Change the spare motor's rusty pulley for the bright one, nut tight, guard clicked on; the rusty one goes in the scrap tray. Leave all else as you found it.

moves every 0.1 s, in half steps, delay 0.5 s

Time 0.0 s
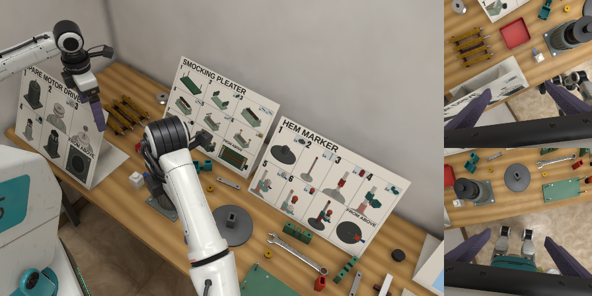C550 R483674344500600500557500418128e508640281 L414689435499600501556501417128e351643402

hold
R500496500 L500496500
R500484500e500484500 L500484500e500484500
R500470500e500468500 L500470500e500468500
R500458500e500458500 L500458500e500458500
R500448500e496454501 L500448500e502454500
R500448500e496454501 L500448500e502452500
R500454500e498456500 L500454500e501454498
R500460500e500460500 L500460500e500458500
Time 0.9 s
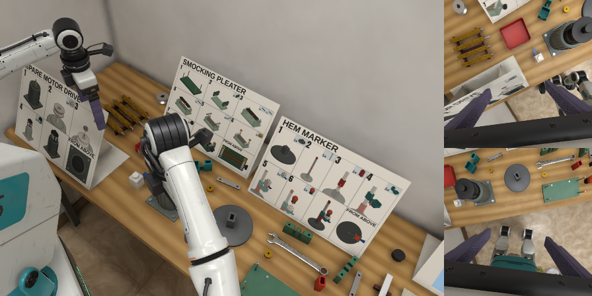C550 R483671344500600500557500418128e507639281 L414687435499600500556501417128e351642402

R500462500e502460500 L500462500e498462500
R500460500e500458500 L500458500e500460500
R500460500e500460500 L500460500e500460500
R500460500e500460500 L500462500e500460500
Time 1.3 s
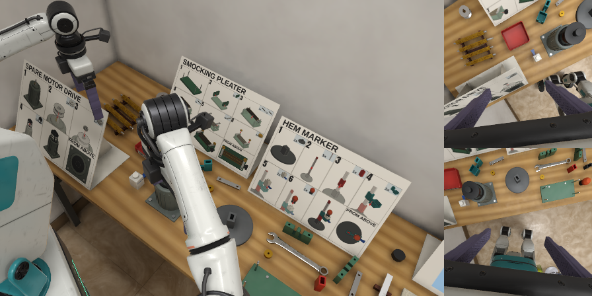C550 R483661344500600500557500418128e507629282 L414676435499600500556501417128e351632401

R500466500e502462500 L500466500e498462500
R500476500e506468499 L500474500e497468503
R500490500
hold
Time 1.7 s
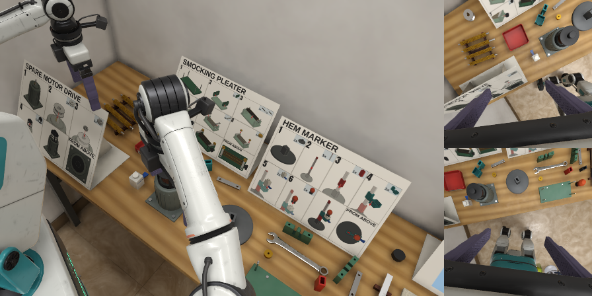C550 R483652344500600500557500418128e507620281 L414667435499600501556501417128e351623401

hold
hold
hold
L507500486500504500495
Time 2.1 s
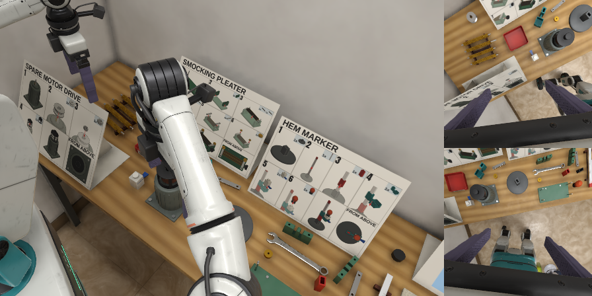C550 R483645344500600500557500418128e507612281 L414660435499600501556501417128e351615401

L515502471500510500486
L526504456500516500500
L531508445500522500479
L536508437500524500500
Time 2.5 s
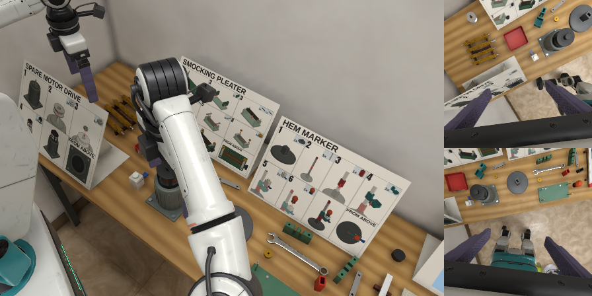C550 R483645344500600500557500418128e508612281 L414661435499600501556501417128e351615402

L536508437500522500491
L535508435498522499500
L538510437498524499490
L538508437500524500500
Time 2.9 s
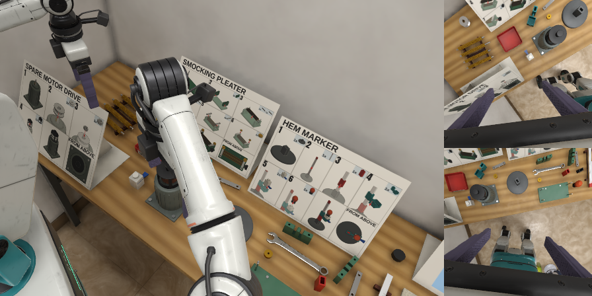C550 R483645344500600500557500418128e508611281 L418662428499600501548501412105e351614401

L534508438500522500495
L528506449498518499500
L520506464498512499500
L510502481498506499500
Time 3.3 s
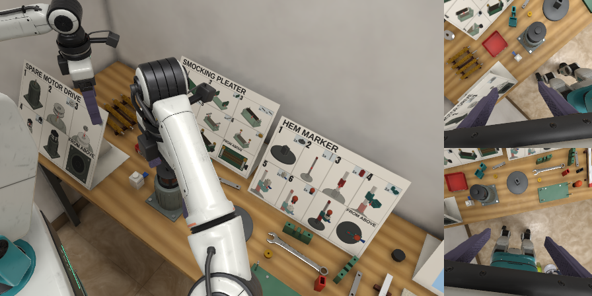C550 R483645344500600500557500418128e508611281 L426664414499600501532501405086e353611400

hold
hold
hold
B500500502
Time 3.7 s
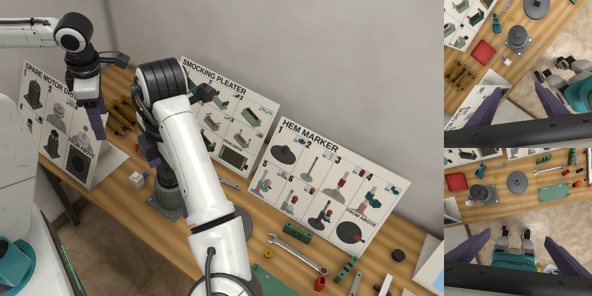C550 R483645344500600500557500418128e507611281 L433665402499600501517502402080e358606399

B500500509
B500500518
B500500527
R498500502 B500500536
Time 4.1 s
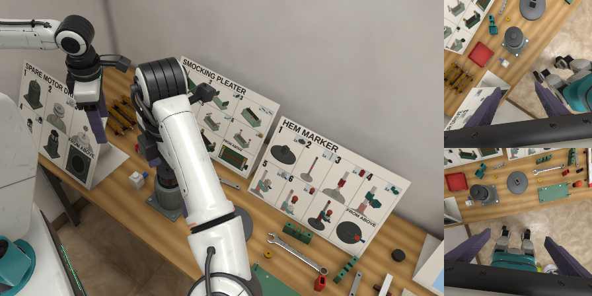C550 R483645344500600500557500418128e507611281 L433665400499600501516501401080e359605399

L498500500 B500500545
B500500553
B500500560
B500500566
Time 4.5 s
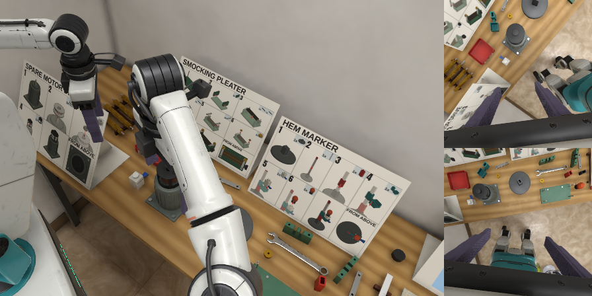C550 R481645347500600500560500420128e508611284 L429665401499600501519501402080e356606398

L498500500 B500500571
R498498500 B500500575
B500500578
R498500500 B500500580
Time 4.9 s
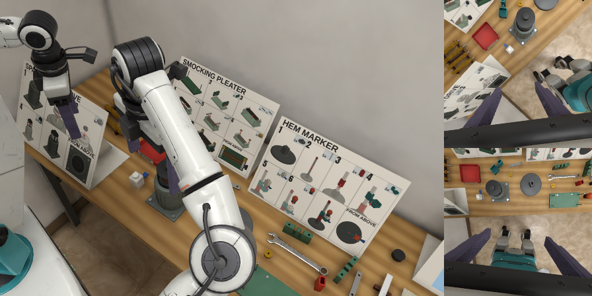C550 R472645357500600500571500429128e507611297 L413665403499600500533501406080e342606390

B500500581
B500500581
B500500579
B500500576
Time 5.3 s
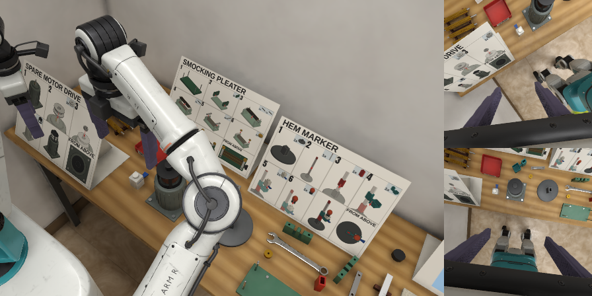C550 R455645369500600500584500446128e503611318 L387665401499600500553501415080e321606373

B500500572
B500500567
B500500562
B500500555
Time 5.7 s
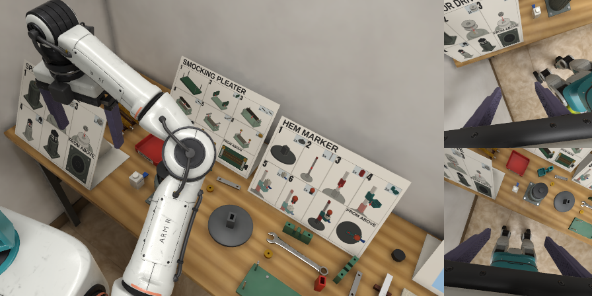C550 R433645377500600500595500469128e492611340 L360665392499600500572500431080e303606349

L502500501 B500500547
R502500501 B500500539
B500500530
R503500500 B500500521
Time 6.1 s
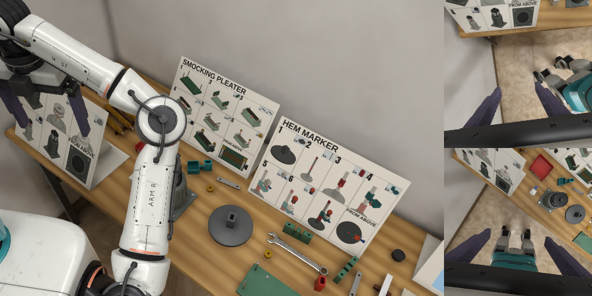C550 R414645381500600500599500490128e479611357 L339665379499600500585500448080e292606324

B500500512
R503500500 L501500501 B503500504
R501500501 B512500500
B527500499
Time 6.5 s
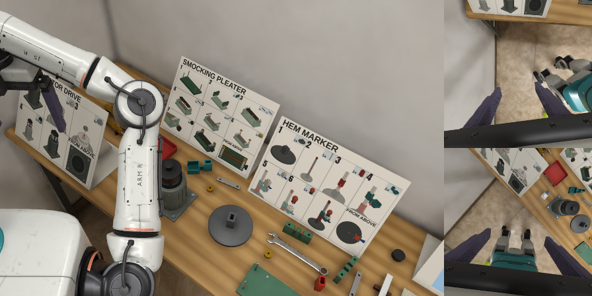C550 R400645380500600500600500504128e466611367 L326665368499600500592501461080e288606304

B541500500
B551500500
B557500501
B559500501
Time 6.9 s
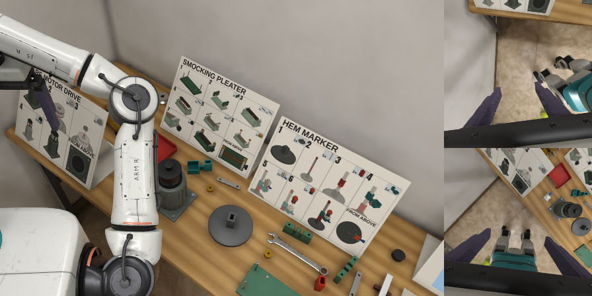C550 R399645380500600500600500506128e465611369 L325665367499600500593501463080e288606302

B556500500
B549500500
B539500500
B526500500
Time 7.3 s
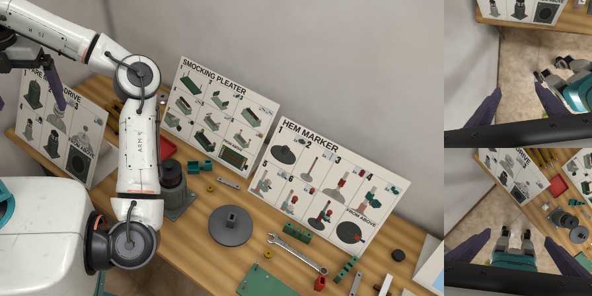C550 R397645400500600500600500506128e464611385 L324665386499600500593501463080e287606318

hold
B501500496
B498500488
B499500478
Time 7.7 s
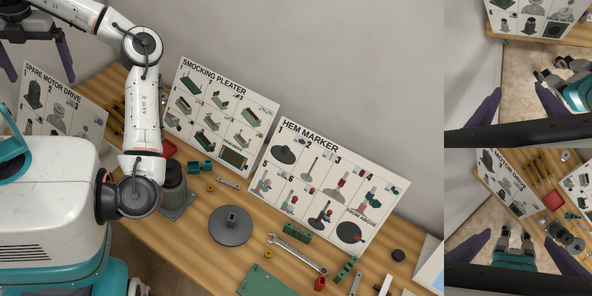C550 R396645425500600500600500506128e462611413 L322666412499600499593501463080e285606346

L503502506 B500500468
B501500459
R503500500 B501500451
B501500443
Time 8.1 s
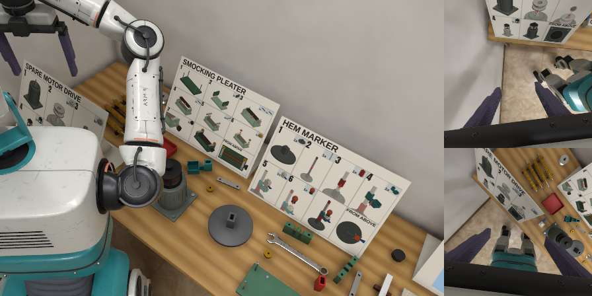C550 R397645427500600500600500505128e463611415 L323665414499600500592501461080e285606351

B501500437
L502500501 B500500431
B500500427
B500500423
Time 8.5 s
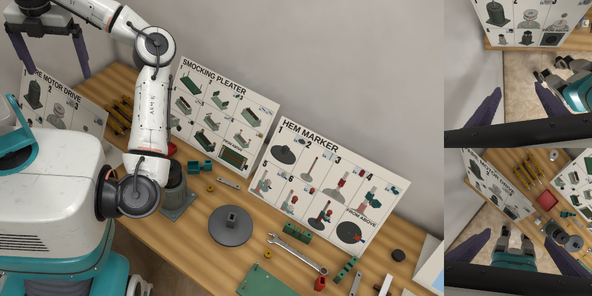C550 R406645428500600500600500495128e470611410 L332665423499600500588501453080e287605360

B500500421
B500500419
R501500498 B500500420
B500500421
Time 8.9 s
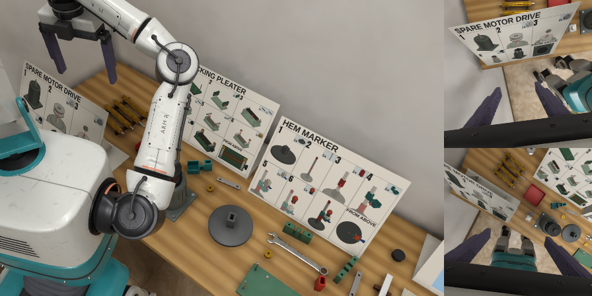C550 R425645426500600500597500475128e483612397 L351666436499600500577501436080e294605383

B500500424
B500500427
B500500432
B500500437
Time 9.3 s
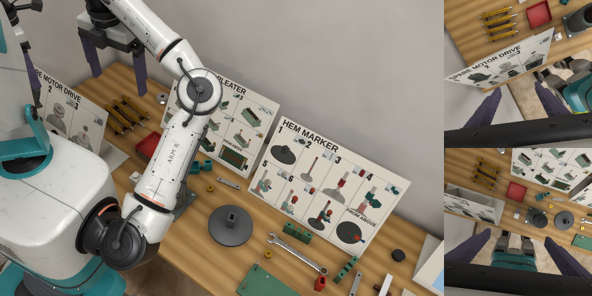C550 R449645418500600500587500450128e498612371 L380665447499600500557501418080e313605414

B500500444
B500500452
L498500500 B500500461
B500500469
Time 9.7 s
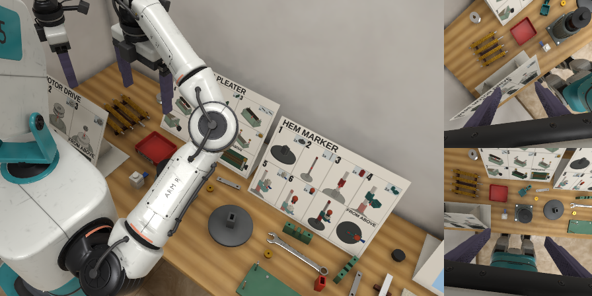C550 R466645406500600500573500432128e504612350 L406665450499600500537501407080e333605433

R498500502 B500500478
B500500488
L498500500
hold
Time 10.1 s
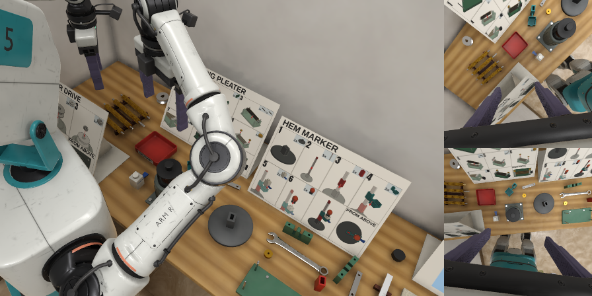C550 R475645397500600500563500423128e505612338 L422665449499600500524501403080e346605441

hold
hold
hold
R495514507500496500494e500498498
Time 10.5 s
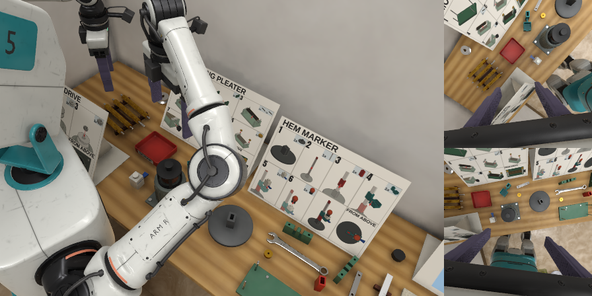C550 R479645393500600500559500419128e505612331 L428665448499600501518501402080e353605445

R491532514500494500481e498494498
R486552521500490500500e496496499
R483566526500486500468e497500503
R484572528500486500500e501512512
R483574526500486500477e506524517
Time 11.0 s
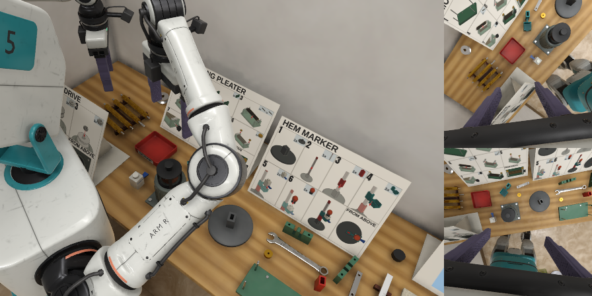C550 R479645394500600500559500419128e505612331 L428665448499600501519501402080e353605445

R487576523500486500500e509532521
R489574523500484500487e509536521
R490574519500484502500e510536518
R493574514502486502488
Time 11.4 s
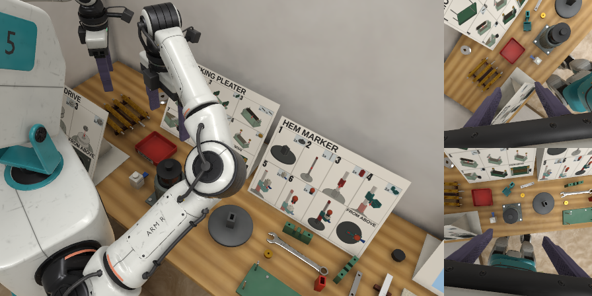C550 R476656398500600500565500424107e504611332 L427665448499600501519501402080e353606445

R496574509502486500500
R495576507500486500493
R497576505500490500500
R498576502500494500496
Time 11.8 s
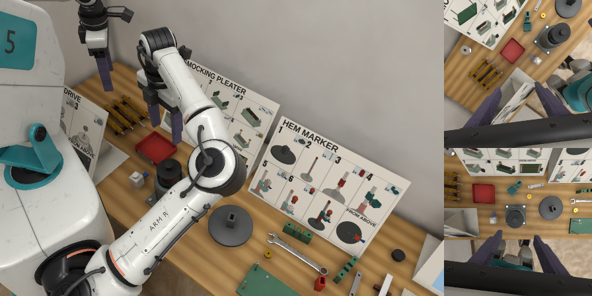C550 R473674404500600499574499433071e506619338 L428665448499600501519501402080e353605445

R500578500
R500574500
R500560500
R500544500
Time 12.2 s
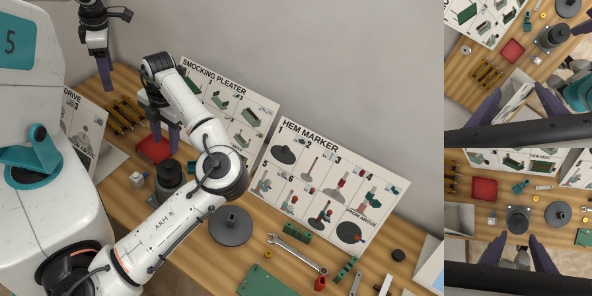C550 R472689406500600500580500440052e508625340 L428665448499600501519501402080e353605445

R500522500
R500506500502500500497
R500500500500500500497
R500500500500500500500
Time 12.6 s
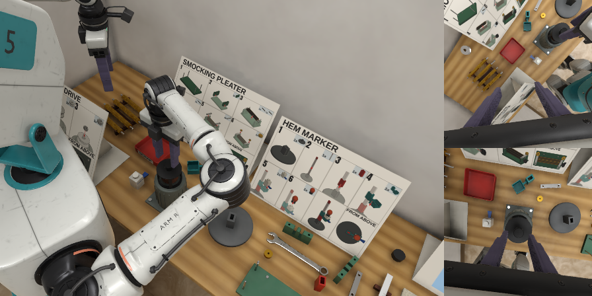C550 R471705406500600500582500442048e510634341 L428665448499600501519501402080e353605445

hold
hold
R502500500500500500493
R504502499500500500460
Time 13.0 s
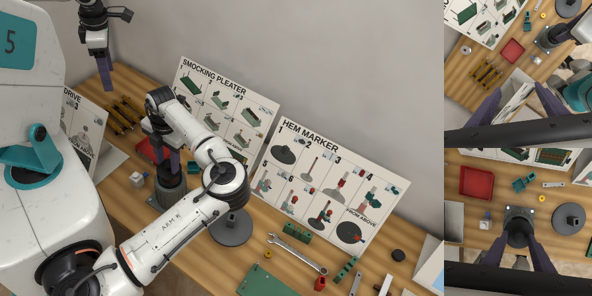C550 R471711406500600500582500442048e511637342 L428665448499600501519501402080e353605445

R502504500500500500462e500494498
hold
hold
hold
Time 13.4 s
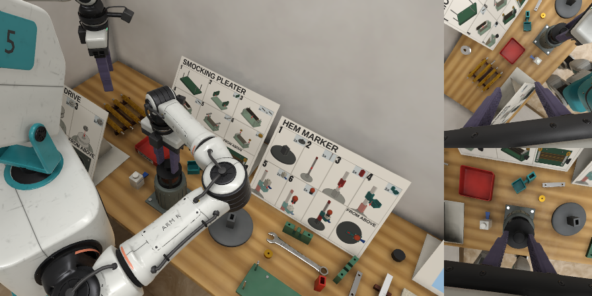C550 R471711406500600500582500442045e511637342 L428665448499600501519501402080e353605445

hold
hold
hold
R500502500
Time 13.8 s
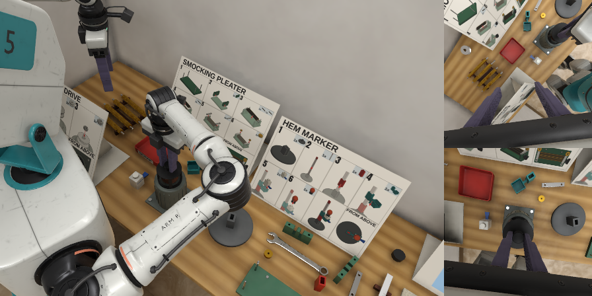C550 R472712406500600500582500442026e510636341 L427665448499600501519501402080e353605445

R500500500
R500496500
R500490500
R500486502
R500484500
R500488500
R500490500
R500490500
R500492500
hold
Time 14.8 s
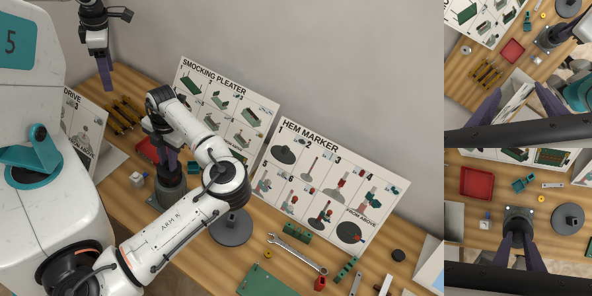C550 R472710406500600500582500442026e510635341 L428665448499600501519501402080e353605445

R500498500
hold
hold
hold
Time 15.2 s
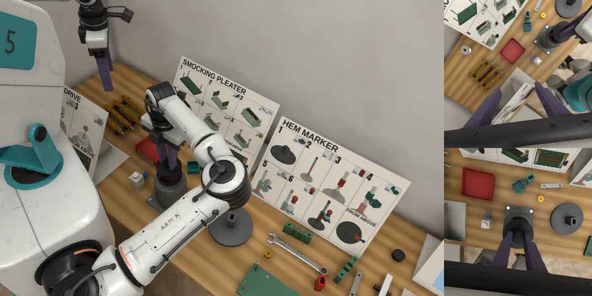C550 R472707406500600500582500442027e510634341 L428665448499600501519501402080e353605445

R500486500
R500468500
R500448500
R500438498
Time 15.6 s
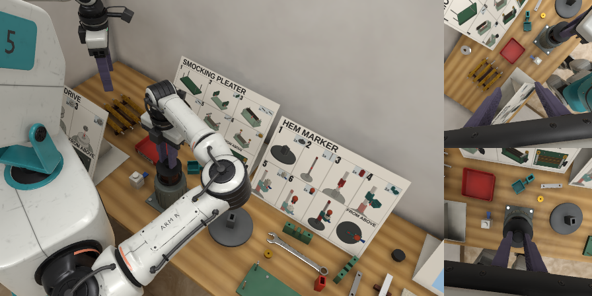C550 R472707406500600500582500442026e510634341 L428665448499600501519501402080e353605445

R501448496
R504468491
R513486475
R521500454
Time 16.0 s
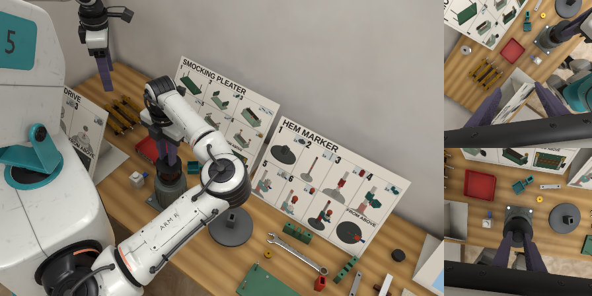C550 R472702406500600500582500442026e510632341 L428665448499600501519501402080e353605445

R529506436
R534508425e540500432
R539510418e540502421
R541512415e537506418
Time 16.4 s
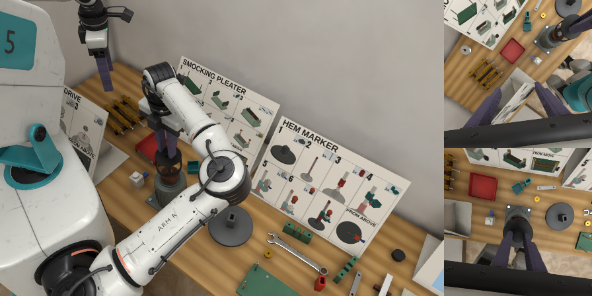C550 R473693404500600500582500442026e509627339 L427665448499600501519501402080e353605445

R537514418e531508419
R534514423
R528516434
R525520447
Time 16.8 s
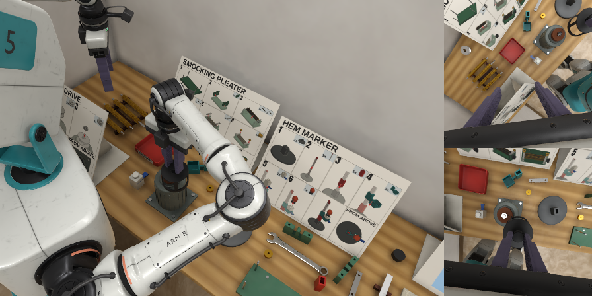C550 R479694390500600501582500442026e517627327 L428665448499600500519501402080e353606445

R520530463
R514544472
R510560479
R507572484
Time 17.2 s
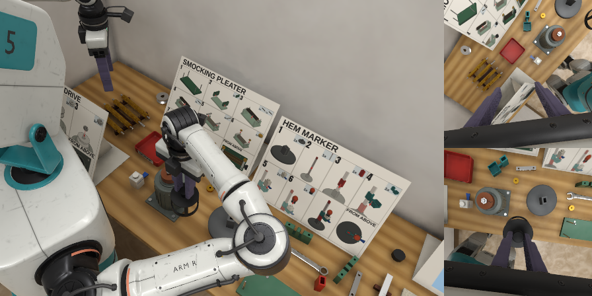C550 R487697373500600501582500442026e524629308 L428665448499600500519501402080e353606445

R504576491e506532499
R503574495
R500570498
R500568500
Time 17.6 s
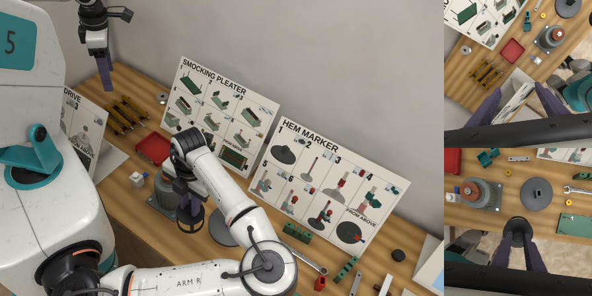C550 R491705365500600500582500442026e527634299 L428665448499600500519501402080e353606445

R500568500
R500564500
R502552500
R500538500
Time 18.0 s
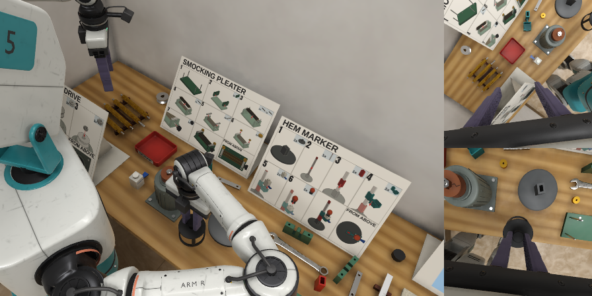C550 R492721363500600500581500442026e529642298 L427665448499600501519501402080e353605445

R500520500
hold
R500500500
hold
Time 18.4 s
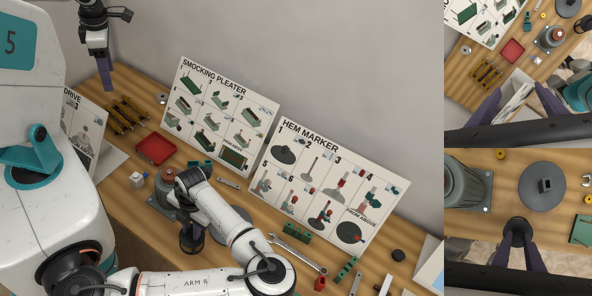C550 R491736363500600500582500442026e529650300 L428665448499600501519501402080e353605445

hold
R500500500
R500502500
R500506500
R500506500
R500506502
R500506502
R500506500
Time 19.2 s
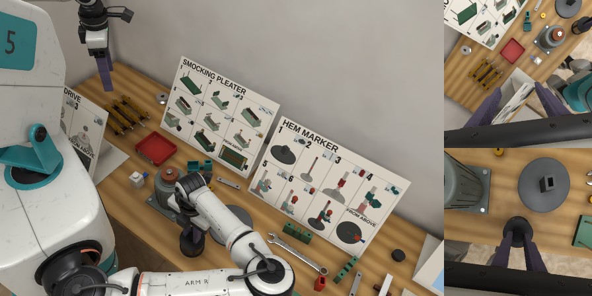C550 R492740363500600500582500442026e529653300 L428665448499600501519501402080e353605445

R500506500
R500500500
hold
hold
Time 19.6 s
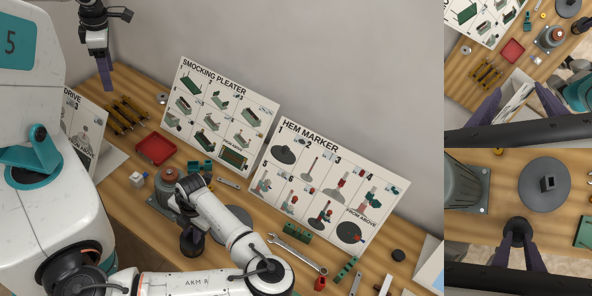C550 R492741363500600500582500442026e529653300 L428665448499600501519501402080e353605445

hold
hold
hold
R500500500500500500516
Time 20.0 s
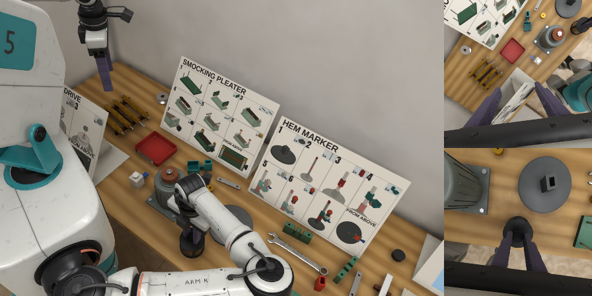C550 R492741363501600500582499442026e529654301 L427665448499600501519501402080e353605445

hold
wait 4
R500496500500500500477
R500480500
R500462500
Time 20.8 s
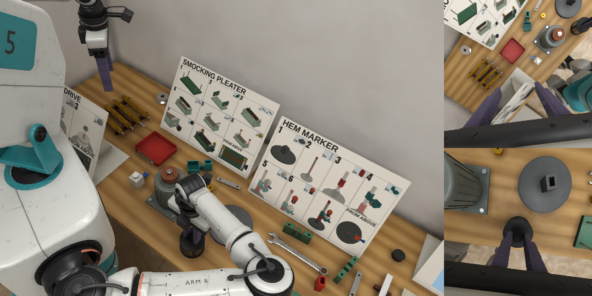C550 R492741363500600500582500442027e529654301 L428665448499600501519501402080e353605445

R500444500500504500511
R500430502500510500519
R497420507500518500500
R494420510498522500517
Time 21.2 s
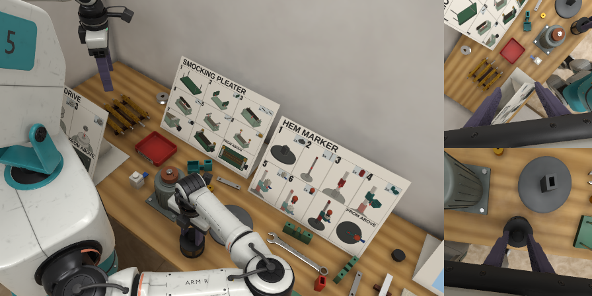C550 R492741363500600500582500442040e529654300 L428665448499600501519501402080e353605445

R493432514498522500500
R492448518500524500500
R489468525500528500500e493474524
R488480529500530500500e491478533
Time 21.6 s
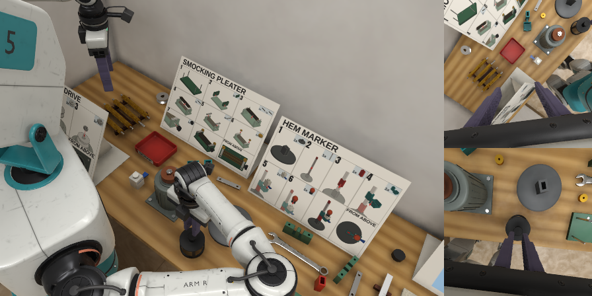C550 R492727363500600501578500438023e529648299 L428665448499600501519501402080e353605445

R484486536500532502500
R481488543500532502497
R480492548500532500500
R477492552500532500500
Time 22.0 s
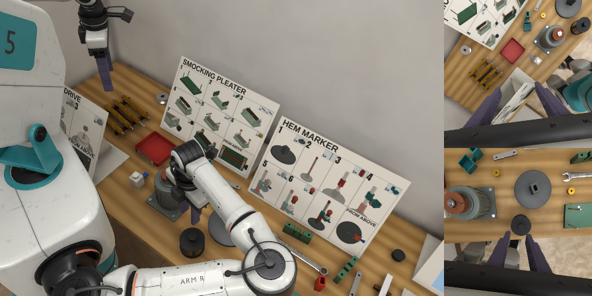C550 R490714367501600500566500425036e528641301 L428665448499600501519501402080e353605445

R474492557500532500500
R474494559502530500500
R472496559502530500500
R472496559502532500497
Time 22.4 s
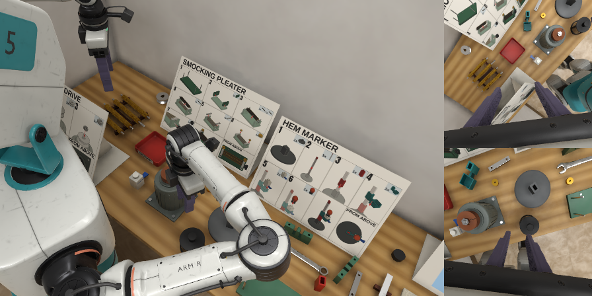C550 R486711375500600500546500411036e526637310 L428665448499600501519501402080e353606445

R471498562502532500500
R471506562502530500500e465494555
R472520558502530500500
R476530548502526500500
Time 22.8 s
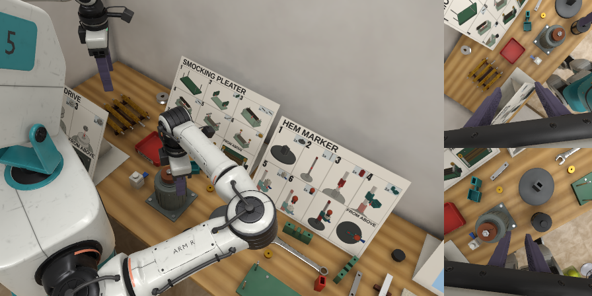C550 R481709388500600499523499403033e522635323 L428665448499600501519501402080e353606445

R488536527502514502500
R497530507
R502516500
R500506498500500500500
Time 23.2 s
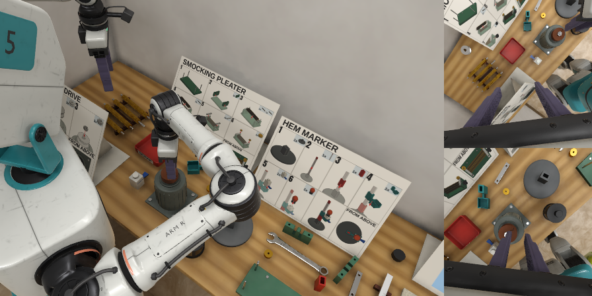C550 R474711403501600499497499400030e512635338 L427665448499600501519501402080e353605445

hold
R500500500
R500500500
R498506500
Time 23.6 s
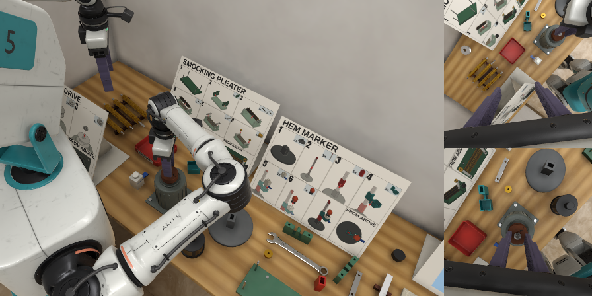C550 R473716406500600500490500400030e511638342 L428665448499600501519501402080e353605445

R498510498500498500497
hold
R500502500
hold
hold
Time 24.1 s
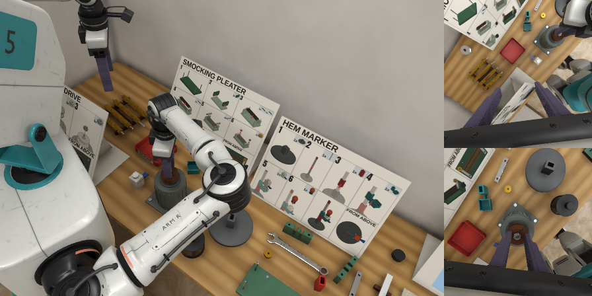C550 R473717406500600500490500400030e511638342 L428665448499600501519501402080e353605445

R500500500500500500473
hold
hold
hold
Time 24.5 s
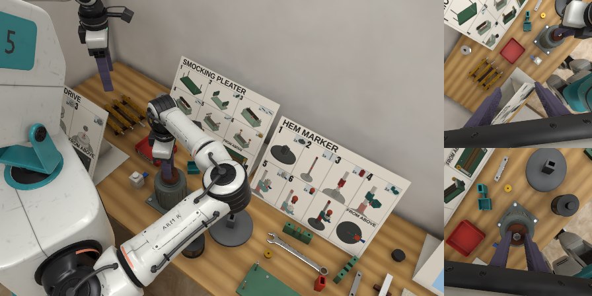C550 R472718406500600500491500400030e511639342 L428665448499600501519501402080e353605445

hold
hold
hold
hold
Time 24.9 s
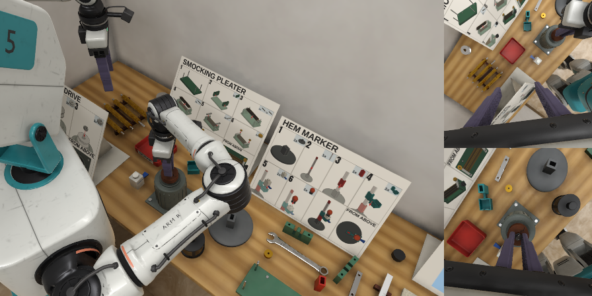C550 R472718406500600500491500400016e511639342 L428665449499600500519501402080e353605445

R499500496498498500500
R499500496498496500500
R499500496498492498500
R499500494500490498500
R499500494500492500500
R499500494498494500500
R499500494496494501500
R499500494498494500500
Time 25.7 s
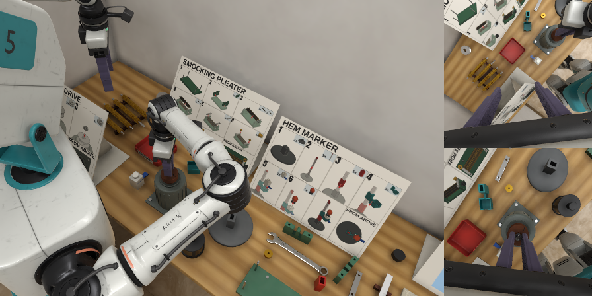C550 R472718406500600500492500400016e511639342 L428665448499600501519501402080e353605445

R499500494498494500500
R499500494498494500500
hold
R499500496498494500500
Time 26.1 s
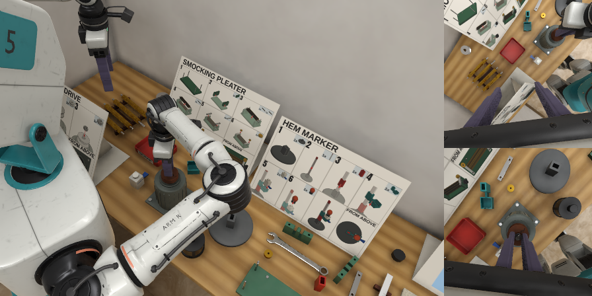C550 R472718406501600501496501400016e511639342 L428665448499600500519501402080e353605445

hold
R499500496498494500500
hold
R499502496498494500500
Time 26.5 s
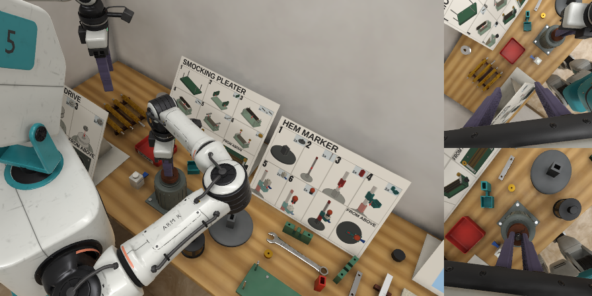C550 R472718406500600501499501400017e511639342 L428665448499600500519501402080e353605445

R499504494500492500500
R499504496498490498500
R499504496498490498500
R499504496498490500500
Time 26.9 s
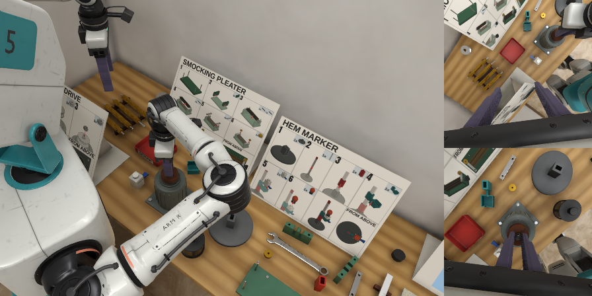C550 R472718406500600500501500400010e511639342 L428665448499600501519501402080e353605445

R499504496498490500500
R499504496498490500500
R499504496498488500500
R499504496498488500500
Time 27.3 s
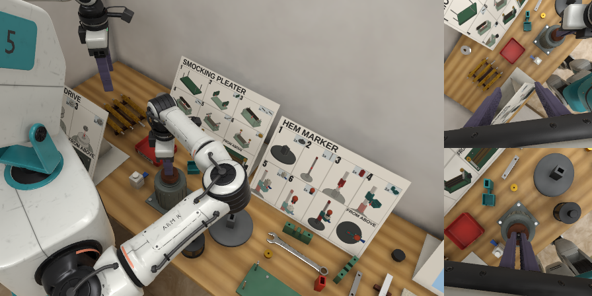C550 R472718406501600500506500400009e511639342 L428665448499600501519501402080e353605445

R499504496498490500500
R499504494498490500500
R499504496498490500500
hold
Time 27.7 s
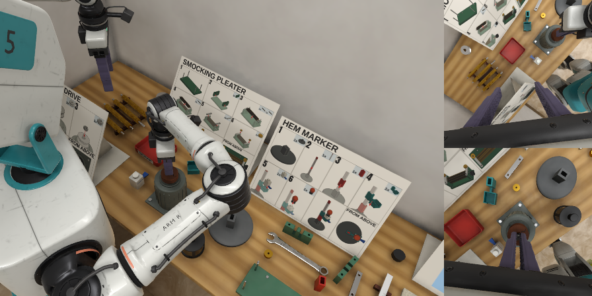C550 R472718406501600500513500401009e511639342 L427665448499600501519501402080e353605445

R499504496498494500500
hold
R499504496498494500500
hold
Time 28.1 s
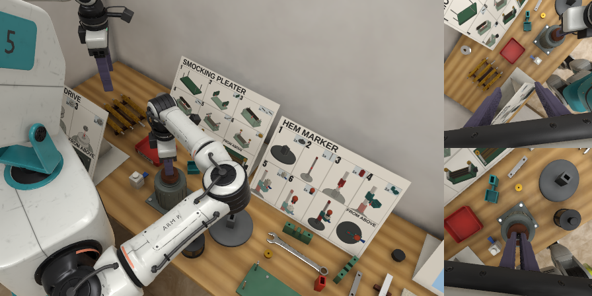C550 R472718406501600500519500402009e511640342 L427665448499600501519501402080e353605445

R499504496498496500500
R499504496498496500500
hold
R499504496498494500500
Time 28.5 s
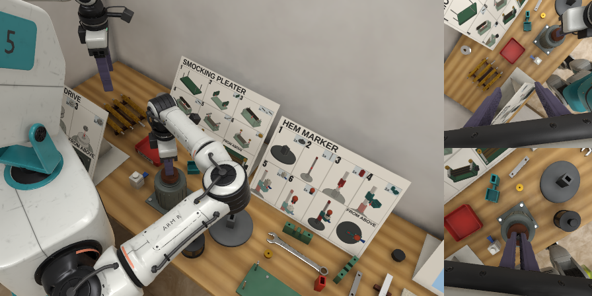C550 R472718406501600500521500402009e511640342 L427665448499600501519501402080e353605445

hold
hold
hold
R500500500500500500500
hold
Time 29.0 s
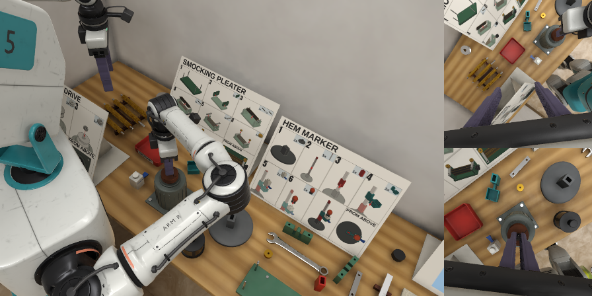C550 R472718406500600500523500403009e511640342 L427665448499600501519501402080e353605445

hold
hold
R500500500500500500519
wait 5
R500500498500506500500
R498502498498520500500
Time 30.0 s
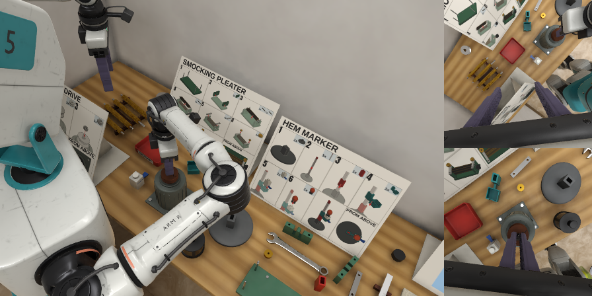C550 R472718406500600500524500403019e511640342 L428665448499600501519501402080e353605445

R498504498498536500500
R500504498500546500500
R500500498502540500500
R500500500500522500500
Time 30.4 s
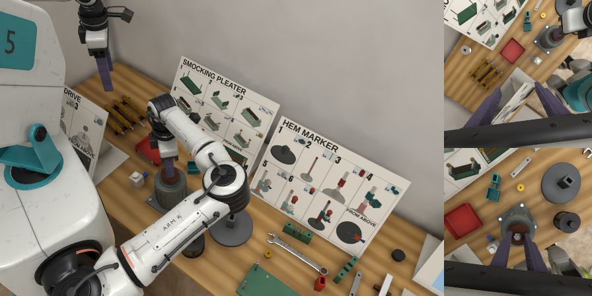C550 R472718406500600500524500403028e511640342 L428665448499600501519501402080e353605445

hold
hold
hold
hold
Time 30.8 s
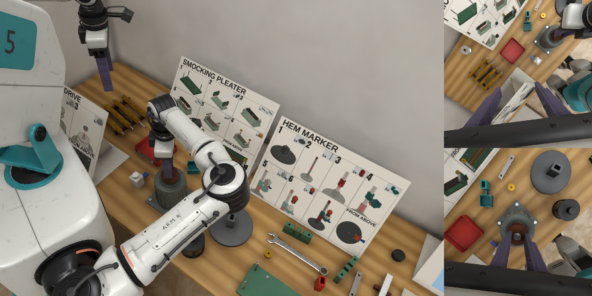C550 R472718406500600499494499400028e511639342 L428665448499600501519501402080e353605445

hold
R500502500
R500504500
R500504500
R500504500
R500504500
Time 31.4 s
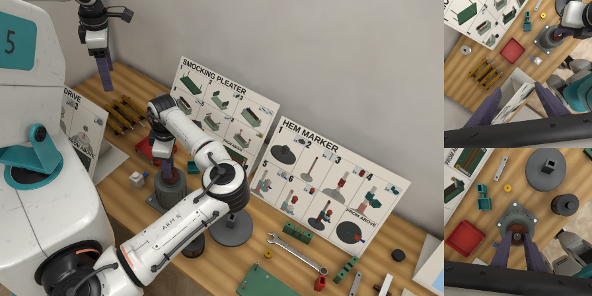C550 R472718406500600499491499400028e511639342 L428665448499600501519501402080e353605445

R500504500
R500504500
R500504500
R500504500
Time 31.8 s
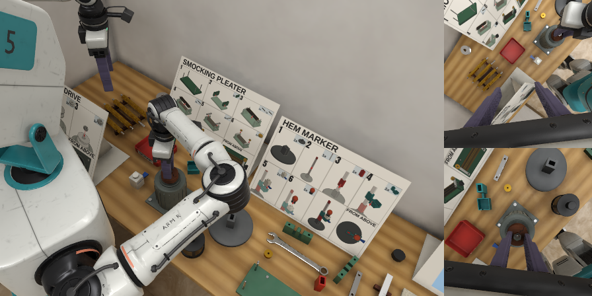C550 R472719406500600499491499400028e511640343 L428665448499600501519501402080e353605445

R500506500
R500500500
hold
hold
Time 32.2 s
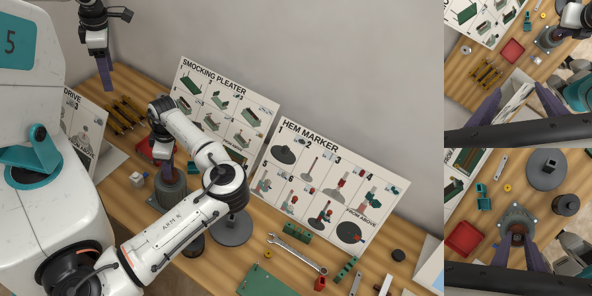C550 R472720406500600499491499400028e511640343 L428665448499600501519501402080e353605445

hold
hold
hold
R502500502502500500500
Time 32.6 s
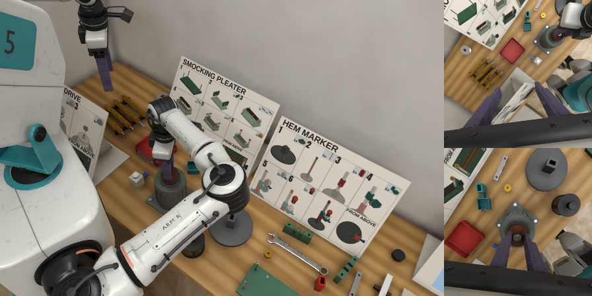C550 R472720406500600499491499400028e511640343 L428665448499600501519501402080e353605445

R502500502502500500472
hold
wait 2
R500500500
hold
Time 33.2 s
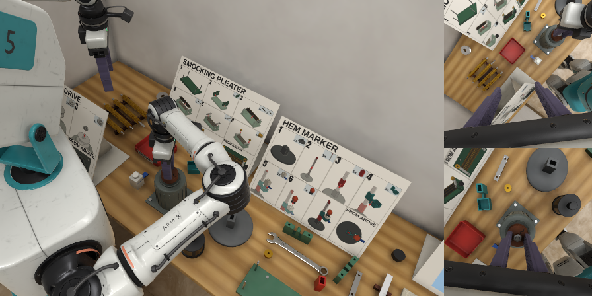C550 R472720406500600500491500400028e511640342 L428665448499600501519501402080e353605445

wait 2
R500500500500498500500
R500500500500496500500
R500500500500492500500
R500500500500488500500
R500500500500488500500
R500500500500488500500
R500500500500490500500
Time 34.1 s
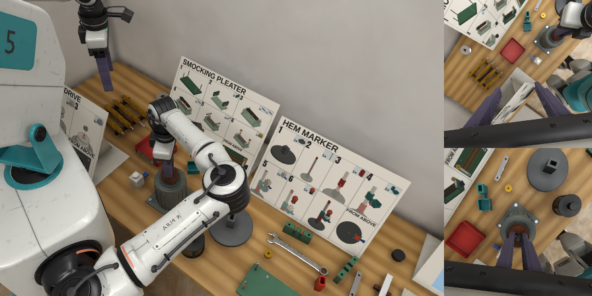C550 R472720406500600500491500400016e511640342 L428665448499600501519501402080e353605445

hold
R500500500500494500500
hold
R500500500500494500500
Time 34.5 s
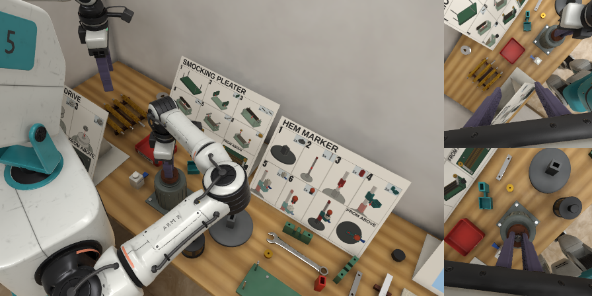C550 R472720406500600500496500400016e511640342 L428665448499600501519501402080e353605445

R500500500500494500500
R500500500500492500500
R500500500500490500500
R500500500500488500500
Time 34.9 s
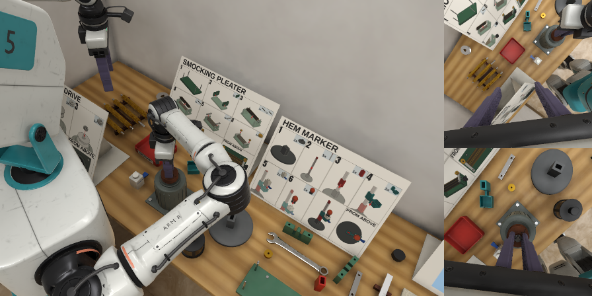C550 R472720406500600500500500400017e511641342 L428665448499600501519501402080e353605445

R500500500500488500500
R500500500500488500500
R500500500500488500500
R500500500500490500500
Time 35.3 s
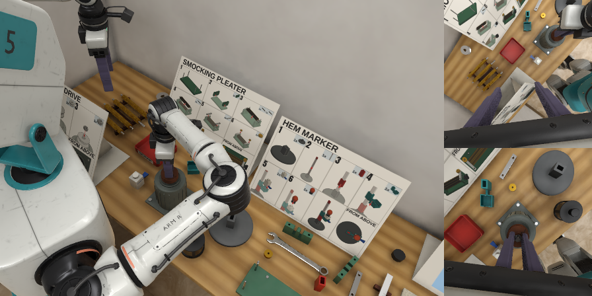C550 R472720406500600500503500400017e511641342 L428665448499600501519501402080e353605445

hold
R500500500500496500500
hold
hold
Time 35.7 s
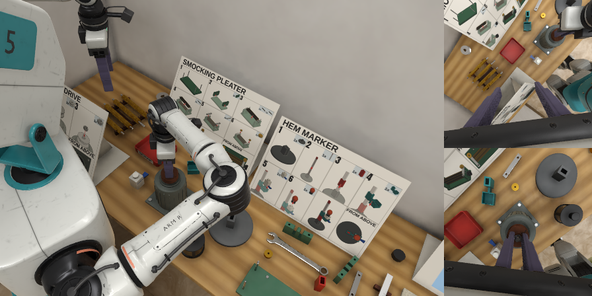C550 R472720406500600500510500401017e511641342 L428665448499600501519501402080e353605445

R500500500500498500515
R500500500500498500512
hold
hold
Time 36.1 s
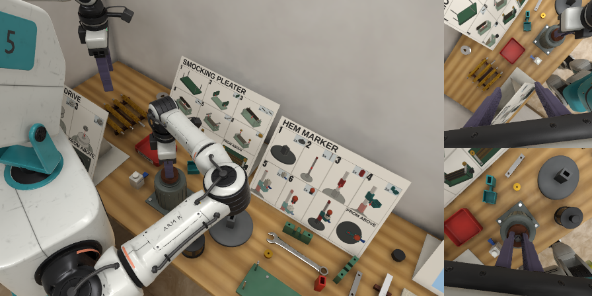C550 R472720406500600500514500401018e511641342 L428665448499600501519501402080e353605445

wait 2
R500488500
R500468500
R507456496502502500500
R518460490500506500500
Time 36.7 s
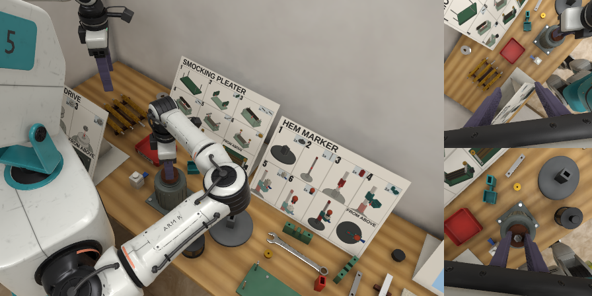C550 R472720406500600500515500401030e511641342 L428665448499600501519501402080e353605445

R542470476500512500503
R569478462500514500500
R586486452500514500500
R588492452498516500500
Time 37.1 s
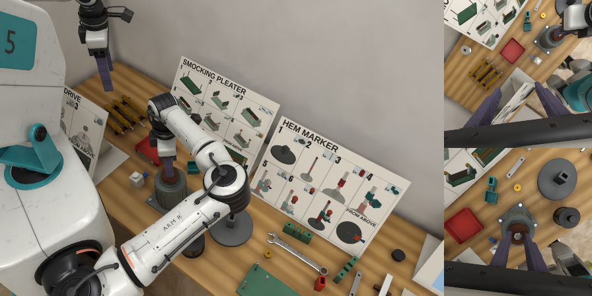C550 R473714406500600500514500401030e511638341 L427665448499600501519501402080e353605445

R583498457498516500503
R579502460500516500500
R579506460500518498500e520500444
R582508461498518498500e517502447
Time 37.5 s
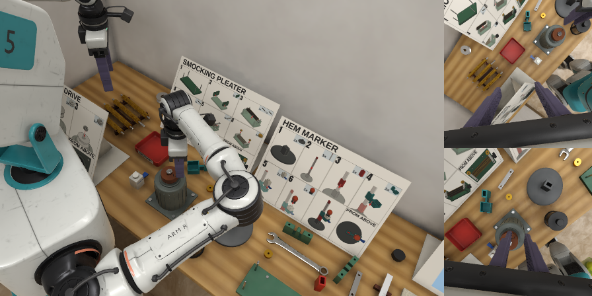C550 R484709400500600501506501400030e516636334 L427665448499600500519501402080e353605445

R582510463500518500500e514506454
R582514461500518500500
R582516461500518500500
R582518463500518498500
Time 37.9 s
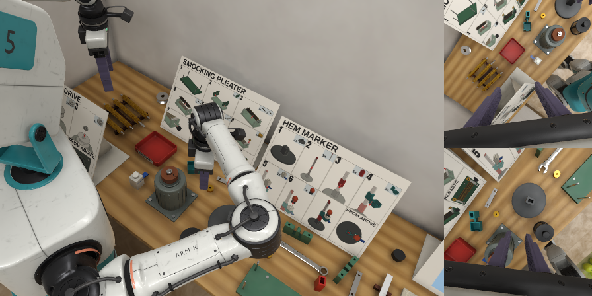C550 R504709389500600501492501400033e524637316 L428665448499600500519501402080e353606445

R580520464500518498500
R578522464500518500500
R579524466500518500500
R579526468500518498500
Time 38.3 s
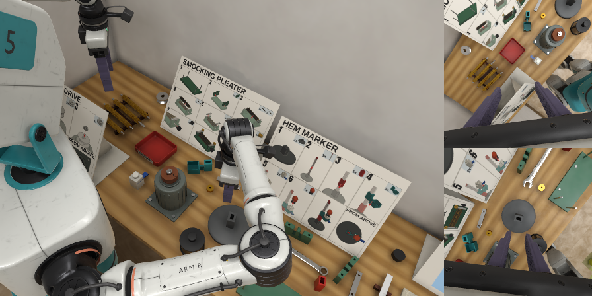C550 R520712382500600501480501402033e527638308 L428665448499600501519501402080e353605445

R577526468500518498500
R574528471500518500500
R570530472500518500500
R568532475500518498500
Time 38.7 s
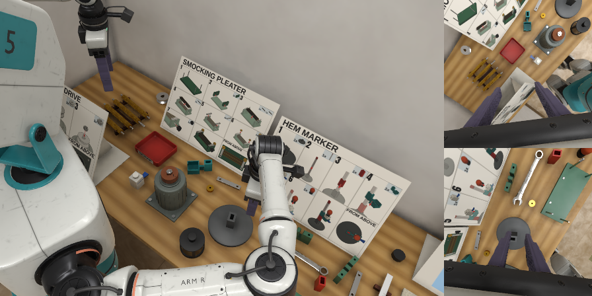C550 R537716374500600501467501406033e529642299 L428665448499600501519501402080e353605445

R564534475500516498500
R560540476500512498500
R557550479500508498500
R553564482500506498500
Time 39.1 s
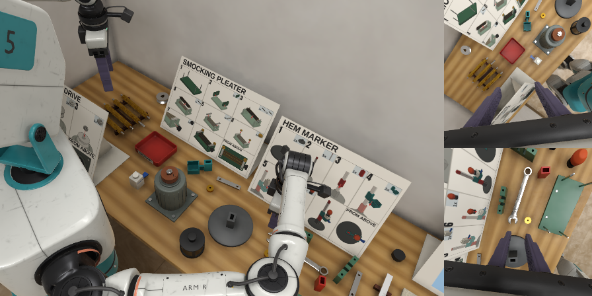C550 R554722367499600500454500411033e529646296 L427665448499600501519501402080e353605445

R540574487500506500500
R521578495
R506572501e496528517
R502558500
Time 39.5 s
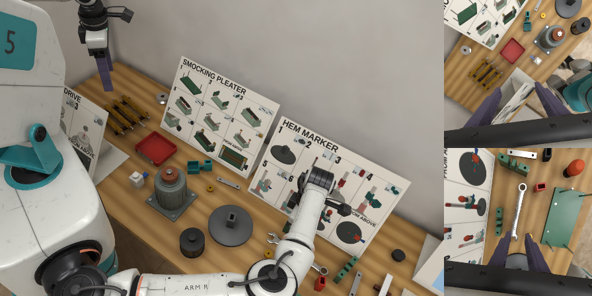C550 R568730362500600500445500416033e530651297 L427665448499600501519501402080e353605445

R502536500
R500518500
hold
hold
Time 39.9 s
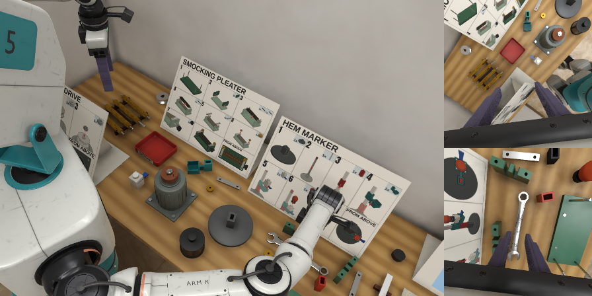C550 R575746360499600500442499418033e529659302 L428665448499600501519501402080e353605445

R500498500
hold
hold
R500502500
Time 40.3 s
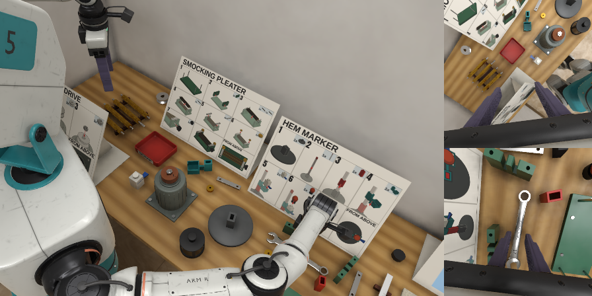C550 R575753360500600500442500418033e528663304 L428665448499600501519501402080e353606445

hold
R498504502
R498506502
R498508500
R500508498
R500506500
R500506500
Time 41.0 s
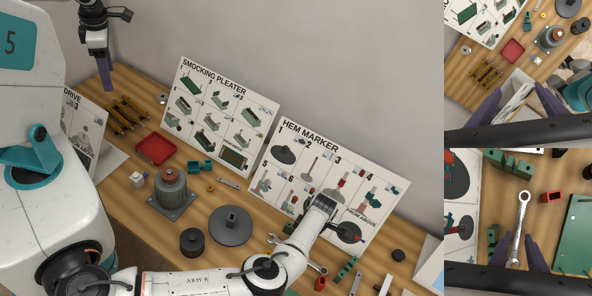C550 R575753359500600500442500418033e528663304 L428665448499600501519501402080e353606445

R498506500
R500506500500502498500
R500506500
R500508500
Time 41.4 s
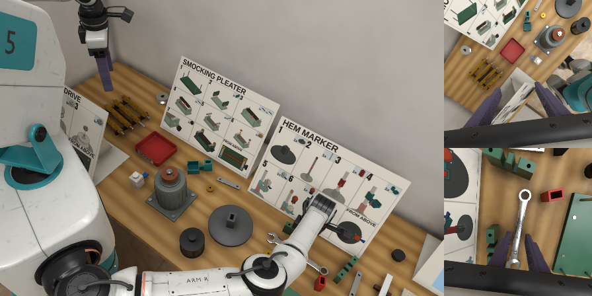C550 R574755360500600500442500418033e528664305 L428665448499600501519501402080e353606445

R500508500
R500506500
R500506500
R500506500
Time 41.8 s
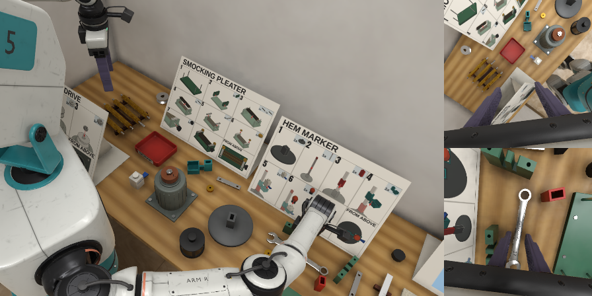C550 R574756360500600500442500419033e528664305 L428665448499600501519501402080e353606445

R500506500
R500506500
R500506500
R500506500
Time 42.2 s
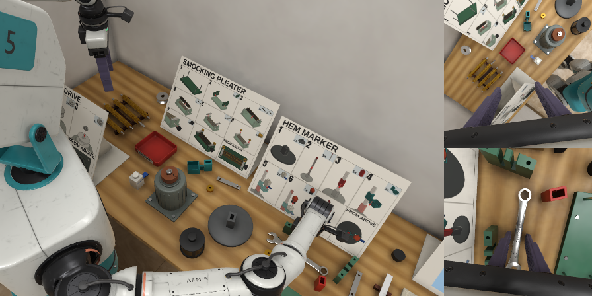C550 R574758360501600500442500419033e528665305 L428665448499600501519501402080e353606445

R500506500
R500500500
hold
hold
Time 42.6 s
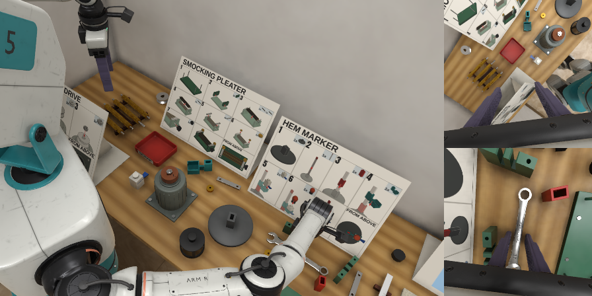C550 R574759360501600500442500419033e528666305 L428665448499600501519501402080e353606445

hold
hold
hold
R500500500500500500467
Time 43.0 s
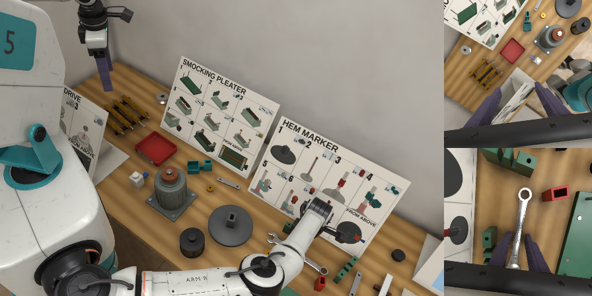C550 R574759360501600500442500419033e528666306 L427665448499600501519501402080e353605445

hold
hold
hold
hold
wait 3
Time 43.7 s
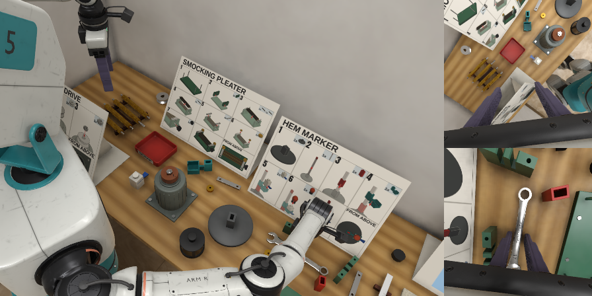C550 R574759360501600500442500419019e528666305 L428665448499600501519501402080e353606445

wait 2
R500486500
R500468500
R500444500
R498428500
R497424497
R495428495
R491440496500498502500
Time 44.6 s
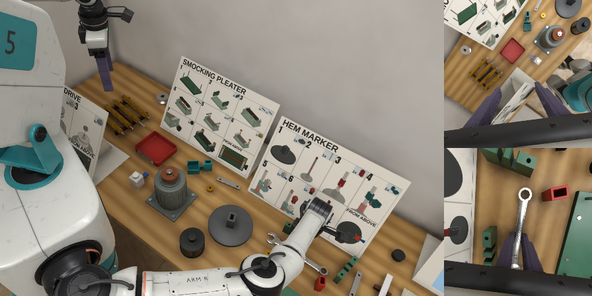C550 R574758360501600500442500419017e528665305 L428665448499600501519501402080e353606445

R484452502500496502500
R471460508500494500500
R461462519500494500500
R450466525498494500500
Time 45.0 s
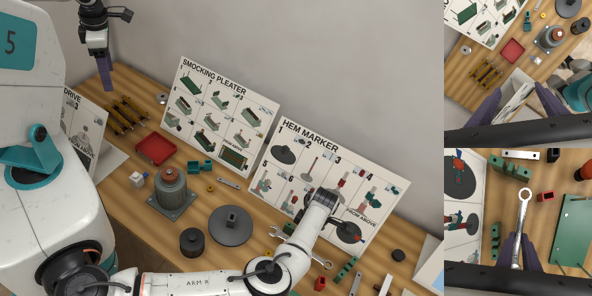C550 R574744359501600500442500419017e529658301 L428665448499600501519501402080e353606445

R442466533500494502500
R435470537500492502500
R431472538500492502500
R428474543500494500500e497476521
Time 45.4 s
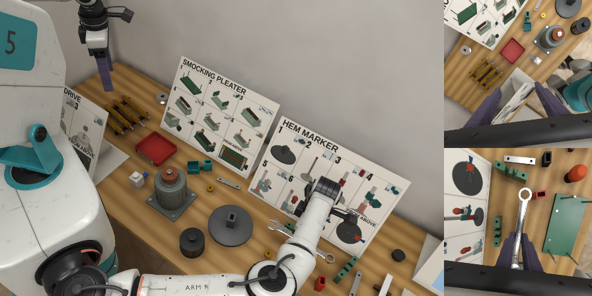C550 R570733360501600500444501417017e530652297 L428665448499600501519501402080e353606445

R430476544500494500500
R431482542500494502500
R433488540500494502500
R435490539500494500500
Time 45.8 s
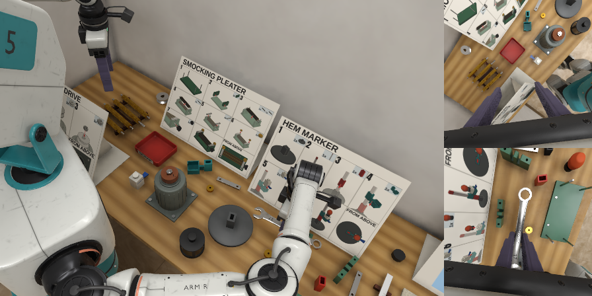C550 R558726366501600500448500415017e529648297 L428665448499600501519501402080e353605445

R437488539500494500500
R439488538500494502500
R439490540500494502500
R439492540500494500500
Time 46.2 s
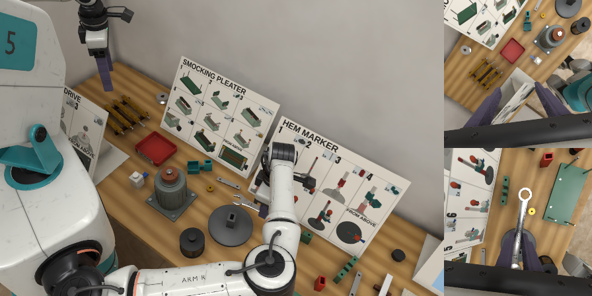C550 R543721376501600500452500412017e529644302 L427665448499600501519501402080e353606445

R439492540500494500500
R439492538500494500500
R438494534500494502500
R439498528502494502500
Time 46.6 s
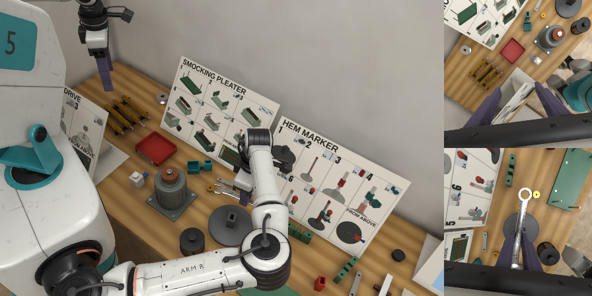C550 R529719384501600500456500410017e527643309 L427665448499600501519501402080e353606445

R440502524502496500500
R450506513500498500500e489492523
R462508506
R480506500
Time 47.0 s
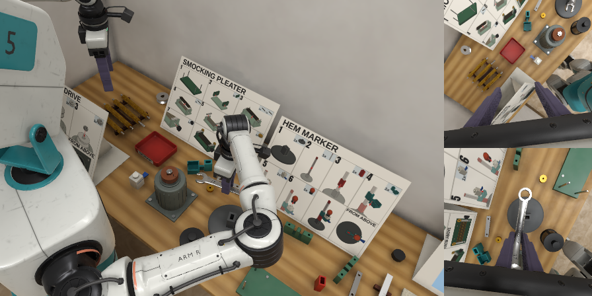C550 R516717393501600500460500408017e524642318 L428665448499600501519501402080e353606445

hold
hold
hold
hold
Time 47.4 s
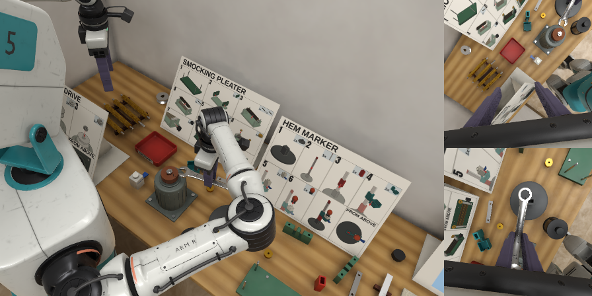C550 R503718398501600500463500407017e522641325 L428665448499600501519501402080e353606445

R500500500
R498502500
R494502501
R492502502
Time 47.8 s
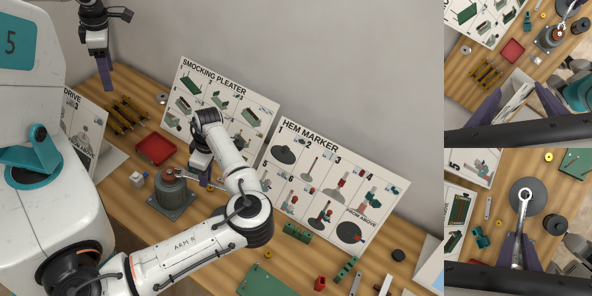C550 R501719398500600500463500407017e521641326 L428665448499600501519501402080e353606445

R494502501
R494500501
R494500501
R492498502
R492498502
R492498502
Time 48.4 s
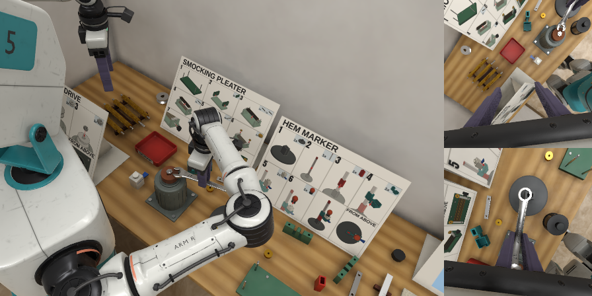C550 R500719398500600500463500407017e521641326 L428665448499600501519501402080e353606445

R500500500
hold
hold
hold
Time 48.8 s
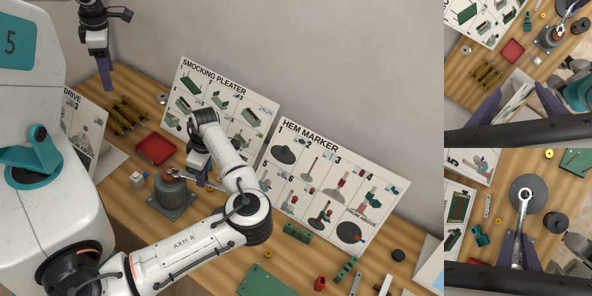C550 R498720398500600500463500407017e521641327 L428665448499600501519501402080e353606445

hold
hold
hold
hold
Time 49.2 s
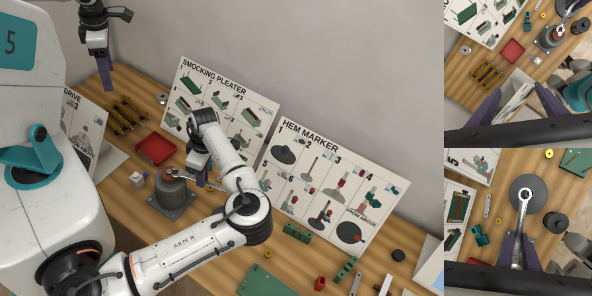C550 R498720398500600500463500407017e521641327 L427665448499600501519501402080e353606445

R498498498
R497498497
R495498497
R495500495
R493500495
R493500495
R491500496498496500500
R489500498
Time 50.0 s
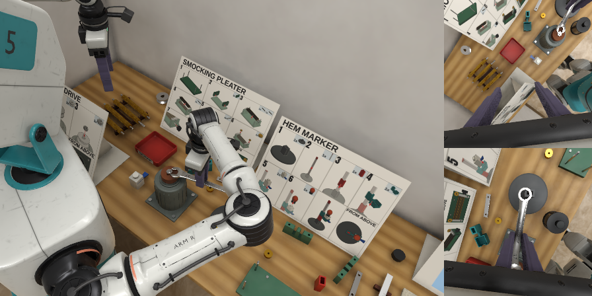C550 R498719398500600500463500407017e521641327 L428665448499600501519501402080e353606445

R489500498
R489500498
R488500501
R488500501
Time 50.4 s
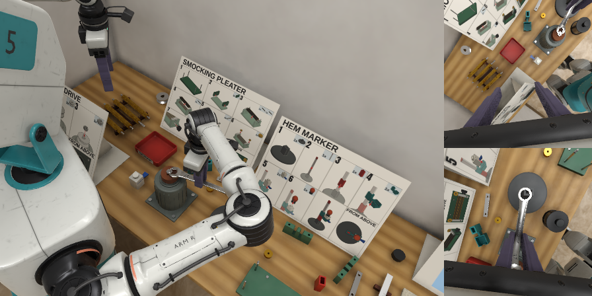C550 R497719398500600501462501408017e521641327 L428665448499600500519501402080e353606445

R492500502
R496500501
hold
hold
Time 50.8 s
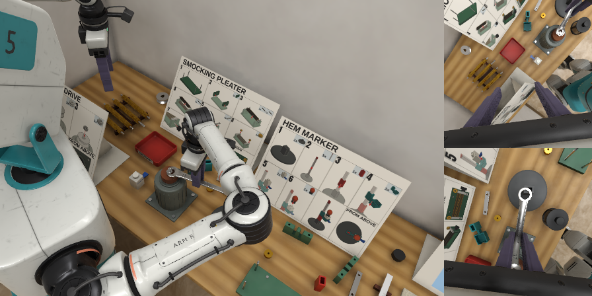C550 R495719398500600500463500407017e520641328 L428665448499600501519501402080e353606445

R498498502500498500500
R501498504500494500500
R501498506500490500500
R502500508500490500500
R501500506500490500500
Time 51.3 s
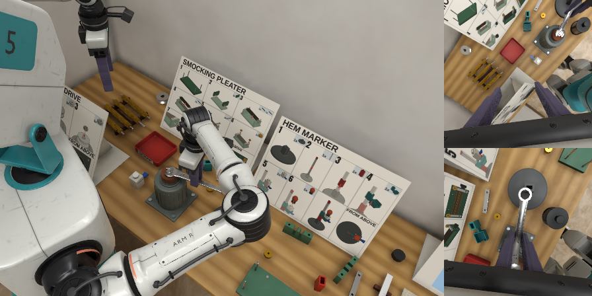C550 R494720399500600500463500407017e520641329 L428665448499600501519501402080e353605445

R501500506500490500500
R502498508500488500500
R503500512502486500500
R503500514502484500500
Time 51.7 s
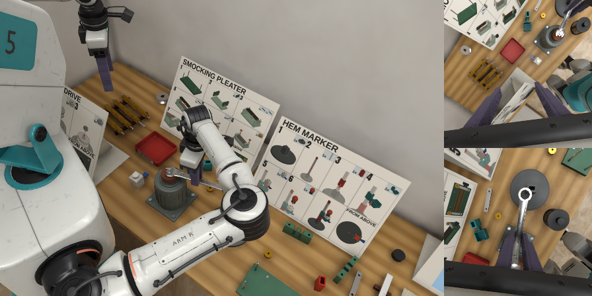C550 R494719400500600500468500405017e520641329 L428665448499600501519501402080e353606445

R503498514502486500500
R502498510502488500500
hold
hold
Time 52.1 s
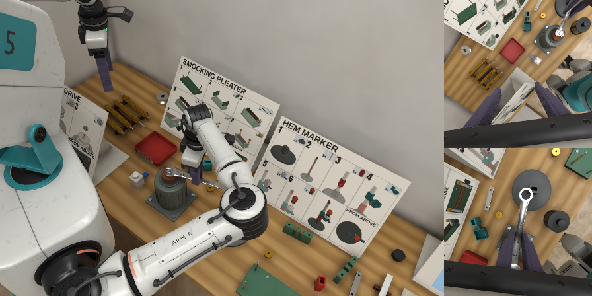C550 R494719400500600499472499404017e519641330 L427665448499600501519501402080e353605445

hold
R502498508502492500500
R500498510502488500500
R501498512502486500500
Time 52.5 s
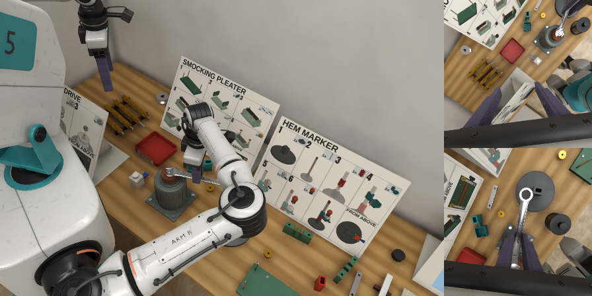C550 R495720402500600499478499402017e519642331 L428665448499600501519501402080e353606445

R501498512502486500500
R501498512502486500500
R501498512502486500500
R501498512502488500500
hold
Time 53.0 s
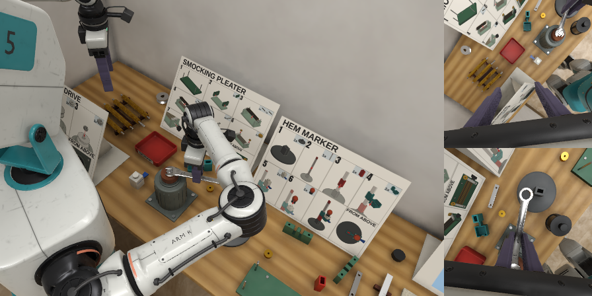C550 R495720402500600499481499402017e518642332 L428665448499600501519501402080e353606445

hold
hold
R500500508502492500500
R499500513502488500500
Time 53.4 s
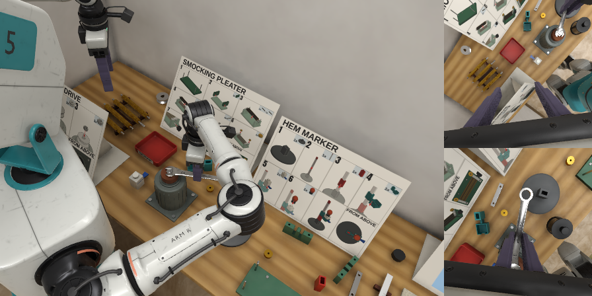C550 R495719404500600499488499401017e518642333 L428665448499600501519501402080e353606445

R499500515502484500500
R499500515502482500500
R499500515502482500500
R499500515502484500500
R497500515502484500500
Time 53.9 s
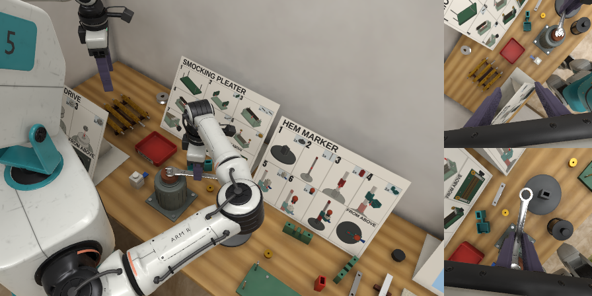C550 R495720405500600499491499400017e518643334 L428665448499600501519501402080e353605445

R497500513502484500500
R497500513500484500500
R497500513500484500500
R496500511500484500500
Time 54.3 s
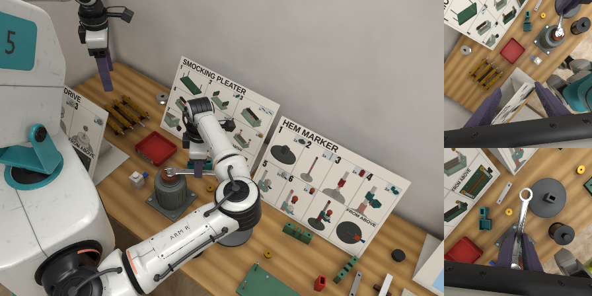C550 R495720407500600499502499400017e517643335 L428665448499600501519501402080e353605445

R496500511502486500500
R496500509500486500500
R496500509500486500500
R496500509500486500500
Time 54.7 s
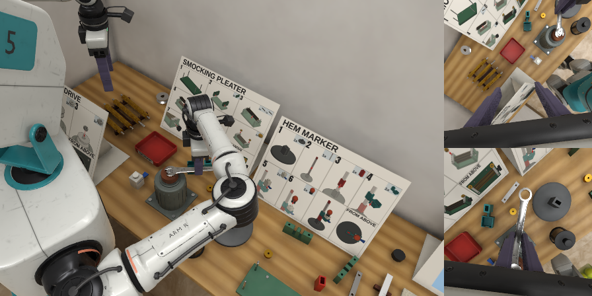C550 R495720410500600499512499401017e515644337 L428665448499600501519501402080e353606445

R496500509500486500500
R496500509500486500500
R496500509500486500500
R496500509500486500500
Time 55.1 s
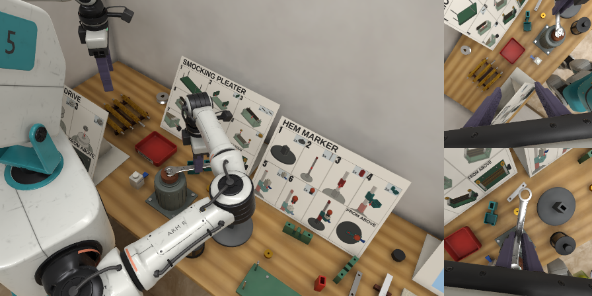C550 R494720412500600500523499403017e514644339 L428665448499600501519501402080e353605445

R496500509500486500500
R494500510500486500500
R494498510502486500500
R493498508502486500500
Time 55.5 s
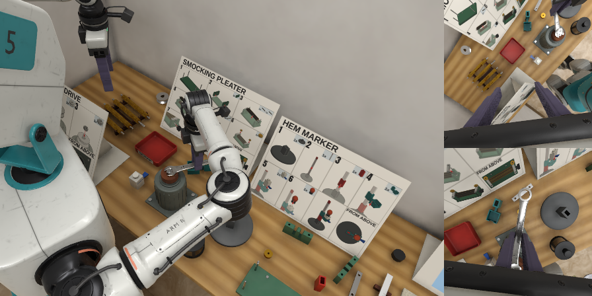C550 R493720414500600500533500406017e512645341 L428665448499600501519501402080e353605445

R493498508500486500500
R495500505500488500500
hold
hold
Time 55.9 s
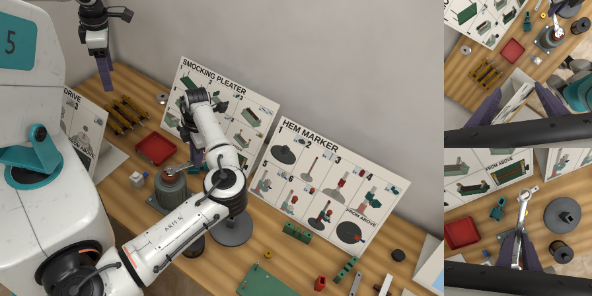C550 R492720417500600499543499410017e511645344 L428665448499600501519501402080e353605445

hold
R504500501498502500500
R509498504
R514496509500504500500
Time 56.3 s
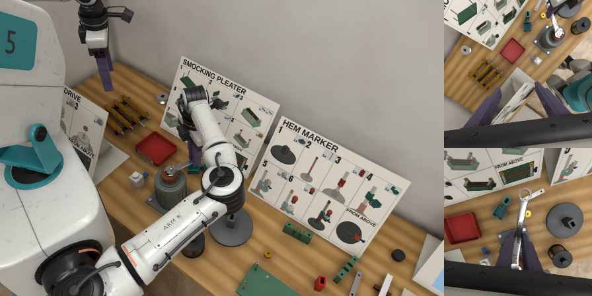C550 R491720418500600500551500414017e510646345 L428665448499600501519501402080e353605445

R519496510502504500500
R519496512
R517494513
R513494511500500498500
R507494511
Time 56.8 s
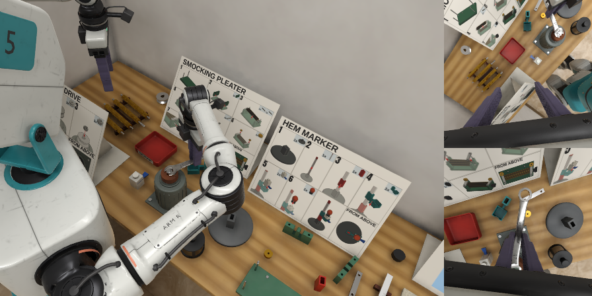C550 R492720419500600499550499413017e509646346 L427665448499600501519501402080e353606445

R503496505
hold
hold
R513494487500506500500
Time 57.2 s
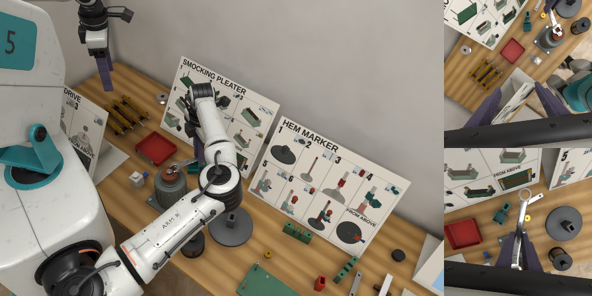C550 R496719421500600500548500412017e508646347 L428665448499600501519501402080e353606445

R526490472500512500500
R541486454500520502500
R549486442500524502500
R549492434498526500500
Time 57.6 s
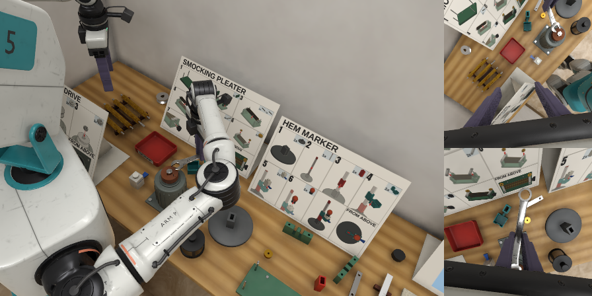C550 R497718423501600500548500412017e507646348 L428665448499600501519501402080e353606445

R548498430498528500500 L502500498500500500497
R546500430498530500500 L510502492500502500500
R546498432498530500500e530488432 L522506481500506500500
R548498432498528500500 L536510469500508500495
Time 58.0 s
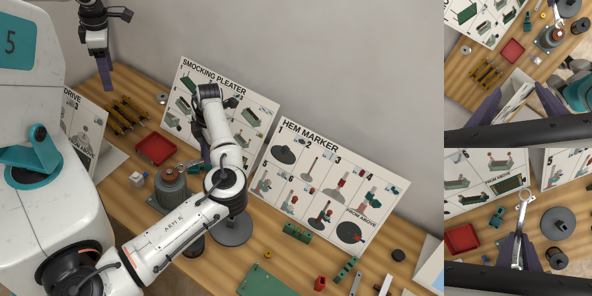C550 R502716417501600500540500408017e512645342 L427665448499600500519501402080e353606445

R548498430500528500500 L545512463500510500489
R547500428500530500500 L551516460500512500500e551488507
R548500430500530500500 L550518458500512500494e551502519
R546500430498528500500 L546522459500512498500e551504517
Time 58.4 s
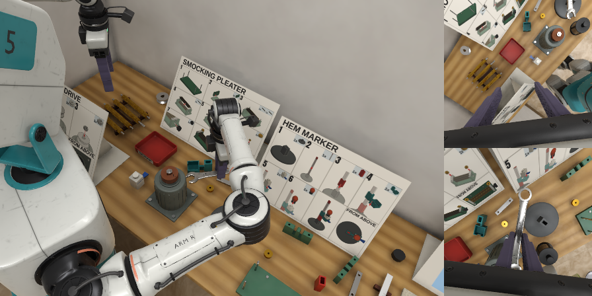C550 R513715402500600500520500402017e521643327 L428666448499600500518500402077e354605445

R544498429498528500500 L545524461500512498495e549506518
R543498425498528500500 L545526461500512498500e554514523
R541498427500528500500 L544528459500514498496e556518522
R534500441500524500500 L544530459500514498500e557516516
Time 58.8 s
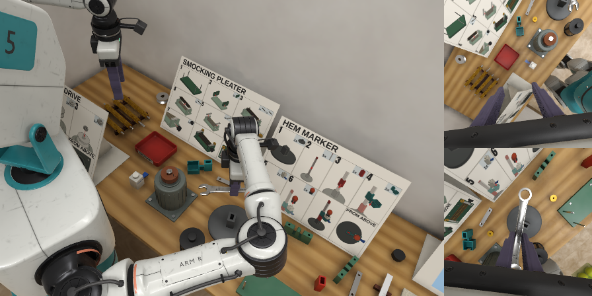C550 R523715387501600501498501400017e527642311 L438668440499600501511501401066e363601444

R523498458498516500500 L542532460500514500495e560518513
R512498479498508500500 L542536460498512500500e563526517
L540540460498512498496e560522511
R500500500 L539542463500514498500e555512500
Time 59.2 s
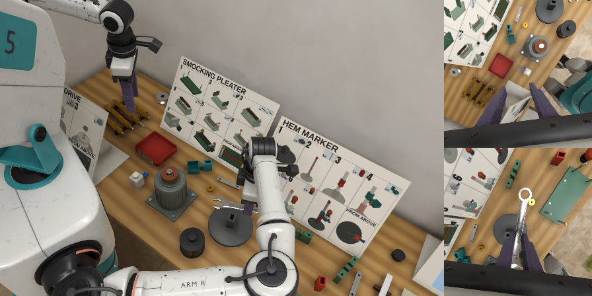C550 R533715371501600500476500403017e529642296 L447673431499600501502501400055e375602449

L537542463500514498495e556522504
L534542468500512498500e556554520
L527540474500512500500e556592539
L520534481498510500496e551606538
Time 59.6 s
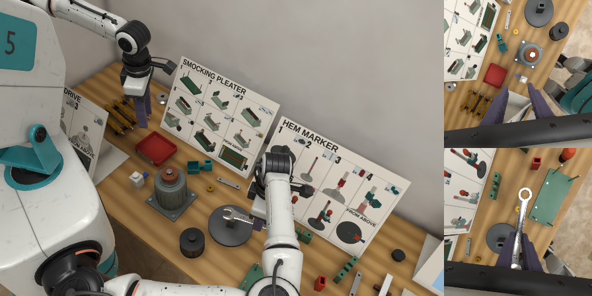C550 R538715361500600500464500407017e528642287 L457681422499600501491501400046e389606452

L512520489498504498500e528570523
L503508495e506526509
hold
hold
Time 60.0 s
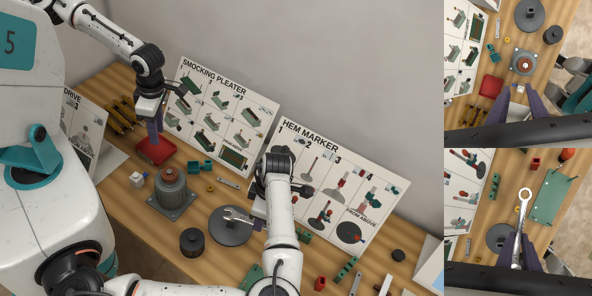C550 R538715361500600500464500407017e528642287 L465690414499600501481501402037e402613453

hold
hold
L499498504502500500500
L498498511504498499500
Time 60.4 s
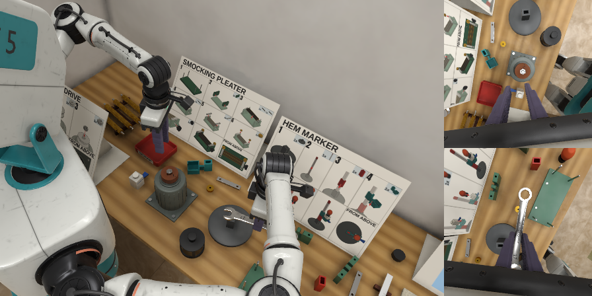C550 R538715361500600500464500407017e529642287 L468695412499600501477501403033e409627459

L496496517504496499500
L495494526506494499500e485486499
L493490534508494500500e481480498
L491486541510492500500e477478499
L488484548510490500500e471474498
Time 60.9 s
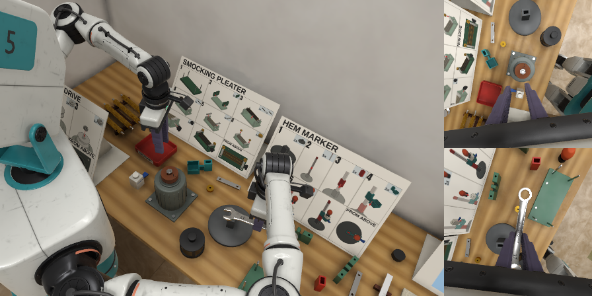C550 R538715361500600500464500407017e529642287 L468694412500600501477501403033e409627459

L485482554512488499500e469472497
L481480560514488497500e463476498
L477476564516486497500e456472497
L472472570514484499500e454470494
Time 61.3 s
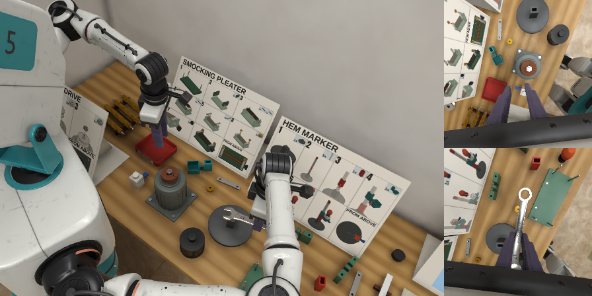C550 R538715361500600500464500407017e528642287 L467693417500600506481506402033e406625459

L469468572514482499500e449472493
L463466572516480497500e444474490
L457464573516478497500e440474489
L451462572513478495500e436478488
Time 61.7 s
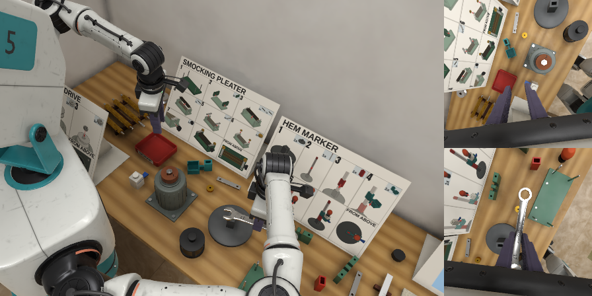C550 R538715361500600500464500407017e528642287 L464689429501599514489514402033e398619458

L446464571511478495500e432484489
L440466569509476496500e431488487
L436468563507476494500e429494483
L435470558507476492500e427500484
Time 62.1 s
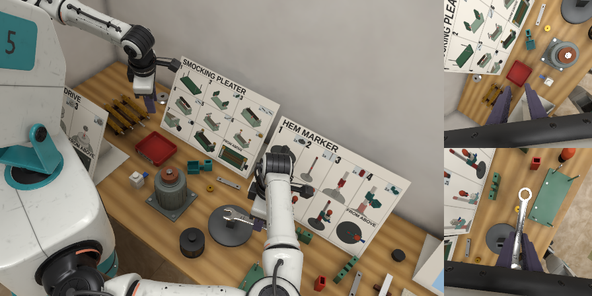C550 R538715361500600500464500407017e528642287 L457683444500597525503525403033e387613457

L432474552505476493500e429508485
L431480548502478491500e431514485
L433488541500478492500e431520485
L438496532498480490500e437526485
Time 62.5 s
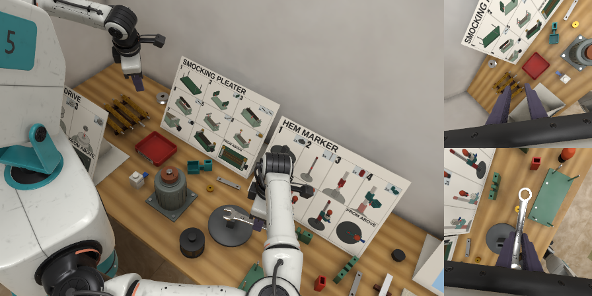C550 R538715361500600500464500407017e528642287 L445675460499595532520532407033e372610455

L442502525496482491500e440534489
L447510518493484489500e447540491
L456516512492488490500e451544492
L467520507492490490500e460548497
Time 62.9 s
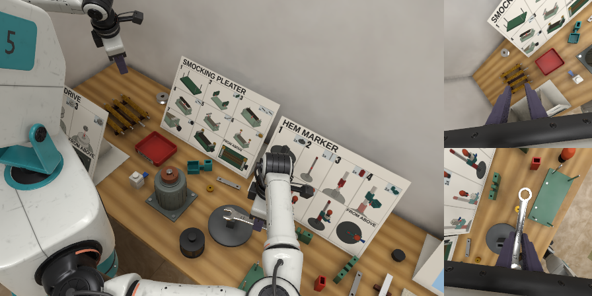C550 R538715361500600500464500407017e528642287 L431670472500594534538532413033e355612451

L476524501490494490500e469552501
L485526497490496490500e476552503
L496526493490500490500e485554507
L506526488490502490500e492554510
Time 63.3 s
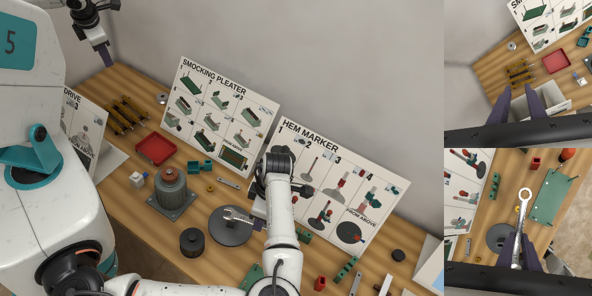C550 R538715361500600500464500407017e529642287 L418670477504595531552525418033e342621449

L515526484490506490500e501550512
L522524481490508492500e505548515
L528520479492510492500e515546519
L534516478492514493500e521542522
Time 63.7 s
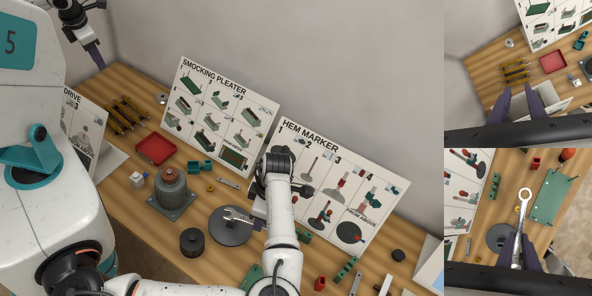C550 R538715361500600500464500407017e529642287 L413675478511597524558513420033e334633449

L538512477495516495500e528536523
L539510475497516497500e531532522
Re498498500 L541504474499516496500e533524521
Re498498500 L541500474501516496500e535514521
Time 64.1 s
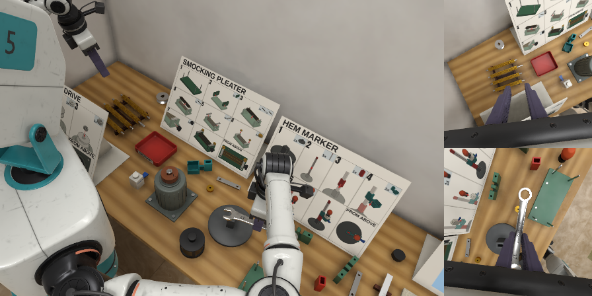C550 R538715361500600500464500407017e528642287 L416680475519597515555502417033e334644452

L539496475503518497500e535510521
Re500500500 L538494475504518499500e537504518
Re500502500 L536494478504516501500e536496516
L532492479506514501500e535494517
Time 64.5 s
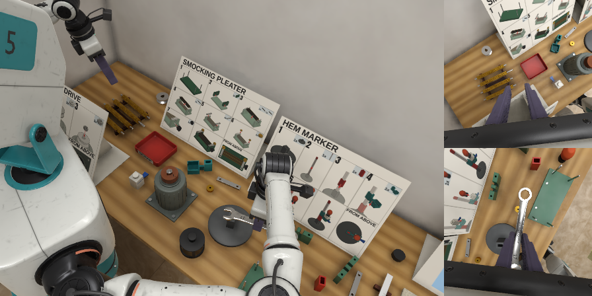C550 R538715361500600500464500407017e528642287 L424683470525597509545497411033e340652457

Re500500500 L529490481506514501500e532492513
Re500502500 L525490482507514503500e529488512
L523488485509514502500e529488510
L521488485509512502500e522484507
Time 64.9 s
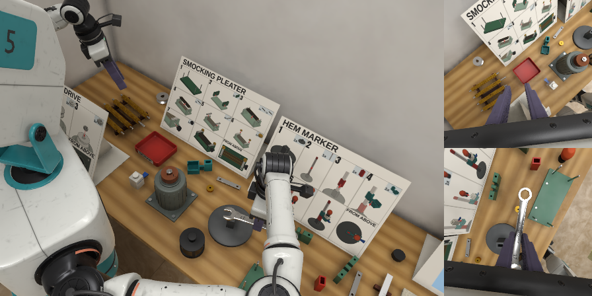C550 R538715362500600500464500407017e528642287 L432683464527596507533498406033e348654461

L518490488509510502500e520482506
L514490491507508503500e522486505
L510490492507508503500e517488504
L509492494506506501500e513486501
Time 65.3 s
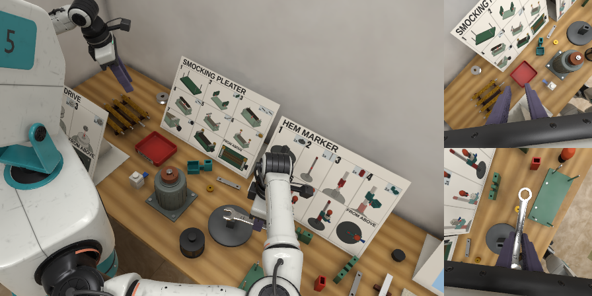C550 R538715361500600500464500407017e529642287 L439681460527596509523503403033e355652464

L507494494506504501500e513488501
L505494497504504501500e511492502
L505494497502504502500e504490501
Le506496501
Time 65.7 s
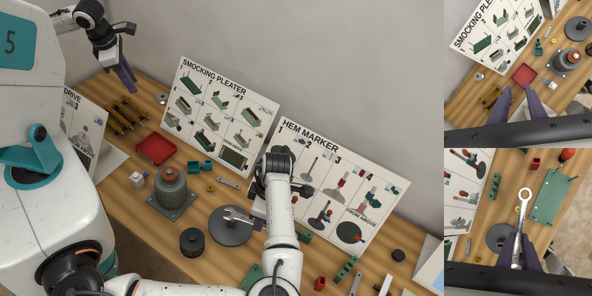C550 R538715361500600500464500407017e529642287 L443678457526596513515510402033e361649466

hold
hold
hold
L507502484499504504500
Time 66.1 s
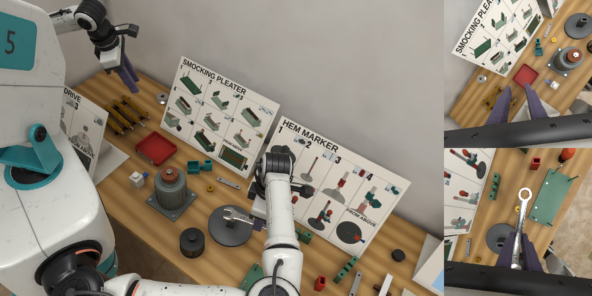C550 R538715361500600500464500407017e529642287 L444677456525595517511515402033e363646466

L515502468498510509500
L524506452495514513500
L528512441491516516500e567482506
L529516436492518518500e566474502
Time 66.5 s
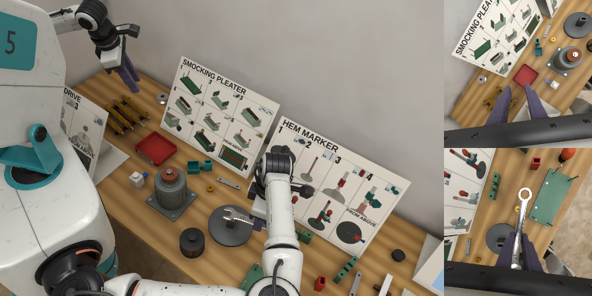C550 R538715361500600500464500407017e529642287 L445676456525595517510515402033e364646466

L529518436492520518500e567472497
L529520438492520518500e564472494
L528522441491520516500e565476490
L528522442493516514500e563488490
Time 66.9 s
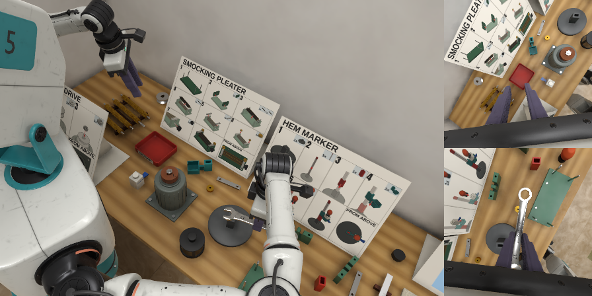C550 R538715361500600500464500407017e529642287 L448678448519598512501512401033e375644468

L531524444494512510500e563494488
L533528444497510505500
L533532444500508500500
L533538446500508498500
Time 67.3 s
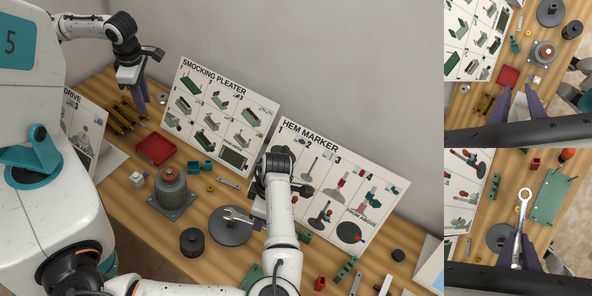C550 R538715361500600500464500407017e528642287 L454681436507600505487506401033e386639467

L534542449500508498500
L532546452500506498500
L527548457500506500500
L525552466
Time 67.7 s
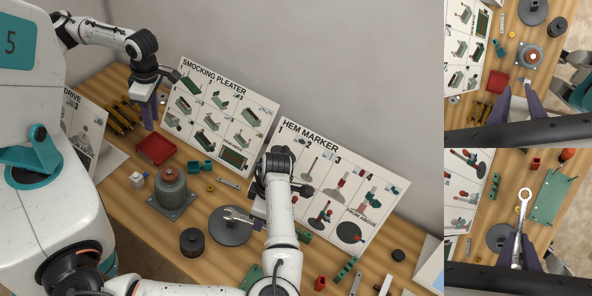C550 R538715362500600500464500407017e528642287 L460686423499600501477501403033e400637464

L521556473498504498500
L512564481
L507566486
L505554493e506520499
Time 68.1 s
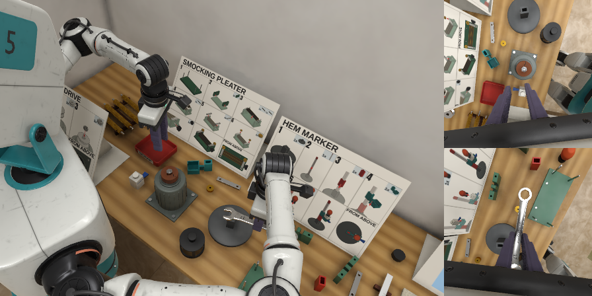C550 R538715361500600500464500407017e528642287 L468696412500600502472502404033e412640461

L502538498
L500520500
L498508500500500500500
hold
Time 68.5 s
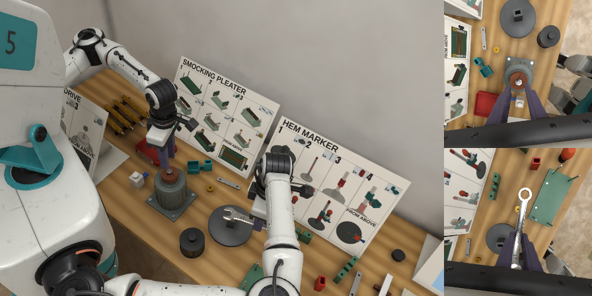C550 R538715361500600500464500407017e529642287 L472708406500600501469501405033e419646459

hold
L498500502
L498502502500498500496
L497504503
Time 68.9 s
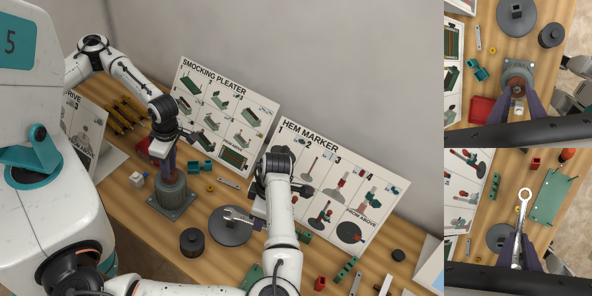C550 R538715361500600500464500407017e529642287 L472717405500600501469501405033e420650458

L497506503500498500500
L497506503500498500500
L498504500500498500500
hold
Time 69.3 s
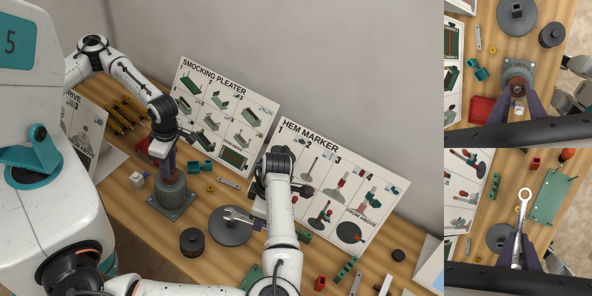C550 R538715361500600500464500407017e529642287 L472717405500600501469501405033e419650459

hold
L502500500
L506500499
hold
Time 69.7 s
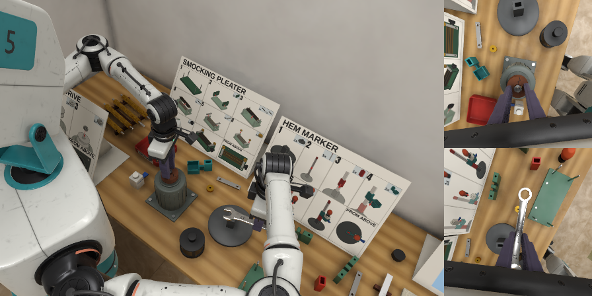C550 R538715361500600500464500407017e529642287 L471718406500600501471501404029e419650459

hold
hold
L500500500500498500495
hold
L500500500500500500500
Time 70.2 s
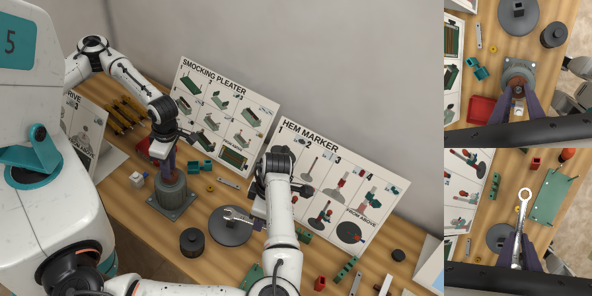C550 R538715361500600500464500407017e529642287 L472719405500600501471501404029e419650459

hold
L500500500500500500495
hold
L500500500500500500495
hold
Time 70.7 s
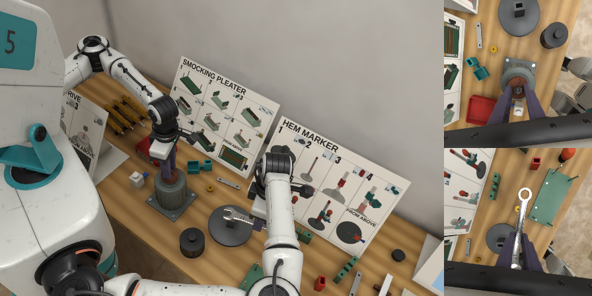C550 R538715361500600500464500407017e529642287 L472719405500600501472501404029e419650459

hold
hold
L500500500500500500495
hold
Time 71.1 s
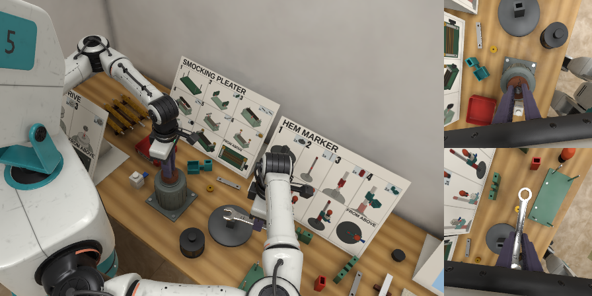C550 R538715361500600500464500407017e529642287 L472719405500600501471501404019e419650459

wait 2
L500500500500492500500
L500500500500474500500
L500500500500462500500
L500500500500460500500
L500500500500460500500
L500500500500460500500
L500500500500458500500
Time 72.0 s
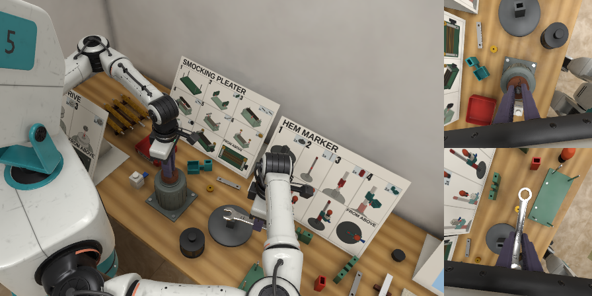C550 R538715361500600500464500407017e529642287 L472719405500600501474501404017e419650459

L500500500500458500500
L500500500500460500500
L500500500500460500500
L500500500500460500500
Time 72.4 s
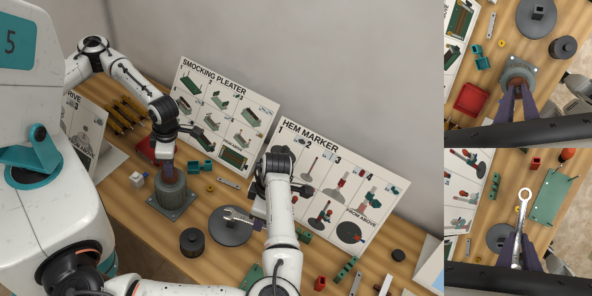C550 R538715361500600500464500407017e529642287 L472719405499600501503501400017e419651459

L500500500500460500500
L500500500500460500500
L500500500500462500500
L500500500500476500500
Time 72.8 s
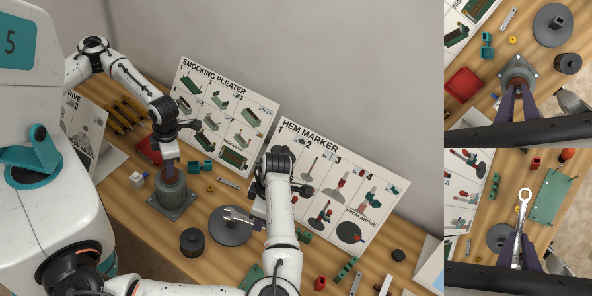C550 R538715361500600500464500407017e529642287 L473719405499600501533501406017e419651459

hold
hold
L500500500500494500500
L500500500500462500500
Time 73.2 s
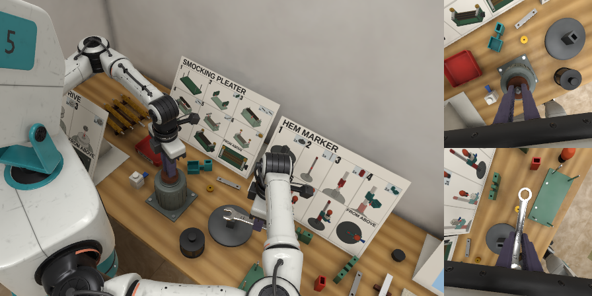C550 R538715361500600500464500407017e529642287 L473719405499600501560501420017e419651459

L500500500500426500500
L500500500500410498500
L500500500500408498500
L500500500500408500500
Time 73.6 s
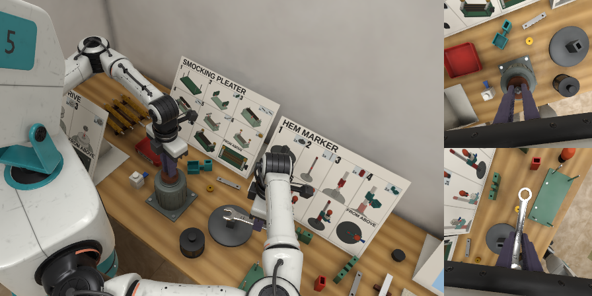C550 R538715361500600500464500407017e529642287 L473719406499600500569501427017e419651459

L500500500500414500500
L500500500500446500500
hold
hold
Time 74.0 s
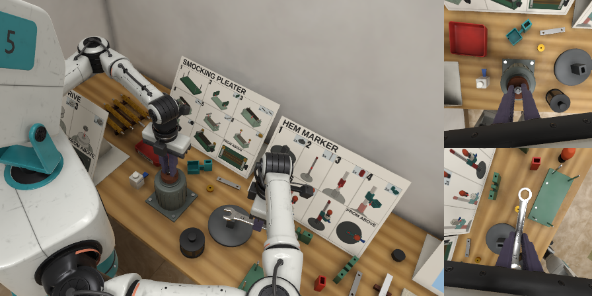C550 R538715361500600500464500407017e529642287 L473719406499600500594501465017e419652459

hold
L500498500500500500500
L500496500
hold
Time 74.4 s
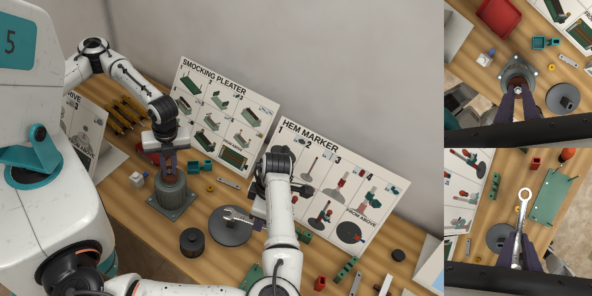C550 R538715361500600500464500407017e529642287 L473719406499600499598501522017e419652459

hold
L500500500500500500515
L500500500500500500510
hold
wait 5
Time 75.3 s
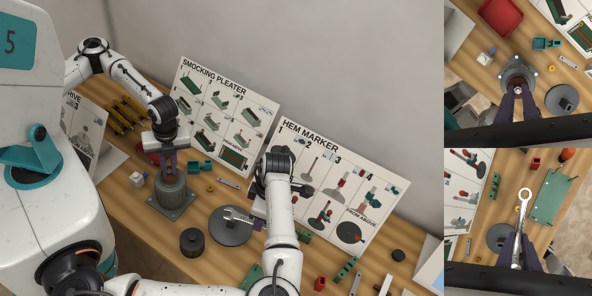C550 R538715361500600500464500407017e529642287 L473719406499600499597501523020e419652459

L500500500500526500500
L500500498500574500500
L500500498500608500500
L498500500500618500500
L498500502500620500500
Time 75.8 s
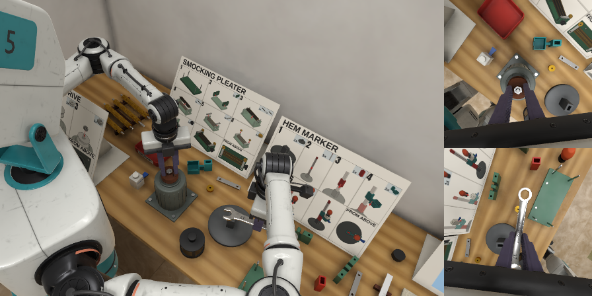C550 R538715361500600500464500407017e529642287 L473719406499600499597501523027e419652459

L500500500500620502500
L502500500502618502500
L500500500500618500500
L498500500500620500500
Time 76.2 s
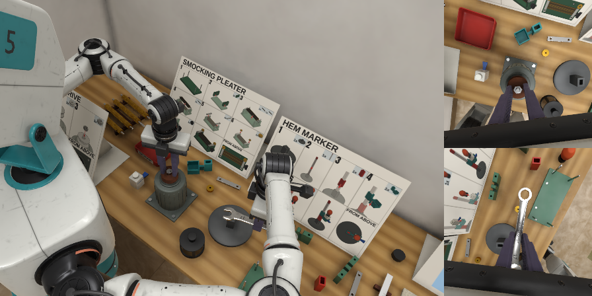C550 R538715361500600500464500407017e529642287 L473718405499600500594501465027e419653459

L500500500500620500500
L500500498500620500500
L500500500500618500500
L500500500502618500500
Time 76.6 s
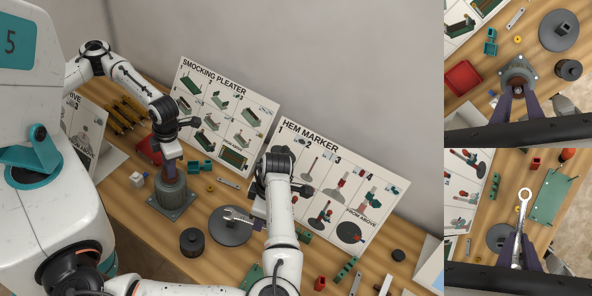C550 R538715361500600500464500407017e529642287 L473718405499600501532501405027e419654458

L500500500502620500500
L500500500500594500500
L500500502500544500500
L502500500500510500500
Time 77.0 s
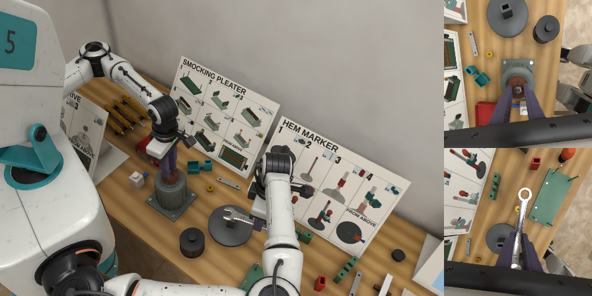C550 R538715361500600500464500407017e529642287 L472718405500600501445501416027e419655459

L502500500
L500500500
hold
hold
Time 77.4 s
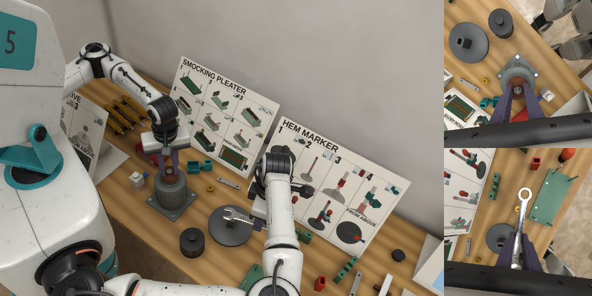C550 R538715361500600500464500407017e529642287 L472719406501600501403501476027e419656459

hold
L500500500500500500495
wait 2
L500500500500500500495
hold
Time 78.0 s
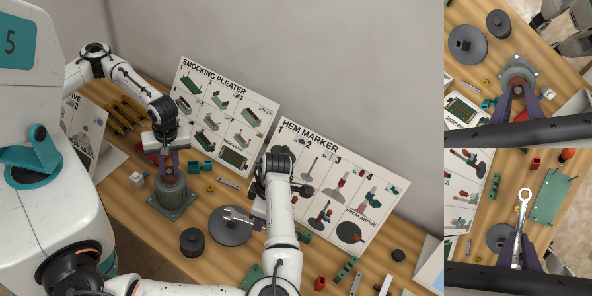C550 R538715361500600500464500407017e529642287 L472719406501600501403501477027e419656459

L500500500500500500495
hold
hold
hold
hold
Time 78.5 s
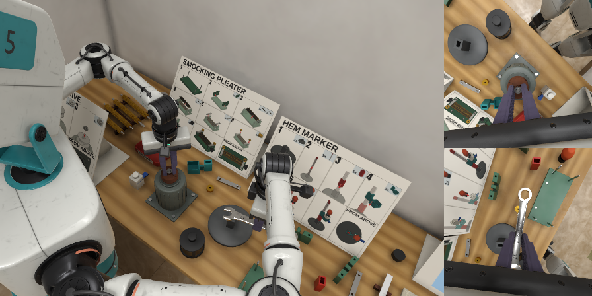C550 R538715361500600500464500407017e529642287 L472719406501600501403501477017e419656459

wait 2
L500500500500476500500
L500500500500430500500
L500500500500400500500
L500500500500390500500
L500500500500388500500
L500500500500388500500
L500500500500390500500
L500500500500390500500
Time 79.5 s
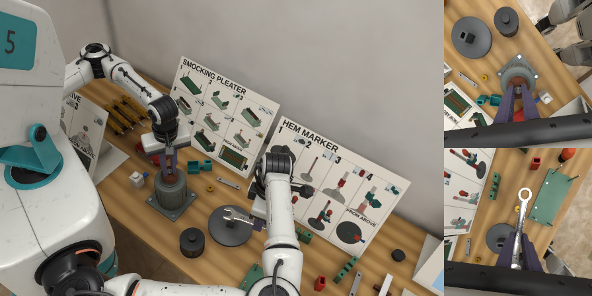C550 R538715361500600500464500407017e529642287 L472719406501600501411501454017e419657458

L500500500500388498500
L500500500500388498500
L500500500500390500500
L500500500500390500500
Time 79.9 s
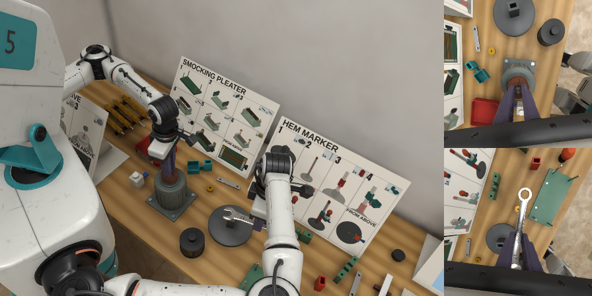C550 R538715361500600500464500407017e529642287 L472719405499600501474501403017e420658458

L500500500500388500500
L500500500500388500500
L500500500500388500500
L500500500500414498500
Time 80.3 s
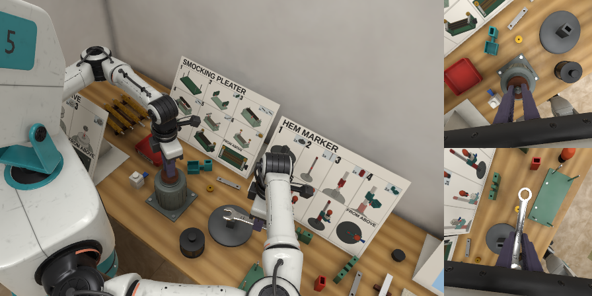C550 R538715361500600500464500407017e529642287 L473718405499600501554501416017e419659458

L500500500500458498500
hold
hold
L500498500
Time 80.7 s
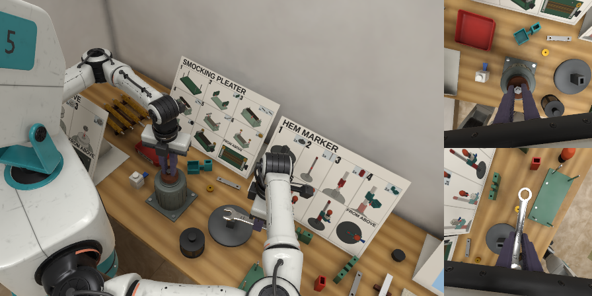C550 R538715361500600500464500407017e529642287 L473718406499600500599501484017e420661458

L500496500
hold
hold
L500500500500500500514
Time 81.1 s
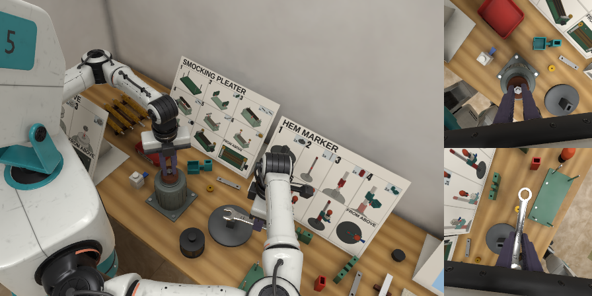C550 R538715361500600500464500407017e529642287 L473718406499600499597501523017e419662458

L500500500500500500510
hold
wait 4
L500500500500522500500
L500500500500570500500
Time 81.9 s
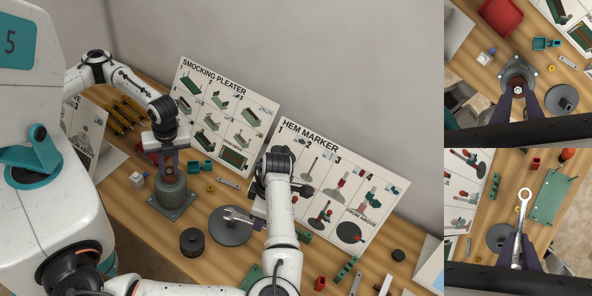C550 R538715361500600500464500407017e529642287 L473718406500600499597501523027e419662458

L498500498500606500500
L498500500500616500500
L500500500500618502500
L500500500500620502500
L500500500500620500500
L500500500500620500500
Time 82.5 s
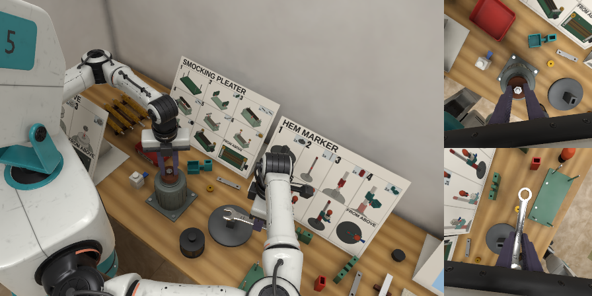C550 R538715361500600500464500407017e529642287 L473718406500600499600500500027e419662458

L500500500500620500500
L500500500500618500500
L500500500502618500500
L500500500502620500500
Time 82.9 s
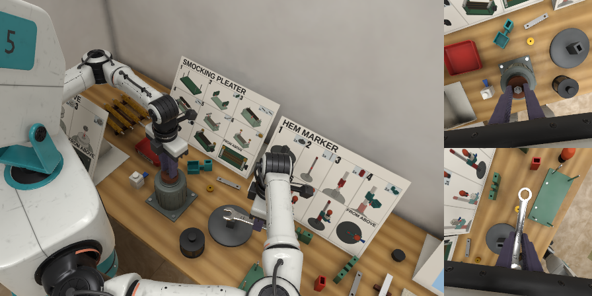C550 R538715361500600500464500407017e529642287 L473718405499600500563501422027e420661458

L500500500500620500500
L500500500500618500500
L500500500500596500500
L500500500500550500500
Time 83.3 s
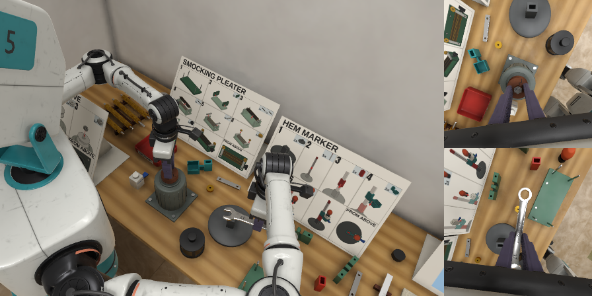C550 R538715361500600500464500407017e529642287 L472718405499600501478501402027e419662458

L500500500500514500500
hold
hold
hold
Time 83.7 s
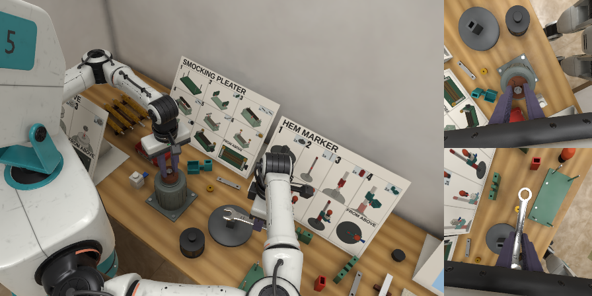C550 R538715361500600500464500407017e529642287 L472718406501600501410501456027e420661458

L500500500500500500495
hold
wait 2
L500500500500500500495
hold
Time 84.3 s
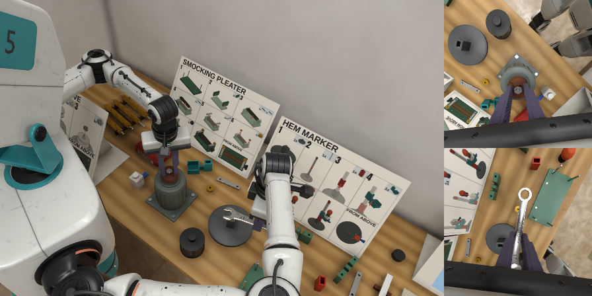C550 R538715361500600500464500407017e529642287 L472718406501600501403501477027e420661458

L500500500500500500495
hold
hold
hold
L500500500500500500495
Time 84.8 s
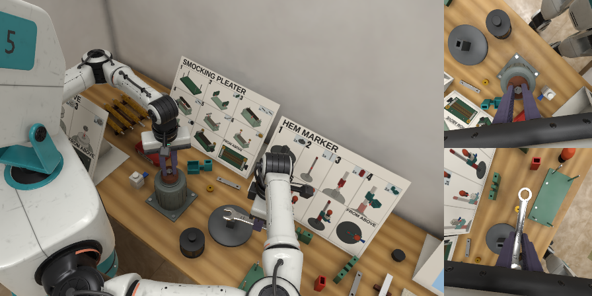C550 R538715361500600500464500407017e529642287 L472718406501600501403501477018e420661458

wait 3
L500500500500478500500
L500500500500434500500
L500500500500402500500
L500500500500392500500
L500500500500390500500
L500500500500388500500
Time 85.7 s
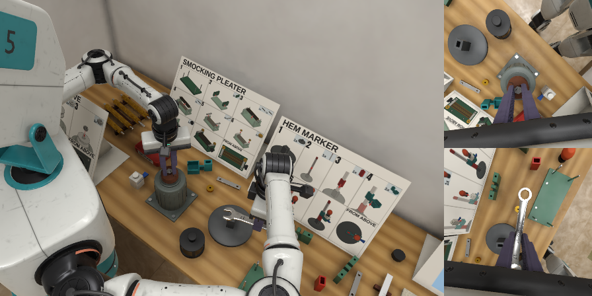C550 R538715361500600500464500407017e529642287 L472718406501600501403501475017e420661458

L500500500500388500500
L500500500500388500500
L500500500500388500500
L500500500500390500500
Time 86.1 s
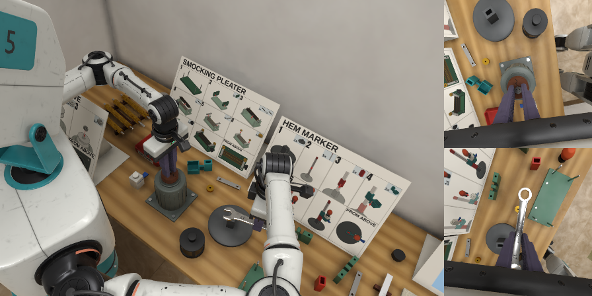C550 R538715361500600500464500407017e529642287 L472718406500600501443501418017e420663458

L500500500500390498500
L500500500500388498500
L500500500500388500500
L500500500500390500500
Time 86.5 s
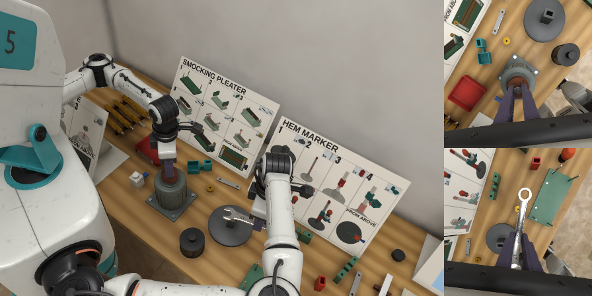C550 R538715361500600500464500407017e529642287 L473718405499600501524501403017e420664457

L500500500500390500500
L500500500500410500500
L500500500500452500500
hold
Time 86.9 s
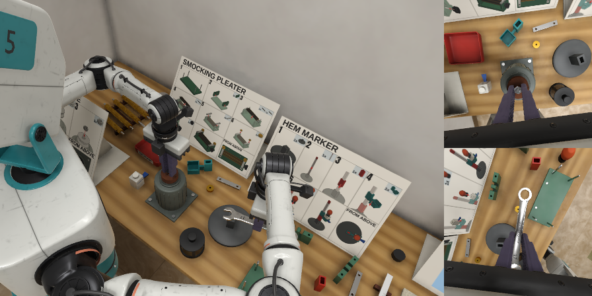C550 R538715361500600500464500407017e529642287 L473718406499600500588501453017e420667457

hold
L500498500500500500500
L500496500e499484504
hold
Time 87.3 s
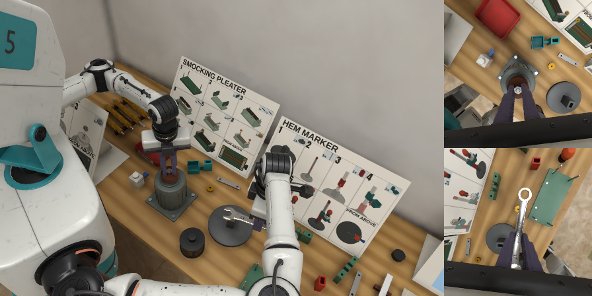C550 R538715361500600500464500407017e529642287 L473718406499600499598501521017e420669457

hold
L500500500500500500515
L500500500500500500510
hold
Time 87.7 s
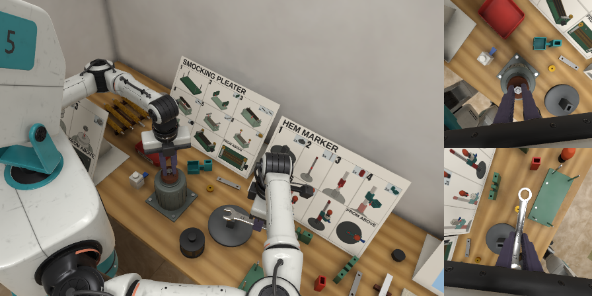C550 R538715361500600500464500407017e529642287 L473718406499600499597501524017e420669456

hold
hold
hold
hold
L500500500500518500500
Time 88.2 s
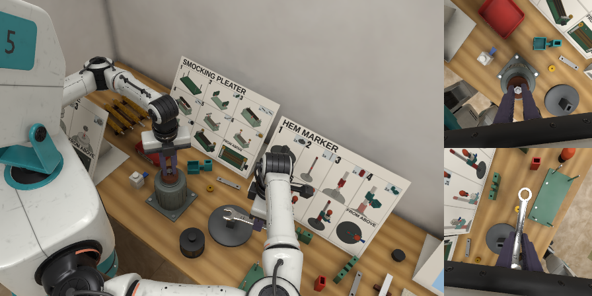C550 R538715361500600500464500407017e529642287 L473718406499600499597501524023e420667457

L500500500500564500500
L500500500500604500500
L498500500500618500500
L498500500500618500500
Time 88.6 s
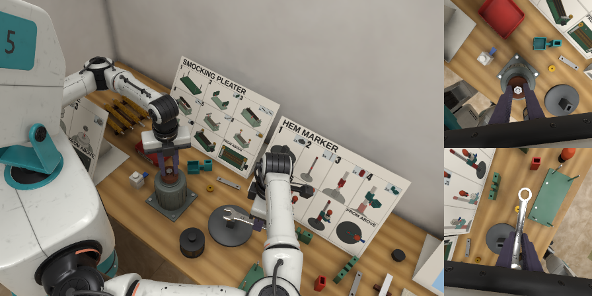C550 R538715361500600500464500407017e529642287 L473718406499600499597501524027e420667457

L500500500500618500500
L500500500500620500500
L500500500502620502500
L500500500502620500500
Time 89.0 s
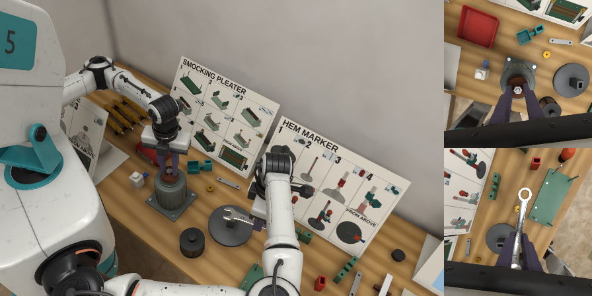C550 R538715361500600500464500407017e529642287 L473718406499600500595501470027e420667457

L500500498500620500500
L500500500500618500500
L500500500500618500500
L500500500500620500500
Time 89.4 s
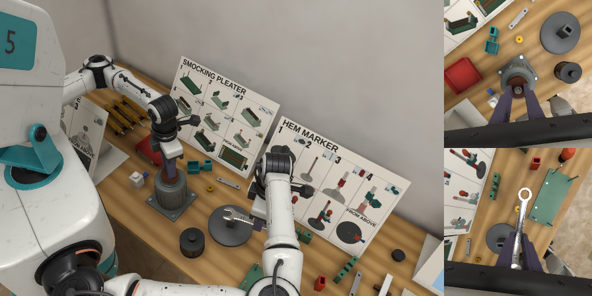C550 R538715361500600500464500407017e529642287 L472718406499600501536501407027e420666457

L500500500502620500500
L500498500502600500500
L500498500500554500500
L500500500500516500500
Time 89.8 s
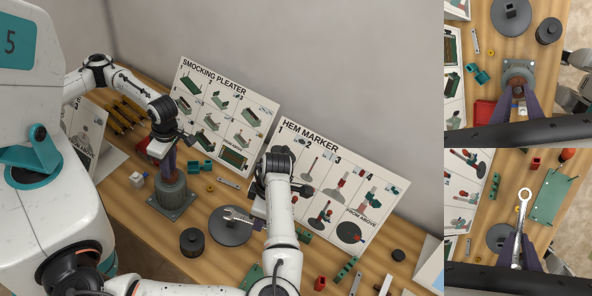C550 R538715361500600500464500407017e529642287 L472718406500600501450501414027e420665457

hold
hold
hold
L500500500500500500495
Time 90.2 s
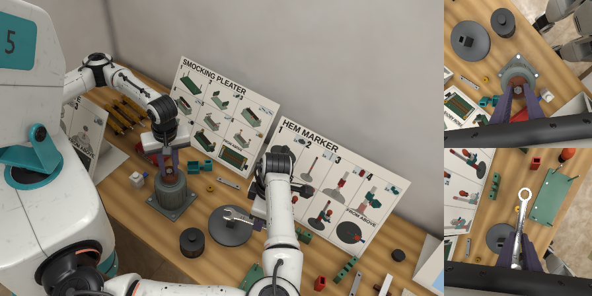C550 R538715361500600500464500407017e529642287 L472718406501600501403502474027e420664458

hold
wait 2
L500500500500500500495
hold
L500500500500500500495
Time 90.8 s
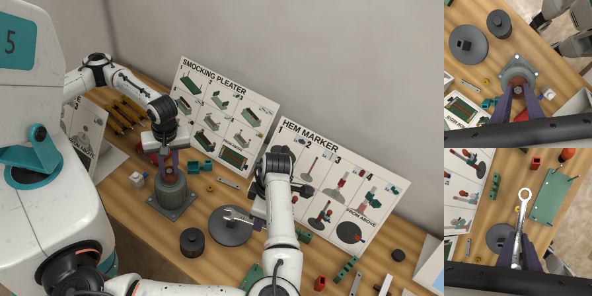C550 R538715361500600500464500407017e529642287 L472718406501600501403502477027e419664458

hold
hold
hold
hold
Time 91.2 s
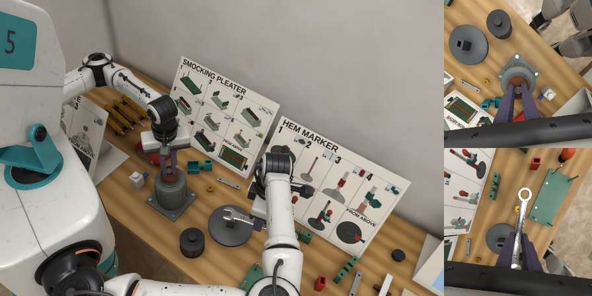C550 R538715361500600500464500407017e529642287 L472718406501600501403502477017e420664458

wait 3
L500500500500482500500
L500500500500440500500
L500500500500404500500
L500500500500390500500
L500500500500390500500
L500500500500390500500
L500500500500388500500
L500500500500388498500
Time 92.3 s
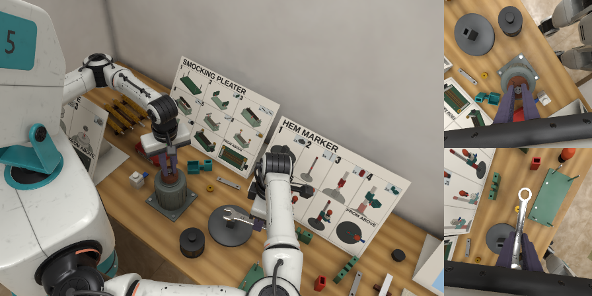C550 R538715361500600500464500407017e529642287 L472718406501600502414502449017e420665458

L500500500500388498500
L500500500500388500500
L500500500500390500500
L500500500500390498500
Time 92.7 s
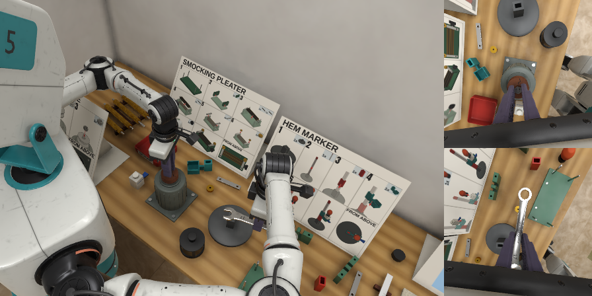C550 R538715361500600500464500407017e529642287 L472718405499600502480502402017e420666457

L500500500500388498500
L500500500500388500500
L500500500498390500500
L500500500500406498500
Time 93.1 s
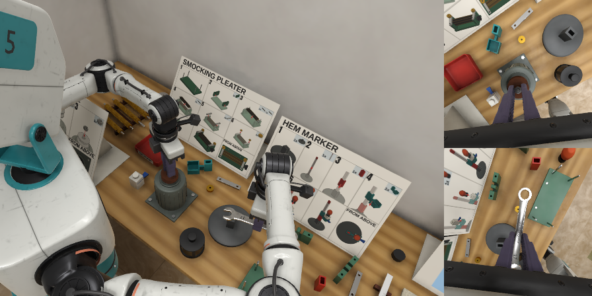C550 R538715361500600500464500407017e529642287 L473718405499600501560502420017e420669456

L500500500500448498500
hold
hold
L500498500500500500500
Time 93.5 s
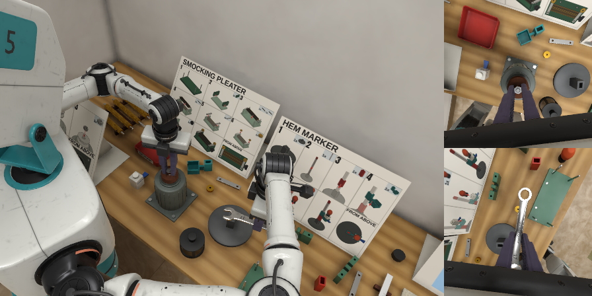C550 R538715361500600500464500407017e529642287 L473718406499600500600501501017e421672455

L500496500e501484504
hold
hold
L500500500500500500515
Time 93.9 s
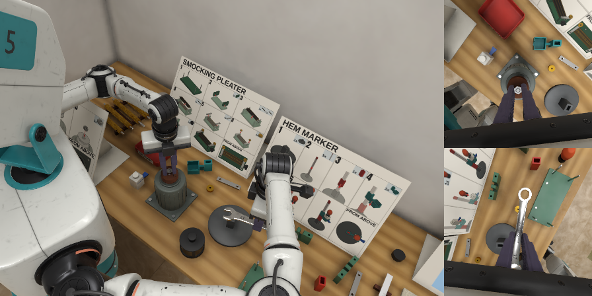C550 R538715361500600500464500407017e529642287 L473718406499600499597501524017e420673455

L500500500500500500510
hold
hold
hold
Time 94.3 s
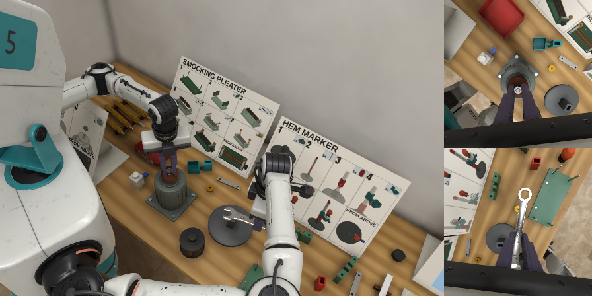C550 R538715361500600500464500407017e529642287 L473718406499600499597501524017e420671456

hold
hold
L500500500500514500500
L500500500500560500500
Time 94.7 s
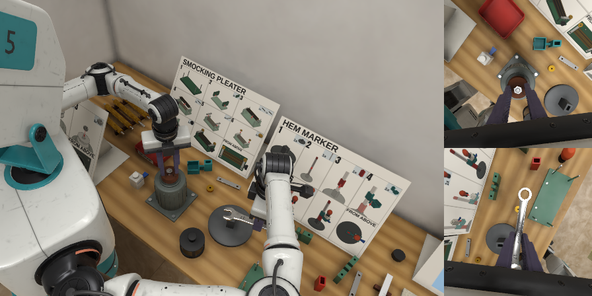C550 R538715361500600500464500407017e529642287 L473718406499600499597501524031e420671456

L498500500500600500500
L498500500500616500500
L500500500500620500500
L500500500500620500500
L500500500500618500500
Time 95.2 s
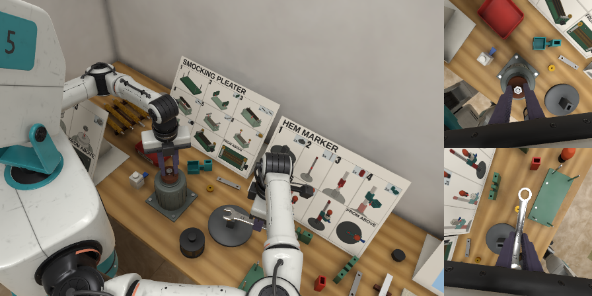C550 R538715361500600500464500407017e529642287 L473718406499600499598501520027e420671456

L500500500500618500500
L500500500502620500500
L500500500502620500500
L500500500500620502500
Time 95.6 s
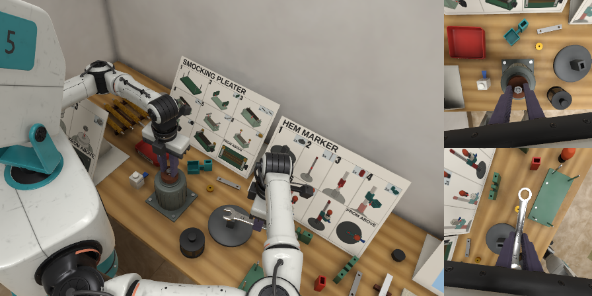C550 R538715361500600500464500407017e529642287 L473718405499600500582501442027e420670456

L500500500500618502500
L502500500500618500500
L500500500500620500500
L500500500500604500500
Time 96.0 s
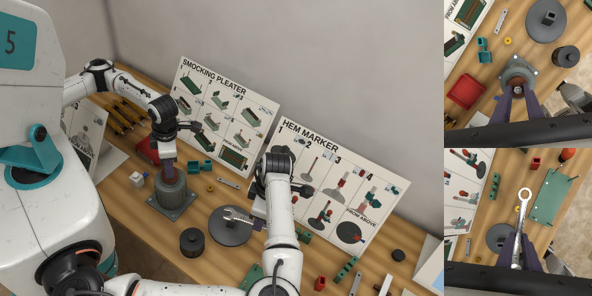C550 R538715361500600500464500407017e529642287 L472718405500600501506501400027e420668457

L500498500500560500500
hold
hold
hold
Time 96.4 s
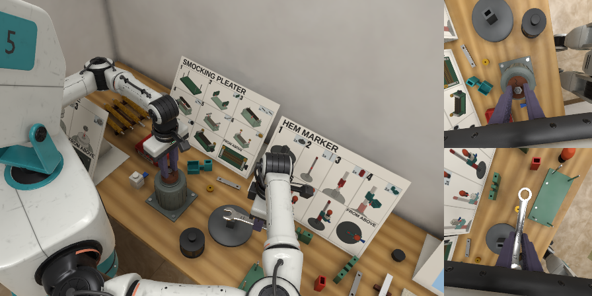C550 R538715361500600500464500407017e529642287 L472718406500600501426501433027e420667457

hold
L500500500500500498495
hold
L500500500500500500500
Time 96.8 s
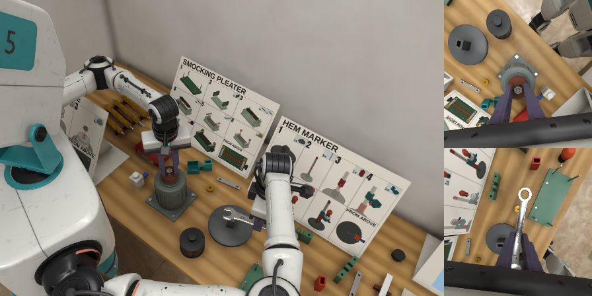C550 R538715361500600500464500407017e529642287 L472718406500600501403501476027e420666457

hold
hold
L500500500500500500495
hold
L500500500500500500495
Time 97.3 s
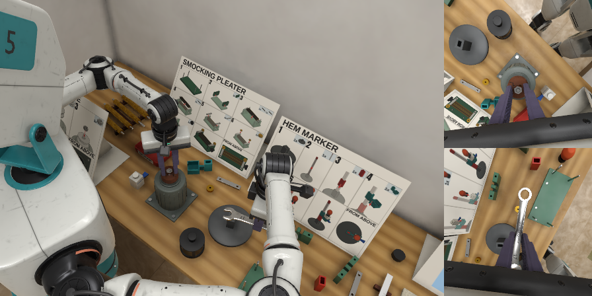C550 R538715361500600500464500407017e529642287 L472718406501600501403502476027e420666457

hold
hold
hold
hold
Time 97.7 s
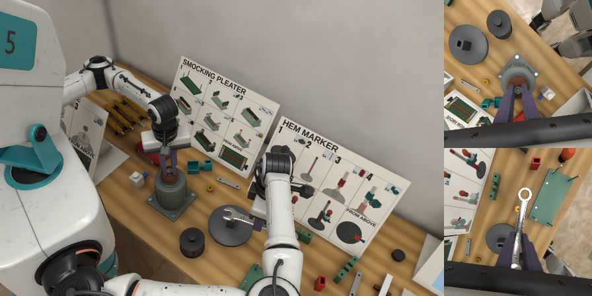C550 R538715361500600500464500407017e529642287 L472718406501600501403501476017e420666457

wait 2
L500500502500488500500
L500500502500454500500
L500500502500422500500
L500500500500410500500
L500500500500408500500
L500500500500408500500
L500500500500418500500
L500500500500454500500
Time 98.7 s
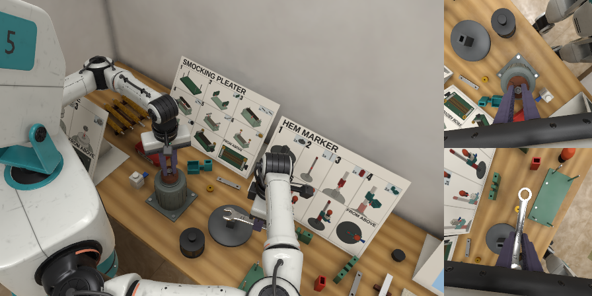C550 R538715361500600500464500407017e529642287 L472718406501600501408501462017e420667457

L500500500500486500500
hold
hold
L500498500e500490502
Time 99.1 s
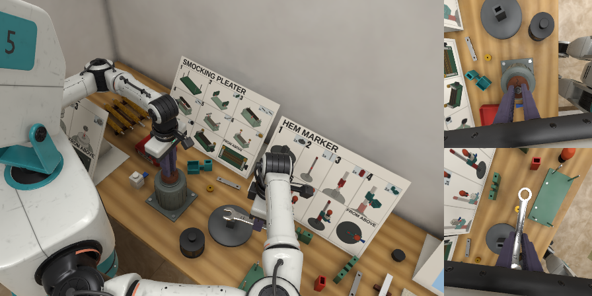C550 R538715361500600500464500407017e529642287 L472718406500600501460501408017e420669456

L500496500e499484504
hold
hold
hold
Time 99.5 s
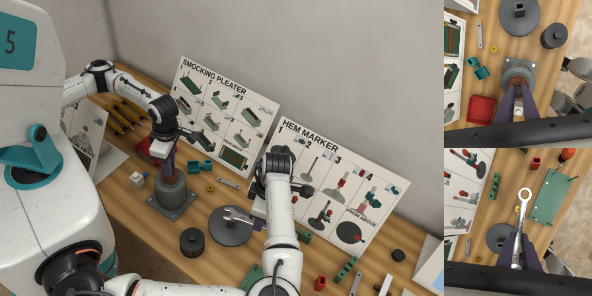C550 R538715361500600500464500407017e529642287 L472718405500600501472501404017e420669456

hold
hold
hold
L500498500500500500514
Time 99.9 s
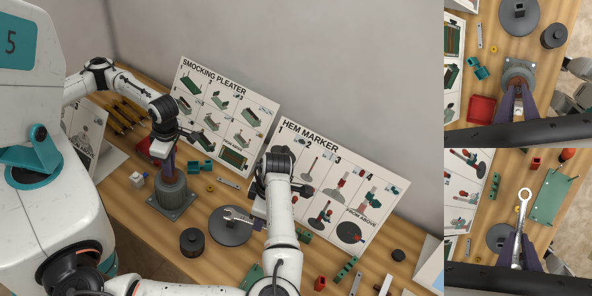C550 R538715362500600500464500407017e529642287 L472718405500600501472501404017e420667457

L500498500500500500510
hold
hold
hold
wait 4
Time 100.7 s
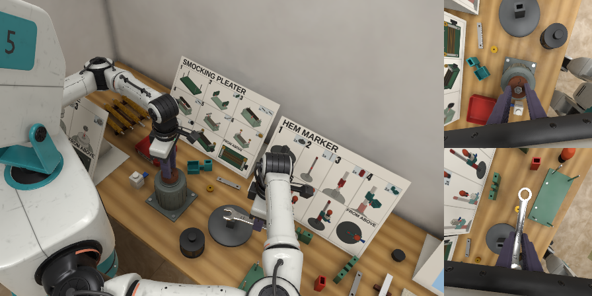C550 R538715361500600500464500407017e529642287 L472717405500600501472501404029e420667457

Le497486505
Le496458509
Le498438509
Le496428509
L500498500e497426503
Le498432498
Le499434494
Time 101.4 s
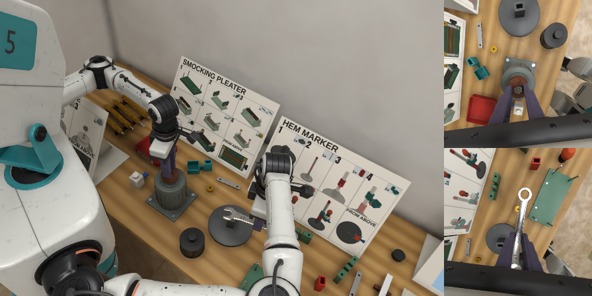C550 R538715361500600500464500407017e529642287 L472718406500600501472501404027e420666457

Le498430490
Le497436488
hold
hold
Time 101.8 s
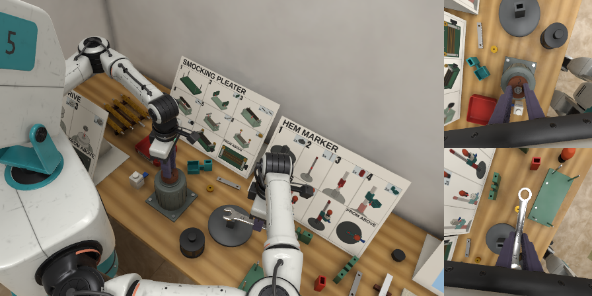C550 R538715361500600500464500407017e529642287 L472717405500600502472501404027e419648458

hold
L500500500500500500495
L500500500
hold
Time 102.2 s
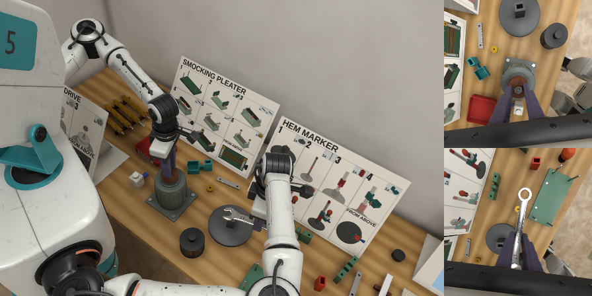C550 R538715361500600500464500407017e529642287 L472717406500600501472501404027e419637457

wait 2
L500500500500500500495
hold
L500500500500500500495
hold
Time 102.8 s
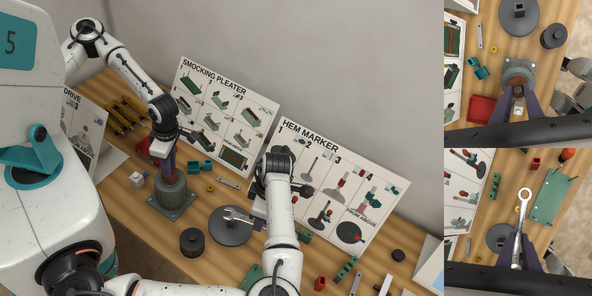C550 R538715361500600500464500407017e529642287 L472717405500600501472501404022e419636456

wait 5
L500500500500496500500
L500500500500480500500
L500500500500466500500
L500500500500460500500
L500500500500460500500
L500500500500460500500
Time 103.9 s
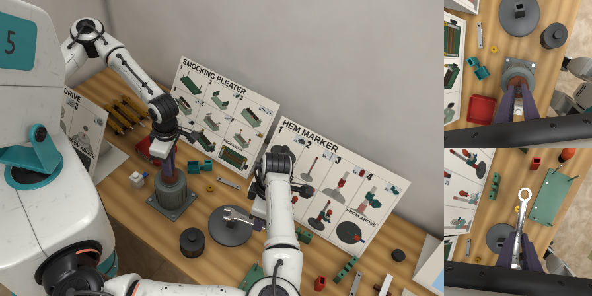C550 R538715361500600500464500407017e529642287 L472717405500600501472501404017e419636456

L500500500500458500500
L500500500500458500500
L500500500500460500500
L500500500500460500500
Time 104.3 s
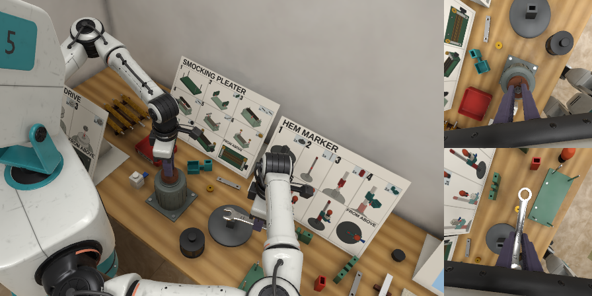C550 R538715361500600500464500407017e529642287 L472717405499600501493501400017e419636456

L500500500500460500500
L500500500500460500500
L500500500500460500500
L500500500500460500500
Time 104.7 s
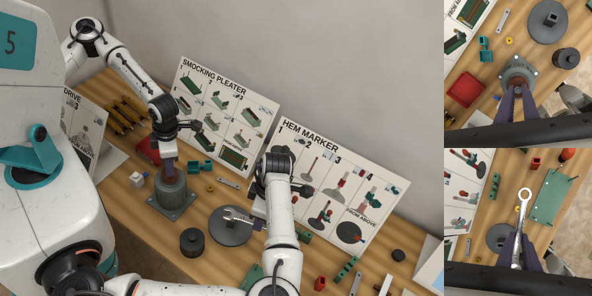C550 R538715361500600500464500407017e529642287 L473717405499600501524501403017e419636456

L500500500500470500500
L500500500500486500500
hold
hold
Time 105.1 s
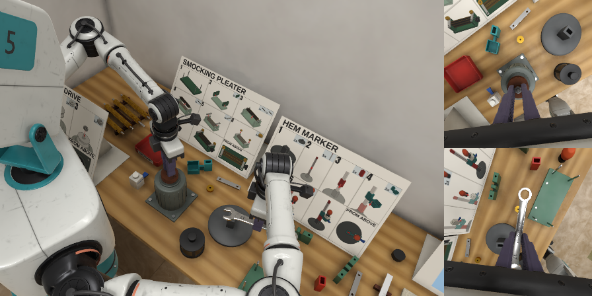C550 R538715361500600500464500407017e529642287 L473717405499600501552501415017e419635456

L500500500500490500500
L500500500500450500500
L500500500500410500500
L500500500500392500500
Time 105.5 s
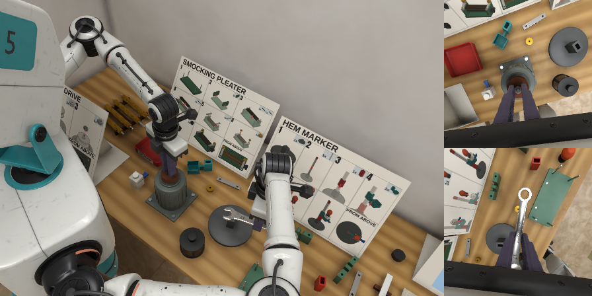C550 R538715361500600500464500407017e529642287 L473717406499600500569501428017e419635456

L500500500500390500500
L500500500502388500500
L500500500502398500500
L500500500500432500500
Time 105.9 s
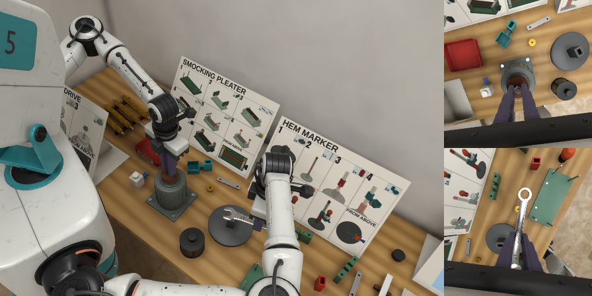C550 R538715361500600500464500407017e529642287 L473717406499600500585501448017e419634456

L500500500500466498500
L500500500500480498500
L500500500500484500500
L500500500500490500500
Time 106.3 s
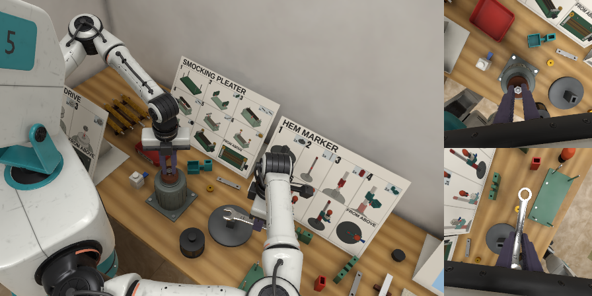C550 R538715361500600500464500407017e529642287 L473717406499600500596501528017e419632455

L500500500500496500500
hold
hold
hold
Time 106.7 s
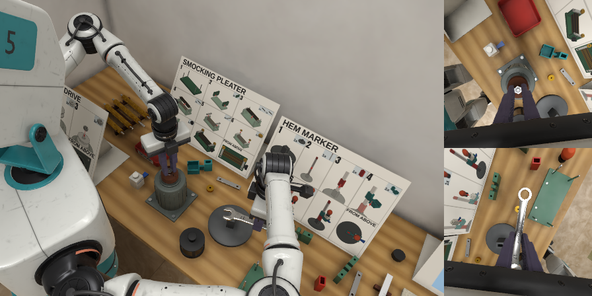C550 R538715361500600500464500407017e529642287 L473717406500600499586501551017e419632455

hold
hold
L500498500
L500496500
hold
hold
L500500500500500500515
L500500500500500500510
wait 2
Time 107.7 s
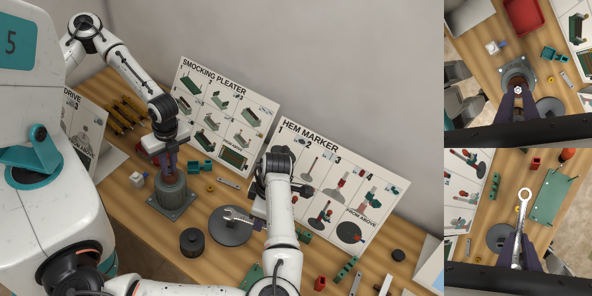C550 R538715361500600500464500407017e529642287 L473717406500600499583501555017e419632455

hold
hold
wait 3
L500500500500526500500
L500500500500574500500
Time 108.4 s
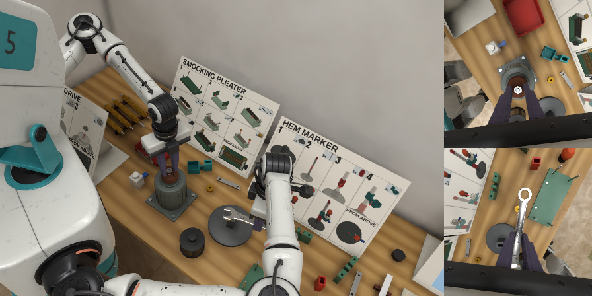C550 R538715361500600500464500407017e529642287 L473717406500600499583501555027e419632455

L500500498500608500500
L498500500500618500500
L500500500500620500500
L500500500500620500500
L500500500500618502500
L500500500500618502500
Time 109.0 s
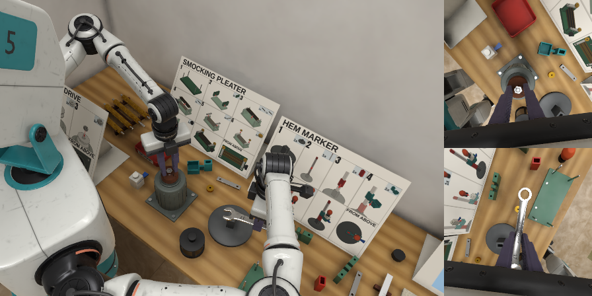C550 R538715361500600500464500407017e529642287 L473717406499600499595501533027e419633456

L502500498500620500500
L500500500500620500500
L500500500500620500500
L500500500500618500500
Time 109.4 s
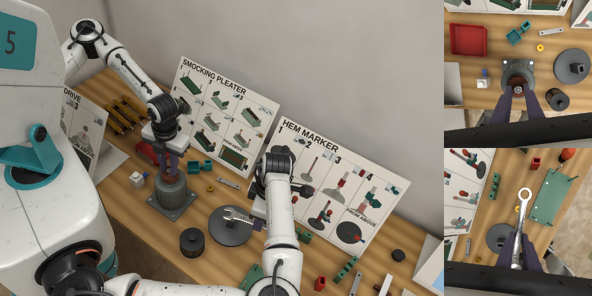C550 R538715361500600500464500407017e529642287 L473717405499600500585501447027e419638457

L500500500500618500500
L500500500500620500500
L500500502500592500500
L498502500500544500500
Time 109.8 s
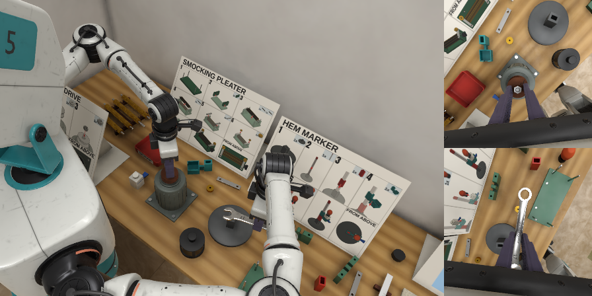C550 R538715361500600500464500407017e528642287 L472717405499600501500501400027e419643458

L500500500
hold
hold
hold
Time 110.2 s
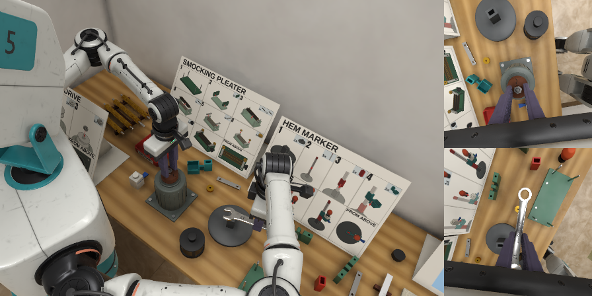C550 R538715361500600500464500407017e528642287 L472717406500600501429501429027e419645458

L500500500500500500495
hold
hold
hold
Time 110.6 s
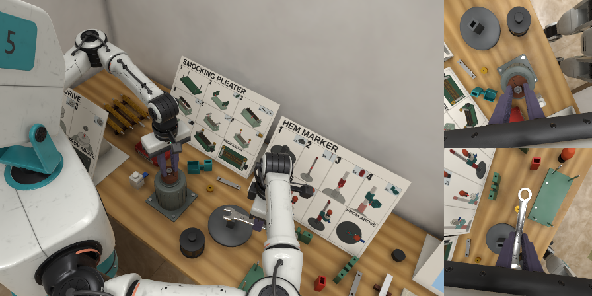C550 R538715361500600500464500407017e529642287 L472717406500600501417501444027e419646458

L500500500500500500495
hold
L500500500500500500495
hold
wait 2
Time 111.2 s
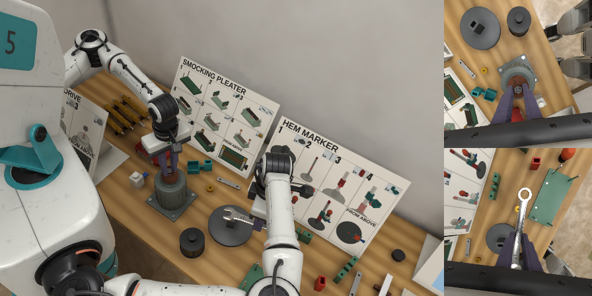C550 R538715361500600500464500407017e529642287 L472717406500600501417501444022e419646458

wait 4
L500500500502476500500
L500500500502430500500
L500500500500400500500
L500500500500390498500
L500500500500388498500
L500500500500390500500
L500500500500390500500
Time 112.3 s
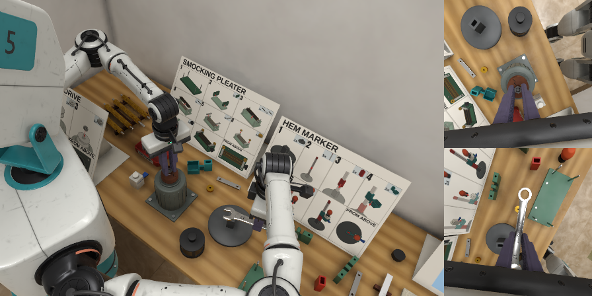C550 R538715361500600500464500407017e529642287 L472717406500600501421501439017e419646458

L500500500500388500500
L500500500500388500500
L500500500500388500500
L500500500500390498500
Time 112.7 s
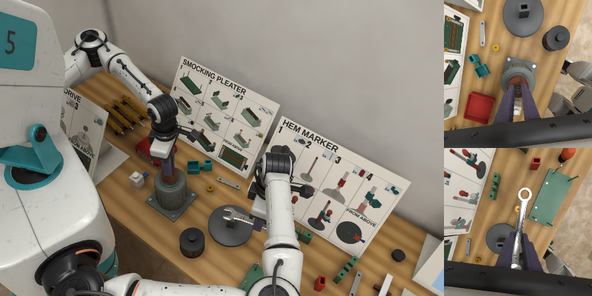C550 R538715361500600500464500407017e529642287 L472717405500600501488501401017e419646458

L500500500500390498500
L500500500500388500500
L500500500500388500500
L500500500500390500500
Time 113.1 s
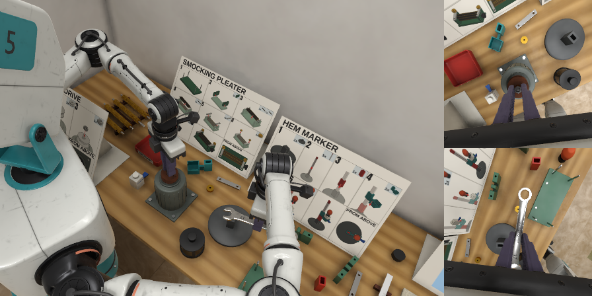C550 R538715361500600500464500407017e529642287 L473717405499600501566501425017e419646458

L500500500500418500500
L500500500500462500500
hold
hold
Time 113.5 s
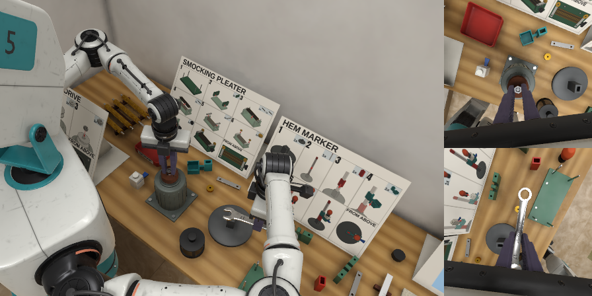C550 R538715361500600500464500407017e529642287 L473717406499600500600501498017e419645458

L500498500500500500500
L500496500
hold
hold
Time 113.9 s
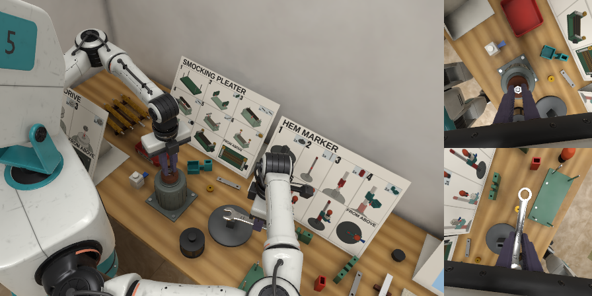C550 R538715361500600500464500407017e529642287 L473717406499600499584501553017e419645458

hold
hold
L500498500
hold
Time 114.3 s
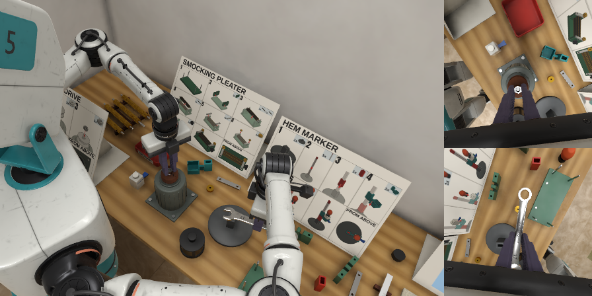C550 R538715361500600500464500407017e529642287 L473717406499600499584501554017e419645458

L500498500
hold
L500498500
hold
L500498500
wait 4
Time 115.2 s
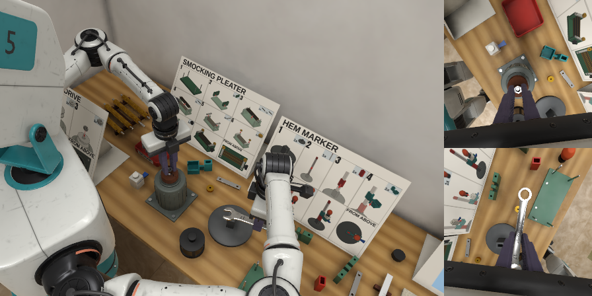C550 R538715361500600500464500407017e529642287 L473716406499600499584501554017e419645458

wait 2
L500494500500504500490
L500488500500510500500
L498480500500514500500
L498478500500516500500
L500480500500516500500
L500486500498512500500
L500492500
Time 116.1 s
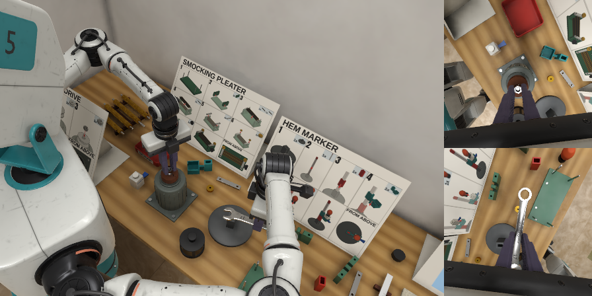C550 R538715361500600500464500407017e529642287 L473715406499600499585501552017e419644458

L500498500
hold
hold
hold
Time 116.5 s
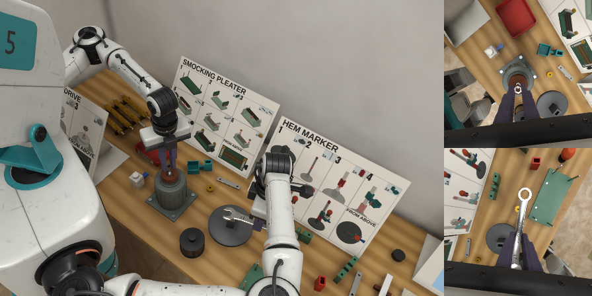C550 R538715361500600500464500407017e529642287 L473711406499600499590501543016e419643458

Le499468494
Le495438489
Le496430482
Le494434481
Le494432475
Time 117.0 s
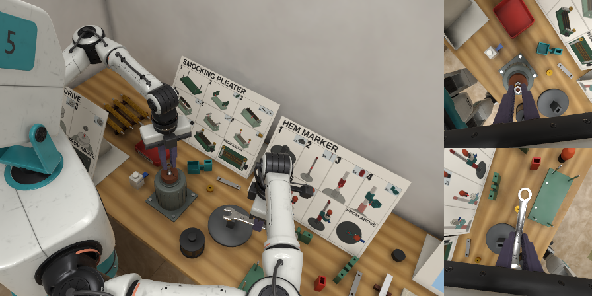C550 R538715361500600500464500407017e529642287 L473710406499600499591501541016e418643458

Le495432470
Le499436467
Le500440463
Le500458471
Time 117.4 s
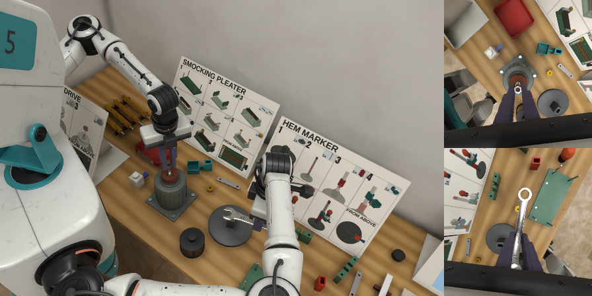C550 R538715361500600500464500407017e529642287 L473710406499600499591501541016e418629455

hold
hold
L496500480500508500500
L492500457502516500500
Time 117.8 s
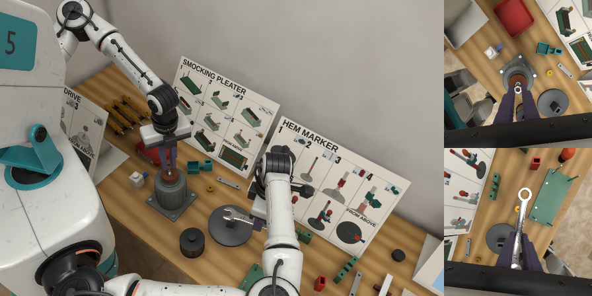C550 R538715361500600500464500407017e529642287 L473710406499600499591502541016e417618450

L488504437502524500500
L487506425500530500500
L486510427498534500500
L490514437498534498500
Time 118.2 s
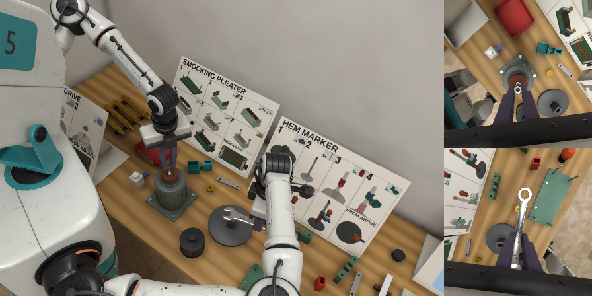C550 R538715361500600500464500407017e529642287 L473710406499600499591502541016e417613446

L493526448498532498500
L492542457500532500500e538516475
L495560466500534500500e542524476
L495574477500532500500e543536480
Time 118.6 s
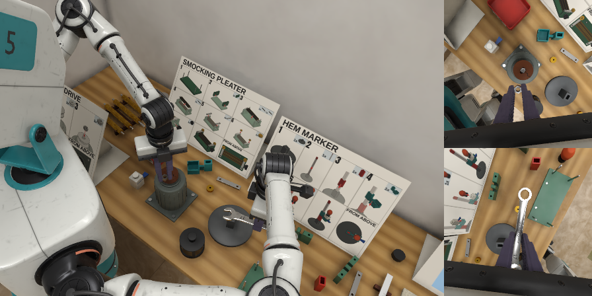C550 R538715361500600500464500407017e529642287 L471711393499600500597501525016e423612441

L497578486498520500500e538540485
L499576496498510500500
L500572500500504498500
L500574500500502498500
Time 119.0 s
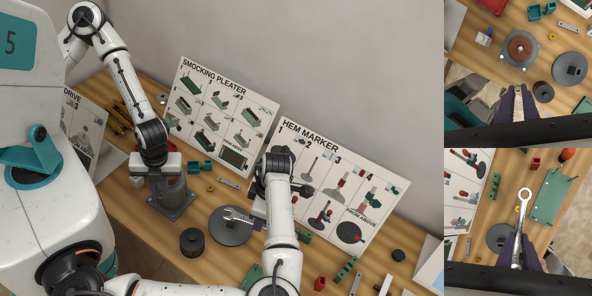C550 R538715362500600500464500407017e528642287 L469717381499600500600501500016e430614436

L500574500500502498500
L500572500500502500500
L500558500
L500542500500502500500e515524486
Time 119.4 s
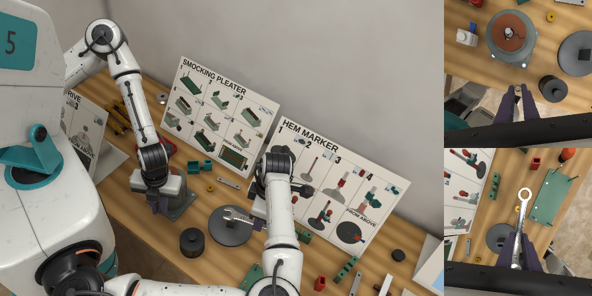C550 R538715361500600500464500407017e529642287 L468733378498600499599502483016e439623432

L500522502e508508490
Le503502495
hold
hold
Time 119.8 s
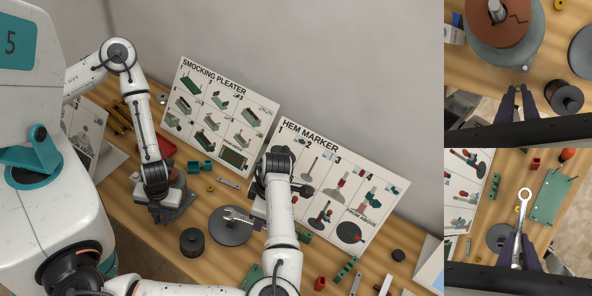C550 R538715361500600500464500407017e529642287 L468750378499600499598501481016e445633430

hold
L500500500
L500502500
L502504500
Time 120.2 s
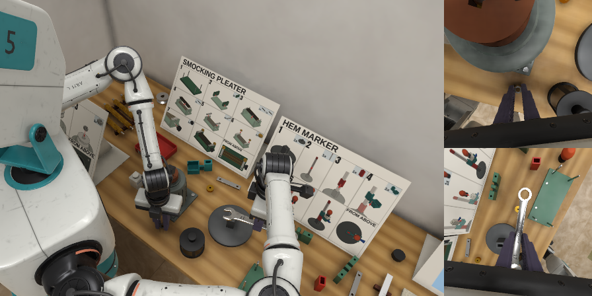C550 R538715361500600500464500407017e529642287 L468756378499600499598501480016e447636428

L502506500
L500506500
L500506500
L500504500
L500504500
L500506500
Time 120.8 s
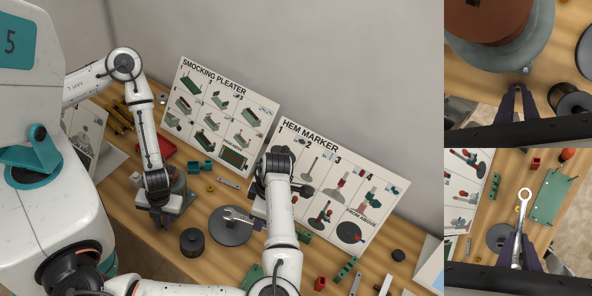C550 R538715361500600500464500407017e529642287 L468756378499600499598501480016e447636428

L500506500
L500500500
hold
hold
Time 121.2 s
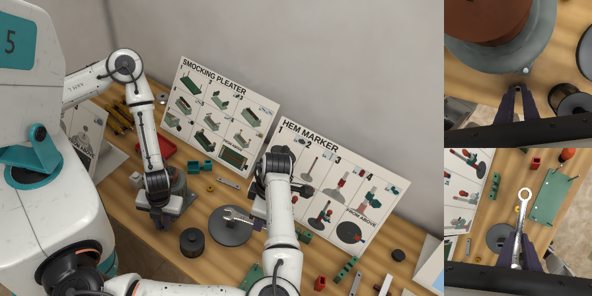C550 R538715361500600500464500407017e529642287 L468757378499600499598501481016e447637428

hold
hold
hold
L498500500500500500514
L498500500502500500512
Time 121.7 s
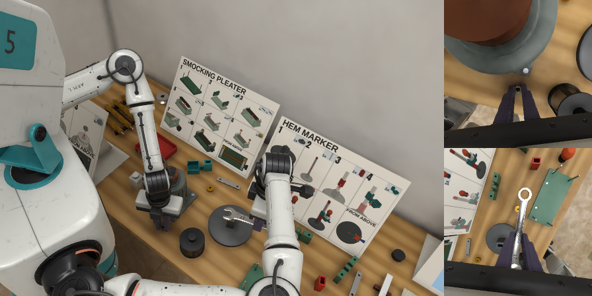C550 R538715361500600500464500407017e529642287 L468758378499600499598501480016e448638428

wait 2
L500498500
L500484500
L500464500500500500506
L502442500
L500424500500500500513
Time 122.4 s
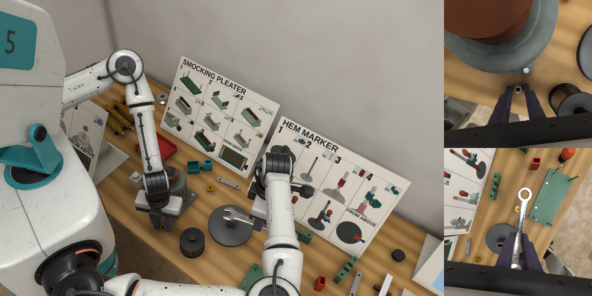C550 R538715361500600500464500407017e529642287 L468758378499600500598501480028e448637427

L500414500e469444515
L498410500498500500516e464444514
L498412498
L500416498500500500507
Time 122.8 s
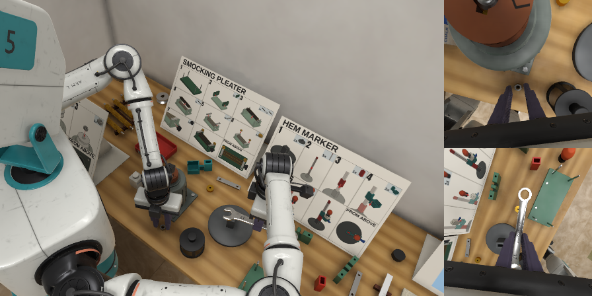C550 R538715361500600500464500407017e529642287 L468752378499600500598501481028e447635428

L500426500
L501438504500500502506
L502452518
L506462538500500500506
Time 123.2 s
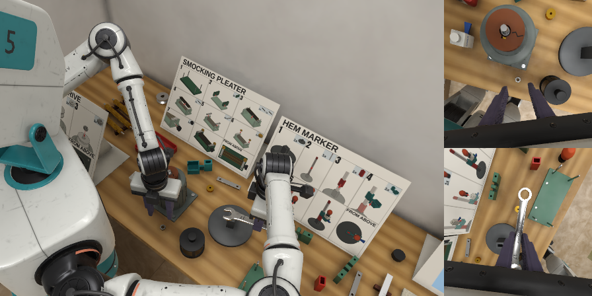C550 R538715361500600500464500407017e529642287 L468731378500600499598500481048e438621433

L510470563
L514478583500500500503e452500543
L514492591
L513506585
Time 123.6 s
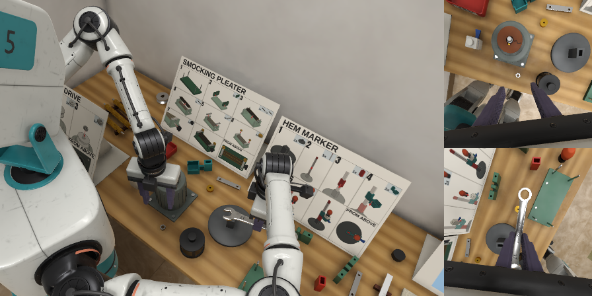C550 R538715361500600500464500407017e529642287 L468717380499600500598501481061e431615436

L510530563
L509548541
L504552520
L501544506
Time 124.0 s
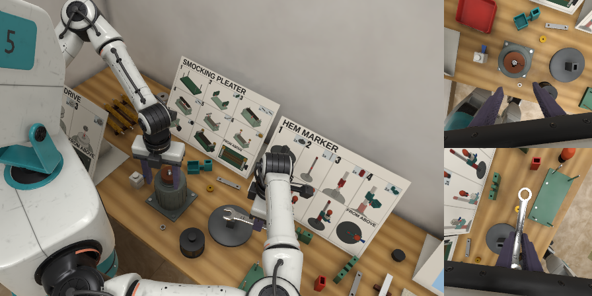C550 R538715362500600500464500407017e529642287 L471712393500600499598500480070e424615443

L500526500
hold
hold
hold
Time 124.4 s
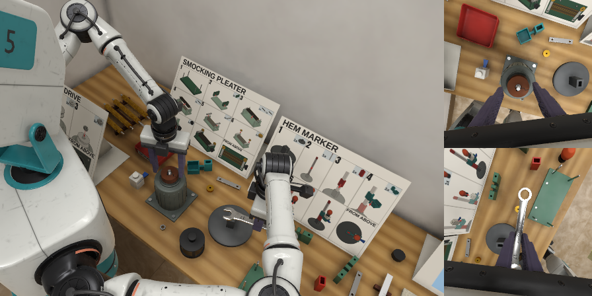C550 R538715361500600500464500407017e529642287 L473719406499600499598501480070e419620450

hold
L502500500500500502497
L502502498500500502491
L502502498
hold
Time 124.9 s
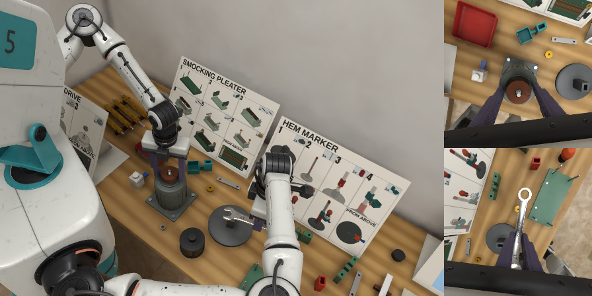C550 R538715361500600500464500407017e529642287 L473724406499600499598500480070e421623450

hold
L500500500500500500460
L500500500500500500460
L500500500500500500490
L500500500500500500490
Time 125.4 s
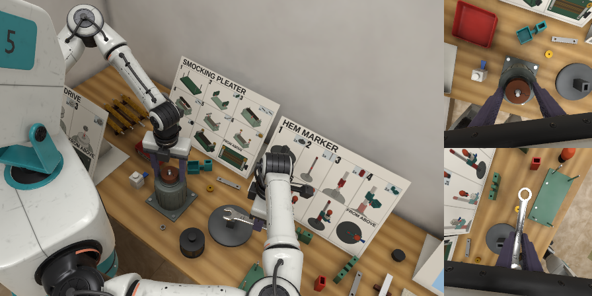C550 R538715361500600500464500407017e529642287 L473724406499600500598501480070e422623450

L500500500500500500490
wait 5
L500498500
L500496500
L500492500
L500488500
L500488500
L500488500
L500486500
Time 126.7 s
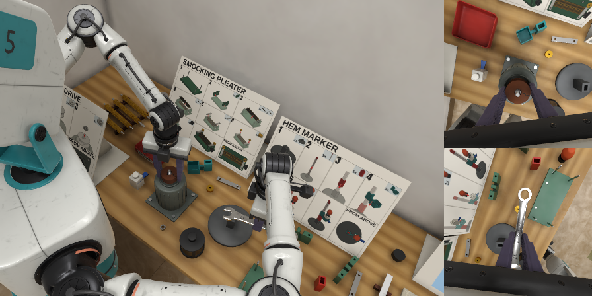C550 R538715361500600500464500407017e529642287 L473724406498600500598501480054e422623450

L498486500
L498486500e495488497
L500488498
L500488500
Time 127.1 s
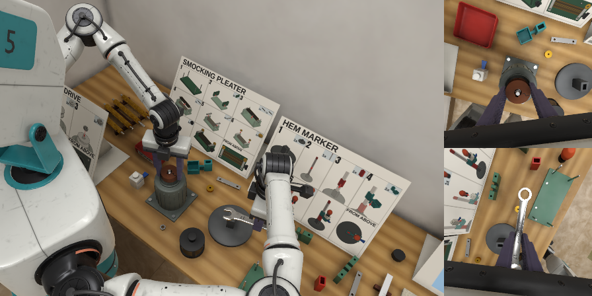C550 R538715361500600500464500407017e529642287 L473722406498600500598501480054e421623450

L500488500
L500488500
L500488498
L502488498
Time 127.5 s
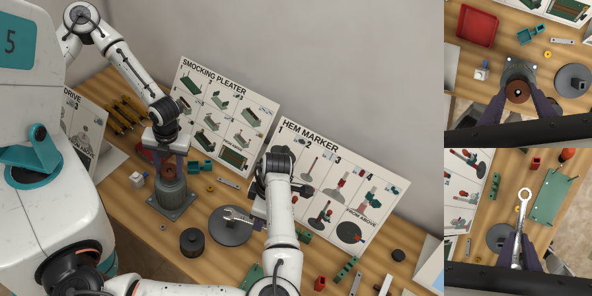C550 R538715362500600500464500407017e529642287 L473720406498600500598501481054e420621450

L500488500
L500488502
L500488502
L500488500
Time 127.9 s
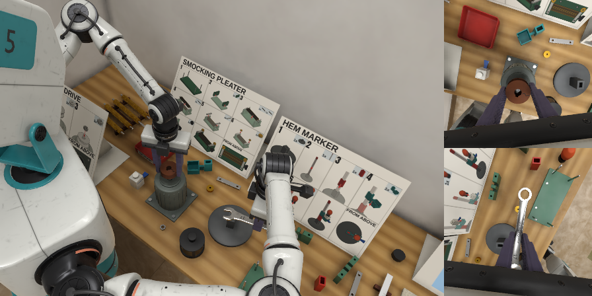C550 R538715362500600500464500407017e529642287 L473718406498600500598502480054e420620449

L500490498
hold
hold
L500498500
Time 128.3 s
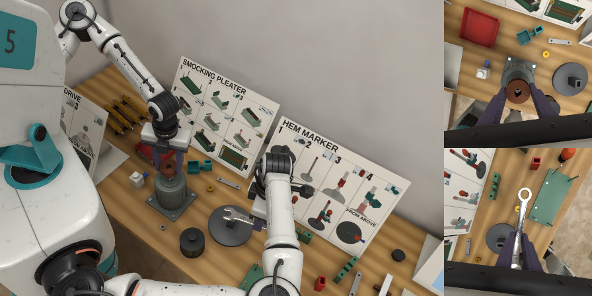C550 R538715361500600500464500407017e529642287 L473715406498600500598501480054e419619449

hold
hold
L493492514
L486488530
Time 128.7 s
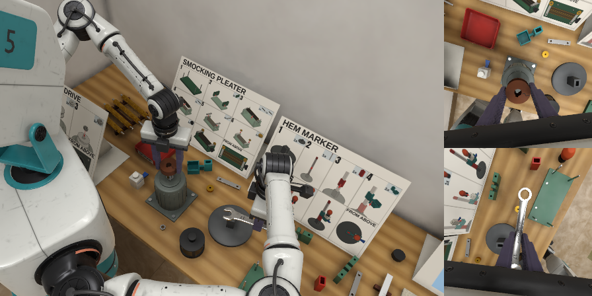C550 R538715361500600500464500407017e529642287 L473714406498600500598502480054e418618449

L480490549
L477494562e448502526
L477500573e446506526
L481502578
L485504581
L488506583
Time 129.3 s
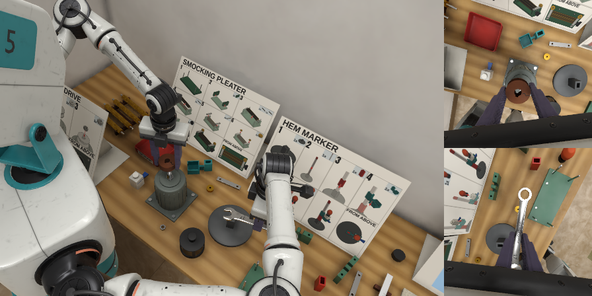C550 R538715361500600500464500407017e529642287 L471712410499600500598501480054e415618451

L487508581
L488508576
L487510571
L483514563e467532518
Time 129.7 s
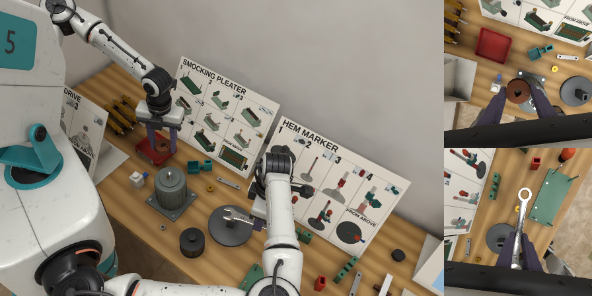C550 R538715361500600500464500407017e529642287 L467712426499600499598501480054e404620457

L479518552e467530516
L474524541e470522511
L470540531e470526511
L465558526e468542513
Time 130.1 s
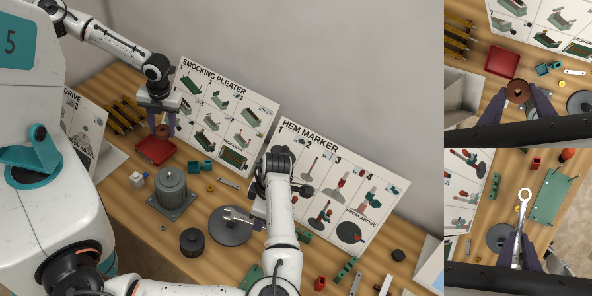C550 R538715362500600500464500407017e529642287 L464714443499600499598501480054e395625462

L467570520
L476572512
L489570507e495540507
L497568503e508546507
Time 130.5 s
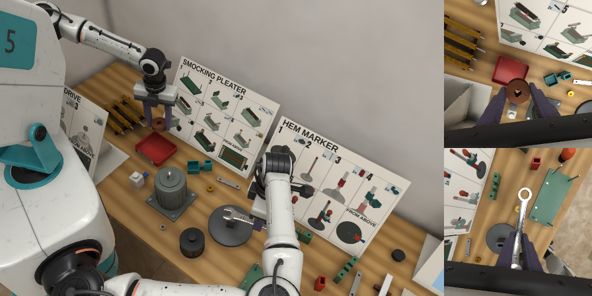C550 R538715361500600500464500407017e529642287 L458721455499600500598501480054e387633466

L500570502e511536504
L502570500e519530502
L502558500e515524501
L502538500e510512500
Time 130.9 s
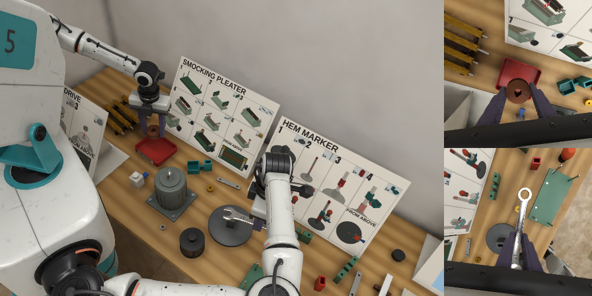C550 R538715362500600500464500407017e529642287 L453735458498600500598502480054e384640467

L498520498
L500504500
hold
L500498500
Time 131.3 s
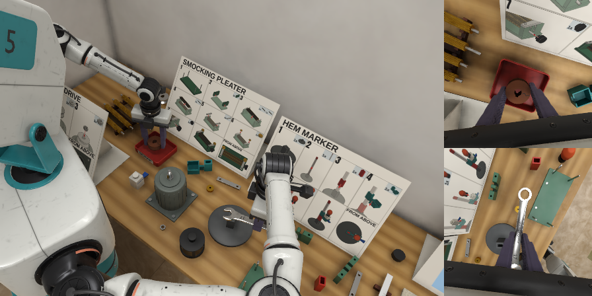C550 R538715362500600500464500407017e529642287 L453750458498600499598502480054e387649468

hold
hold
L500500500
L500502500
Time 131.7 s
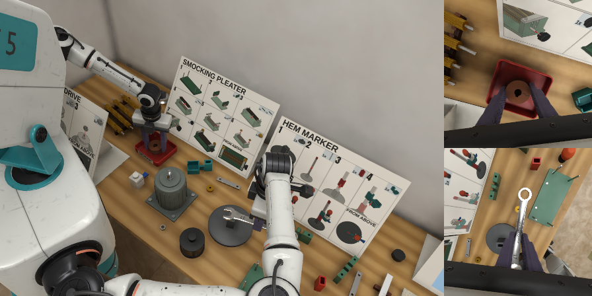C550 R538715362500600500464500407017e528643287 L453755458498600500598501480054e388651468

L500504500
L500506500
L500506498
L500504498
L500504500
L500504500
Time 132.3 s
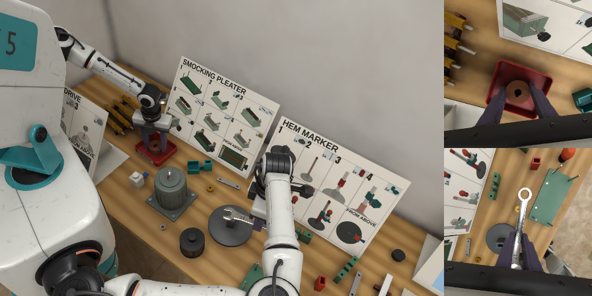C550 R538715362500600500464500407017e528643287 L453755458498600500598501480054e389651468

L500504500
L500498500
hold
hold
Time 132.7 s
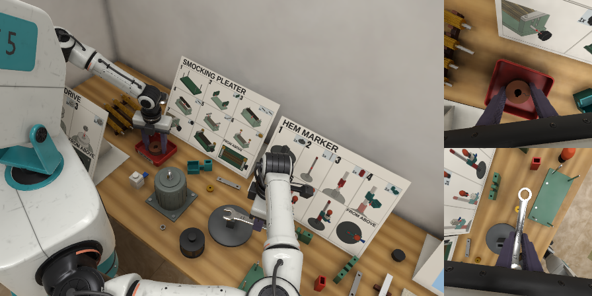C550 R538715362500600500464500407017e528643287 L453757458498600500598501480054e389652468

hold
hold
hold
L500498500500500500515
L500500500500500500512
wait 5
L500488500
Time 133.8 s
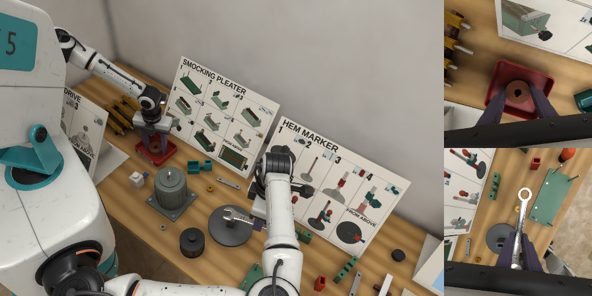C550 R538715361500600500464500407017e528643287 L453757458498600500598501480054e389652468

L500472500
L498454500500500500503
L500440500
L499440504500502500500
L496454509502504500500
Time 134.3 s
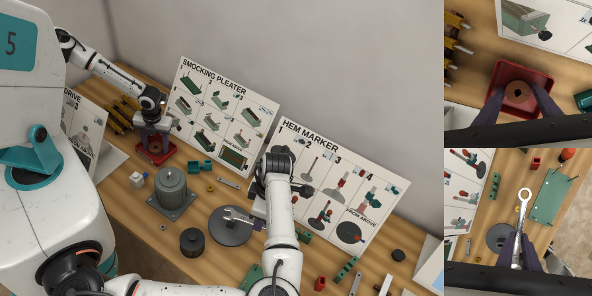C550 R538715361500600500464500407017e528643287 L453757458498600500598501480066e389652468

L489466525502508500500
L481470543502510500500e469486499
L475476561502512500500
L471480574502512500500
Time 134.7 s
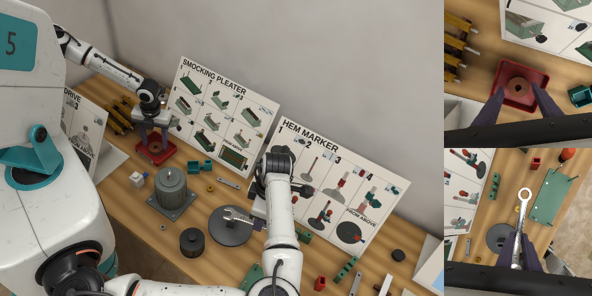C550 R538715361500600500464500407017e528643287 L453748458499600500598501480067e386649468

L470486578502512500500
L472490578504512499500
L475496573506516499500
L477500573509522496503
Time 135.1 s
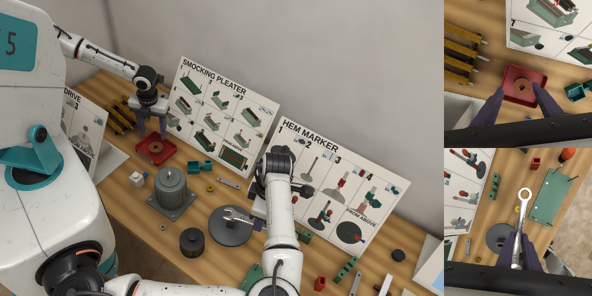C550 R538715361500600500464500407017e528643287 L451739464499600501597501475069e380645468

L479502572511526495500e479500497
L479502572511526495500
L484502573511526493500
L486506573509526494500
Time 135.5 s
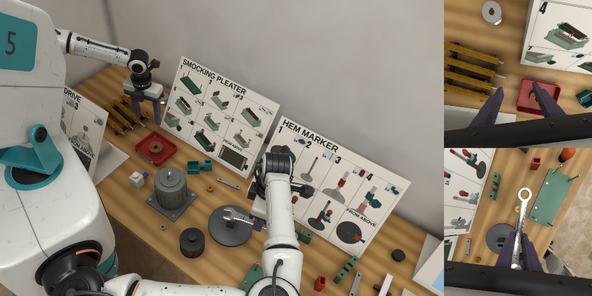C550 R538715361500600500464500407017e528643287 L445736480501600503594500466069e373646468

L493506569511526493500
L500506564511526493500
L510506561509524496500
L522508561507518496500
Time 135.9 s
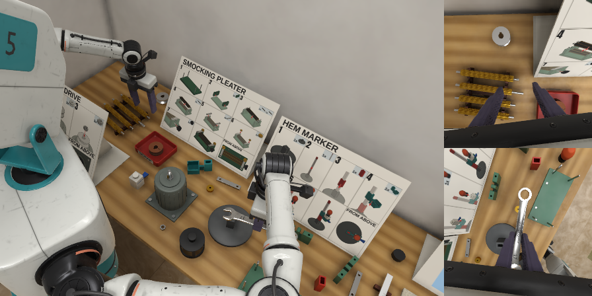C550 R538715361500600500464500407017e528643287 L440736498506599510585500448069e367648467

L534510562507514494500
L541516563507512494500e559512505
L540524552507510494500e561516505
L535532537505508495500
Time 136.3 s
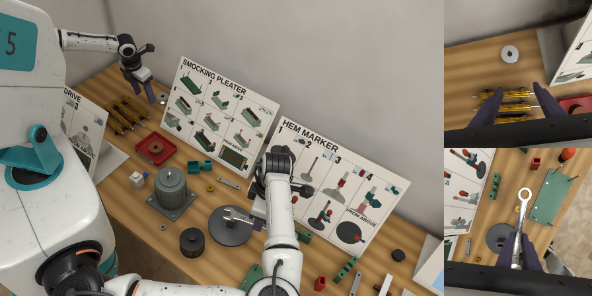C550 R538715361500600500464500407017e528643287 L439737511512598514575500434072e366649467

L523536521
L511538512502502500500
L505528505
hold
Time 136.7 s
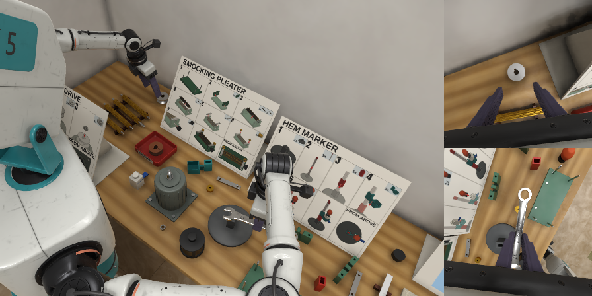C550 R538715361500600500464500407017e528643287 L445740524517597516566501425072e377652468

hold
hold
hold
L500506502
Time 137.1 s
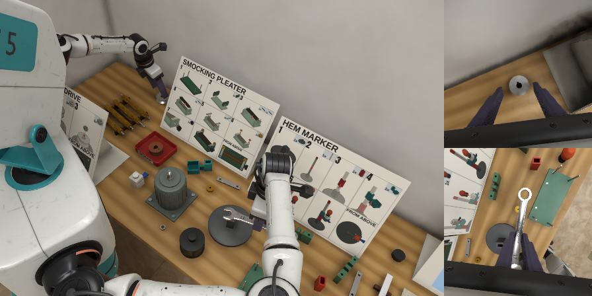C550 R538715361500600500464500407017e528643287 L450747529520596517563501422072e386657468

L502510502
L504516501
L507520503500500500497
L506524501
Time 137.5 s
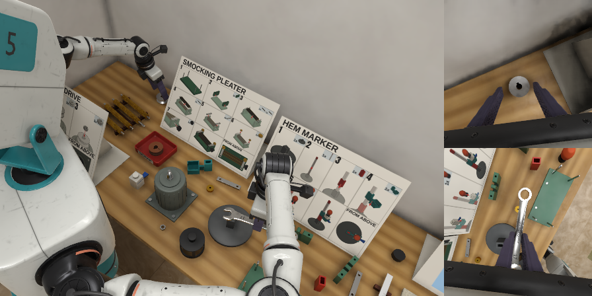C550 R538715361500600500464500407017e528643287 L451749530520596518563501422072e387658468

L506524501
L504520501
L502512502
L500506502
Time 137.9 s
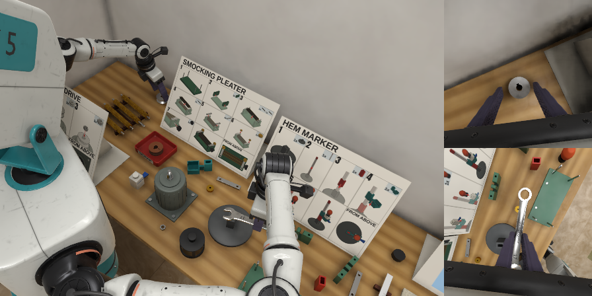C550 R538715361500600500464500407017e528643287 L451752530520596518563501422072e388660468

hold
hold
L500500500500500500495
hold
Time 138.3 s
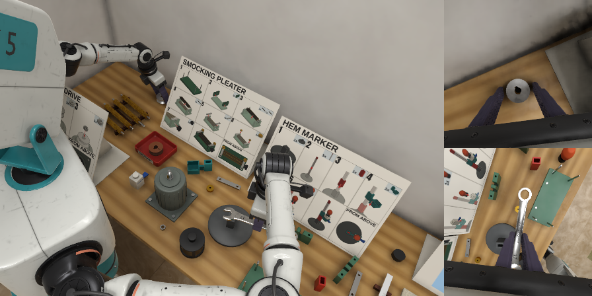C550 R538715361500600500464500407017e528643287 L452756530520596518563501422069e391663468

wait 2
L500500500500500500460
L500500500500500500460
L500500500500500500490
L500500500500500500490
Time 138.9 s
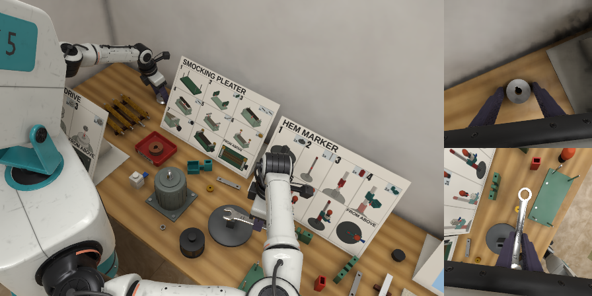C550 R538715361500600500464500407017e528643287 L452757530520596518563501422068e392664467

L500500500500500500490
hold
hold
hold
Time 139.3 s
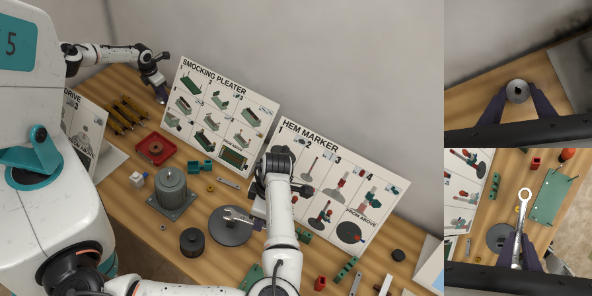C550 R538715361500600500464500407017e528643287 L452757530520596518563501422054e392664467

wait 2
L498484498
L495466497
L488446490502506498500
L481434480500512498500e442454505
Re500500502 L470432468500514500500e433452503
L465436454500516500500e424462499
L464442449498518500500e420474491
L466446448498518500500e430482489
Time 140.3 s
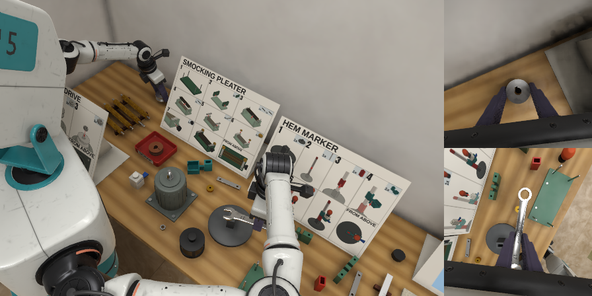C550 R538715362500600500464500407017e528643287 L452752530520596518562501422054e390662468

L474454455498520500500e442490488
L483462459498524500500e457496489
L491470461500530500500e472492492
L499472459500534500500e476498493
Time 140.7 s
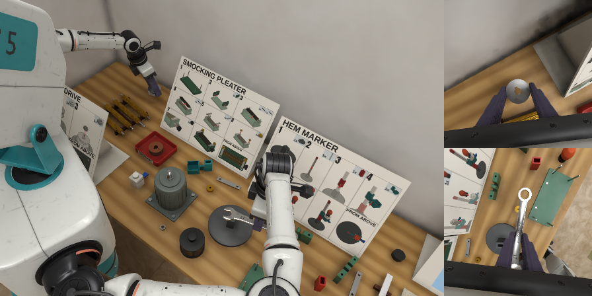C550 R538715362500600500464500407017e529643287 L444737521523596516552502415054e370651468

L503474458500536500500e485498495
L505478458498536500500
L509478457498538500500
L511478457500538500500
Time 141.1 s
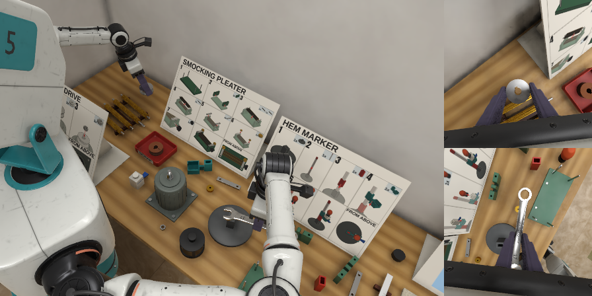C550 R538715362500600500464500407017e529643287 L440729512524596512539502408054e362650466

L514480454500536500500
L514480452500536500500
L516482451500536500500
L514482454500536500500
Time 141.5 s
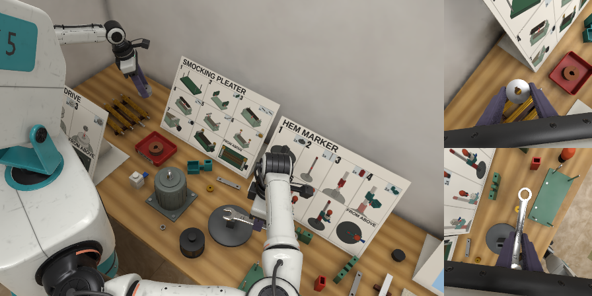C550 R538715362500600500464500407017e529643287 L440724503527596504512501401054e358649465

L514484454498536500500
L516486453500536500500
L516486451500536500500
L514486452500536498500
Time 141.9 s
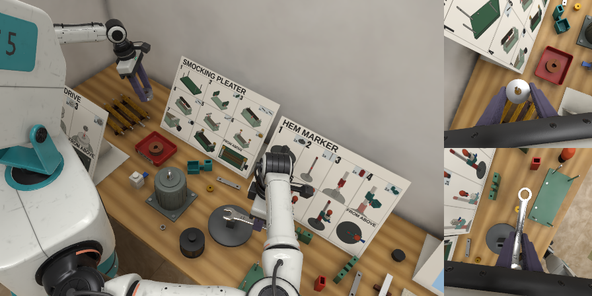C550 R538715362500600500464500407017e528643287 L443720493527596497484502401054e357649465

L512488452498536500500
L512488452498536500500e515488503
L512488452500536500500e515488503
L512488452500536500500e519492504
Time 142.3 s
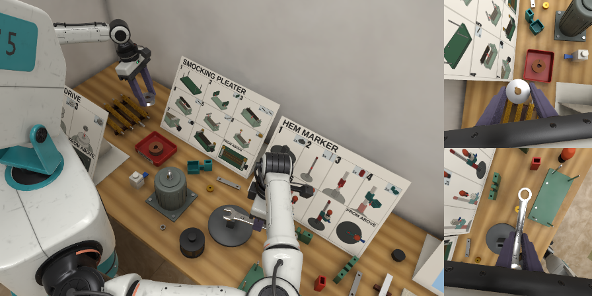C550 R538715362500600500464500407017e528643287 L446717483525596490458502409054e359648465

L511488450500536500500e521490503
L513488450500536500500
L513488450500536500500
L511490450498536500500
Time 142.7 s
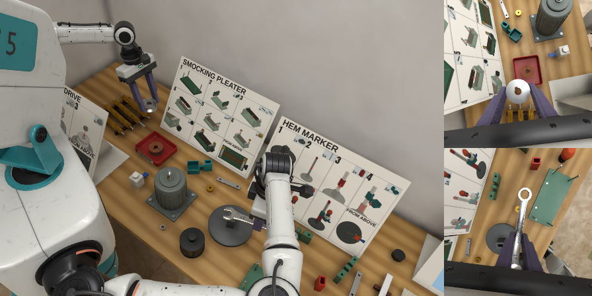C550 R538715362500600500464500407017e528643287 L449715473521596483435501424054e362646466

L511490448498536498500
L513488448500536498500
L513490448500536500500
L513492450500536500500
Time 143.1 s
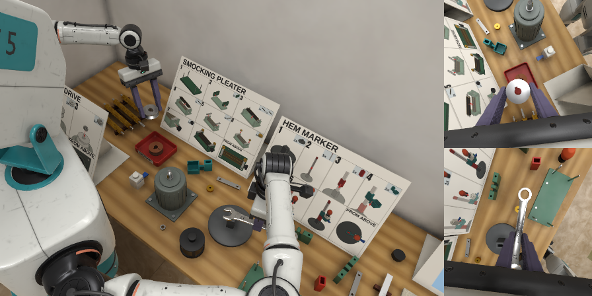C550 R538715361500600500464500407017e529643287 L452712461515596478415501448054e369644467

L515494449500536500500e539484500
L515494449500536500500
L515494449500536500500
L516496451498536500500
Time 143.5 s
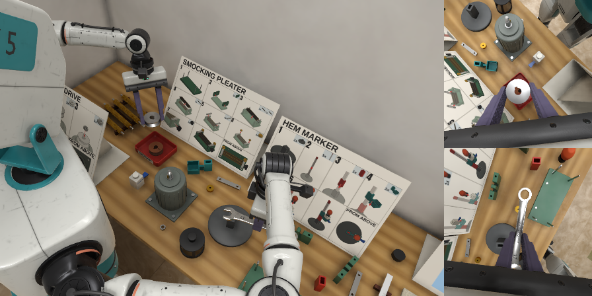C550 R538715362500600500464500407017e529643287 L454710451509596475405501470054e373643467

L516496453498536500500
L517496455500536500500
L516496453500536498500
L518498451500536498500e549492489
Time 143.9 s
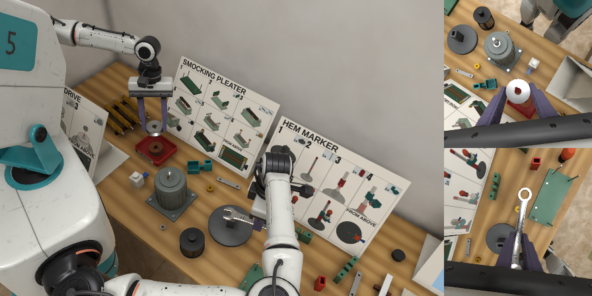C550 R538715361500600500464500407017e529643287 L458709440502596474400501497054e382640467

L521500448500536500500e556492485
L523498446500536500500e565490479
L524498443500536500500
L525498445500536498500
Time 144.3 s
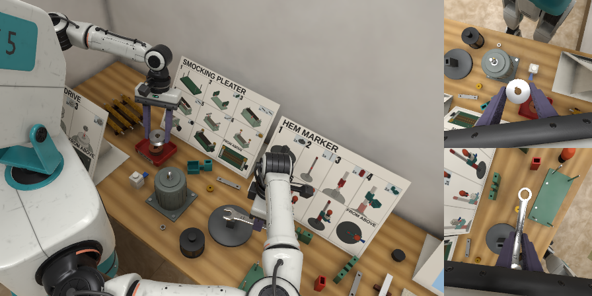C550 R538715362500600500464500407017e529643287 L461709430494596474403501525054e392640466

L522500450500536498500
L519502455500534500500
L515502466500536500500
L509502477500534500500e538498477
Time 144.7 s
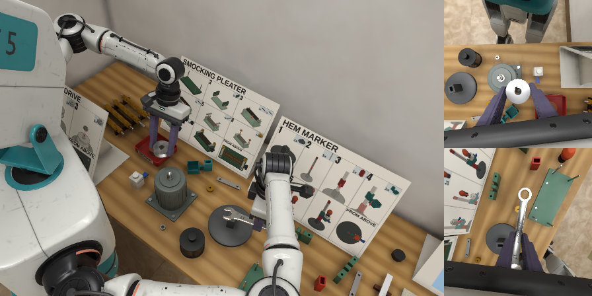C550 R538715361500600500464500407017e529643287 L466709419487596476414501551054e405638463

L506508488498524500500
L501512496500514500500
L498510500
hold
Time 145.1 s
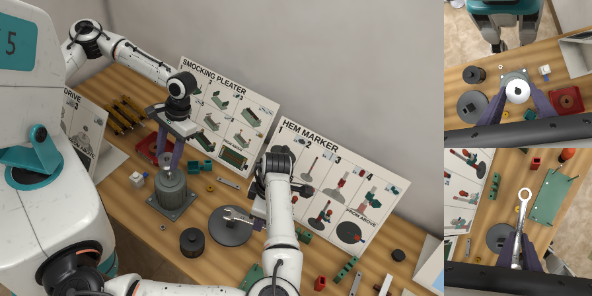C550 R538715362500600500464500407017e529643287 L471709408481596481431501572054e418638458

hold
hold
hold
L502500500
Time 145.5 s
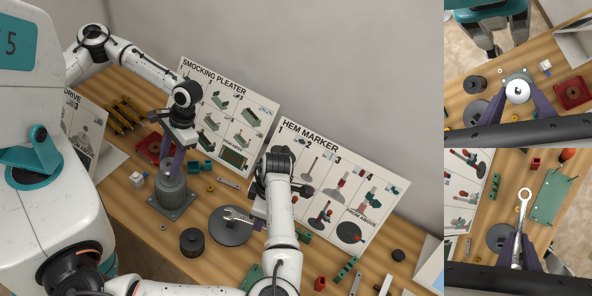C550 R538715362500600500464500407017e529643287 L472711406478596484443501582054e423639454

L502502500
L500506500
L500506500
L500506500498502500500
L500506500
L500508500
L500508500
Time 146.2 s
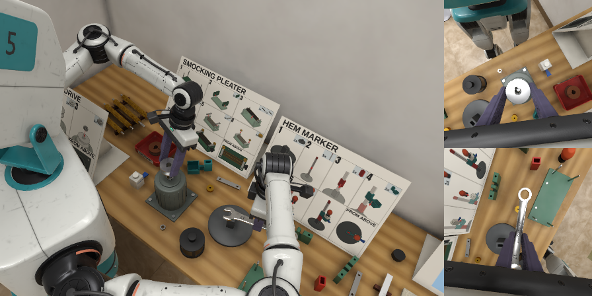C550 R538715361500600500464500407017e529643287 L472712406478596484443501582054e423639454

L500508498
L500506498
L500506500
L500506500
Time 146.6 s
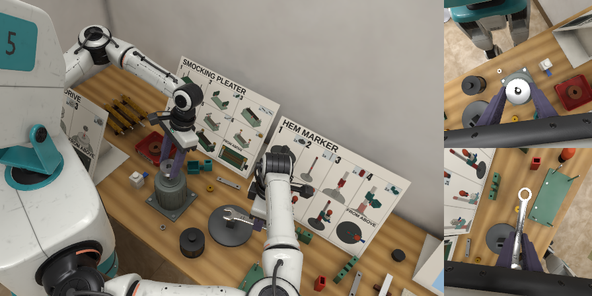C550 R538715361500600500464500407017e529643287 L472714406478596484444501583054e423641455

L500506500
L500506500
L500506500
L500506500
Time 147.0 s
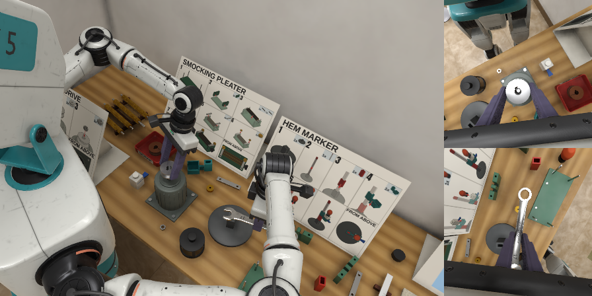C550 R538715361500600500464500407017e529643287 L472716406478596484444501583054e424642455

L500506500
L500508500
L500508500
L500508500
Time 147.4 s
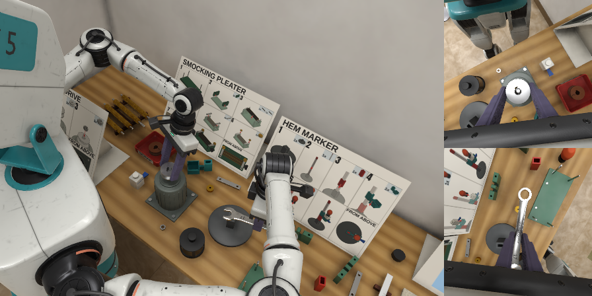C550 R538715361500600500464500407017e529643287 L472718406478596484444501583054e424643455

L500506500
L500506500
L500506500e498496500
L500508500
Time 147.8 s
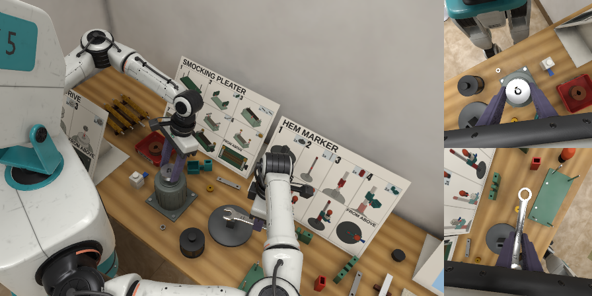C550 R538715361500600500464500407017e529643287 L472720406478596484444501583054e424644455

L500506500
L500506500
L500506500
hold
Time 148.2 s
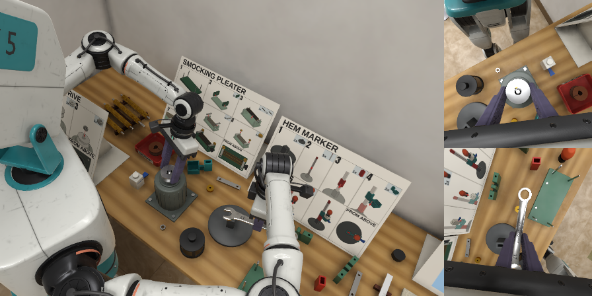C550 R538715361500600500464500407017e529643287 L472721406478596484444501583054e424645455

L500498500
hold
hold
hold
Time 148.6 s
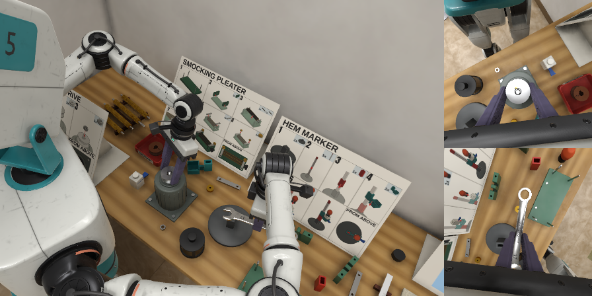C550 R538715361500600500464500407017e528643287 L472723406478596484444501583054e424644455

hold
hold
L500500500500500500514
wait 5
L500492500500496498500
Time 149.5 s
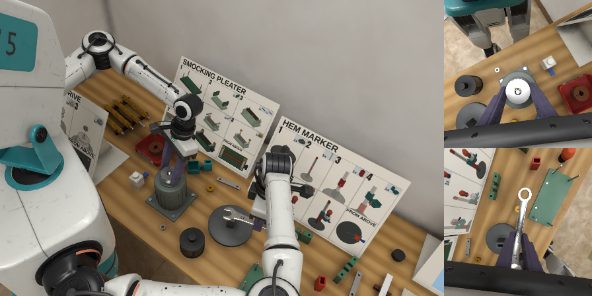C550 R538715361500600500464500407017e528643287 L472723406478596484444501583054e424645455

L502478500502488498500
L504468501503478497500
L504466499503470497500
L504468499503466497497
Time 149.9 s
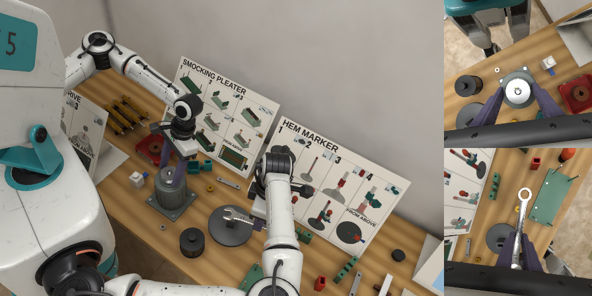C550 R538715361500600500464500407017e529643287 L472723406478596484444501583068e424645455

L502472498503464497500
L501478496503462497500e482474504
L501482496504464499500
L501486496506464499496
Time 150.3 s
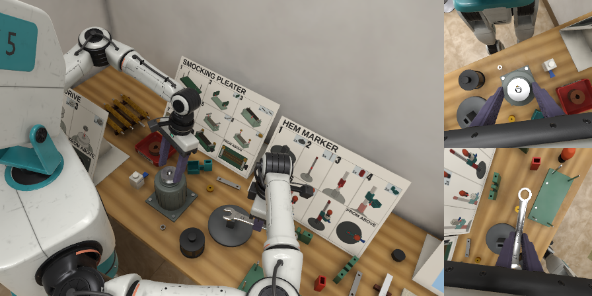C550 R538715361500600500464500407017e528643287 L472718406482597483434501576068e423642456

L501490496505464497500
L499494494505464497500
L499496494504464499500
L499498494504464501496
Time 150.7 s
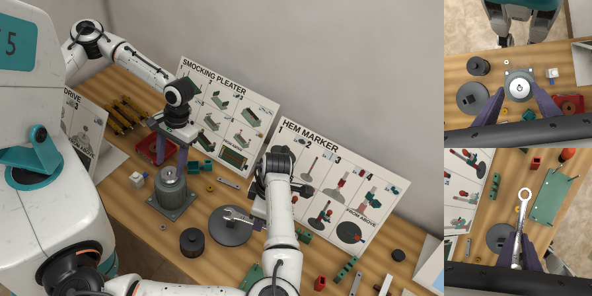C550 R538715361500600500464500407017e529643287 L473712405489598482416501555065e418638457

L499498494504464501500e495482497
L500498492502464502500
L498498492502464502500
L498500490504464501496
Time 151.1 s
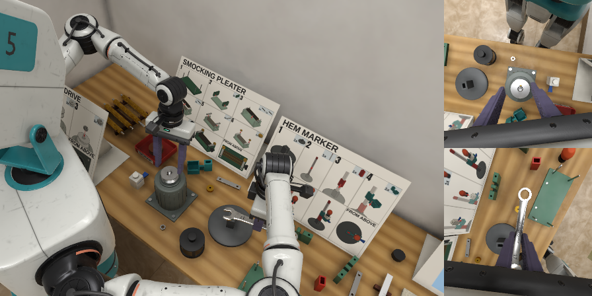C550 R538715361500600500464500407017e529643287 L473710404496599483405501530061e416634458

L498500490504464501500
L500498490502464502500e504478489
L498498490503462503500e504478489
L497498488504462501496
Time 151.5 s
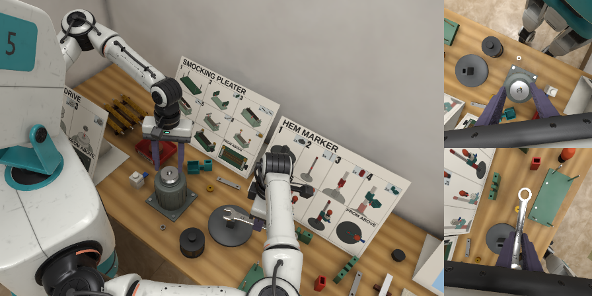C550 R538715361500600500464500407017e529643287 L472710402499599485400499502057e415631457

L497500488504464501500
L497500488502464502500
L497500486502464502500
L497500486503464503496
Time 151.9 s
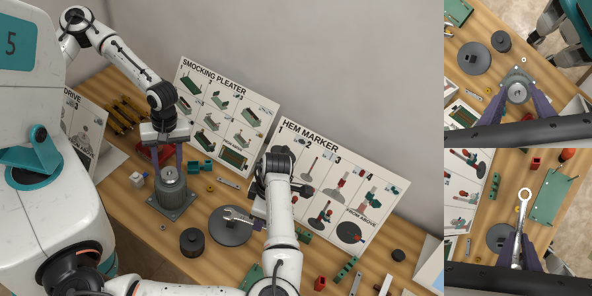C550 R538715361500600500464500407017e529643287 L472709400502599489404498471053e415627455

L497500488503464503500e511478483
L497500488504464501500
L495500487504464501500
L495500487502464502496
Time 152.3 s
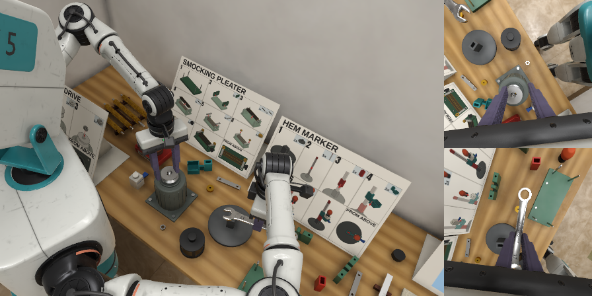C550 R538715361500600500464500407017e528643287 L471709397503600492414499449049e416624453

L497500488502464502500
L497500488502462502500
L497500488502462502500e509480477
L497500486502464502500e509480477
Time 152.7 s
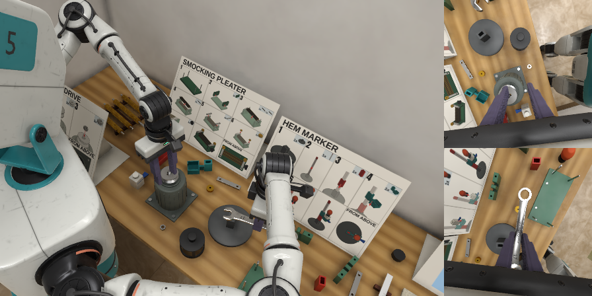C550 R538715361500600500464500407017e529643287 L471709394504600496431500427045e418620450

L497500484500464502500e510484481
L496504482498464502497e511488483
L497506484500464500500
L496508482500464500495
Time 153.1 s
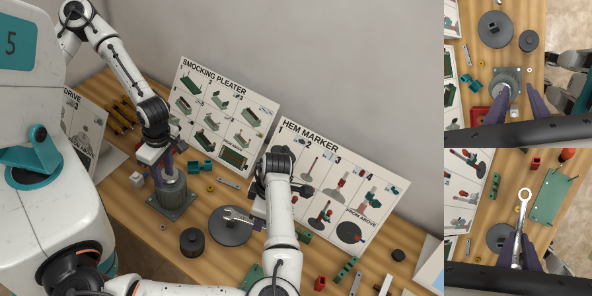C550 R538715361500600500464500407017e529643287 L470709392503600499455500411041e421617446

L496508480498464502500
L496510480498464502500
L498512480500462500500
L496512480500462500500e512486473
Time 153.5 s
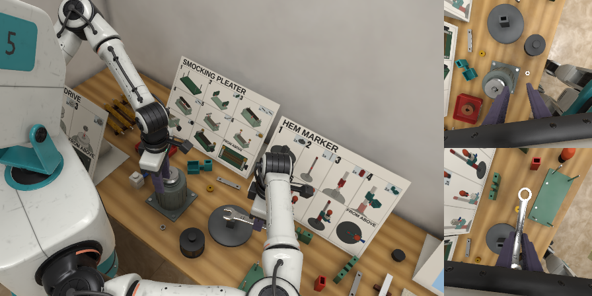C550 R538715362500600500464500407017e529643287 L470710388502600500481501402041e423613442

L496512482500464502500e513486475
L498514484498464502497e513490477
L499514486498464500500e510492479
L497516488500464500500
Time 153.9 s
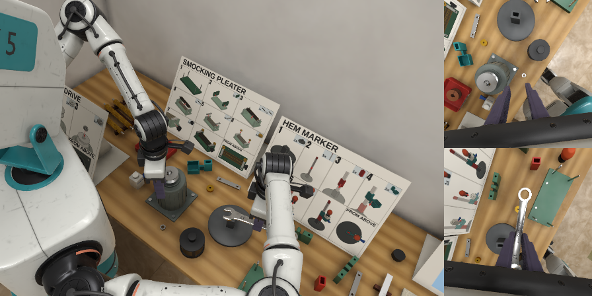C550 R538715361500600500464500407017e529643287 L469712384501600500508500400036e426611438

L497516488500464500500
L498518490500464502500
L499518494498464502500
L499520496498462500497
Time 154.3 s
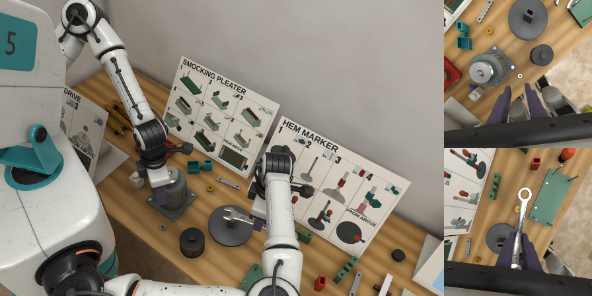C550 R538715361500600500464500407017e529643287 L469715380500600500536500407033e429609432

L500522498500462500500
L500526500500464500500
L502530500500464500500e513496475
L500534500500464500500e516498470
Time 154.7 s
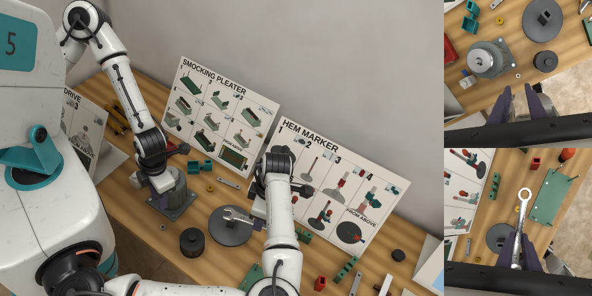C550 R538715361500600500464500407017e528643287 L468719378499600500563501422033e432608427

L500538500500464498500e519504473
L500544500500464498500
L500546500500464500500
L500548500500468500500e526526486
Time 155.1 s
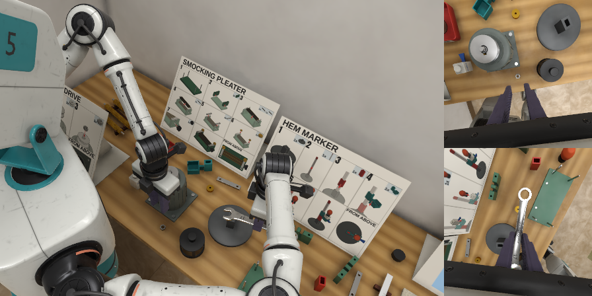C550 R538715361500600500464500407017e528643287 L468724378499600500580501440030e434608424

L500552500500474500500e526538498
L500558500500484500500e528548506
L500564500e530560514
L500562500e527564519
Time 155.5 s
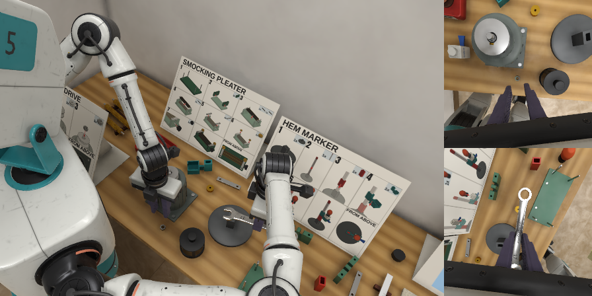C550 R538715362500600500464500407017e529643287 L468733378499600500594501465030e438609418

L498552500e518556518
L500532500e509538514
L500512500e503516505
Le500502502
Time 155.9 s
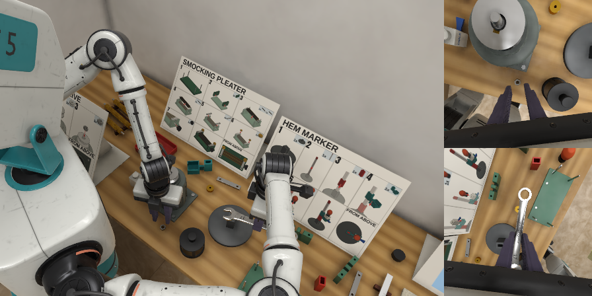C550 R538715361500600500464500407017e528643287 L469745378498600499598501481030e444617417

L500500500
hold
L500502500
L500504500e500510508
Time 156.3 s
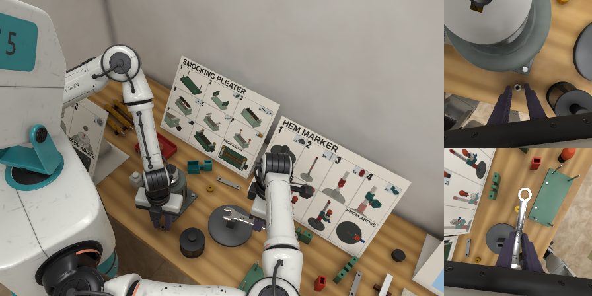C550 R538715361500600500464500407017e528643287 L468755378499600499598501480030e448629421

L500508500e499516515
L498512502e501520512
L498512502500500500497e501520512
L500510500e501520512
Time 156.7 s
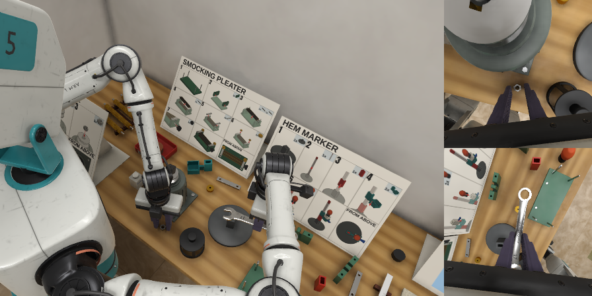C550 R538715361500600500464500407017e529643287 L468755378499600499598501480030e448629421

L500506500e500514508
Le499506504
hold
hold
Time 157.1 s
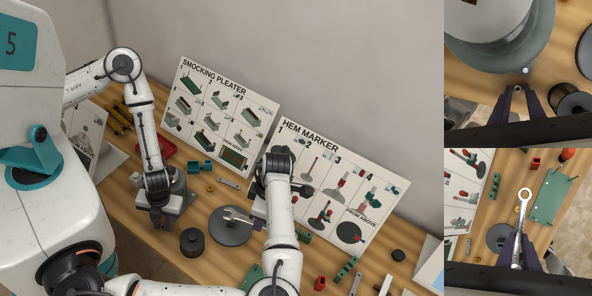C550 R538715361500600500464500407017e529643287 L468757378499600499598501480030e448632423

L500500500500500500473
hold
hold
hold
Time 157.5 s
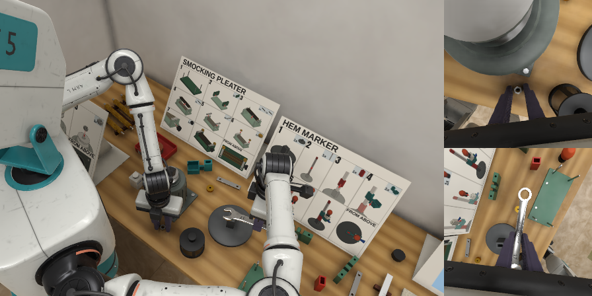C550 R538715361500600500464500407017e529643287 L468758378499600499598501480027e448635425

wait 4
L500484500
L500466500
L500448502
L498436500
L498426500
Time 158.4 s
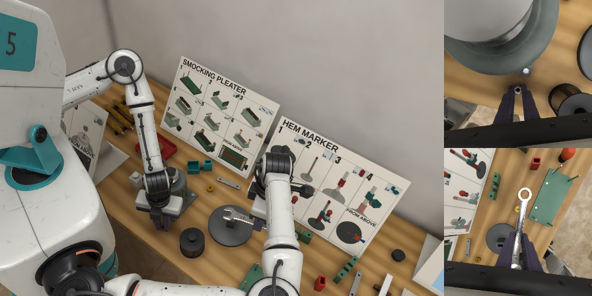C550 R538715361500600500464500407017e528643287 L468758378499600499598501480016e448635425

L500420498
L500418500e466450512
L500420500
L500426498
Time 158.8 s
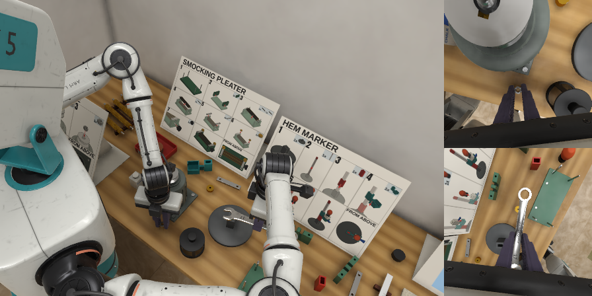C550 R538715361500600500464500407017e529643287 L468751378499600499598501480016e446631427

L498432500
L501444506
L503454514
L506462536
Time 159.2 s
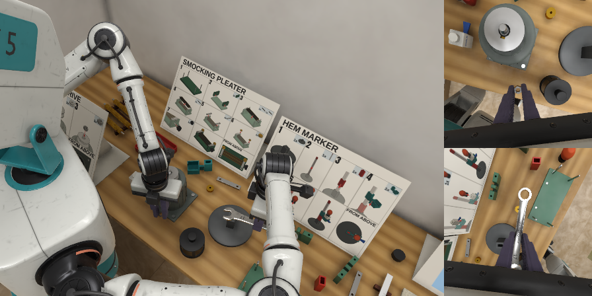C550 R538715361500600500464500407017e529643287 L468734378499600499598501480016e439620430

L511466559
L513474575
L514482583e457502538
L514496583
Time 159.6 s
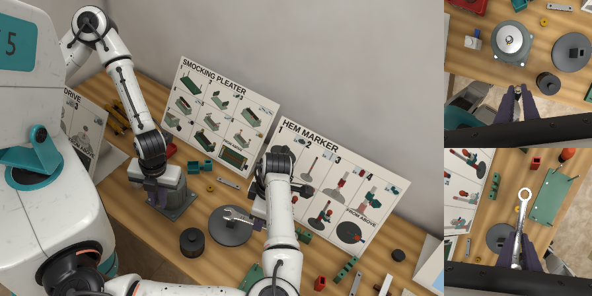C550 R538715361500600500464500407017e529643287 L468719379499600499598501480016e432614433

L511506577
L507518550
L503522522
L501514504
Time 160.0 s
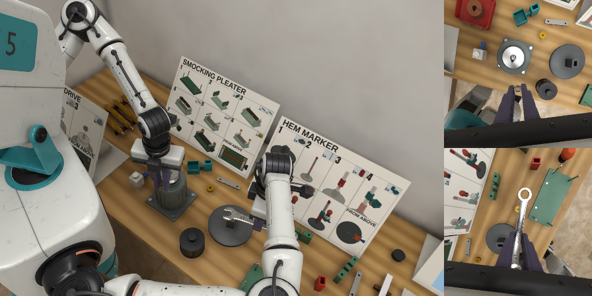C550 R538715361500600500464500407017e528643287 L470712390499600499598501480016e424613441

hold
L500500498
hold
hold
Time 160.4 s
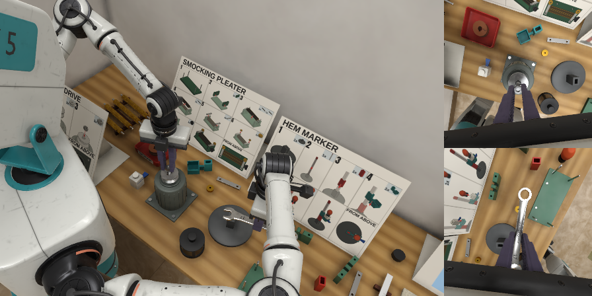C550 R538715362500600500464500407017e528643287 L473713405499600499598501480016e417616448

hold
L502502500
hold
L502504498
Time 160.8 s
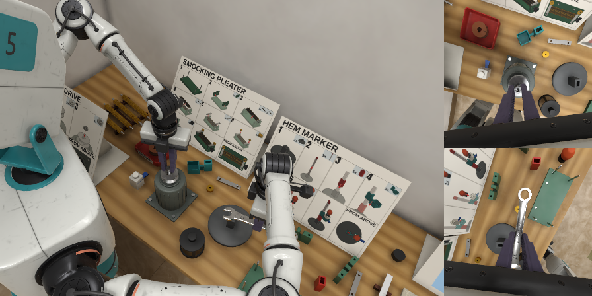C550 R538715361500600500464500407017e529643287 L473714406499600499598501480016e418617448

hold
L500502498
L500502500
L500504500
hold
L500502500
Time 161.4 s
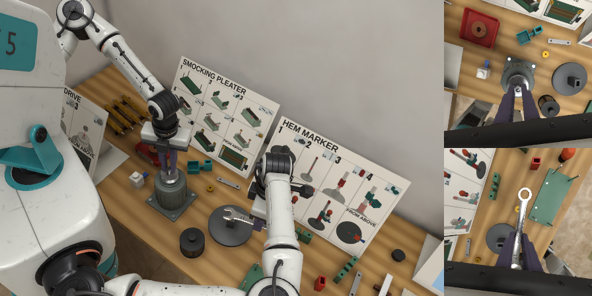C550 R538715361500600500464500407017e529643287 L473715405499600499598501480016e419617448

L500502500
L500504500
L500506500
L500500500
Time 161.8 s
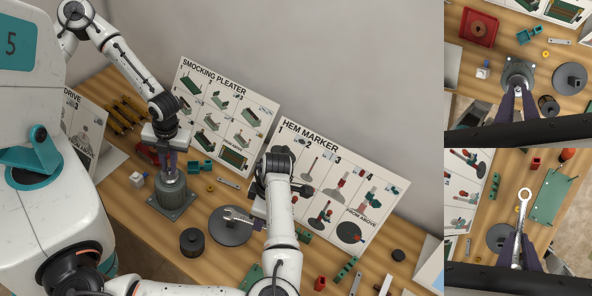C550 R538715361500600500464500407017e529643287 L473716405499600499598501480016e419617448

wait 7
L498500502
hold
L498500502
hold
hold
hold
hold
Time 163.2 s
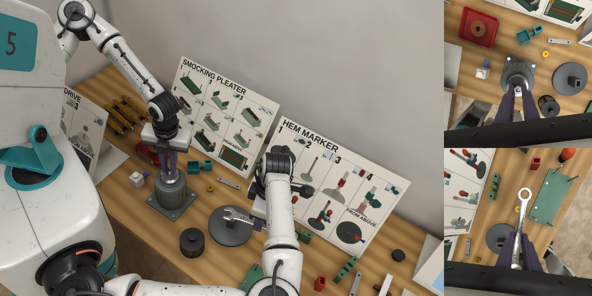C550 R538715361500600500464500407017e529643287 L473716406499600499598501480016e419618448

L500502500
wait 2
L500502500
hold
L500504500
hold
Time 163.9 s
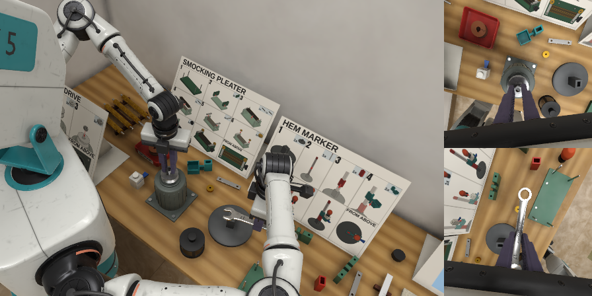C550 R538715361500600500464500407017e529643287 L473716406499600499598501480016e419618448

L498502500
L498502500
L500504500
L500504500
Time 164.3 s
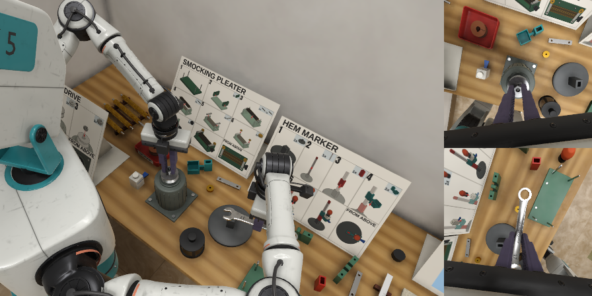C550 R538715361500600500464500407017e529643287 L473716406499600499598501480016e419618448

L500504500
L500504500
L500506502
hold
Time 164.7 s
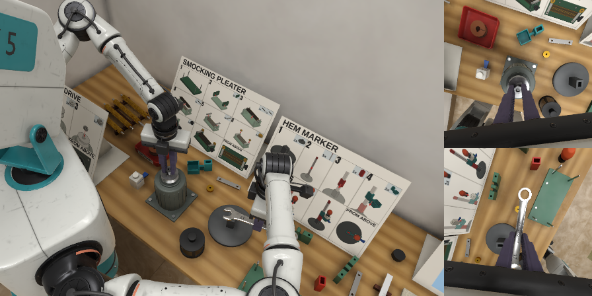C550 R538715361500600500464500407017e529643287 L473717406499600499598501480016e419618448

L500500500
hold
hold
hold
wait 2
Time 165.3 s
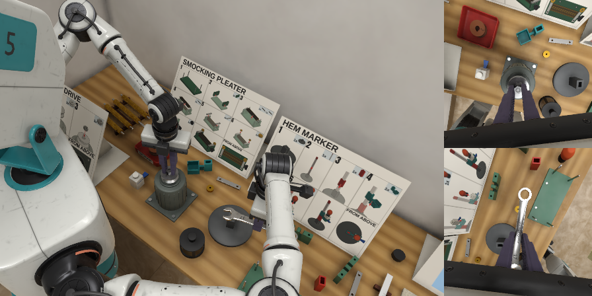C550 R538715361500600500464500407017e528643287 L473718406499600499598501480016e419619448

hold
L500502500502510500500
L500504500502522500500
L500506500500534500500
L500506500498544500500
L500506500500556500500
L500504500500566500500
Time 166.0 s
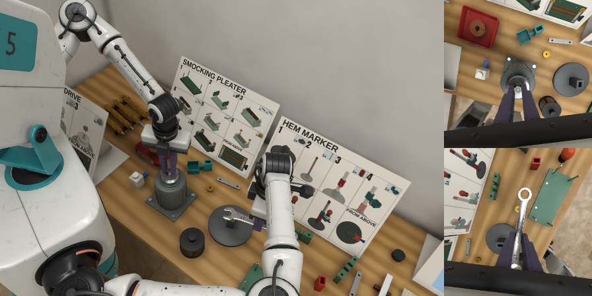C550 R538715361500600500464500407017e529643287 L473718406499600499598501480016e419619448

L500504500500570500500
L500504500500570500500
L500504500500570500500
L500502500500570500500
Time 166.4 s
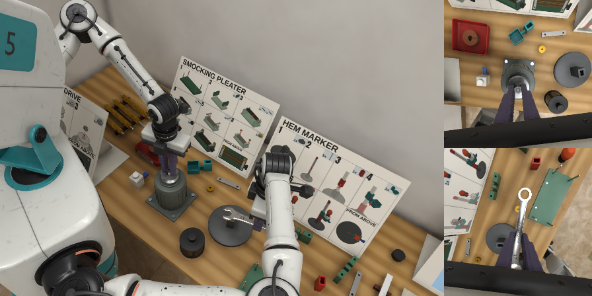C550 R538715361500600500464500407017e529643287 L473718406499600500591501458016e419620449

L500504500500570500500
L500504500500570500500
L500504500500570500500
L500504500500570500500
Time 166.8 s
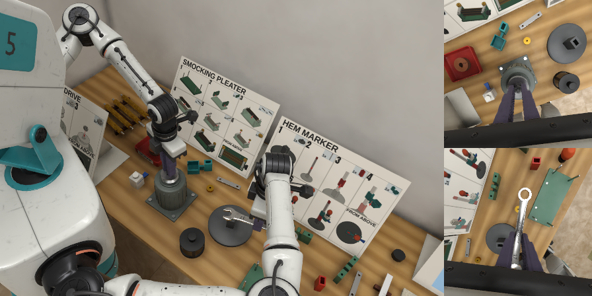C550 R538715361500600500464500407017e529643287 L473718405499600501559501419016e419624452

L500502500500570500500
L500504500500570500500
L500504500500570500500
L500504500500570500500
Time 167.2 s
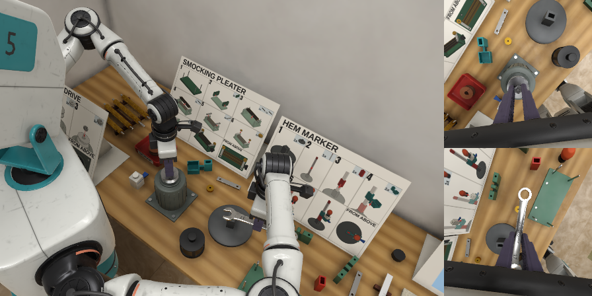C550 R538715361500600500464500407017e529643287 L472718405500600501511501401016e419628454

L500504500500570500500
L500504500500562500500
L500504500500538500500
hold
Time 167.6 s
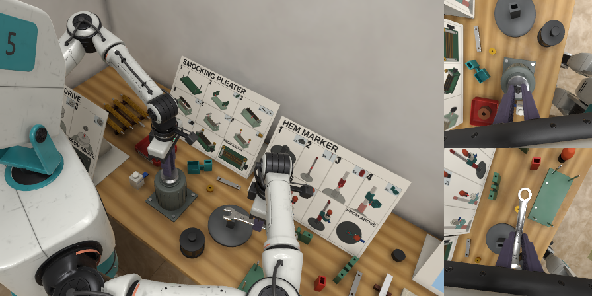C550 R538715361500600500464500407017e528643287 L472718406500600501459501409016e419631455

hold
L500502500500500500505
hold
hold
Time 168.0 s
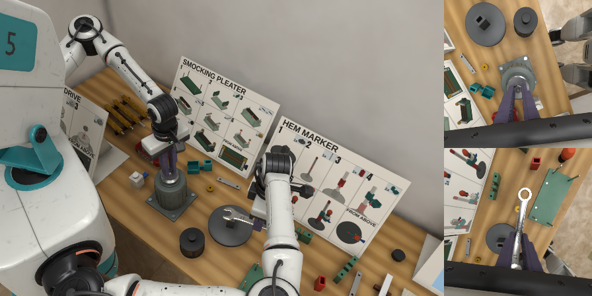C550 R538715361500600500464500407017e529643287 L472718406501600501420501440016e419634456

hold
hold
L500504500
hold
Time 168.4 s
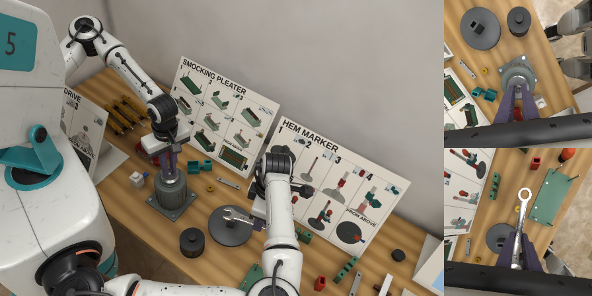C550 R538715361500600500464500407017e529643287 L472718406501600501417501445016e419635456

hold
L500504500500502500500
L500504500500514500500
L500504500500524500500
L500504500500528500500
L500504500500530500500
L500504500500532500500
L500504500500532500500
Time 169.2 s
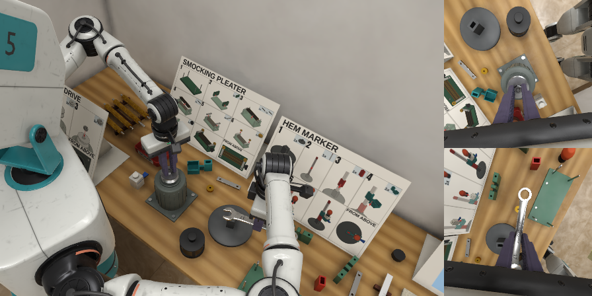C550 R538715361500600500464500407017e528643287 L472718406501600501416501446017e419635456

L500504500500530500500
L500504500500530500500
L500504500500530500500
L500504500500530500500
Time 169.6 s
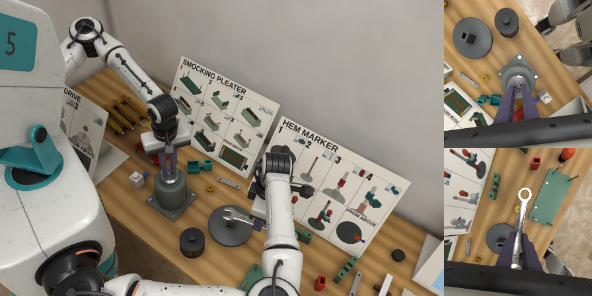C550 R538715361500600500464500407017e529643287 L472718406501600501406501466017e419636456

L500504500500532500500
L500504500500532500500
L500504500500530500500
L500504500502530500500
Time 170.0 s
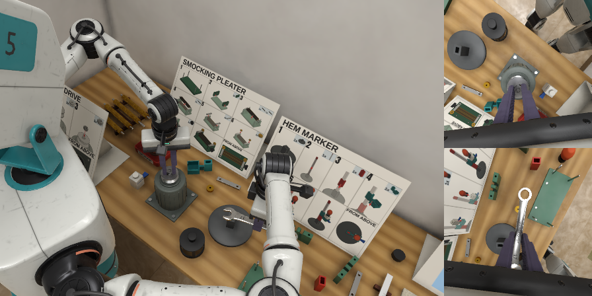C550 R538715361500600500464500407017e529643287 L472718406501600500400501491017e419637457

L500504500500530500500
L500504500500532500500
L500504500500532500500
L500504500500528500500
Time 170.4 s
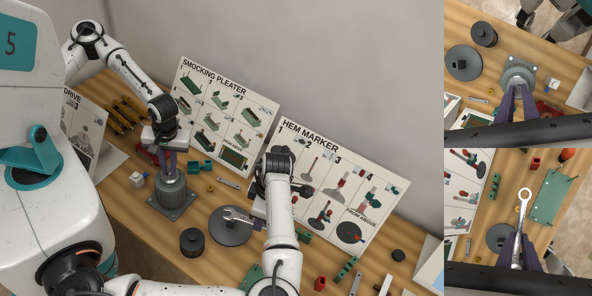C550 R538715361500600500464500407017e529643287 L472718406501600500401501515017e419639457

L500504500500516500500
hold
hold
L500504500500506500500
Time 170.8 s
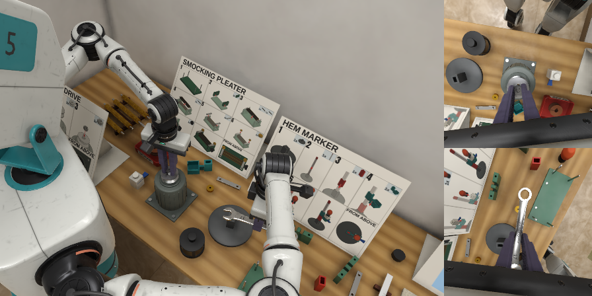C550 R538715361500600500464500407017e529643287 L472718406501600500406501535017e419639457

L500504500500532500500
L500504500500558500500
L500504500500568500500
L500504500500570500500
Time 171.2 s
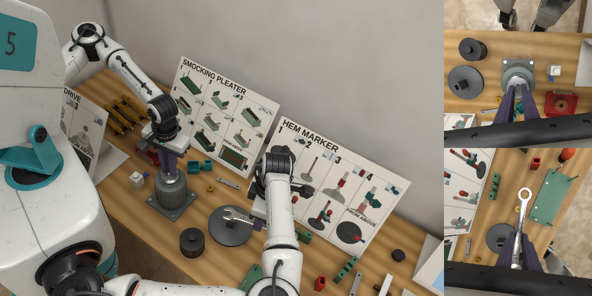C550 R538715361500600500464500407017e529643287 L472718406501600500410501544017e419640457

L500504500500570500500
L500502500500570500500
L500502500500572500500
L500502500500572500500
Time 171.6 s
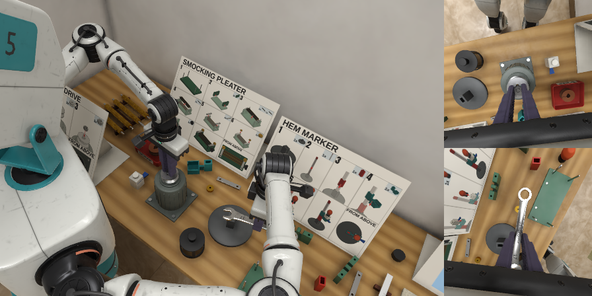C550 R538715361500600500464500407017e529643287 L472718406501600500427501568017e419641458

L500504500500570500500
L500504500500570500500
L500504500500552500500
L500504500500524500500
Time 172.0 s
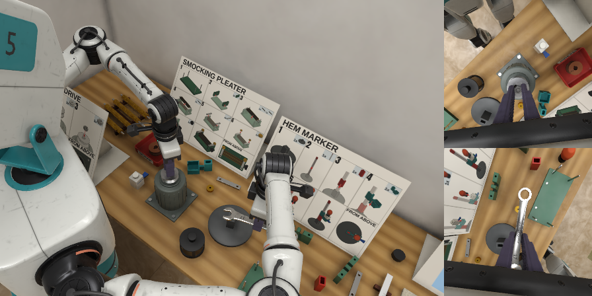C550 R538715361500600500464500407017e529643287 L473718406501600499471501596017e419643458

hold
hold
L500500500500500500515
L500500500500500500510
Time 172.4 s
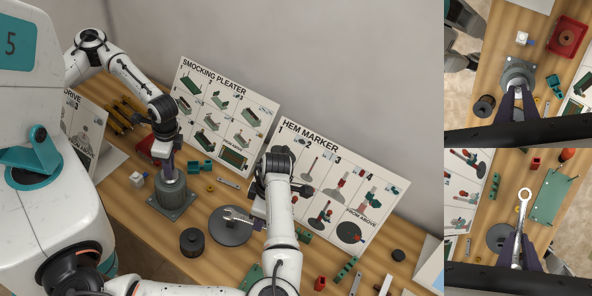C550 R538715361500600500464500407017e529643287 L473718406501600499523501597017e419645458

hold
hold
hold
hold
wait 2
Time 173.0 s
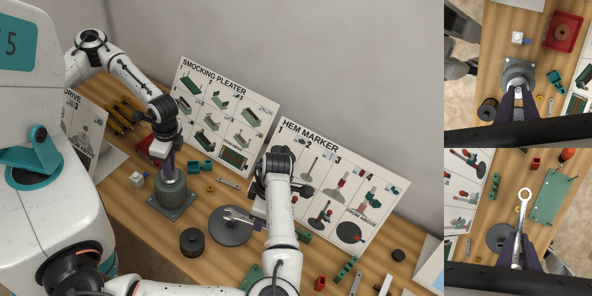C550 R538715361500600500464500407017e529643287 L473718406500600499529501596017e419646458

hold
L500500500500488500500
L500500500500446500500
L500500500500404500500
L500500500500384500500
L500500500500380500500
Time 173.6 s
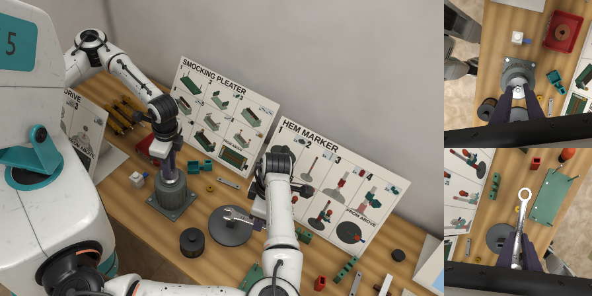C550 R538715361500600500464500407017e529643287 L473718406501600499529501596027e419646458

L500500500500380500500
L500500500500380500500
L500500500500380500500
L500500500500382500500
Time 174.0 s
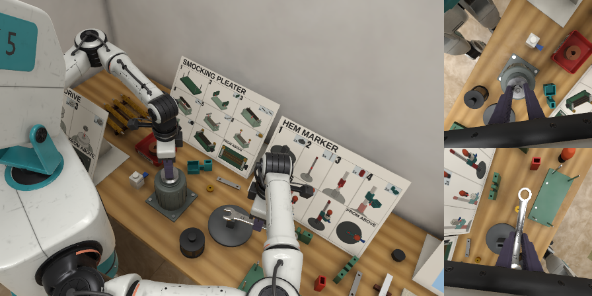C550 R538715361500600500464500407017e529643287 L473718406501600499480501598027e419646458

L498500500500382500500
L498500498500380500500
L500500500500380500500
L502500500500382500500
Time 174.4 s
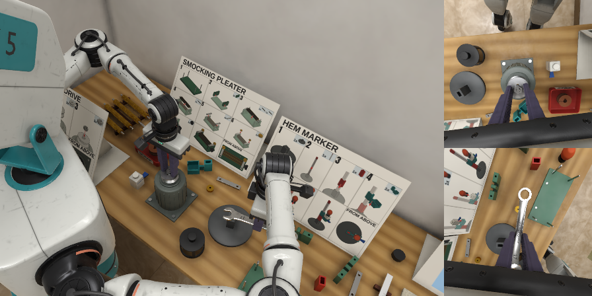C550 R538715361500600500464500407017e529643287 L472718406501600500410501545027e419646458

L500500500500382500500
L500500500500392500500
L500500500500434500500
hold
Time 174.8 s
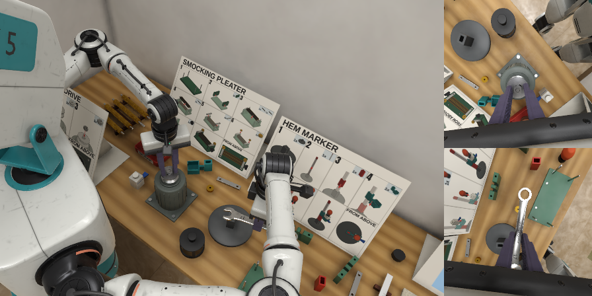C550 R538715361500600500464500407017e529643287 L472718406501600501409501458027e419646458

hold
L498500502
hold
L500500500
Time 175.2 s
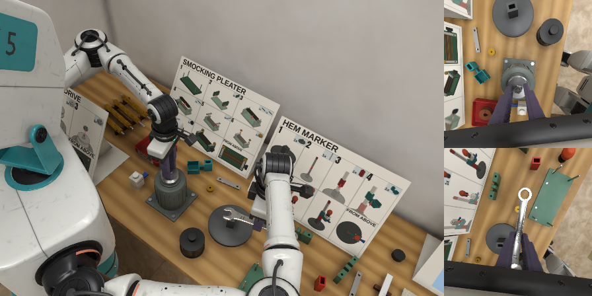C550 R538715361500600500464500407017e529643287 L472718405500600501468501405027e419646458

hold
hold
L500500500500500500495
hold
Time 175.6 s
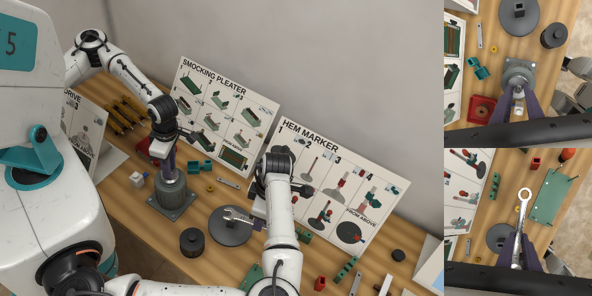C550 R538715361500600500464500407017e529643287 L472718406500600501471501404027e419646458

hold
hold
L500500500500500500495
hold
L500500500500500500495
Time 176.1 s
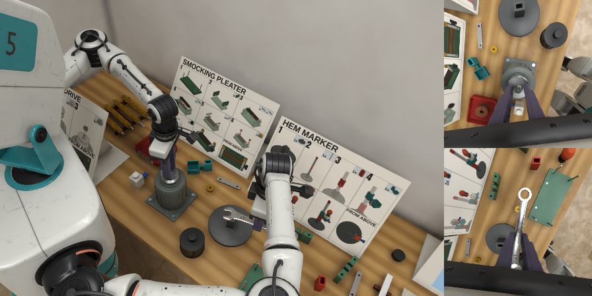C550 R538715361500600500464500407017e529643287 L472718406500600501471501404027e419646458

hold
hold
hold
hold
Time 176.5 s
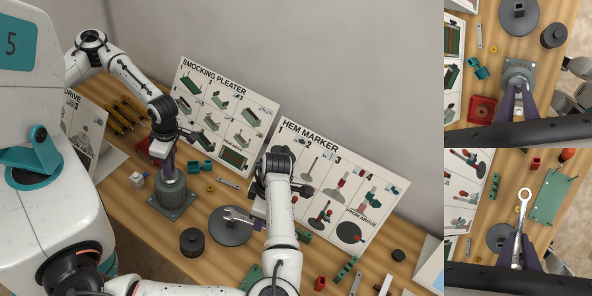C550 R538715361500600500464500407017e529643287 L472718406500600501471501404017e419646458

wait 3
L500500500500506500500
L500500500500536500500
L500500500500566500500
L500500500500578500500
L500500500500578500500
L500500500500578500500
L500500500500580500500
L500500500500580500500
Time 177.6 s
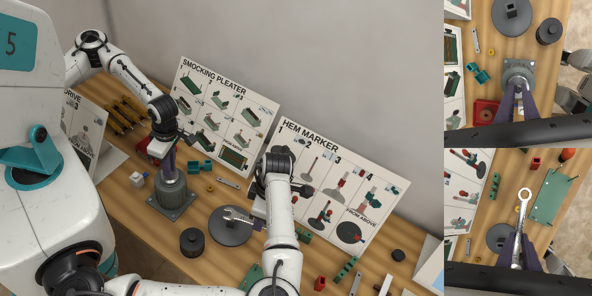C550 R538715361500600500464500407017e529643287 L472718406500600501454501411017e419646458

L500500500500578500500
L500500500500578500500
L500500500500580500500
L500500500500580500500
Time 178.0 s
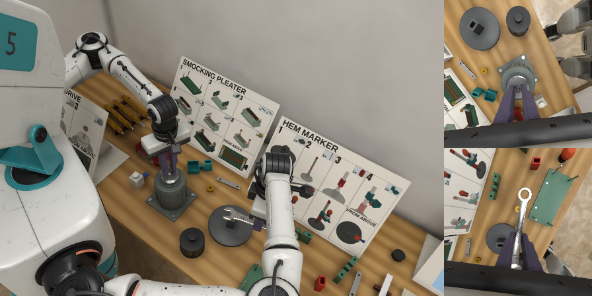C550 R538715361500600500464500407017e529643287 L472718406501600501412501452017e419648459

L500500500500578500500
L500500500500578500500
L500500500500580500500
L500500500500580500500
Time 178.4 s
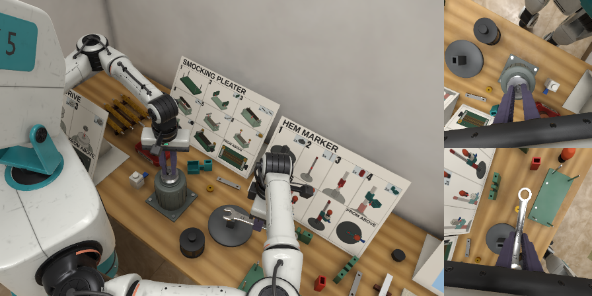C550 R538715361500600500464500407017e529643287 L472718406501600500400501510017e419650459

L500500500500578500500
L500500500500578500500
L500500500500580500500
L500498500500580500500
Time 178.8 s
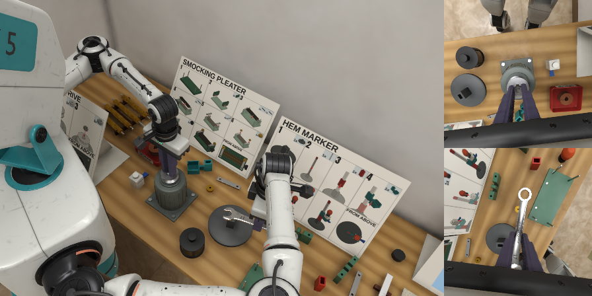C550 R538715361500600500464500407017e529643287 L472718406501600500423501564017e419651459

L500498500500580500500
L500498500500572500500
L500498500500542500500
hold
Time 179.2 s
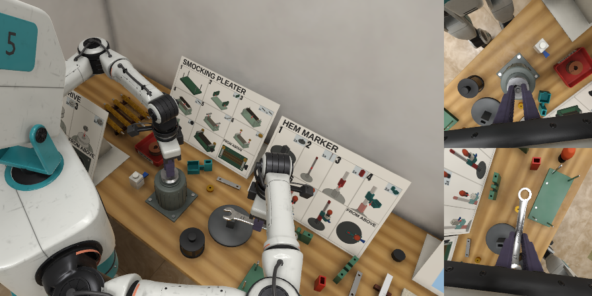C550 R538715361500600500464500407017e529643287 L473718406501600499473501596017e419652459

hold
L500500500500500500515
L500500500500500500510
hold
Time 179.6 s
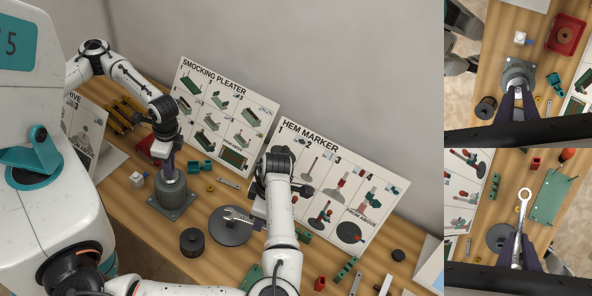C550 R538715361500600500464500407017e529643287 L473718406500600499528501596017e419654459

hold
hold
hold
L500500500500488500500
L500500500500446500500
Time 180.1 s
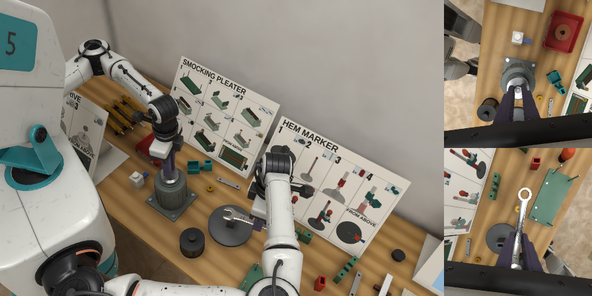C550 R538715361500600500464500407017e528643287 L473718406500600499528501596020e419654459

L500500498500404500500
L498500498500384500500
L498500500500380500500
L500500502500380500500
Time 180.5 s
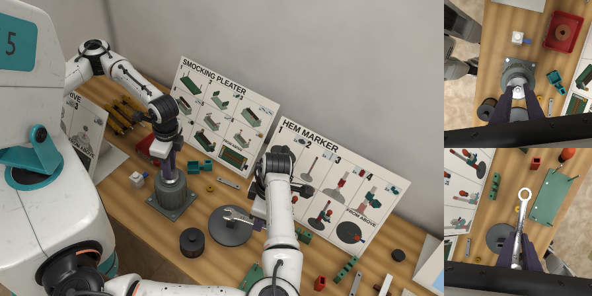C550 R538715361500600500464500407017e529643287 L473718406500600499527501596027e419654459

L500500502500380500500
L500500500500382500500
L500500500500382500500
L500500500500380500500
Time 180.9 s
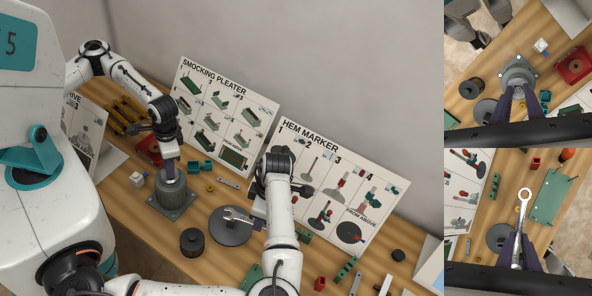C550 R538715361500600500464500407017e529643287 L472718406501600499458501591027e419654459

L500500500500380500500
L500500498500382500500
L500500498500382500500
L500500500500380500500
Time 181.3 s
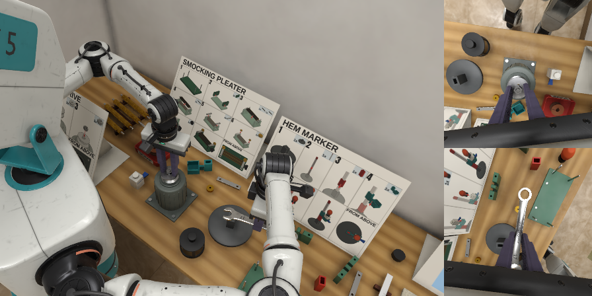C550 R538715361500600500464500407017e529643287 L472718406502600500403502524027e419655459

L500500502500392500500
L500500502500436500500
L500500500498478500500
hold
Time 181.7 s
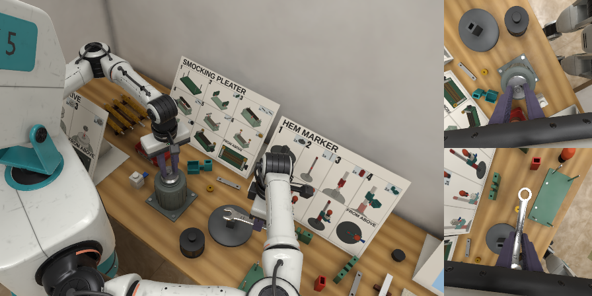C550 R538715361500600500464500407017e529643287 L472718406501600501421502439027e419656459

L500500500500500500500
hold
hold
L500500500500500500495
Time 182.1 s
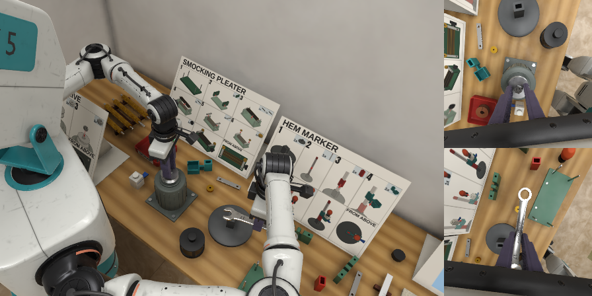C550 R538715361500600500464500407017e529643287 L472718405500600501472501404027e419657459

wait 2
L500500500500502500495
hold
L500500500500500500495
hold
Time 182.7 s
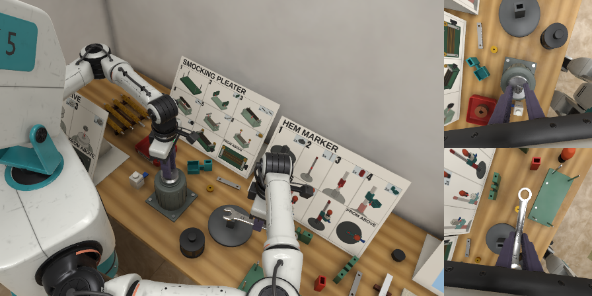C550 R538715361500600500464500407017e529643287 L472718405500600501472501404026e419657459

hold
hold
hold
hold
hold
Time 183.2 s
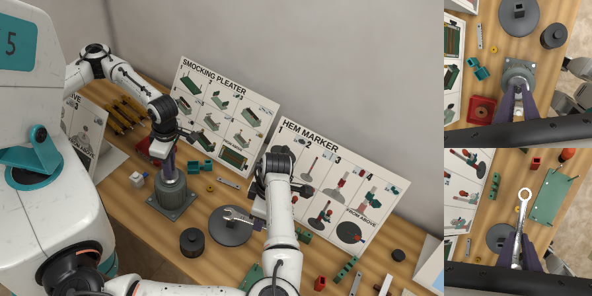C550 R538715361500600500464500407017e529643287 L472718405500600501471501404017e419657459

L500500500500508500500
L500500500500536500500
L500500500500564500500
L500500500500576500500
L500500500500578500500
L500500500500580500500
L500500500500580500500
L500500500500580500500
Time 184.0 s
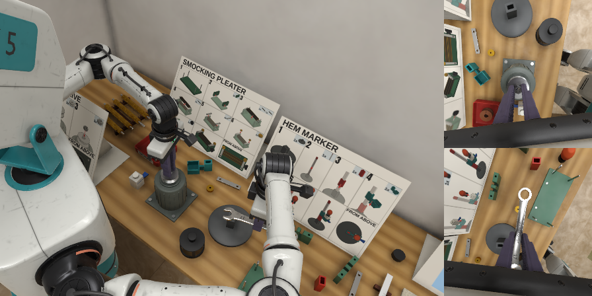C550 R538715361500600500464500407017e529643287 L472718406500600501448501415017e419657459

L500500500500578500500
L500500500500578500500
L500500500500580500500
L500498500500580500500
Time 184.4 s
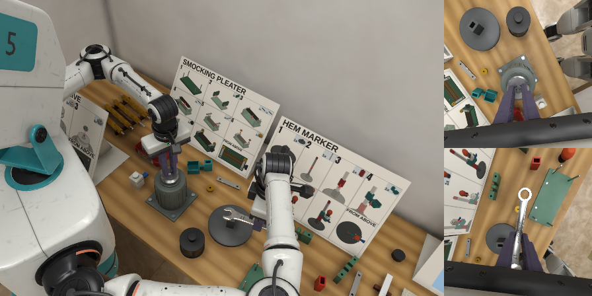C550 R538715361500600500464500407017e529643287 L472718406501600501412501452017e419658459

L500498500500578498500
L500498500500578498500
L500498500500580500500
L500498500500580500500
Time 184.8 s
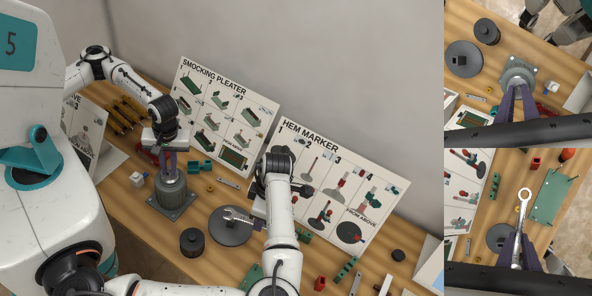C550 R538715361500600500464500407017e529643287 L472718406501600500400501510017e419658459

L500498500500580500500
L500498500500578500500
L500498500500578500500
L500498500500580498500
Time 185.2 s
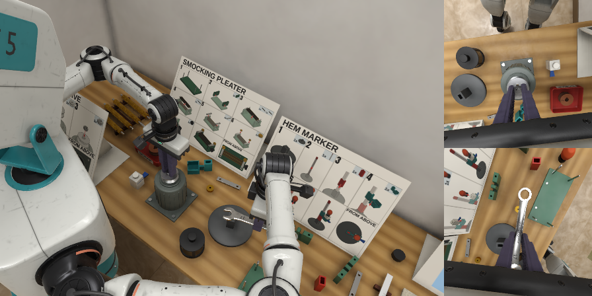C550 R538715361500600500464500407017e529643287 L472718406501600499423501564017e419659459

L500498500500580498500
L500498500500572500500
L500498500500542500500
L500498500500514500500
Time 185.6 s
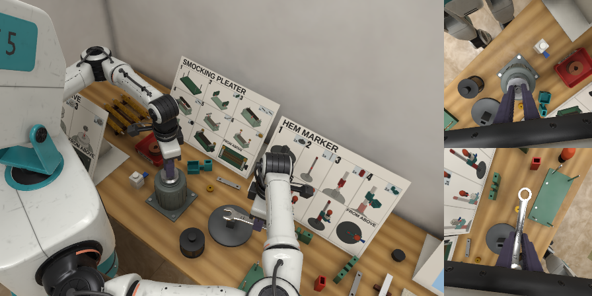C550 R538715362500600500464500407017e528643287 L472718406500600499472501596017e419659458

hold
hold
L500500500500500500515
L500500500500500500510
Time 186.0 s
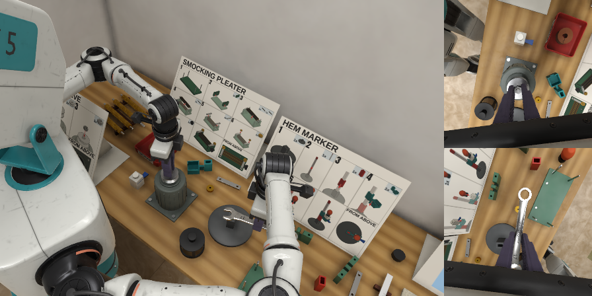C550 R538715361500600500464500407017e529643287 L473718406500600499526501596017e419659458

hold
hold
hold
hold
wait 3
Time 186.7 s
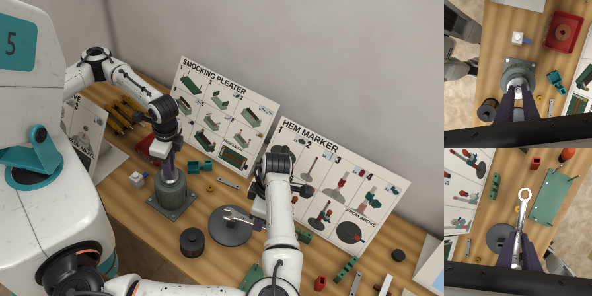C550 R538715361500600500464500407017e529643287 L473718406500600499529501596018e419660458

L500500500500488500500
L500500500500446500500
L500500500500404500500
L500500498500384500500
L500500500500380500500
L500500500500380500500
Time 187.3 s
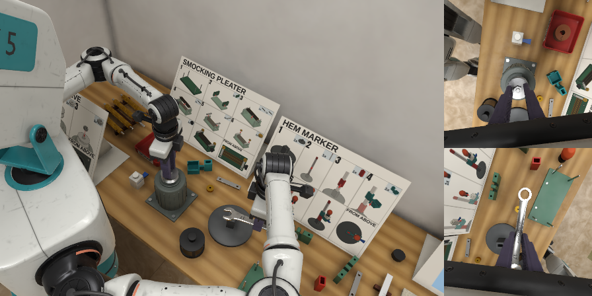C550 R538715361500600500464500407017e529643287 L473718406500600499529501596027e419660458

L500500500500380500500
L502500500500382500500
L502500502500382500500
L500500502500380500500
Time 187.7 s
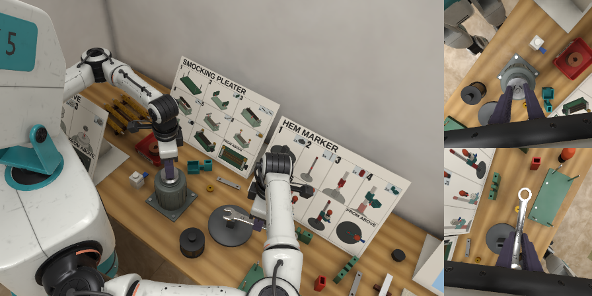C550 R538715361500600500464500407017e529643287 L472718406501600499469501595027e419660458

L498500500500380500500
L498500498500382500500
L500500498500382500500
L502500500500380500500
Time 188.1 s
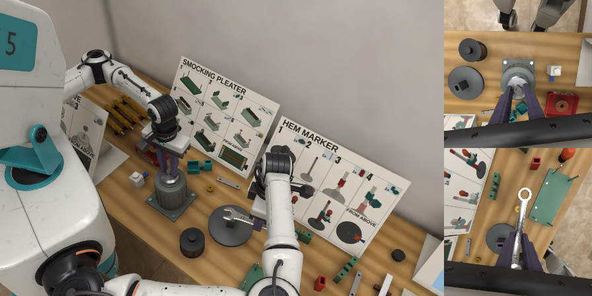C550 R538715361500600500464500407017e529643287 L472718406502600500406502535027e419662458

L500500500500392500500
L500500500500436500500
L500500500500478500500
hold
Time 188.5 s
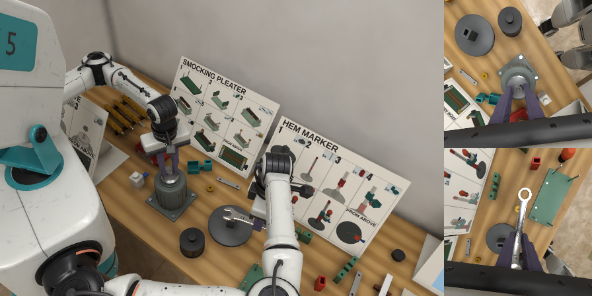C550 R538715361500600500464500407017e529643287 L472718406501600501414502449027e419664458

hold
hold
L500500500498500500495
hold
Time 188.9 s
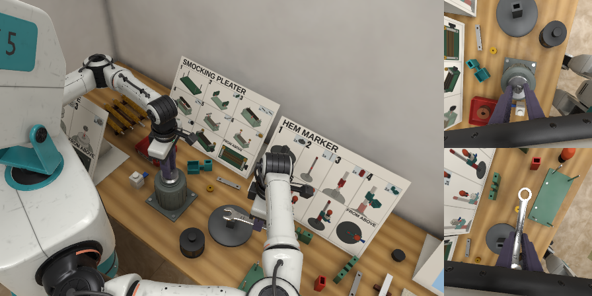C550 R538715361500600500464500407017e529643287 L472718406501600502470502405027e420665458

L500500500500500500500
L500500500500500500495
hold
L500500500500500500495
hold
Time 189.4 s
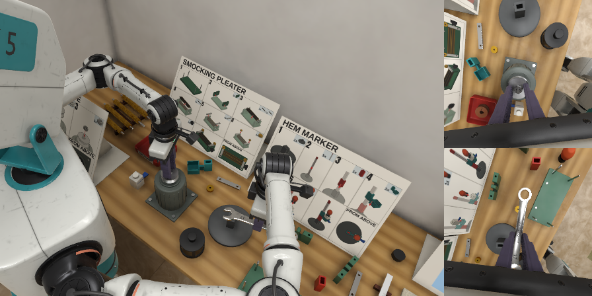C550 R538715361500600500464500407017e529643287 L472718406500600501472501404025e419665458

hold
hold
hold
hold
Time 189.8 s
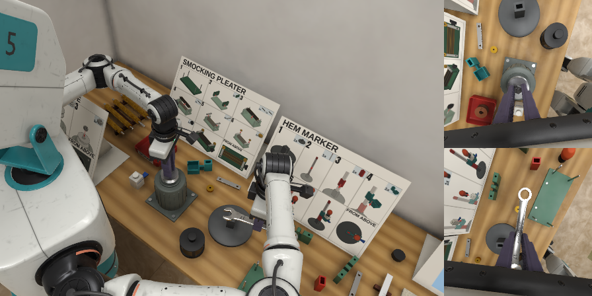C550 R538715361500600500464500407017e529643287 L472718405500600501472501404017e419665458

hold
L500500500500508500500
L500500500500536500500
L500500500500566500500
L500500500500578500500
L500498500502578500500
L500498500502578500500
L500498500500580500500
L500498500500580500500
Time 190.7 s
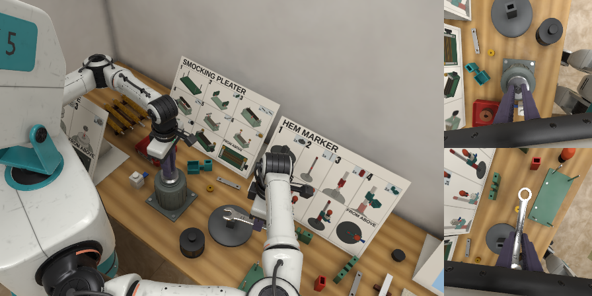C550 R538715361500600500464500407017e529643287 L472718406501600501454501411017e419665458

L500498500500580500500
L500498500500578500500
L500498500500578500500
L500498500500580500500
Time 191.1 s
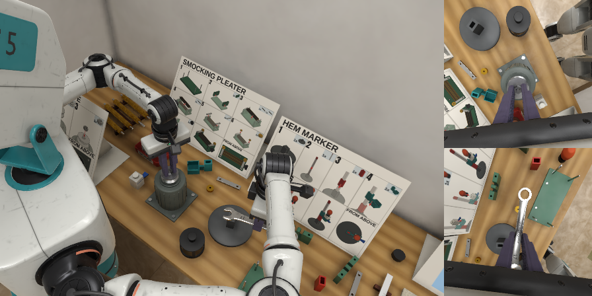C550 R538715361500600500464500407017e529643287 L472718406501600501412501452017e420665458

L500498500500580500500
L500498500500578500500
L500498500500578500500
L500498500500580500500
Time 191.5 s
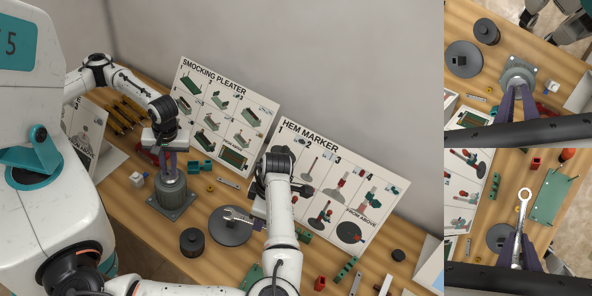C550 R538715362500600500464500407017e528643287 L472718406501600500400501510017e419664458

L500498500500580498500
L500498500500578500500
L500498500500578500500
L500498500500580500500
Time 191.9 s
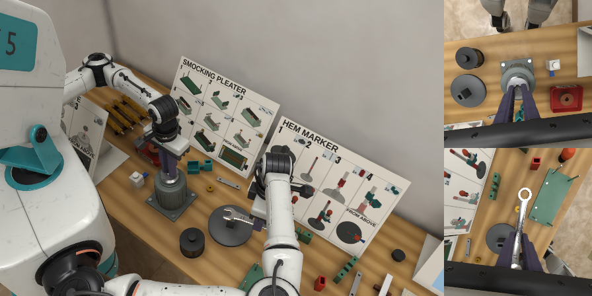C550 R538715361500600500464500407017e528643287 L472718406501600499423501564017e420664458

L500498500500580500500
L500498500500572500500
L500498500500542500500
L500498500500514500500
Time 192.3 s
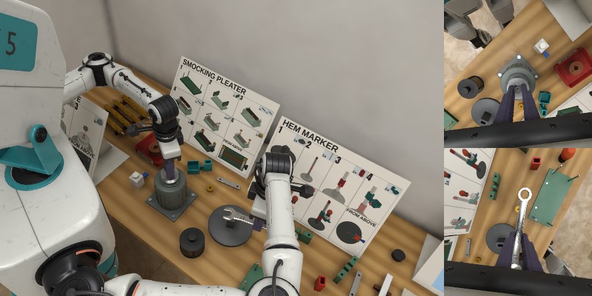C550 R538715362500600500464500407017e529643287 L472718406500600499473501596017e420664458

hold
hold
L500500500500500500514
L500500500500500500510
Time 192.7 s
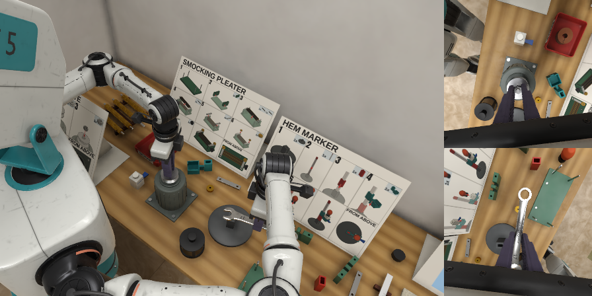C550 R538715361500600500464500407017e529643287 L473718406500600499527501596017e420664458

hold
hold
hold
hold
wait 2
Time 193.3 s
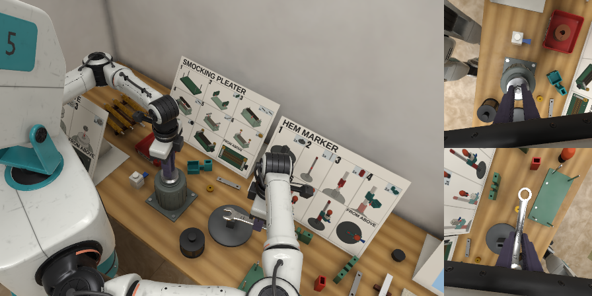C550 R538715361500600500464500407017e529643287 L473718406500600499529501596017e420664458

hold
L500500500500488500500
L500500500500446500500
L500500500500404500500
L500500498500384500500
L500500498500380500500
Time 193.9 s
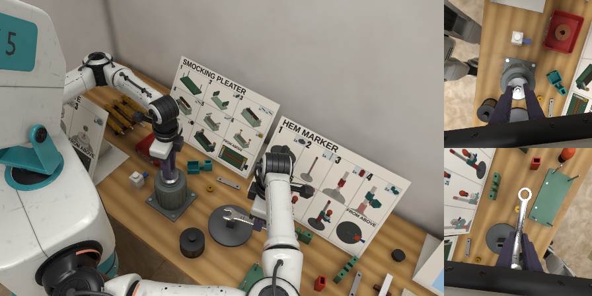C550 R538715361500600500464500407017e529643287 L473718406500600499529501596027e420664458

L500500500500380500500
L500500502500382500500
L500500500500382500500
L500500500500380500500
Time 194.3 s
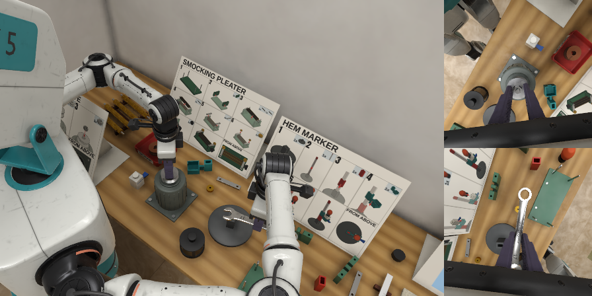C550 R538715361500600500464500407017e529643287 L473718406500600499480501598027e420664458

L500500500500380500500
L500500500500380500500
L500500500500382500500
L500500500500382500500
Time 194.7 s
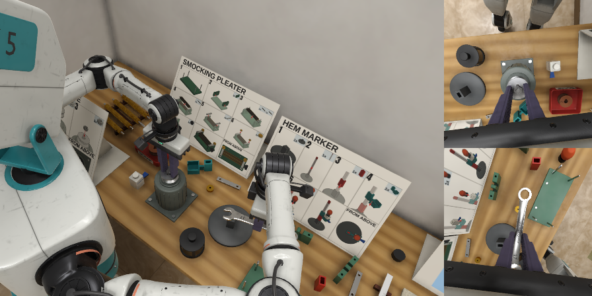C550 R538715361500600500464500407017e529643287 L472718406501600499411501545027e419666457

L500500500500380500500
L500500500500392500500
L500500500500436500500
L500500500500478500500
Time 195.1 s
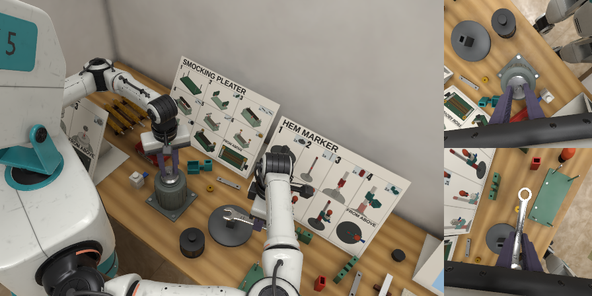C550 R538715361500600500464500407017e529643287 L472718406502600500409502458027e419668457

hold
hold
hold
L500500500500500500495
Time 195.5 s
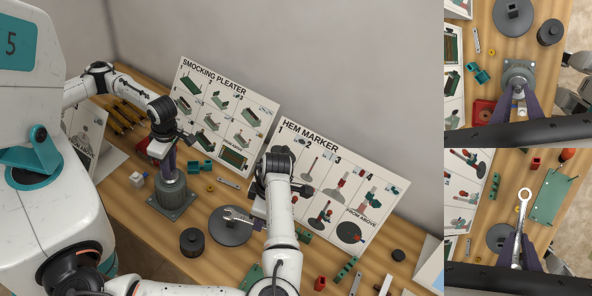C550 R538715361500600500464500407017e529643287 L472718405501600502470502405027e420671456

hold
hold
L500500500500500500495
hold
L500500500500500500495
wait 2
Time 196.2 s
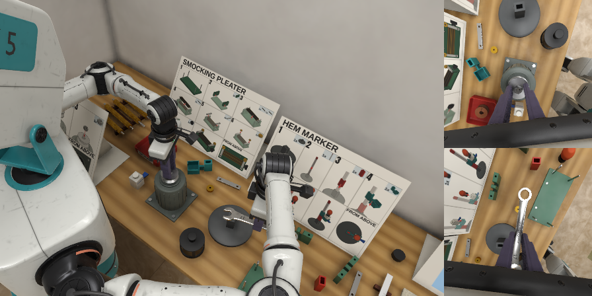C550 R538715361500600500464500407017e529643287 L472719405501600501471502404023e420671456

hold
L500500500500500500495
hold
hold
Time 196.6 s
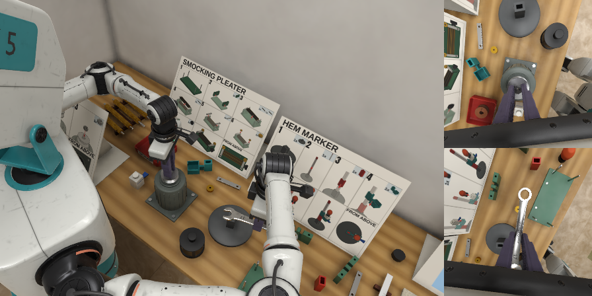C550 R538715361500600500464500407017e529643287 L472719405501600501471502404017e420671456

L500500500500508500500
L500500500500538500500
L500500500500566500500
L500500500500576500500
L500500500500578500500
L500500500500580500500
L500500500500580500500
L500500500500578500500
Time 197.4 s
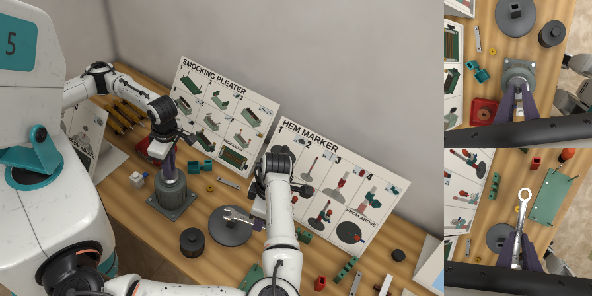C550 R538715361500600500464500407017e529643287 L472719405501600501460502408017e420671456

L500500500500578500500
L500500500502580500500
L500498500502580500500
L500498502500578500500
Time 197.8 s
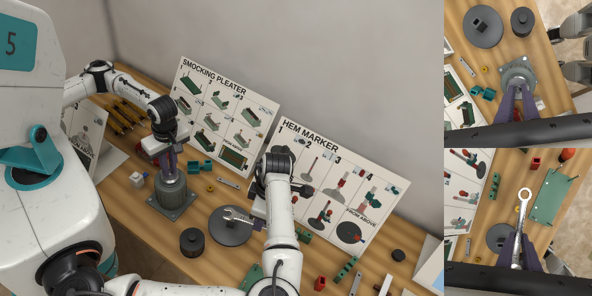C550 R538715361500600500464500407017e529643287 L472719406501600500412501453017e419670457

L500498502500578500500
L500498502500580500500
L500498500500580500500
L500498500500578500500
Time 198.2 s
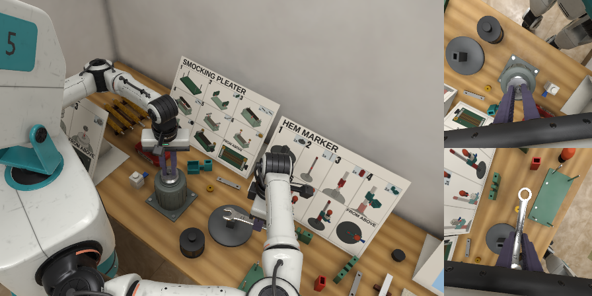C550 R538715361500600500464500407017e529643287 L472719406501600500400501503017e419669457

L500498500500578500500
L500498500500580498500
L500498500500580498500
L500498500500580500500
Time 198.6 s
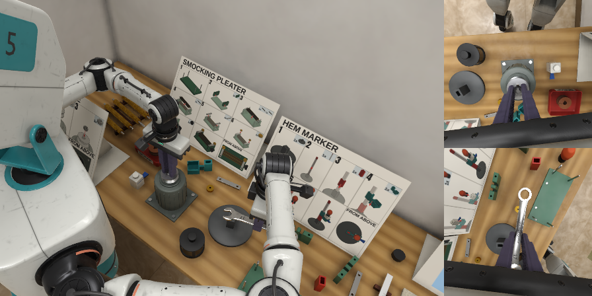C550 R538715361500600500464500407017e528643287 L472719406501600499424501565017e420668457

L500498500500578500500
L500498500500572500500
L500498500500544500500
hold
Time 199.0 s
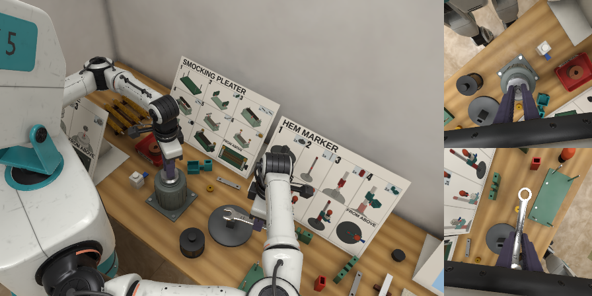C550 R538715361500600500464500407017e528643287 L472719406500600499466501594017e420667457

hold
L500500500500500500514
L500500500500500500510
hold
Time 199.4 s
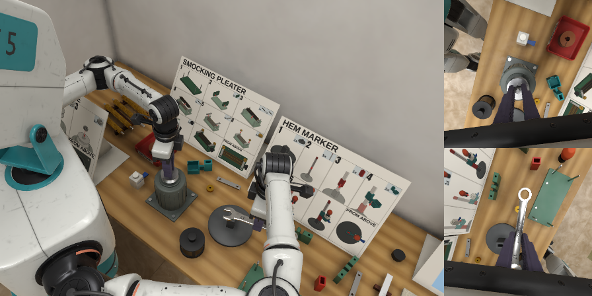C550 R538715362500600500464500407017e528643287 L473719406499600499523501597017e420666457

hold
hold
hold
hold
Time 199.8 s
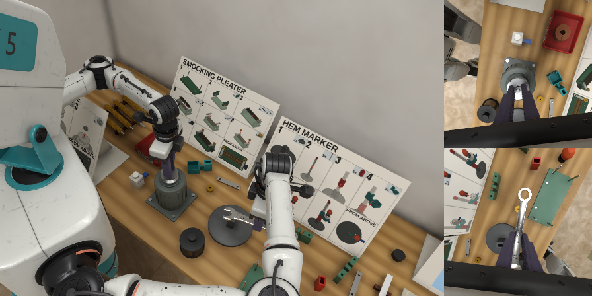C550 R538715361500600500464500407017e529643287 L473719406499600499529501596017e420666457

hold
L500500500500488500500
L500500500500446500500
L500500498500404500500
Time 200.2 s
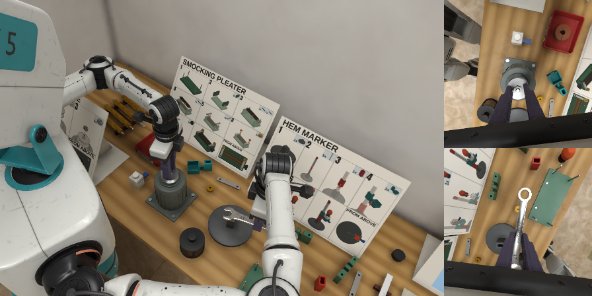C550 R538715361500600500464500407017e529643287 L473719406499600499529501596027e420666457

L500500498500384500500
L500500500500380500500
L500500502500380500500
L500500502500380500500
L500500500500382500500
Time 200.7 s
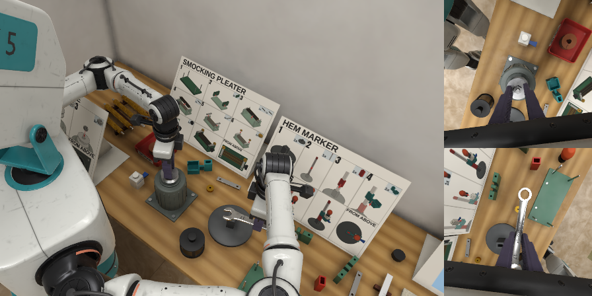C550 R538715361500600500464500407017e529643287 L473719406500600499502501600027e420667457

L500500500500382500500
L502500500500380500500
L502500500500380500500
L500500500500382500500
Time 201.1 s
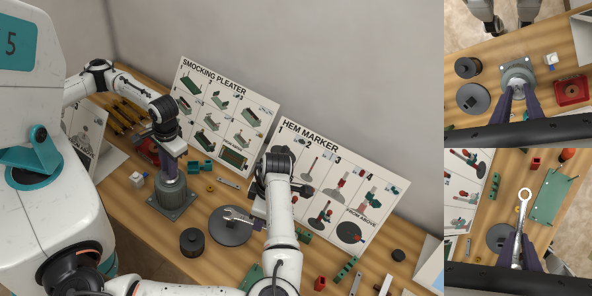C550 R538715361500600500464500407017e529643287 L472719406501600499423502564027e419669457

L500500500500382500500
L500500500500380500500
L500500500500392500500
L500500498498436500500
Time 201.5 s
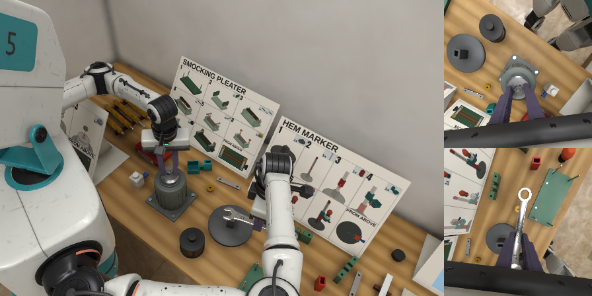C550 R538715361500600500464500407017e529643287 L472719406502600500402502480027e419671456

L500500498498478500500
hold
L498500500
hold
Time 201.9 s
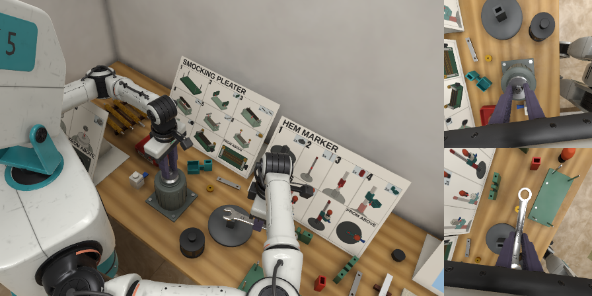C550 R538715361500600500464500407017e529643287 L472719406502600502454502411027e420674455

hold
L500500500500500500495
hold
hold
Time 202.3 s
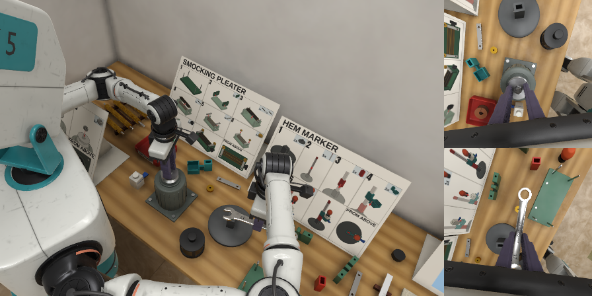C550 R538715361500600500464500407017e529643287 L472719405501600501471501404027e420675455

hold
L500500500500500500495
hold
L500500500500500500495
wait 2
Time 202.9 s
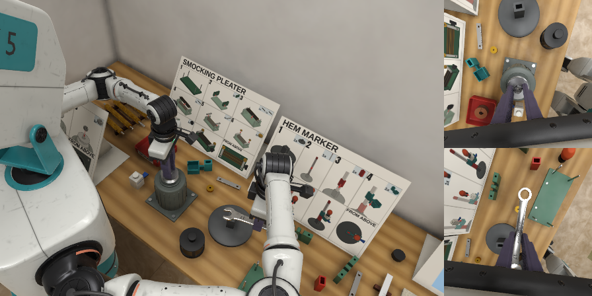C550 R538715361500600500464500407017e529643287 L472719405501600501471501404022e420675455

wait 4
L500500500500508500500
L500500500500538500500
L500500500502566500500
L500500500502576500500
L500500500500578500500
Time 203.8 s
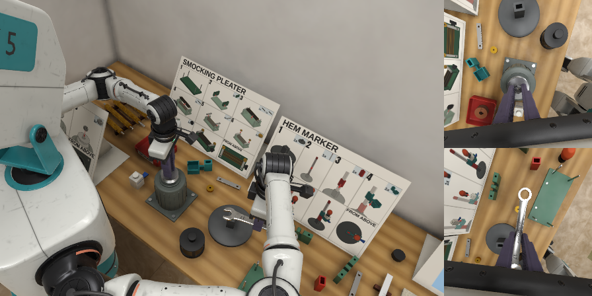C550 R538715361500600500464500407017e529643287 L472719405501600501471501404017e420675455

L500500500500580500500
L500500500500580500500
L500500500500578500500
L500500500500578500500
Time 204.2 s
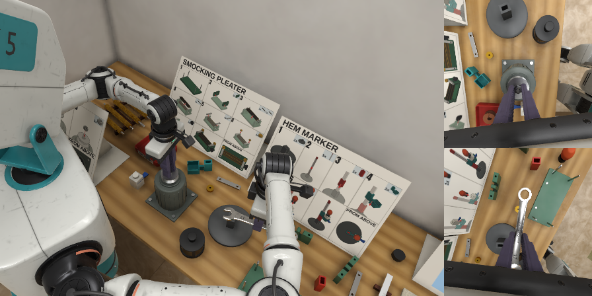C550 R538715361500600500464500407017e529643287 L472719406501600501447502415017e420674455

L500500500500578500500
L500500500500500500500
hold
hold
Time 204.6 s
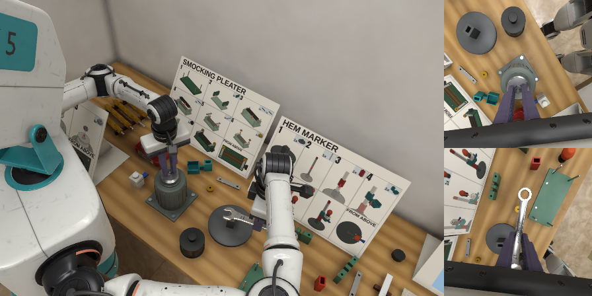C550 R538715361500600500464500407017e529643287 L472719406502600500408501460017e419673456

hold
hold
L500500500500500500515
L500500500500500500510
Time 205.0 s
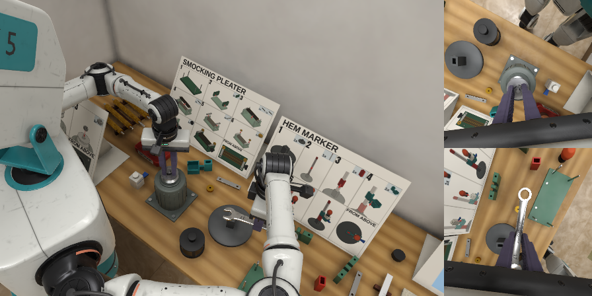C550 R538715361500600500464500407017e529643287 L472719406501600499400501494018e419672456

hold
hold
hold
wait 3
L500500500500490500500
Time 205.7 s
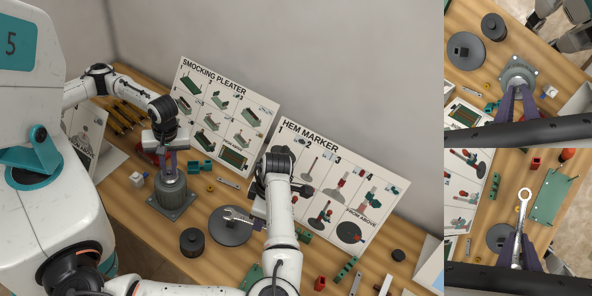C550 R538715361500600500464500407017e529643287 L472719406501600499401501487021e419672456

L500500500500450500500
L500500500500410500500
L500500500500392500500
L500500500500388500500
L500500500500398500500
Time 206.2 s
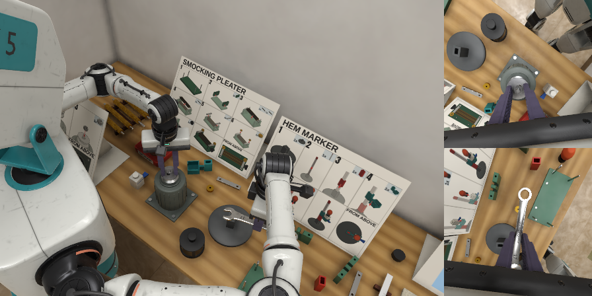C550 R538715361500600500464500407017e529643287 L472719406501600500401501486027e419672456

L500500498500440500500
L502500498500480500500
hold
L500500500
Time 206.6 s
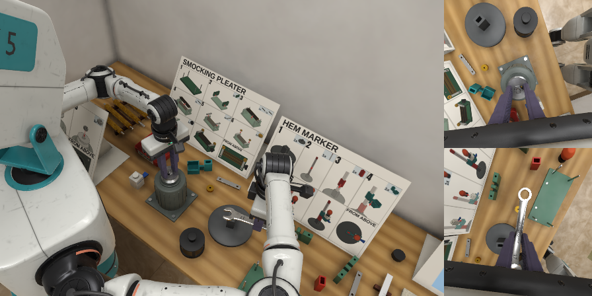C550 R538715361500600500464500407017e529643287 L472719406502600500430501428027e420674456

hold
hold
L500500502500500500495
hold
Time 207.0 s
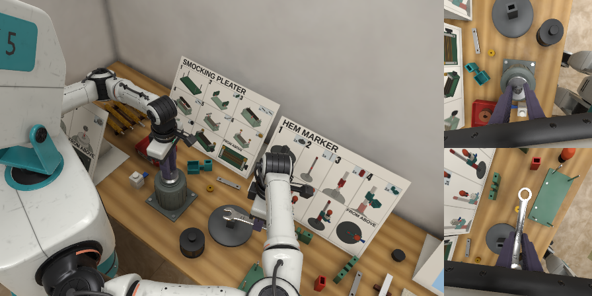C550 R538715361500600500464500407017e529643287 L472719405501600501462501408027e420676455

L500500500
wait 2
L500500500500500500495
hold
L500500500500500500495
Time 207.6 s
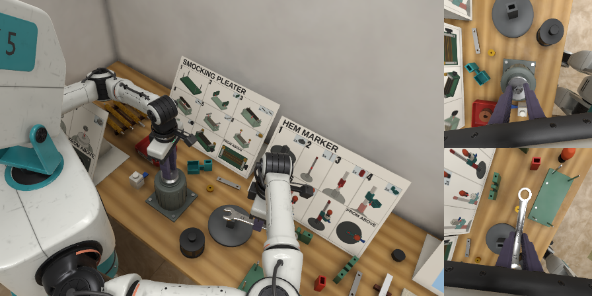C550 R538715361500600500464500407017e529643287 L472719406501600501462501408027e420676455

hold
hold
hold
hold
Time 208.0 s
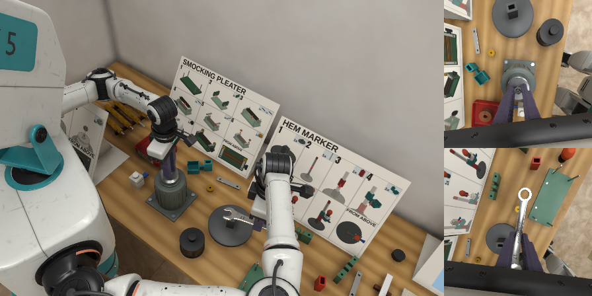C550 R538715361500600500464500407017e529643287 L472719405501600501462501408017e420676455

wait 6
L500500500500504500500
L500500500500512500500
L498500500500518500500
L498500500500520500500
L500500500500516500500
L500500500500512500500
L500500500500508500500
L500500500500500500500
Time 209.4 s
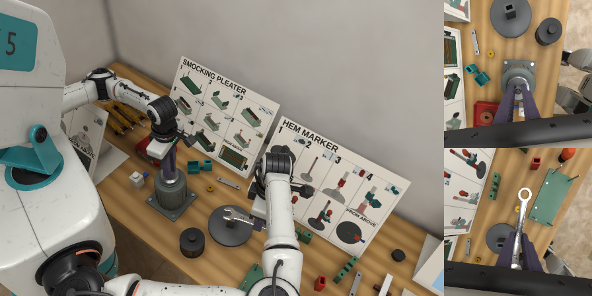C550 R538715361500600500464500407017e529643287 L472719405501600501457501410018e420676455

hold
hold
hold
hold
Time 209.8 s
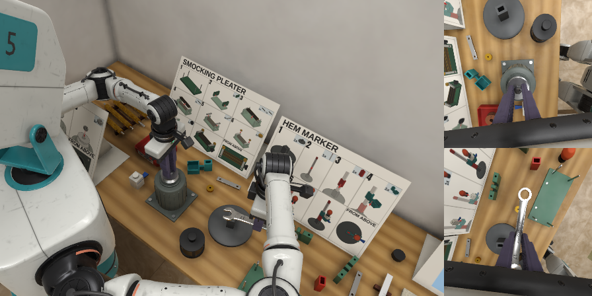C550 R538715361500600500464500407017e529643287 L472719406501600501448501415018e420675455

L500500500500500500514
L500500500500500500509
hold
hold
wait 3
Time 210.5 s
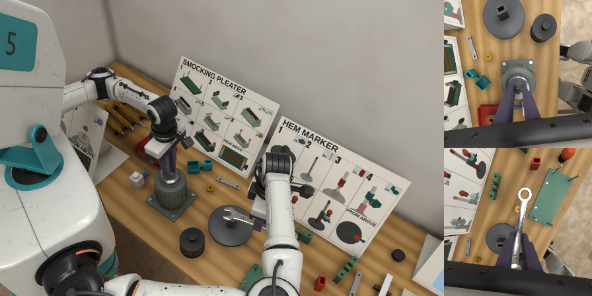C550 R538715361500600500464500407017e529643287 L472719406501600501449501414018e420675455

L500500500500490500500
L500500500500452500500
L500500500500414500500
L500500500500398500500
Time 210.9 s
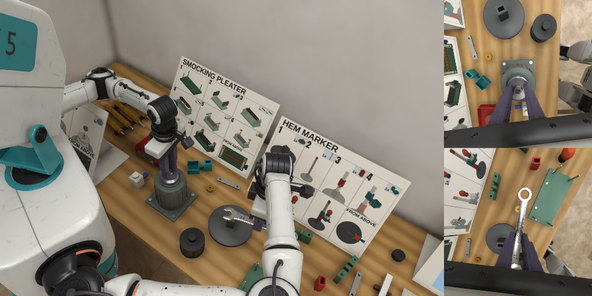C550 R538715361500600500464500407017e529643287 L472719406501600501449501414027e420675455

L498500500500396500500
L498500500500394500500
L500500500500404500500
L500500500500444500500
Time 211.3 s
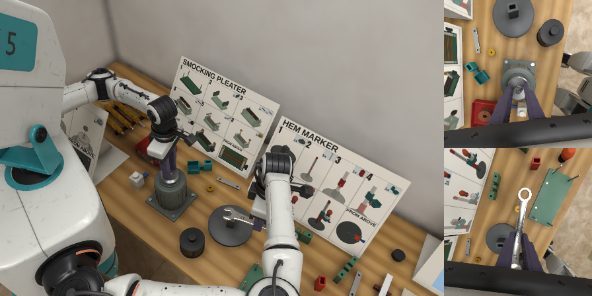C550 R538715361500600500464500407017e529643287 L472719405501600501471501404027e420676455

L500500500500482500500
hold
hold
hold
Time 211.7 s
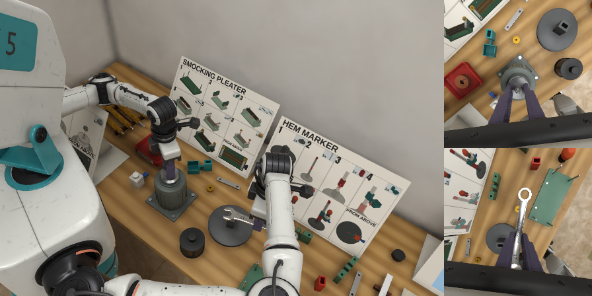C550 R538715361500600500464500407017e529643287 L473719405500600501547501412027e420679453

L500500500500500500473
hold
hold
hold
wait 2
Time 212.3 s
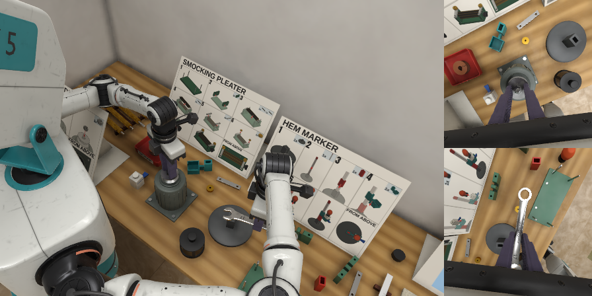C550 R538715361500600500464500407017e529643287 L473719405500600502560501420027e421680452

hold
hold
hold
hold
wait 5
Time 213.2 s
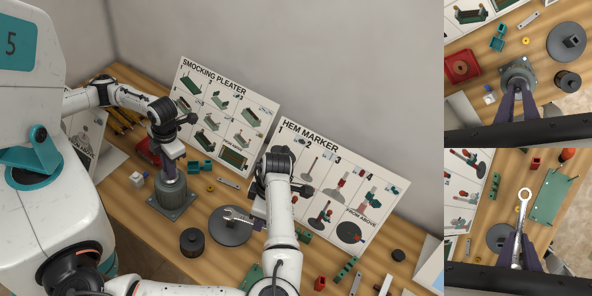C550 R538715361500600500464500407017e529643287 L473719405500600502561501421017e421680452

L500500500500510500500
L500500500500520500500
L500500500500524500500
L500500500500524500500
L500500500500520500500
L500500500500514500500
L500500500500510500500
L500500500500510500500
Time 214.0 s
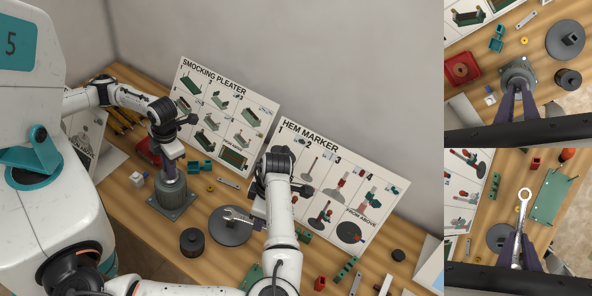C550 R538715361500600500464500407017e528643287 L473719405500600502556501417017e421680453

L500500500500512500500
L498500498500516500500
L498500498500520500500
L500500500500522500500
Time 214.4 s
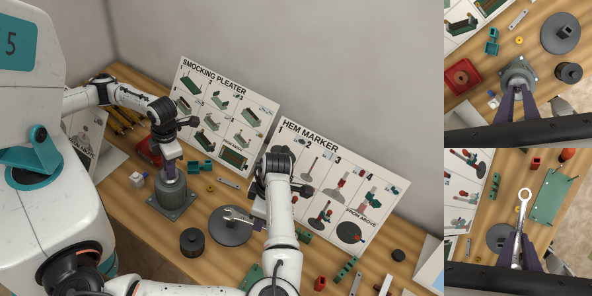C550 R538715361500600500464500407017e529643287 L473719405501600502545501411018e421680453

L500500500500524500500
L500500500500524500500
L500500500500522500500
L500500500500522500500
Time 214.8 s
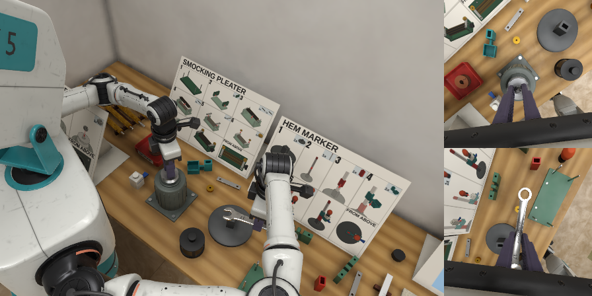C550 R538715361500600500464500407017e529643287 L473719405501600502538501407018e420679453

L500500500500522500500
L500500500500522500500
L500500500500522500500
L500500500500522500500
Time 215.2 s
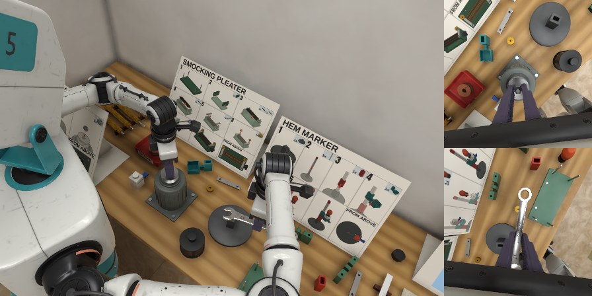C550 R538715361500600500464500407017e529643287 L473719405501600501520501402019e420679454

L500500500500522500500
L500500500500522500500
L500500500500522500500
L500500500500522500500
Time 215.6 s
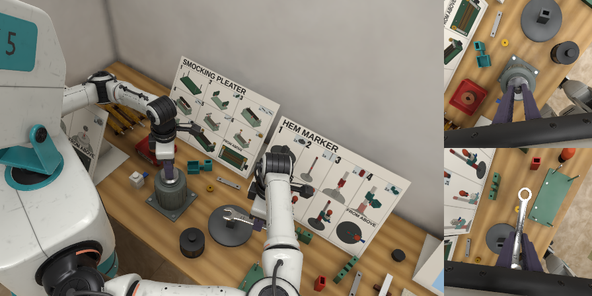C550 R538715361500600500464500407017e529643287 L473719405501600501506501400019e420678454

L500500500500522500500
L500500500500520500500
L500500500500518500500
hold
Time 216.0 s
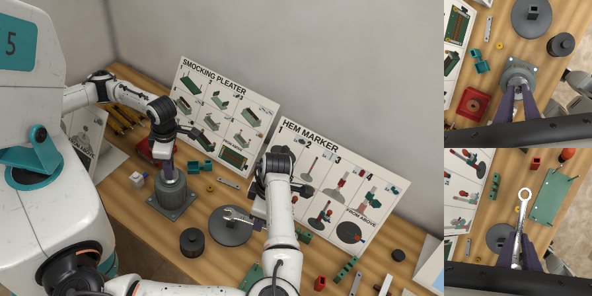C550 R538715361500600500464500407017e529643287 L472719405501600501487501401018e420677454

L500500500500502500500
hold
hold
L500500500500506500500
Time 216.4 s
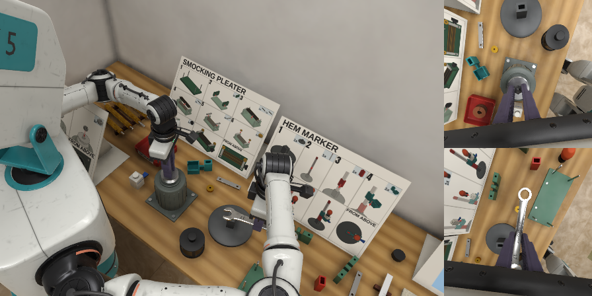C550 R538715361500600500464500407017e529643287 L472719405501600501473501404017e420677454

L500500500500534500500
L500500500500562500500
L500500500502574500500
L500500500500476500500
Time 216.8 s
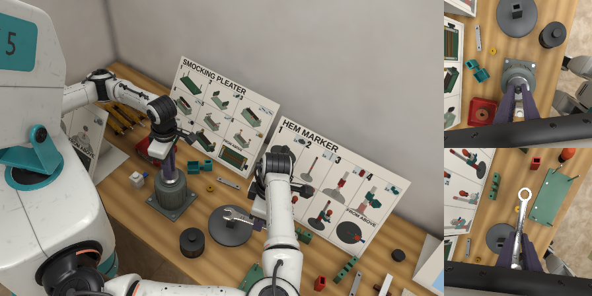C550 R538715361500600500464500407017e529643287 L472719405501600500468501405017e420677455

hold
hold
hold
hold
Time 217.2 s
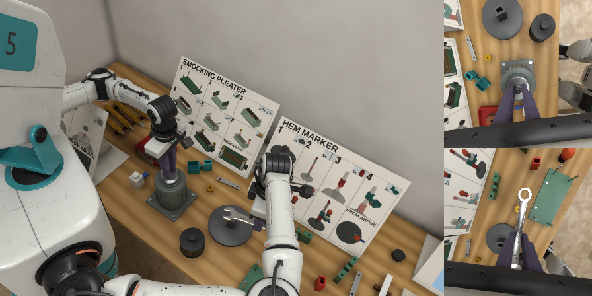C550 R538715361500600500464500407017e529643287 L472719406501600500441501419018e419676455

L500500500500500500514
L500500500500500500510
hold
hold
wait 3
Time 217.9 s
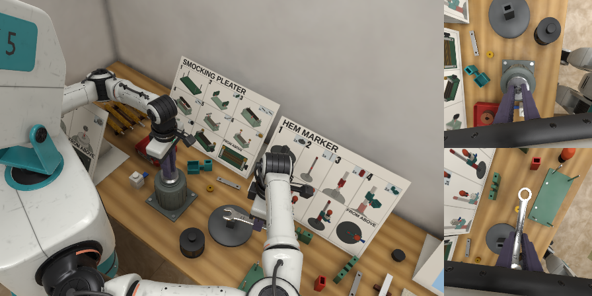C550 R538715361500600500464500407017e529643287 L472719405501600500457501410017e420677455

hold
Le500490502
L500500500502500502500e503480505
Le503478505
L500498500500500502500
hold
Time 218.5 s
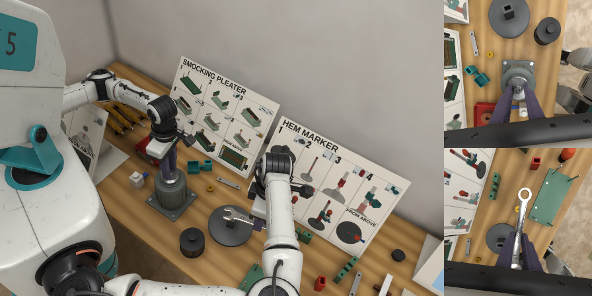C550 R538715361500600500464500407017e529643287 L472719405501600500457501410027e420677455

hold
L500500500500492500500
L498502500500454500500
L498500498500412500500
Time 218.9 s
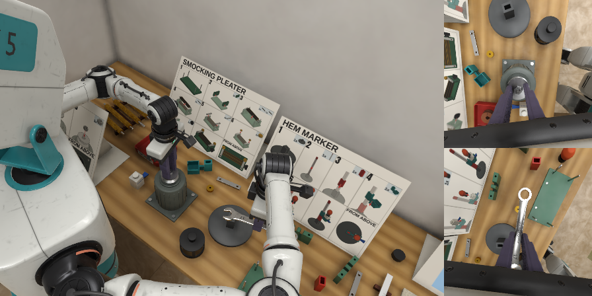C550 R538715361500600500464500407017e528643287 L472719405501600501457501410027e420674455

L500500498500392500500
L502500500500390500500
L500500502500396500500
L500500502500434500500
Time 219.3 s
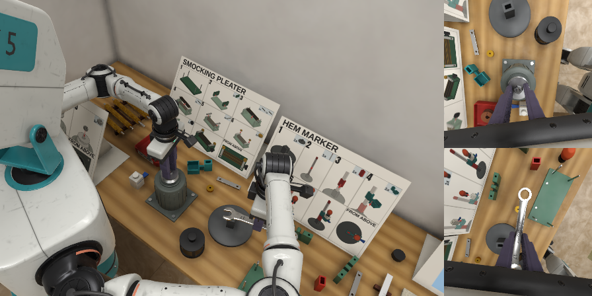C550 R538715361500600500464500407017e528643287 L472719406500600501459501409027e420673455

hold
hold
hold
hold
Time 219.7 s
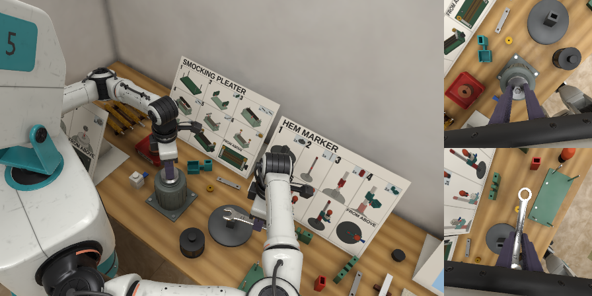C550 R538715361500600500464500407017e528643287 L473719405499600501530501405027e421676454

L498500500500500500495
hold
hold
hold
hold
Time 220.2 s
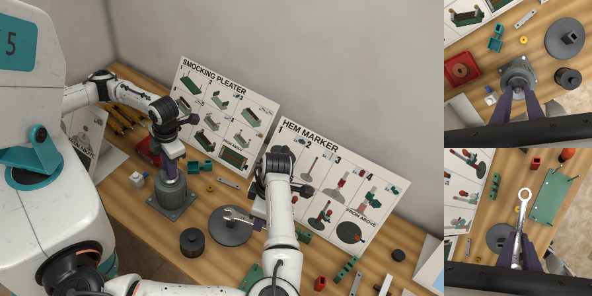C550 R538715361500600500464500407017e529643287 L473719405499600501556501417027e421677454

L500500500500500500495
hold
L500500500500500500495
hold
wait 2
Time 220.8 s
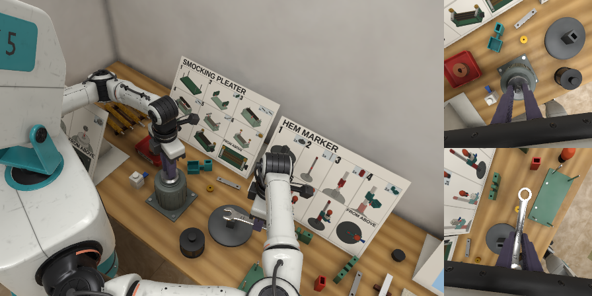C550 R538715361500600500464500407017e529643287 L473719405499600501556501417022e420677454

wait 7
L500500500500506500500
L500500500500514500500
L500500500500520500500
L500500500500520500500
L500500500500514500500
L500500500500510500500
L500500500500508500500
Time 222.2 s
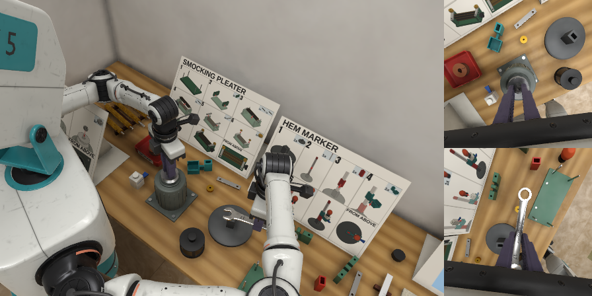C550 R538715361500600500464500407017e528643287 L473719405499600501556501417017e421677454

L500500500500508500500
L500500500500508500500
L500500500500508500500
L500500500500508500500
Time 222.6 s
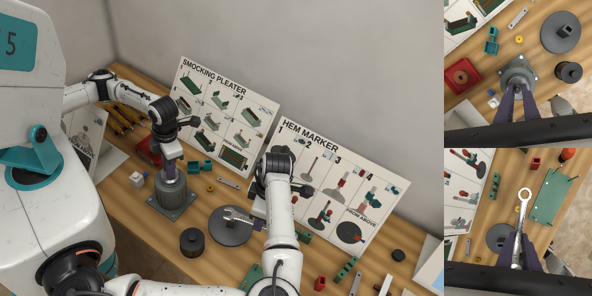C550 R538715361500600500464500407017e529643287 L473719405499600501545501411018e421677454

L500500500500508500500
L500500500500498500505
hold
hold
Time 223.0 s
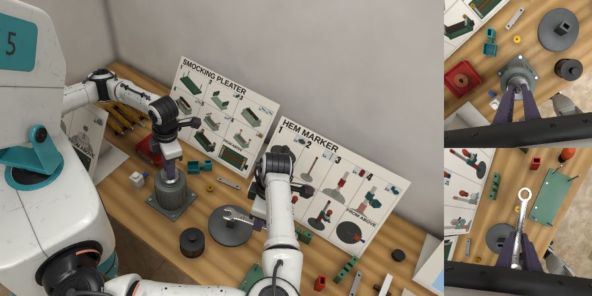C550 R538715361500600500464500407017e529643287 L473719405499600501540501408018e421676454

hold
hold
L500500500500500500514
L500500500500500500509
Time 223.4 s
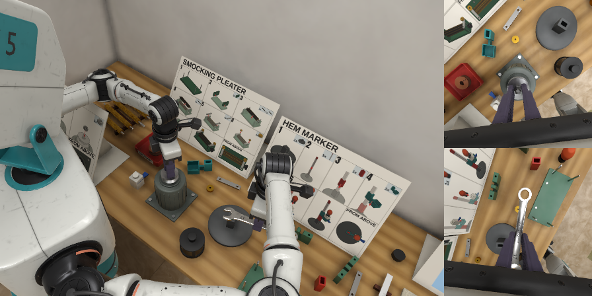C550 R538715361500600500464500407017e529643287 L473719405499600501538501407018e421676454

hold
hold
hold
hold
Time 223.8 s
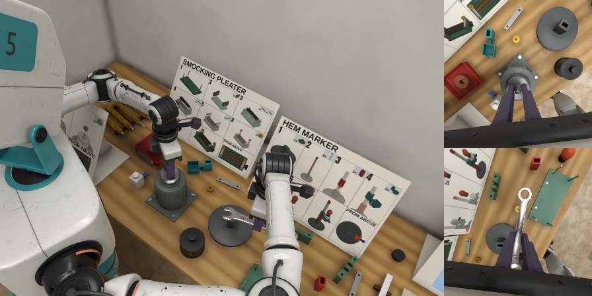C550 R538715361500600500464500407017e529643287 L473719405499600501539501408029e421676454

hold
hold
L500500500500476500500
L500500500500456500500
L500500500500468500500
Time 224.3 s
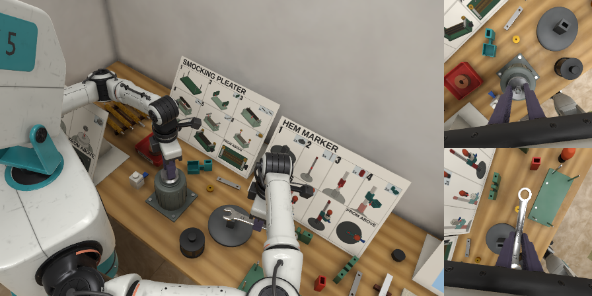C550 R538715361500600500464500407017e529643287 L473719405499600501539501408027e421676454

hold
hold
L498500498
hold
hold
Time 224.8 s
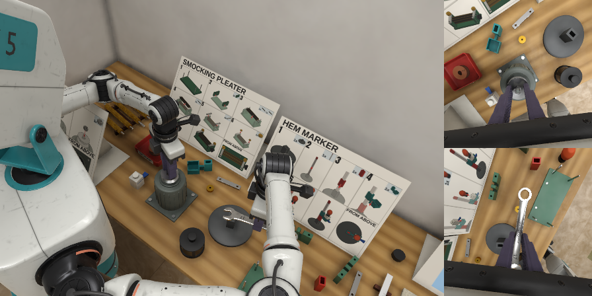C550 R538715361500600500464500407017e529643287 L473719405499600501556501417027e421677454

hold
L500500502500500500473
hold
hold
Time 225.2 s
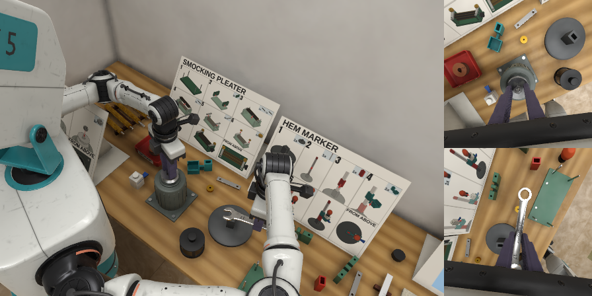C550 R538715361500600500464500407017e529643287 L473719405499600501557501418027e421677454

hold
hold
hold
hold
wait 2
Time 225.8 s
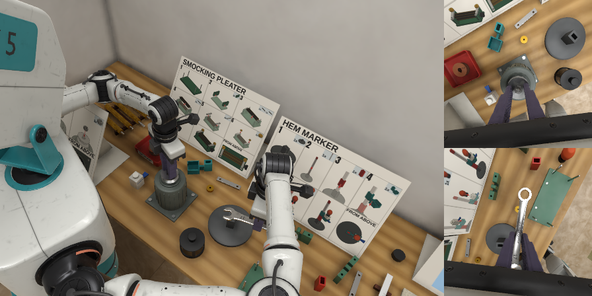C550 R538715361500600500464500407017e529643287 L473719405499600501557501418027e421677454

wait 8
L500500500500506500500
L500500500500514500500
L500500500500522500500
L500500500500494500500
hold
hold
hold
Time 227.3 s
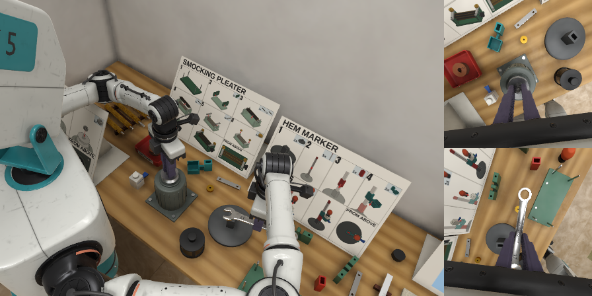C550 R538715361500600500464500407017e529643287 L473719405499600500556501417017e420677454

hold
L500500500500500500515
L500500500500500500511
hold
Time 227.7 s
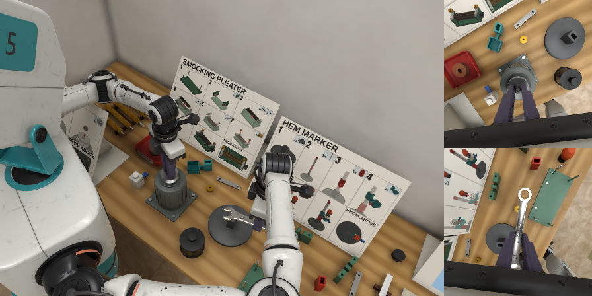C550 R538715361500600500464500407017e529643287 L473719405499600500557501418017e420677454

hold
hold
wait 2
Le497484507
Le494458518
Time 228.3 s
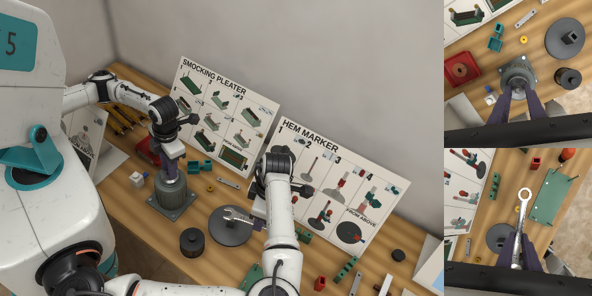C550 R538715361500600500464500407017e529643287 L473719405499600500557501418027e421677454

Le496438519
Le496432517
Le497428513
Le496432509
Re500498500 Le495432505
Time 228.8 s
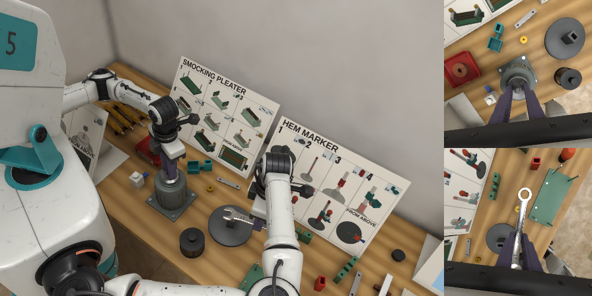C550 R538715361500600500464500407017e529643287 L473719405499600500557501418028e420676454

Le496428501
Le496436499
hold
hold
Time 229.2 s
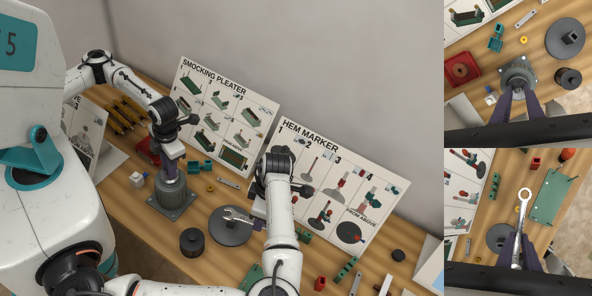C550 R538715361500600500464500407017e528643287 L473719405499600501557501418028e420662458

hold
hold
L500482500
L498462500500500500503
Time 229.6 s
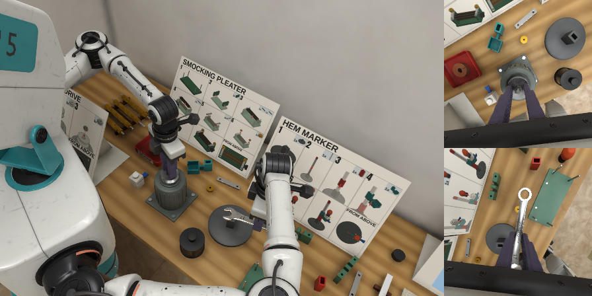C550 R538715361500600500464500407017e528643287 L473719406499600501557501418028e419647458

L498444502
L497430507500500500507e489460498
L490424521
L483424535500500500511
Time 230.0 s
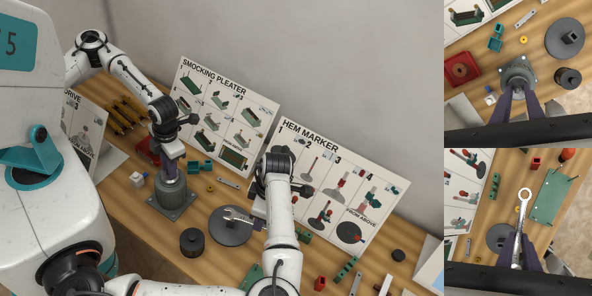C550 R538715361500600500464500407017e528643287 L473719405499600500557501418028e419646458

L476432546
R498498502 L471442556500502500504
R490498510500502500500 L471458556
R480498521500504500500 L471472556500500502503
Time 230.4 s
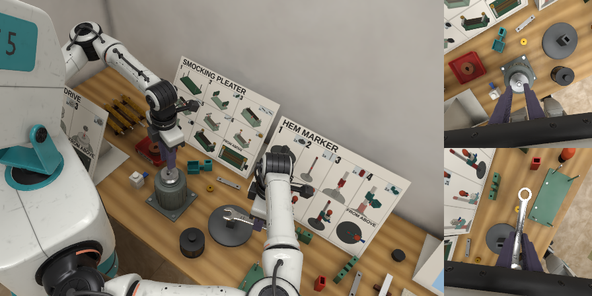C550 R538715361500600500464500407017e528643287 L472705407499600500557501418034e417640458

R470500531500508500500 L472480558
R462502539500510500500 L470484560500500502503
R456502543500510500500 L466486561e447498510
R454502541500510500500 L465486563502500500504
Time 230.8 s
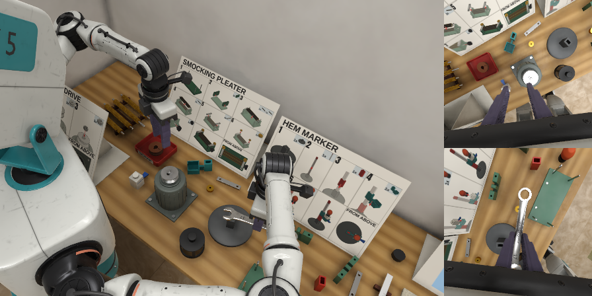C550 R538715362500600500463500407017e528643287 L467691417500600500556500417043e407635461

R453500539500512500500 L466488567
R453500537502512500500 L464490569500500502503
R451502536502510502500 L463492574500500502500
R450502534500510502500 L462492576502500500503
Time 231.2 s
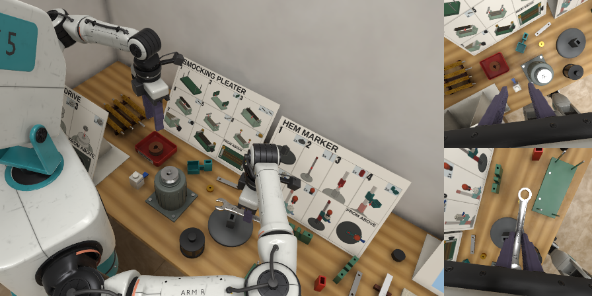C550 R531715369500600499458500409017e529642293 L460687430499600500556500417049e397636465

R450502532500510500500 L458494579
R451502529500510500500 L456494579
R451504527500510500500e490492537 L466496567500500502500
R451504527500510502500e488492539 L476498548
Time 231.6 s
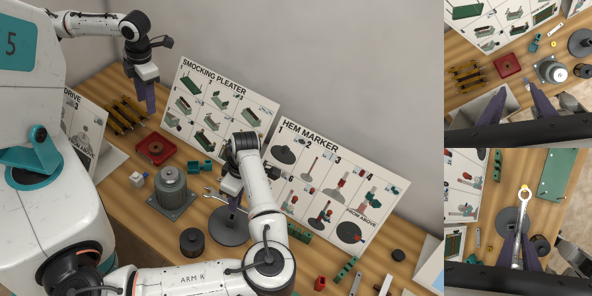C550 R521716377501600500450500413017e528642302 L453685445499600500556500417056e385637467

R451504527500508502500 L487500525
R451504527502506500500
R459506519502504500500
R470506513 L500500500
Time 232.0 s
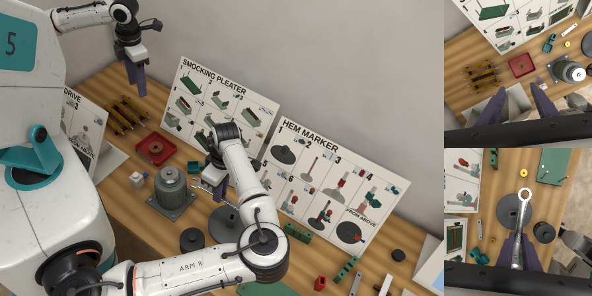C550 R510716384500600500443500418017e527641310 L444683462500600500556500417059e374641467

R485504505
R494500501
hold
hold
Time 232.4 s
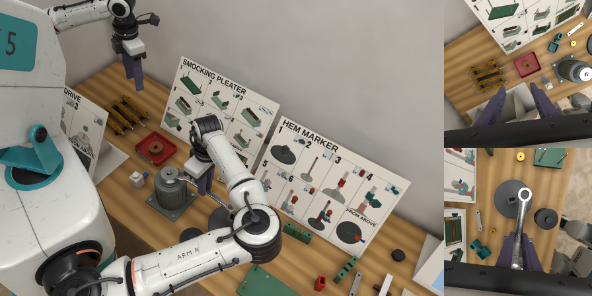C550 R499718390500600500439500421017e524640319 L442683467499600500556501417059e371641467

hold
R500500500
R498502500
R496504501
R496504499498500498500
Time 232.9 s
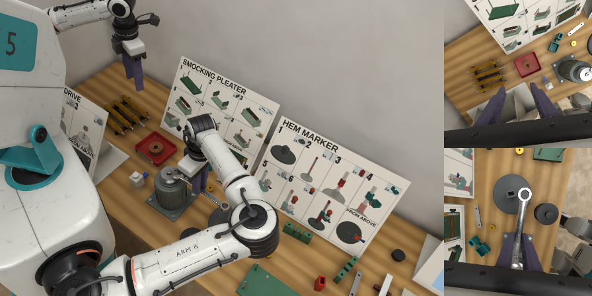C550 R496718391500600500439500421017e523641321 L442683467499600500556501417059e371641467

R494502499
R494500501
R494498501
R494498501
R494500501500500502500
R492500502
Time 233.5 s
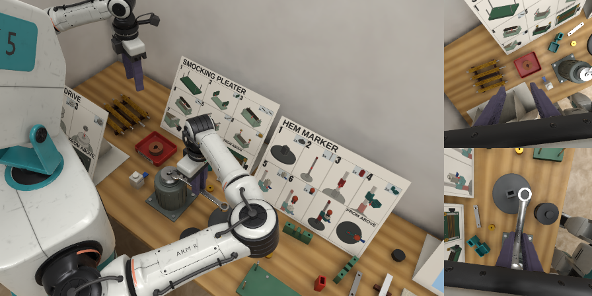C550 R496719391500600499439500421017e523641322 L442683467499600501556501417059e371641467

R494500501
R494498501
R492498502
R492498502
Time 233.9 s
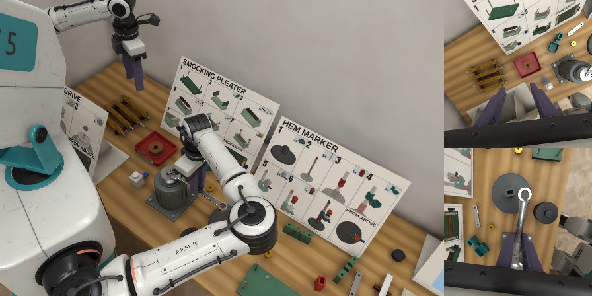C550 R495719391501600499438500421017e523641323 L442683467499600501556501417059e371641467

R493500504
R493500504
R493500504
R493498504
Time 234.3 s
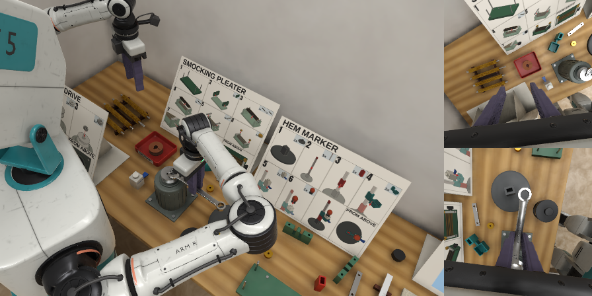C550 R494719392500600499438499421017e522641323 L442683467499600500556501417059e371641467

R495498503
R496498501
hold
hold
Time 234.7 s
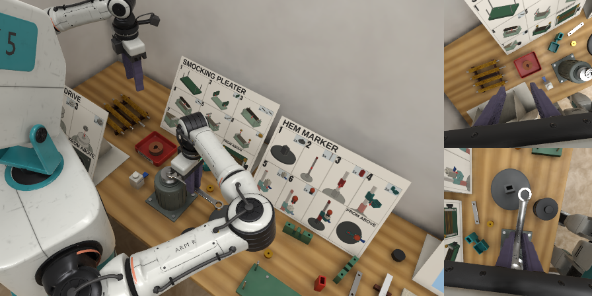C550 R492719393500600499438499421017e522641325 L442683467499600500556501417059e371641467

hold
R498500502
hold
R498502500
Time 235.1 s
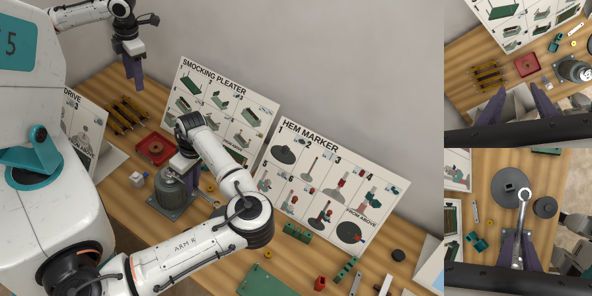C550 R491719393500600499438499421017e521641325 L442683467499600500556501417059e371641467

hold
R498502500
R498502500
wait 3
R498500498500502500500
R495500497500506500500
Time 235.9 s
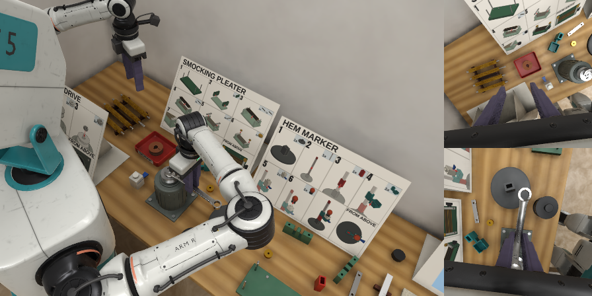C550 R491720393500600499438499421017e522641325 L442683467499600501556501417059e371641467

R495500495500510500500
R492500493500512500500
R492500493500512500500
R492500493500512500500
R492500492500514500500
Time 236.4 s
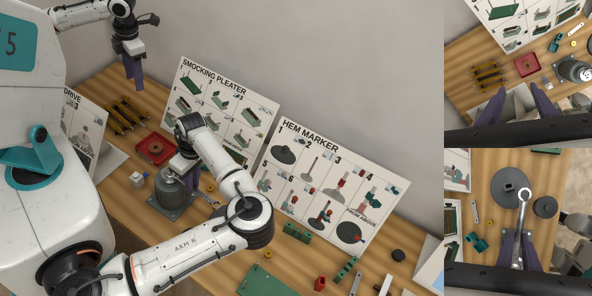C550 R491720393500600499437500422017e522641325 L442683467499600500556501417059e371641467

R490500492500514500500
R490500492500514500500
R490500492498514502500
R490500492498514502500
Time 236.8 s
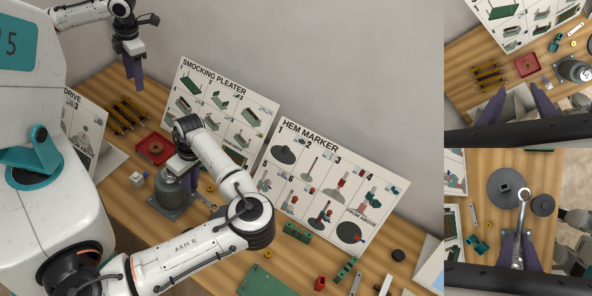C550 R490720392501600500432500427017e522641325 L442683467499600500556501417059e371641467

R490500492498514502500
R490500492500514500500
R488500492500514500500
R488500492498516502500
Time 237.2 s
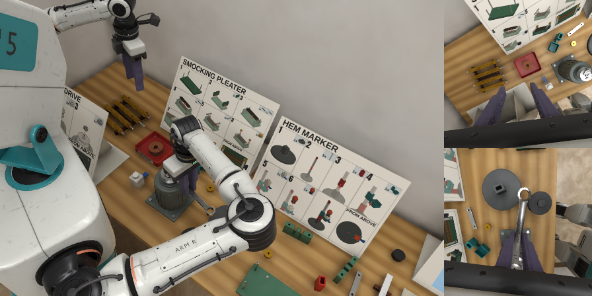C550 R489720390501600500426500433017e522640324 L442683467499600500556501417059e371641467

R488500490498516502500
R488500490498514502500
R488500490498514502500
R486498491498516502500
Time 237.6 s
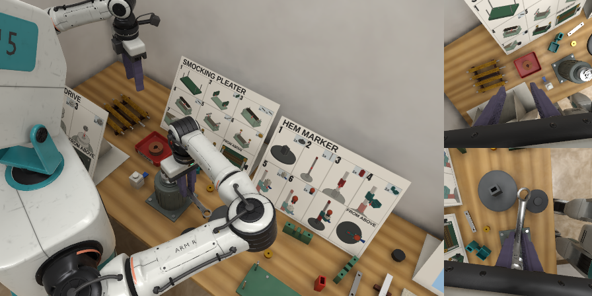C550 R487720389501600500421501439017e522640324 L442683467499600500556501417059e371641467

R486498491498516502500
R488500492498512502500
hold
hold
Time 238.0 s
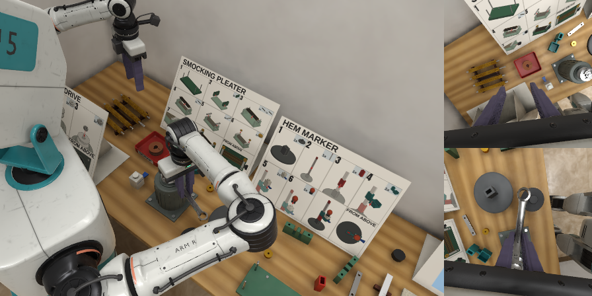C550 R486720388501600500416501445017e522639323 L442683467499600500556501417059e371641467

R493500495498506502500
R491500496498508502500
R490500494498510502500
R488500494498512502500
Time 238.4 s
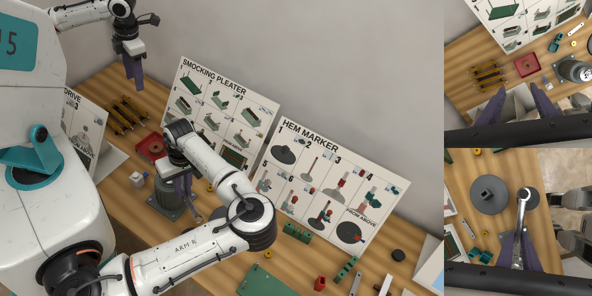C550 R485720387501600500413501451017e522639323 L442683467499600500556501417059e371641467

R488500492498512502500
R486500493498514502500
R484500491498514502500
R481500490497514503500e497490503
R498498498500496500500e500502500
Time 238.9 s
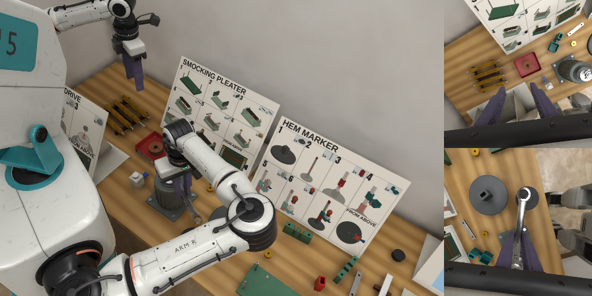C550 R485720387501600500412501453017e522639323 L442683467499600500556501417059e371641467

Re502508500
R498498498
hold
hold
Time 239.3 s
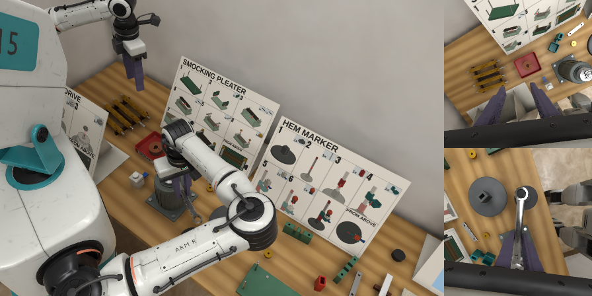C550 R485720387502600501409502458019e522638324 L442683467499600500556501417059e371641467

hold
R498498498498504502500
hold
R498498498498502502500
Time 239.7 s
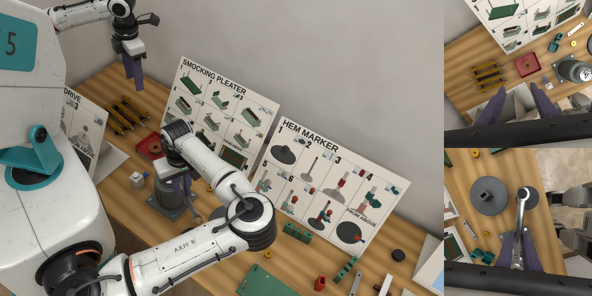C550 R485720387503600501411503455018e522639323 L442683467499600500556501417059e371641467

R500498498501500504500
R500498498501500504500
R500498498498498502500
R502498498498498502500
R502500498498498502500
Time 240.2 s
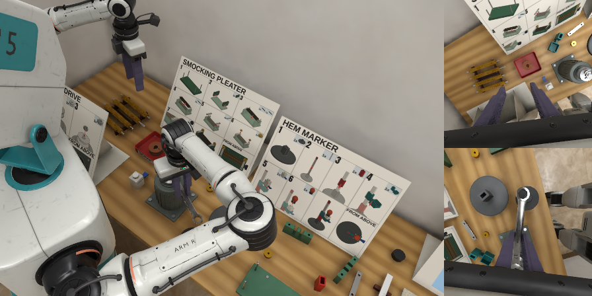C550 R485720387502600500411502454018e522639324 L442683467499600500556501417059e371641467

R502498498498496502500
hold
hold
hold
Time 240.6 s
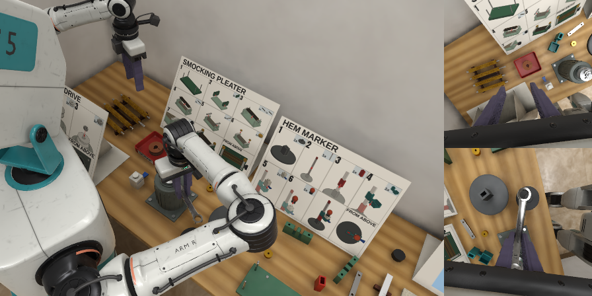C550 R485720387500600500413500451017e522639323 L442683467499600500556501417059e371641467

hold
R502500498
R505500495
R508498492500498500500
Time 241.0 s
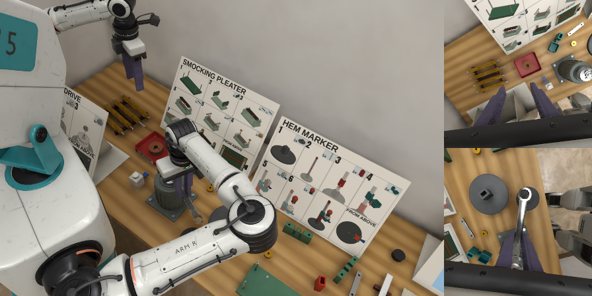C550 R485720387499600500413499450017e522640323 L442683467499600500556501417059e371641467

R510496490
R508496490500498500500
R507496492
R507496492
R508496492
R508496492
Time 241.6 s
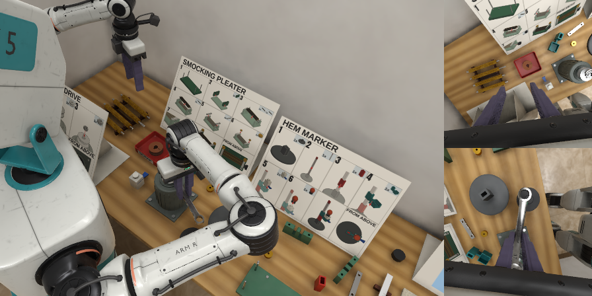C550 R486720386499600500414499450017e523640322 L442683467499600500556501417059e371641467

R508496492
R507496494
R507496494
hold
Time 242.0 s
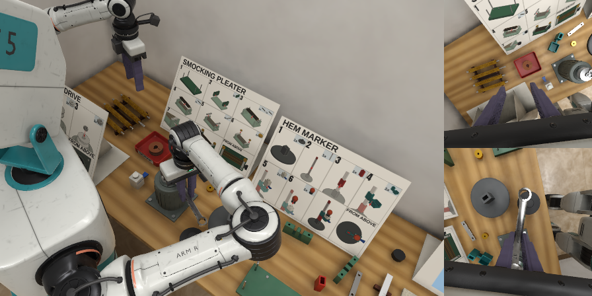C550 R488719385499600500414499449017e524640319 L442683467499600500556501417059e371641467

hold
hold
R515500493500498500500
R531498485500494500500
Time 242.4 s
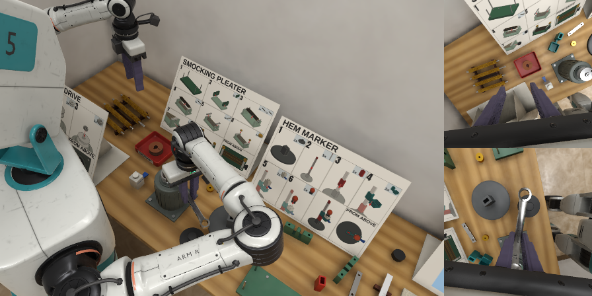C550 R490718383499600500414499449017e525639317 L442683467499600500556501417059e371641467

R552498476500492500500
R565498471500492500500
R569498470500490500500
R570498472500488498500
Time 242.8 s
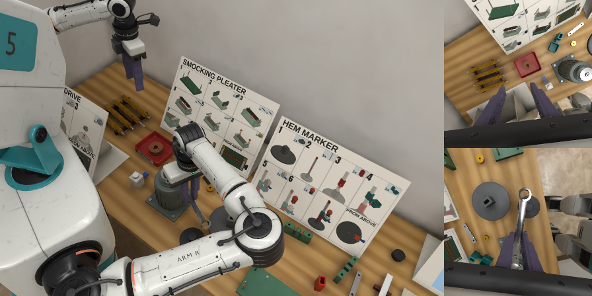C550 R490718382499600500414499449017e525639316 L442683467499600500556501417059e371641467

R572500474500488498500
R574502475500490500500
R577504477500490500500e502502465
R577508477500490498500
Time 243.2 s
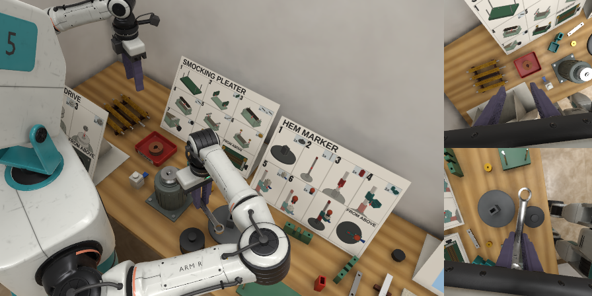C550 R500718378499600500417499444017e527640308 L442683467499600500556501417059e371641467

R577510479500490498500
R577512477500490498500
R577514479500490500500
R576516481500488500500
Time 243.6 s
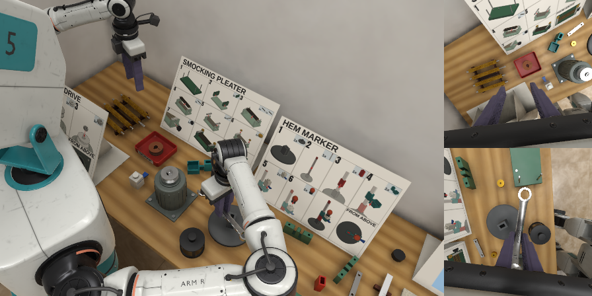C550 R516718372499600500422499437017e529642298 L442683467499600500556501417059e371641467

R576518481500488498500
R574522483500490498500
R571522486500490498500
R569522487500490498500
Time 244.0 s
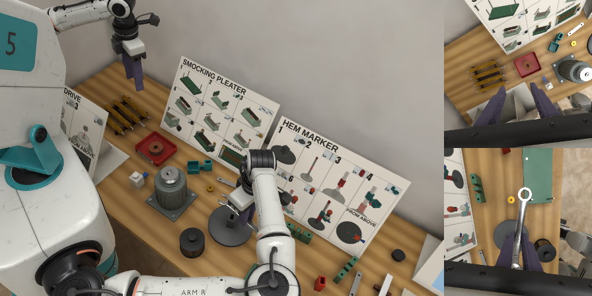C550 R535721366499600500428499431017e529645291 L442683467499600500556501417059e371641467

R567524489502490498500
R564528492502492500500
R564540494500494500500
R563550498500494498500
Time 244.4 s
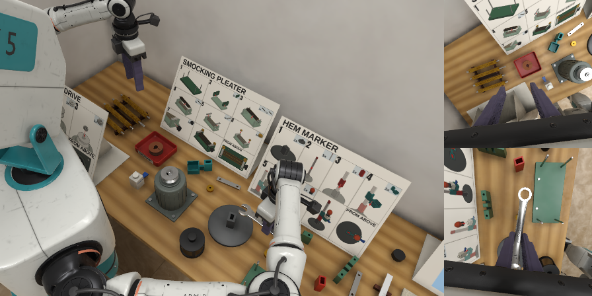C550 R549725363499600499433499426017e529648291 L442683467499600501556501417059e371641467

R547558500
R529564500500498498500
R515570501
R504570501
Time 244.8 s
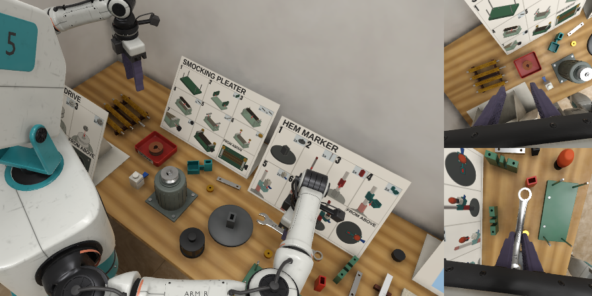C550 R564730360499600500439499421017e530651294 L442683467499600501556501417059e371641467

R500560500
R498544500
R500524500
hold
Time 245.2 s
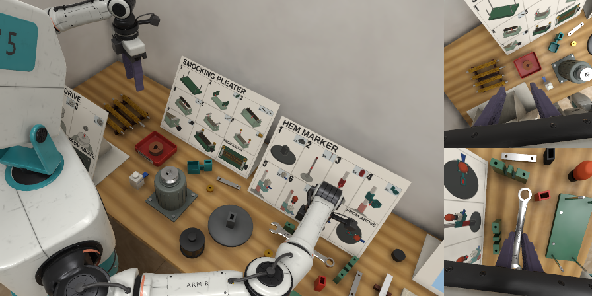C550 R574743359499600499441499419017e529659302 L442683467499600501556501417059e371641467

hold
hold
hold
hold
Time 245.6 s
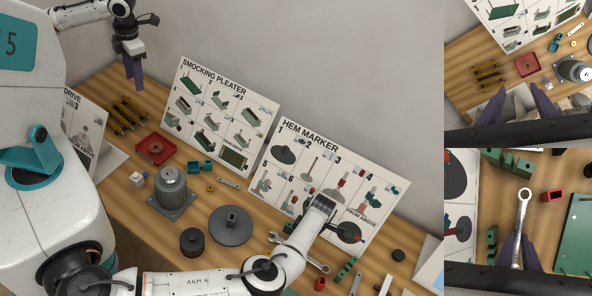C550 R575756360499600499441499419017e528666305 L442683467499600501556501417059e371641467

R498500500
hold
R500502500
R500504500
R498504500
R500504500
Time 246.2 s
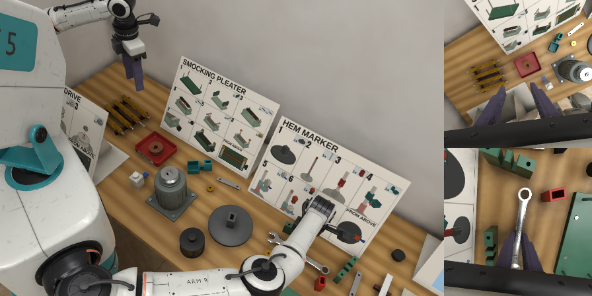C550 R575757360500600499441499419017e528666305 L442683467499600500556501417059e371641467

R500504500
R500504500
R500504500
R500504500
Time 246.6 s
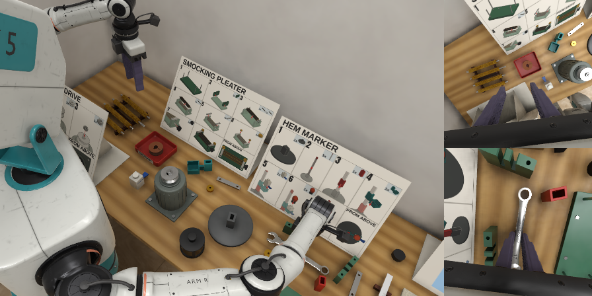C550 R574758360500600499441499419017e528667305 L442683467499600500556501417059e371641467

R498504500
R500504500
R500500500
hold
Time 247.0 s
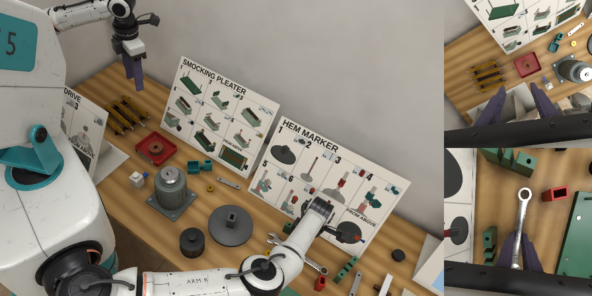C550 R574759360500600499441499419017e528667306 L442683467499600500556501417059e371641467

hold
hold
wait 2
R500500500500500500514
R500500500500500500513
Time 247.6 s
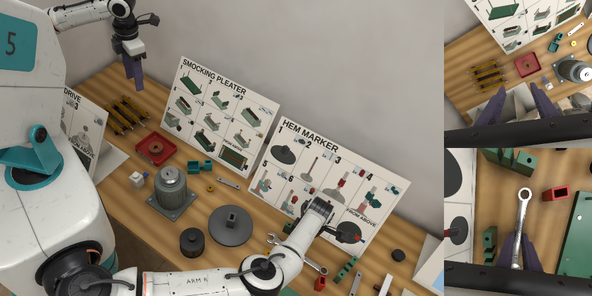C550 R574759360500600499441499419017e528668306 L442683467499600500556501417059e371641467

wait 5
R500488498
R500472498
R500446500502496500500
R500424500502492500500
R497414495500486500500
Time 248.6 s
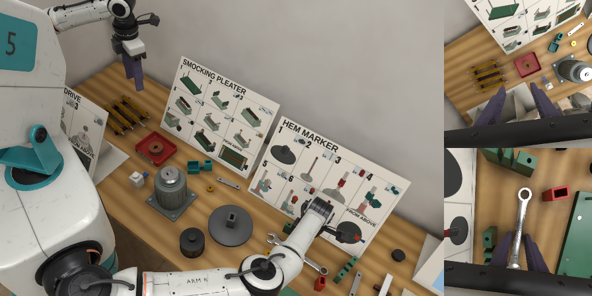C550 R574759360500600499441499419030e528668306 L442683467499600500556501417059e371641467

R492416490498480500500
R488434490498474502500
R482460492500470502503
R470480494500466500500
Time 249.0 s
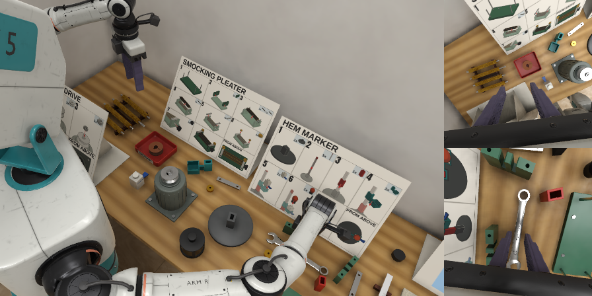C550 R574753360500600500442500418030e528664303 L442683467499600500556501417059e371641467

R458484497500464500505
R447484502500464500500
R439484503498466502500
R429488504498466502500
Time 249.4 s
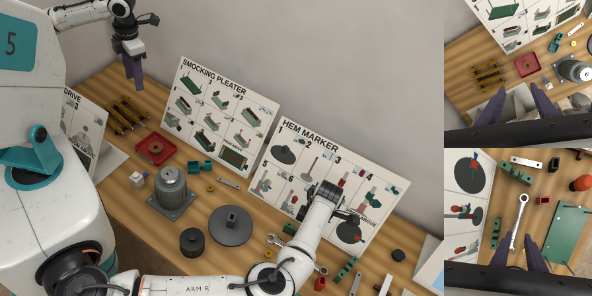C550 R573736358500600500455500411030e530656297 L442683467499600500556501417059e371641467

R423488505500464502503
R417488506500464502500
R413490507500466502500e498486492
R412492509500466500500
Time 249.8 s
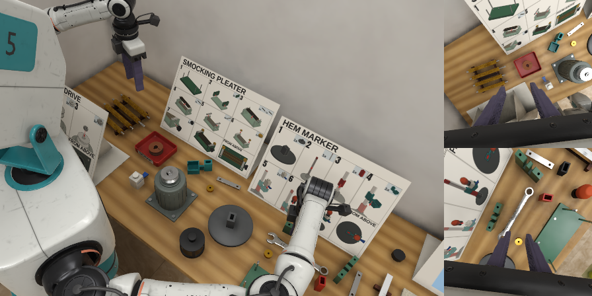C550 R564731357501600500480500402035e530653290 L442683467499600500556501417059e371641467

R410492510498464500503
R408492510498464502500
R410496510500464502500
R412496509500466502500
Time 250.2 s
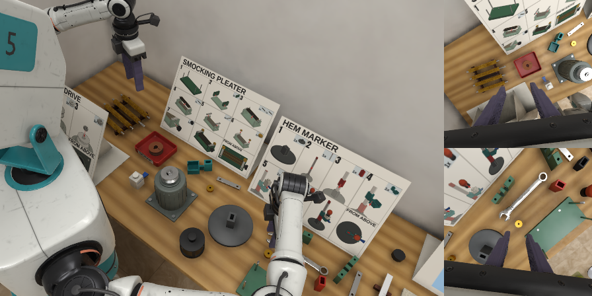C550 R547729359500600500507500400038e529651286 L442683467499600500556501417059e371641467

R415496507500466502503
R421498505498464502500
R425502504498464502500
R427514504500466502500
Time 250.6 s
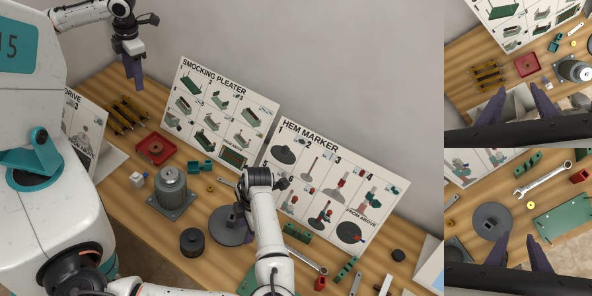C550 R528727361501600500533499406041e529649286 L442683467499600500556501417059e371642467

R427530504500464502500
R441548501500466500500
R459560501500472500500
R479560498500482502500e500524518
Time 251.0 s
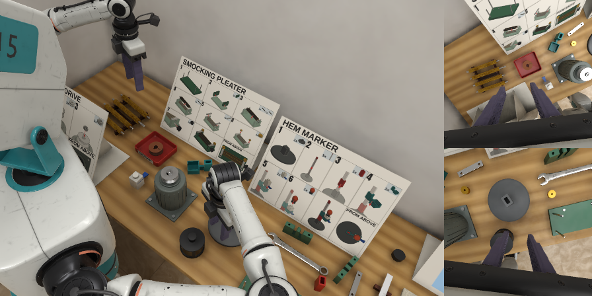C550 R509726362501600500557500418044e529649290 L442683467499600500556501417059e371642467

R492552500e500520508 Le498494500
R500534500
R500514500500500500500
hold
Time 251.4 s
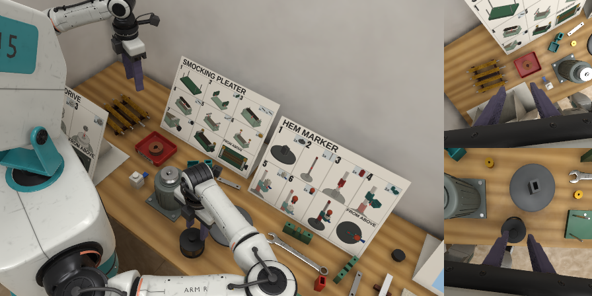C550 R494732363501600500576499436044e529652297 L442683467499600501556501417059e371642467

hold
R502500502500500500497
R503504503
R503508505502500500500
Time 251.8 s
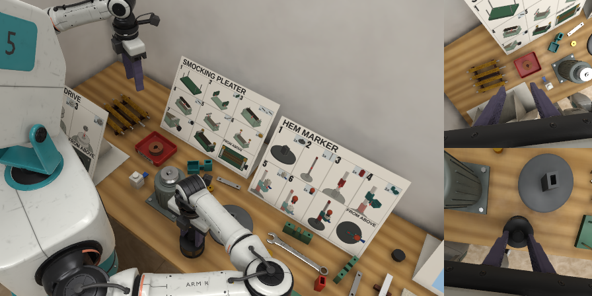C550 R491743363500600500581500442044e529657300 L442683467499600501556501417059e371641467

R501508504
hold
R500500500
R500500500500500500497
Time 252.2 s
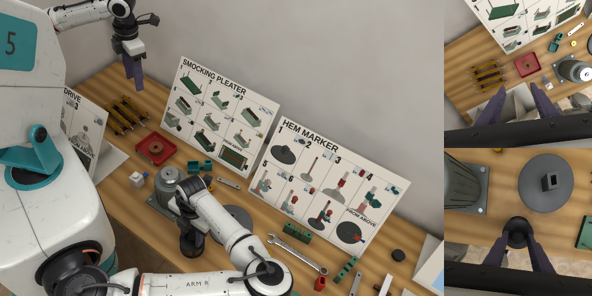C550 R492744363500600500582500442044e529657300 L442683467499600500556501417059e371641467

hold
hold
hold
R500500500500500500462
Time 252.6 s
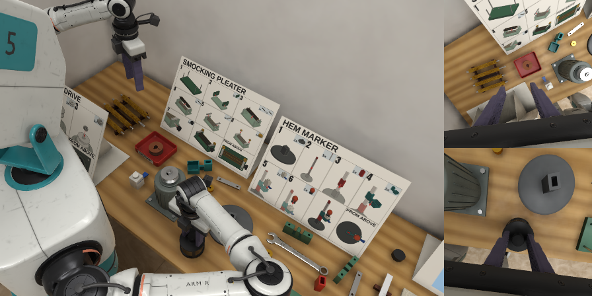C550 R492745364500600501581500442041e529658300 L442683467499600500556501417059e371641467

hold
hold
hold
hold
hold
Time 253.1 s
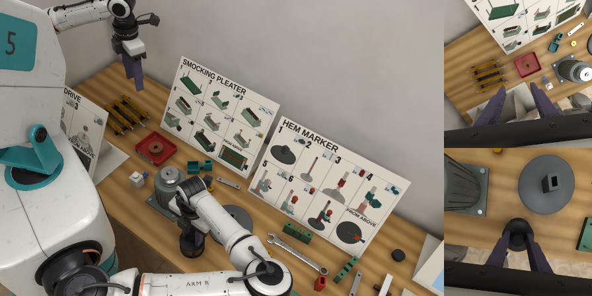C550 R492745364500600501581500442029e529658300 L442683467499600500556501417059e371641467

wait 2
R500484500
R500468500
R500450500
R500438500
R500430500
R498428500498500500500
R497424505
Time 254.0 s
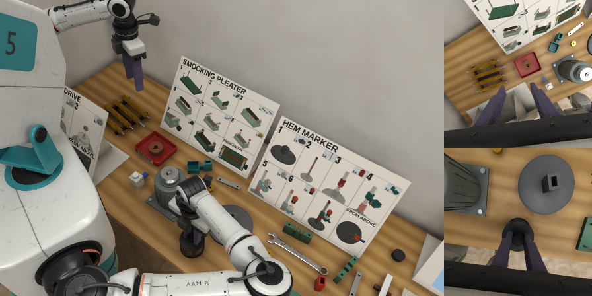C550 R492744364500600501581500442026e529657300 L442683467499600500556501417059e371641467

R497420507
R498422509
R496428509e493458506
R494440512
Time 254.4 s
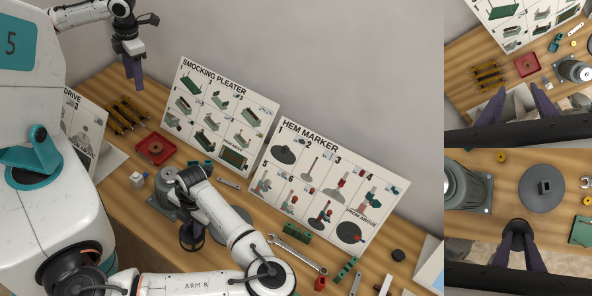C550 R492731364500600501581500442026e529651299 L442683467499600500556501417059e371641467

R495450513
R493464522
R487474532
R479478546
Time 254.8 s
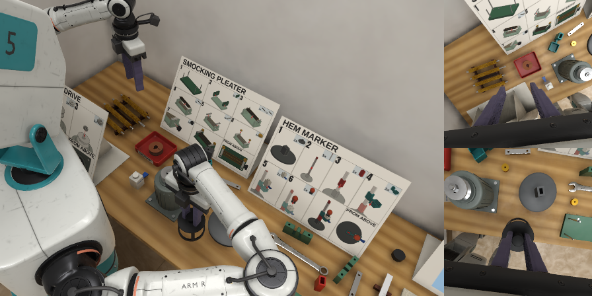C550 R491714365500600500581500442026e529642299 L442683467499600500556501417059e371641467

R474478557
R470482566
R469486571
R469490571e470488568
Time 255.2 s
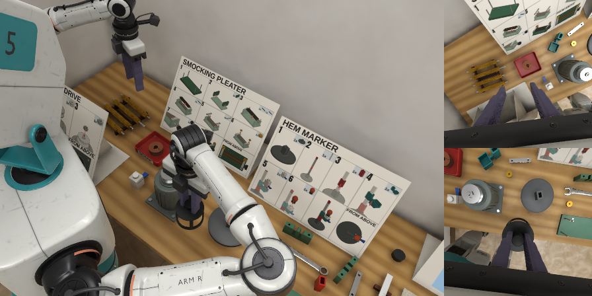C550 R490703368500600500582500442026e527636302 L442683466499600501556501417059e371641467

R468494569e467488565
R465500571e463494566
R465504571
R469510564
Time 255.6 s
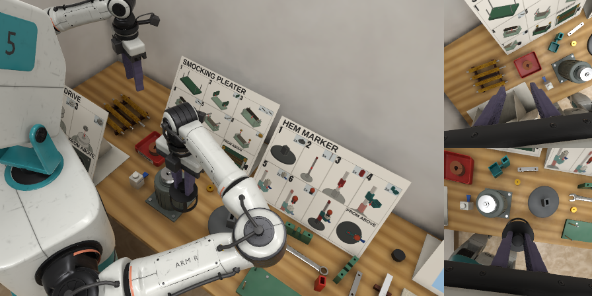C550 R485698380500600499582500442026e523633315 L442683467499600501556501417059e371641467

R476518550
R488536527
R496552509
R500550500
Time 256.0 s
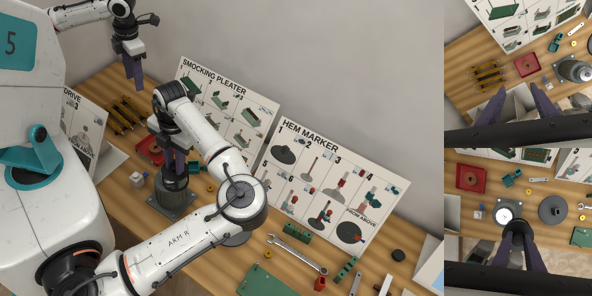C550 R476697397500600499582500442026e514631335 L442683467499600501556501417059e371642467

R500538498
R500520500
hold
hold
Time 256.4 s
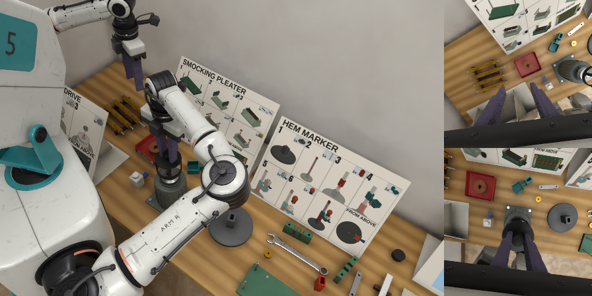C550 R472701406500600500581500442026e510634341 L441683467499600501556501417059e371642467

hold
hold
R500500500
R500502500
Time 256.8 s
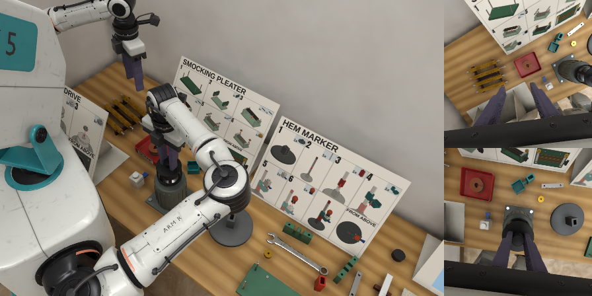C550 R472710406500600500581500442026e511638341 L442683467499600501556501417059e371642467

R500504502
R500506502
hold
R500504500
R498506500
R500506500
R500504500
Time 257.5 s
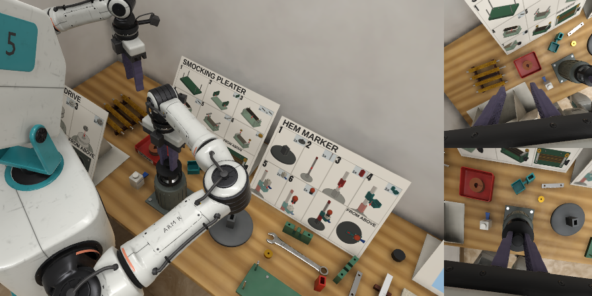C550 R472710406500600500582500442026e511638341 L442683467499600500556501417059e371642467

R500504500
R500506500
hold
R498504500
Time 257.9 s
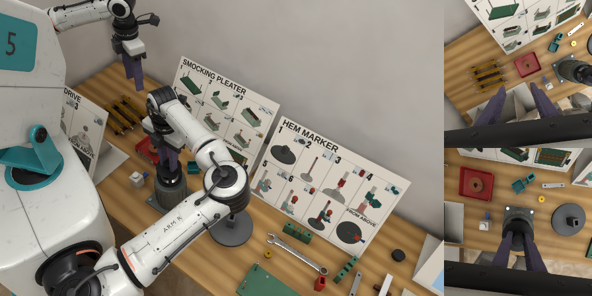C550 R472712406500600500581500442026e511639342 L442683467499600500556501417059e371642467

R498506500
R500506500
R500506500
R500508500
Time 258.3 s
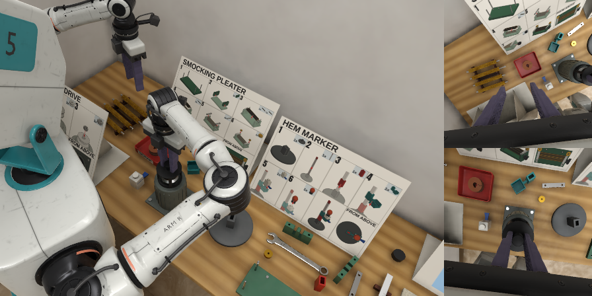C550 R472713406500600500581500442026e511640342 L442683467499600500556501417059e371642467

R500508500
R500512500
R500514500
R500516500
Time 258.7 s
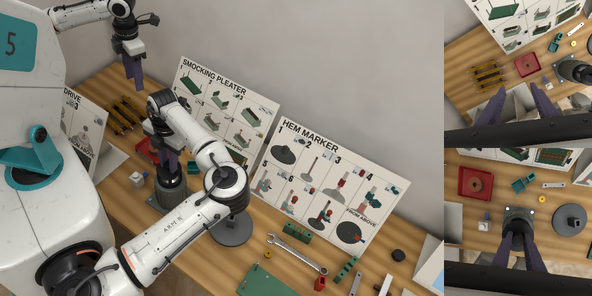C550 R472713406500600500581500442026e511640342 L442683466499600501556501417059e371642467

R500518500
hold
R500520500
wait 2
R500518500
R500516500
R500514500
R500510500
R500508500
R500504500
R500502500
R500498500
hold
R500496500
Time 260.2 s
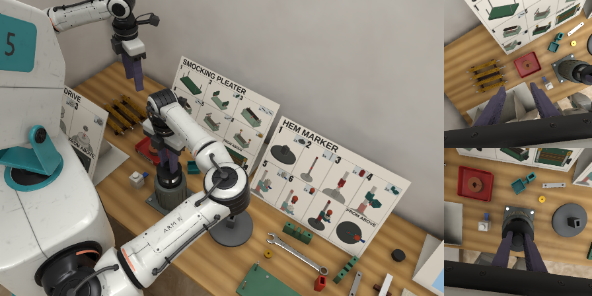C550 R472714406500600500581500442026e511640342 L442683466499600501556501417059e371642467

hold
hold
hold
R500500500
hold
hold
hold
R500500500500500500529
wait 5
R500494500500500500505
R500476500
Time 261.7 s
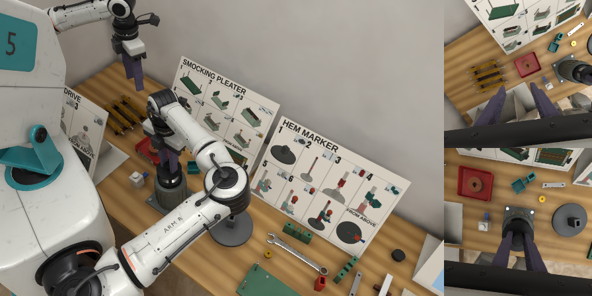C550 R472714406500600500581500442026e511640342 L442683467499600501556501417059e371642467

R500458500500500500510
R500444500
R502440498500500500505
R505446493
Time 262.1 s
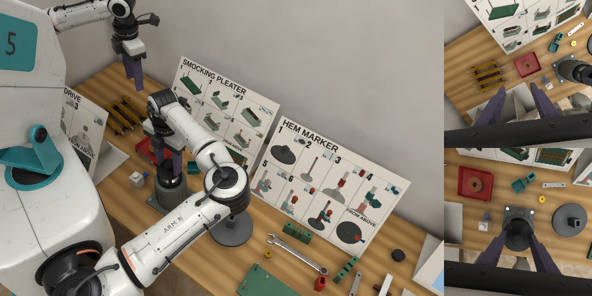C550 R472713406500600500581500442055e511640342 L442683467499600500556501417059e371642467

R508454488500500500504
R512458481
R516458472498500500505
R524460462
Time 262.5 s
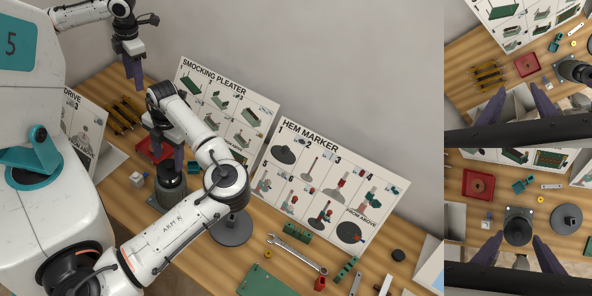C550 R472705406500600500582500442070e511636341 L442683467499600500556501417059e371642467

R529464455500500500504
R533468447
R538470440500500500505
R541472436e526488433
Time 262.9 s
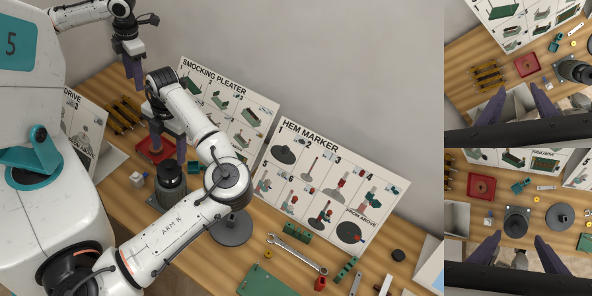C550 R474694404500600501582500442079e511631338 L442683467499600500556501417059e371642467

R546478428498500500504e525492427
R550484421e527500418
R549490424498500498503
R539494436
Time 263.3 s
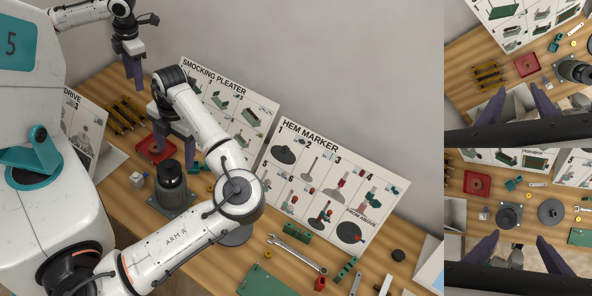C550 R480686394500600501581501442088e516628328 L442683467499600500556501417059e371642467

R527498455498500500500
R514500479
hold
hold
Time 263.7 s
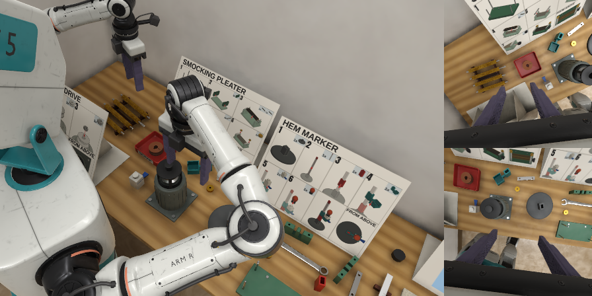C550 R490681379500600501581501442097e522627311 L442683467499600500556501417059e371642467

hold
hold
hold
hold
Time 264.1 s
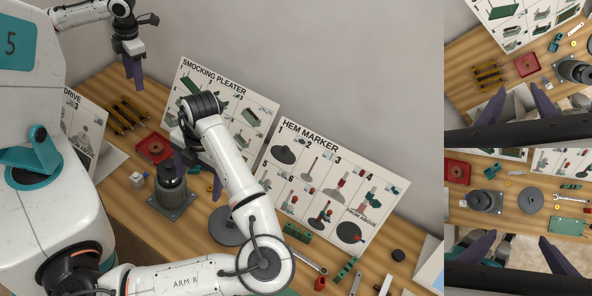C550 R496681368500600501582501442100e525629300 L442683466499600500556501417059e371641467

hold
hold
hold
hold
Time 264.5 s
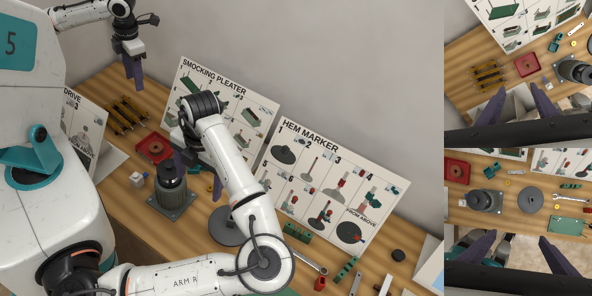C550 R496681369500600500582500442100e525629301 L442683467499600500556501417059e371641467

hold
hold
hold
hold
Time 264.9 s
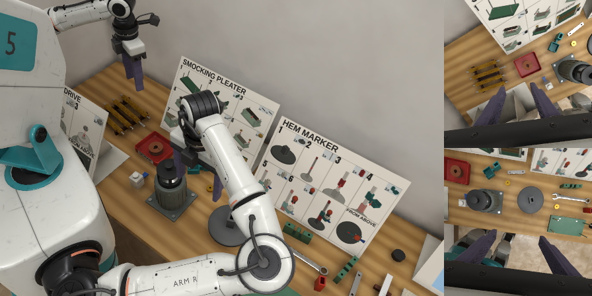C550 R496681369500600500582500442100e525629301 L442683467499600500556501417059e371641467

hold
hold
hold
hold
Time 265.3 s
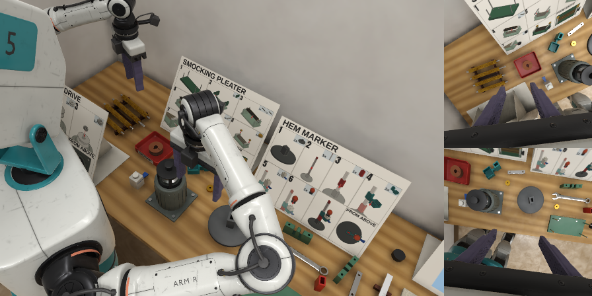C550 R496681369500600500582500442100e525629301 L442683467499600500556501417059e371641467

done
